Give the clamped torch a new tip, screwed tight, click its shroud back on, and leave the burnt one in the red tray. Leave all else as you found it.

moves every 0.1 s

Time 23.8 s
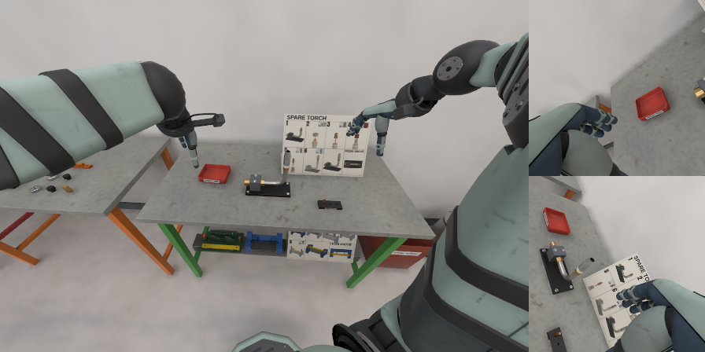C542 R564559346500600500464500593081t513490603i518589604m503589605r489590602e542505266 L453569346500600500536500407081t513510603i518411604m503411605r489410602e445516255 E479542

R499499498 L499499498
B503500497
B510502489
B521503477
B531504465
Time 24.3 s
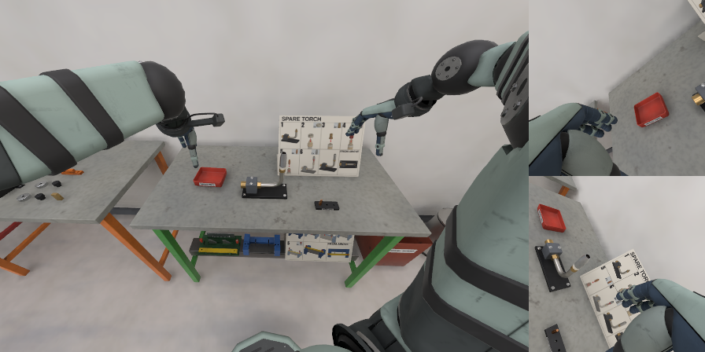C542 R563559346500600500464500593081t513490603i518589604m503589605r489590602e542505267 L453568347500600501536501407081t513510603i518411604m503411605r489410602e444516255 E479542

B540504456
L499502503 B546505449
B552505443
B554506441
R501499498 B554506441
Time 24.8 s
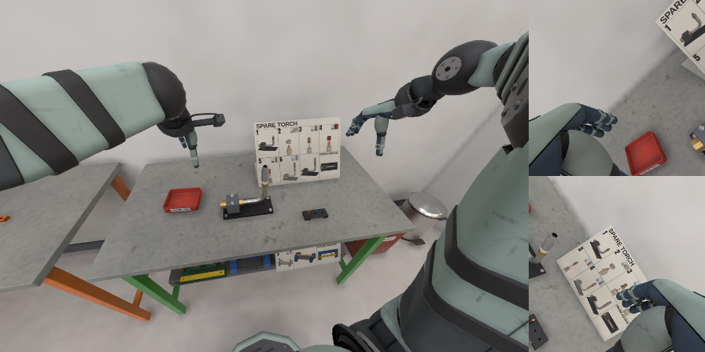C542 R564559346500600500464500593081t513490603i518589604m503589605r489590602e543505264 L453569346500600500536500407081t513510603i518411604m503411605r489410602e446516251 E479542

B552505443
B547505447
B541504454
B534504462
B525503473
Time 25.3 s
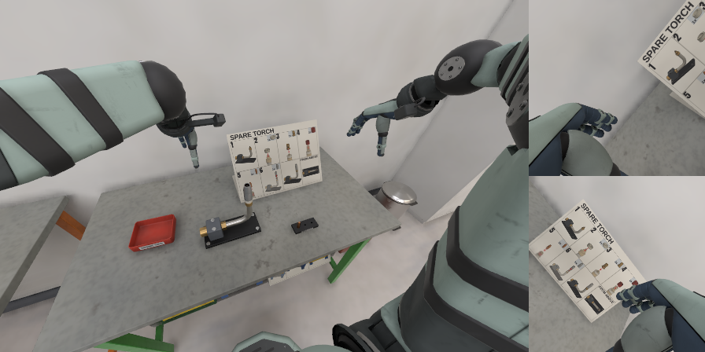C543 R564559345500600500464500593081t513490603i518589604m503589605r489590602e543504264 L453569346500600500536500407081t513510603i518411604m503411605r489410602e445516252 E479542

B513502485
hold
hold
hold
hold
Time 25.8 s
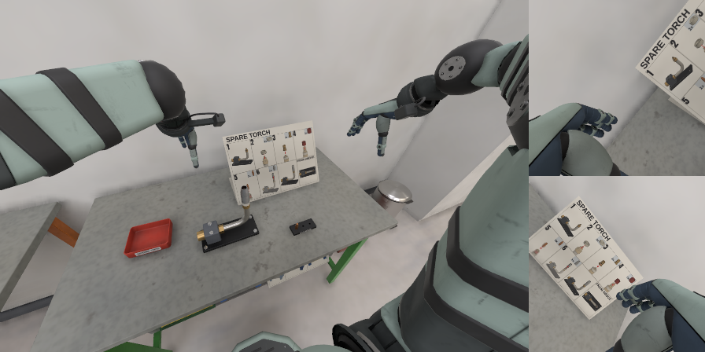C542 R564559346500600500464500593081t513490603i518589604m503589605r489590602e542505266 L453568346500600500536500407081t513510603i518411604m503411605r489410602e444516255 E479542

hold
hold
hold
hold
hold
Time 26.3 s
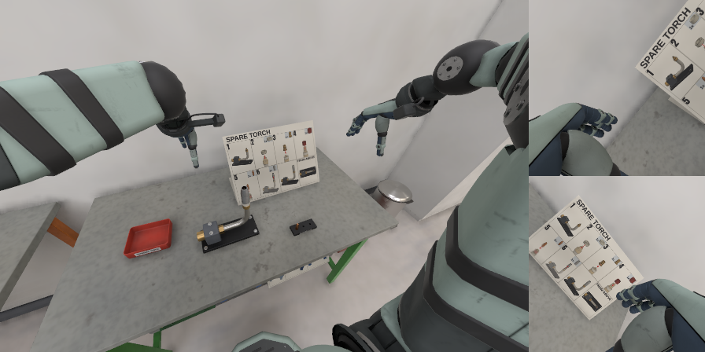C542 R564559346500600500464500593081t513490603i518589604m503589605r489590602e542505266 L453569346500600500536500407081t513510603i518411604m503411605r489410602e445516255 E479542

hold
E501500
E516502
E543506
E569509
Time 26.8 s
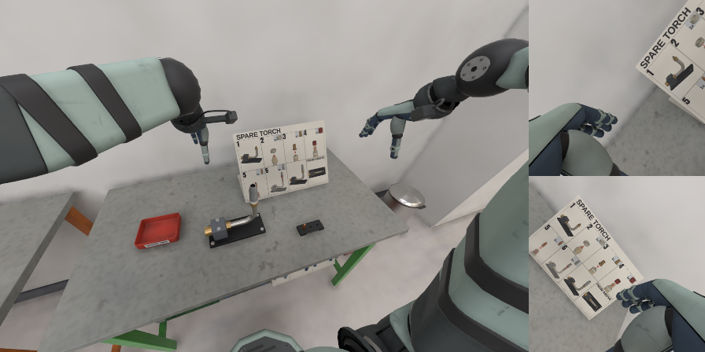C543 R574559339500600500473500596081t513490603i518589604m503589605r489590602e546504262 L464569350500600500527500404081t513510603i518411604m503411605r489410602e447516260 E485543

E579510
E565508
hold
hold
hold
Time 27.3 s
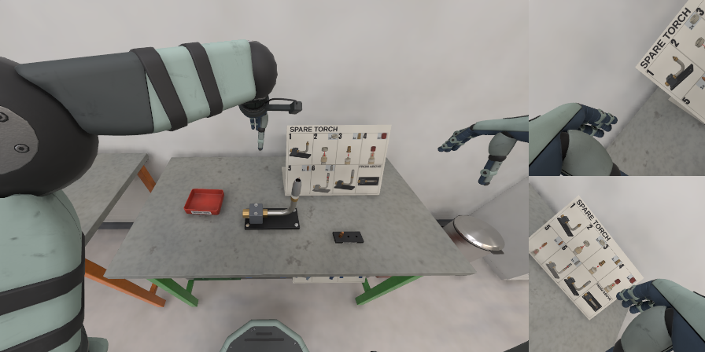C545 R601558317500600500499500600081t513490603i518589604m503589605r489590602e553504249 L498568356500600500500500400081t513510603i518411604m503411605r489410602e458515273 E500545

hold
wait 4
Ri501500500r500493501
Rm501500500r500468497
Ri502500500m502500500r501447475
Rr502456458
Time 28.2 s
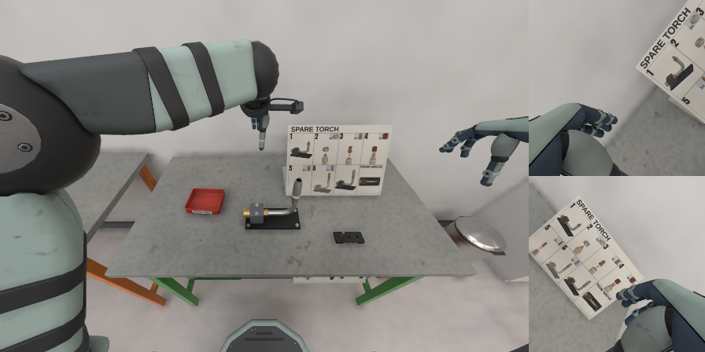C545 R601558316500600500500500600081t513490603i519589604m504589605r490555597e553504249 L498568356500600500500500400081t513510603i518411604m503411605r489410602e458515273 E500545

Rr501478462
hold
Rr501499494
Rr501500495
hold
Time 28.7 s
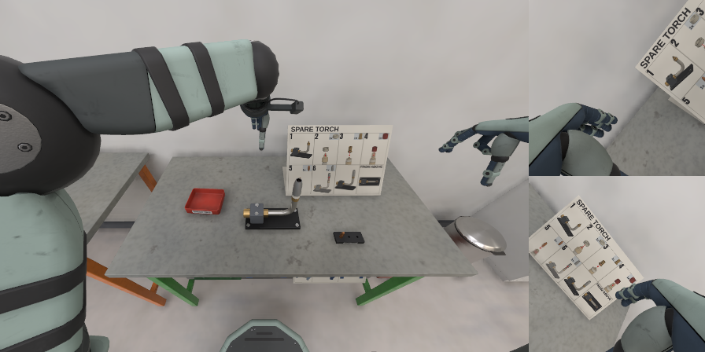C545 R601558316500600500500500600081t513489603i520589604m505589605r492533558e553504249 L498568356500600500500500400081t513510603i518411604m503411605r489410602e458515273 E500545

Li501500500r500507501
Lm501500500r500532497
Li502500500m502500500r501553476
Lr502545460
Lr501522459
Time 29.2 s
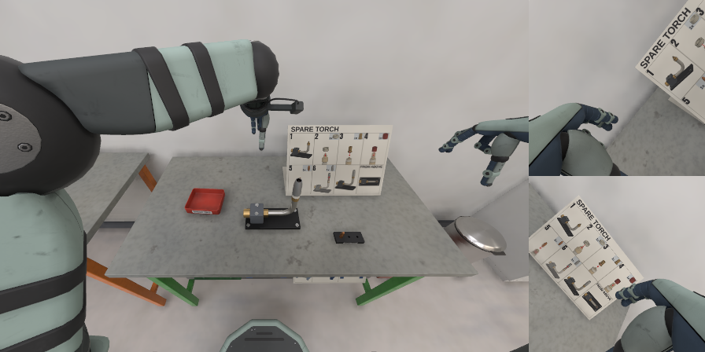C545 R601558316500600500500500600081t513489603i520589604m505589605r492533556e553504249 L498568356500600500500500400081t513510603i520411604m505411605r491462580e458515273 E500545

hold
Lr501500492
Lr500500497
L504504496500504500500t500497501i500506501m500503500
L513511491500511500500t500493501i500510501m500507500r500500499
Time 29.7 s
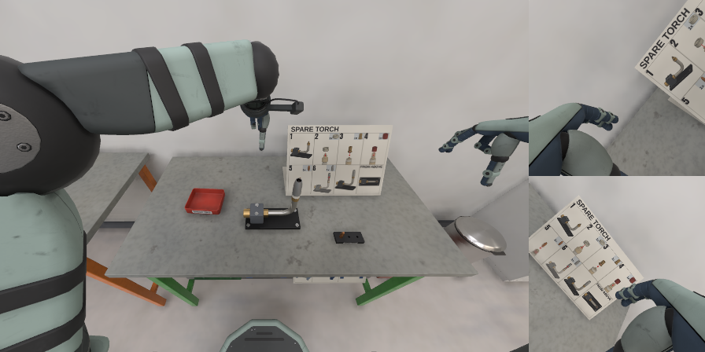C545 R601558316500600500500500600081t513489603i520589604m505589605r492533556e553504249 L499568355500600500498500400081t513510603i520413605m505411605r491466556e458515273 E500545

L525519486500519500500t500490501i500511501m500510500
L536526483500526500500t500489500i500510500m500511500
L542531480500530500500t500490500i500504500m500511500
L542532478500531499500t500496500i500503500m500505500
L537528479500527499500t500498500i500499500m500501500
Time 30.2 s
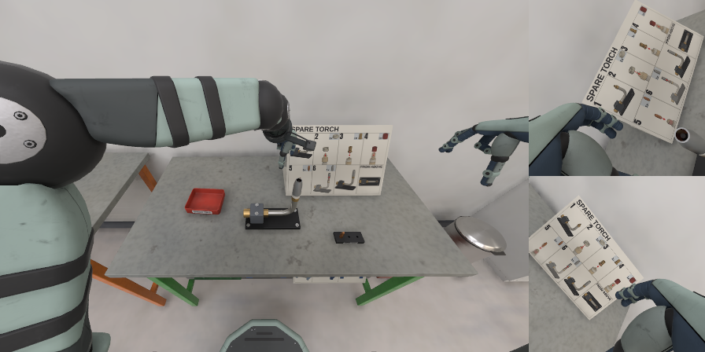C545 R601558316500600500500500600081t513489603i520589604m505589605r492533556e553504249 L518582347500600500453500411057t513496605i520426606m505426605r492466556e455518278 E500545

L528521483500521499500t500487500i500506500m500504500r500500499
L517513488500514500500t500498500i500501500m500502500r500500499
L507505494t500496500i500501500m500503500
Lt500504500m501500500r500500501
Lm500499500r500500501
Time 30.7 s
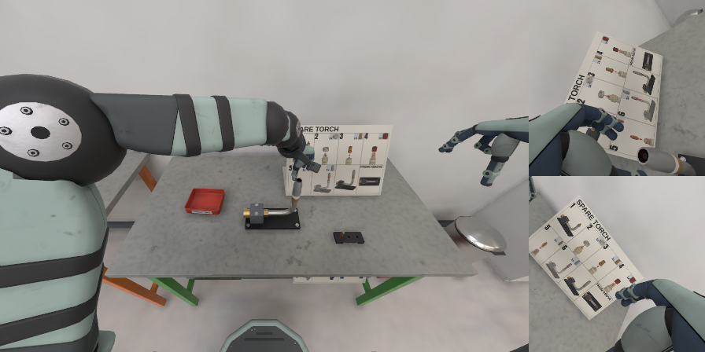C545 R601558316500600500500500600081t513489603i520589604m505589605r492533556e553504249 L527589342500600500436500423050t513491605i520428606m506429605r492466555e457520281 E500545

L498499499m500499500
R499500499
R497503502500500501500
R495509506500499503500
R492517510499498506500
R489525514499497508500e517503509
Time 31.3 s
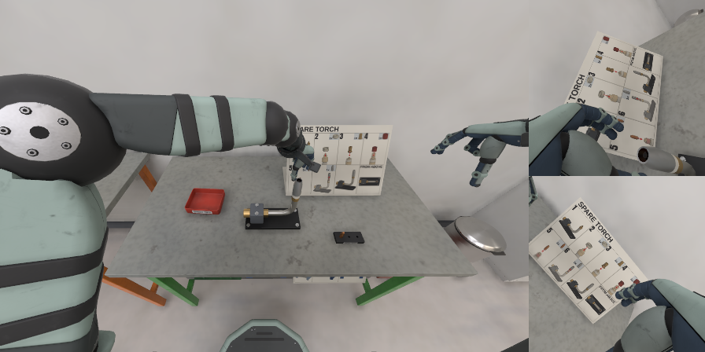C545 R600562319496600499498501600081t513489603i520589604m505589605r492533556e555504252 L526589342500600500436500423052t513493605i520428606m505428605r492466556e457520281 E500545

R485531518499497510500e521504510
R480536520499497512500e524506514
R474541520499497514500e527509517
R468544520500497516500e530512518
R462546520500497519500e534516520
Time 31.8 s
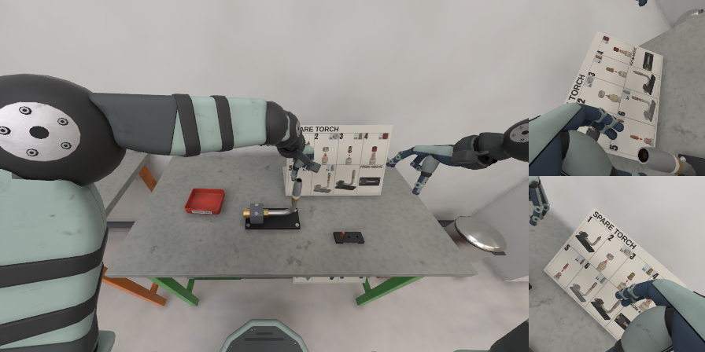C545 R587582330472596496492502600081t513489603i520589604m505589605r492533556e568508258 L526589342500600500436500423052t513493605i520428606m505428605r492466556e457520281 E500545

R457545518499498520500e536519520
R453542515499499521500e538522518
R449537511500500522500e539526517
R447531508500501522500e540529515
R448524505499503522500e539533512
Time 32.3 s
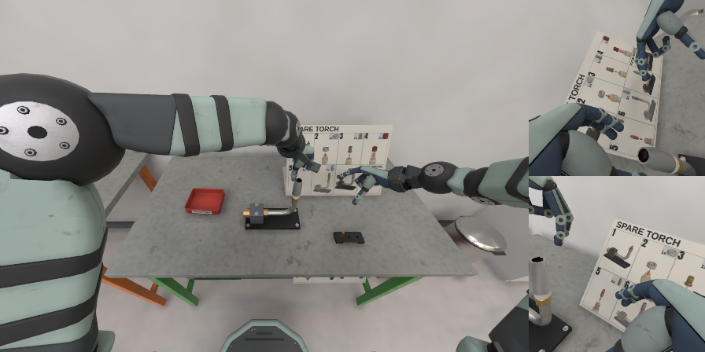C545 R561604337438578494490500599081t513489603i520589604m505589605r492533556e588520267 L526589342500600500436500423052t513493605i520428606m505428605r492466556e456520280 E500545

R450518503498505521500e539536509
R455512500497505519500e537537505
R460507497496506516500e536538500
R466502494496506513500e534539496
R473497493496506511500e531539492
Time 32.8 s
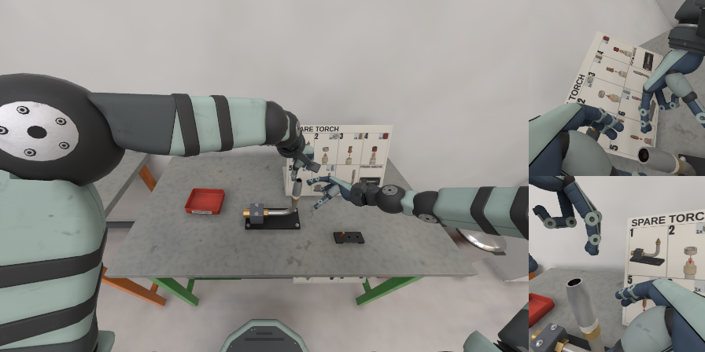C545 R538609337415553497499504600081t513489603i520589604m505589605r492533556e607539268 L526589342500600500436500423052t513493605i520428606m505428605r492466556e456520280 E500545

R481494492497506509500e527537489
R488491492498507507500e524536486
R495488493499507505500e522535483
R502487494500507503500e519532481
R508486494501508501500e516530479
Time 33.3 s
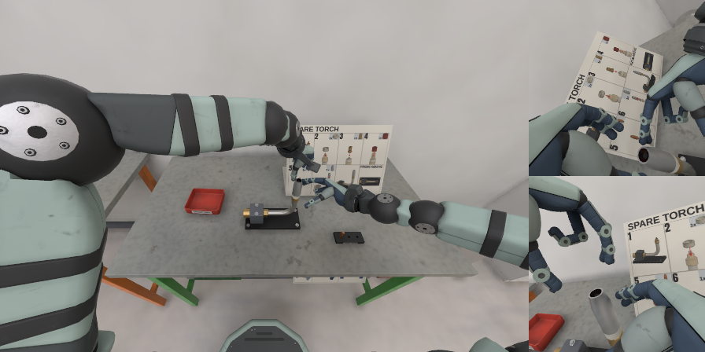C545 R533604335410543506511508599081t513489603i520589604m505589605r492533556e620558260 L526589342500600500436500423052t513493605i520428606m505428605r492466556e456520280 E500545

R513487495502509500500e513526478
R517488495502509499500e511524478
R519489495502509498500e509521479
R520491495503508497500e506517480
R520493495503508497500e505514481
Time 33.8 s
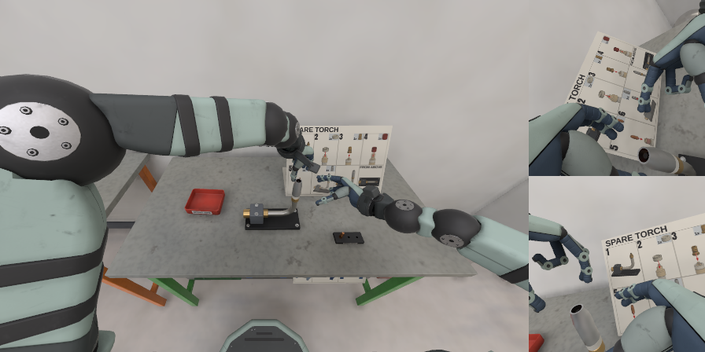C545 R542599333413544522527504596081t513489603i520589604m505589605r492533556e626570248 L526589342500600500436500423052t513493605i520428606m505428605r492466556e456520281 E500545

R518493496502507497500e503512484
R515495496501506497500
R512497497501505498500
R508497497501503499500
hold
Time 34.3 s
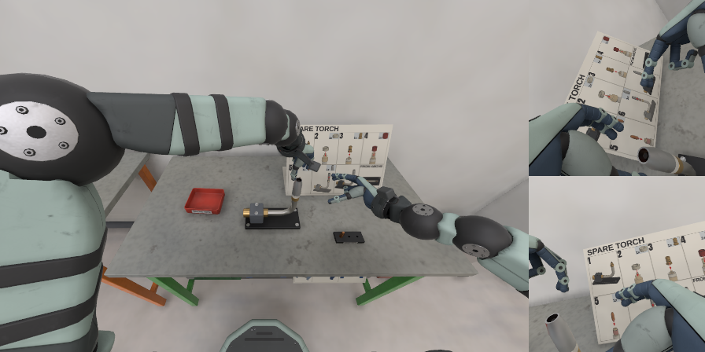C545 R551596332418547532536500593081t513489603i520589604m505589605r492533556e627575241 L526588342500600500436500423052t513493605i520428606m505428605r492466556e456520280 E500545

R500498499500501499500
R499499499
hold
hold
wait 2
R498499498
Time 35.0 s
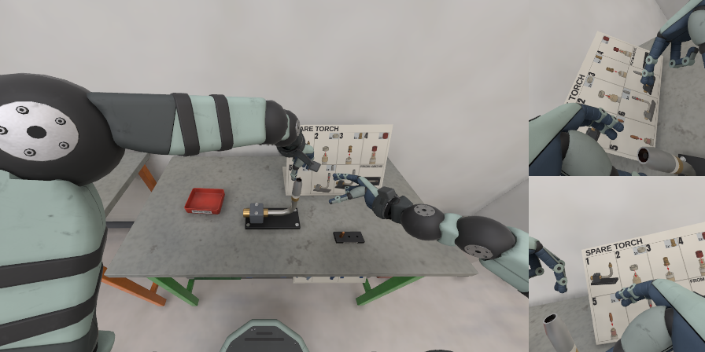C545 R551596332418547533537500593081t513489603i520589604m505589605r492533556e627575241 L526588342500600500436500423052t513493605i520428606m505428605r492466556e456520280 E500545

hold
hold
hold
L500508499t500498500i500502500m500503500
L500517499i500501500m500502500
R499499499 L500522499t501486499i500506500m500507499r500500498
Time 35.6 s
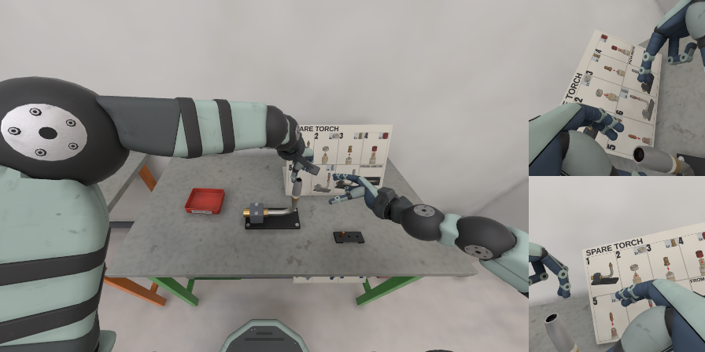C545 R551596332418547533537500593081t513489603i520589604m505589605r492533556e627575241 L526592343500600500436500423050t513492605i520429606m505430605r492466556e457521282 E500545

L500521500t500499500i500502500m500502500r500500499
L499522500t500492499i500504499m500505499
L498520500t499505500i500499500m500498501r500500501
L498519498i500499500m500498500
L499516497
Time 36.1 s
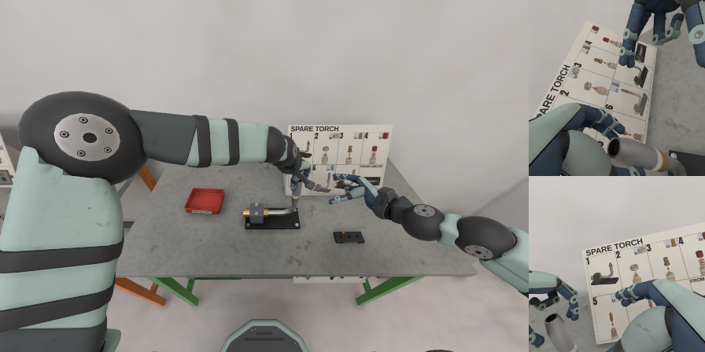C545 R551596332418547533537500593081t513489603i520589604m505589605r492533556e627575241 L526603343500600500436500423043t513488604i520432605m505432605r492466555e458525285 E500545

L499510498m500499500
L499503499
hold
Lt500498500i500502500m500502500
Lt500495500i500505500m500505500
Lm500505500
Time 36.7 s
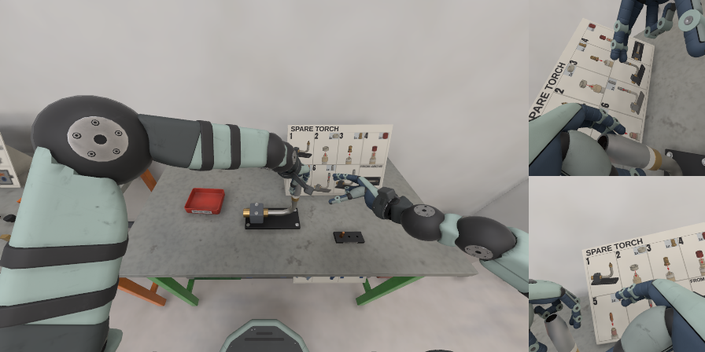C545 R551596332418547533537500593081t513489603i520589604m505589605r492533556e627575241 L527606342500600500436500423040t512487605i520435605m505434605r492466556e458526286 E500545

Lt500495500i500505500m500505500
Lt500496500i500505500m500505500
Lt500496500i500505500m500505500
Lt500496500i500505500m500505500
Lt500496500i500505500m500505500
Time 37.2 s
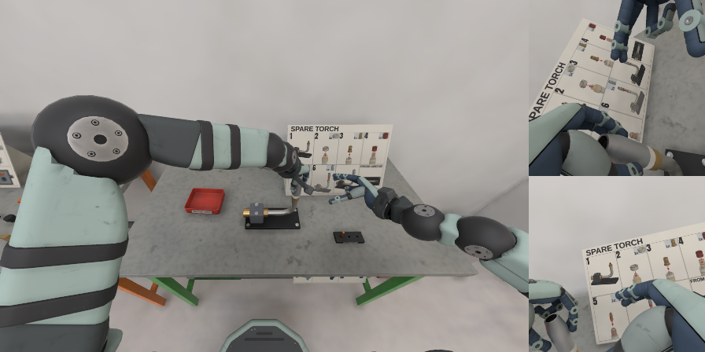C545 R551596332418547533537500593081t513489603i520589604m505589605r492533556e627575241 L527606343500600500436500423027t512481605i520442605m505442605r492466556e458526286 E500545

Lt500496500i500505500m500505500
Lt500495500i500506500m500500499
Lt500499500i500502500m500501500
Lt501487496i499507497m500508497r500500499
Lt502476491i498512495m499513495r500500497
Lt503475490i498513495m499514494
Lt502476491i498513496
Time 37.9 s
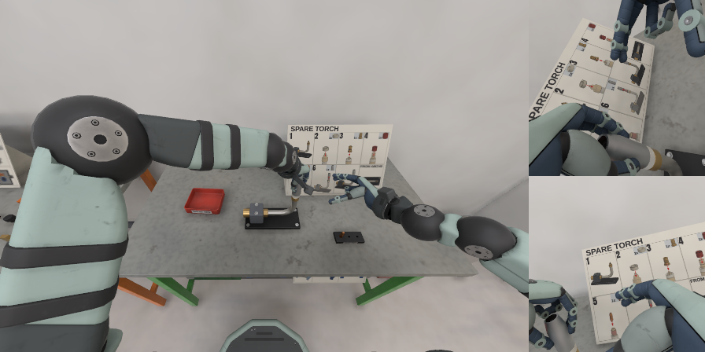C545 R551596332418547533537500593081t513489603i520589604m505589605r492533556e627575241 L526606342500600500436500423019t513477604i520445605m505444605r492466553e458526286 E500545

L499496499r500500498
L499492498i498514496m500514495r500500498
L499489498t503474490i498515495m500515494r500500498
L499485498t503471488i497517494m500517493r500500498
L498481498t503470487r500500498
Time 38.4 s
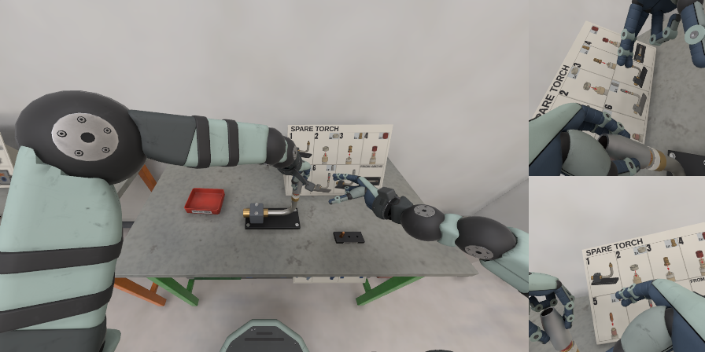C545 R551596332418547533537500593081t513489603i520589604m505589605r492533556e627575241 L526602342500600500436500423019t513477604i521446605m506444605r492466550e458525285 E500545

L499474499t504468485i497517493m499517492r500499498
L499466499i497516493m499517492r500499498
L499462499
L498466500m499518491r500499499e498493494
L498474499t504473487i498517493
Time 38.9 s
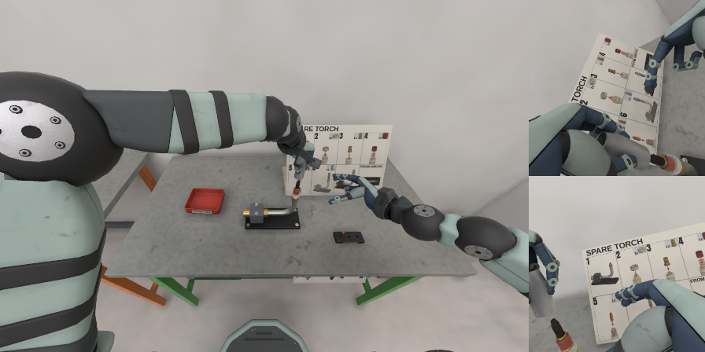C545 R551596332418547533537500593081t513489603i520589604m505589605r492533556e627575241 L526585343500600500436500423013t512472603i519447605m506445605r492465548e456520280 E500545

L498486499
L499494499
hold
hold
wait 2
L498499498
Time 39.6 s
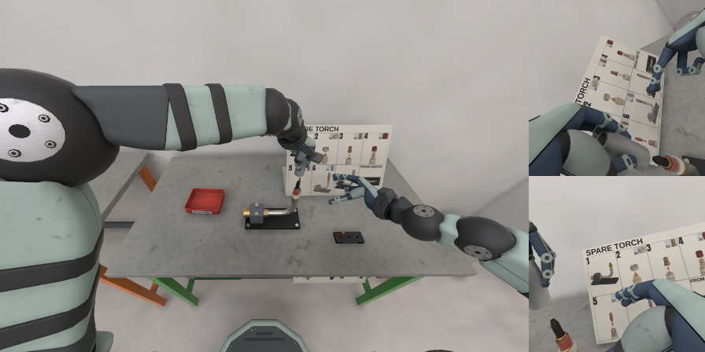C545 R551597332418547533537500593081t513489603i520589604m505589605r492533556e627575241 L526583342500600500436500423013t512472603i521449605m506445605r492465547e456519279 E500545

hold
hold
hold
L486499495t505475488i496514494m499517491r500499499
L471499491t505476489
L455498488t504477490i497513495m498516492
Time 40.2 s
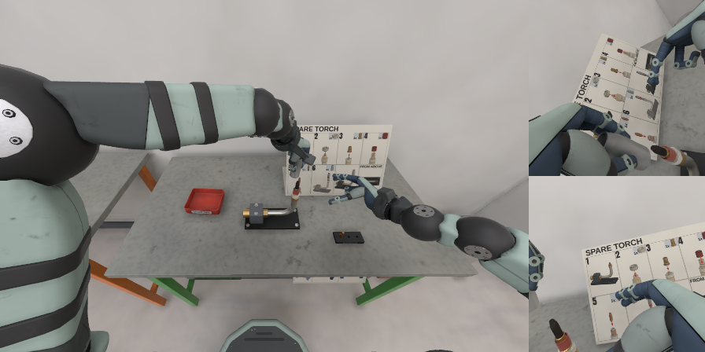C545 R550597332418547533537500593081t513489603i520589604m505589605r492533556e627575241 L521583341500600500436500423014t513473603i520448605m507445605r492464547e450517278 E500545

L445498485t504477490
L440500484m498515493
L440502485t503478491i498512495
L442509486t501478491m500514493
L445517486
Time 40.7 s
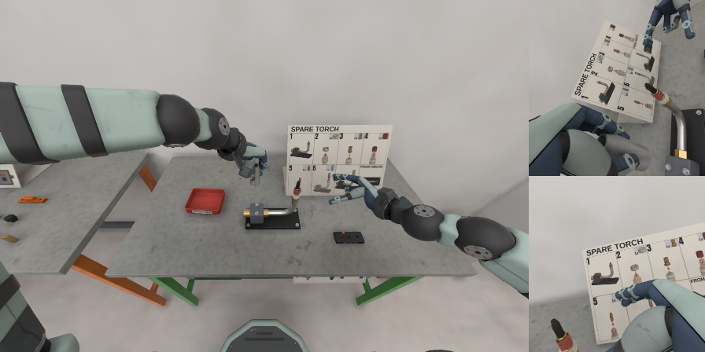C545 R551596332418547533537500593081t513489603i520589604m505589605r492533556e627575241 L491585334500600500436500423014t514473603i519448605m505446605r492464546e425515269 E500545

L455527487t501478491m500513493
L463536489i499511496
L474543491e477519509
L482546493
L486549495
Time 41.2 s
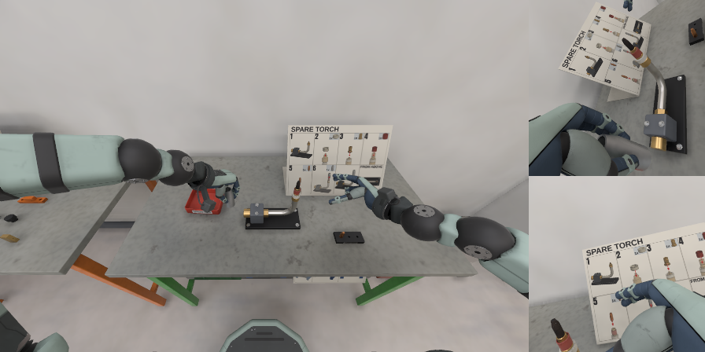C545 R551597332418547533537500593081t513489603i520589604m505589605r492533556e628575241 L474605329500600500436500423014t514474603i519448605m506446605r492464546e410524269 E500545

L489550496
L490551495
L490551494t501478491
L492548495
L494543496
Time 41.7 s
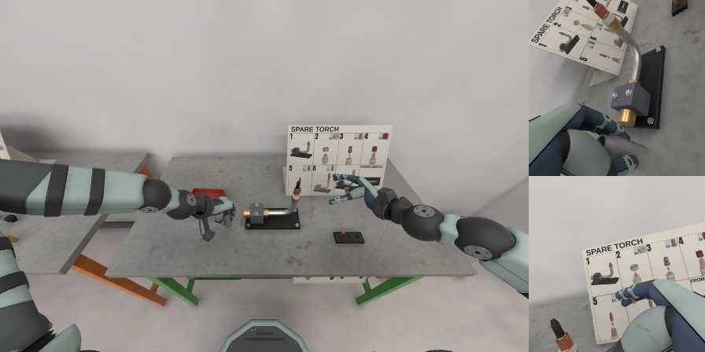C545 R551597332418547533537500593081t513489603i520589604m505589605r492533556e628575241 L469632326500600500436500423014t513473603i519449605m506446605r492464546e407536280 E500545

L496530498
L497520499
L499514500
L500513499e498513507
L500512499e499513506
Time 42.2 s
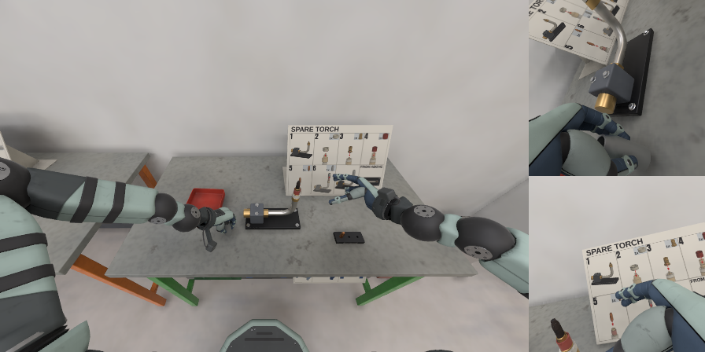C545 R551597332418547533537500593081t513489603i520589604m505589605r492533556e627575241 L468644326500600500436500423014t512473603i519449605m506446605r492464546e406545286 E500545

L500511500e500510506
L500507500e501506504
Lt501484494i499508497m499511495e501502502
Lt500494499i500503500m500504499
Lt500499500i500499500m500499500
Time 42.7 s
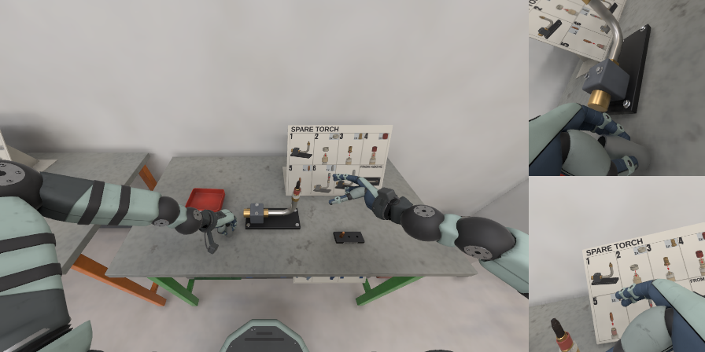C545 R551597332418547533537500593081t513489603i520589604m505589605r492533556e628575241 L468647327500600500436500423015t512475604i520449605m506446605r492464546e407547288 E500545

Lt500500499
Lt500499499i500498499m500498500
Lt500500499i500498500
Lt500502500i500496500m500497500
Lt501507500i500493500m500494500r500501502
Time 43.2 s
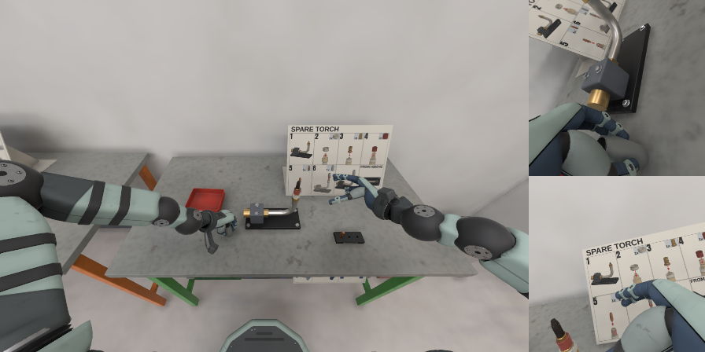C545 R551597332418547533537500593081t513489603i520589604m505589605r492533556e628575241 L468647326500600500436500423021t512477603i520445604m506443605r492464547e407548288 E500545

Lt501511501i500490501m500491500r500502505
Lt500512501i500488501m499489500r500502506
Lt500508501m499493501r500502505
Lm499497500r500501504
Lr500500503
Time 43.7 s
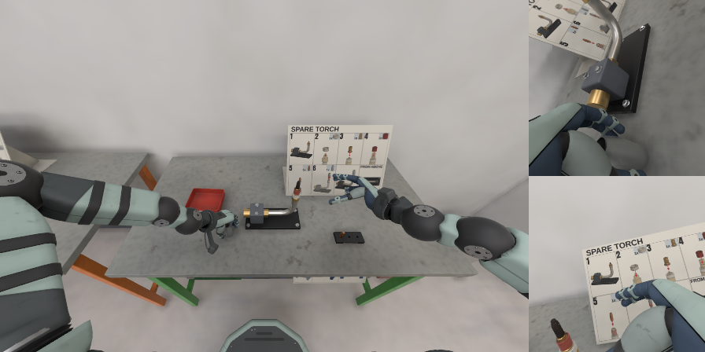C545 R551597332418547533537500593081t513489603i520589604m505589605r492533556e628575241 L468647326500600500436500423046t512490605i520432605m505432605r492467554e407548288 E500545

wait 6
L500499500
hold
hold
hold
L499487499
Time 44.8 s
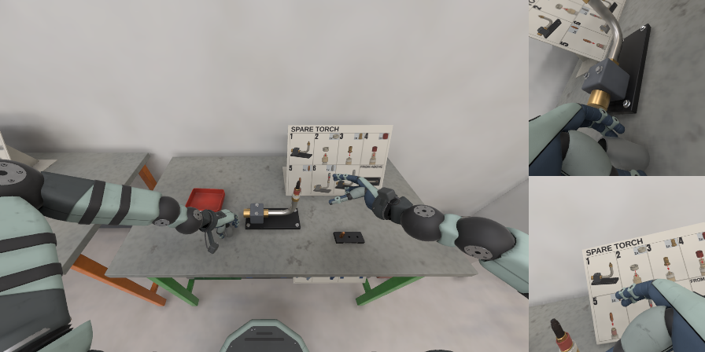C545 R551597332418547533537500593081t513489603i520589604m505589605r492533556e628575241 L468647327500600500436500423046t513490605i520432605m505432605r492466555e407547288 E500545

L499473499
L500460500
L501457501500500498500t500498500i500502500m500501500
L506462502500498492500t500495500i500505500m500505500
L512472503500496484500t500495500
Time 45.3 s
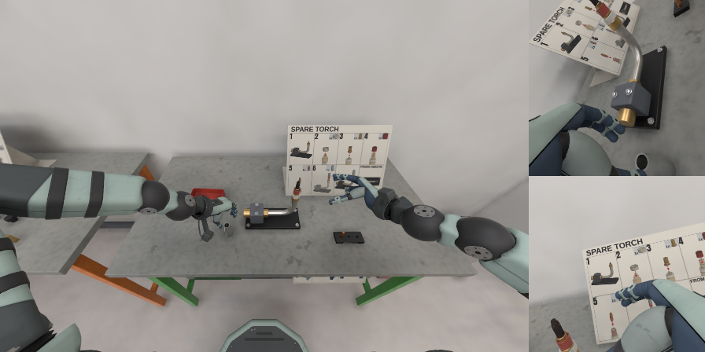C545 R551596332418547533537500593081t513489603i520589604m505589605r492533556e627575241 L469631327502600500436502423044t513489605i520432605m505432605r492466555e404537279 E500545

L518480505500494475500t500499500i500501500m500501500
L521485506501492470500t500493499i500504500m500503500r500500499
L523487507501492468500t500499500i500502500m500501500r500500501
L525487506501492468500t500494499i500503499m500503499r500500499
L526488505501492468500t500501500i500499500m501500500r500500501
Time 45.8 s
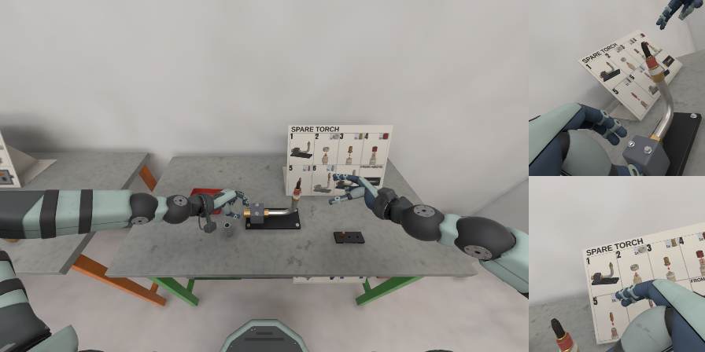C545 R551597332418548533537500593081t513489603i520589604m505589605r492533556e628575241 L483620331554584505457532416033t513483604i520438605m505438605r492466555e394552277 E500545

L526488505501492468500i500499500
L527489505501491467500m500499501
R498500500t500502501i500496501m500498500 L529491505501491467500
R491502503t500505501i500492501m500495500 L530492504502492468500
R482506507t500508501i500490501m500492500 L529492505502492468500
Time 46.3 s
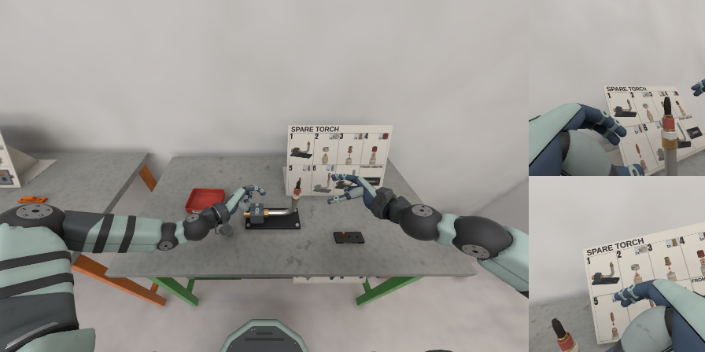C545 R550597333418548533537500593081t513492604i520584605m505587605r492533556e627574242 L499613335589541517495548413034t513484604i520437605m505437605r492466556e398575288 E500545

R473509511t500510501i500490500m500490500e493484534 L529493506501492471500
R469512513t500510500i500490500m500489500 L528495506501493476500
R469511511t500511500i500489500m500489500 L527497505501496485500
R473508509t500510500i500489500m500489500 L526499504
R479505506t500511500i500489500m500489500 L526501505
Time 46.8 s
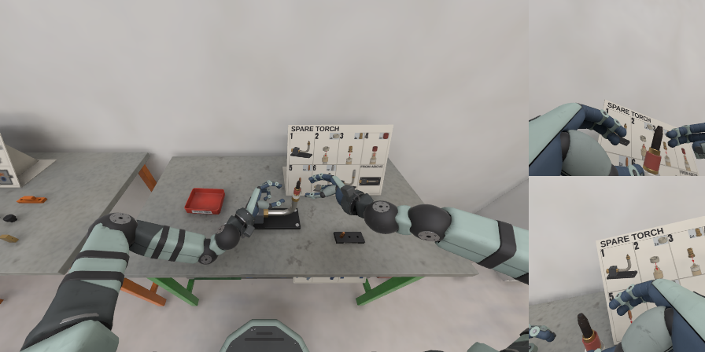C545 R535602339418548533537500593049t513507605i520567606m505571605r492533556e622565260 L514610338596508526520547414034t513484604i520437605m505437605r492466556e415595296 E500545

R483503505t500511500m500489500 L526504506e522509507
R485501505t500510500i500495500m500495500 L525504506
R486500504t500503500i500496500m500495500 L522503505
R492499502t500503500m500496500 L513501503
Rt500505499i500496499m500497499
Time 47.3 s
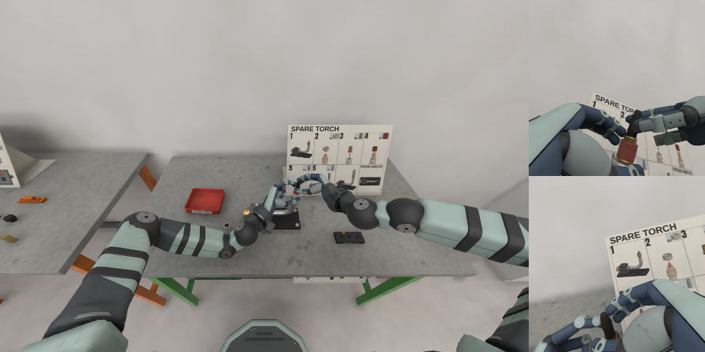C545 R528604341418547533537500593028t513518605i520558606m505559605r492533556e617562269 L526612342596508526520547414034t513484604i520437605m505437605r492466556e426598299 E500545

R499499498t501519495i499491497m500492497r500500498
Rt500501500i500500499m500499500r499500500
Ri500503501m500501501
Ri501505502r500500501
R500499500
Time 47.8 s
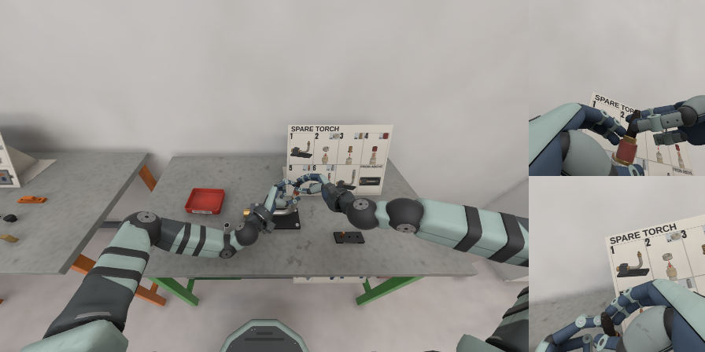C545 R528603341418547533537500593022t513522604i520557605m505557605r491533555e617562269 L526612342596508526520547414034t513484604i520437605m505437605r492466556e426598300 E500545

R500499500
hold
hold
L499500498
L500501498t500499500i500501500m500502500
L500501498t500495500i500505500m500505500
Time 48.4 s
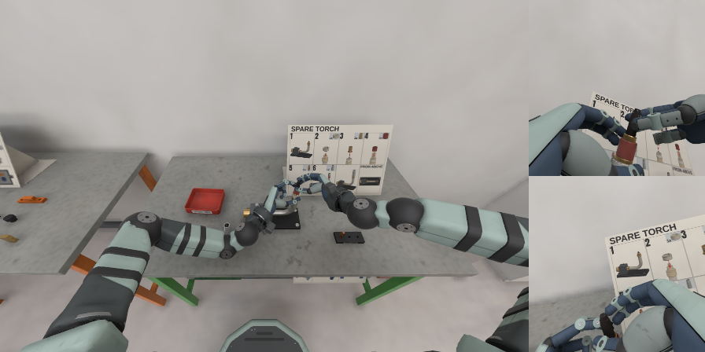C545 R528603342418547533537500593024t513521605i520558606m505557605r492533555e617562269 L526612342596508526520547414033t513483604i520438605m505438605r492466556e426599299 E500545

Lm500505500
Lt500496500i500505500m500505500
Lt500496500i500499500m500505500
Lt500499500i500499500m500505500
Lt500502500m500506500
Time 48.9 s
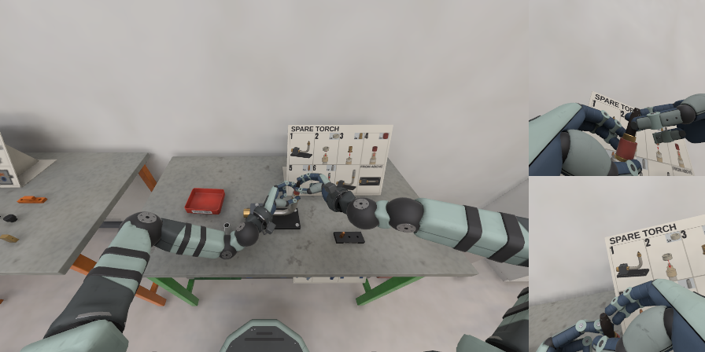C545 R528603342418547533537500593024t513521605i520558606m505557605r492533555e617562269 L526612342596508526520547414024t513479604i520439606m505445606r492466556e426599299 E500545

Lt500499500i500502500m500501500r500500499
Lt500494499i500504499m500503498r500500498
Lt500489498i500506499m500504497r500500497
Lt500489497i499506498m500505497
Lt500490497i499507499m500506498r500500498
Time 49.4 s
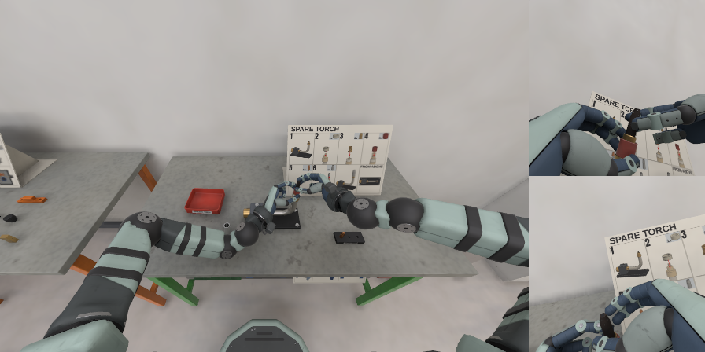C545 R528603342418547533537500593024t513521605i520558606m505557605r492533555e617562269 L526612342596508526520547414018t514474604i520441605m505447605r492466553e426599299 E500545

Lr500500498
Lt499493498r500500498
Lr500500498
L498501498r500500498
L498503498
L499504498r500499498
L499505498
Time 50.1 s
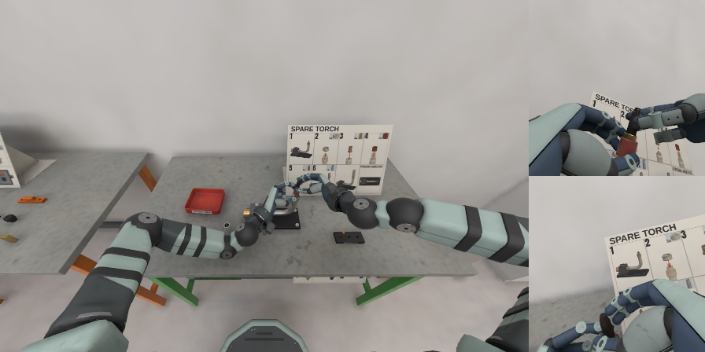C545 R528603342418547533537500593024t513521605i520558606m505557605r492533555e617562269 L526612342596508527520547414017t515473603i520441606m505447605r492466549e426599299 E500545

L499505498t497494499i499507498r500499498
hold
hold
L499503498t497482493i498516496m499513494r500499500
L499502498t501465479i497526490m498522487r500500501
Lt505456465i495533484m498528481
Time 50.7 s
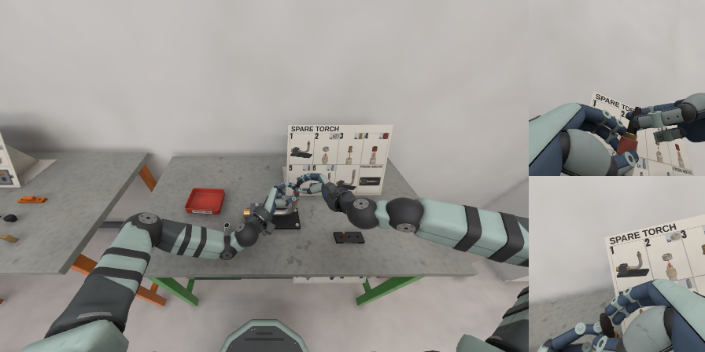C545 R528604342418547533537500593024t513521605i520558606m505557605r492533555e617562269 L526613342596508527520547414012t517469603i523442605m506447605r492465548e426599299 E500545

L499502499t504458466i494531485r500499500
L499501498t503458466i492532484m497529481r500499499
Lt502460468i493533483m498530480
hold
Lt501460468
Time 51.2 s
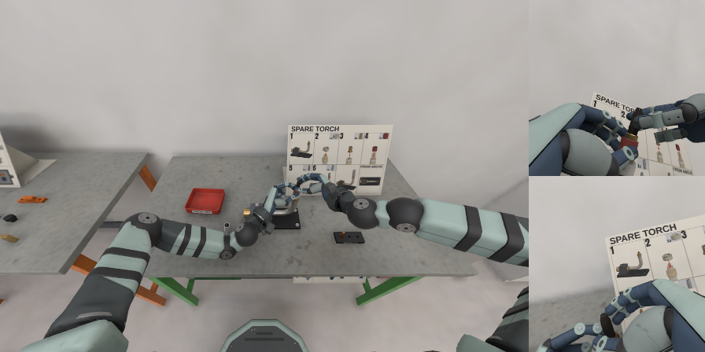C545 R528603342418547533537500593024t513521605i520558606m505557605r492533555e617562269 L526612342596508527520547414009t519468602i522443605m505448605r492464547e426599299 E500545

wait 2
R499500499
R499501499t500503500i500497500m500499500
Rt500506500i500493500m500495500
hold
Rt500505500i500493499m500495500 Lt500460468i494531484
Rt500505500i500493499m500495500
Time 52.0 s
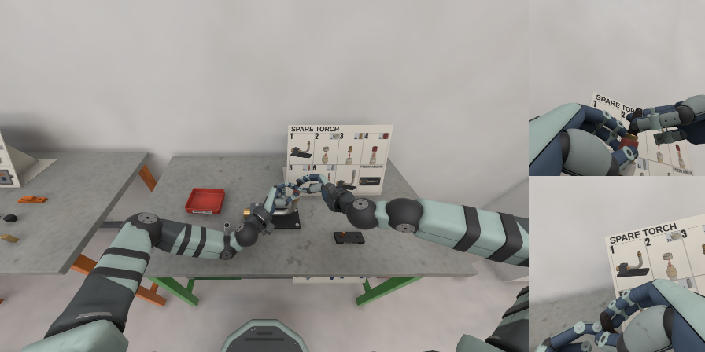C545 R528604342418547533537500593012t513527605i520551606m505552605r492533555e617563269 L526612342596507527520547414009t519468602i522443605m505448605r492464547e426599299 E500545

Rt500504500i500494500m500495500
Ri499500500m500495500
Rt500508497i498495498m500497498 Lt499460469m498529479
Rt502523490i497487494m499490494r500501498
Rt505535480i496480491m499483490r500500497
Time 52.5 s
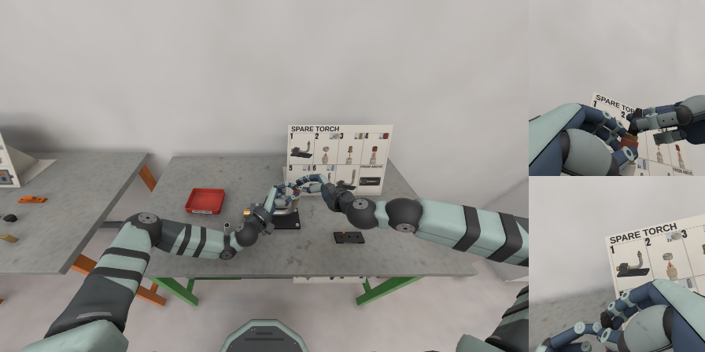C545 R528604342418547533537500593006t513531604i520548605m505550605r492534554e617563269 L526612342596507527520547414009t518468602i521443605m505448605r492464547e426599299 E500545

R500500500500498500500t506538476i495478489m499481489
R501500501500488500500r500500498
R501500503500477500500r500500498
R502500503500471500500r500500498 Lt498460469m498530478
R502500503500470500500i495481490r500500498
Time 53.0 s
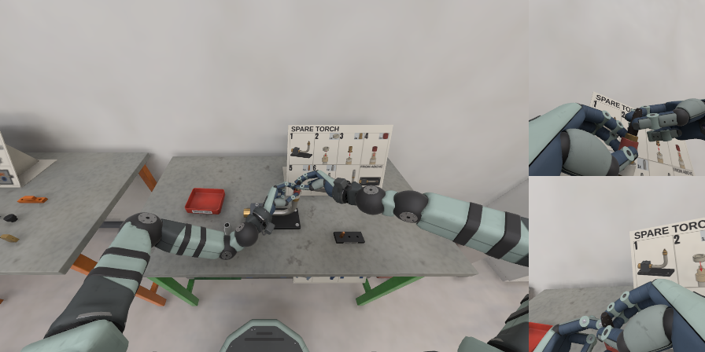C545 R528604342412548505505500600004t514531604i520546605m505548604r492534551e619564267 L525612342596507527520547414010t518468602i521443605m505448605r492464547e426599300 E500545

R501500503500470500500
R500500503500470500500t505538475m499484492r500500498
R500500503500470501500
R499499503499470501500
R499499503499470500500t503539475m498485493r500501499
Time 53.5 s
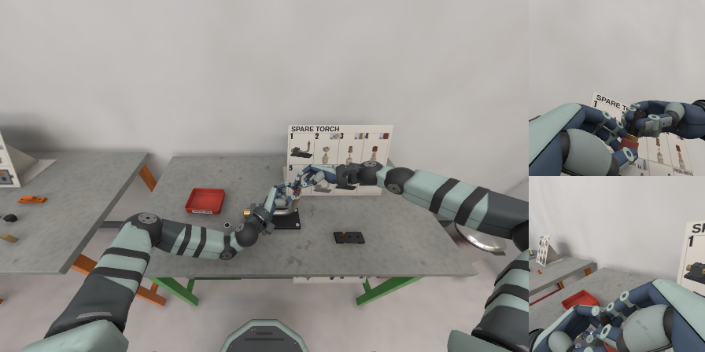C545 R528604343422547459453500588004t515530604i521546605m507547603r492534549e612563277 L526612342596507527521547414010t517468602i521444605m504448605r492464547e426599299 E500545

R499498502500472500500t501531483i496486493m498489495
R500499501500482500500t500511496i498495498m499496498r499500500 Li495529486
Rt501500500i499500500m501500500r500499501
R501499499t501500500i498501500
Rt501500500i499500500m500501501
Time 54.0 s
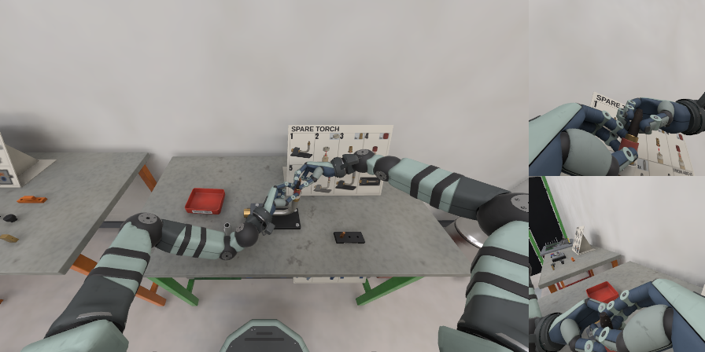C545 R528604343433548443435500576008t515528605i522549606m507549603r492534549e604563286 L525612342596507527521547414010t517468602i521444605m504448606r492464547e426599299 E500545

Rt500500499i499500499m500501500 Li495530485m498530477
Rt500498499i500502499m500503500
Rt499493499i500507499m500508501r500500502
Rt498492500i500510500m500513502r500500504
Rt498495500i499507500m500514502r500500504
Ri499503500m499513502r500500504
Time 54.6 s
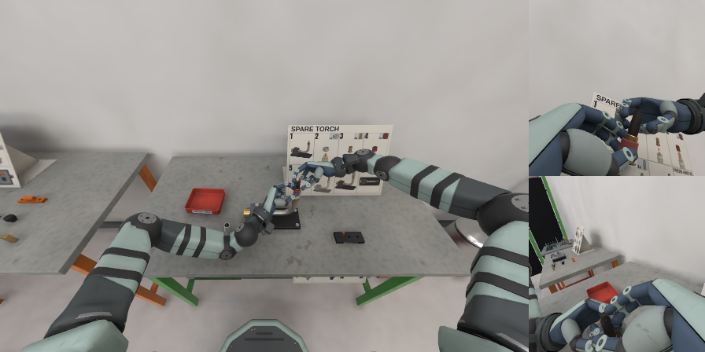C545 R528604343433547443435500576022t514521604i521557605m506555603r492533552e604563286 L525612342596507527520547414010t517468602i521444605m504448606r492464547e426599299 E500545

Ri499500500m498512502
Rm498507502
Rm498504502
Rm500496501
Rm501492500
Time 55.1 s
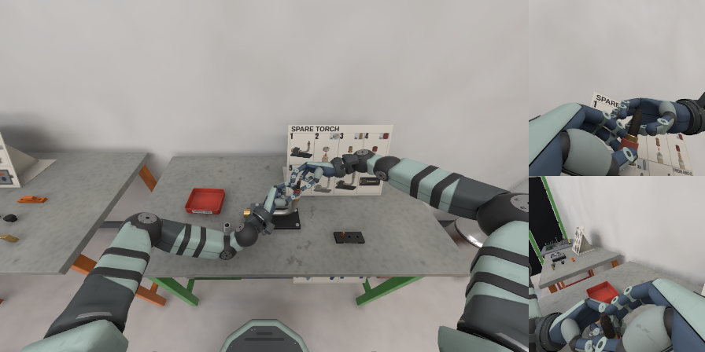C545 R528604343433547443436500576030t513521604i520558605m504567606r492533555e604563286 L525612342596507527520547414010t517468602i521444605m504448606r492464547e426599299 E500545

Rm501491499
Rm501490498
Rm500490498
R500500497500501500500m500490498
R500500496500508500500m500489498
R501500495500517500500m500489497
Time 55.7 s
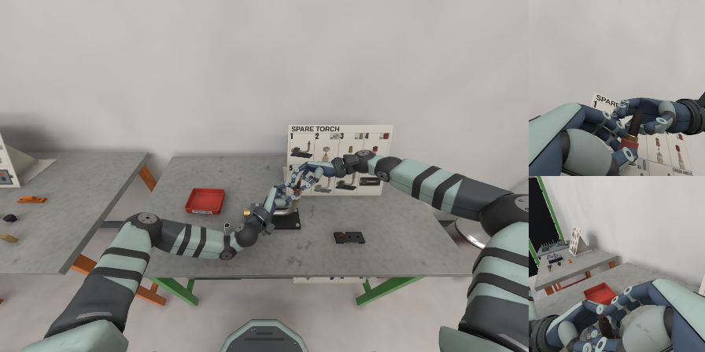C545 R528604343430547447440500580027t513521604i520558605m505562606r492533555e606563284 L526612341596507527520547414009t517468602i521444605m504448606r492464547e427599299 E500545

R502500494500525500500m500490497e525504473
R502500493499531500500m500491497
R502500494499535500500m500497499
R501500494500536500500
R500500494500535500500m499501501
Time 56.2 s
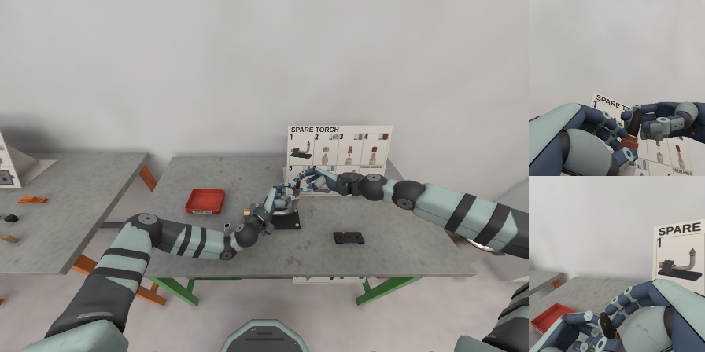C545 R528605342412547492491500600022t513521604i520558605m506553603r492533555e618565269 L525613342596507527520547414010t517468602i521444605m504448606r492464547e426600299 E500545

R500500495500533500500m500504502
R500499496500529499500m500504502
R499499497500524499500m500503501
R499499498501514500500m500502500
hold
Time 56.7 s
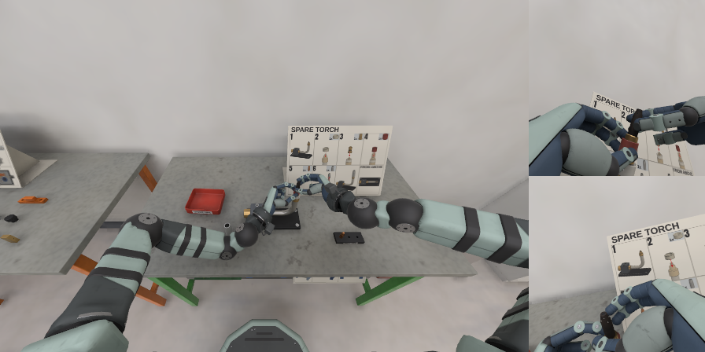C545 R528604342418547531535500594024t513521604i520558605m505557605r492533555e618564269 L525613342596507527520547414010t517468602i521444605m504448606r492464547e426600299 E500545

hold
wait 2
Ri500499500m500499500
R499499499t499504500i500496500m500496500
hold
Ri500496500m500496500
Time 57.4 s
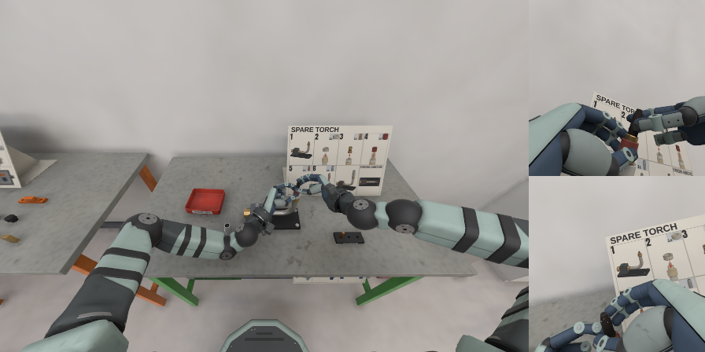C545 R528604342418547532537500593019t513523604i520555605m505555605r492533555e617564269 L525613342596507527520547414010t517468602i521444605m504448606r492464547e426600299 E500545

Rt500503500i500496500m500496500
Rt500503500i500496500m500496500
Ri500496500m500495500
Rt500503500i500496500m500495500
R500500499t500503500i500495500m500501500
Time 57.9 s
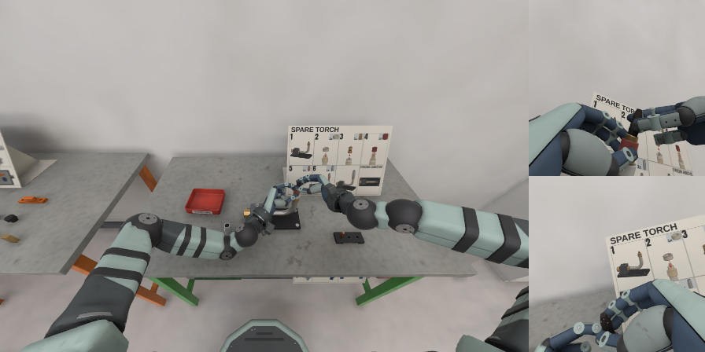C545 R528604342418547533537500593010t513527604i520550605m505550606r492533555e617564269 L525613342596507527520547414010t517468602i521444605m504448606r492464547e426600299 E500545

Rt500503500i499500500
Rt501506498i499496498m500494497
Rt502521491i497488495m499486494r500501498
Rt505533481i496481491m498480490r500500497
Rt505536478i496480490m498480489
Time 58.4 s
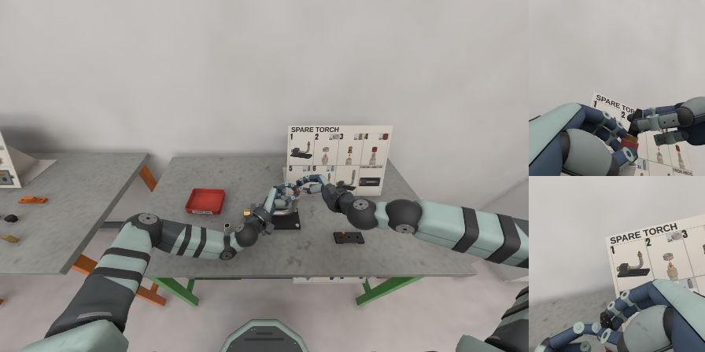C545 R528605342418547532537500593005t513531603i522548605m506548605r492534553e617564269 L525613342596507527520547414010t517468602i521444605m504448606r492464547e426600299 E500545

R500499499500498500500i495480490r500500498
R499499501500488500500r500500498
R500499503500477500500r500500498
R500499503500471500500t506535478r500500498
R500499504500470500500
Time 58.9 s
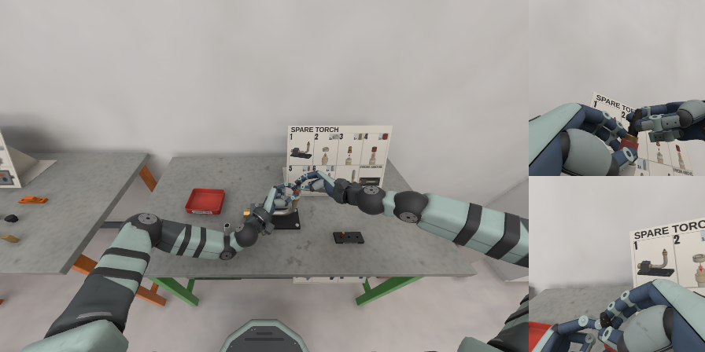C545 R528604342412548504504500600004t512531603i520548605m506548605r492534550e619565267 L525613342596507527520547414010t517468602i521444605m504448606r492464547e426600300 E500545

R499500504500470500500r500501498
R499500504500471501500
R498500504500471501500
R498500504500471500500
R497500503500471500500r500501499 Lt499459468i495529486m498530476
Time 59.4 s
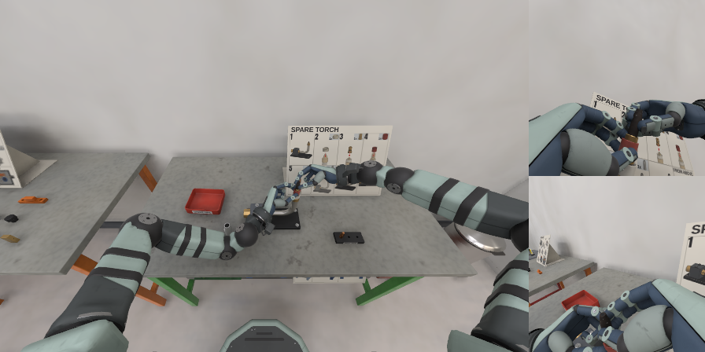C545 R528604343422547458453500588004t513530603i520547605m506547604r492535548e612563278 L525613342596507527520547414010t517468602i521444605m504448606r492464547e426600300 E500545

R497500503500472500500t504528485i496485493m498486493
R498500501500482500500t501510496i499495498m499495498
Rt500499500i501500500m499500500r500499501
Ri502501500m498501500
Ri501501500m500502500
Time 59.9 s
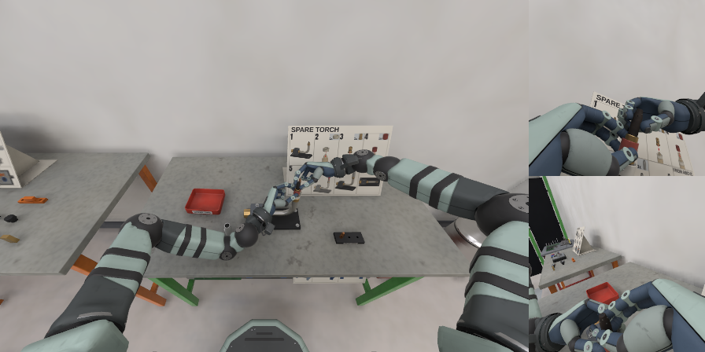C545 R528604343433547443435499576009t512528604i520550605m506548604r492535548e604564286 L525613342596507527520547414010t517468602i521444605m505448606r492464547e426600299 E500545

Rt500500499
Rt500498499i500502499m500504500
Rt500494500i500507500m500508501r500500502
Rt500493501i500509500m500512501r500499504
Rt500495501i500506500m499512502r500499505
Ri500502500m499512503r500500504
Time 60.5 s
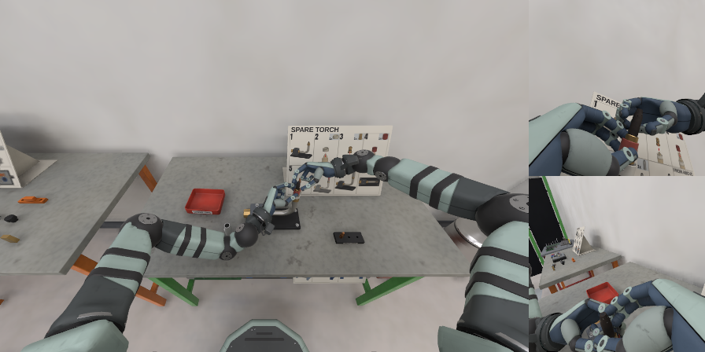C545 R528604343433547443435499576022t512521604i520558605m506554603r492534552e604564286 L525613342596507527520547414010t517468602i521444605m505448606r492464547e426600299 E500545

Rm498510503r500500503
Rm499508502
Rm499505502
Rm500504502
Rm500503502
Rm500502502
R498500498500499499500t500501500i500499500m501502501 Lt499465477i496522491m499525483
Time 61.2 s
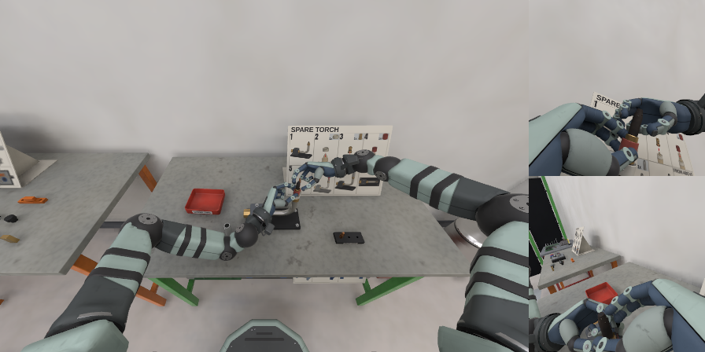C545 R529604343433548444436499577026t512521604i520558605m505561605r492534555e604564286 L525613342596507527521547414009t517468602i521444605m505448606r492464547e426600299 E500545

R497499498505497493500t500504500i500496500m501496500 Lt497487495i499508498m500509496
R495498497512494486500m500495500 Lt500501500i499500500m500499500
R494497496518491481500m500495500 Li499500500
R495497495522489478500t501502500i499498500m500498500e480461500 Lt499501500i499500500m500499500
R496498494525488476500t502515495i498492497m500492497r500500499e479459496 Lt499501500
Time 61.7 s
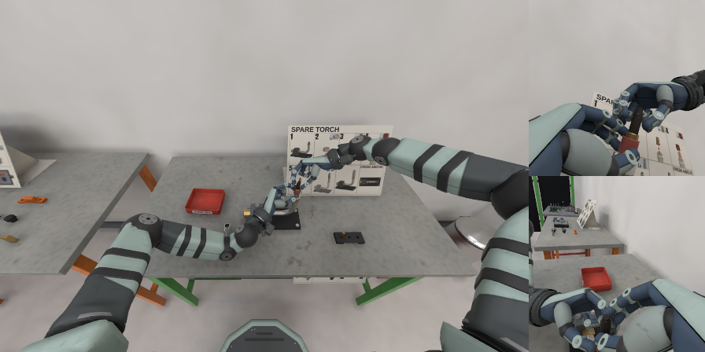C545 R528603343457578455426499567017t513525604i520553605m505557605r492534555e599550286 L525613341596507527520547414015t518470603i523440606m505445606r492464547e426600299 E500545

R496498493527488475500t500500501i499500500m500497500r500500501 L500501499t499503500i499499499m500498499
R496498494528489476500t500506498i500497499m500497499r500501500 L491500496t497510501i498496499m500494499r500501502
R496497495528489479500t501514494i500493498m500495498r500500498 L481499493t495515501i498492499m500490499r500502505
R496497496524490483500t500496501i501503501m500501501r500500501 L473497492t496511501i497493500m500493500r500502506
R496498496520493487500t500493502r500500501 L470497492t497505501i499497500m500497500
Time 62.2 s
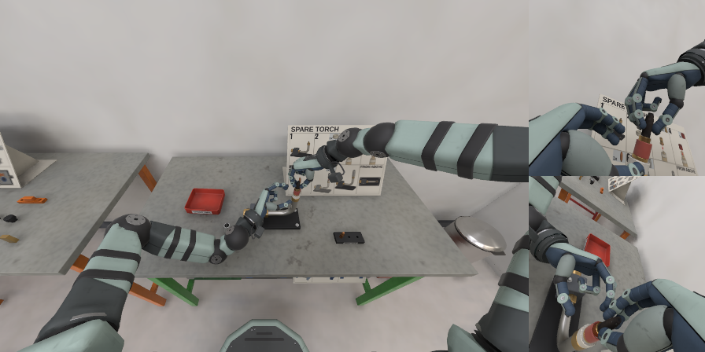C545 R528603342496600493414500551010t513529603i520551605m505552604r492534555e589530279 L517613339596508526520547414037t514484604i520432605m505437605r492466553e420598298 E500545

R497498498512496493500t500491502i500505501 L472498492i500501500r500500503
Rt500496501 L476499493i500503500r500500502
Rt500499500i500501500 L486499495i500503500m501501500
Rt500501500i500499500 Li500503500
Ri500499500 Li500503500
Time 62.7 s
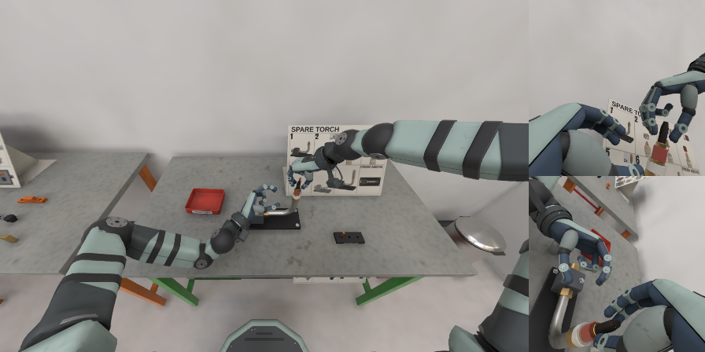C545 R528603343500600500413500550018t513524605i520554605m505554605r492534555e588527277 L509612337596508526520547414035t513484605i520436605m506437605r492466555e412596294 E500545

R500500498
hold
hold
hold
R500500498
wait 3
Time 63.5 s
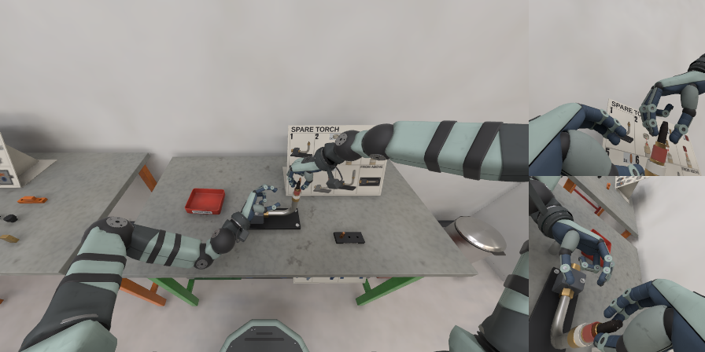C545 R527603342500600500413500550017t513524605i520554605m505554605r492534555e588527277 L509612337596508526520547414034t513484605i520437605m506437605r492466555e412596294 E500545

R499498499500521500500
R499498499500542500500
R500497498500550500500e480484494
R500498498500551499500e468483499
R500499500500552499500
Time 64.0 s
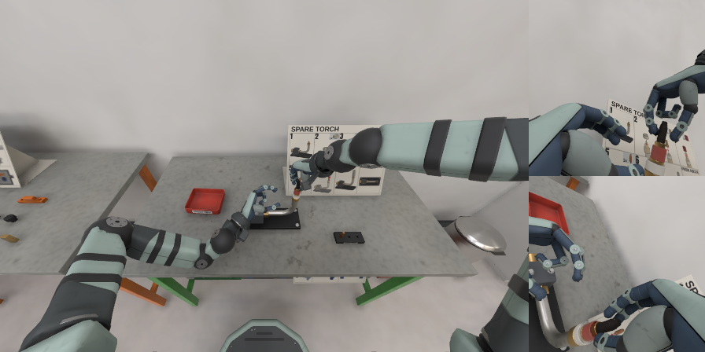C545 R528603342500600499462501593017t513524605i520554605m505554605r492534555e580521275 L509612337596508526520547414034t513484605i520437605m506437605r492466555e412596294 E500545

R499500500501552500500
R499500499501551500500
R500499499500552500500t500502500i500498500m500499500
R500499499500552500500t500505500i500495500m500496500
R500499499500549500500t500505500i500495500
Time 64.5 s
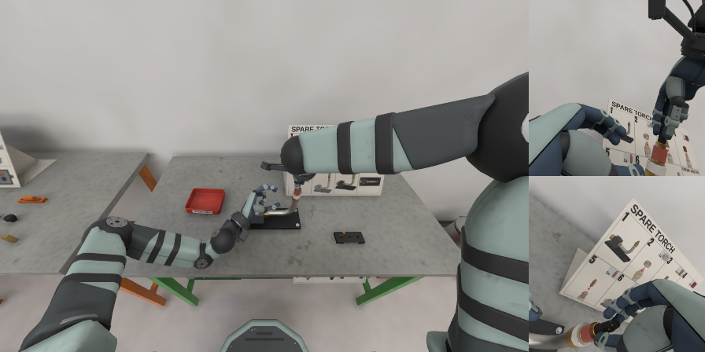C545 R528603342500600499552500585014t513526605i520552605m505553605r492534555e551517278 L509612337596508526520547414034t513484605i520437605m506437605r492466555e412596294 E500545

R500499499500532500500t500505500i500495500m500495500
Rt500501500i500495500m500495500
Ri500495500m500495500
R503500498500499500500i500494500m500501500
Rt500508498i499498499m500498499
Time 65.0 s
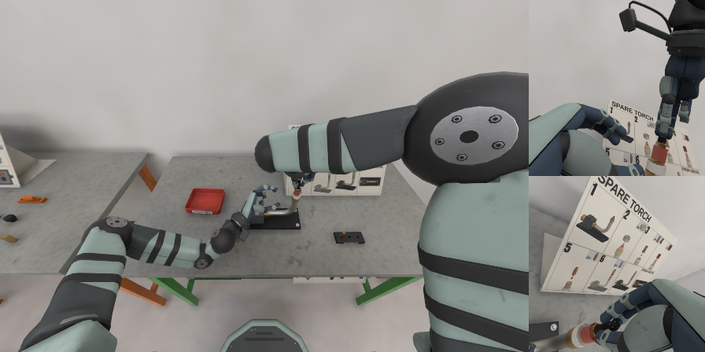C545 R528602342500600500574500567007t513527605i521546606m505548606r492534555e543520280 L509612337596508526520547414034t513484605i520437605m506437605r492466555e412596294 E500545

R501500498500496500500t501514496i498496498m500496498r500500497
R501500499500477500500t500510497i498497497m500497498
R501499499500456500500t501510497e546490492
R502499498500445501500t501512496i499496497m500496498r500500498
R502499499500443501500t501512496i499494497r500500498
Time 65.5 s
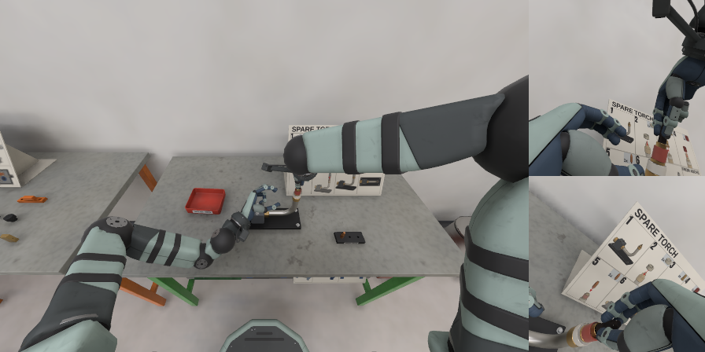C545 R528603342500600499530501595004t514530604i520547606m505548605r492534552e559516277 L509612337596508526520547414034t513484605i520437605m506437605r492466555e413596294 E500545

R501499499500442500500t500513495i499492497m499494498r500500498
R500499499501443500500t499514495i498491497r500500498
R500499499501442501500t499515495m499493497r500500498
R501499500500442501500r500500498
R501500500500442501500r500501498
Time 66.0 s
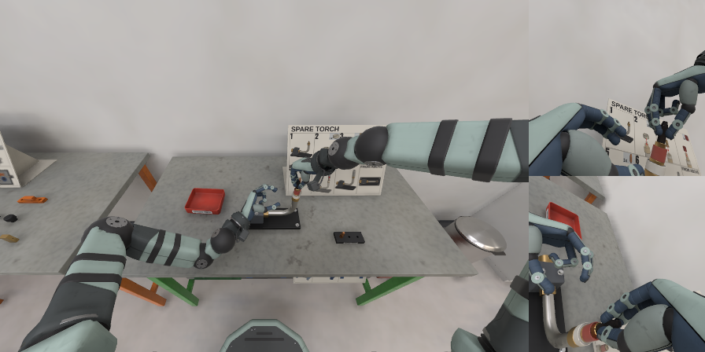C545 R527602342501600500433501574003t514531604i520546606m504547605r492534549e586524275 L509612337596508526520547414034t513484605i520437605m506437605r492466555e412596294 E500545

R500500500500442500500
R500499500500443500500
R500499500500443500500
R499499499500442500500r500501499
R499500499500442500500
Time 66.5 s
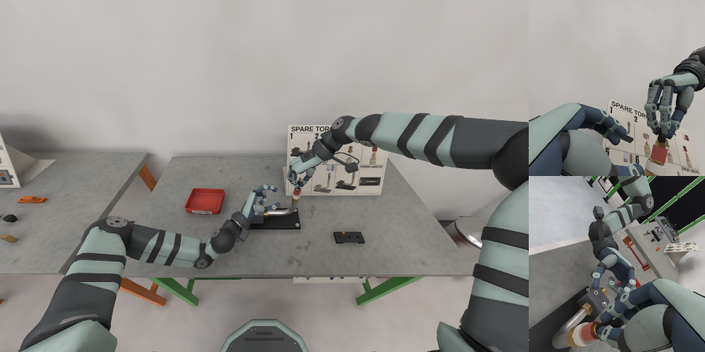C545 R528602342500600501402500478003t514532604i520546606m504547605r492535547e579532286 L509612337596508526520547414034t513484605i520437605m506437605r492466555e412596294 E500545

R499500499500442500500t498514494
R499499499500443499500
R499499498500443499500
R499499498500446499500t499510496i499494497m500495497e456520517
R499499498500465499500t500504499i500498499m500498499
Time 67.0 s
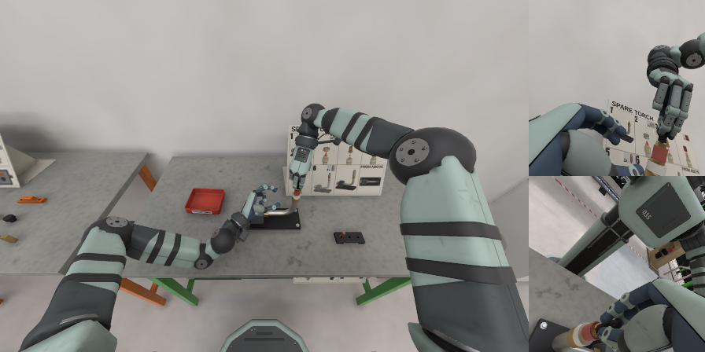C545 R528602342499600500469500405003t513531604i520545605m504548605r492536547e558542298 L509612336596508526520547414034t513484605i520437605m506437605r492466555e412596294 E500545

R499499498500490499500t501500500i500501500m500501500
R500499498500518500500t500499500
R500500498500540500500i499501500
R501500498500551500500t499500500i499501500m500502500
R500500498500552500500t500498500i500503500m500503500
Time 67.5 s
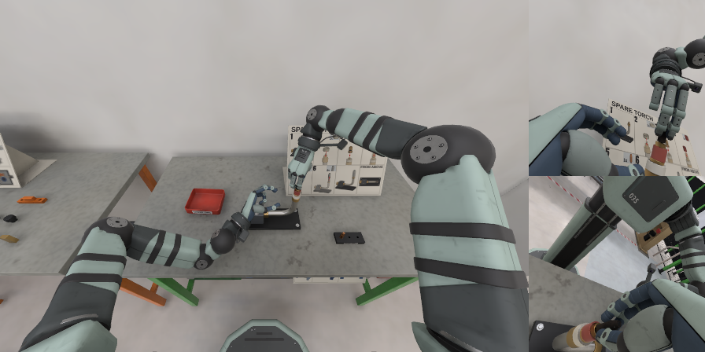C545 R527603342500600500437500422007t513529605i520548606m504549605r492536547e565538295 L509613336596508526520547414034t513484605i520437605m506437605r492466555e412596294 E500545

R500499499500552500500t500495500i500508500m500506500r500499502
R500499499500552500500m501505500r500498505
R500499499500551500500t500498500i500504500m501502500r500498506e536490476
R500499498500551500500r500499505
R500499499501551500500i500499500r500500504
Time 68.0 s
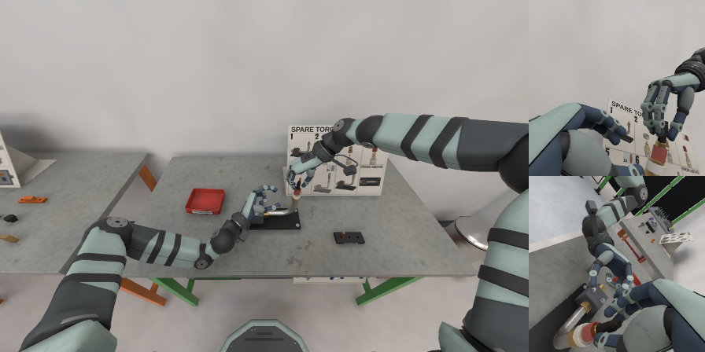C545 R528603342500600499400500506017t513525605i520555605m505554605r492534553e585531283 L509613337596508526520547414034t513484605i520437605m506437605r492466555e412596294 E500545

R500499499501547500500
R500499500501531500500
hold
R499499500
hold
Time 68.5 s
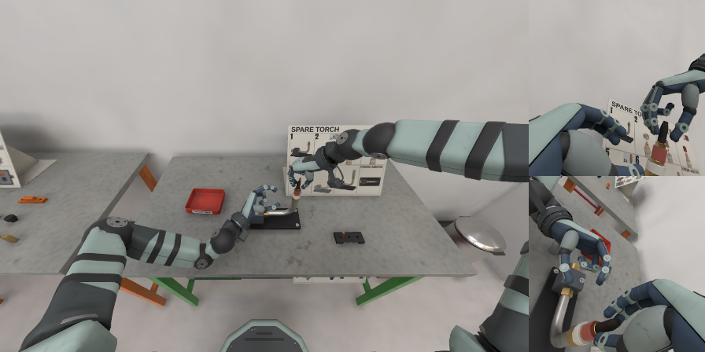C545 R528603342500600500413500550017t513525605i520554605m505554605r492534555e589528277 L509613337596508526520547414034t513484605i520437605m506437605r492466555e412596294 E500545

R500499499500503500500
R499499499500521500500
R498499499500540500500
R498499498500550500500
R498500498500551500500
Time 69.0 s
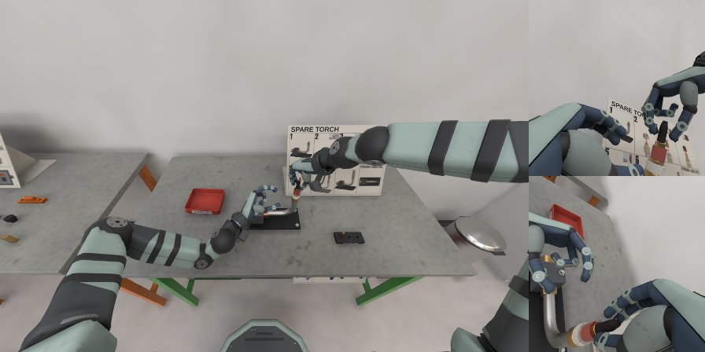C545 R528603342500600499446501584017t513525605i520554605m505554605r492534555e584523275 L509612337596508526520547414034t513484605i520437605m506437605r492466555e412596294 E500545

R498500499500552500500e455484504
R499499500500551499500e446488507
R500499499500552499500e441492509
R500499499501552500500t500502500i500498500m500499500
R500500499501552500500t500506500i500494500m500496500
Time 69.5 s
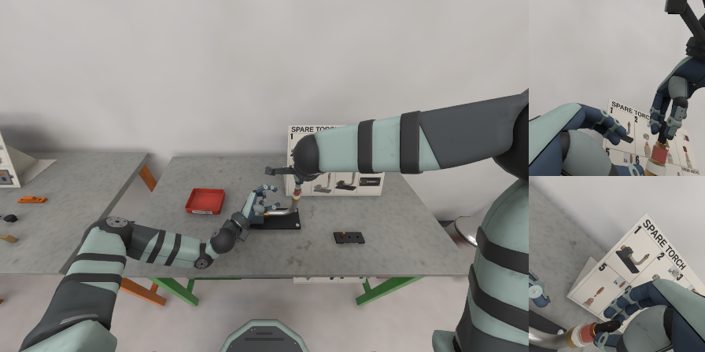C545 R528603342500600500536500593016t513525605i520554605m505554605r492534555e557517278 L509612337596508526520547414034t513484605i520437605m506437605r492466555e412596294 E500545

R499500499500548500500
R499500499500531500500t499506500i500494500m500495500
Rt500501500i500494500m500495500
Ri500494500m501500500
R502500498t500506498i499498499m500498499
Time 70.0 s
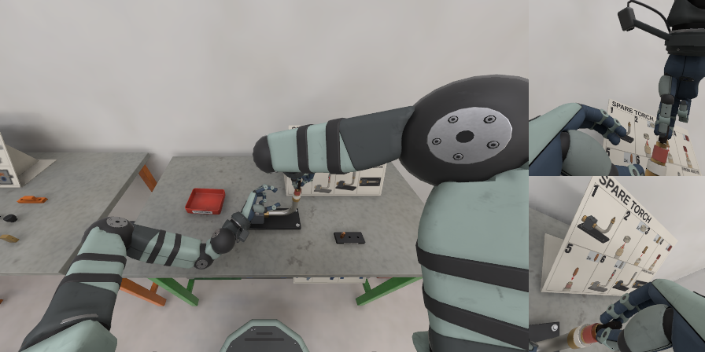C545 R527603342500600500574500567006t513529605i520545606m505550606r492534555e543520280 L509613337596508526520547414034t513484605i520437605m506437605r492466555e412596294 E500545

Rt500512496i499497498m500496498r500500498
R501500499500496500500t500514495i498496497m500495497
R501500499500477500500t501514495i499496497m500494497r500500497
R502499499500456500500t501512496i499498497
R502499499500446501500t501512496r500500498
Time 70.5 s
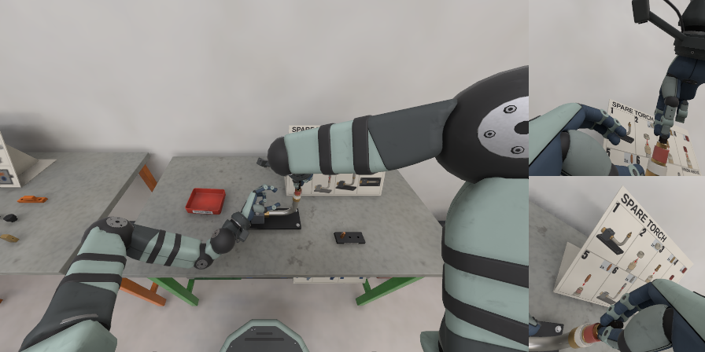C545 R527603342501600499548500588002t513532604i519544605m505550605r492534552e553517278 L509612337596508526520547414034t513484605i520437605m506437605r492466555e413596294 E500545

R502500499500443501500r500500498
R502499500500442500500t500513495i499496499m500493497r500500498e568511495
R501499500500443500500t500515495r500500498
R501499500500442501500t499515494i499495498m499492497r500500498
R501499501500442501500r500501498
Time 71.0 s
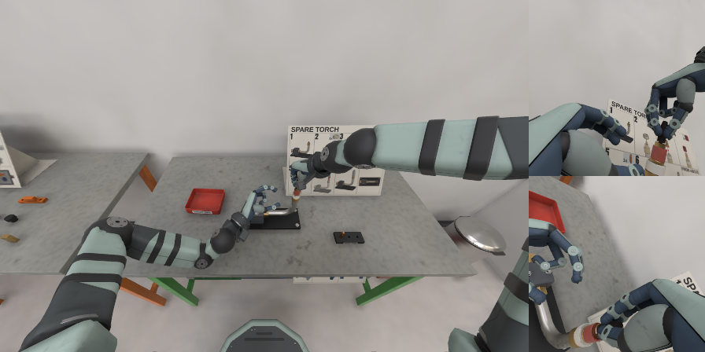C545 R527603342501600499449501586002t514532604i519544605m505549605r492534549e583523275 L509613337596508526520547414034t513484605i520437605m506437605r492466555e412596294 E500545

R501499501501442501500
R500499502501443501500
R500499501500442500500t497515494i499496499r500501499
R499499501500442500500
R499500501500443500500
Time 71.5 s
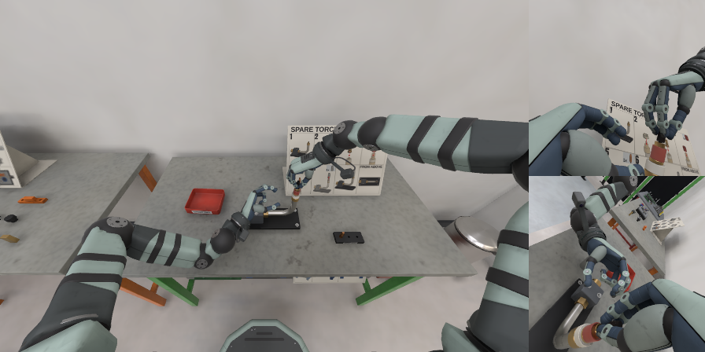C545 R527603342501600500400501499001t515532604i520544605m504548605r492536547e583531284 L509613337596508526520547414034t513484605i520437605m506437605r492466555e412596294 E500545

R499500501500442501500
R498500500500442500500
R497500500500441500500t495515494
R497500500500441500500
R496500499500446500500t496511496i499497499m500495498
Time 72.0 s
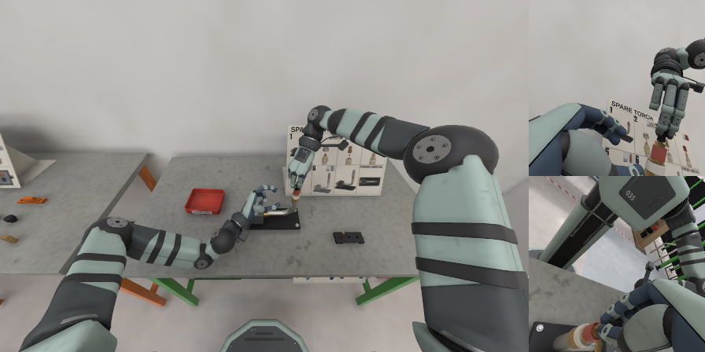C545 R527603342499600500451500413001t515533604i520544605m504549605r492536547e562540297 L509613337596508526520547414034t513484605i520437605m506437605r492466555e412596294 E500545

R496500499500465499500t499504499i500499500m500498499
R497500498500488499500t500499500i500501500m500500499
R497500497501517500500m500501500
R497500498501540500500t499499500m500501500
R499499499500551500500i499500499m500502500
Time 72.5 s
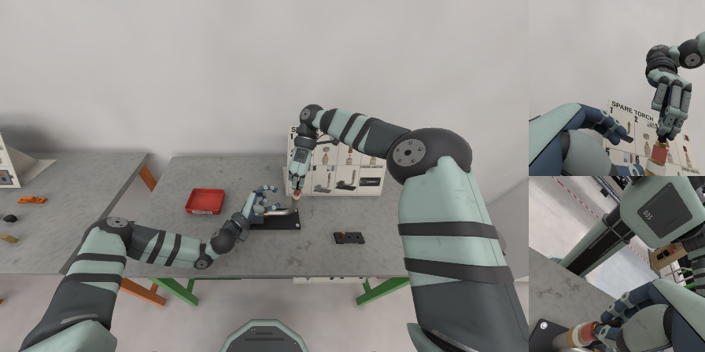C545 R527603342500600501461500408006t517530605i520547606m504549605r492536547e561540297 L509613337596508526520547414034t513484605i520437605m506437605r492466555e412596294 E500545

R499499499499552500500t499499499i499502499m500503500
R500499499500552500500t498496499i500507499m500505500r500499502
R500499499500551500500t497495499i500508500r500499504e539487477
R500499498500551500500i500506500m501502500r500499504e538491476
R500499498500551500500t498498500i500502500r500499505
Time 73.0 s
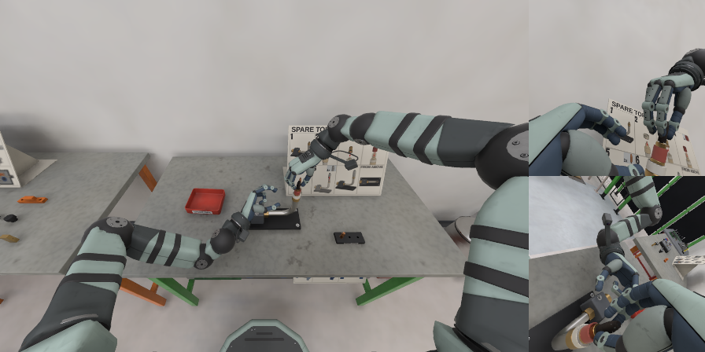C545 R527603342500600499401500487018t513524604i520555605m504555605r492535551e582532286 L509612337596508526520547414034t513484605i520437605m506437605r492466555e412596294 E500545

R500499499501552500500t499500500i500499500r500499504
R499499499501548500500
R499499499501530500500r500500502
hold
R500500501500502500500
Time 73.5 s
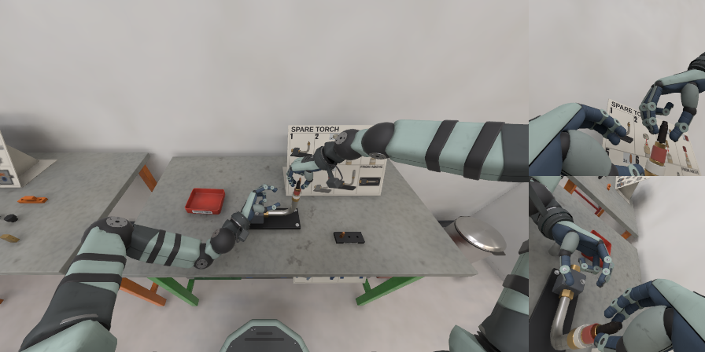C545 R527603342500600500413500549017t513524604i520554605m505555605r492534555e589528278 L509612337596508526520547414034t513484605i520437605m506437605r492466555e412596294 E500545

R500500500
hold
R500499498501503500500
R500498498500521500500
R501498499500540500500
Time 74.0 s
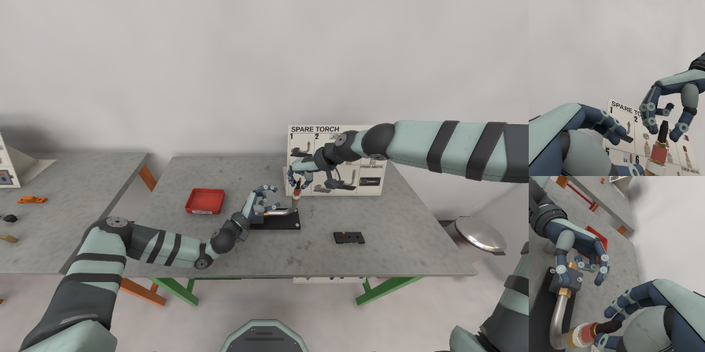C545 R527603342500600500420500560017t512524604i520554605m505555605r492534555e588527276 L509612337596508526520547414034t513484605i520437605m506437605r492466555e412596294 E500545

R500499498500549499500
R499500498500551499500e467482501
R499500499500551500500e456484505
R499499500501551500500e446486507
R499499500501552500500e439491509
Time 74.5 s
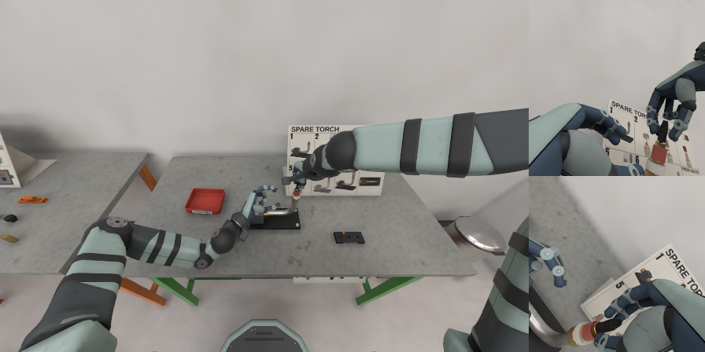C545 R528603342500600499498501600017t512524604i520554605m505555605r492534555e571518276 L509612337596508526520547414034t513484605i520437605m506437605r492466555e412596294 E500545

R499499499500552500500m500499500e438499511
R500499499500553500500t500504500i500497500m500496500e440507512
R500499499500549500500e447513513
R500500498500531500500i500497500m500496500
Rt500503500i500497500m500496500
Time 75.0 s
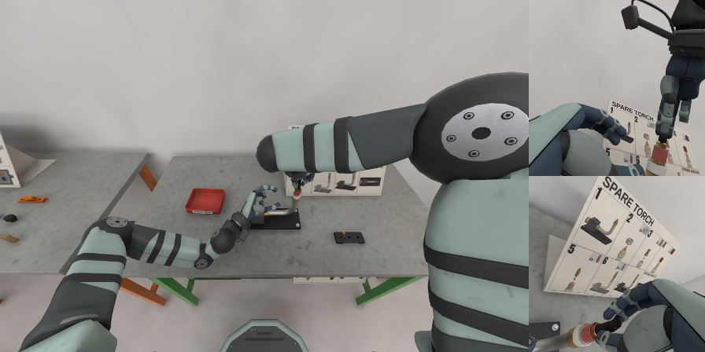C545 R528603342500600500573500568011t513528604i520551605m505551605r492534555e545520281 L509612337596508526520547414034t513484605i520437605m506437605r492466555e413596294 E500545

Rt500503500i500497500m500496500
R502499499t500503500i500496500m500501500
Rt500499500i500498500
R500500500500497500500t500505498m500497499
R501500500500477500500t501510497i499497499m500494498r500500497
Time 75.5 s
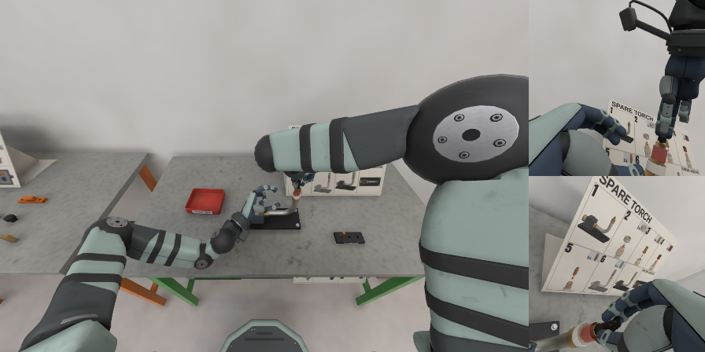C545 R528603342500600499573500569008t513529604i520548605m505550605r492534555e545520281 L509612337596508526520547414034t513484605i520437605m506437605r492466555e413596294 E500545

R502499499500456500500t501506498i499499499m500496499
R503499498500445500500t501506498i500499499m500497499
R502500499500443501500t500507498i500498499m500496499r500500498
R500500499500443501500t498508498i499496499r500500498e568512495
R500500499500443501500t498510497m500495498r500500498
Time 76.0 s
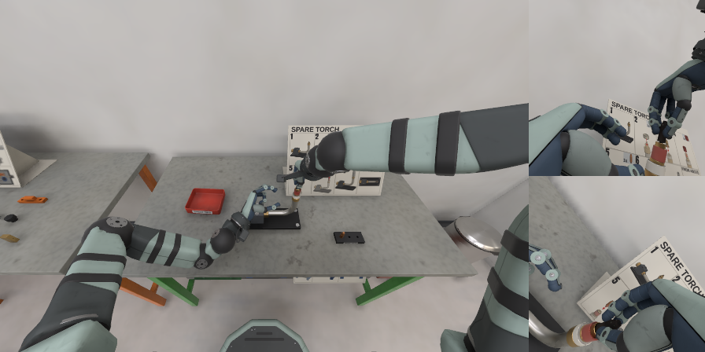C545 R528603342501600499488501599005t515530604i520548605m505548605r492534551e573519276 L509612337596508526520547414034t513484605i520437605m506437605r492466555e412596294 E500545

R500500499500442501500i499496498r500500498
R500500499501442500500t498511496i499496498r500500498
R500500499501443500500t498512495i499495498m499493497r500500498
R500499499500442500500t499513495r500501498
R500499499500442500500t499513495
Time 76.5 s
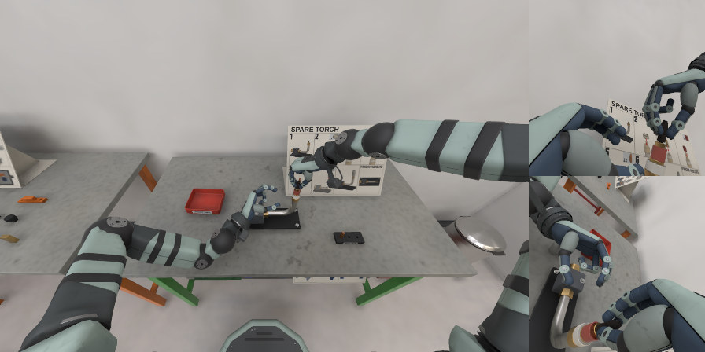C545 R527603342500600500408500540004t514531604i519548604m505548605r492534548e588529279 L509613337596508526520547414034t513484605i520437605m506437605r492466555e412596294 E500545

R500500499500442500500m500493496
R499499499500442500500
R499499498500443500500t498512495r499501499
R499500498500443500500
R499500498500442499500
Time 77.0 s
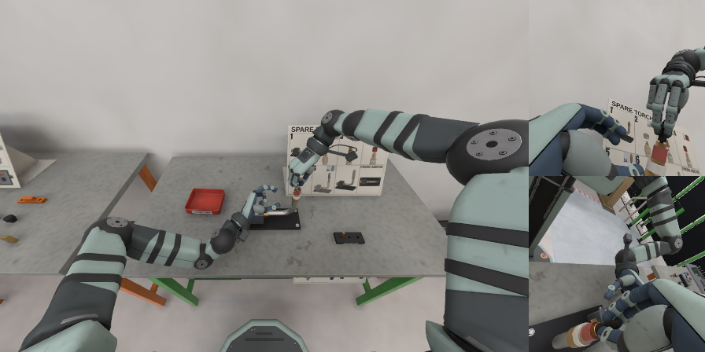C545 R527603342499600501420500440004t514531604i519548604m505548605r491536547e571536292 L509613337596508526520547414034t513484605i520437605m506437605r492466555e412596294 E500545

R499500498500442499500
R499500498500447499500t498509497i500496499m500495498
R500499498500466499500t499503499i500499499m500498499
R500499498500490500500t501500500i500501500m500501500
R500500497500519500500t500499500
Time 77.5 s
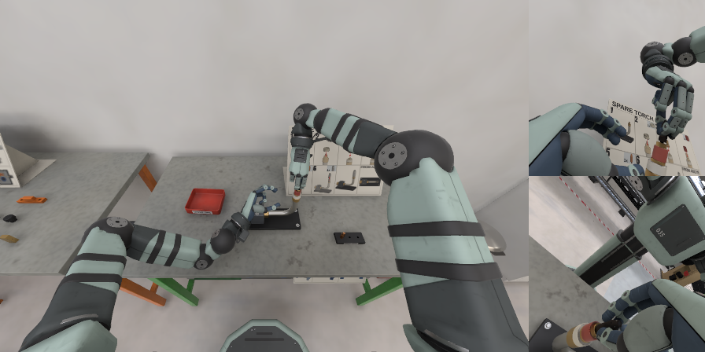C545 R528603342500600500479500402006t514530604i520548604m505548605r491536547e556543299 L509613336596508526520547414034t513484605i520437605m506437605r492466555e413596294 E500545

R500500498500541500500i500501500m500501500
R500500498500551500500t499500499i500501500m500502500 L501499499
R500499498500552500500t500498499i500503500m500503500
R500499498500551500500
R500498498500551500500e540489477
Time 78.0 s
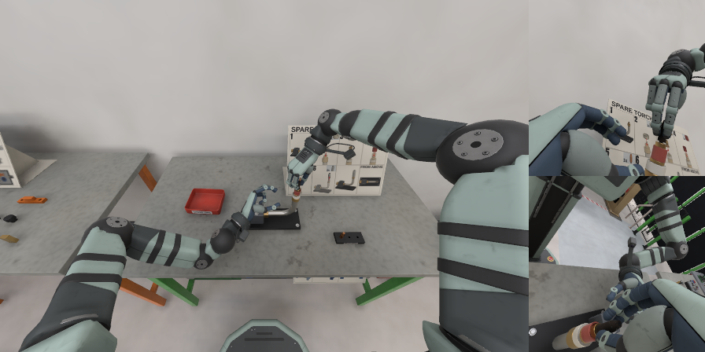C545 R527603342500600500413500451012t513527603i520551604m505551605r491536547e573535291 L509612337596508526520547414034t513484605i520437605m506437605r492466555e412596294 E500545

R500498499500552500500m500502500r500499502
R501499499501552500500t500500501i500501500m500502500r500499503
R500500499501551500500t500499501r500499504
R500499499501548500500t499499501i500502501r500499505
R500499500501529500500r501499505
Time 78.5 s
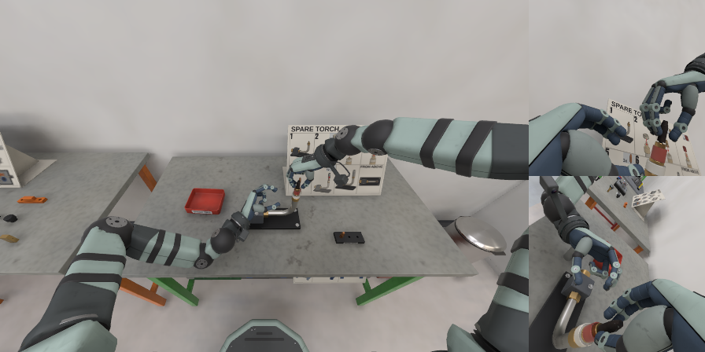C545 R528603342500600500409500541015t513525604i520553605m505553605r491534551e588529278 L509612337596508526520547414034t513484605i520437605m506437605r492466555e412596294 E500545

R499499500501511500500m500501500
R499499500500502500500t500499500r500500502
Rr500500501
R500499499
R500499498500503500500
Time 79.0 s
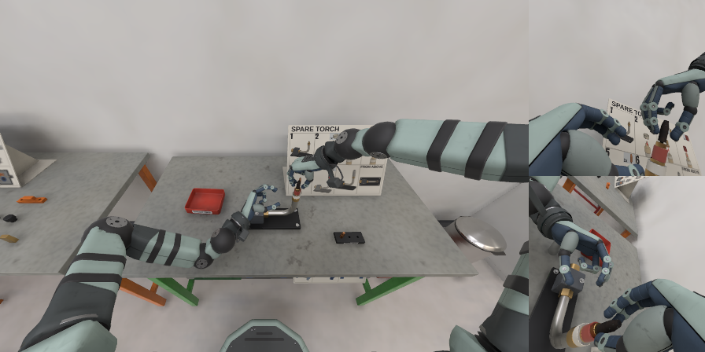C545 R528602342500600500413500550017t513524604i520554605m505554605r492534555e589528277 L509612337596508526520547414034t513484605i520437605m506437605r492466555e412596294 E500545

R500499499500520500500
R500499499500540500500e493490495
R499499499500549500500e482485497
R499499499501551499500e467482501
R499500500501551499500e454481504
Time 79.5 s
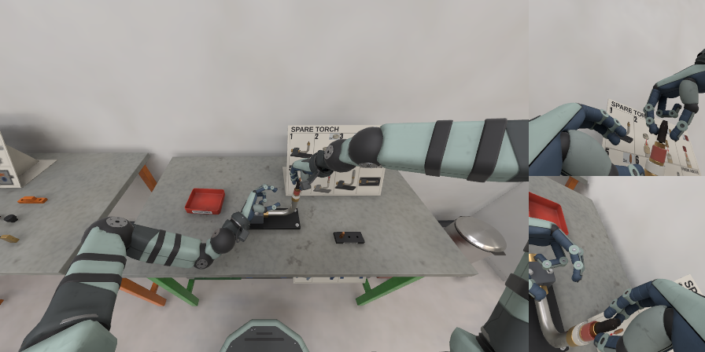C545 R528603342500600500463501593017t513524604i520554605m505554605r492534555e582522276 L509612337596508526520547414034t513484605i520437605m506437605r492466555e412596294 E500545

R499500500500551500500
R499499499500551500500
R500499498500552500500t500501500i500498500m500499500
R500500498500552500500t500504500i500494500m500496500
R500500499500548500500
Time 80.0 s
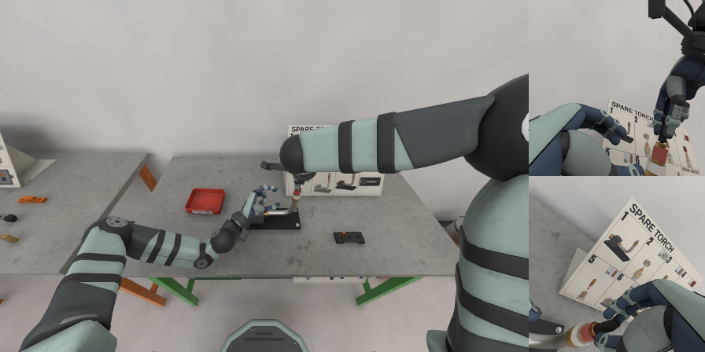C545 R528603342500600499553501585014t513525604i520552606m505553605r492534555e552518279 L509612337596508526520547414034t513484605i520437605m506437605r492466555e412596294 E500545

R499500499501530500500t500504500i500494499m500496500
R500500498500512500500t500504500i500494499m500496500
R502499498t500504500i500495500m500496500
R503499499500499500500t500502500i500501500m500501500
R502499499t500505499i499498499m500498499
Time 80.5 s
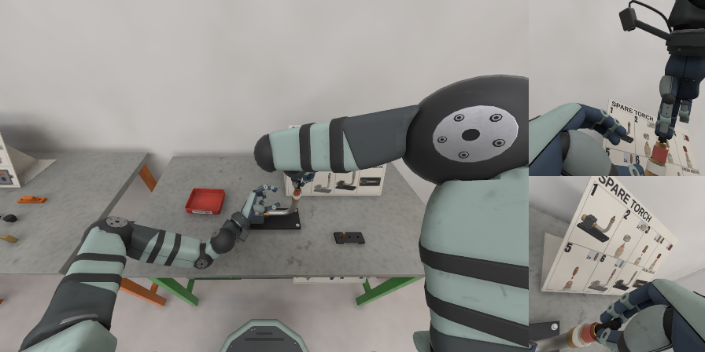C545 R527602342500600499574501568006t513529605i520546606m505549605r492534555e544521281 L509612337596508526520547414034t513484605i520437605m506437605r492466555e412596294 E500545

R502499499500496499500t501511496i498495498m500496498r500500498
R502499499500477500500t501515494i498492497m500493497
R503500499500456500500r500500497
R503499499500445501500t500515494i499492497m500493497e563494491
R503499499500443501500r500500498
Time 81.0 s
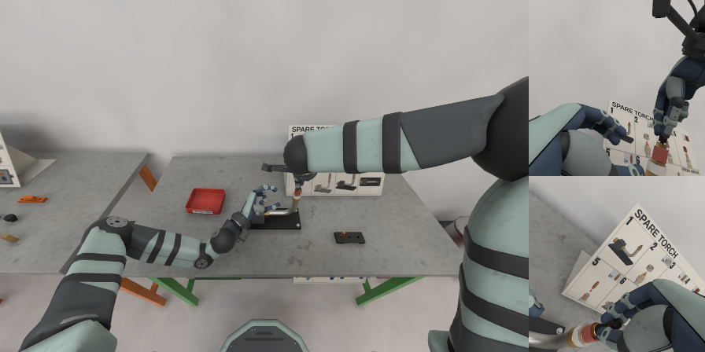C545 R528603342501600499530501595004t514531604i520546605m505548605r492534552e560517278 L510612337596508526520547414034t513484605i520437605m506437605r492466555e413596294 E500545

R502499499500442501500r500500498
R502499499501442500500r500500498
R501499499501442501500
R501499499500442501500r500500498
R501499500500442501500
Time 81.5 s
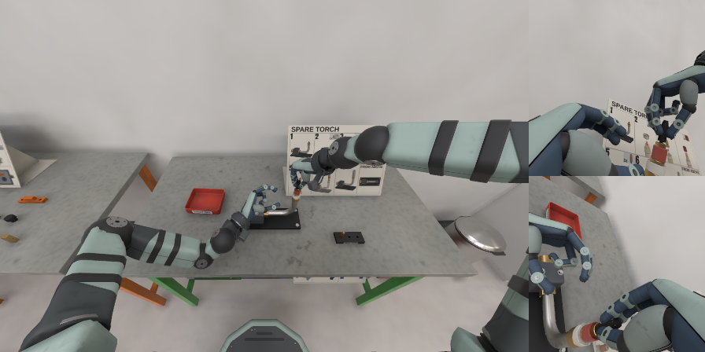C545 R527603342501600499433501574003t514531604i521545605m506548605r492534550e587525276 L509612337596508526520547414034t513484605i520437605m506437605r492466555e412596294 E500545

R501499500501442500500
R500499500501442500500r500501499
R500499499500441501500
R501499499500442501500
R500499499500442500500
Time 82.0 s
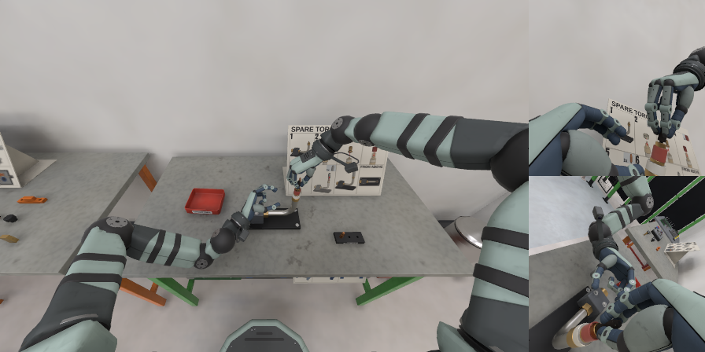C545 R528602342500600500402500478003t514531604i521545605m506548605r492535548e580533287 L509612337596508526520547414034t513484605i520437605m506437605r492466555e412596294 E500545

R500499499500442500500t499514495r500501499
R500500499500442500500
R500500499500443500500
R500500498500446500500t500511496i498495498m499494497e455519516
R500500498500464500500t500504499i499498499m500498499e470512508
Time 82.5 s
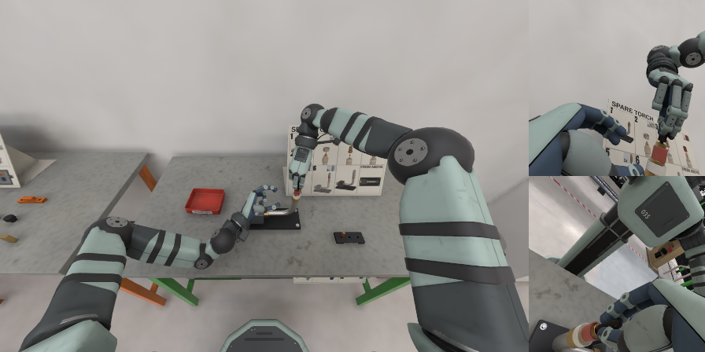C545 R528602342500600500468500405003t513531604i520545605m505548605r492536547e558541298 L509612337596508526520547414034t513484605i520437605m506437605r492466555e412596294 E500545

R500500498500489500500t501500500i500501500m500501500e489506503
R500500498501518500500t500499500e512499498
R500500498501540500500i500501500m500502500e530491493
R501500498500550500500t500500499i500501500
R501499499500553500500t500498499i500503500m500503500
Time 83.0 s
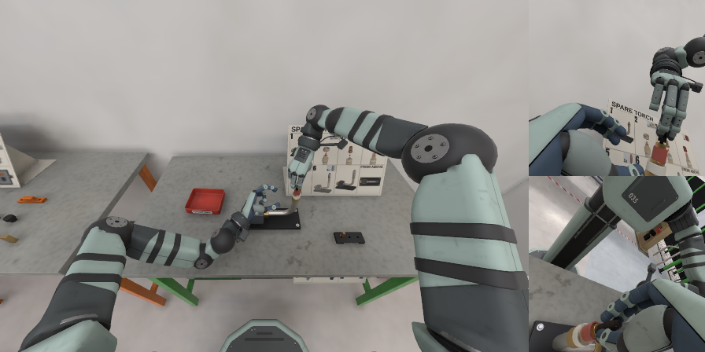C545 R527603342500600500445500417008t513528604i521547605m505550605r492536547e565538295 L509612337596508526520547414034t513484605i520437605m506437605r492466555e412596294 E500545

R500498499500551500500t500495500i500507500m500504500r500499503
R500498499500552500500t499495500i500507499r500498505
R500499499500552500500t499498501i500505500r500498505e539492476
R500499499501551500500r500499505
R500499499501551500500i499500500
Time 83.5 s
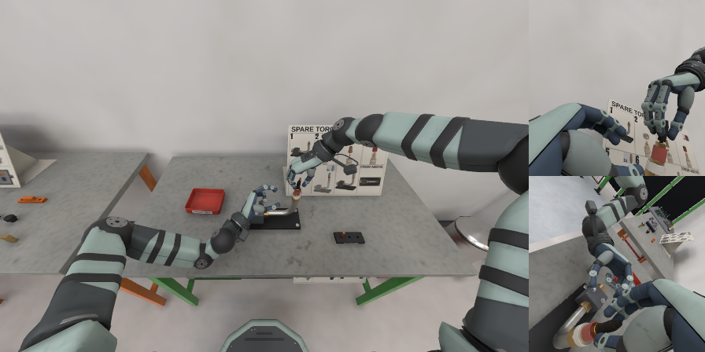C545 R528603342501600500400501506018t513524605i521555605m505554605r492533553e585532283 L509612337596508526520547414034t513484605i520437605m506437605r492466555e412596294 E500545

R500499499501547500500
R499499499501530500500r500500501
hold
R500500500500502500500
hold
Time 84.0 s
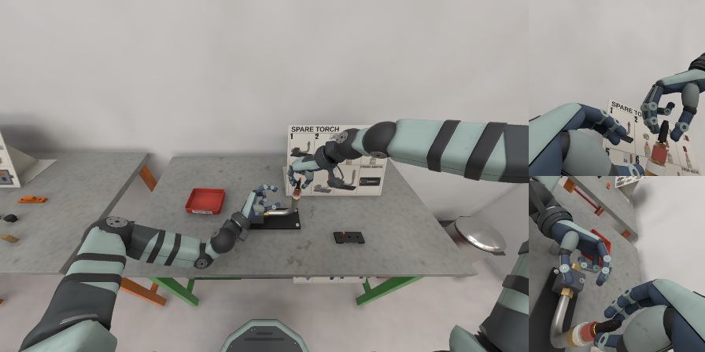C545 R528602342501600500413500550017t513525605i520554605m505554605r492533555e590529278 L509612337596508526520547414034t513484605i520437605m506437605r492466555e412596294 E500545

R500499499500503500500
R499499499500520500500
R499498499500540500500
R499498498500550500500
R499498499501552500500
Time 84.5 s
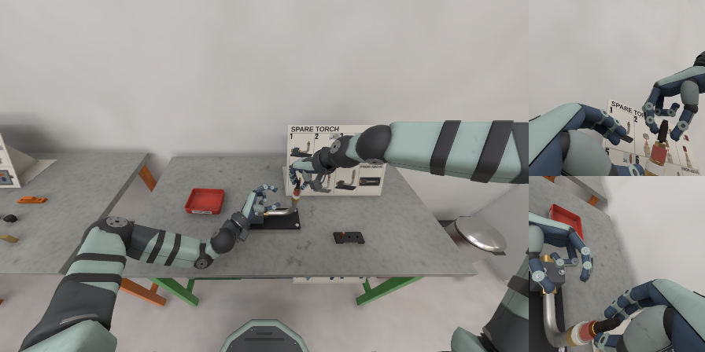C545 R528602342500600499446501584017t513525605i520554605m505554605r492533555e585524275 L509612337596508526520547414034t513484605i520437605m506437605r492466555e412596294 E500545

R499499499501551499500e456483505
R499500500500551500500
R499500499500552500500
R499499499500552500500t500503499m500498500
R500499498500552500500t500506499i500497500m500495500
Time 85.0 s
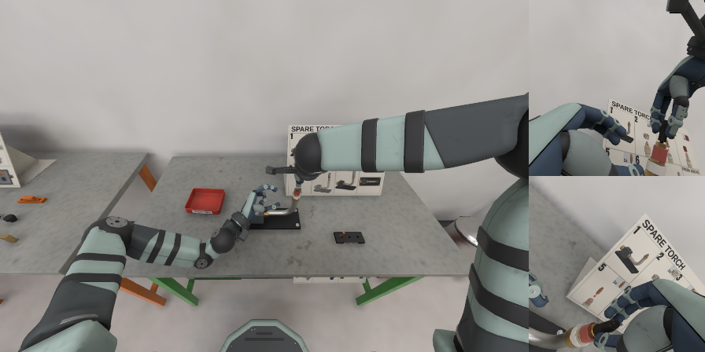C545 R528602342500600499536501593016t513525605i520554605m505554605r492533555e559518278 L509612337596508526520547414034t513484605i520437605m506437605r492466555e412596294 E500545

R500500498500548500500t500505500
R500500499500531500500i500497500m500495500
R500500499500512500500t500498500i500496500m500495500
Rm500499500
R502499498500499500500i500496501m500501500
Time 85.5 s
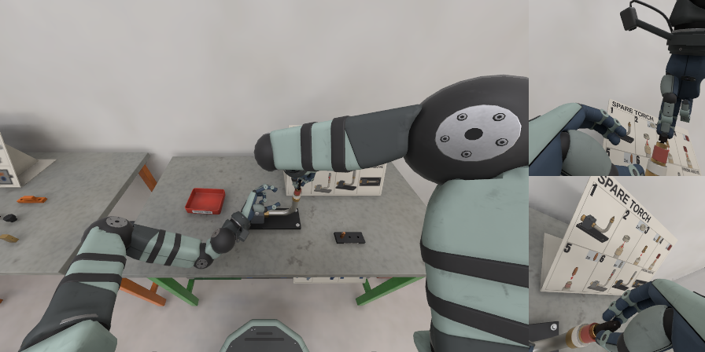C545 R528602342500600499574501567009t512527605i520549605m505548606r492533555e545521281 L509612337596508526520547414034t513484605i520437605m506437605r492466555e412596294 E500545

Ri500496500
R500500499500496500500t501502500i500500499m500498500
R500500499500477500500t501508498i499498498m500495498
R501500499500456500500t501513496i499495498m499493497r500500498
R502499498500445500500t501510497i499496499
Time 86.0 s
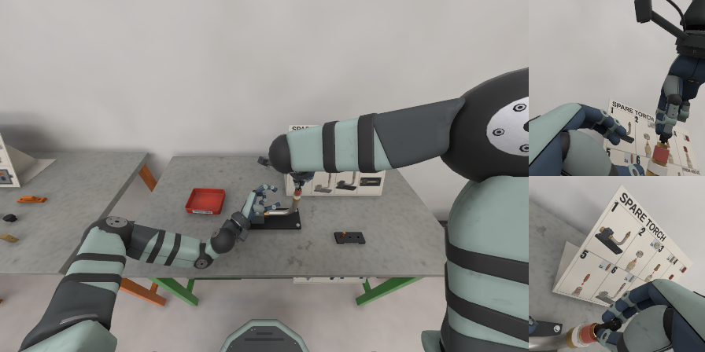C545 R528602342501600499548501588005t513529604i519547605m505547605r492533554e554518278 L509612337596508526520547414034t513484605i520437605m506437605r492466555e413596294 E500545

R502499499500443501500r500500497
R501499499500443501500t500510497i499495498m500494497
R501499499500442501500t499511496i499494497r500500498
R501499500500443500500t499513495i499493497m500494497r500500498
R501499500500443500500r500500498
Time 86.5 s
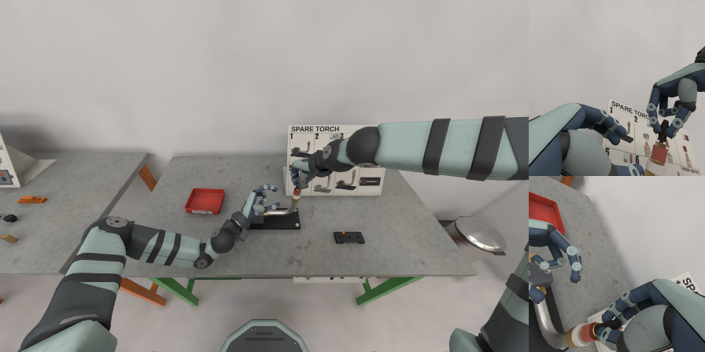C545 R527602342501600499448501586004t514530604i520547604m505546605r492533551e584523275 L509612337596508526520547414034t513484605i520437605m506437605r492466555e412596294 E500545

R501499500500443501500r500500498
R501500499500442501500t498512496r500501498
R500500499500442500500
R500499499500443500500
R500500499500442500500
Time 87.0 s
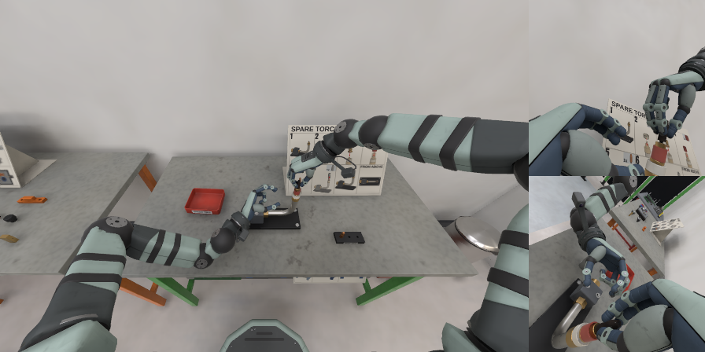C545 R527602342500600501400500499004t513530604i520547605m505547605r492534548e583531284 L509612337596508526520547414034t513484605i520437605m506437605r492466555e412596294 E500545

R500500499500442500500r500501499
R500500499500443499500
R500501499499443499500
R500500498499443499500
R500500498500446499500t498509497i499495499m500495498r500501499
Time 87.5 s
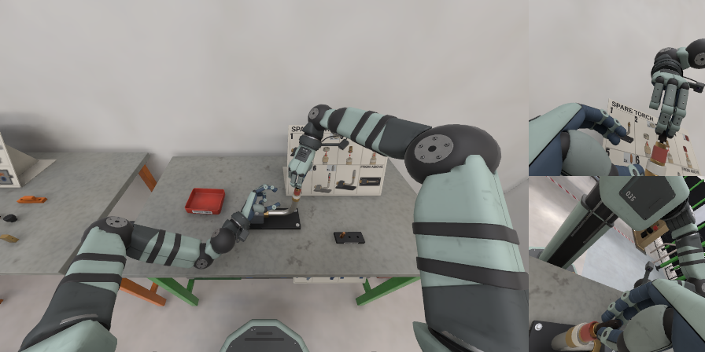C545 R528602342499600500451500413004t513531604i520547604m504547605r492535547e562540297 L509612337596508526520547414034t513484605i520437605m506437605r492466555e412596294 E500545

R500500498500465499500t499503499i500498499m500498499r500501500e470512509
R500500497500490499500t500499500i500501500m500501500r500499500
R500500497500519499500r500499501
R500500498500541499500i500501500m500502500
R501500499500551500500t500500499i500501500m500502500
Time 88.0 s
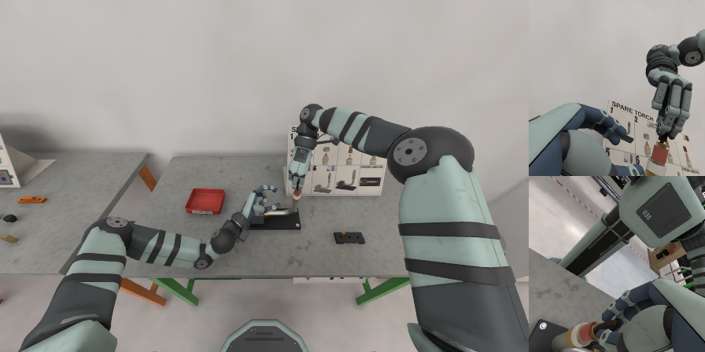C545 R527603342500600500452500412007t513528604i520548605m504548605r492535548e561540297 L509613337596508526520547414034t513484605i520437605m506437605r492466555e412596294 E500545

R501499499500551500500t500498500i500503500m500503500
R501499499500551500500t500497500i500504500m500503500
R500499499500551500500m500503500
R500499499501552500500m500503500r500499504
R500499498501551500500i500502500m501503500e533493476
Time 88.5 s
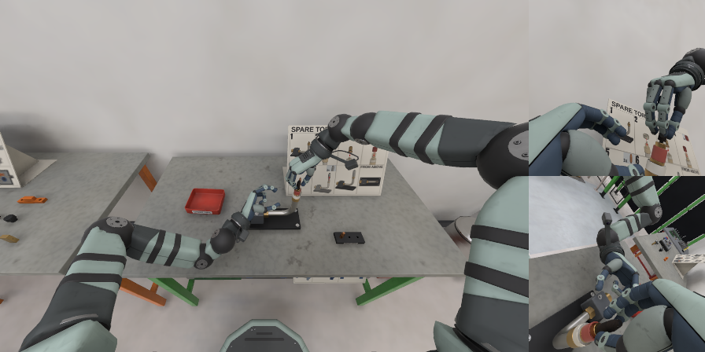C545 R528603342501600500401501488014t513525604i520552605m504552605r492535549e581532285 L509612337596508526520547414034t513484605i520437605m506437605r492466555e412596294 E500545

R500498498501551501500r500499505e527494478
R500498499501548501500r500500504e517493481
R500498500501530500500r500500503
hold
Rr500500501
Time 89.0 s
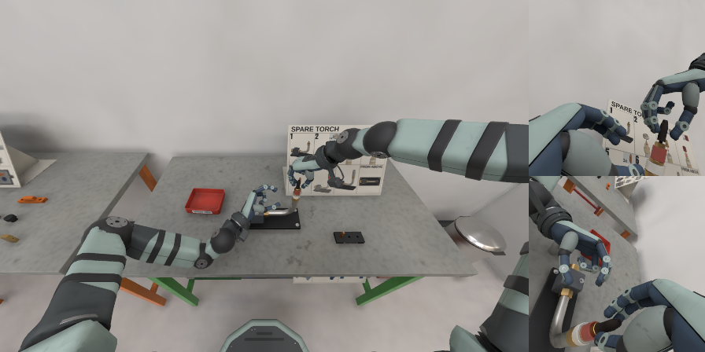C545 R528602342500600501413500550016t513525604i520554605m505554605r492534555e589528278 L509612337596508526520547414034t513484605i520437605m506437605r492466555e412596294 E500545

hold
R500500499500503500500
R500500498500521500500
R499499498500540500500t500499500
R498498498500549500500
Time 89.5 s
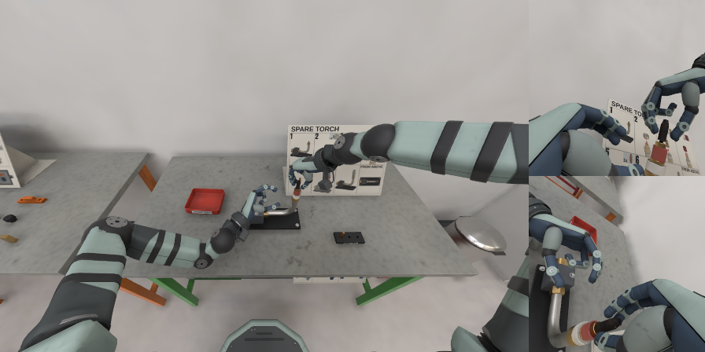C545 R528602342500600500431500572016t513525604i520554605m505554605r492534555e588526275 L509612337596508526520547414034t513484605i520437605m506437605r492466555e412596294 E500545

R499498499500552500500
R499499500500551500500
R499499501500552500500e446486508
R500499500500552500500e441492511
R500499499500552500500m500499500e440499512
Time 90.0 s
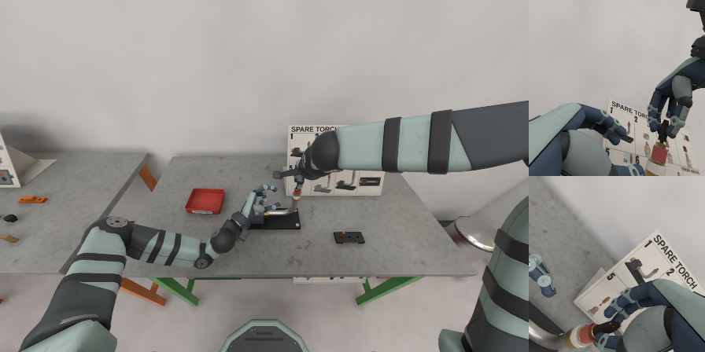C545 R528602342500600499508501600017t513524604i520554605m505554605r492534555e565517277 L509612337596508526520547414034t513484605i520437605m506437605r492466555e412596294 E500545

R500500498500552499500t500504500i500497500m500496500e440507513
R500500498500549499500
R500500498500531500500i500497500m500496500
Rt500503500i500497500m500496500
Rt500503500i500497500m500496500
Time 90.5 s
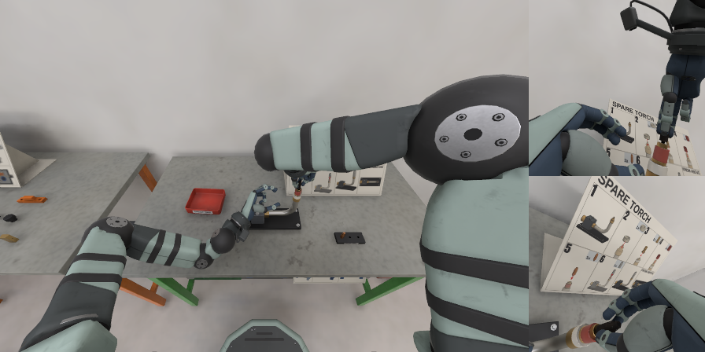C545 R528602342500600499574500567009t513528604i520550605m505549605r492534555e545521281 L510612337596508526520547414034t513484605i520437605m506437605r492466555e413596294 E500545

R502500498500499500500t499500500i500496500m500495500
Rt500499500m500495500
R500500499500496500500m500499500
R500500499500477500500t500507498i499499499m500498498
R501500499500456500500t501512497i499497499m499497498r500500497
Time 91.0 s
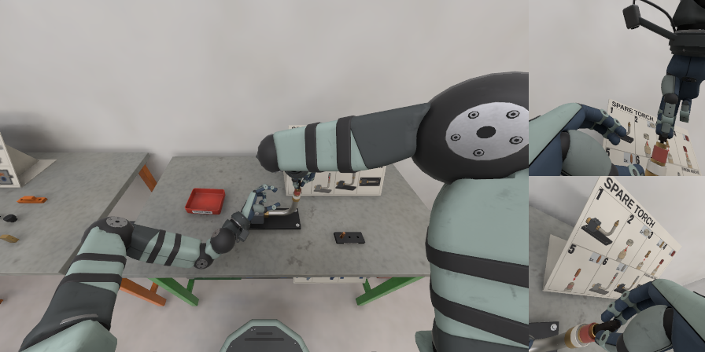C545 R528602342501600499564500577006t513528604i520547605m505546605r492534555e548519280 L509612337596508526520547414034t513484605i520437605m506437605r492466555e413596294 E500545

R501499498500445501500t501512497m499496498
R501499499500443501500t500510497i499496499
R501499500500443501500t499510496i498493497m500494497r500500498
R500500500500443500500t499511496i498492497r500500498e561521497
R500500499500442500500t499513495m500494497r500500498
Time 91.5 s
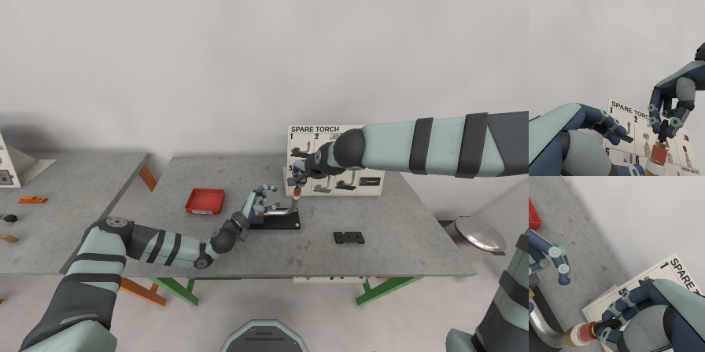C545 R528602342501600499468501595004t514530604i520548605m505545604r492534551e580521275 L509612337596508526520547414034t513484605i520437605m506437605r492466555e412596294 E500545

R500500499500442501500r500500498
R500499498500442501500r500500498
R500499498501442500500r500500498
R499499498501442500500
R499499498500442500500
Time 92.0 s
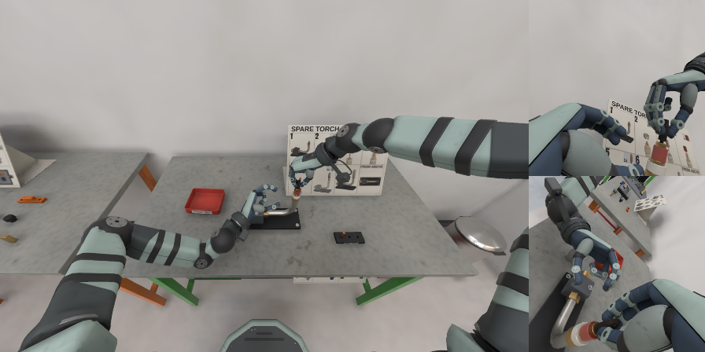C545 R528602342500600500402500519003t514531604i520548605m505545605r492534548e587530281 L509612337596508526520547414034t513484605i520437605m506437605r492466555e412596294 E500545

R499499498500443500500i498491497r500501499
R499499498500443500500
R500499497500443500500
R500499497500442499500
R500500497500443499500t498513495r499501499
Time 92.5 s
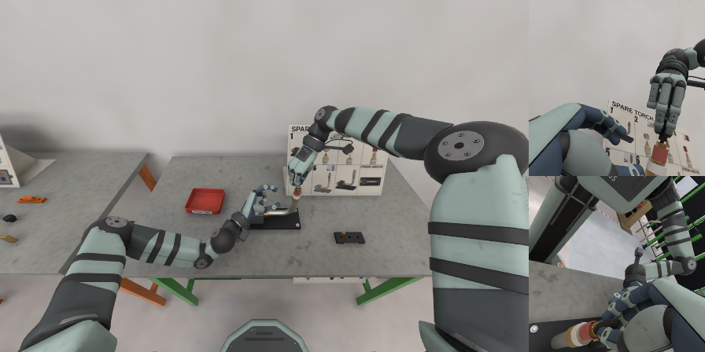C545 R527602342500600500434500425003t514531604i519548605m505544605r492535547e566538294 L509612337596508526520547414034t513484605i520437605m506437605r492466555e412596294 E500545

R501500497500446500500t499510497i499493497m500496498
R502500497500466500500t500503499i500498499m500499499r501500500e472512509
R502500498500490500500t501500500i500501500m500501500r501499501
R502500497500519500500
R502500498500541500500t500500499i500501500m500501500
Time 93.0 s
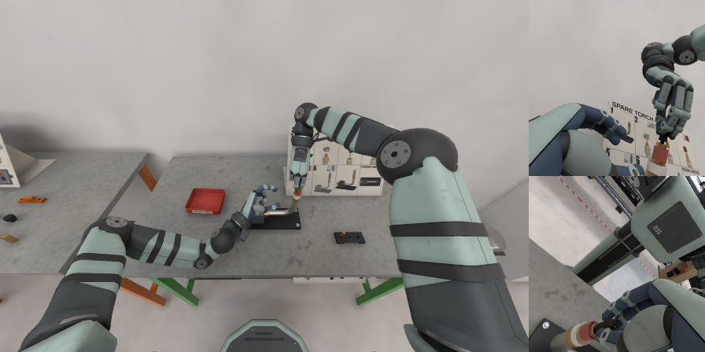C545 R527602342499600500470500405006t514528604i520549605m504545604r492535548e558541298 L509612337596508526520547414034t513484605i520437605m506437605r492466555e413596294 E500545

R502500498500552500500t500500499i500501500m500502500
R501499498500553500500t500498499i500503500m500504500
R501499498500553500500t500496500i500504500m500505500
R500499498500553500500
R500498498500553500500t500499500m500502500
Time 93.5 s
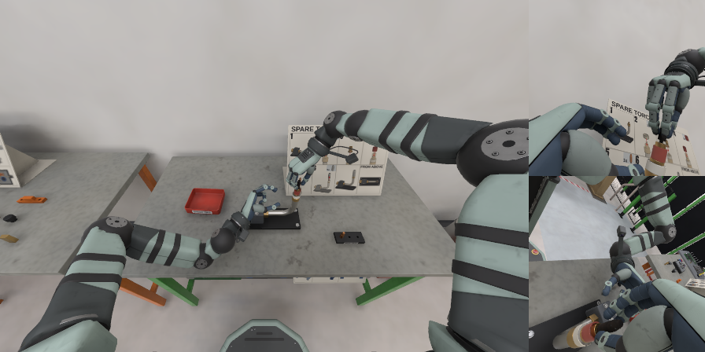C545 R527602342500600500405500468014t513525604i520553605m504551605r492535548e578533288 L509612337596508526520547414034t513484605i520437605m506437605r492466555e412596294 E500545

R499498499500552500500i500501500m500503500r500499503e533492477
R499498499500551500500t499500501r500499505
R500498499501547500500m501502501
R500498500501530500500r499500504
R500499500501512500500r499500503
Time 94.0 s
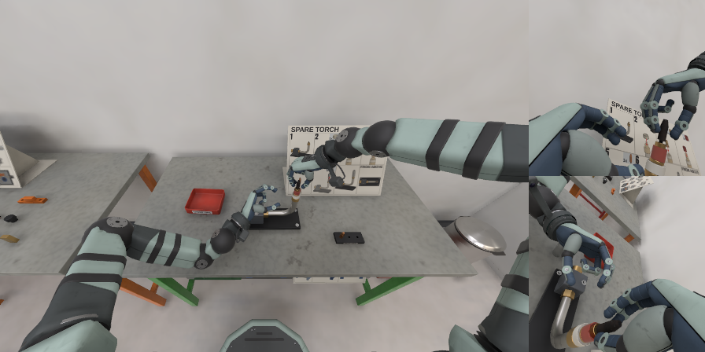C545 R528602342500600500412500548016t513525605i520554605m505554605r492534553e589529278 L509613337596508526520547414034t513484605i520437605m506437605r492466555e412596294 E500545

hold
hold
R499499499500520500500r500500501
R499498498500541500500
R499498497500551500500
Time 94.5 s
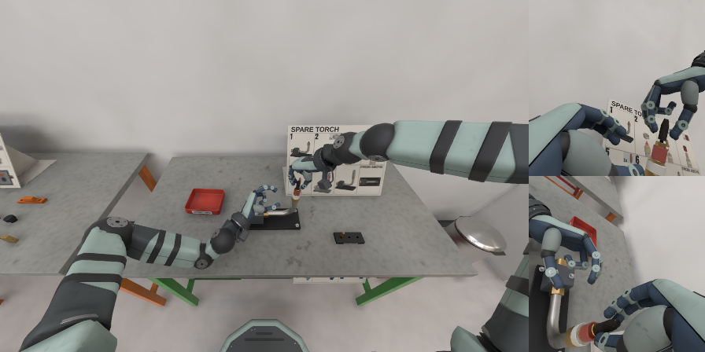C545 R527602342501600500431501572016t513525605i520554605m505554606r491534555e588526275 L509613337596508526520547414034t513484605i520437605m506437605r492466555e412596294 E500545

R500499498500552500500
R500500500500551500500e457484505
R500500501501551500500e447487508
R500500500500552500500e440491510
R499499499500552500500t500502500i500498500m500497500e438498511
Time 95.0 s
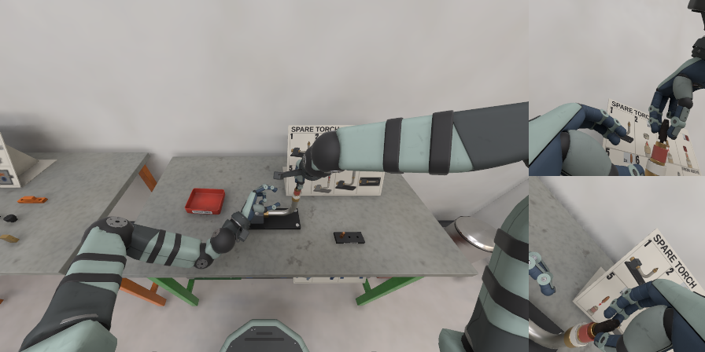C545 R528602342500600499518501598016t513525605i520554605m505554606r491534556e565518277 L509612337596508526520547414034t513484605i520437605m506437605r492466555e412596294 E500545

R499499498500552499500t500506500i500495500m500494500e440507513
R500500499500549499500
R500500499500531500500i500495500m500494500
Rt501500500i500495500m500494500
Ri500495500m500499499
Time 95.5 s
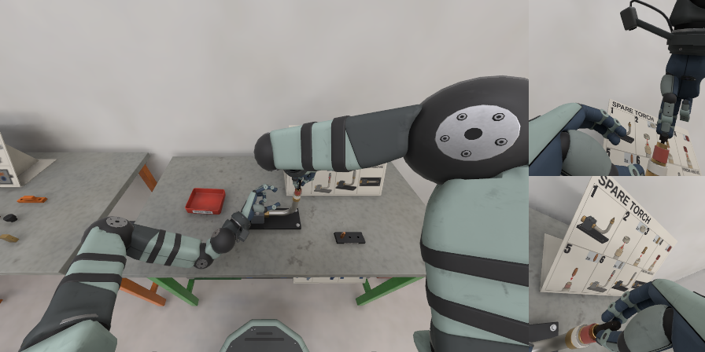C545 R528602342500600500574500567007t512528605i520547606m506548607r491534556e545521281 L509612337596508526520547414034t513484605i520437605m506437605r492466555e413596294 E500545

Ri500494500
R500500499t500509498i499498499m499496498
R499500499500496500500t500515496i499496498m499493498r500500497
R500499499500477500500t501513496i499496497
R501499498500456500500t502513495i499497497m500493497
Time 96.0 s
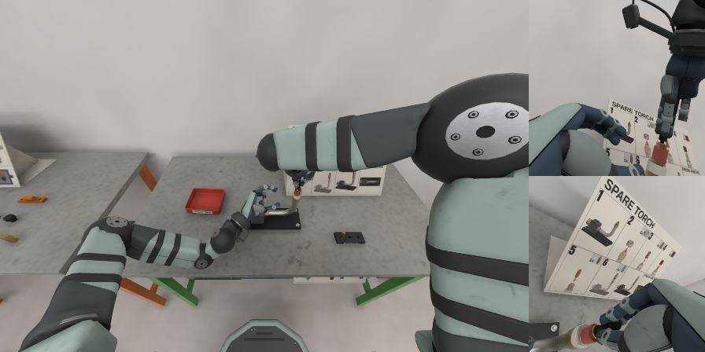C545 R528602342501600499564500577004t512529605i520544606m505546606r491534553e549519280 L509612337596508526520547414034t513484605i520437605m506437605r492466555e413596294 E500545

R502499498500446501500r500500498
R502499498500444501500t500513496i498496498m500492496r500500498
R501499499500443501500t498514496i498493498r500500498
R500499499500443500500t498515495i498492497m499491496r500500498
R500500499500443500500i498491496r500501498e550525501
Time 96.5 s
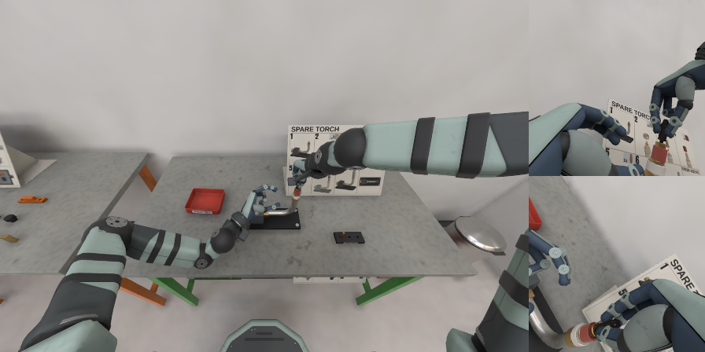C545 R528602342501600499468501595003t515530605i520547606m505546606r491534550e580521275 L509612337596508526520547414034t513484605i520437605m506437605r492466555e412596294 E500545

R500500499500443501500t498515494m500491495r500501498
R501500499500443501500t497515494r500501498
R500500499500442500500
R500500498500442500500
R500500498500442500500r500501499
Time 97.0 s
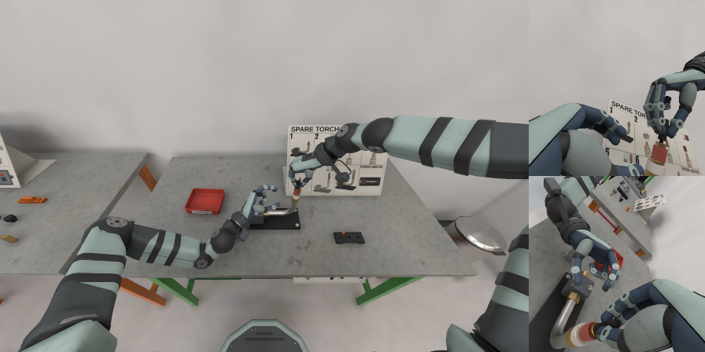C545 R528602342500600500402500519003t514531605i520547605m505546606r491535548e587531281 L509612337596508526520547414034t513484605i520437605m506437605r492466555e412596294 E500545

R500500498500443500500
R500500498500443500500
R500500498500443500500
R500500497500443499500t496515494i498492497
R501500497500443499500
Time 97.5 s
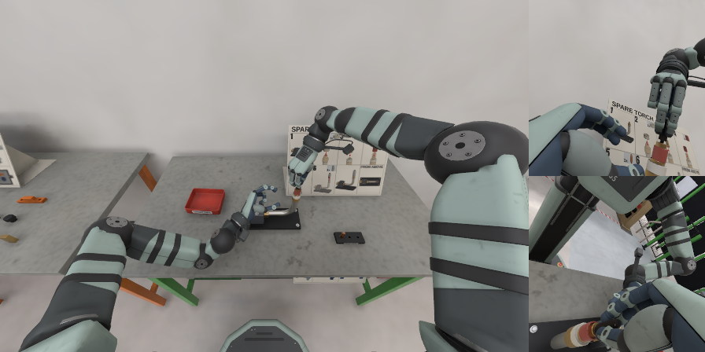C545 R527602342499600501434500425003t514530605i520546605m505546606r491536547e567537294 L509612337596508526520547414034t513484605i520437605m506437605r492466555e412596294 E500545

R501500498500447499500t497511496i499494498m500493497
R501500499500466499500t501504499i500498500m500497499
R501500499500490499500t503500500i500501500m500499500
R501500498500519500500t502500500i500502500m499500499
R501500498500541500500t501499500i499502500
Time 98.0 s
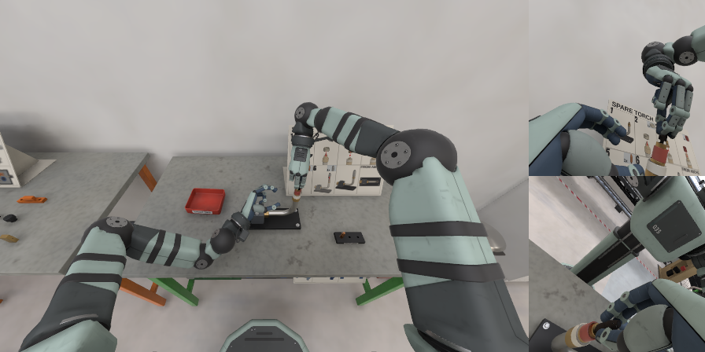C545 R527602342500600500469500405006t514529605i521547605m505547606r491536547e558541298 L509612337596508526520547414034t513484605i520437605m506437605r492466555e413596294 E500545

R502500498500551500500i499502500m500501500
R502499498500552500500t500497500i500503500m500503500
R501498498500552500500t500495500i500506500m500508500r500499502
R500499499500552500500t499496500i500505500m500507499r500498505e542490478
R500499499501552500500t499498500r500498505
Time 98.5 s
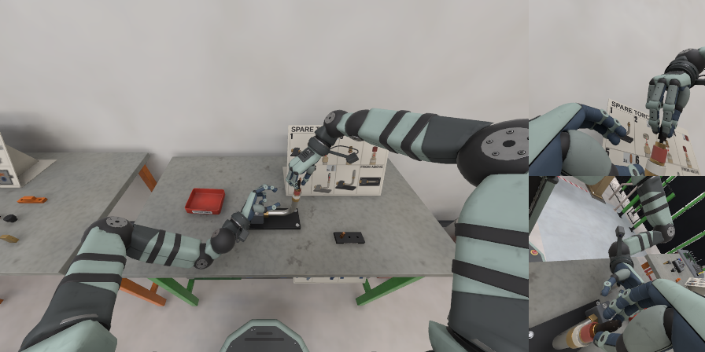C545 R528602342500600500405500469017t513524605i520553605m505555605r491535549e578533288 L509612337596508526520547414034t513484605i520437605m506437605r492466555e412596294 E500545

R501499499501551500500m500500499r500499505
R500499499501551500500m500499500r500500504
R499499499500548500500
R499499499500531500500
R499499499501511500500m500499500
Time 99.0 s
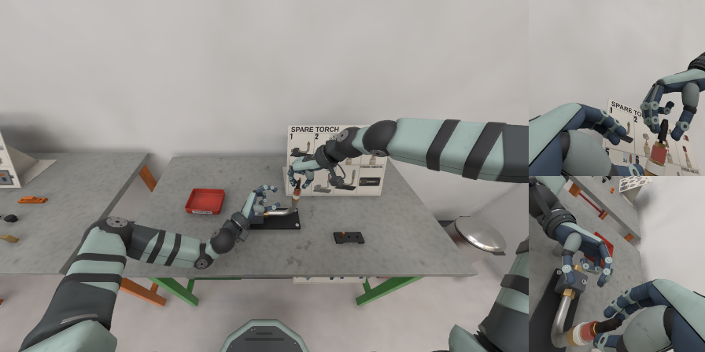C545 R528602342501600500412501548018t513524605i520554605m505555605r491534555e590529278 L509612337596508526520547414034t513484605i520437605m506437605r492466555e412596294 E500545

hold
hold
R500499499500520500500
R499499499500542500500
R499498498500550500500
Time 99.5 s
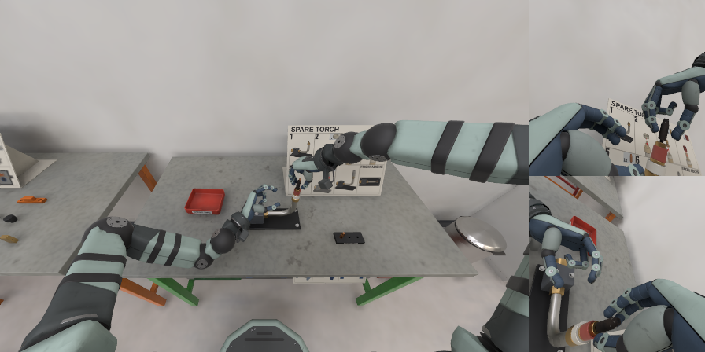C545 R528602342501600500431501573018t513524605i520554605m505554605r491534555e588527276 L509613337596508526520547414034t513484605i520437605m506437605r492466555e412596294 E500545

R499498498500551500500
R499499499500551500500e456483505
R499500500501552500500e446486509
R499500500501552500500e441491511
R499499499500552500500t500503500i500498500m500499500
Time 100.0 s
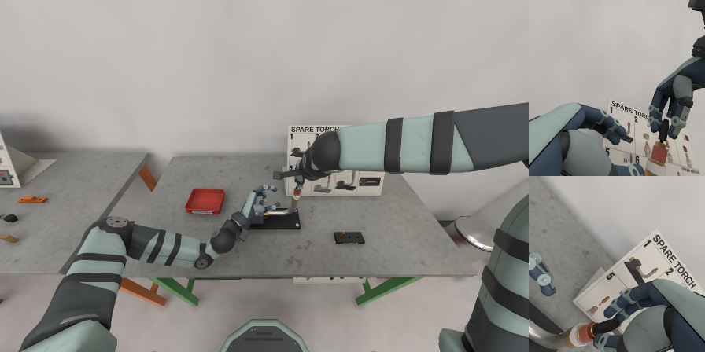C545 R528602342500600500508500600018t513524605i520554605m505554605r491534555e566518278 L509612337596508526520547414034t513484605i520437605m506437605r492466555e412596294 E500545

R500500498500552500500t500507500i500494500m500496500
R500500498500549500500m500495500
R499500499500531500500t500506499i500494499m500495500e462509506
R500500499500512500500t500500499i500494500m500495500
R502499499500501500500i500495500m500499500
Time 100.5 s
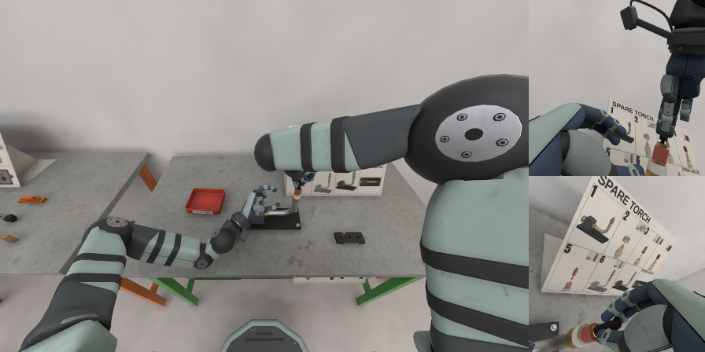C545 R528602342500600500574500567007t512529605i520547606m505549605r491534555e545520281 L509612337596508526520547414034t513484605i520437605m506437605r492466555e413596294 E500545

Rt501504499i499499499m500499499e497499498
Rt501511497i499498498m500497498r500500499
R501500498500497499500t501513496r500500497
R501500498500478500500t501510497
R502499499500457500500t501510497i499496498m500496498
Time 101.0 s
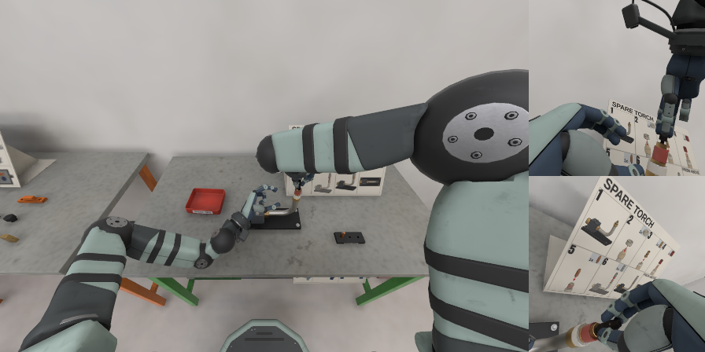C545 R528602342501600499565500576005t513531604i520547605m505548605r491534553e548518279 L510612337596508526520547414034t513484605i520437605m506437605r492466555e413596294 E500545

R503499499500447501500t501511497i498495498m500495498r500500498
R502499499500446501500i498494498r500500498
R501500500500444500500t497513495i498492497r500500498
R500500500500444500500t495514495i498490497m500496498r500501498
R500499499500445501500t494514494i498490496r500501498
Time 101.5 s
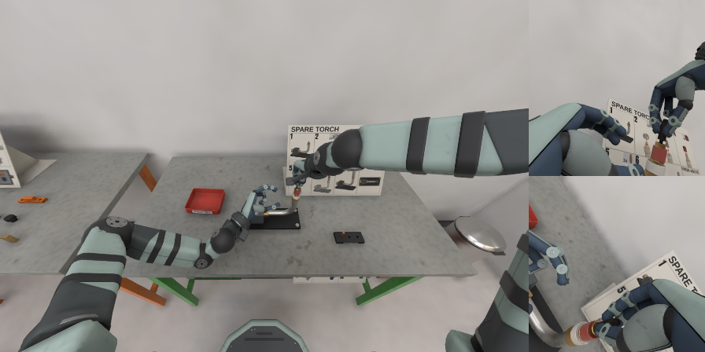C545 R528602342501600499471501596002t518532604i520549606m505544604r491534550e577519274 L509612337596508526520547414034t513484605i520437605m506437605r492466555e412596294 E500545

R500499499500444501500t492513495i498489496m500498499r500501498
R499499499501444500500t491512495m500499499r500501498e523524511
R498499499501445500500
R498499499500444500500t488510496i498488495m501502501r500501499
R498498499500444500500
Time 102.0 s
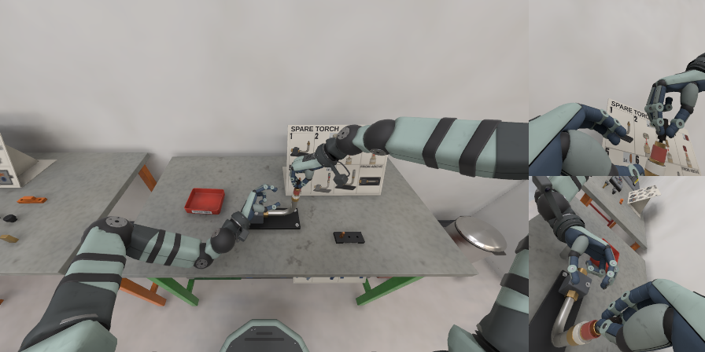C545 R528602342500600500407500537000t520536603i520549606m504541602r491536547e587529280 L509612337596508526520547414034t513484605i520437605m506437605r492466555e412596294 E500545

R497498498501443500500
R497498498501444500500
R497498497500444499500i497487495m501507503
R496498495500443499500
R497498494500444499500t502513495i496488497m500501501
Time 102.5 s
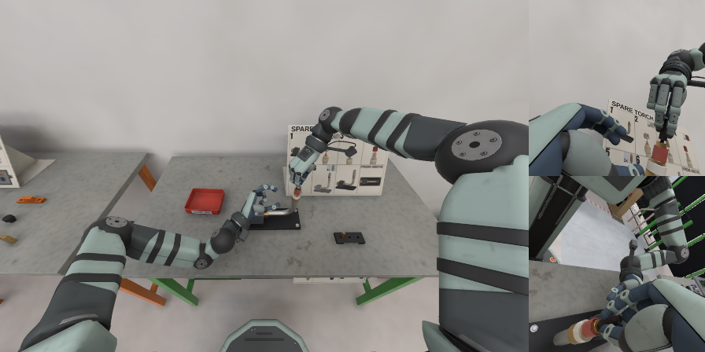C545 R528602342499600501426500433000t513535604i522549606m505539601r491536547e569536293 L509612336596508526520547414034t513484605i520437605m506437605r492466555e412596293 E500545

R498498494500447499500e455518518
R499498494500467499500
R499498494499487499500
Rt498515494m501504502
hold
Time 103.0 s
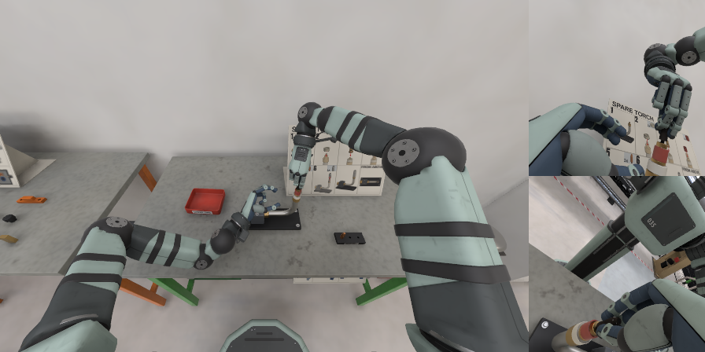C545 R527602342499600500468500405000t515533604i520549607m504537601r491536547e558541297 L509612336596508526520547414034t513484605i520437605m506437605r492466555e412596293 E500545

Rt498512496i499492497m500503502
Rt499504499i500497499m500501501
Rt500499500i499500500m500501500
Ri499501500
Ri499501500m500503500
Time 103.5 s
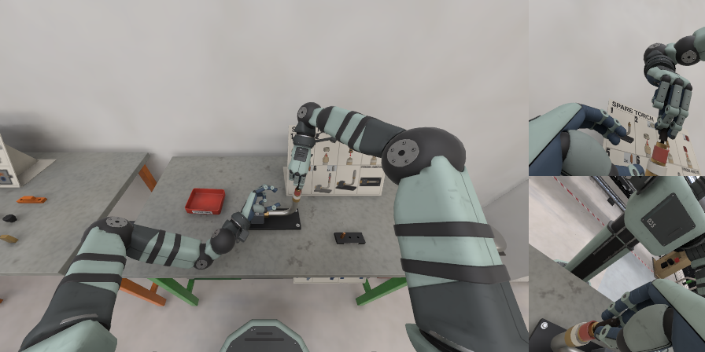C545 R527602342500600500469500405001t516530605i520550607m504536600r491536547e558541297 L509612336596508526520547414034t513484605i520437605m506437605r492466555e413596293 E500545

Rt500500499i500502500
Rt499499499i500503500m500506501
Rt498495499i500505499m500513503r500499502
Rt497490499i500507499m500521505r500499504
Rm501524505r500499504
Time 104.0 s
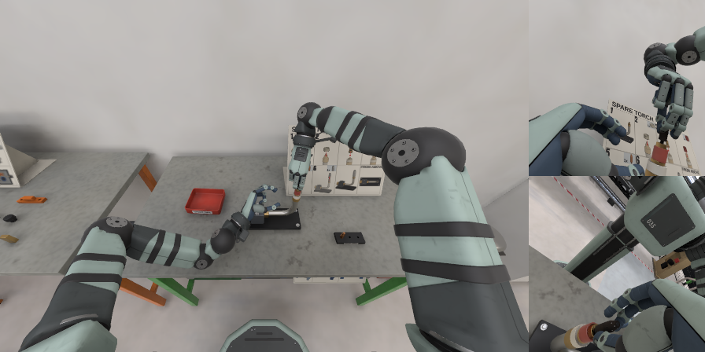C545 R528602342500600500469500405019t514523604i520557606m504553604r491535550e558541298 L509612337596508526520547414034t513484605i520437605m506437605r492466555e412596294 E500545

Rt499496501i500503500m501516503r500499505
Rt499500501m501503501r500499504
R500498499t499499500i500501499r500499503
R500486499r500499502
R502474499501502500500i500501500
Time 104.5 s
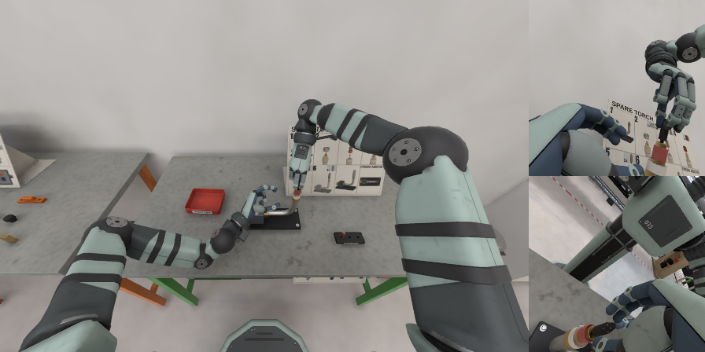C545 R528598342500600500468500405027t512520604i520559605m505560605r491534555e558541297 L509612337596508526520547414034t513484605i520437605m506437605r492466555e412596294 E500545

R507473496501509500500t500499500
R512478493500519500500 L501498499500501502500t500498500i500501500m500502500
R515486491500532501500 L505490501499504513500t500495500i500504500m500505500
R517491491500541500500 L508481503499507526500e483440501
R519495490500545500500 L508476502500508532500i500504500
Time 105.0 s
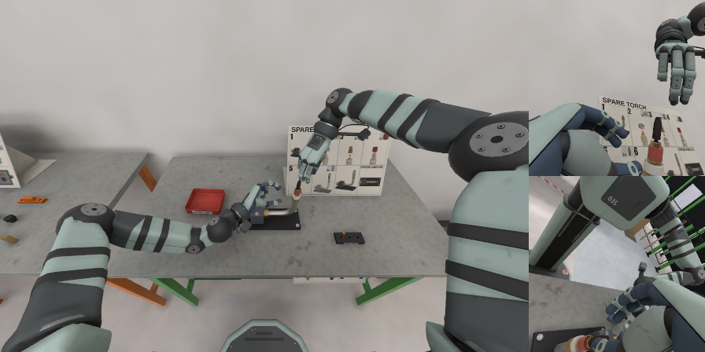C545 R534590339500600500425500434028t512519604i520559606m505560605r491533555e571532289 L511609337593532520502549413026t513480605i520441605m506442605r492466555e409584294 E500545

R520498489500545500500 L507477500500509534500t501489497i500504499m499505498
R521500489500545500500 L507477500499509535500t500499500i500500501m499500500
R522500490500545500500e542497463 L508477502499508535500i500500501
R521501490501545500500e540500463 L509479504499508534500m500498501
R520503490501546500500e535501462 L511481505499508535500
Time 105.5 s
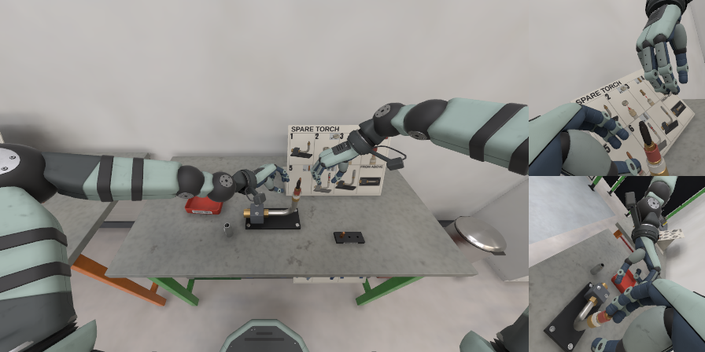C545 R545590334500600500401500511028t512519604i520559606m505560605r491533555e594527270 L515599339560580506461536415023t513478605i520442606m505442605r492466555e414543290 E500545

R518505490500546500500e528501465 L515482504499508535500
R517509490500544500500 L521485503499508534500t500501500
R520515490500534500500 L527490504499508534500
R522523489500524500500 L530498504499508532500
R521532489500518500500 L522507503500505521500
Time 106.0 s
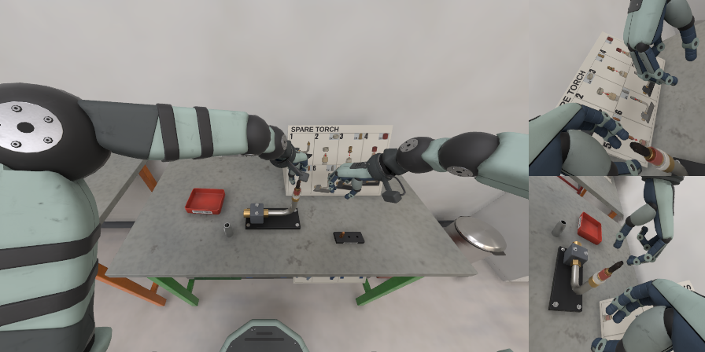C545 R555597330500600500425500566028t512519604i520559606m505560605r491533555e607529255 L524594341509600500438505422024t513479605i520442606m505442605r492466555e449523285 E500545

R518538489501515499500 L511516502500502510500
R514541490501514499500 L500519501500501503500
R514542491500514499500 L497518500
R517544490500514500500e515524501 L498511499
R519545489500514500500e515527502
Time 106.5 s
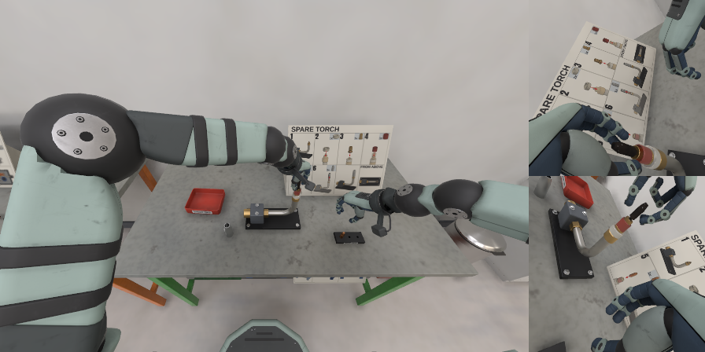C545 R566622324500600500447500585028t512519604i520559606m505560605r491533555e615539253 L527602342500600499436500423024t513479605i520442606m505442605r492466555e457526286 E500545

R516538492500512500500e511523504
R511530495500509499500
R505517497500505499500
hold
hold
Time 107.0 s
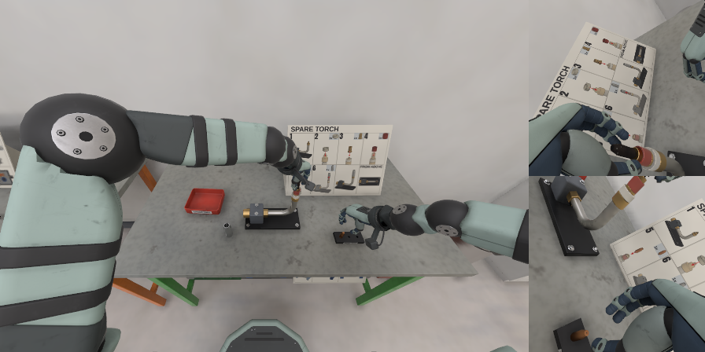C545 R570633323501600500457501590028t512519604i520559606m505560605r491533555e618546255 L527602342500600500436500423024t513479605i520442606m505442605r492466555e456526286 E500545

hold
hold
hold
R499498500
R499498501
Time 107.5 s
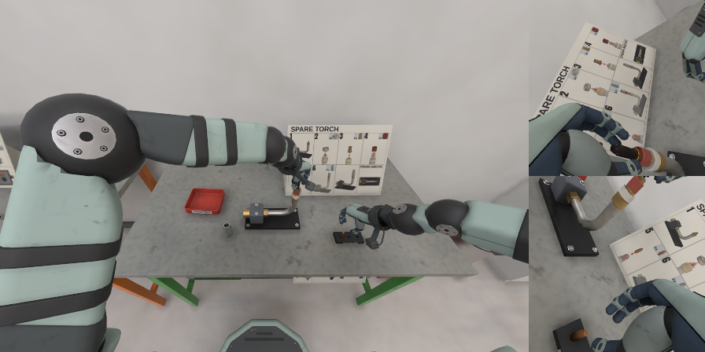C545 R570633323501600500457501590028t512519604i520559606m505560605r491533555e618546255 L527602342500600500436500423024t513479605i520442606m505442605r492466555e456526286 E500545

hold
R499499499
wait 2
R500511497t500503500i500497500m500497500 L498499500
R500522496t501504499i500497499m500498499 L498498501
R500526497t500501500i500498500m500499500
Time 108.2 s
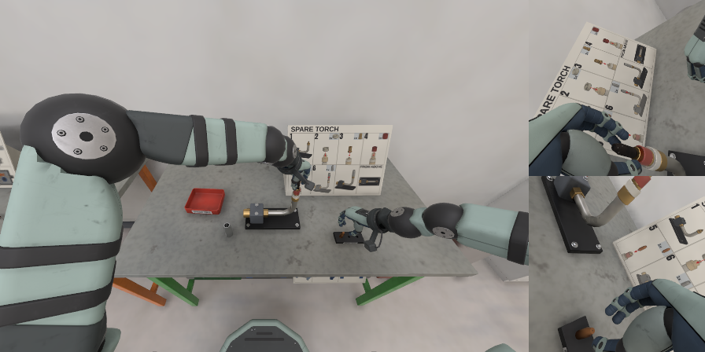C545 R570637323501600500457501590024t513521604i520557605m505558605r491533555e618548257 L527602343500600500436500423024t513479605i520442606m505442605r492466555e456526286 E500545

R499523498t500501500i500499500m500499500
R499520498t500506499i500496499m500497499r500501499
R500516498t500501500i500499500m500499500r500501500
R500508499t500504500i500498500m500498500
R500502499t500497501i500502501m500501501r500500501
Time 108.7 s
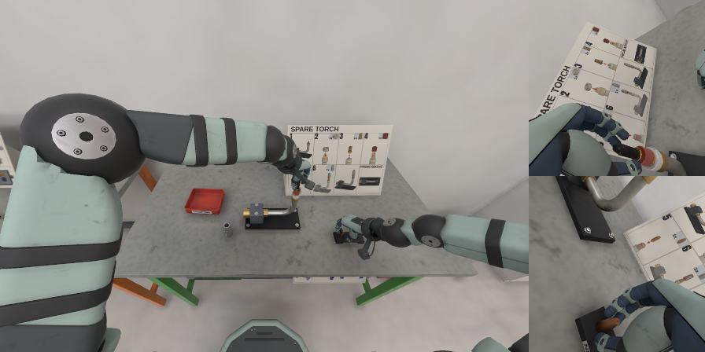C545 R570647322501600499457501590019t513524604i520555605m505556605r491534555e618553260 L527602342500600500436500423024t513479605i520442606m505442605r492466555e456526286 E500545

hold
Rt500500501i500499500m500499500 Lt500498500i500503500m500501500
Rt500505500i500494500m500495500 Lt500495500i500506500m500505500
Lt500495500i500506500
Rt500506500i500494500m500495500 Lt500495500i500507500m500505500
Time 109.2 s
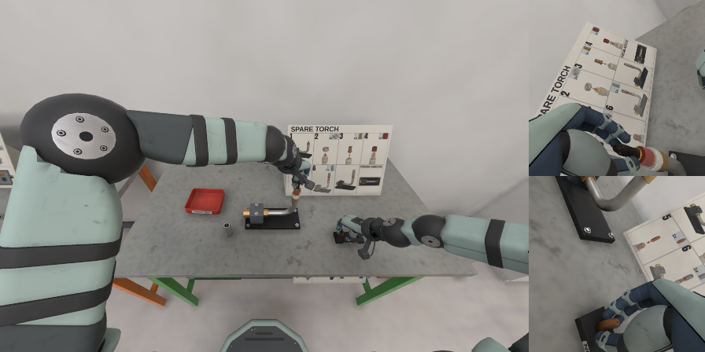C545 R570647322501600500457501590012t513527605i520551606m505552605r491534556e618553260 L527602343500600500436500423015t513475605i520448606m505447605r492466555e456526286 E500545

Rt500505500i500494500m500495500 Lt500496500i500507500m500505500
Rt500505500i500494500m500495500 Lt500496500i500507499m500505500
Rt500500499i500499499m500495500 Lt500495500i500507499m500505500
Lt500497500i500501499m500505500
Rt501508498i499494498m500498499r500500499 Lt500498499i499502499m500501499
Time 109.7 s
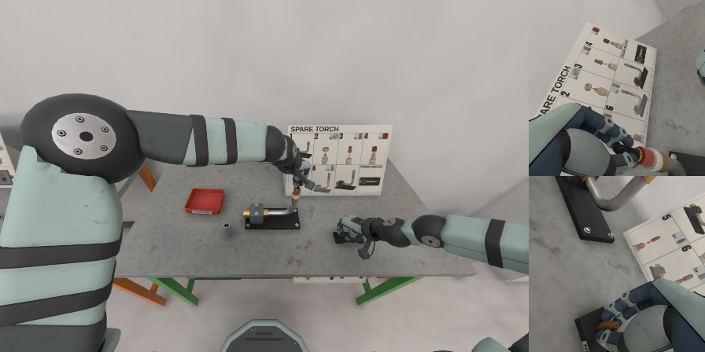C545 R570647322501600500457501590007t513528604i520548605m505546606r491534556e618553260 L527602343500600500436500423006t513471605i521453606m505453606r492466555e456526286 E500545

Rt501514496i498491498m500497498r500500497 Lt500492497i499505498m500502498
Rt501514496 Lt501488495i498508497m500504497r500500497
Rm499496497 Lt501488496m500505498
Rm499495497r500500498 Li498507498
R499495499i498491497r500500498 L498496499t501490497r500500498
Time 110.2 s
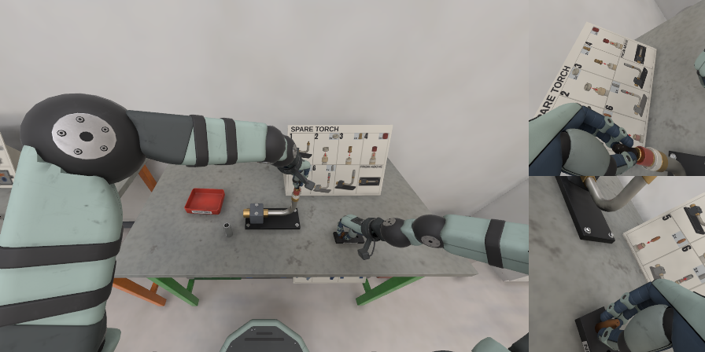C545 R570647322500600500457501590003t512531604i521548606m505546605r491534552e618553260 L527602342500600500436500424004t513470604i520454606m505452605r492466552e456526286 E500545

R499491500r500500498 L498493499r500500498
R499489500 L498489498t501489496i498507497m500506497r500500498
R499488499r500501498 L498484498t501488496i498508497r500500498
R498486499 L498482498t501486495i498508496m500508496r500499498
R498485499 L499485497t501488496i498507497m499507496r500499498
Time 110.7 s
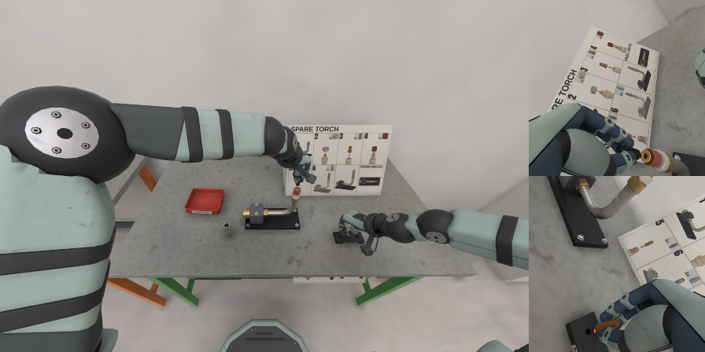C545 R570641323501600500457500590003t512531604i521547606m505546605r491535549e618550258 L526596342500600500436500423003t513469604i520456605m506452605r492465549e456523284 E500545

R499490499t503511497r500501498 L499492498t500491497i498505498m499506497r500499498
hold
Lr500499499
R499499499
L499499499
hold
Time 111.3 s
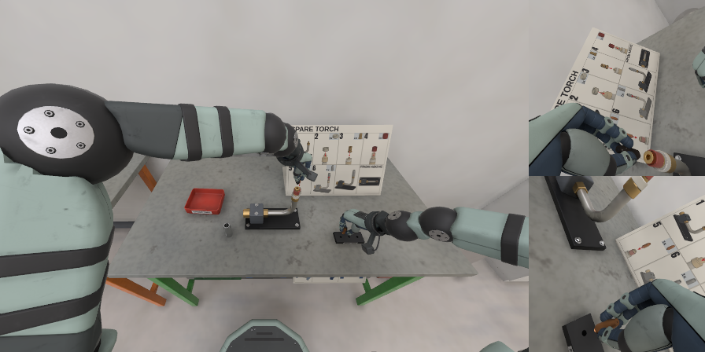C545 R570639322501600500457501590003t512531605i521547606m505546605r491536547e618549257 L526595342500600500436500423003t513469604i520455605m505452605r492464547e455523283 E500545

hold
R499499498
hold
hold
Rt503511496i497490496m500497499r500500499
hold
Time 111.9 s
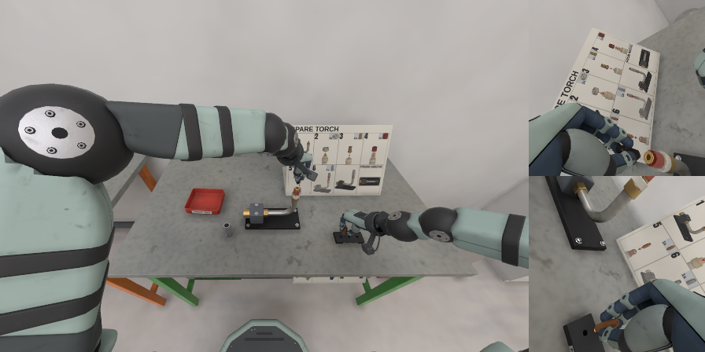C545 R570639322501600500457501590003t512531605i521547606m505546605r491536547e618549257 L526595342500600500436500423003t513469604i520455605m505452605r492464547e456523283 E500545

R499491499500498500500e502501496 L491499498501498500500
R499478500500495500500e502495490 L478499498502495499500
R495463502501490500500 L460499498503492498500
R489451504500486500500 L443498499505488498500
R481444508500484500500 L432501500506485498500e453494489
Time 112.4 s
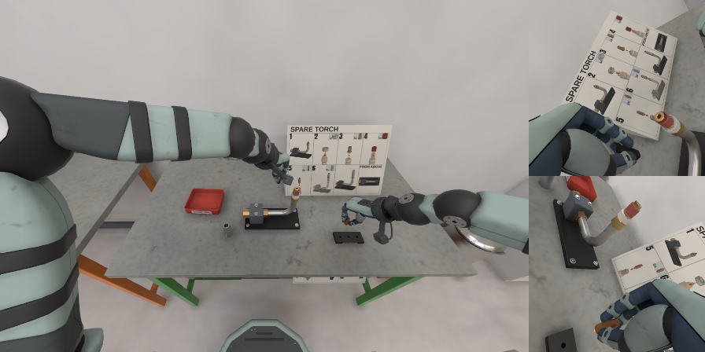C545 R567623324500600500443500582003t512531604i520547606m505546605r491536547e617544253 L507595342502600506447506415003t513469604i520455605m505452605r492464547e444519280 E500545

R474443511500484500500t503512496 L429505502506485498500
R468445514500484500500 L431512506505486498500
R464448516500484500500 L434519510504487498500
R461457517500483500500 L436524514504488498500
R459468519500484500500 L438527517504490499500
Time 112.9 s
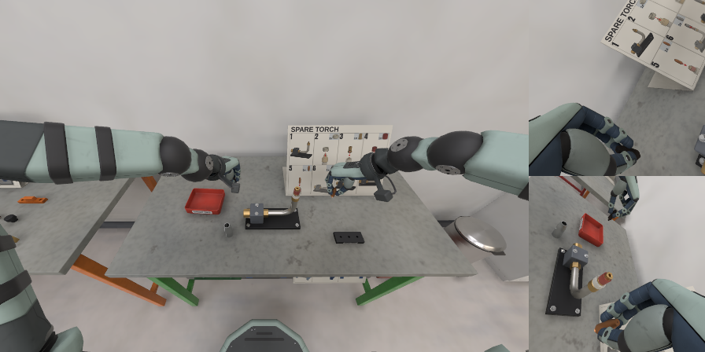C545 R550597333500600500421500561003t512531604i520547606m505546605r491536547e605528258 L473604348504599515470516406003t513469604i520455605m505452605r492464547e421523277 E500545

R457481520500486500500 L440530518504490499500
R455492520500487500500 L441533520504490499500
R458500518500488501500 L443534520504490499500e468532505
R466504513500490501500t504512496 L447533519504491498500
R478507508501493500500 L454529516503492499500
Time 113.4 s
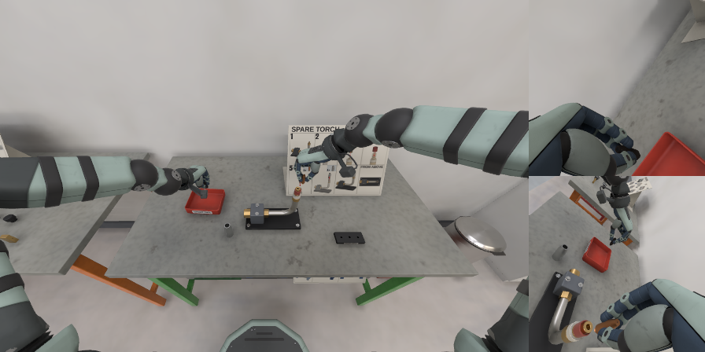C545 R529595341501600499410501543003t512531604i520547606m505546605r491536547e590525273 L443622358503598522487522403003t513469604i520455605m505452605r492464547e404537277 E500545

R490511503501497500500 L466521512503494499500
R498510500 L481511507502496500500
L493504502
hold
hold
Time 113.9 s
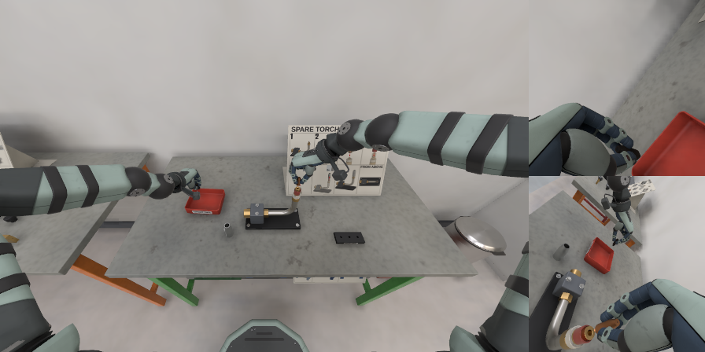C545 R527598342500600500409500542003t513531604i520547606m505546605r491536547e587527277 L435626361502597524491524403003t513469604i520455605m505452605r492464547e400543278 E500545

hold
hold
hold
R502500500 L502498499
hold
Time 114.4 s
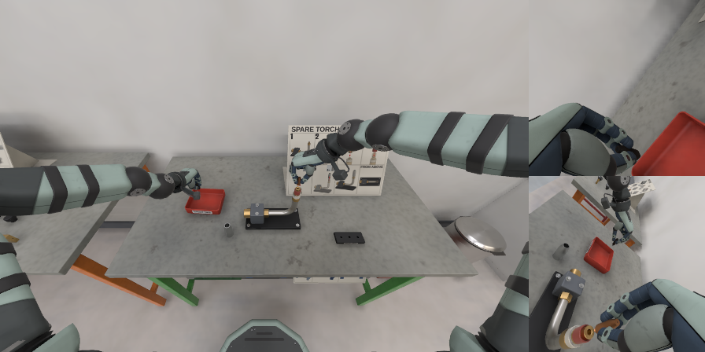C545 R528598343500600500409500542003t513531604i520547606m505546605r491536547e588527277 L436626361502597524491524403003t513469604i520455605m505452605r492464547e400542278 E500545

hold
hold
hold
L503513497500501500500
L506527496
L507533495500501500500
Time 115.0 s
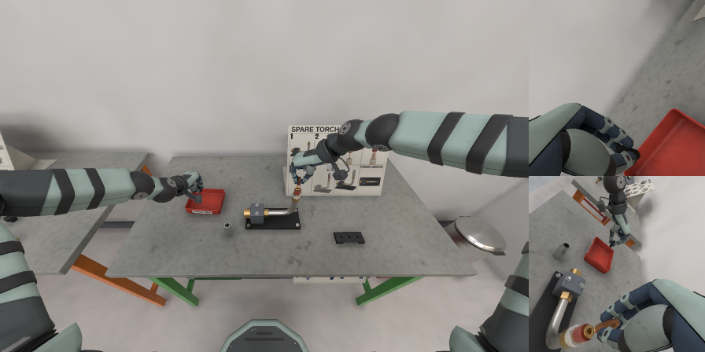C545 R528598343500600500409500542003t513531604i520547606m505546605r491536547e588527277 L437631361502597524491524403003t513469604i520455605m505452605r492464547e401545281 E500545

L506530496
L504525496500501499500t499491497i499505498m500507496
L501520496
L500518497
L500516498
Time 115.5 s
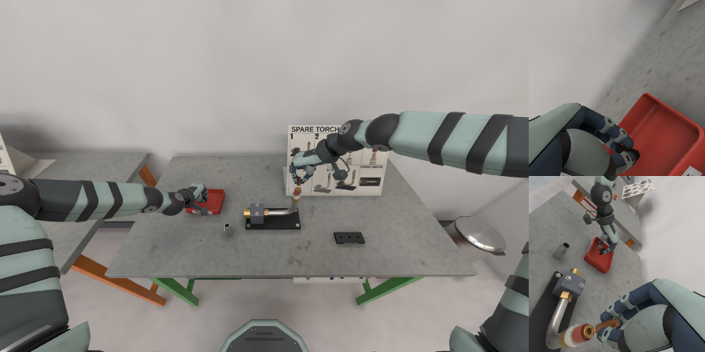C545 R528598343500600500409500542003t513531604i520547606m505546605r491536547e588527277 L439645359503597524490524403003t512469604i520456605m505452605r492464547e402553286 E500545

L500510499
Lt500493498i499503499m500505498
Lt500498500i500501500m500502500
Lt500501500i500499500m500500501
L500502499m500499500
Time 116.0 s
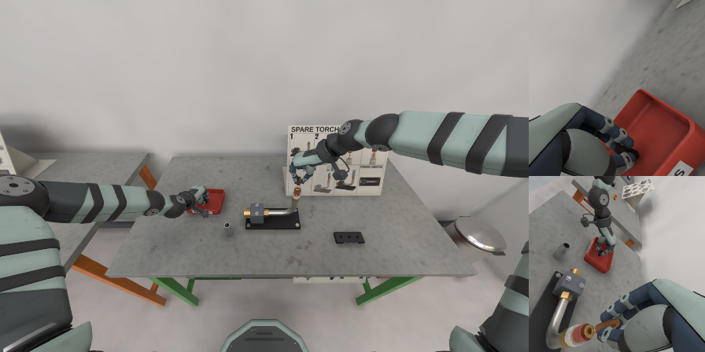C545 R528598343500600500409500542003t513531604i520547606m505546605r491536547e588527277 L439647360503597524490524404005t512470604i520455605m505451605r492464547e402554287 E500545

Rt502511496i497489496m500498499 Li500499500
Lt500500499i500498500m500499499
Lt500503500i500496500m500497500
Lt501507500i500490500m500493500r500501502
Lt501508500i500489500m500492500r500502505
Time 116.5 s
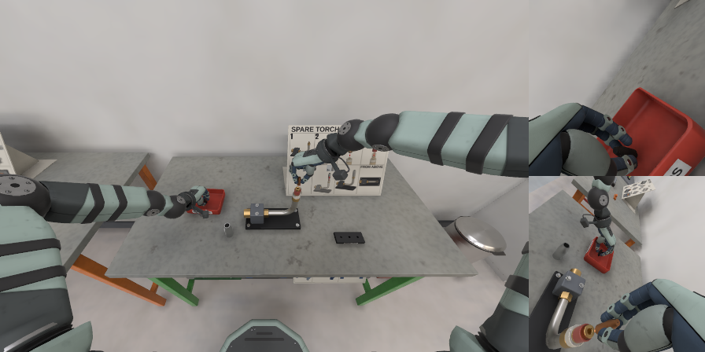C545 R528598343500600500409500542003t512531604i520547606m505546605r491536547e588527277 L439648359503597524490524403013t512474604i520450605m505447605r492464547e403554287 E500545

Li500492500m500495500r500502505
Lr500501505
Lm501500500r500500504
hold
Lt500499500
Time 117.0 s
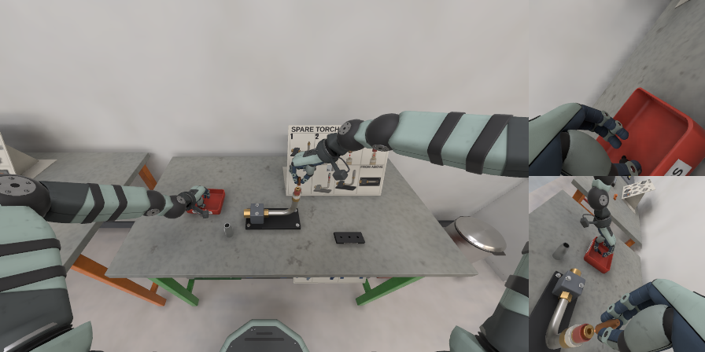C545 R528598343500600500409500542003t512531604i520547606m505546605r491536547e588527277 L439648359503597524490524403025t513480604i520442605m505442605r492466555e403554287 E500545

hold
hold
hold
hold
hold
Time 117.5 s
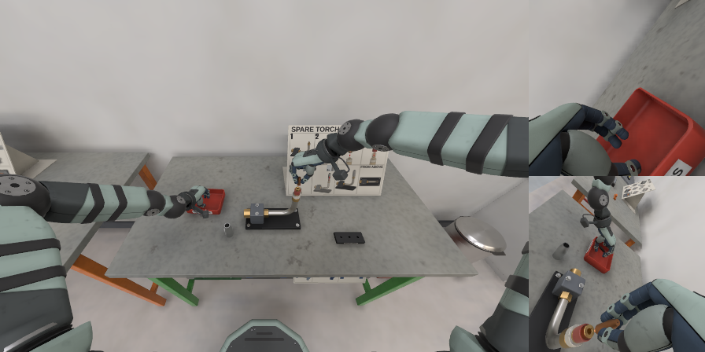C545 R528598343500600500409500542003t512531604i520547606m505546605r491536547e588527277 L439648359503597524490524403024t513479604i520442605m506442605r492466555e403554287 E500545

L500486499
L501472499e496486490
L503459499
L506453497501500499500t500503500i500498500m500497500
L516453494502502492500t500505500i500495500m500495500
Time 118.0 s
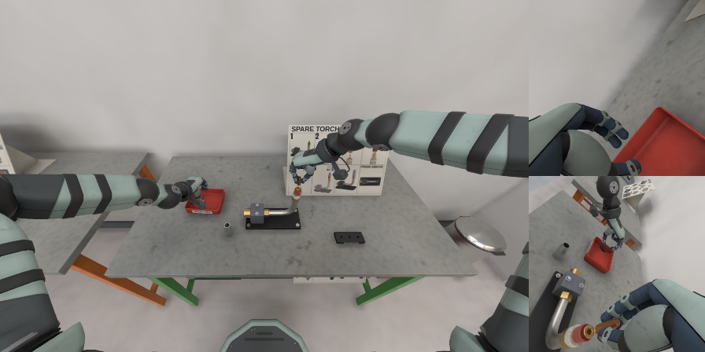C545 R528598343500600500409500542003t512531604i520547606m505546605r491536547e588527277 L440632359504597524490525404025t513479604i520442605m506442605r492466555e401545281 E500545

L526459490503504483500
L535464486504504477500
L541468483505505474500
L546470482506505472500
L547472483506505472500
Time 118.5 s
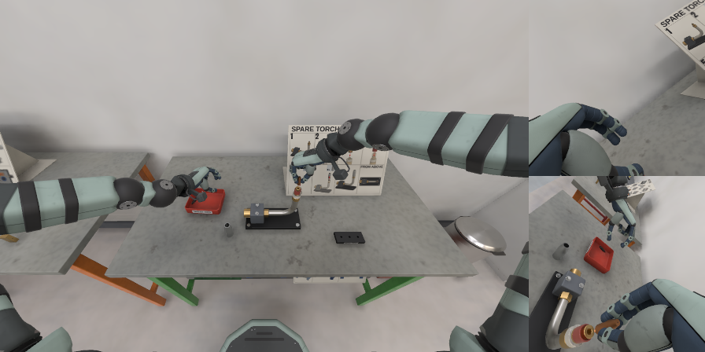C545 R528598343500600500409500542003t512531604i520547606m505546605r491536547e588527277 L460613353543585530495536407034t513483604i520437605m506437605r492466555e393546272 E500545

L547479485505505473500
L547487486505506474500
L543497486505505475500
L538503486505505476500
Rm500499500 L537508485505504477500
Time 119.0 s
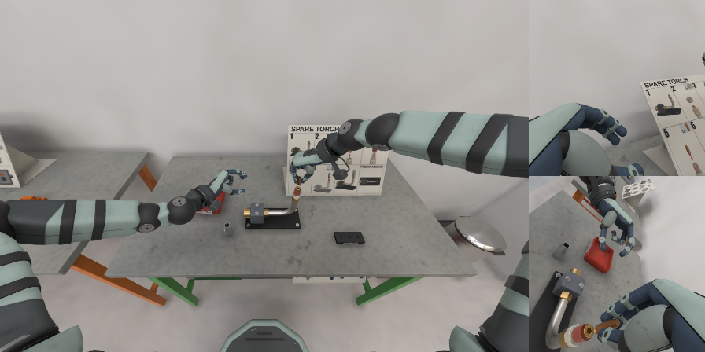C545 R528598343500600500409500542003t512531604i520547606m505546605r491536547e588527277 L485607346579553530505544410034t513484604i520437605m506437605r492466555e394560281 E500545

L537510485505504477500
L539511485505504477500e528557529
Re501502503 L539511485505504478500e534559525
L533510487504504481500
L526506489504503485500
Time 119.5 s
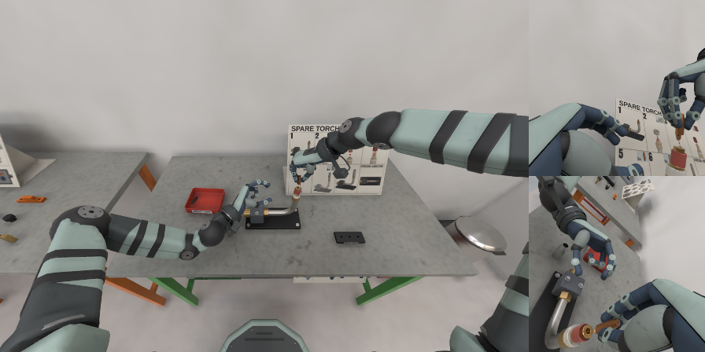C545 R528598343500600500409500542003t512531604i520547606m505547605r491536547e588527277 L504610339595516527517547413034t513484604i520437605m506437605r492466555e408586294 E500545

L515506492502501491500
hold
hold
hold
hold
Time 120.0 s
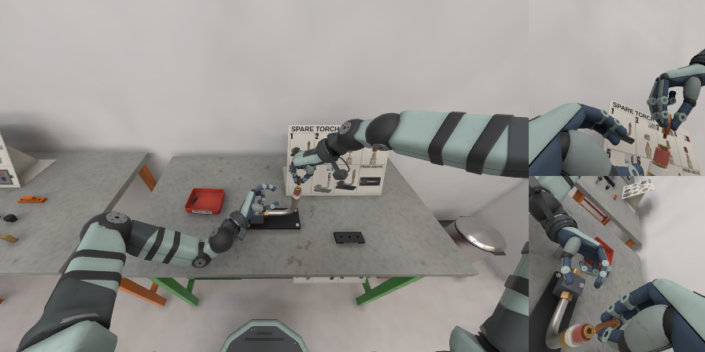C545 R528598343500600500409500542003t512531604i520547606m505547605r491536547e588527277 L508612337596508526520547414034t513484604i520437605m506437605r492466555e413593295 E500545

hold
L500500499
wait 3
R500500498
R499500497
R499501497
R499502497
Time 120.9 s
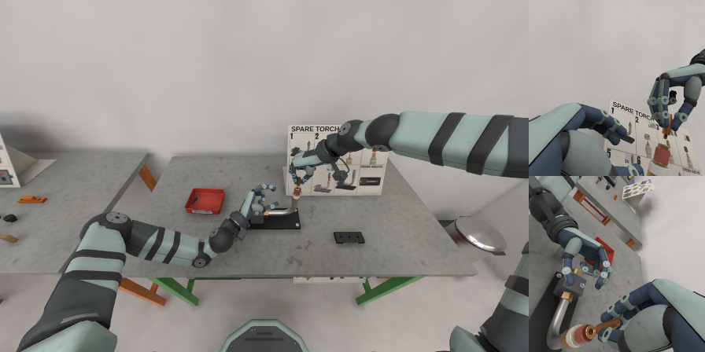C545 R528598342500600500409500542003t512531604i520547606m505547605r491536547e588527277 L508612337596508526520547414034t513484604i520437605m506437605r492466555e413593295 E500545

hold
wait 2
R500500499
hold
R500500499
R500501499
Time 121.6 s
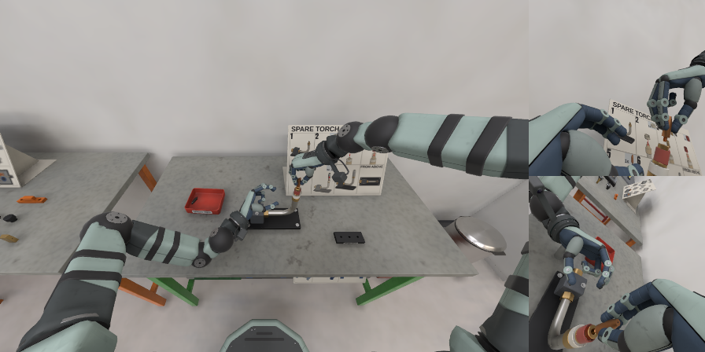C545 R528599342500600500409500542003t512531604i520547606m505547605r491536547e588527277 L508612337596508526520547414034t513484604i520437605m506437605r492466555e413593295 E500545

R499502498t504510497m500498499
R499502498
R500502498
R500502499
R500502499
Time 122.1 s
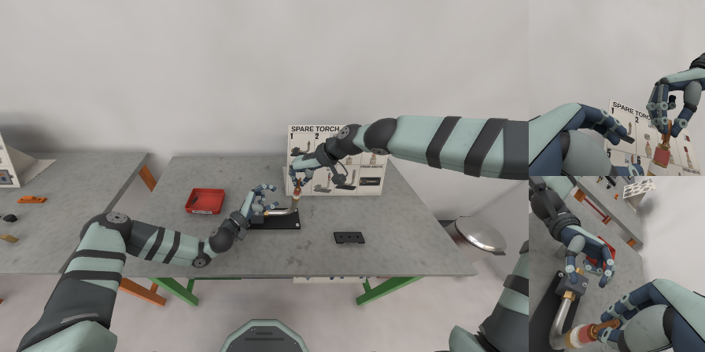C545 R528601342500600500409500542003t512531604i520547606m505546605r491536547e588528277 L508612337596508526520547414034t513484604i520437605m506437605r492466555e413593295 E500545

R500502499
hold
hold
R500502498t503514495i498489495m501497498
R500503499500504500500t503515495
R500503499500522500500i498489495m500496498
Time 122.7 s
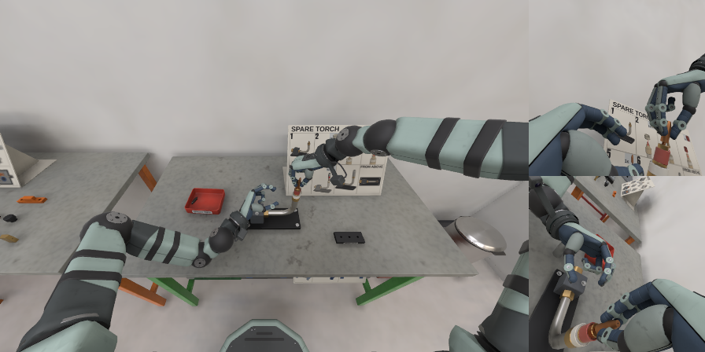C545 R528602342500600500412500547003t512530605i520546606m505547604r491536547e588528278 L508612337596508526520547414034t513484604i520437605m506437605r492466555e413593295 E500545

R499503498499542500500m500496499
R499503498499552500500
R499503499500555499500t505515495
R500503499500554499500
R500503499500554500500e447485508
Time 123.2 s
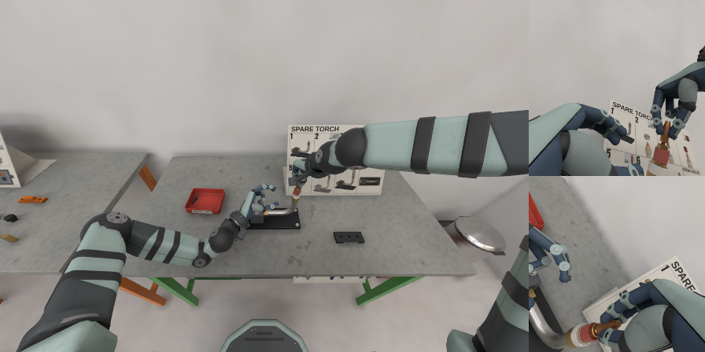C545 R527602342500600500476500597003t511531604i520545605m506548605r491536547e576519275 L508612337596508526520547414034t513484604i520437605m506437605r492466555e413593296 E500545

R500503499500554500500e441492511
R501502499500555500500e436499513
R501502499500555499500e437508514
R501502499500552499500t505511497i498493498m499496498
R501502499500533500500t502504499i499498499m500499499
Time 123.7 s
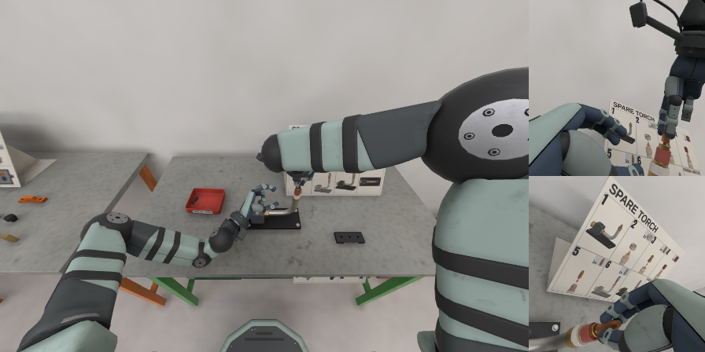C545 R528602342500600499570500571003t511531604i520545606m505548605r491536547e547519280 L508612337596508526520547414034t513484604i520437605m506437605r492466555e414593296 E500545

R501502499500509500500t500499500i500500499m500501500
R501501499500481500500i500501500
R501501499500461500500t500499500i500501500m500501500
R501500498500452501500i500501500m500501500
R501499498500449501500t500498500i500503500m500503500
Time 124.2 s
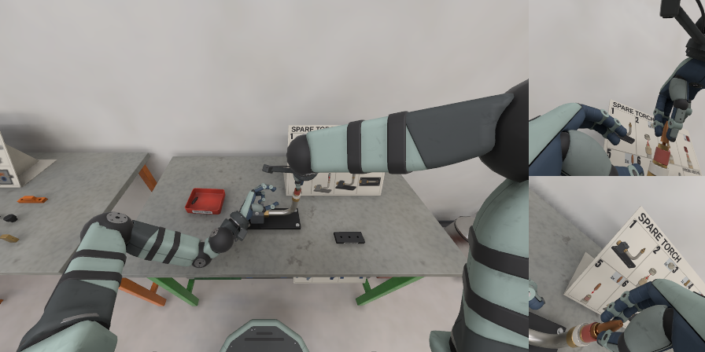C545 R527602342501600499525501597008t511528605i521547605m505550605r491536547e557517277 L508612337596508526520547414034t513484604i520437605m506437605r492466555e413593296 E500545

R501499498500448501500t501495500i500508500m500507500r500499502
R501499498501449501500t501496500i499508500r500498505
R501499499501449501500t501498500i499505500m500502500r500498505
R501500499500448500500t501500500i500501500r500499505e543523503
R500500500500448500500i500499500r500500504
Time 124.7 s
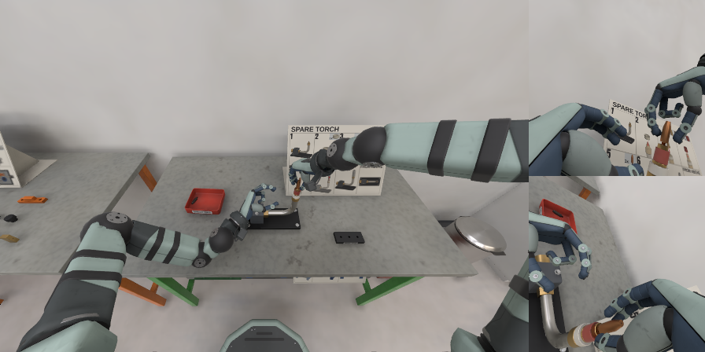C545 R527603342501600500437501578018t512525605i520555605m505555605r491534553e584523275 L508612337596508526520547414034t513484604i520437605m506437605r492466555e413593296 E500545

R500500500500451500500r500500503
R500499500501469500500
R500499499
Rr500500501
hold
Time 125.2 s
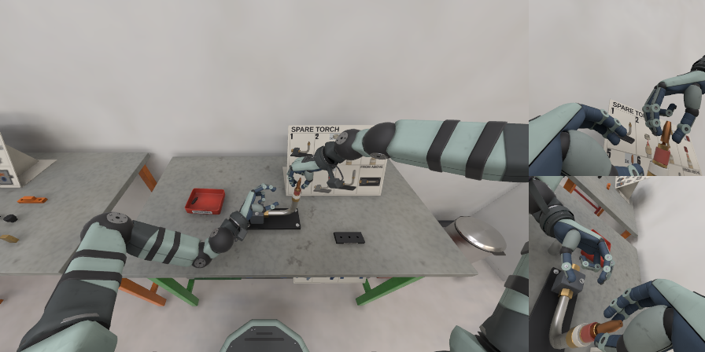C545 R528603342500600501413500549017t512525605i520554605m505554605r491534555e589528277 L508612337596508526520547414034t513484604i520437605m506437605r492466555e413593295 E500545

R500499499499497500500
R500499499499479500500
R500499499500460500500
R500499500500451500500
R499499500500449500500
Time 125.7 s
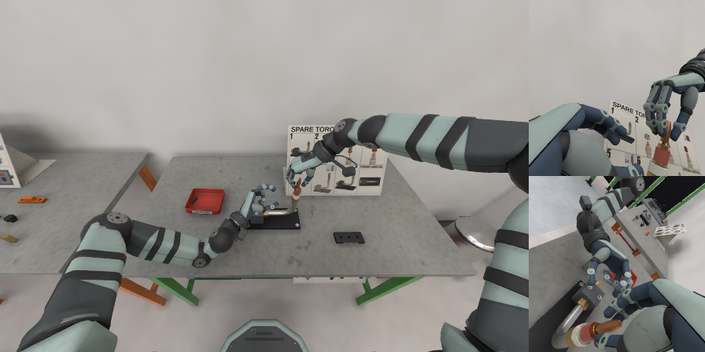C545 R527602342500600500400500495017t512525605i520554605m505554605r491534556e584531283 L508612337596508526520547414034t513484604i520437605m506437605r492466555e413593295 E500545

R499499498500448500500
R499499497500448500500
R500499498500449500500
R500499498500449500500t501503500i500498500m500498500
R500500498500449500500t501506500i500495500m500495500
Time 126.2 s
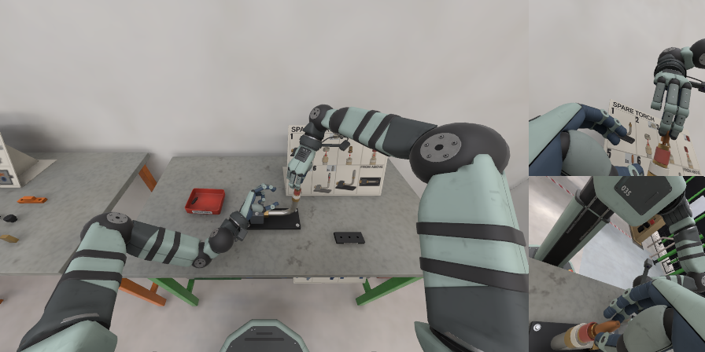C545 R527602342499600501446500416014t512526605i520553605m505553605r491534556e565538295 L508612337596508526520547414034t513484604i520437605m506437605r492466555e413593295 E500545

R500500498499452499500i500495500m500495500
R500500498499470499500t500506500i500495500m500494500
R500499498500489500500t500500499i500495500m500494500
R501499497500498500500i500499500m500494500
Rt500504499i499498499m500498499
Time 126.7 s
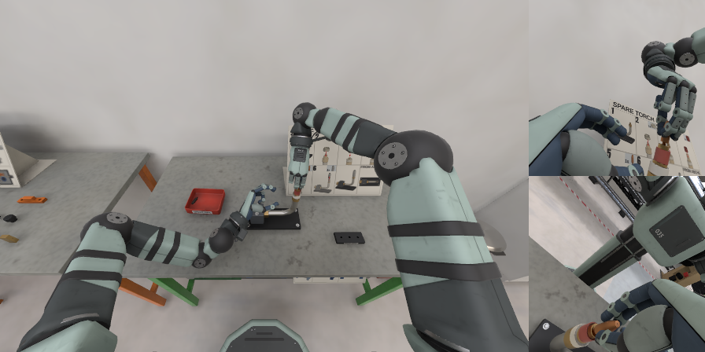C545 R527602342500600500481500402007t513527605i520548606m505545606r491534556e555543299 L508612337596508526520547414034t513484604i520437605m506437605r492466555e413593295 E500545

R501500499t501511497i499496498m500498498r500500499
R501500499500505500500t501517495i499494498m500497497r500500497
R501500498500524500500t501515496
R501499498501545500500m499496498
R501499497501555500500t502514495i498493497m499495498r500500498
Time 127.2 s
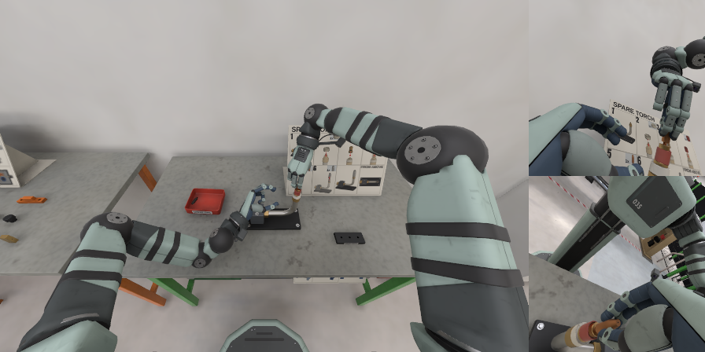C545 R527602342500600501441501419004t511531605i521547605m505546605r491534553e562540296 L508612337596508526520547414034t513484604i520437605m506437605r492466555e413593295 E500545

R501499497500558500500t504516494i498492497m499494497r500500498
R500500498499558500500t505517494i498492497m500493497r500500498e545486476
R500499498500558500500r500500498
R500499497500558500500r500501498
R499499497500558500500r500501498
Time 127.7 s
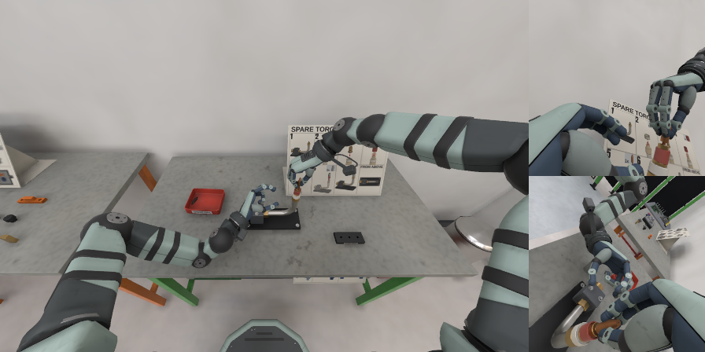C545 R527602342500600500401500511003t511531605i521547605m505546605r491534549e584531283 L508612337596508526520547414034t513484604i520437605m506437605r492466555e413593295 E500545

R499499497500557500500
R499499497500558500500t505517494r500501498
R498499497500557500500
R498500497500557500500
R498500497500557500500
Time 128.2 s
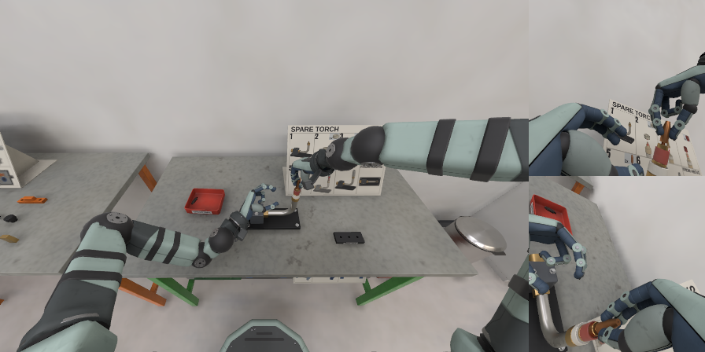C545 R528602342500600500459500591003t512531605i521547605m505546605r491535547e584523275 L508612337596508526520547414034t513484604i520437605m506437605r492466555e412593295 E500545

R498500497500558500500t506516494i497491496m499493496r500501499
R499500498500559500500e436488510
R499500499500558500500e434498513
R500499500500558499500e434506514
R500499500501554499500t504512496i499492497m500496498
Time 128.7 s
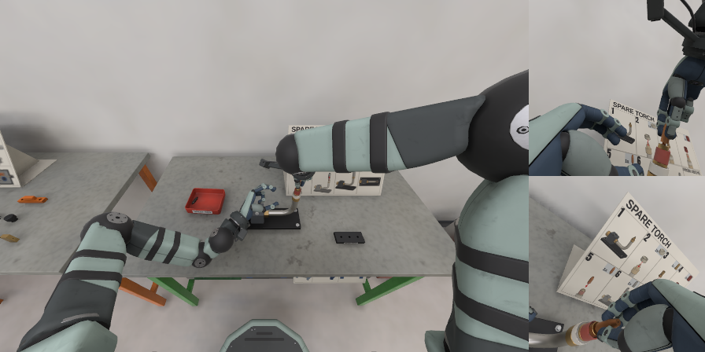C545 R528602342500600499558501581002t513531605i520548605m504544604r491536546e554518279 L508612337596508526520547414034t513484604i520437605m506437605r492466555e413593296 E500545

R500500499501535500500t501504499i500497499m500499500
R501500499501509500500t499500500i500501500m500501501
R501500499500481500500m500502500
R501499499500461500500t500499500i499501500m500502500
R501500499500452501500i500501500m500503500
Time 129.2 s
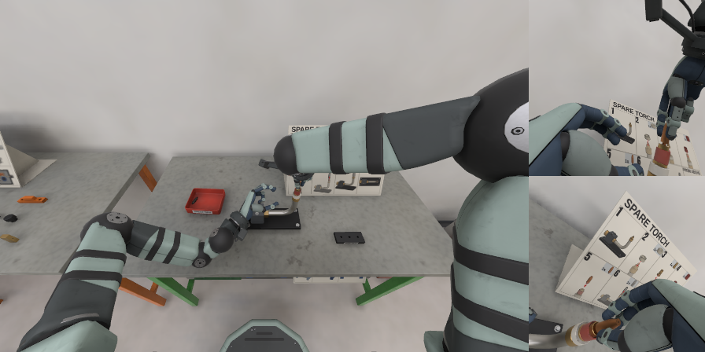C545 R528602342501600499543500590006t512529605i520550606m504546604r491536546e552517278 L508612337596508526520547414034t513484604i520437605m506437605r492466555e413593296 E500545

R500500499500449501500t501497500i500503500m500505501
R500499499500448500500t501495499i500506499m500508500r500499503
R500499499500449500500i500505500m501509501r500499504e558515497
R500499499500449500500i500501500m501506501r500499504e553521500
R500499499500449500500t500499500m501501500r500499505
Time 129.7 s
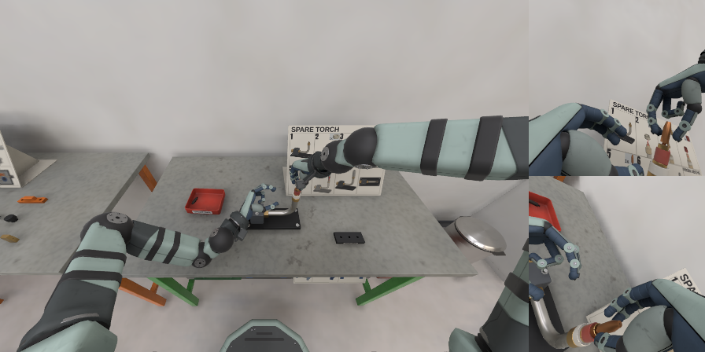C545 R527602342501600499453501588018t513525604i520555605m505556605r491535551e581521275 L508612337596508526520547414034t513484604i520437605m506437605r492466555e413593295 E500545

R500499499500448500500m500499500r500499504
R501500499500452501500r500499504
R500499499501468501500m500499500
R500499499
hold
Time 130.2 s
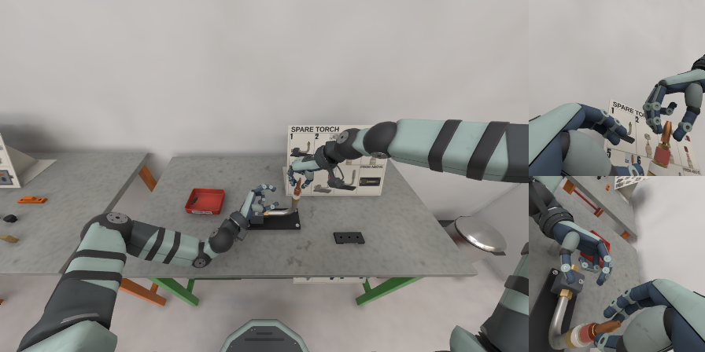C545 R527602342500600501413500549017t513524604i520554605m505554605r491534555e589528277 L508612337596508526520547414034t513484604i520437605m506437605r492466555e413593295 E500545

hold
hold
R500500499500479499500
R500501499500458499500
R500501500500449500500
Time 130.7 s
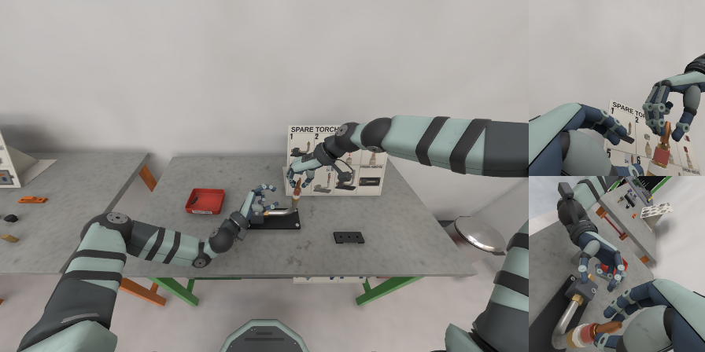C545 R527602342501600501401500513017t513524604i520554605m505554605r491534555e587530281 L508612337596508526520547414034t513484604i520437605m506437605r492466555e413593296 E500545

R500500500499448500500
R499499499500449500500
R499499498500449500500
R500500497500449500500
R500500498500448500500t500501500i500498500m500498500
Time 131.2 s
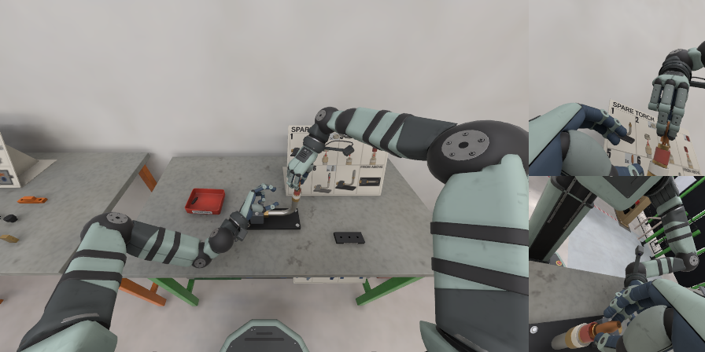C545 R527602342499600501431500427017t513524604i520554605m505554605r491534555e569536293 L508612337596508526520547414034t513484604i520437605m506437605r492466555e413593295 E500545

R500500499500449500500t500504500i500495500m500495500
R500500498499453499500t500504500i500495500
R500499498499470499500t500504500i500494500m500495500
R500499498500489500500t500504500i500494500m500495500
R502499497500498500500t500499500i500499500m500495500
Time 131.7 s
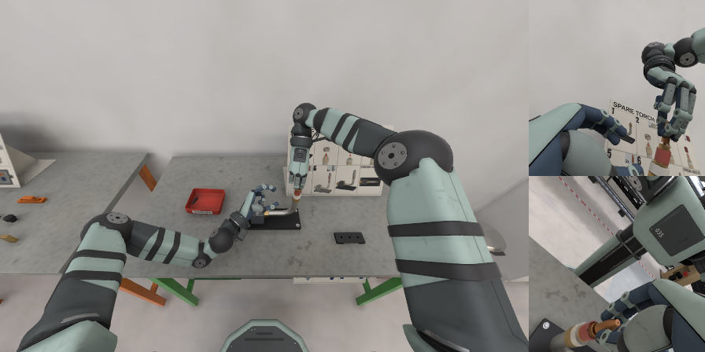C545 R527602342499600500480500402006t513528605i521548606m505547605r491534555e556543299 L508612337596508526520547414034t513484604i520437605m506437605r492466555e413593295 E500545

Rm500495500
Rt500505499i499496499m500499499
R500500499500505500500t501512497i499493498m500498498r500500499
R501500499501524500500t502516495i498492497m499496497r500500497
R501499499501545500500t501513496i498493498
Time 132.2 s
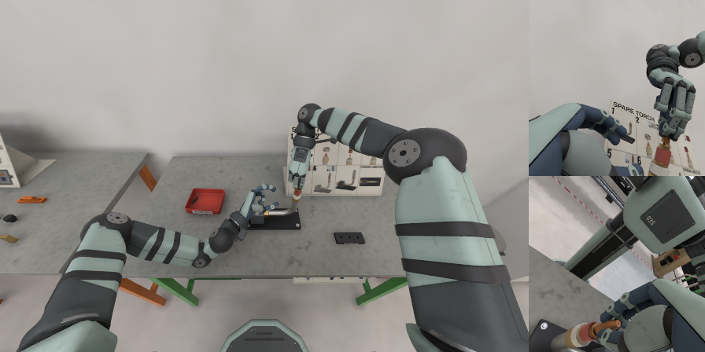C545 R527602342500600500458500409004t512530604i520546606m505545605r491534553e558541298 L508612337596508526520547414034t513484604i520437605m506437605r492466555e413593295 E500545

R501499498500555500500t502511496m500496498
R500499498500557500500i498493497r500500498
R500499498500557500500t503512496i498493497r500500498e545486476
R501499498500558500500t504514496i498492497m500495498r500500498
R501499498500557500500t504516495m499494497r500500498
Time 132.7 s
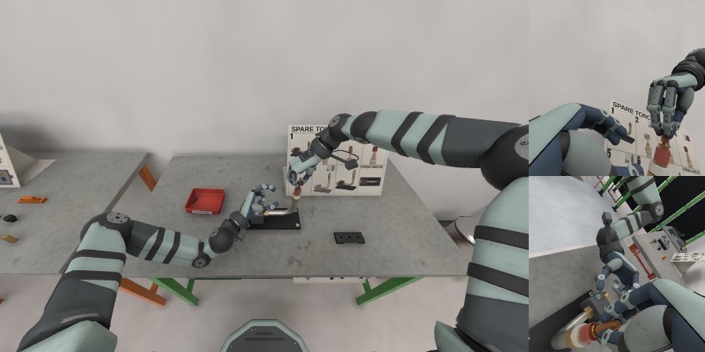C545 R527602342500600500400500491004t511530604i520546606m505546605r491534550e581533286 L508612337596508526520547414034t513484604i520437605m506437605r492466555e413593295 E500545

R500499498500557500500i498491497r500501498
R500499498500557500500i498491496r500501498
R499499498500558500500r500501498
R499499498500557500500
R499499498500557499500
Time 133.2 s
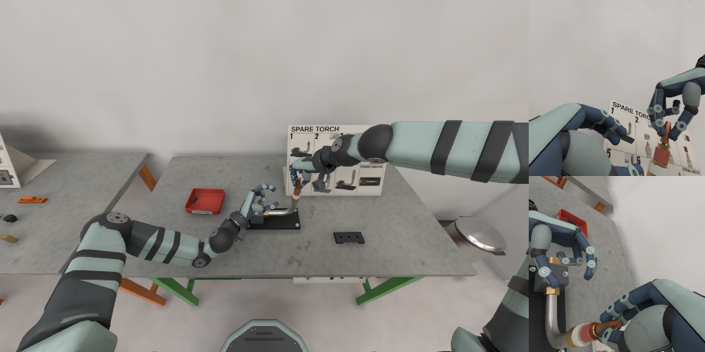C545 R528602342500600499442501581002t512531604i521546606m504546605r491535548e587526275 L508612337596508526520547414034t513484604i520437605m506437605r492466555e412593295 E500545

R499499498500557499500
R498499499501557499500t503514495r500501499e446481506
R499499499501557499500
R499499499500558500500
R500499499500558500500
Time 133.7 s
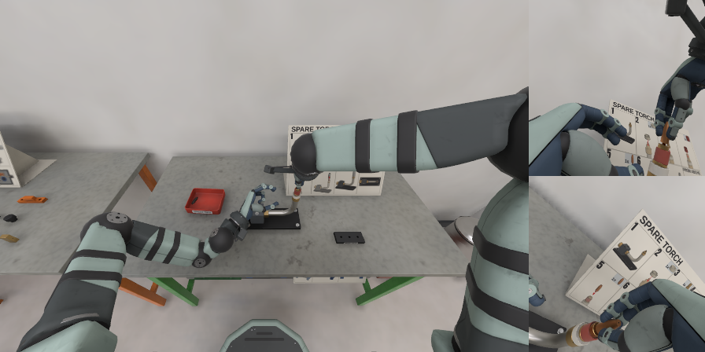C545 R528602342500600499541501591002t511531604i521546606m504545605r491536547e560517278 L508612337596508526520547414034t513484604i520437605m506437605r492466555e413593295 E500545

R500499499501553500500t502512495i498492497m500495497
R500499498501534499500t502508497i498496498m500498498r500499502
R500499498500509500500t502500499i499503499m501504500r500499504
R501499499500481500500t502494501i499507500m501508501r500498507
R502499499500460500500t502493501i499507500m501508501r500499507
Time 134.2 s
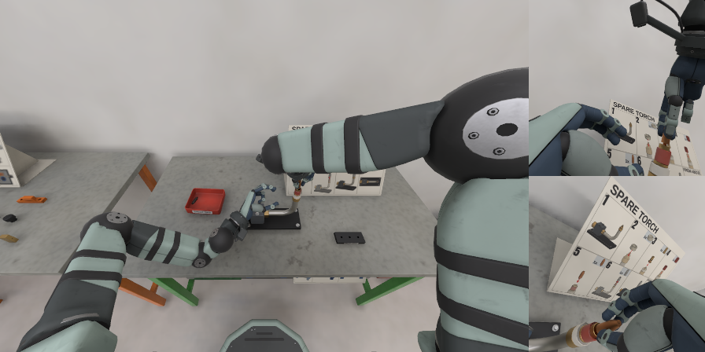C545 R528602342501600500559500581011t512528604i520551605m505551605r491534552e548519280 L508612337596508526520547414034t513484604i520437605m506437605r492466555e413593295 E500545

R502500499500451500500t501494500m501506500e554494492
R501500499499449501500t500497500i500502500m500502500r500500502e561501494
R501500499499449501500t500499500
R501500499500448501500t500501500
R500500499500448500500
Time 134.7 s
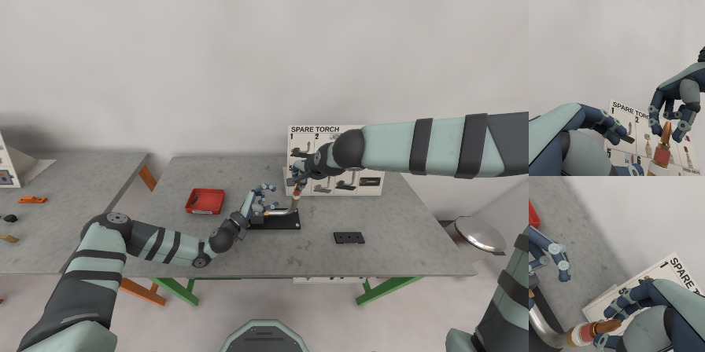C545 R528602342500600500470501596018t513524604i520554605m505555605r491534555e577520275 L508612337596508526520547414034t513484604i520437605m506437605r492466555e413593295 E500545

R500499499500448500500
R500499499500448501500
R500500499500452501500
R500499500501469500500
hold
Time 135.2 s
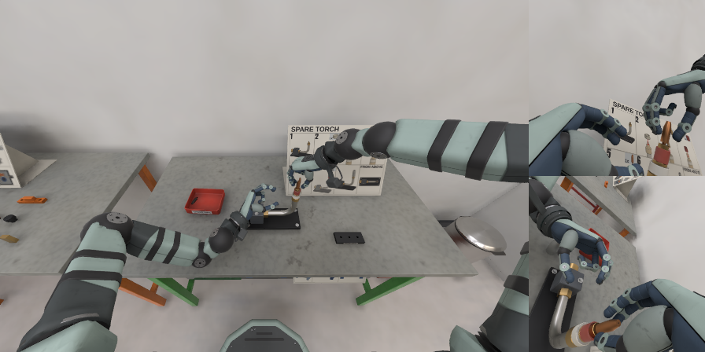C545 R528602342500600501413500550017t513525604i520554605m505555605r491534555e589528277 L508612337596509526520547414034t513484604i520437605m506437605r492466555e412593295 E500545

R499499498500498500500
hold
hold
R500500499500479500500
R500501499500458500500
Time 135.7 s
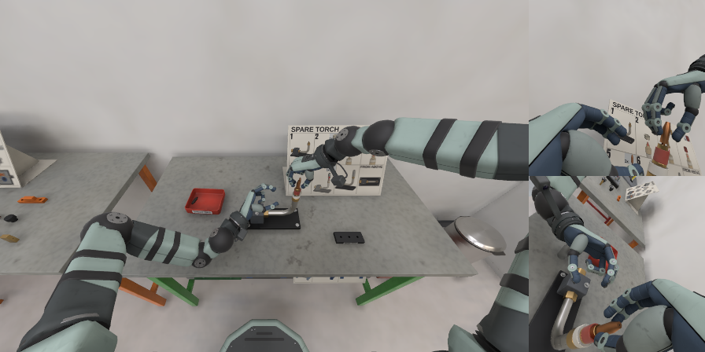C545 R527602342500600500405500531017t513525604i520554605m505555605r491534555e588529279 L508612337596508526520547414034t513484604i520437605m506437605r492466555e413593296 E500545

R500501500500449500500
R499501500500449500500
R499500499500449500500
R499499497500449500500 L499499498
R500499497500449500500
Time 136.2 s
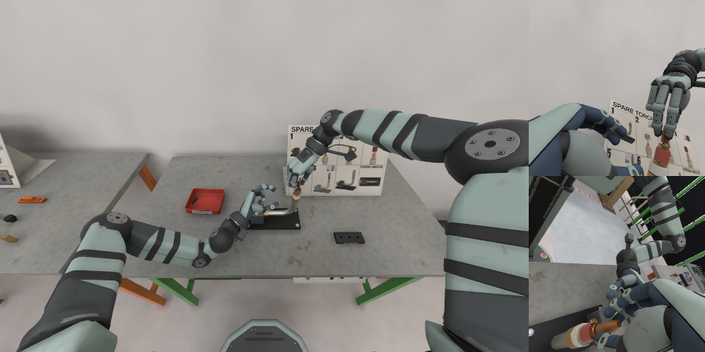C545 R527602342499600501419500441017t513525604i520554605m505555605r491534555e574535291 L508612337596508526520547414034t513484604i520437605m506437605r492466555e413593295 E500545

R500500498500449500500t500501500i500498500m500498500
R500500499500449499500t500504500i500495500m500495500
R500499499500452499500i500495500m500495500
R500499498499470499500t500504500i500494500m500495500e474511507
R501499497499489500500t500504500i500494500m500495500e488505503
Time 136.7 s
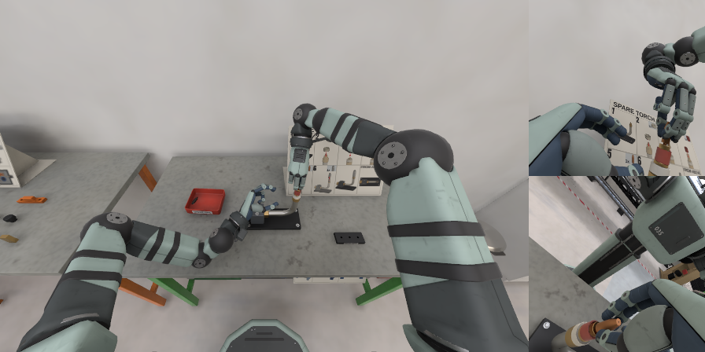C545 R527603342500600500480500402008t513528604i520549606m505549606r491534555e555542298 L508612337596508526520547414034t513484604i520437605m506437605r492466555e413593295 E500545

R502499497500498500500t499500500i500499500m500495500e497503501
Rt500499500m500494500
Rt501505499i499496499m500499499
R500500499500505500500t502511497i499493498m500497498r500500498
R500500499500524500500t502512496i499493498m500497497
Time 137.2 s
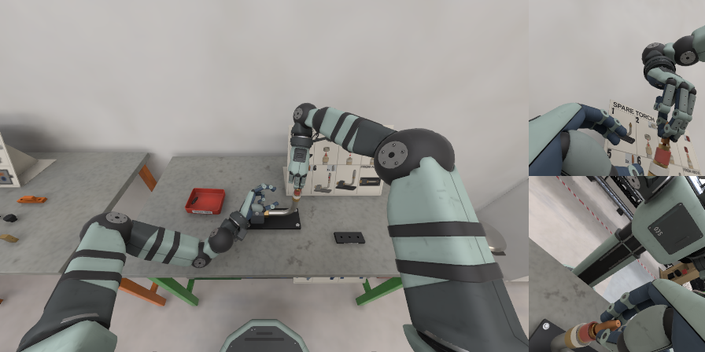C545 R527602342500600500474500403004t513529605i521547606m505545605r491534554e555542298 L508612337596508526520547414034t513484604i520437605m506437605r492466555e413593295 E500545

R501499498501545500500t502512496i498493497m500496497r500500498
R502499498501555500500r500500498
R502499498500557500500t502512496i498493497r500500498
R501499498500558500500t503514495i498492497m499495498r500500498
R501499498500557500500t504515495i498491497m499494498r500500498
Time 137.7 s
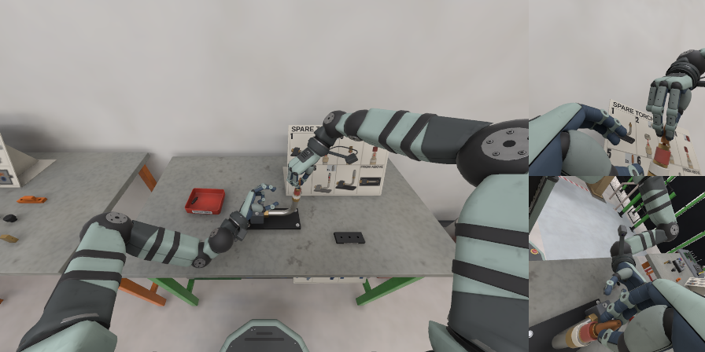C545 R527602342501600500405501470003t511530604i520546605m505546605r491534551e576534289 L508612337596508526520547414034t513484604i520437605m506437605r492466555e413593295 E500545

R501499498500558500500t505516494m499494497r500500498
R500499498500557500500t505515495r500501498e532493475
R499499497500557500500m500494497r500501498
R499499498500557500500
R499499498500557500500
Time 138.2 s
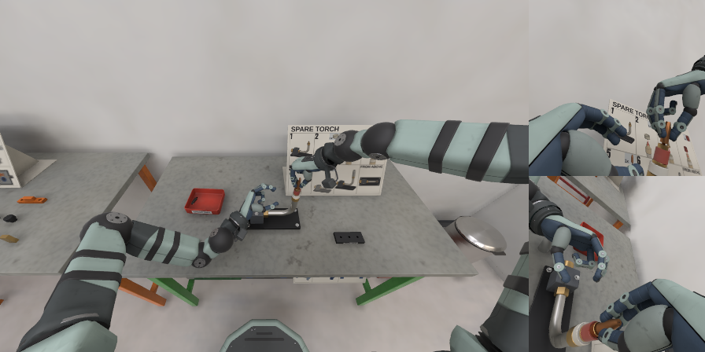C545 R528603342500600499426501567002t511531604i521546606m504545605r491535548e589528277 L508612337596508526520547414034t513484604i520437605m506437605r492466555e412593295 E500545

R498499498501558500500t505514495i497490496r500501498
R498499498501558499500
R498498498500557499500
R499499498500557500500
R499498499501558500500e434496513
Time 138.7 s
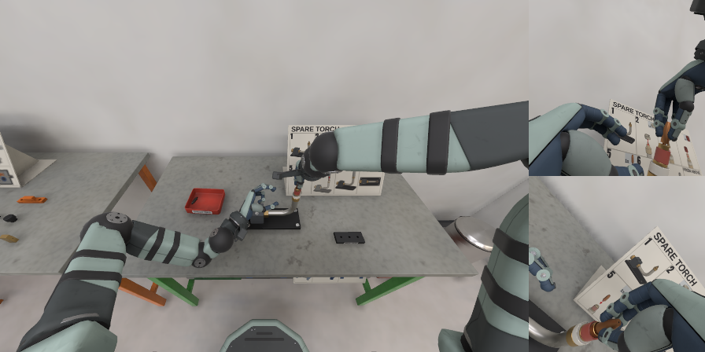C545 R528602342500600499520501598002t512531604i521546606m504544604r491536547e568518276 L508612337596508526520547414034t513484604i520437605m506437605r492466555e413593295 E500545

R499498499501559499500
R499499499500555499500t504511496i497491496m500497498
R499499499501535500500t501504499i499497499m500499500e458509506
R500498499501509500500t500499500i500501500m500501500
R501498499500481500500m500501500
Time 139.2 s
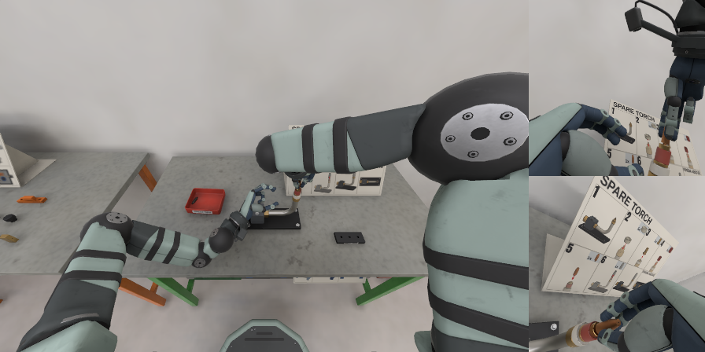C545 R528602342500600500570500572005t511529604i521548606m504545605r491536547e545520280 L508612337596508526520547414034t513484604i520437605m506437605r492466555e413593295 E500545

R501499499500461500500i500501500m500501500
R501500499500451501500t500499500m500502500
R501500499500449501500t500497500i500503500m500504500
R500499499500449500500t500495500i500507499m500509500r500499502
R500499499500448500500t501496500i499507499m501509500r500499504
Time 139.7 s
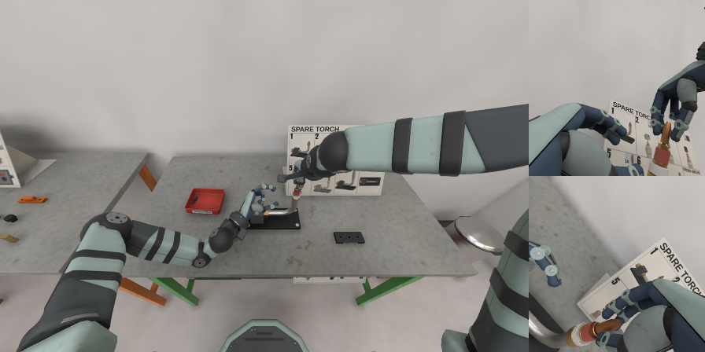C545 R527602342501600500488500599014t511525604i521553606m504552604r491535548e570517275 L508612337596508526520547414034t513484604i520437605m506437605r492466555e413593295 E500545

R500500499500448500500t501498500i499503499m501505500r500500505
R501500499500449500500i499500500m501501501r500499505e542524503
R501500499500448500500r500499504
R500499499500452500500r500499503
R500499498500469500500
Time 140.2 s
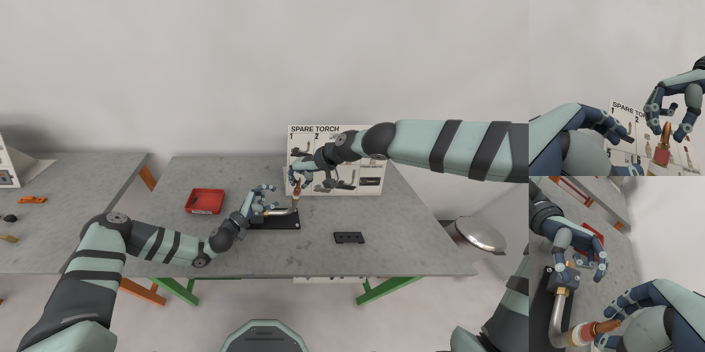C545 R528602342500600500415500553017t512524604i520554605m505554605r491534554e588527276 L508612337596509526520547414034t513484604i520437605m506437605r492466555e412593295 E500545

Rr500500501
Rr500500501
hold
hold
R500500500
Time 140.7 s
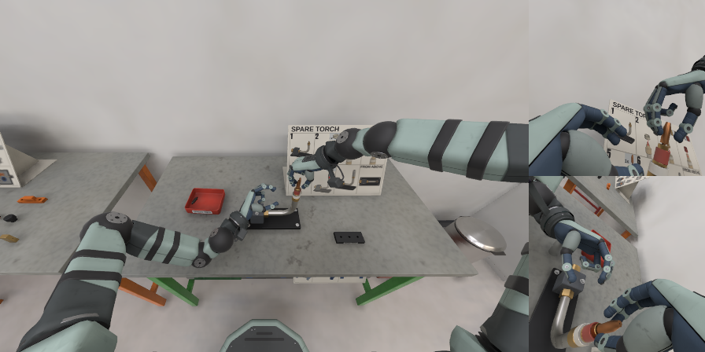C545 R528602342500600500413500550017t512524604i520554605m505554605r491534555e589528277 L508612337596508526520547414034t513484604i520437605m506437605r492466555e413593295 E500545

R500500500500489500500
R499500499500469500500
R500500499500454500500
R500500500500448500500
R499500500500449500500
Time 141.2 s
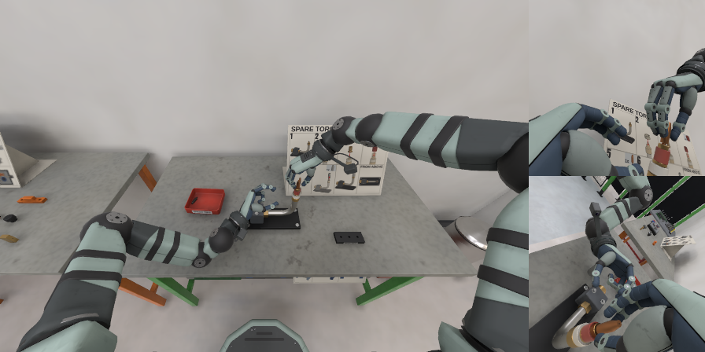C545 R527602342500600500401500485017t512524604i520554605m505554605r491534555e583531284 L508612337596508526520547414034t513484604i520437605m506437605r492466555e412593295 E500545

R499500498500449500500
R499499498500449500500
R500499498500449500500
R500500498500449500500t500503500i500496500m500496500
R500500498500449500500t500504500i500495500m500495500
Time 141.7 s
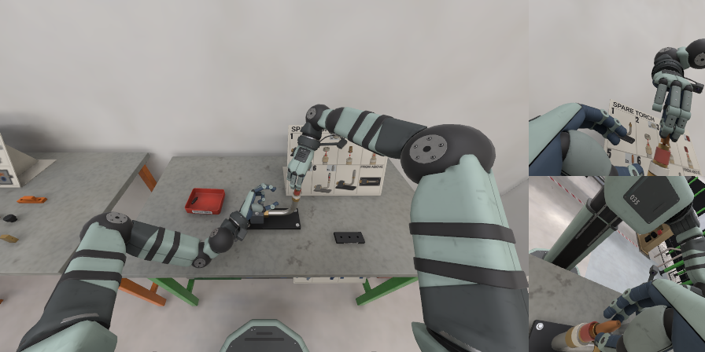C545 R527602342499600501455500411014t512526604i520552606m505552606r491534555e563539296 L508612337596508526520547414034t513484604i520437605m506437605r492466555e413593295 E500545

R500499498499460499500t500504500i500495500m500494500
R500499498499481499500t500504500i500494500m500494500
R501500498500495500500t500504500i500494500m500494500
Rt500499500i500499500m500494500
R501499498t501504499i499497499m500498499
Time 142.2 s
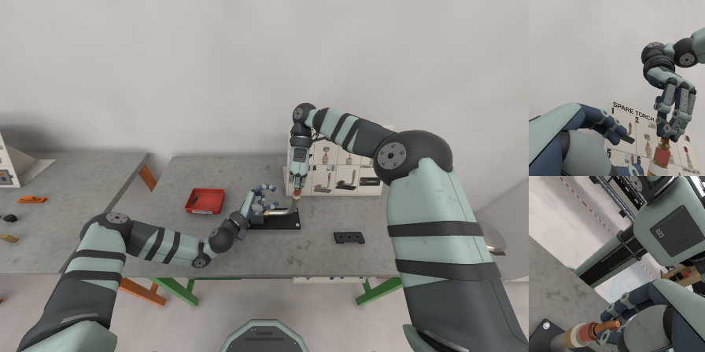C545 R527602342499600500481500402006t512527605i520547606m506545607r491534555e555543299 L508612337596508526520547414034t513484604i520437605m506437605r492466555e413593295 E500545

Rt502511497i498495498m499496497r500500498
R501500499500513500500t502515495i498493497m499495496
R501500498500536500500t501512496i499494497m500496497r500500497
R501500498500552500500m500498498
R501500497500556500500t502511496m500498499r500500498
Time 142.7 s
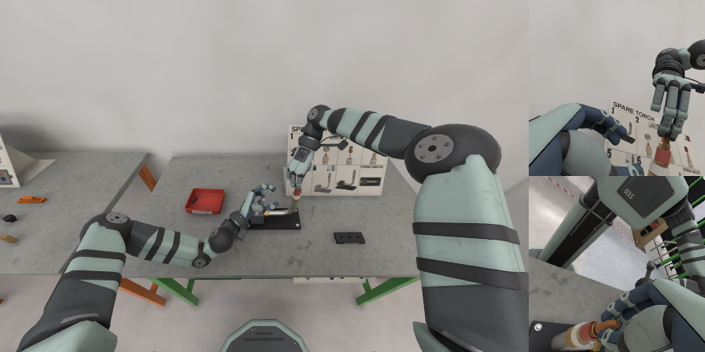C545 R527602342500600500433500426003t511530604i520547605m505544604r491534552e564539296 L508612337596508526520547414034t513484604i520437605m506437605r492466555e413593295 E500545

R501499497500558500500t503512496i498493498m500497499r500500498
R500499497500558500500t504514495m500496498r500500498e545486475
R500499497500557500500t504515495m500495498r500500498
R500499497500557500500i498493497r500501498
R500499497500557500500i498492497r500501498
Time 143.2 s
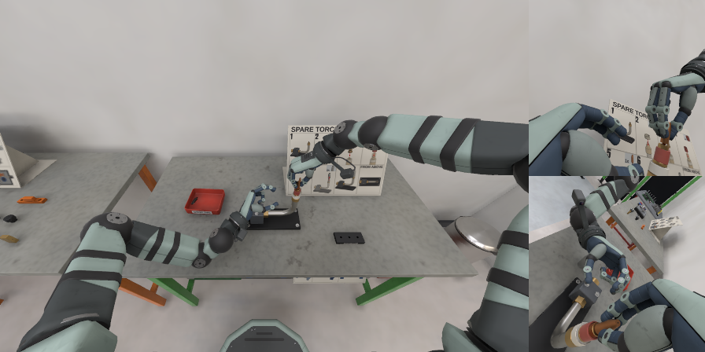C545 R527603342500600500402500521003t511530604i520547606m505545605r491535549e586531282 L508612337596508526520547414034t513484604i520437605m506437605r492466555e412593295 E500545

R499500497500557500500
R499500497500557500500
R498500497499558500500r500501499
R498500497499558500500e467481499
R498500498500558500500e452481505
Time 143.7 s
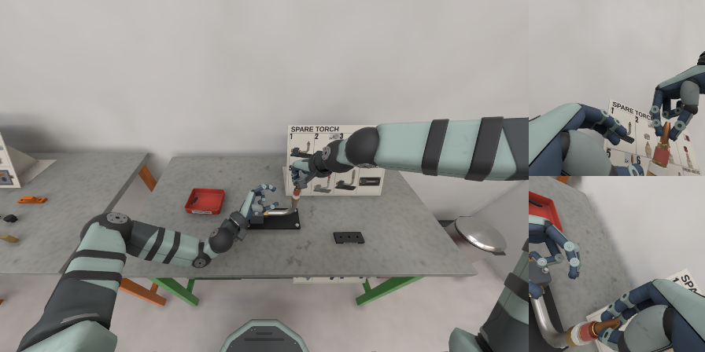C545 R528602342500600499469501595003t511531604i520547606m506545605r491536548e582522275 L508612337596508526520547414034t513484604i520437605m506437605r492466555e412593295 E500545

R498500498500557500500e440484508
R498500498500558499500e431490511
R498500499500558499500
R498499499501558500500t505514495i498490496r500500499
R499499499501545500500t503507498i499495498m500498499
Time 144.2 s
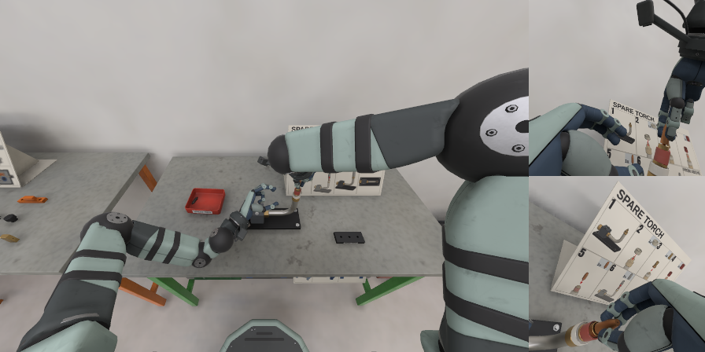C545 R528602342500600500566500575003t512531604i521547606m506545605r491536547e551519280 L508612337596508526520547414034t513484604i520437605m506437605r492466555e413593296 E500545

R499500500501522500500t500501500i500501500m500501500r500500501
R499500500500495500500t500499500r500500501
R500499500500470500500i499501500m500501500
R500499500500454501500t501500500i499501500m500501500
R500500499500448501500t500499500i500502500m500502500
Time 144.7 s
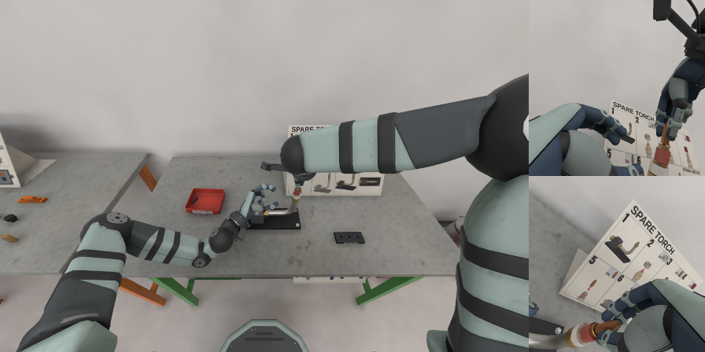C545 R528602342500600500534500594007t512528605i520549606m505547605r491536548e555517278 L508612337596508526520547414034t513484604i520437605m506437605r492466555e413593296 E500545

R499500499500448500500t500496500i500505500m500506500e560504494
R499500499500449500500t500494500i500505500m500509500r500499503e560513496
R500500498500449500500t501496500m500508500r500498505
R501500498500448500500t501499500m500503500r500498506
R501499499500448500500t501501500
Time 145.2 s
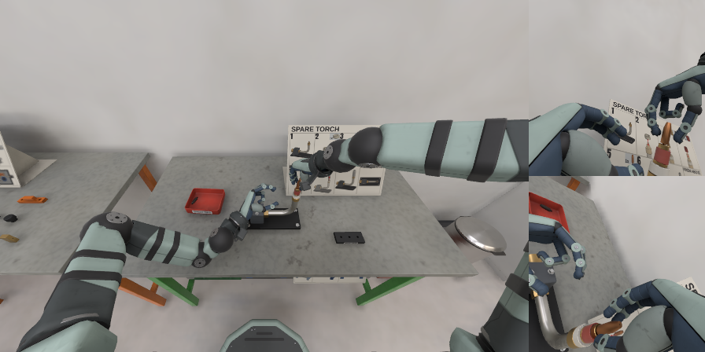C545 R527602342501600500445500583019t512523605i520554606m505556605r491534553e584523275 L508612337596508526520547414034t513484604i520437605m506437605r492466555e413593295 E500545

R500500499500448500500m500498500r500500503
R500500499500459500500m500499500
R500500499500479500500
hold
hold
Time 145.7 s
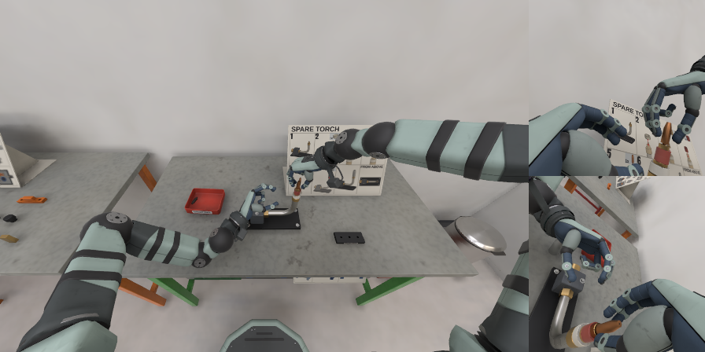C545 R528603342501600500413500549018t512524605i520554606m505554605r491534555e589528277 L508612337596508526520547414034t513484604i520437605m506437605r492466555e413593295 E500545

hold
R500499499
R500499500500497500500
R500500499500479500500
R500500499500460500500
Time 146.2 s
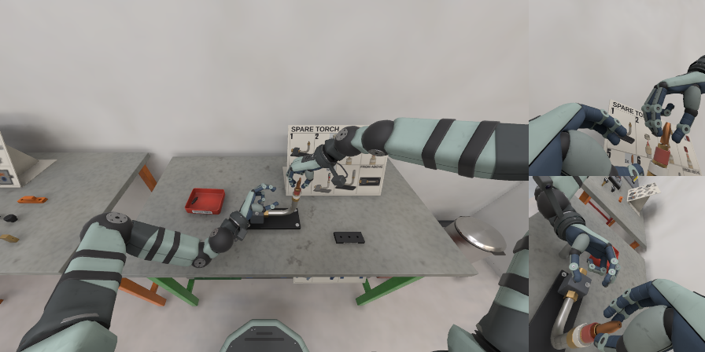C545 R527603342500600500405500530017t512524605i520554606m505554605r491534555e588529279 L508612337596508526520547414034t513484604i520437605m506437605r492466555e413593296 E500545

R500500500500451500500
R500500500500450500500
R499500498500449500500
R500500497500449500500
R500499498500448500500
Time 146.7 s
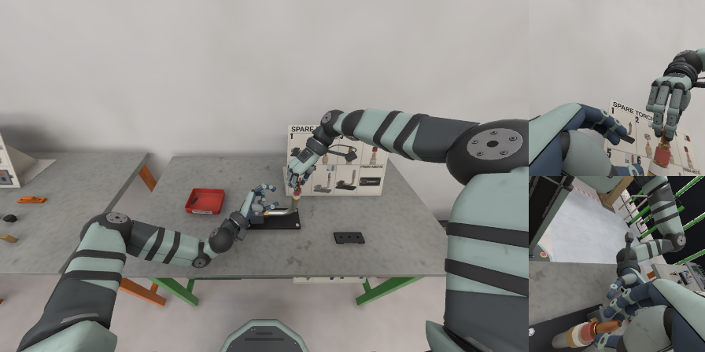C545 R527603342500600501419500442017t512524605i520554606m505554605r491534555e574535291 L508612337596508526520547414034t513484604i520437605m506437605r492466555e413593295 E500545

R500499499499448500500t500502500i500497499m500499500
R500500498499448499500t500505500i500493499m500495500
R500500498500452499500t500505500i500494500
R500499498500470500500t500505500i500496500m500495500e475510507
R500499498500489500500t500505500m500495500
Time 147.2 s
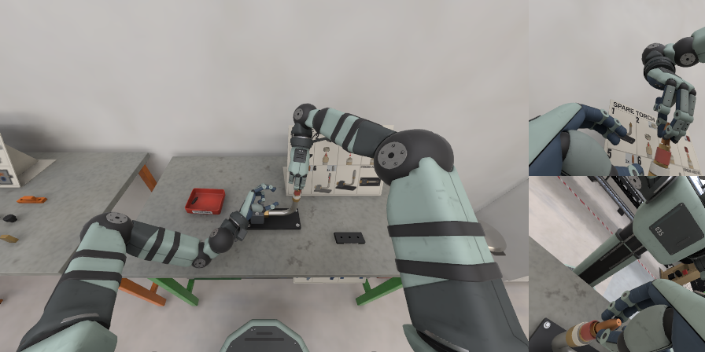C545 R527603342499600500480500402007t513529605i521549606m505549605r491534555e555543298 L508612337596508526520547414034t513484604i520437605m506437605r492466555e413593295 E500545

R501499498500498500500t500500499i499500500m500495500
Rm500495500
R501500497t501506498i499497499m500499499
R501499497500505500500t501513497i499494498m499497498r500500498
R501499498500524500500t501516496i499493498m499496497
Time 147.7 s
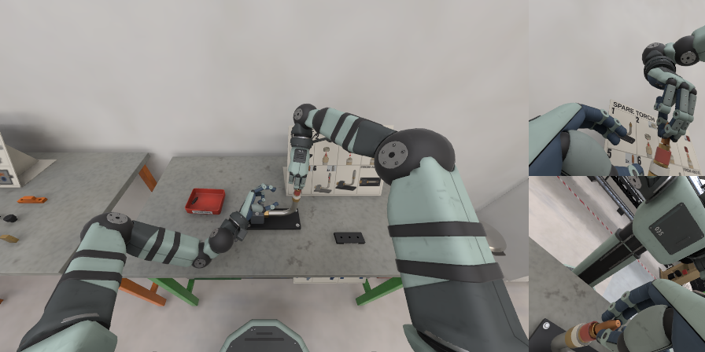C545 R527603342500600500474500403005t512530605i520548605m505546605r491534554e555542298 L508612337596508526520547414034t513484604i520437605m506437605r492466555e413593295 E500545

R501500498500545500500r500500498
R501500497500556500500t503515495i499493498m500496498r500500498
R501499496500558500500t504516494i498492497m500496498r500500498
R500499496500558500500t505517494r500500498
R500499497500558500500m500495497r500500498
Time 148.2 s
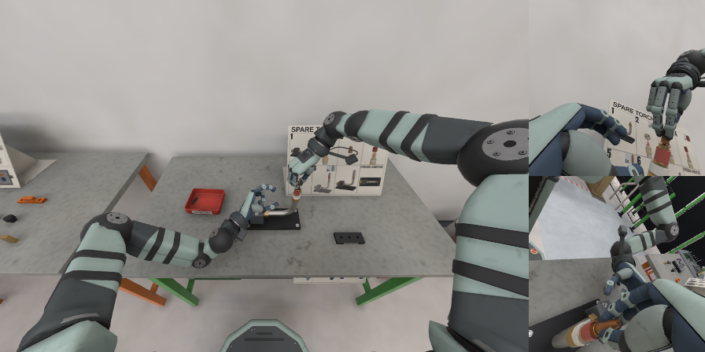C545 R527603342500600501405500469003t511531605i520547605m505545604r491534551e576534289 L508612337596508526520547414034t513484604i520437605m506437605r492466555e413593295 E500545

R499499497500558500500r500500498e539492474
R499499497500557500500
R498499497500558500500r500501498
R498499497500558500500
R498499497500558501500
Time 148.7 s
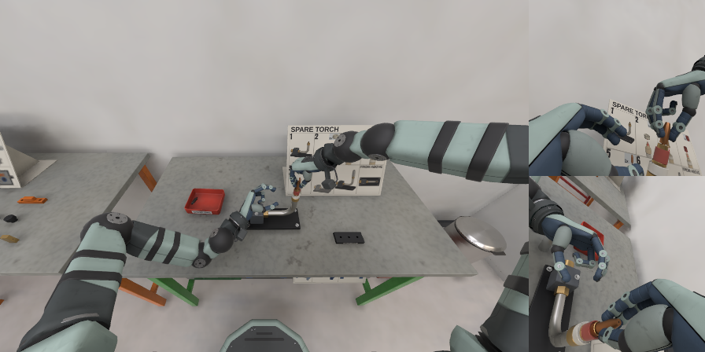C545 R528603342501600500426501567003t511532604i520548606m505546604r491535548e589528277 L508612337596508526520547414034t513484604i520437605m506437605r492466555e412593295 E500545

R498499497500558500500t505516494i498491496r500501498
R498499498500557500500
R498499498500557500500e446482506
R499499499501558500500e437488510
R499499499501558500500e433496512
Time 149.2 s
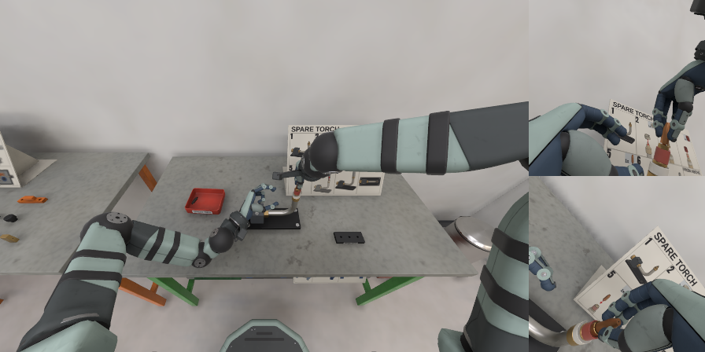C545 R528603342500600499520501598003t512532604i520549605m505546604r491536547e568518277 L508612337596508526520547414034t513484604i520437605m506437605r492466555e413593295 E500545

R499499500501559500500
R499499500501555500500t503512496i499492497m500496498
R500499499501534500500t501504499i500497500m500499500e459509507
R500499499501509500500t500499500i500501500m500501500
R501500500500482500500
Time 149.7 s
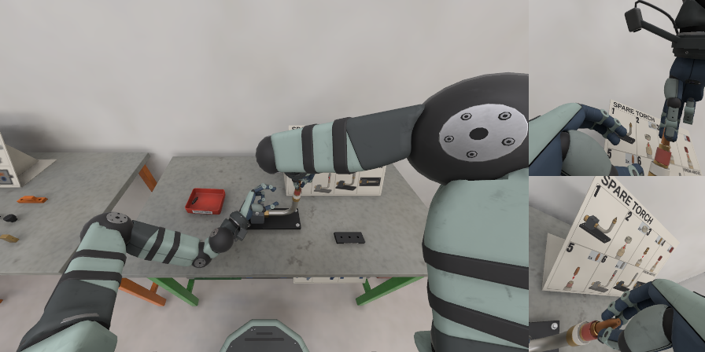C545 R528603341500600499570500572005t511530605i520550606m505547605r491536547e545520281 L508612337596508526520547414034t513484604i520437605m506437605r492466555e413593295 E500545

R501500499500461500500i499501500m500501500
R501499499500451501500t501499500i499501500m500502500
R501499499500449501500t500498500i500503500m500504500
R500500499500449500500t500494499i500506499m500507500r500499502
R500500499501448500500i500504500m501507501r500498505
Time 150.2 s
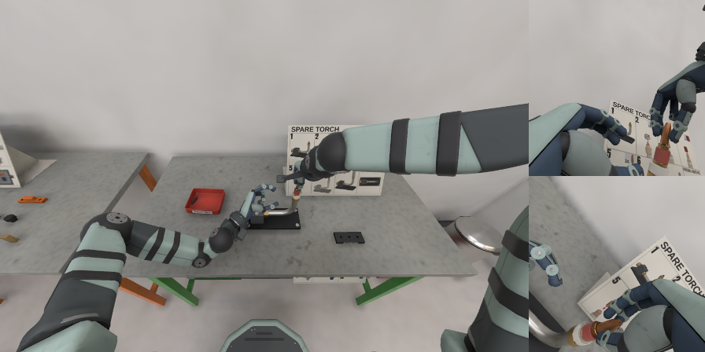C545 R527603342501600499488501599014t512526604i520554605m505552604r491535548e570517276 L508612337596508526520547414034t513484604i520437605m506437605r492466555e413593295 E500545

R500499498500448500500t501497500i500501500m500504501r500498506
R501499498500449500500m500501500r500499505e543523502
R501499499500449501500m500499500r500500504
R501499500500451501500
R501500499500469500500
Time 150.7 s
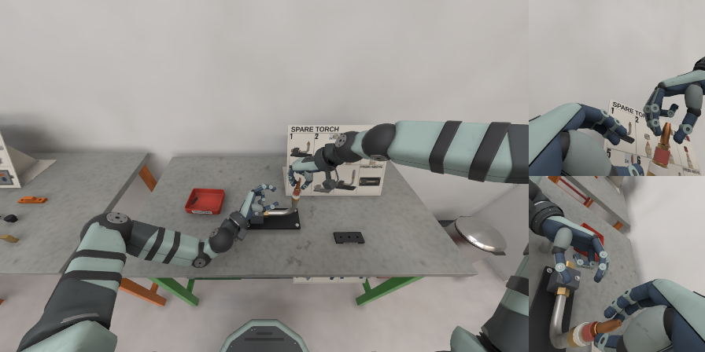C545 R528603342500600500415500553017t512524605i520554605m505554605r491534555e589527276 L508612337596509526520547414034t513484604i520437605m506437605r492466555e412593295 E500545

R499500499500488500500
R499499498
hold
hold
hold
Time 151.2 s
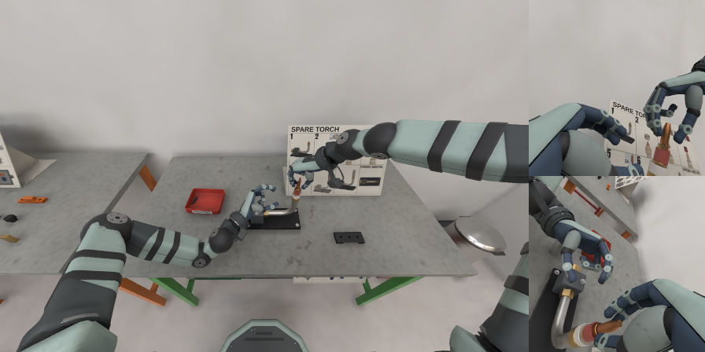C545 R528603342500600500413500550017t512524605i520554605m505554605r491534555e589528277 L508612337596508526520547414034t513484604i520437605m506437605r492466555e413593295 E500545

R500500500500479500500
R499500500500458500500
R500501500501449500500
R499500499501449500500
R499500499500448500500
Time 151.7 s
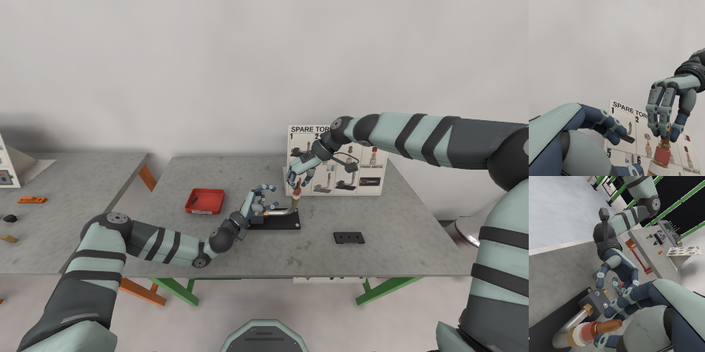C545 R527603342500600501403500476017t513524605i520554605m505554605r491534555e581532286 L508612337596508526520547414034t513484604i520437605m506437605r492466555e413593295 E500545

R499499498500449500500
R500499498500449500500
R500499498500449499500t500502500i500498500m500498500
R499500498500449499500t500505500i500495500m500495500
R499499498499452500500t500505500i500495500
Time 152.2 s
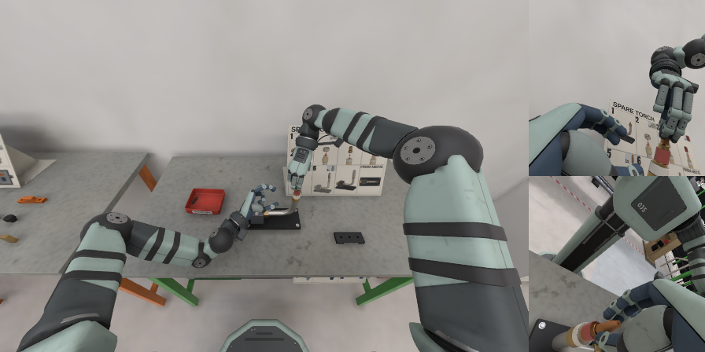C545 R527603342499600501462500407011t513527605i520551606m505551605r491534555e561540297 L508612337596508526520547414034t513484604i520437605m506437605r492466555e413593295 E500545

R500499498499469500500t500505500i500494500m500495500
R501500498500489499500t500501500i500494500m500495500
R501499498i500499500m500495500
R501499498500500500500i500500499m500495500
Rt501508498i499495499m500499499
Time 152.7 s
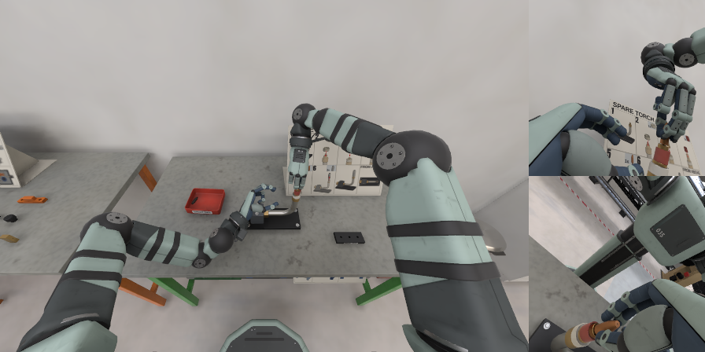C545 R527603342500600500481500402007t512527605i520548606m505545606r491534555e555543299 L508612337596508526520547414034t513484604i520437605m506437605r492466555e413593295 E500545

R500500499500505500500t501513496i499493498m500497497r500500498
R501500498500524500500i499493498
R501500498500545500500t501512496i498492497m500496498r500500498
R501500498500555500500t502512496i498493497m499497499r500500498
R501499498500557500500t503514495i498492497r500500498
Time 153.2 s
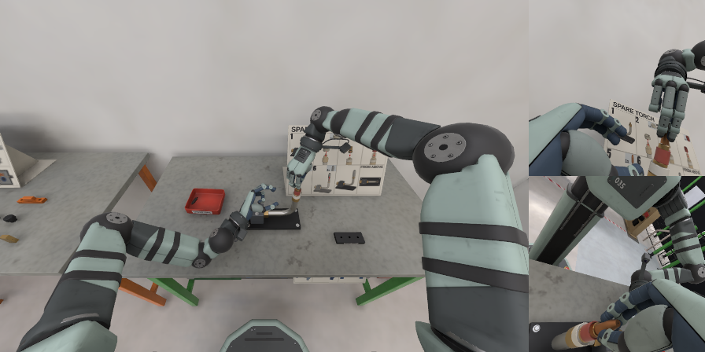C545 R527603342500600500425500434003t511530604i520546606m505545605r491534552e566538295 L508612337596508526520547414034t513484604i520437605m506437605r492466555e413593295 E500545

R501499497500557500500t504515495m500496498r500500498e545485476
R500499497500557500500t505516494i498491496m500495497r500500498
R500499497500557500500r500500498
R499499497500558500500i498492497r500501498
R499499497500557500500r500501498
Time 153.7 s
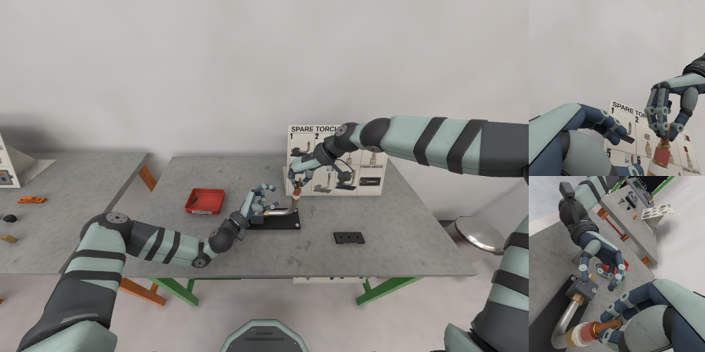C545 R527603342500600500405500531003t511531604i521546605m505546605r491535549e587530281 L508612337596508526519547414034t513484604i520437605m506437605r492466555e412593295 E500545

R499499497500557500500
R499500497500558500500e492484489
R498500498500557499500t506515495i497490496r500501499e476481497
R498500498500558499500
R498500499500557500500
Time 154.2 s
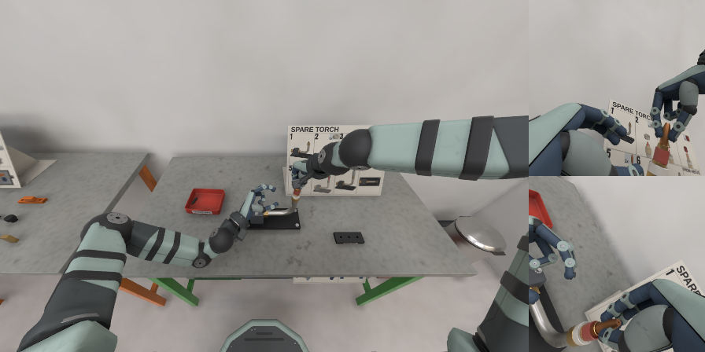C545 R528603342500600499469501595003t511531604i520547606m505546605r491536548e580521276 L508612337596508526520547414034t513484604i520437605m506437605r492466555e412593295 E500545

R498500499500558500500
R499500499500558499500
R499500499501558499500
R499500500501554499500t505512496i498492497m500496498
R499500500501535500500t502504499i499497499m500499500
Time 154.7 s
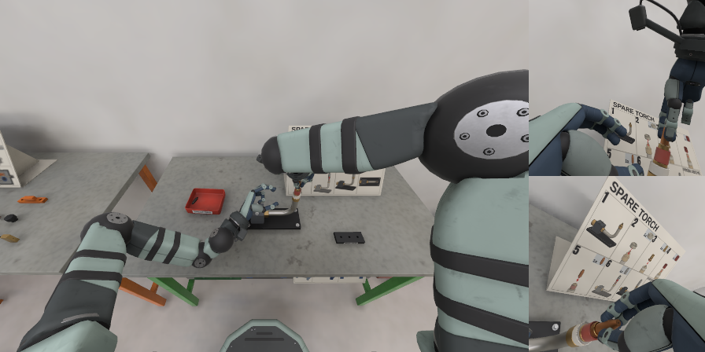C545 R528603342501600499571500571003t511531604i520547606m505545604r491536547e547520281 L508612337596508526520547414034t513484604i520437605m506437605r492466555e413593296 E500545

R499500500500509500500t500500499i500501500m500501500
R499500500500481500500t500499500
R499499499500460500500i500501500m500501500e541491493
R500499499500450501500t501500500i500501500m500502500
R500499499500449501500t501498500i500503500m500503500
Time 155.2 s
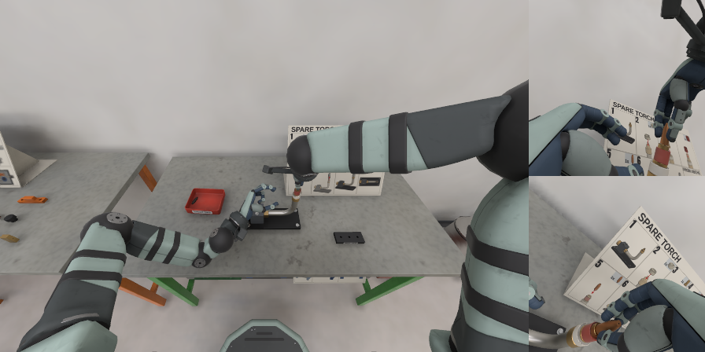C545 R527603342500600499525500597008t511528604i520549606m505548605r491536547e558518278 L508612337596508526520547414034t513484604i520437605m506437605r492466555e413593296 E500545

R500499499500448500500t501495500i500507500m500507500r500499502
R500500498500448500500t501495500i500505500m501508500r500499504
R501500498500449500500t501497500m501505500r500499504
R501500499500449500500t501500500m500501501r500499505
R501499500500448501500r500499504
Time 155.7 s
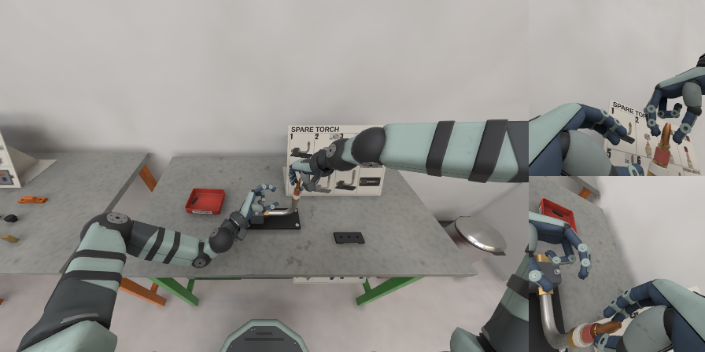C545 R527603342501600500437500578018t513524604i520554606m505555605r491534553e585524275 L508612337596508526520547414034t513484604i520437605m506437605r492466555e413593295 E500545

R501499499500451501500
R501499499500470500500r500500502
R500499499500488500500
R499500498
hold
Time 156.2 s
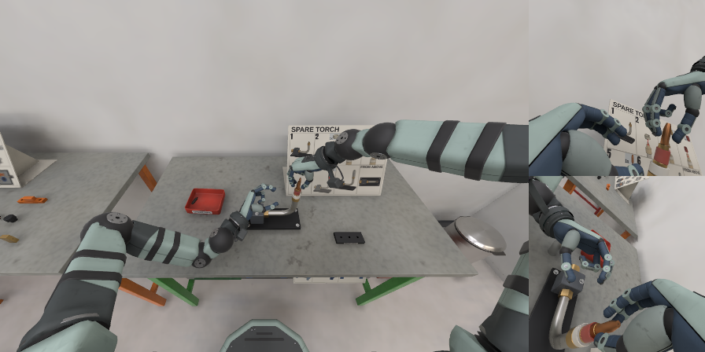C545 R528603342500600500413500549017t513525604i520554606m505554606r491534556e589528277 L508612337596508526520547414034t513484604i520437605m506437605r492466555e413593295 E500545

hold
hold
R500500499500479499500
R500500498500458499500
R500500499500449500500
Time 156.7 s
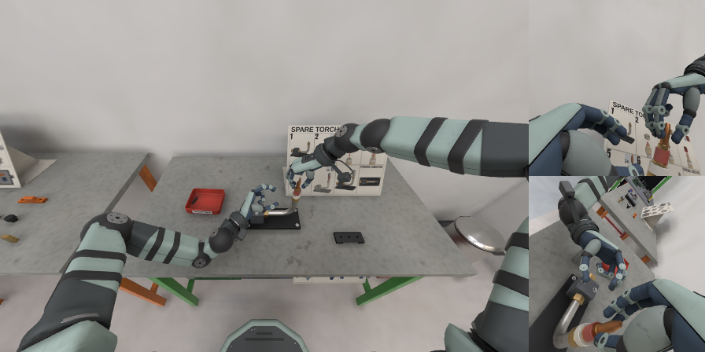C545 R528603342501600500401501513017t513525604i520554606m505554606r491534556e587530281 L508612337596508526520547414034t513484604i520437605m506437605r492466555e413593296 E500545

R499500500500448501500
R499500499500449500500
R499499498500448500500
R499499498500449500500
R500500498500449500500t500502500i500496500m500498500
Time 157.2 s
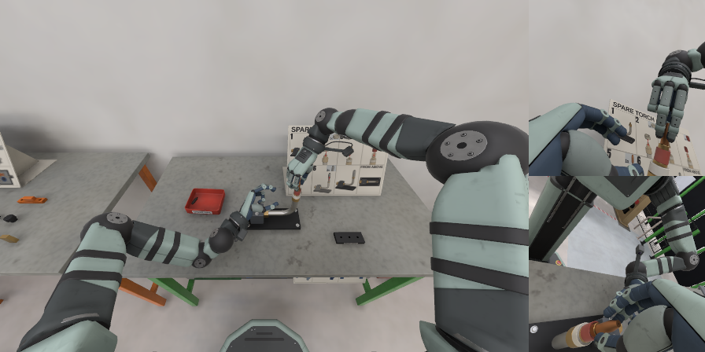C545 R527603342499600501431500428017t513525604i520554606m505554606r491534556e569537293 L508612337596508526520547414034t513484604i520437605m506437605r492466555e413593295 E500545

R500500498500448500500t500505500i500493500m500494500
R499499498500452499500i500493499
R499499498499470499500t500505500i499492499m500494499e473512507
Rt499500500i499496500m500494500
R501499498500498500500t500499500i499498500m500495500
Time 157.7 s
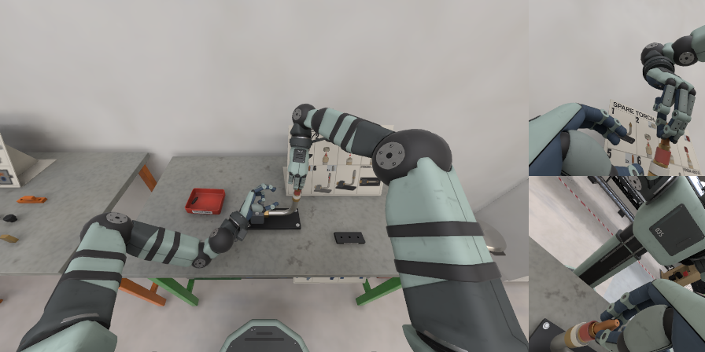C545 R527603342500600500480500402007t513527605i520547607m505545606r491534556e555542299 L508612337596508526520547414034t513484604i520437605m506437605r492466555e413593295 E500545

R502500498m500495500
Rt501509498i499494498m500499499r500500499
R501500499500505500500t501514496i499492497m500498497r500500497
R501500499500524500500t501514496m500498497
R501500499500545500500i498492497m500496498
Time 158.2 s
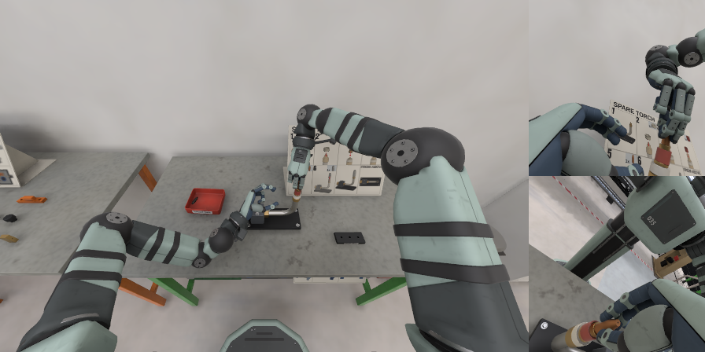C545 R527603342500600500458500409003t512530604i521546606m505544604r491534553e558541298 L508612337596508526520547414034t513484604i520437605m506437605r492466555e413593295 E500545

R501500498500556500500m500497499r500500498
R501499498500557500500t503513496i497492497r500500498
R501500498500557500500t504514495i497491497m500496498r500500498
R500500498500557500500t505516494i497490496m500495497r500500498
R500499497500558500500t505517494r500500498
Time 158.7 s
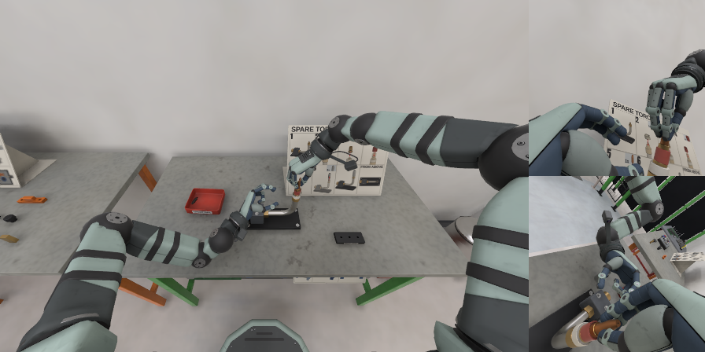C545 R527603343500600500400500491003t511530604i520546606m505544604r491534550e580533287 L508612337596508526520547414034t513484604i520437605m506437605r492466555e413593295 E500545

R500499497500557500500i498489496r500501498
R499499497500557500500r500501498e520492479
R499499496500557500500
R499499496500556500500
R498500496500557500500t506516494m499494497r500501499
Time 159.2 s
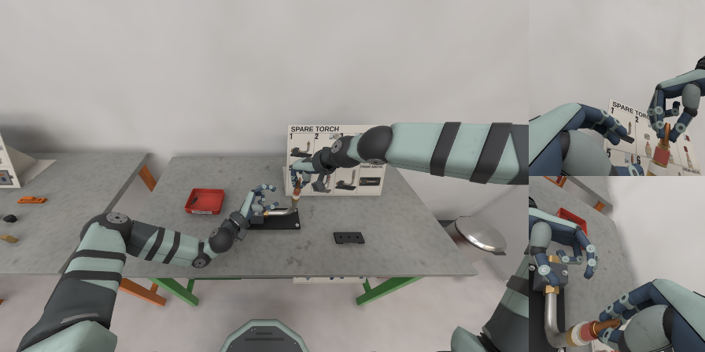C545 R528603342500600500442500581002t511531604i522546606m506545605r491535548e588526276 L508612337596508526519547414034t513484604i520437605m506437605r492466555e412593295 E500545

R498500497500557500500
R498500498499557500500
R498499499499558499500
R498499499500558499500i496488495e431496513
R498499500501557499500t503515495i496490496
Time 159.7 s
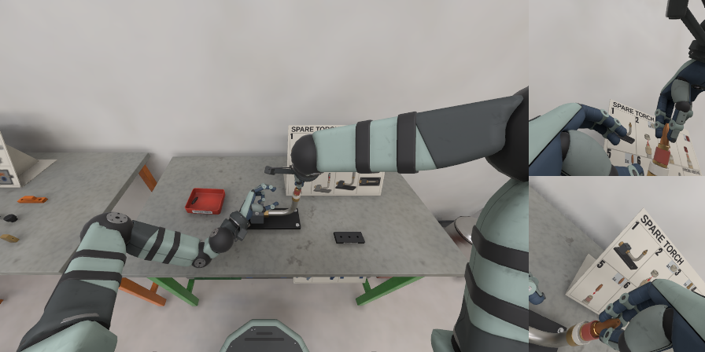C545 R528603342500600499540501591000t510532604i522545606m505543604r491536547e561518278 L508612337596508526520547414034t513484604i520437605m506437605r492466555e413593296 E500545

R499499500501554500500t503511496i497493497m500497498
R499499499501535500500t503503499i499499499m500499499e458509507
R499499499500510500500t503499500i500501500m500499500
R499499499500481500500t504498500i500502500m501500500
R500500499500461500500m500500499
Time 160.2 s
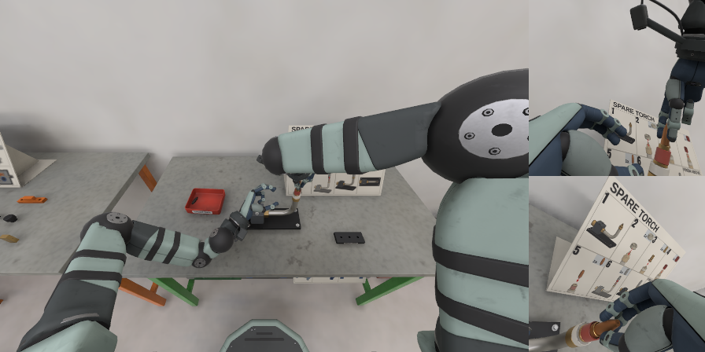C545 R528603342501600500559500581004t509529604i522547606m505544604r491536547e548519280 L508612337596508526520547414034t513484604i520437605m506437605r492466555e413593295 E500545

R499499499500451500500t502499500i500501500m500501499
R499499499499448500500t501497500i500503500m500504500
R499499499499448501500t501493500i499508499m500509501r500499502
R499499499500449501500t502495501i498508499m500511502r500499504
R499500499500448500500t502498501i499504500m500510502r500499504
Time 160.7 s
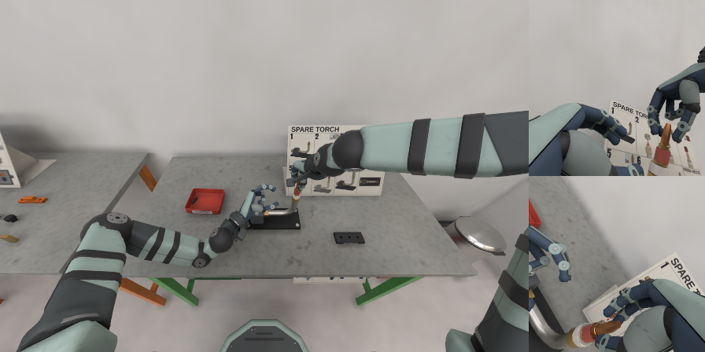C545 R527603342500600500470500595018t512524604i521555605m505554605r491535550e576519275 L508612337596508526520547414034t513484604i520437605m506437605r492466555e413593295 E500545

R500500498500448500500i499500500m500503501r500499505e541523503
R501500499500448500500m500499500r500499504e531524507
R501500499500452500500r500499503
R501499499500469500500r500500502
hold
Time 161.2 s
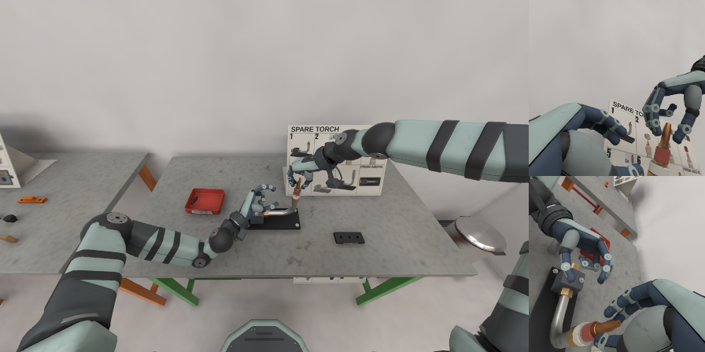C545 R528603342500600500413500550018t512524605i520555605m505554605r491534555e589528277 L508612337596509526520547414034t513484604i520437605m506437605r492466555e412593295 E500545

R499499498500498500500
hold
R500500499500496500500
R500500499500477500500
R500500499500456500500
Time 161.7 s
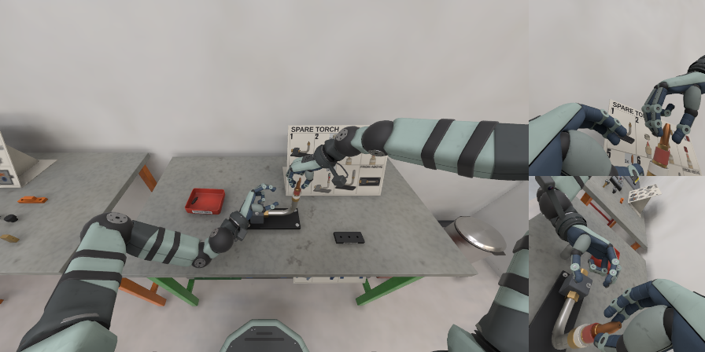C545 R527603342500600500404500529017t512524605i520555605m505554605r491534555e588529279 L508612337596508526520547414034t513484604i520437605m506437605r492466555e413593296 E500545

R501500500500445500500
R500500500500443500500
R499500498500443500500
R499499497500443500500t500503500i500499500m500499500
R499499497500443500500t500506500i500495500m500495500
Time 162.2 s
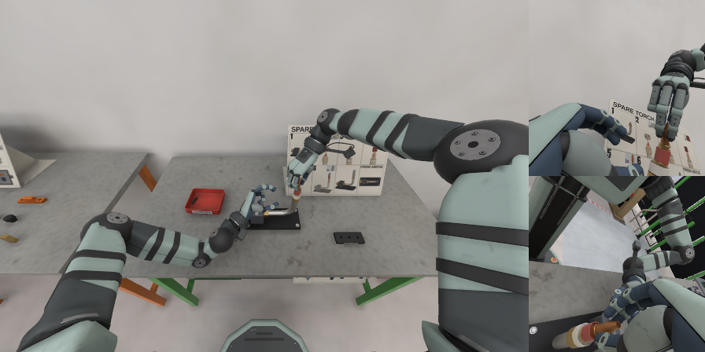C545 R527603342500600501427500432015t513526605i520554605m505554605r491534555e571536292 L508612337596508526520547414034t513484604i520437605m506437605r492466555e413593295 E500545

R500500498499447500500
R500500498499467500500t500506500i500495500m500495500
R500500498500487499500t500500499i500495500m500495500
R501499497t500500499i500495500m500495500
R501499497500500500500i500499500m500495500
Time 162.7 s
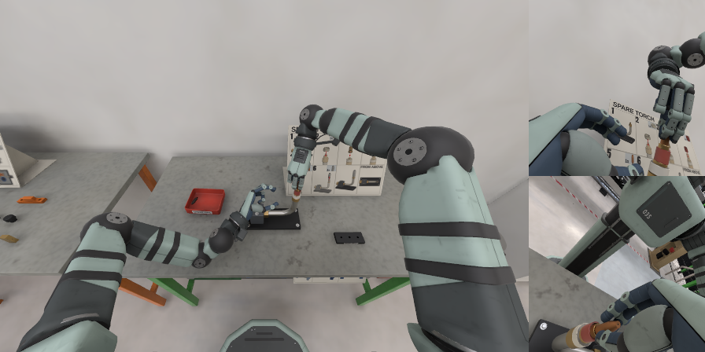C545 R527603342500600500460500408007t512527605i520547606m505546606r491534555e559541297 L508612337596508526520547414034t513484604i520437605m506437605r492466555e413593295 E500545

Rt500503499i499499499m500500499
R501499499500505500500t501510497i499497498m500499498r500500499
R501499499500524500500t502514496i499494498m500497497r500500497
R501499499500545500500m500495498
R501499498500555500500
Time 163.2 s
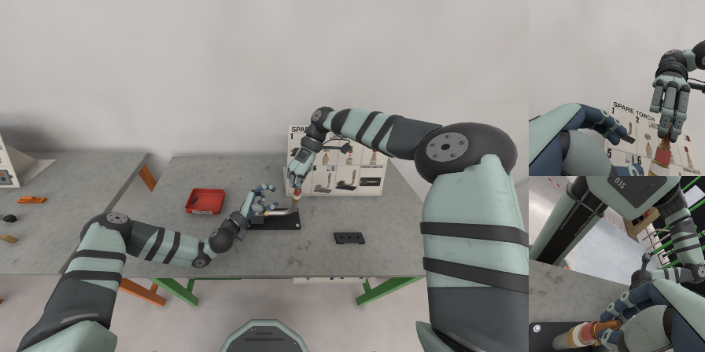C545 R527603342500600500425500433004t511530604i521546605m505546605r491534553e567538294 L508612337596508526520547414034t513484604i520437605m506437605r492466555e413593295 E500545

R501499497500557500500i498494498r500500498
R500499498500558500500t505513496m500493497r500500498e544488474
R500500498501558500500t507514495i498495498m499492496r500500498
R500500498501558500500t508513496i499496498m499492496r500500498
R500499498500554500500t506510497i499497499m499493497
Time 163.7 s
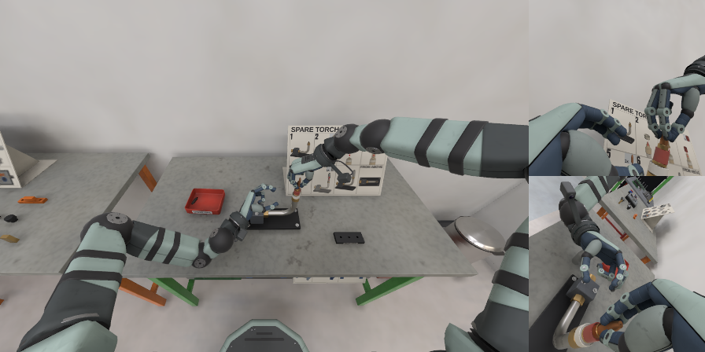C545 R527603342500600500402500522002t509531604i520543604m505548606r491534550e587531281 L508612337596508526520547414034t513484604i520437605m506437605r492466555e413593295 E500545

R500499499500533500500t501503499i500500501m500497499r500500501
Rt497499500i500502501m501499500
Rt496498500
Ri500503500m501499499
Rt499499500m500500499
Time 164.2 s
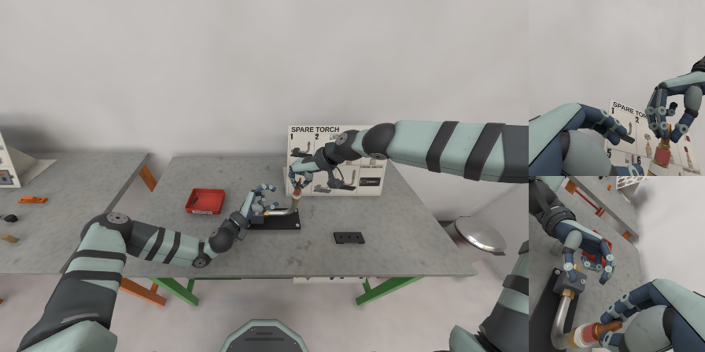C545 R528603342500600500413500549007t508529604i520546605m506550606r491534551e589529278 L508612337596508526520547414034t513484604i520437605m506437605r492466555e413593295 E500545

Rt500497500i500504500m500502499
Rt501495500i500508500m500505499r500500501
Rt503496500i500509500m500505499r500500503
Rm500502500r500500503
R499499499t503499500i500502500r500500503 L499499499500501501500t500502500i500499500m500498500
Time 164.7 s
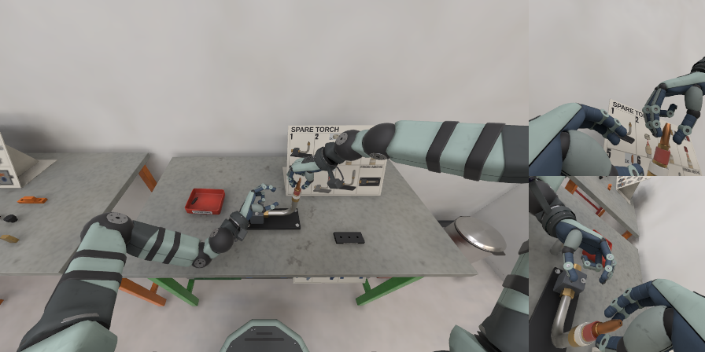C545 R528603342500600500413500549018t511524604i520555605m506555605r491534554e589529278 L508612337596509526519547414034t513484604i520437605m506437605r492466555e413593295 E500545

Rt502497500i500503500m500503500 L493498497500503510500t500506500i500495500m500495500
R499499499500501500500m500503500 L485496495500506521500t500509500i500492500m500492500
R500499500494502504500 L479495494500507528500i500493500m500493500
R500499501487504508500 L478495494499508531500
R502501503480505512500 L479497494499508532500
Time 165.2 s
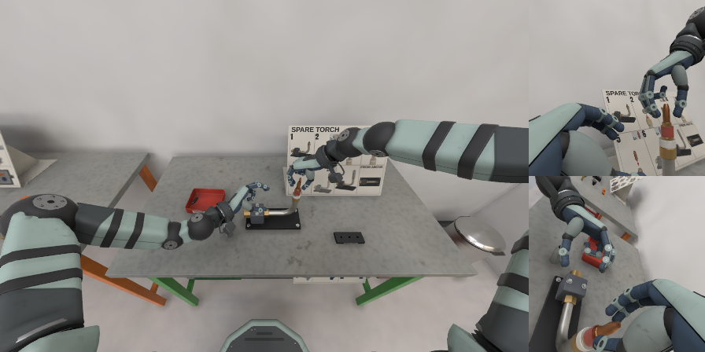C545 R527603342493599488415500552023t512522604i520558605m506558605r491534555e590531280 L499612335586548516489548413051t512492604i520429605m506429605r492466555e402570290 E500545

R504501503476506516500 L480499493499508532500
R505502503473507519500 L481501493499508532500e499445478
R505502502471507520500 L482501495499508533500e508449482
R504503502472507521500 L481503495499508531500e514455486
R504502502475506521500 L480506494499507528500
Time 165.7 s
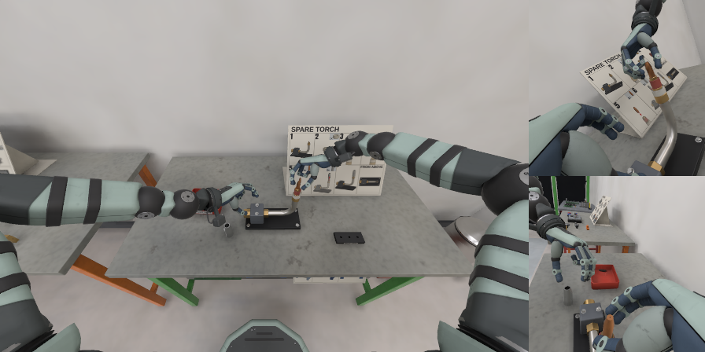C545 R528603343458573446422500562024t513522604i520558605m506558605r491534555e596549288 L487614331549587504454530416052t513493604i520429605m506428605r492466555e401542279 E500545

R504503501478506519500 L476513493499506525500
R502502501482505515500 L473517493499505522500
R500501500489503509500 L471523493500505521500
R499500499496501504500 L472527493500506520500
L474527493499505518500
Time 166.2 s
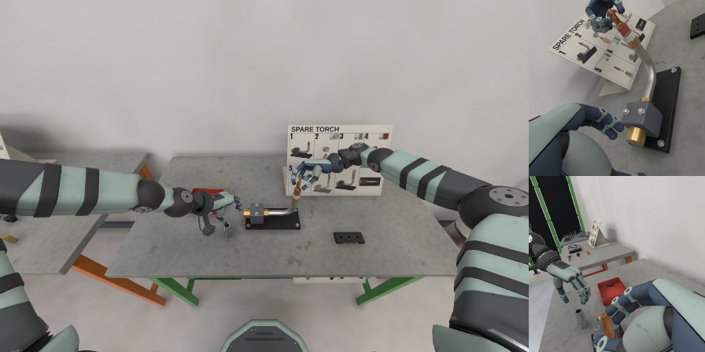C545 R528604343443550435425500566024t513522604i520558605m506558605r491534555e599563290 L474625328515599501439510421052t513493604i520429605m506428605r492466555e408533277 E500545

L479522493499504515500
L488513495500502510500
hold
R500499498 L499501499
L500500499
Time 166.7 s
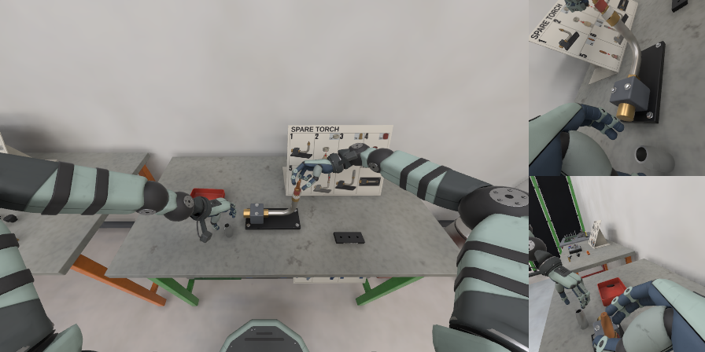C545 R528604343443550435425500566024t513522604i520558605m506558605r491534555e600564290 L467631327500600500436500423052t513493604i520429605m506428605r492466555e411531279 E500545

hold
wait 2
R498499499
hold
hold
R500500498
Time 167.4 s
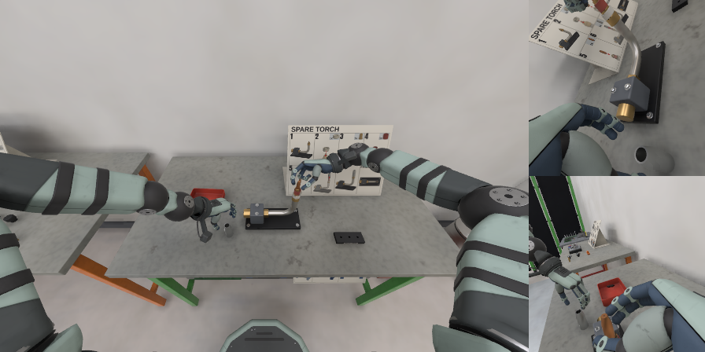C545 R528604343443550435425500566024t513522604i520558605m506558605r491534555e599564290 L467631327500600500436500423052t513493604i520429605m506428605r492466555e411531279 E500545

hold
hold
R500500499
R500501500t500502501i500498501m500497500
Rt500504501i500496501m500495500
R500500499t500505500i500495500m500495500
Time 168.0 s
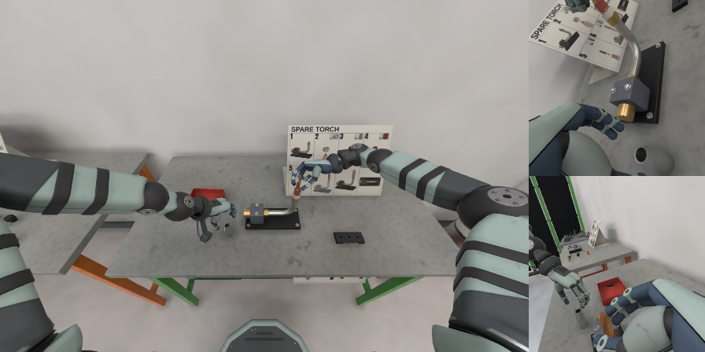C545 R528604343443550435425500566020t513523605i520556606m506555605r491534555e599564290 L467631327500600500436500423052t513493604i520429605m506428605r492466555e411531279 E500545

Rt500506500i500493500m500495500
Rt500506500i500493500m500494500
Ri500494500m500494500
Rt500505500i500494500m500499500
Rt501513495i499492497m499494497
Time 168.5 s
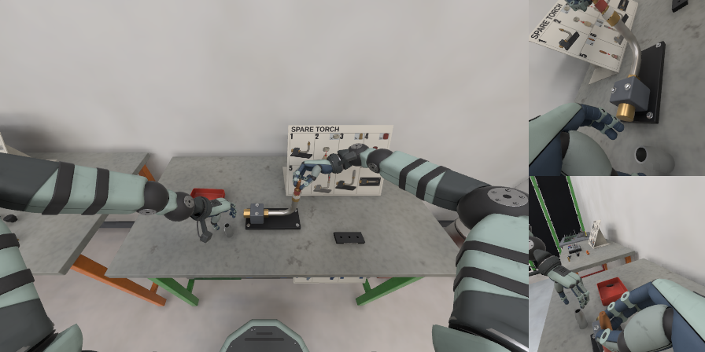C545 R528604343442550435425500566008t513528605i520549607m506550606r491534555e599564290 L467631327500600500436500423052t513493604i520429605m506428605r492466555e411531279 E500545

Rt503528486i497485493m499487492r500500498
Rt506539475i495479488m498480488
R500499498500504500500t506538475m498480488r500500498
R501498497500512500500t506537476r500500498
R502499497500520500500r500500498
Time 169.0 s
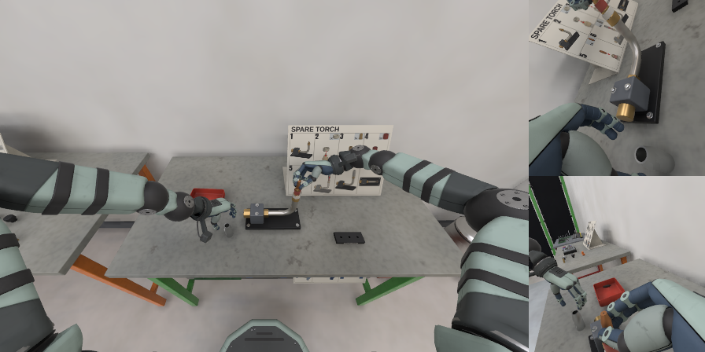C545 R528604342438550440431500572005t512531604i520548606m506549605r491534553e603564287 L467631327500600500436500423052t513493604i520429605m506428605r492466555e411531279 E500545

R502499497500523500500r500500498
R502499497500523500500
R502499497500522500500i495479489m498479487r500500498e520506477
R501499497500523500500
R501499497500523500500
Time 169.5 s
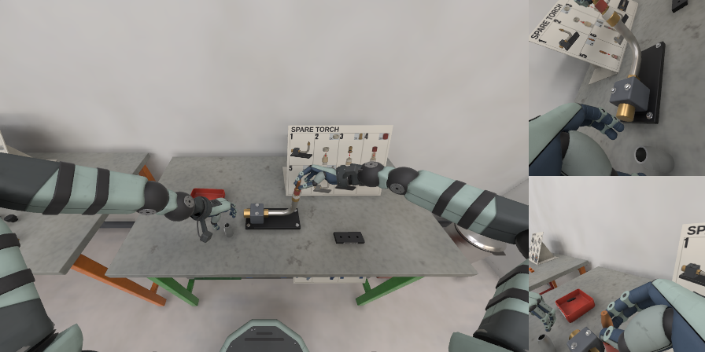C545 R528604342419550470465500594004t511532603i521548606m505550606r491534550e614565274 L467631327500600500436500423052t513493604i520429605m506428605r492466555e411532279 E500545

R501499497500523500500r500501498
R501499497500523500500
R501500496500524500500t510535478
R501500497500524500500
R501500497500519500500i494478488m498478486r500501499
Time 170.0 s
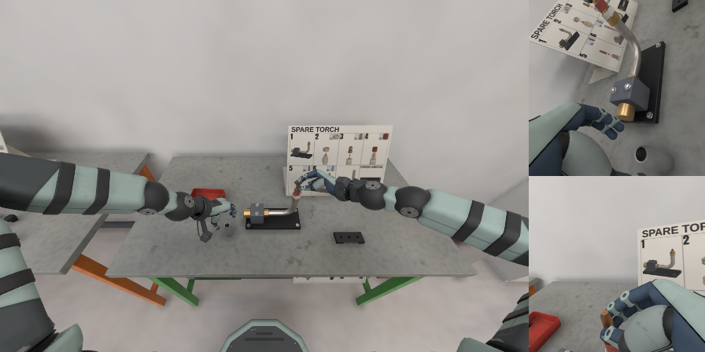C545 R528604342414551506507500600004t510533603i521548606m505550606r491535548e619566267 L467631327500600500436500423052t513493604i520429605m506428605r492466555e411532280 E500545

R501500498500511501500
hold
R501499500501501500500
hold
hold
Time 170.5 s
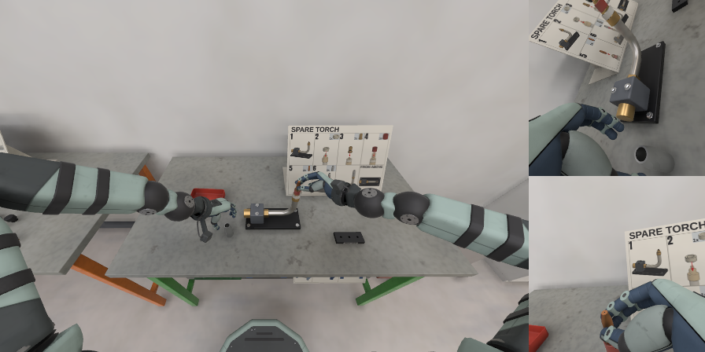C545 R528604342415551514517500599004t511533603i521548606m506550606r491536547e619566267 L467631327500600500436500423052t513493604i520429605m506428605r492466555e411532280 E500545

Rt507523489i496486494m498486492
Rt501504499i499498499m500497499
Rt500499500i500501500m501500500
Rm501501500
Rt500500499
Ri500500499m500502500
Rt500498499i500504499m500504499
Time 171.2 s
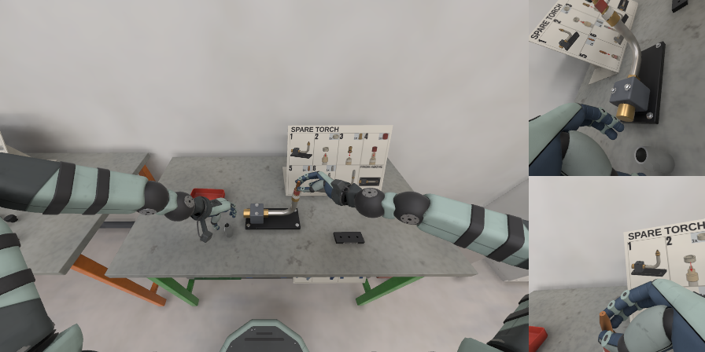C545 R528604342415550515517500599010t510529603i521550606m506552606r491536547e619566267 L467631327500600500436500423052t513493604i520429605m506428605r492466555e411532280 E500545

Rt501493500i500508499m500507499r500499503
Rt502491501i499508500r500499504
Rt502493501i499504500m499503500r500499504
R500500499500497500500t501497501m499500500r500499505
R500500500500489500500r500499504
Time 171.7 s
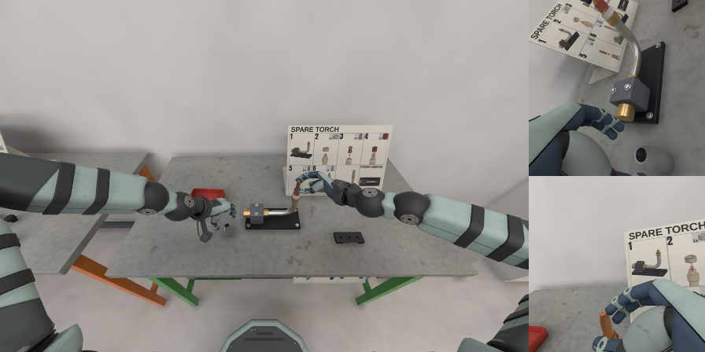C545 R528604342415550513515500599025t512520604i520558605m505558605r492534552e619566267 L467631327500600500436500423052t513493604i520429605m506428605r492466555e411532279 E500545

R500500502500481500500r500499503
R500500503500474500500
R500499503500470500500r500500501
R499499503500467500500
R497499503500466500500
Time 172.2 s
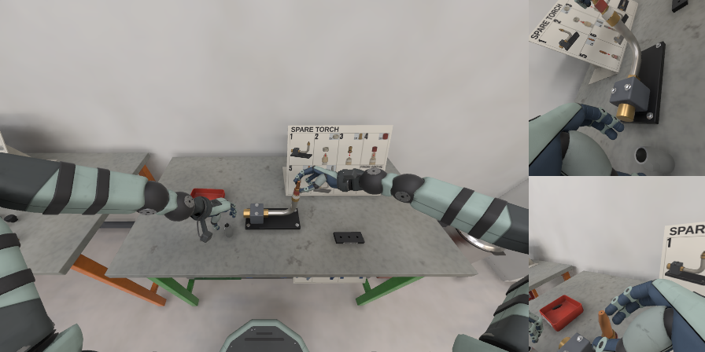C545 R529605343418550473469500595025t512520604i520558605m505558605r492534555e615565274 L467631327500600500436500423052t513493604i520429605m506428605r492466555e411532279 E500545

R496499502500467500500
R497498502500469500500
R497498501500474500500
R498499500500481500500
hold
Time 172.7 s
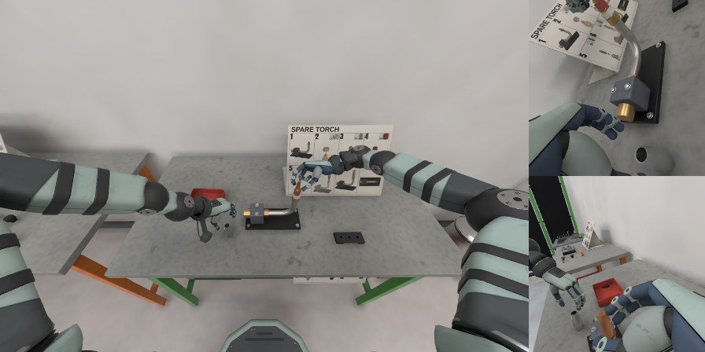C545 R528604343441550437427500568025t512520604i520558605m505558605r491534555e600564289 L467631327500600500436500423052t513493604i520429605m506428605r492466555e411531279 E500545

hold
R500499498500500500500
hold
R499499499
hold
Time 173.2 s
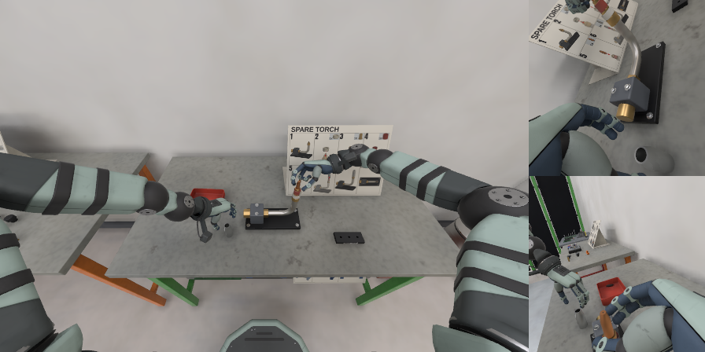C545 R528604343442550436425500567025t512520604i520558605m505558605r491534555e599564290 L467631327500600500436500423052t513493604i520429605m506428605r492466555e411531279 E500545

R499499499
R499498499t500503500i500498500m500498500
Rt500505500i500496500m500496500
R499499499t500505500i500496500m500495500
Rt500505500i500496500m500495500
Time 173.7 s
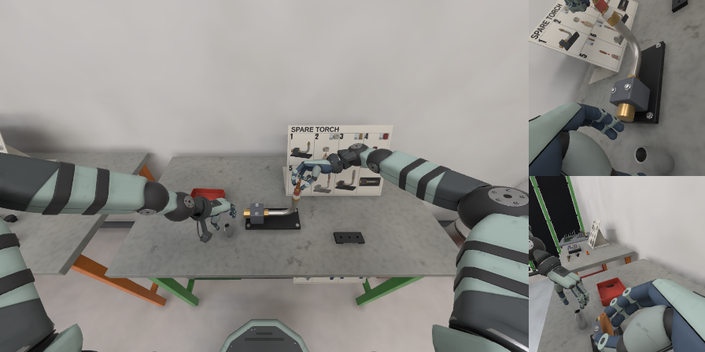C545 R528604343442550436425500567016t512525605i520554605m505553605r491534555e599564290 L467631327500600500436500423052t513493604i520429605m506428605r492466555e411531279 E500545

Rt500504500i500496500m500495500
Rt500505500i500496500m500495500
Rt501500500i500495500m500495500
Rt500499500i500495500m500495500
R500499498500503500500i500495500m500500499
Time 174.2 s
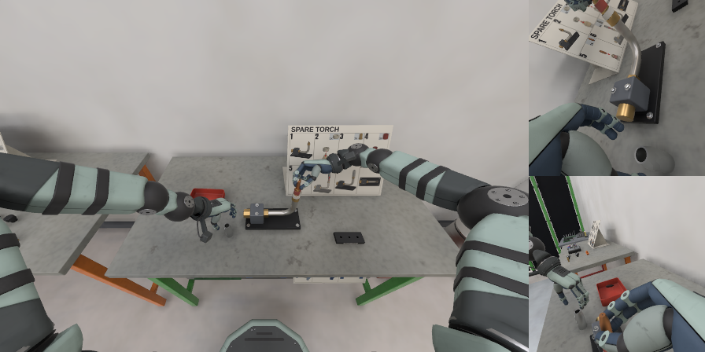C545 R528604343442550436426500567009t512526605i521548606m505548606r491534555e599564290 L467631327500600500436500423052t513493604i520429605m506428605r492466555e411531279 E500545

R501500497500511500500t501514496i498495498m500494497r500500499
R502500495500519500500t504530487i497489495m499488493r500500498
R503499495500522500500t505538479i496485492m499484491r500500497e525504476
R502499496500522500500t504531484i497487494m499485492
R501500497500522500500t506532482i498483491m499481489r500500498
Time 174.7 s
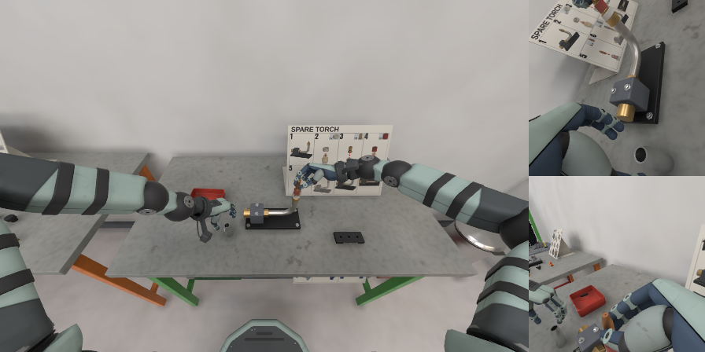C545 R528604343424550459452499588005t510531603i517548605m503549606r492534552e610564280 L467631327500600500436500423052t513493604i520429605m506428605r492466555e411531280 E500545

R501501498499523500500t508534479i500480490m500479487r500500498
R501500498499523500500t509536478m500478486r500500498
R500499497500523500500i493482491r500500498
R500500497501522500500i495481490m498477485r500500498
R501500497500523500500t509535478r500501498
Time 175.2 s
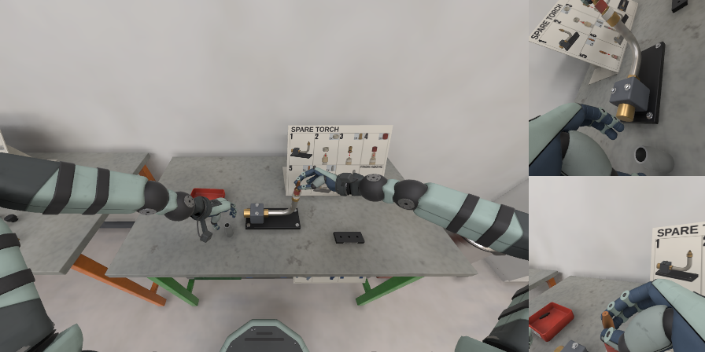C545 R528604342414550493491500600004t510532603i520548605m505550606r492534549e618566270 L467631327500600500436500423052t513493604i520429605m506428605r492466555e411532280 E500545

R501500497500522500500
R501500497500519500500
R501500498500511500500t511534479i497480489r500501499
hold
Rm498475484r500501499
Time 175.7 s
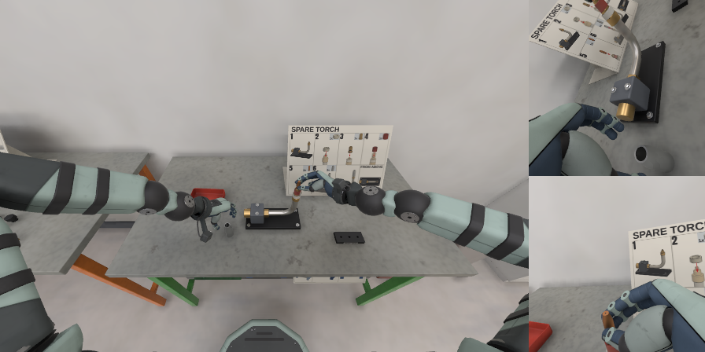C545 R528604342414550511513500599004t509533602i521548605m506551606r491535548e619566267 L467631327500600500436500423052t513493604i520429605m506428605r492466555e412532280 E500545

hold
Rt507521490i497487494m499484491 L500503499t500497500i500503500m500503500
Rt501504499i499498499m500497499 L499511499t500493500m500502500
R504499500t499500500i499500500m499500500 L499518499t500498500i500501500m500501500
R513499500t499499500i499500500m497500500 L500520500i500501500m500501500
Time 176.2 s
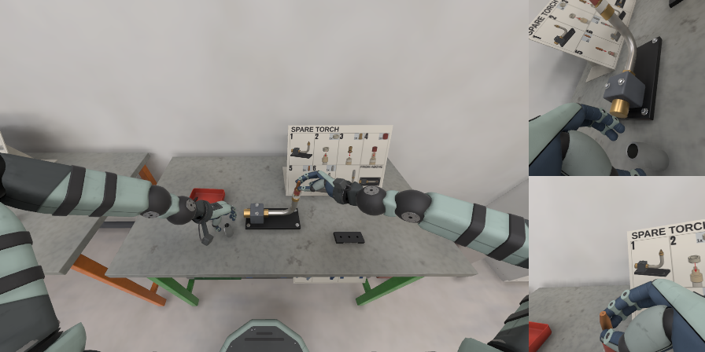C545 R529604342414550511513500599007t509531603i521551606m506551607r491536547e619566267 L467637327500600499436500423046t513489604i520431605m506430605r492466555e411534282 E500545

R521500501500498500500i500500499m499501499 L500520499
R524500504500492500500t500499500m499502500r500499501 L501519498
R522500507500487500500t502494501i500505500m500504500r500499504 L501518498
R522499511500484500500t503490501i499508500m500506499r500498505 L500517499
R522499513500482500500t503488501i499510500m500508499r500499505 L499514500
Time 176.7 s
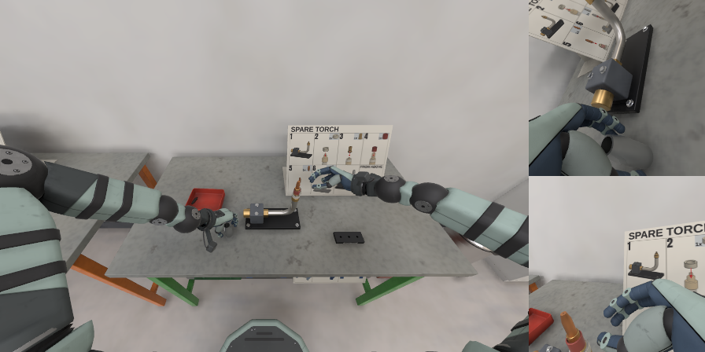C545 R542604346414550494494500600018t511525604i520556605m506556606r492534551e621567263 L467647327500600500436500423046t512490604i520432605m506431605r492466555e412541288 E500545

R521499513500481500500r500499504 L499508499
R519498511500482500500r500500503 Lt500497500i500503500m500503500
R518497510500483500500 Lt500495500i500505500m500505500
R515498508500487500500 Lt500495500i500505500m500505500
R507499504500493500500 Lt500496500i500505500m500505500
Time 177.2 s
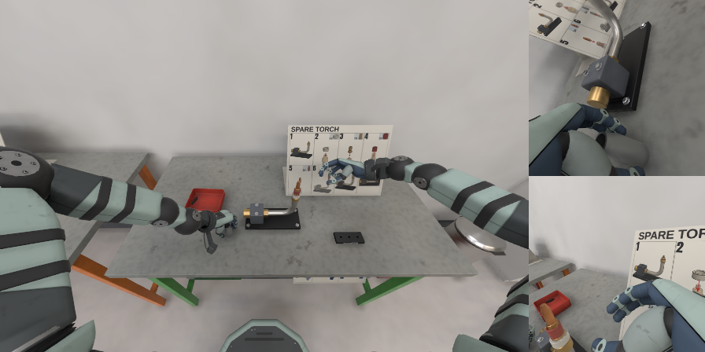C545 R551604351419550470466500594030t512518604i520561605m506561605r492534555e616565271 L467648327500600500436500423037t513486604i520437605m506436605r492466555e412543289 E500545

Lt500496500i500505500m500505500
R499499498 Li500505500m500505500
Lt500497500i500505500m500505500
Lt500497500i500505500m500505500
Lt500497500i500505500m500505500
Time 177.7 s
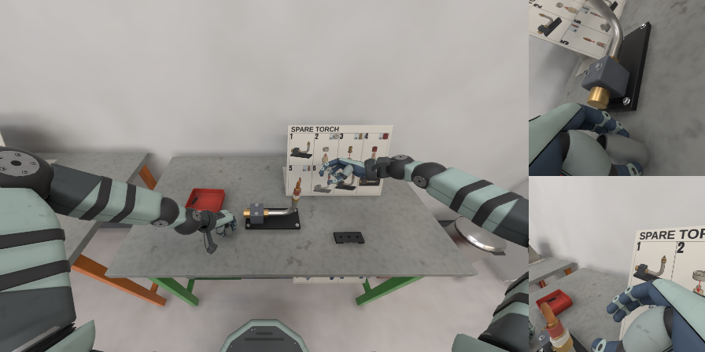C545 R552604351419550470465500594030t512518604i520561605m506561605r492534555e616565272 L467648327500600500436500423025t513481604i520444605m506443605r492466555e412543289 E500545

Lt500497501i500505500m500505500
L499493499t500501500i500501500m500501500
L500480499t500492499i499503499m499503499
L501463499t501483495i498507497m499507496r500500497
L503446497t502477493i498510497m499510496e498465472
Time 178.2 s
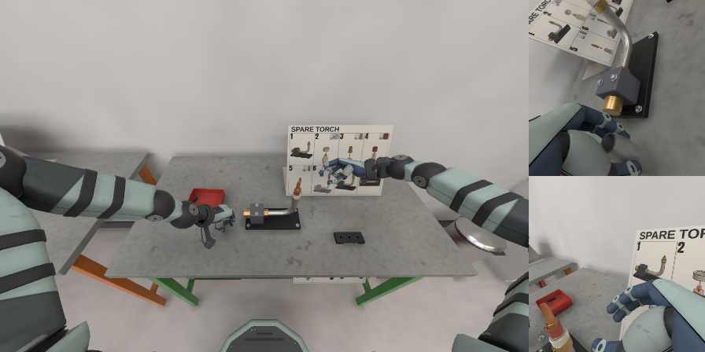C545 R551604351419550470465501594030t512518604i520561605m506561605r492534555e616565272 L468637327500600500436500423021t513479604i520447605m505446605r492466554e412537284 E500545

L506435497m500510496e500462465
L510433500t502478493i499511497m500511496r500500498
L515433504t502479493r500500498
L521435508m500512495r500500498
L528441509
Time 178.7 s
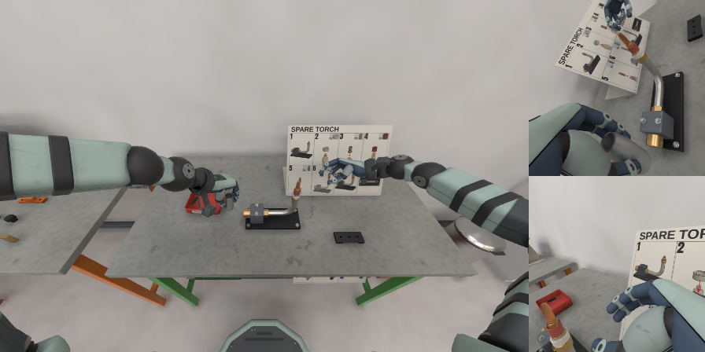C545 R552604351419550470465500594030t512518604i520561605m506561605r492534555e616565273 L476603329500600500436500423020t513479604i521447605m505446605r492466550e416518267 E500545

L537447510r500500498
L544457511
L547470513
L550481514r500499498
L551492514
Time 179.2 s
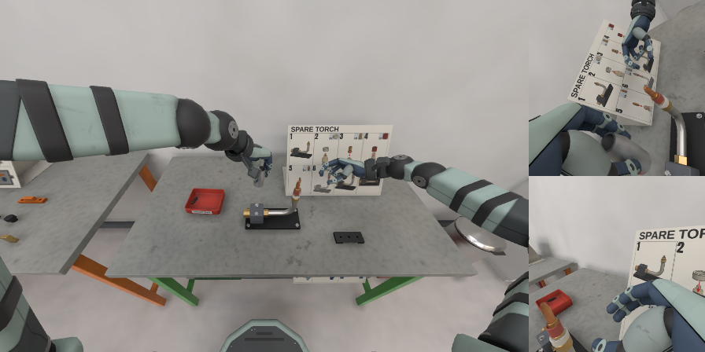C545 R551604351419550470465501594030t512518604i520561605m506561605r492534555e615565272 L500585336500600499436500423020t513479604i521447605m506446605r492465548e435512268 E500545

L553497513
L554500512
L549503510
L538508508
L523513505
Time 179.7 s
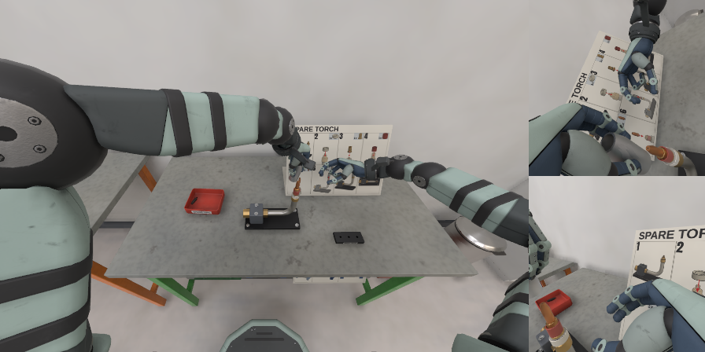C545 R551604351419550470465500594030t512518604i520561605m506561605r492534555e615565272 L525588342500600499436499423020t513479604i521447605m506446605r492465547e456517276 E500545

R498499499 L508519501
L500522498
L498523497
L499518497
L500509498
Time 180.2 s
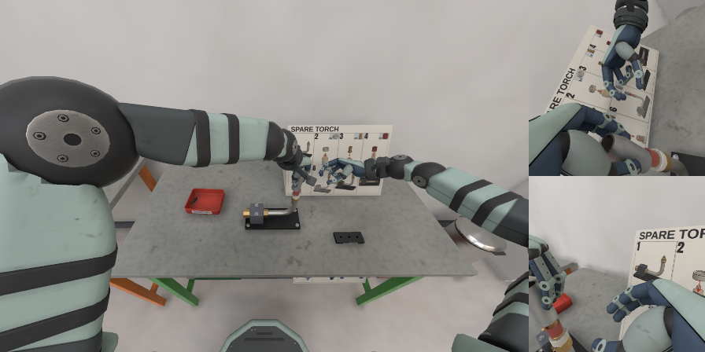C545 R551604351419550470465500594030t512518604i520561605m506561605r492534555e615565272 L526599342500600500436500423020t513479604i521447605m506446605r492465547e460521280 E500545

hold
hold
hold
L498502500500501501500t502476492i498512496m499513495r500499500
L499504501500501503500t502474490i497513495m499514494
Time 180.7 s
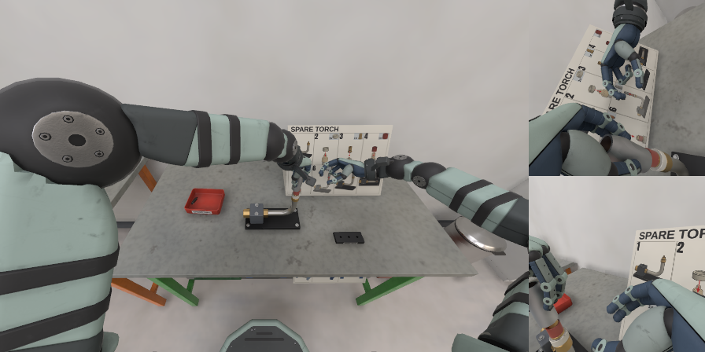C545 R551604351419550470465500594030t512518604i520561605m506561605r492534555e615565272 L526599342500600500435500424019t513479604i521448605m506446605r492464547e460521280 E500545

L499504500500500502500
L499505500t502473490
hold
L499506500i499511496
L499506500
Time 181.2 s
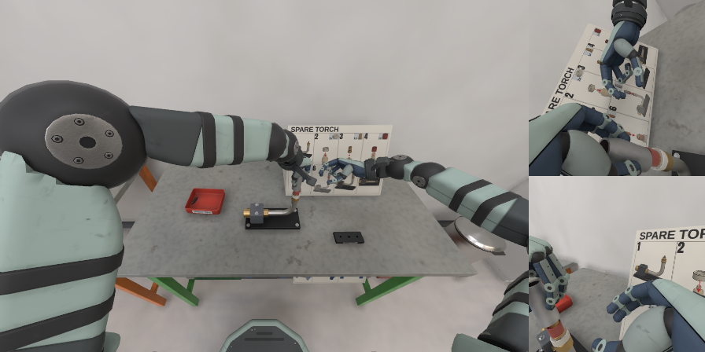C545 R551604351419550470465500594030t512518604i520561605m506561605r492534555e615565273 L527599343499600500436499423019t512480604i520449604m506447605r492464547e462522281 E500545

hold
L499505500
hold
hold
hold
L499506500
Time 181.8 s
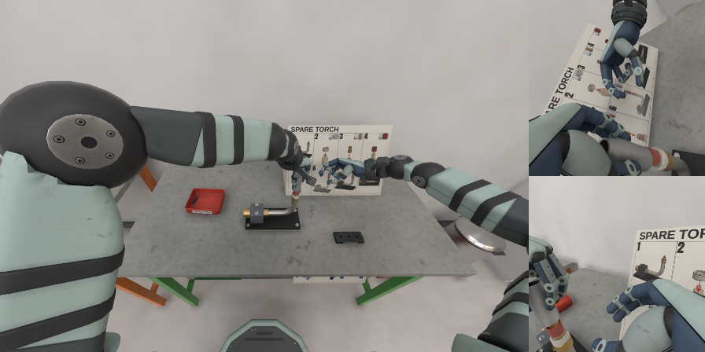C545 R551604351419550470465500594030t512518604i520561605m506561605r492534555e615565273 L526599343499600500436499423019t512480604i520449604m506447605r492464547e462522281 E500545

L499507500
L499508499
L499510499t504472489i498509497m499512495
L499511499e500506506
L499511499e500506506
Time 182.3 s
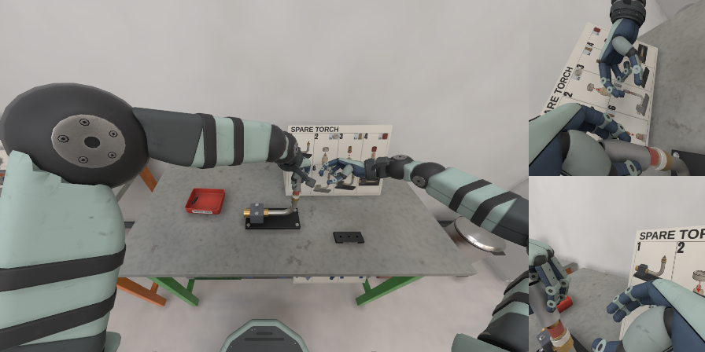C545 R551604351419550470465500594030t512518604i520561605m506561605r492534555e615565274 L526600344499600500436500423019t512480604i520450604m505447604r492464547e461522282 E500545

L498510499
hold
hold
L498509499
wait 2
L498506499
L499503499
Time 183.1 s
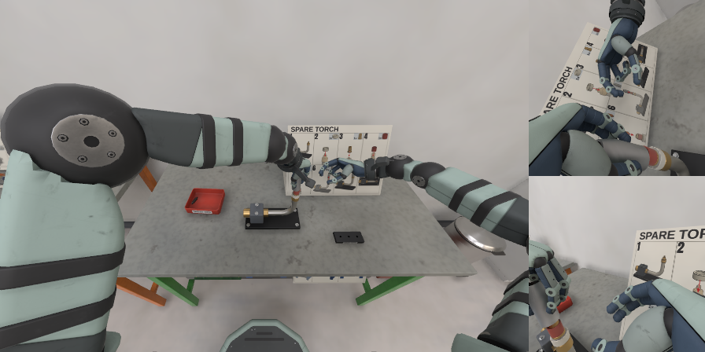C545 R551604351419550470465500594030t512518604i520561605m506561605r492534555e615565274 L526601343499600500436500423019t513480604i520450604m505447604r492464547e461522282 E500545

L499501499
L498499499
hold
hold
hold
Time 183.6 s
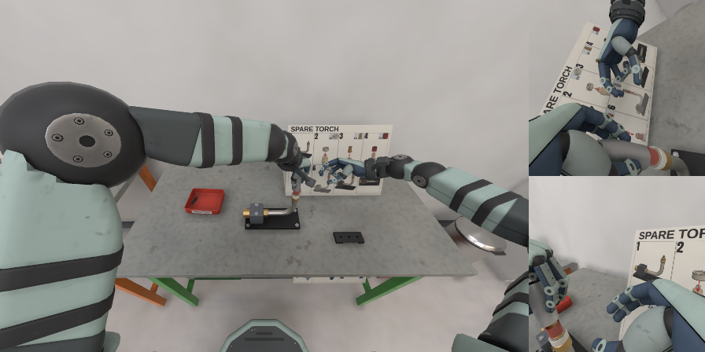C545 R551604351419550470465501594030t512518604i520561605m506561605r492534555e615565272 L526600343498600500436499423019t513479604i520449605m505447605r492464547e461522281 E500545

L499500497503500501500
L499501497505500502500
L499502498
L499504499501500501500
L499505499
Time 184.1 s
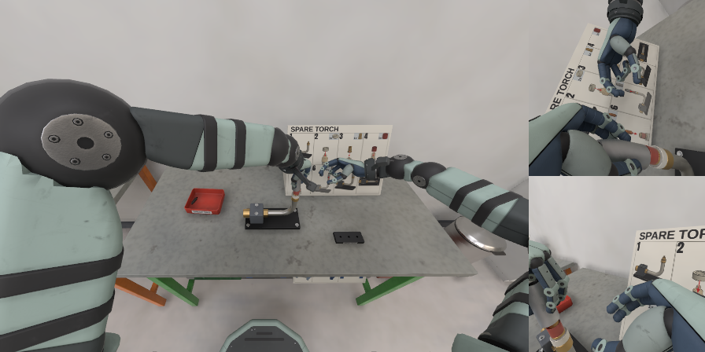C545 R551604351419550470465500594030t512518604i520561605m506561605r492534555e615565273 L526600343497600505436501423019t514479604i520449605m505446605r492464547e462521280 E500545

L499507500
L499508500
L499509499
hold
Lt501473490
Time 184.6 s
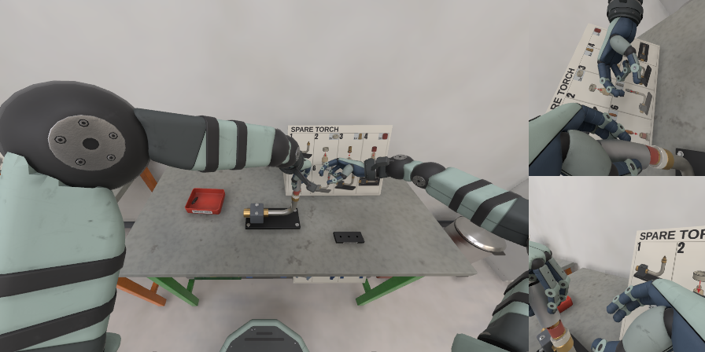C545 R551604351419550470465500594030t512518604i520561605m506561605r492534555e615565273 L526601343497600505436502423019t514479604i520449605m505447605r492464546e463521281 E500545

hold
hold
L500507500
L500504500
L500502500
L500495499
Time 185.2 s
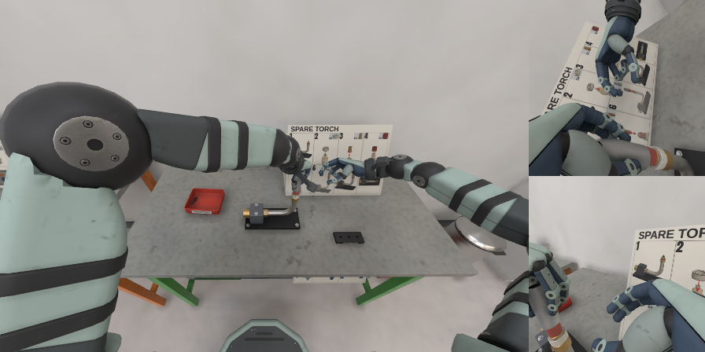C545 R551604351419550470465501594030t512518604i520561605m506561605r492534555e615565272 L526601343496600504436500423019t513479604i520449605m505446605r492464547e463522280 E500545

L500495498
hold
L499497499
hold
hold
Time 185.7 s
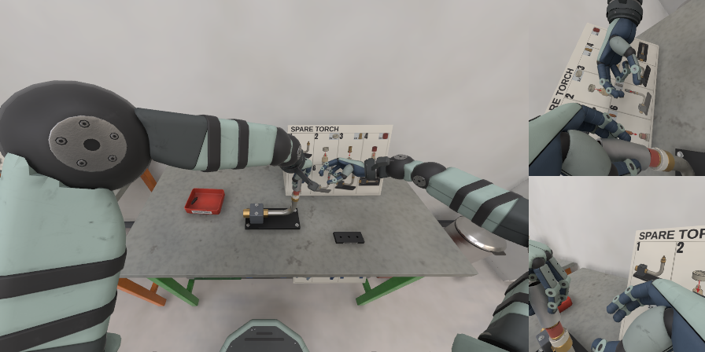C545 R551604351419550470465500594030t512518604i520561605m506561605r492534555e615565272 L527600343496600504436501423019t513479604i520449605m505446605r492464547e463521280 E500545

hold
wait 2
L498499498
Lt501473490
hold
hold
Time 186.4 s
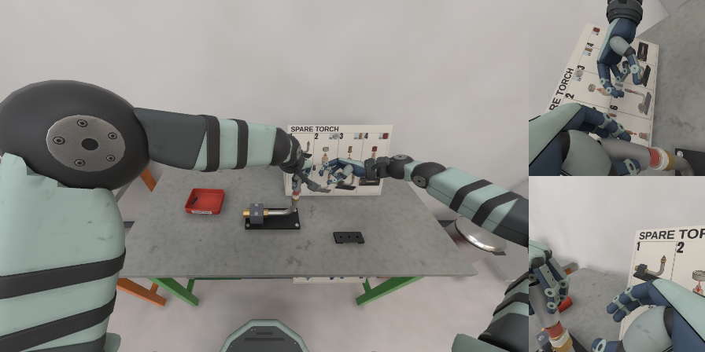C545 R551604351419550470465500594030t512518604i520561605m506561605r492534555e615565272 L526600343496600504436501423019t512478604i520449605m505446605r492464547e463521280 E500545

L499500499499500502500
L499500499498500503500
L498501498
L498502498500500501500
L498503499
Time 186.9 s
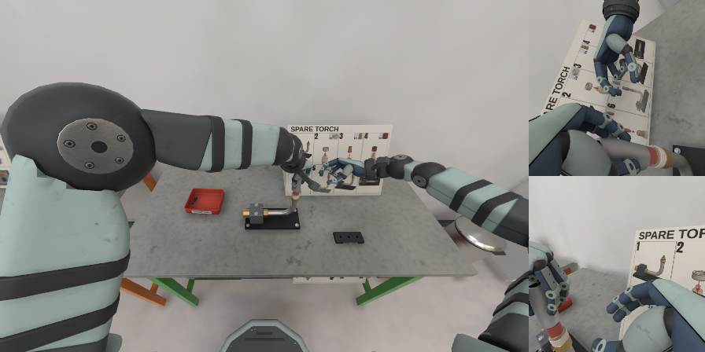C545 R551604351419550470465500594030t512518604i520561605m506561605r492534555e615565272 L526601343493600503436498423019t512478604i520448605m505445605r492464547e464522280 E500545

L498504499m500515493
L498504498
L498505498
L498505498
hold
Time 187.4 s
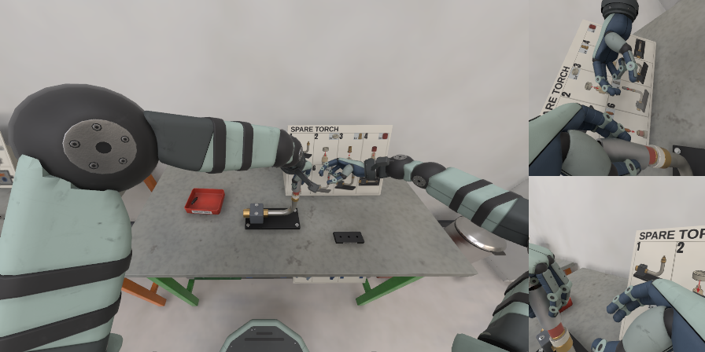C545 R551604351419550470465500594030t512518604i520561605m506561605r492534555e615565273 L526602343493600503436498423019t512479604i520449605m507446605r492464547e464522280 E500545

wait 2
L498502499
L498500498
L498498498
L498496498
L499496498
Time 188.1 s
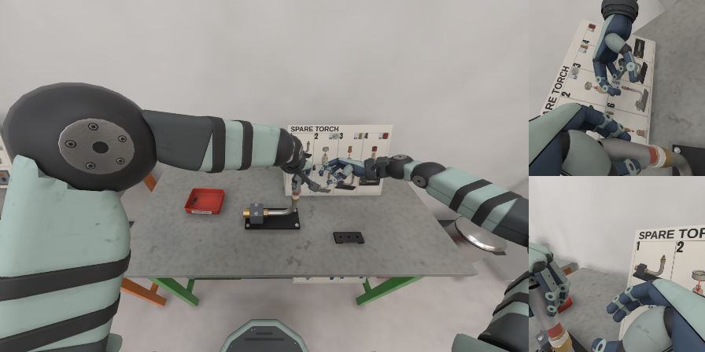C545 R551604351419550470465501594030t512518604i520561605m506561605r492534555e615565272 L526601342493600503436497423019t512478604i520449605m507446605r492464547e464521279 E500545

L500497498
hold
hold
hold
L500499498503500500500
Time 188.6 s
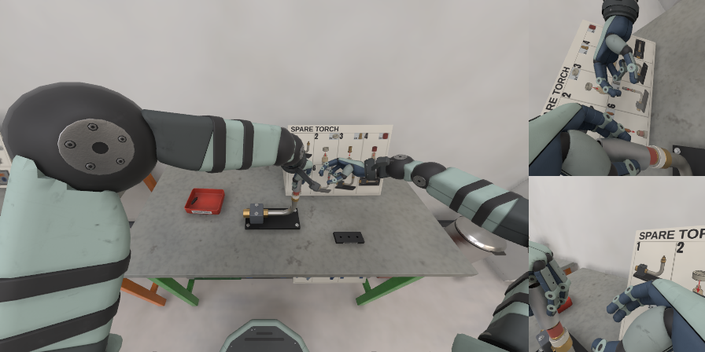C545 R551604351419550470465500594030t512518604i520561605m506561605r492534555e615565272 L527601342493600503436498423019t512478604i520449605m507445605r492464547e464521279 E500545

L501499498505500499500
hold
L500500498t504473490
L499502499
L499504499
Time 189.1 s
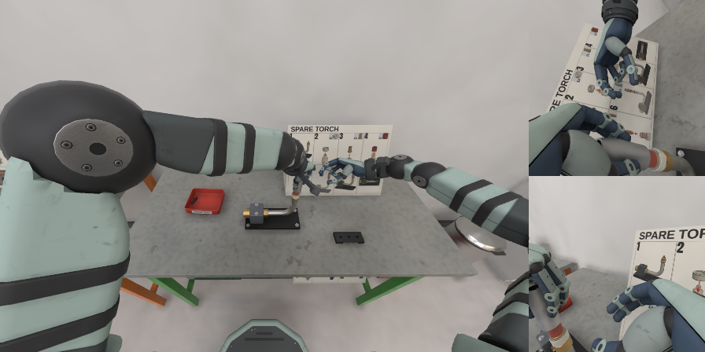C545 R551604351419550470465500594030t512518604i520561605m506561605r492534555e615565272 L527601342494600507436501423019t512478604i520449605m507446605r492464547e465521279 E500545

L499504499
L499503498
L498501498
hold
hold
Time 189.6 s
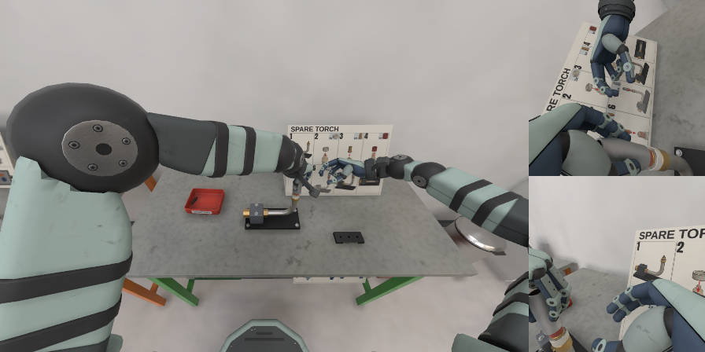C545 R551604351419550470465500594030t512518604i520561605m506561605r492534555e615565272 L527603342494600507436501423019t513478604i521449605m507446605r492464547e465522279 E500545

L499499499
L499500499
L499502499
L499505499
L500506499
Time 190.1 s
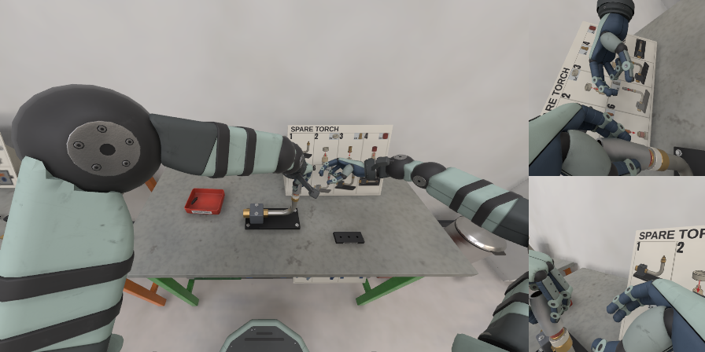C545 R551604351419550470465500594030t512518604i520561605m506561605r492534555e615565272 L527604342494600507436501423019t513478604i521449605m507446605r492464547e465522280 E500545

L499506498
L499504498
L498504499
L498504499
L498505499
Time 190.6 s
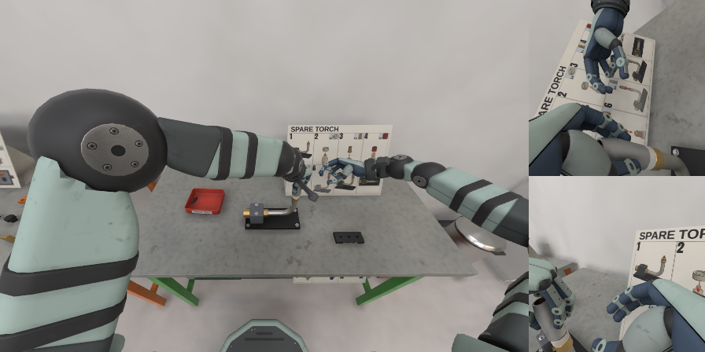C545 R551604351419550470465500594030t512518604i520561605m506561605r492534555e615565273 L527607342494600507436502423019t513478604i521448605m507446605r492464547e466523281 E500545

L499504499
L499504499
hold
hold
L499502499t504473489i498509497m497515493
L498500499
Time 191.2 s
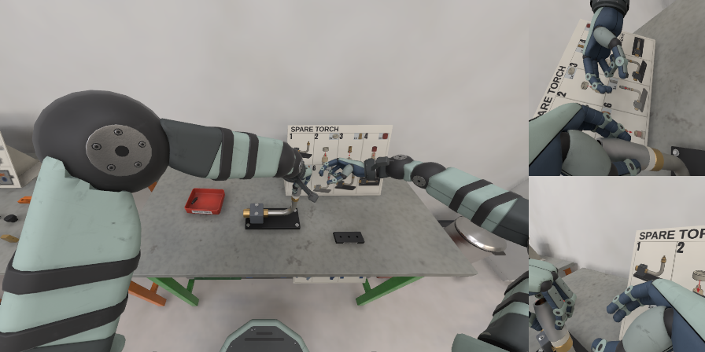C545 R551604351419550470465500594030t512518604i520561605m506561605r492534555e615565273 L527607343494600507436502423019t513478604i520449605m506446605r492464547e466523281 E500545

L498498499
L498497499
L498496499
L498495499
hold
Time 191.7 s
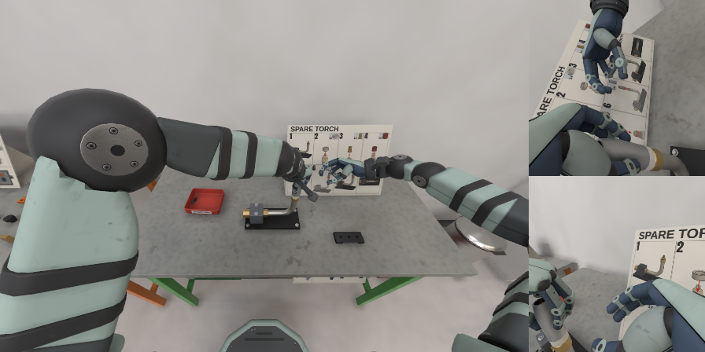C545 R551604351419550470465501594030t512518604i520561605m506561605r492534555e615565272 L527607342494600507435501424019t513478604i520448605m503446605r492464547e465523280 E500545

hold
Lt503479493i498507498m501512495
Lt501493498i499503499m501504498
Lt500501500i501500500m499500500
Li501500500m499500500
Lt499500500i500499500m499499500
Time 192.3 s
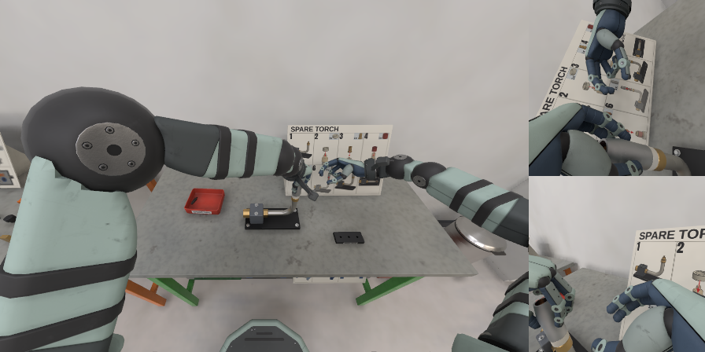C545 R551604351419550470465500594030t512518604i520561605m506561605r492534555e615565272 L527606342494600507436502423023t513480604i521446606m503444606r492464547e465523280 E500545

Lt499500500
Lt500502499i499497499m500497499
Lt500506500i499491500m500494500r500501502
Lt500509500i499488500m501491500r500502505
Lt500510501i500488500m502489500r500502505
Li500492500r500501505
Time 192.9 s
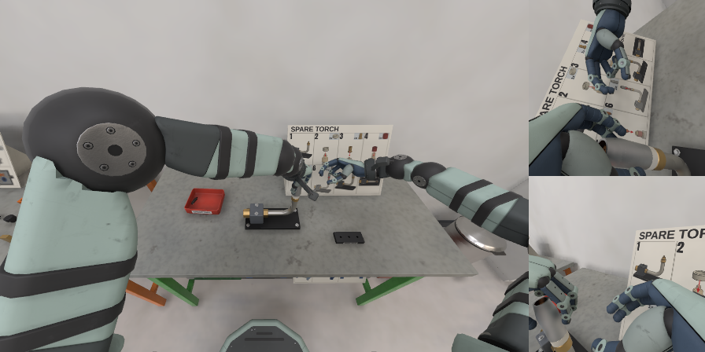C545 R551604351419550470465500594030t512518604i520561605m506561605r492534555e615565272 L527606342494600507436501423042t513489604i520434605m504434605r492466551e466523280 E500545

Lr500500504
Li500498500
Lm500499500
L499497499
L499488499
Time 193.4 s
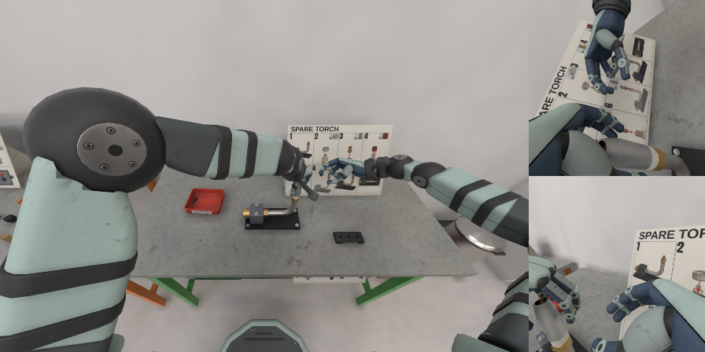C545 R551604351419550470465500594030t512518604i520561605m506561605r492534555e615565272 L527606342494600507436501423050t513493605i520430605m505430605r492466555e466523280 E500545

L499476499
L499465498
L497460497t500501500i500498500m500498500
L485464492t500504500i500495500m500495500
L472473484
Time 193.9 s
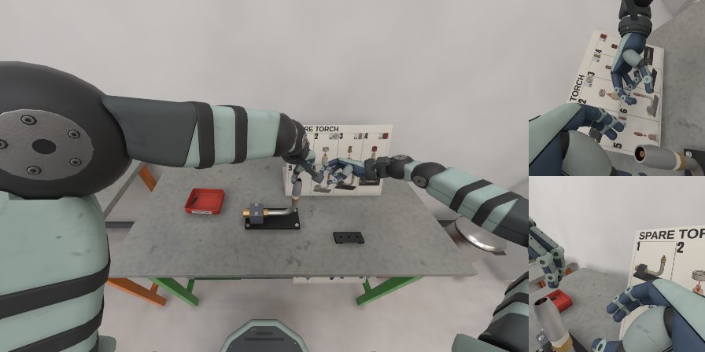C545 R551604351419550470465500594030t512518604i520561605m506561605r492534555e615565272 L525589341494600507436501423054t513494605i520427605m505427605r492466555e461516274 E500545

L462481476
L457486472e460484479
L457488471e460487478
L460488472e459492480
L468490478t500501500e463498488
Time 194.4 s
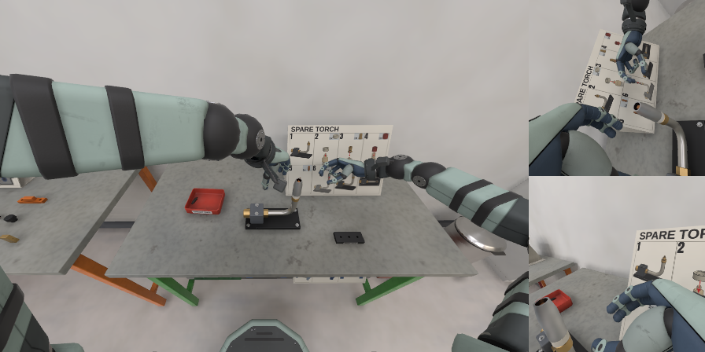C545 R551604351419550470465500594030t512518604i520561605m506561605r492534555e615565273 L505582328494600507436502423059t513496605i520425605m505425605r492466555e441508262 E500545

L477494484e471503496
L487497492e485503500
L495499497e496501501
Le501500502
hold
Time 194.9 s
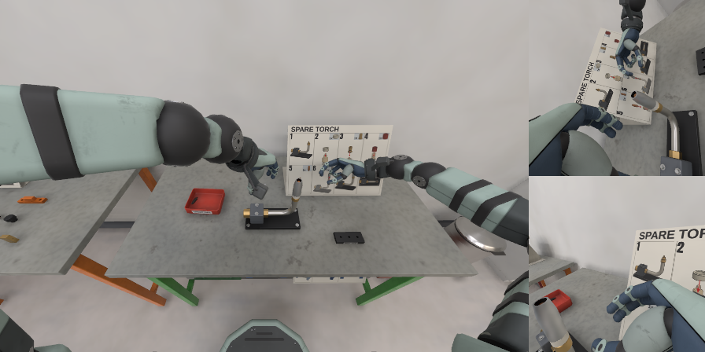C545 R551604351419550470465500594030t512518604i520561605m506561605r492534555e615565273 L499580324494600507436501423060t513497605i520425605m505425605r492466555e432509260 E500545

hold
hold
hold
hold
hold
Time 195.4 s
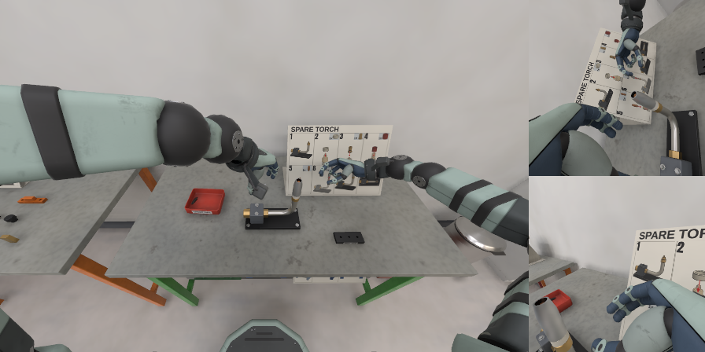C545 R551604351419550470465500594030t512518604i520561605m506561605r492534555e615565273 L499580324494600507436501423060t513497605i520425605m505425605r492466555e432509260 E500545

hold
hold
hold
hold
hold
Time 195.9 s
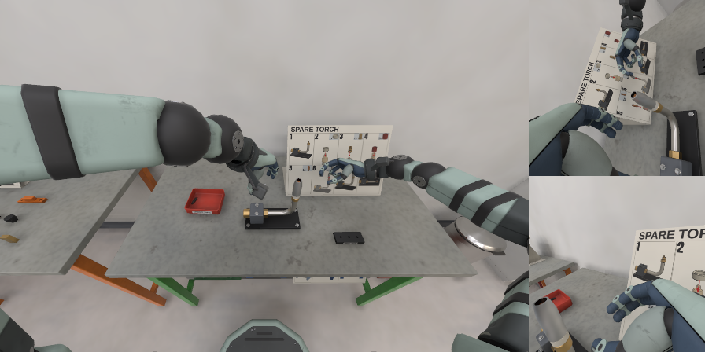C545 R551604351419550470465500594030t512518604i520561605m506561605r492534555e615565273 L499580324494600507436501423060t513497605i520425605m505425605r492466555e432509260 E500545

done
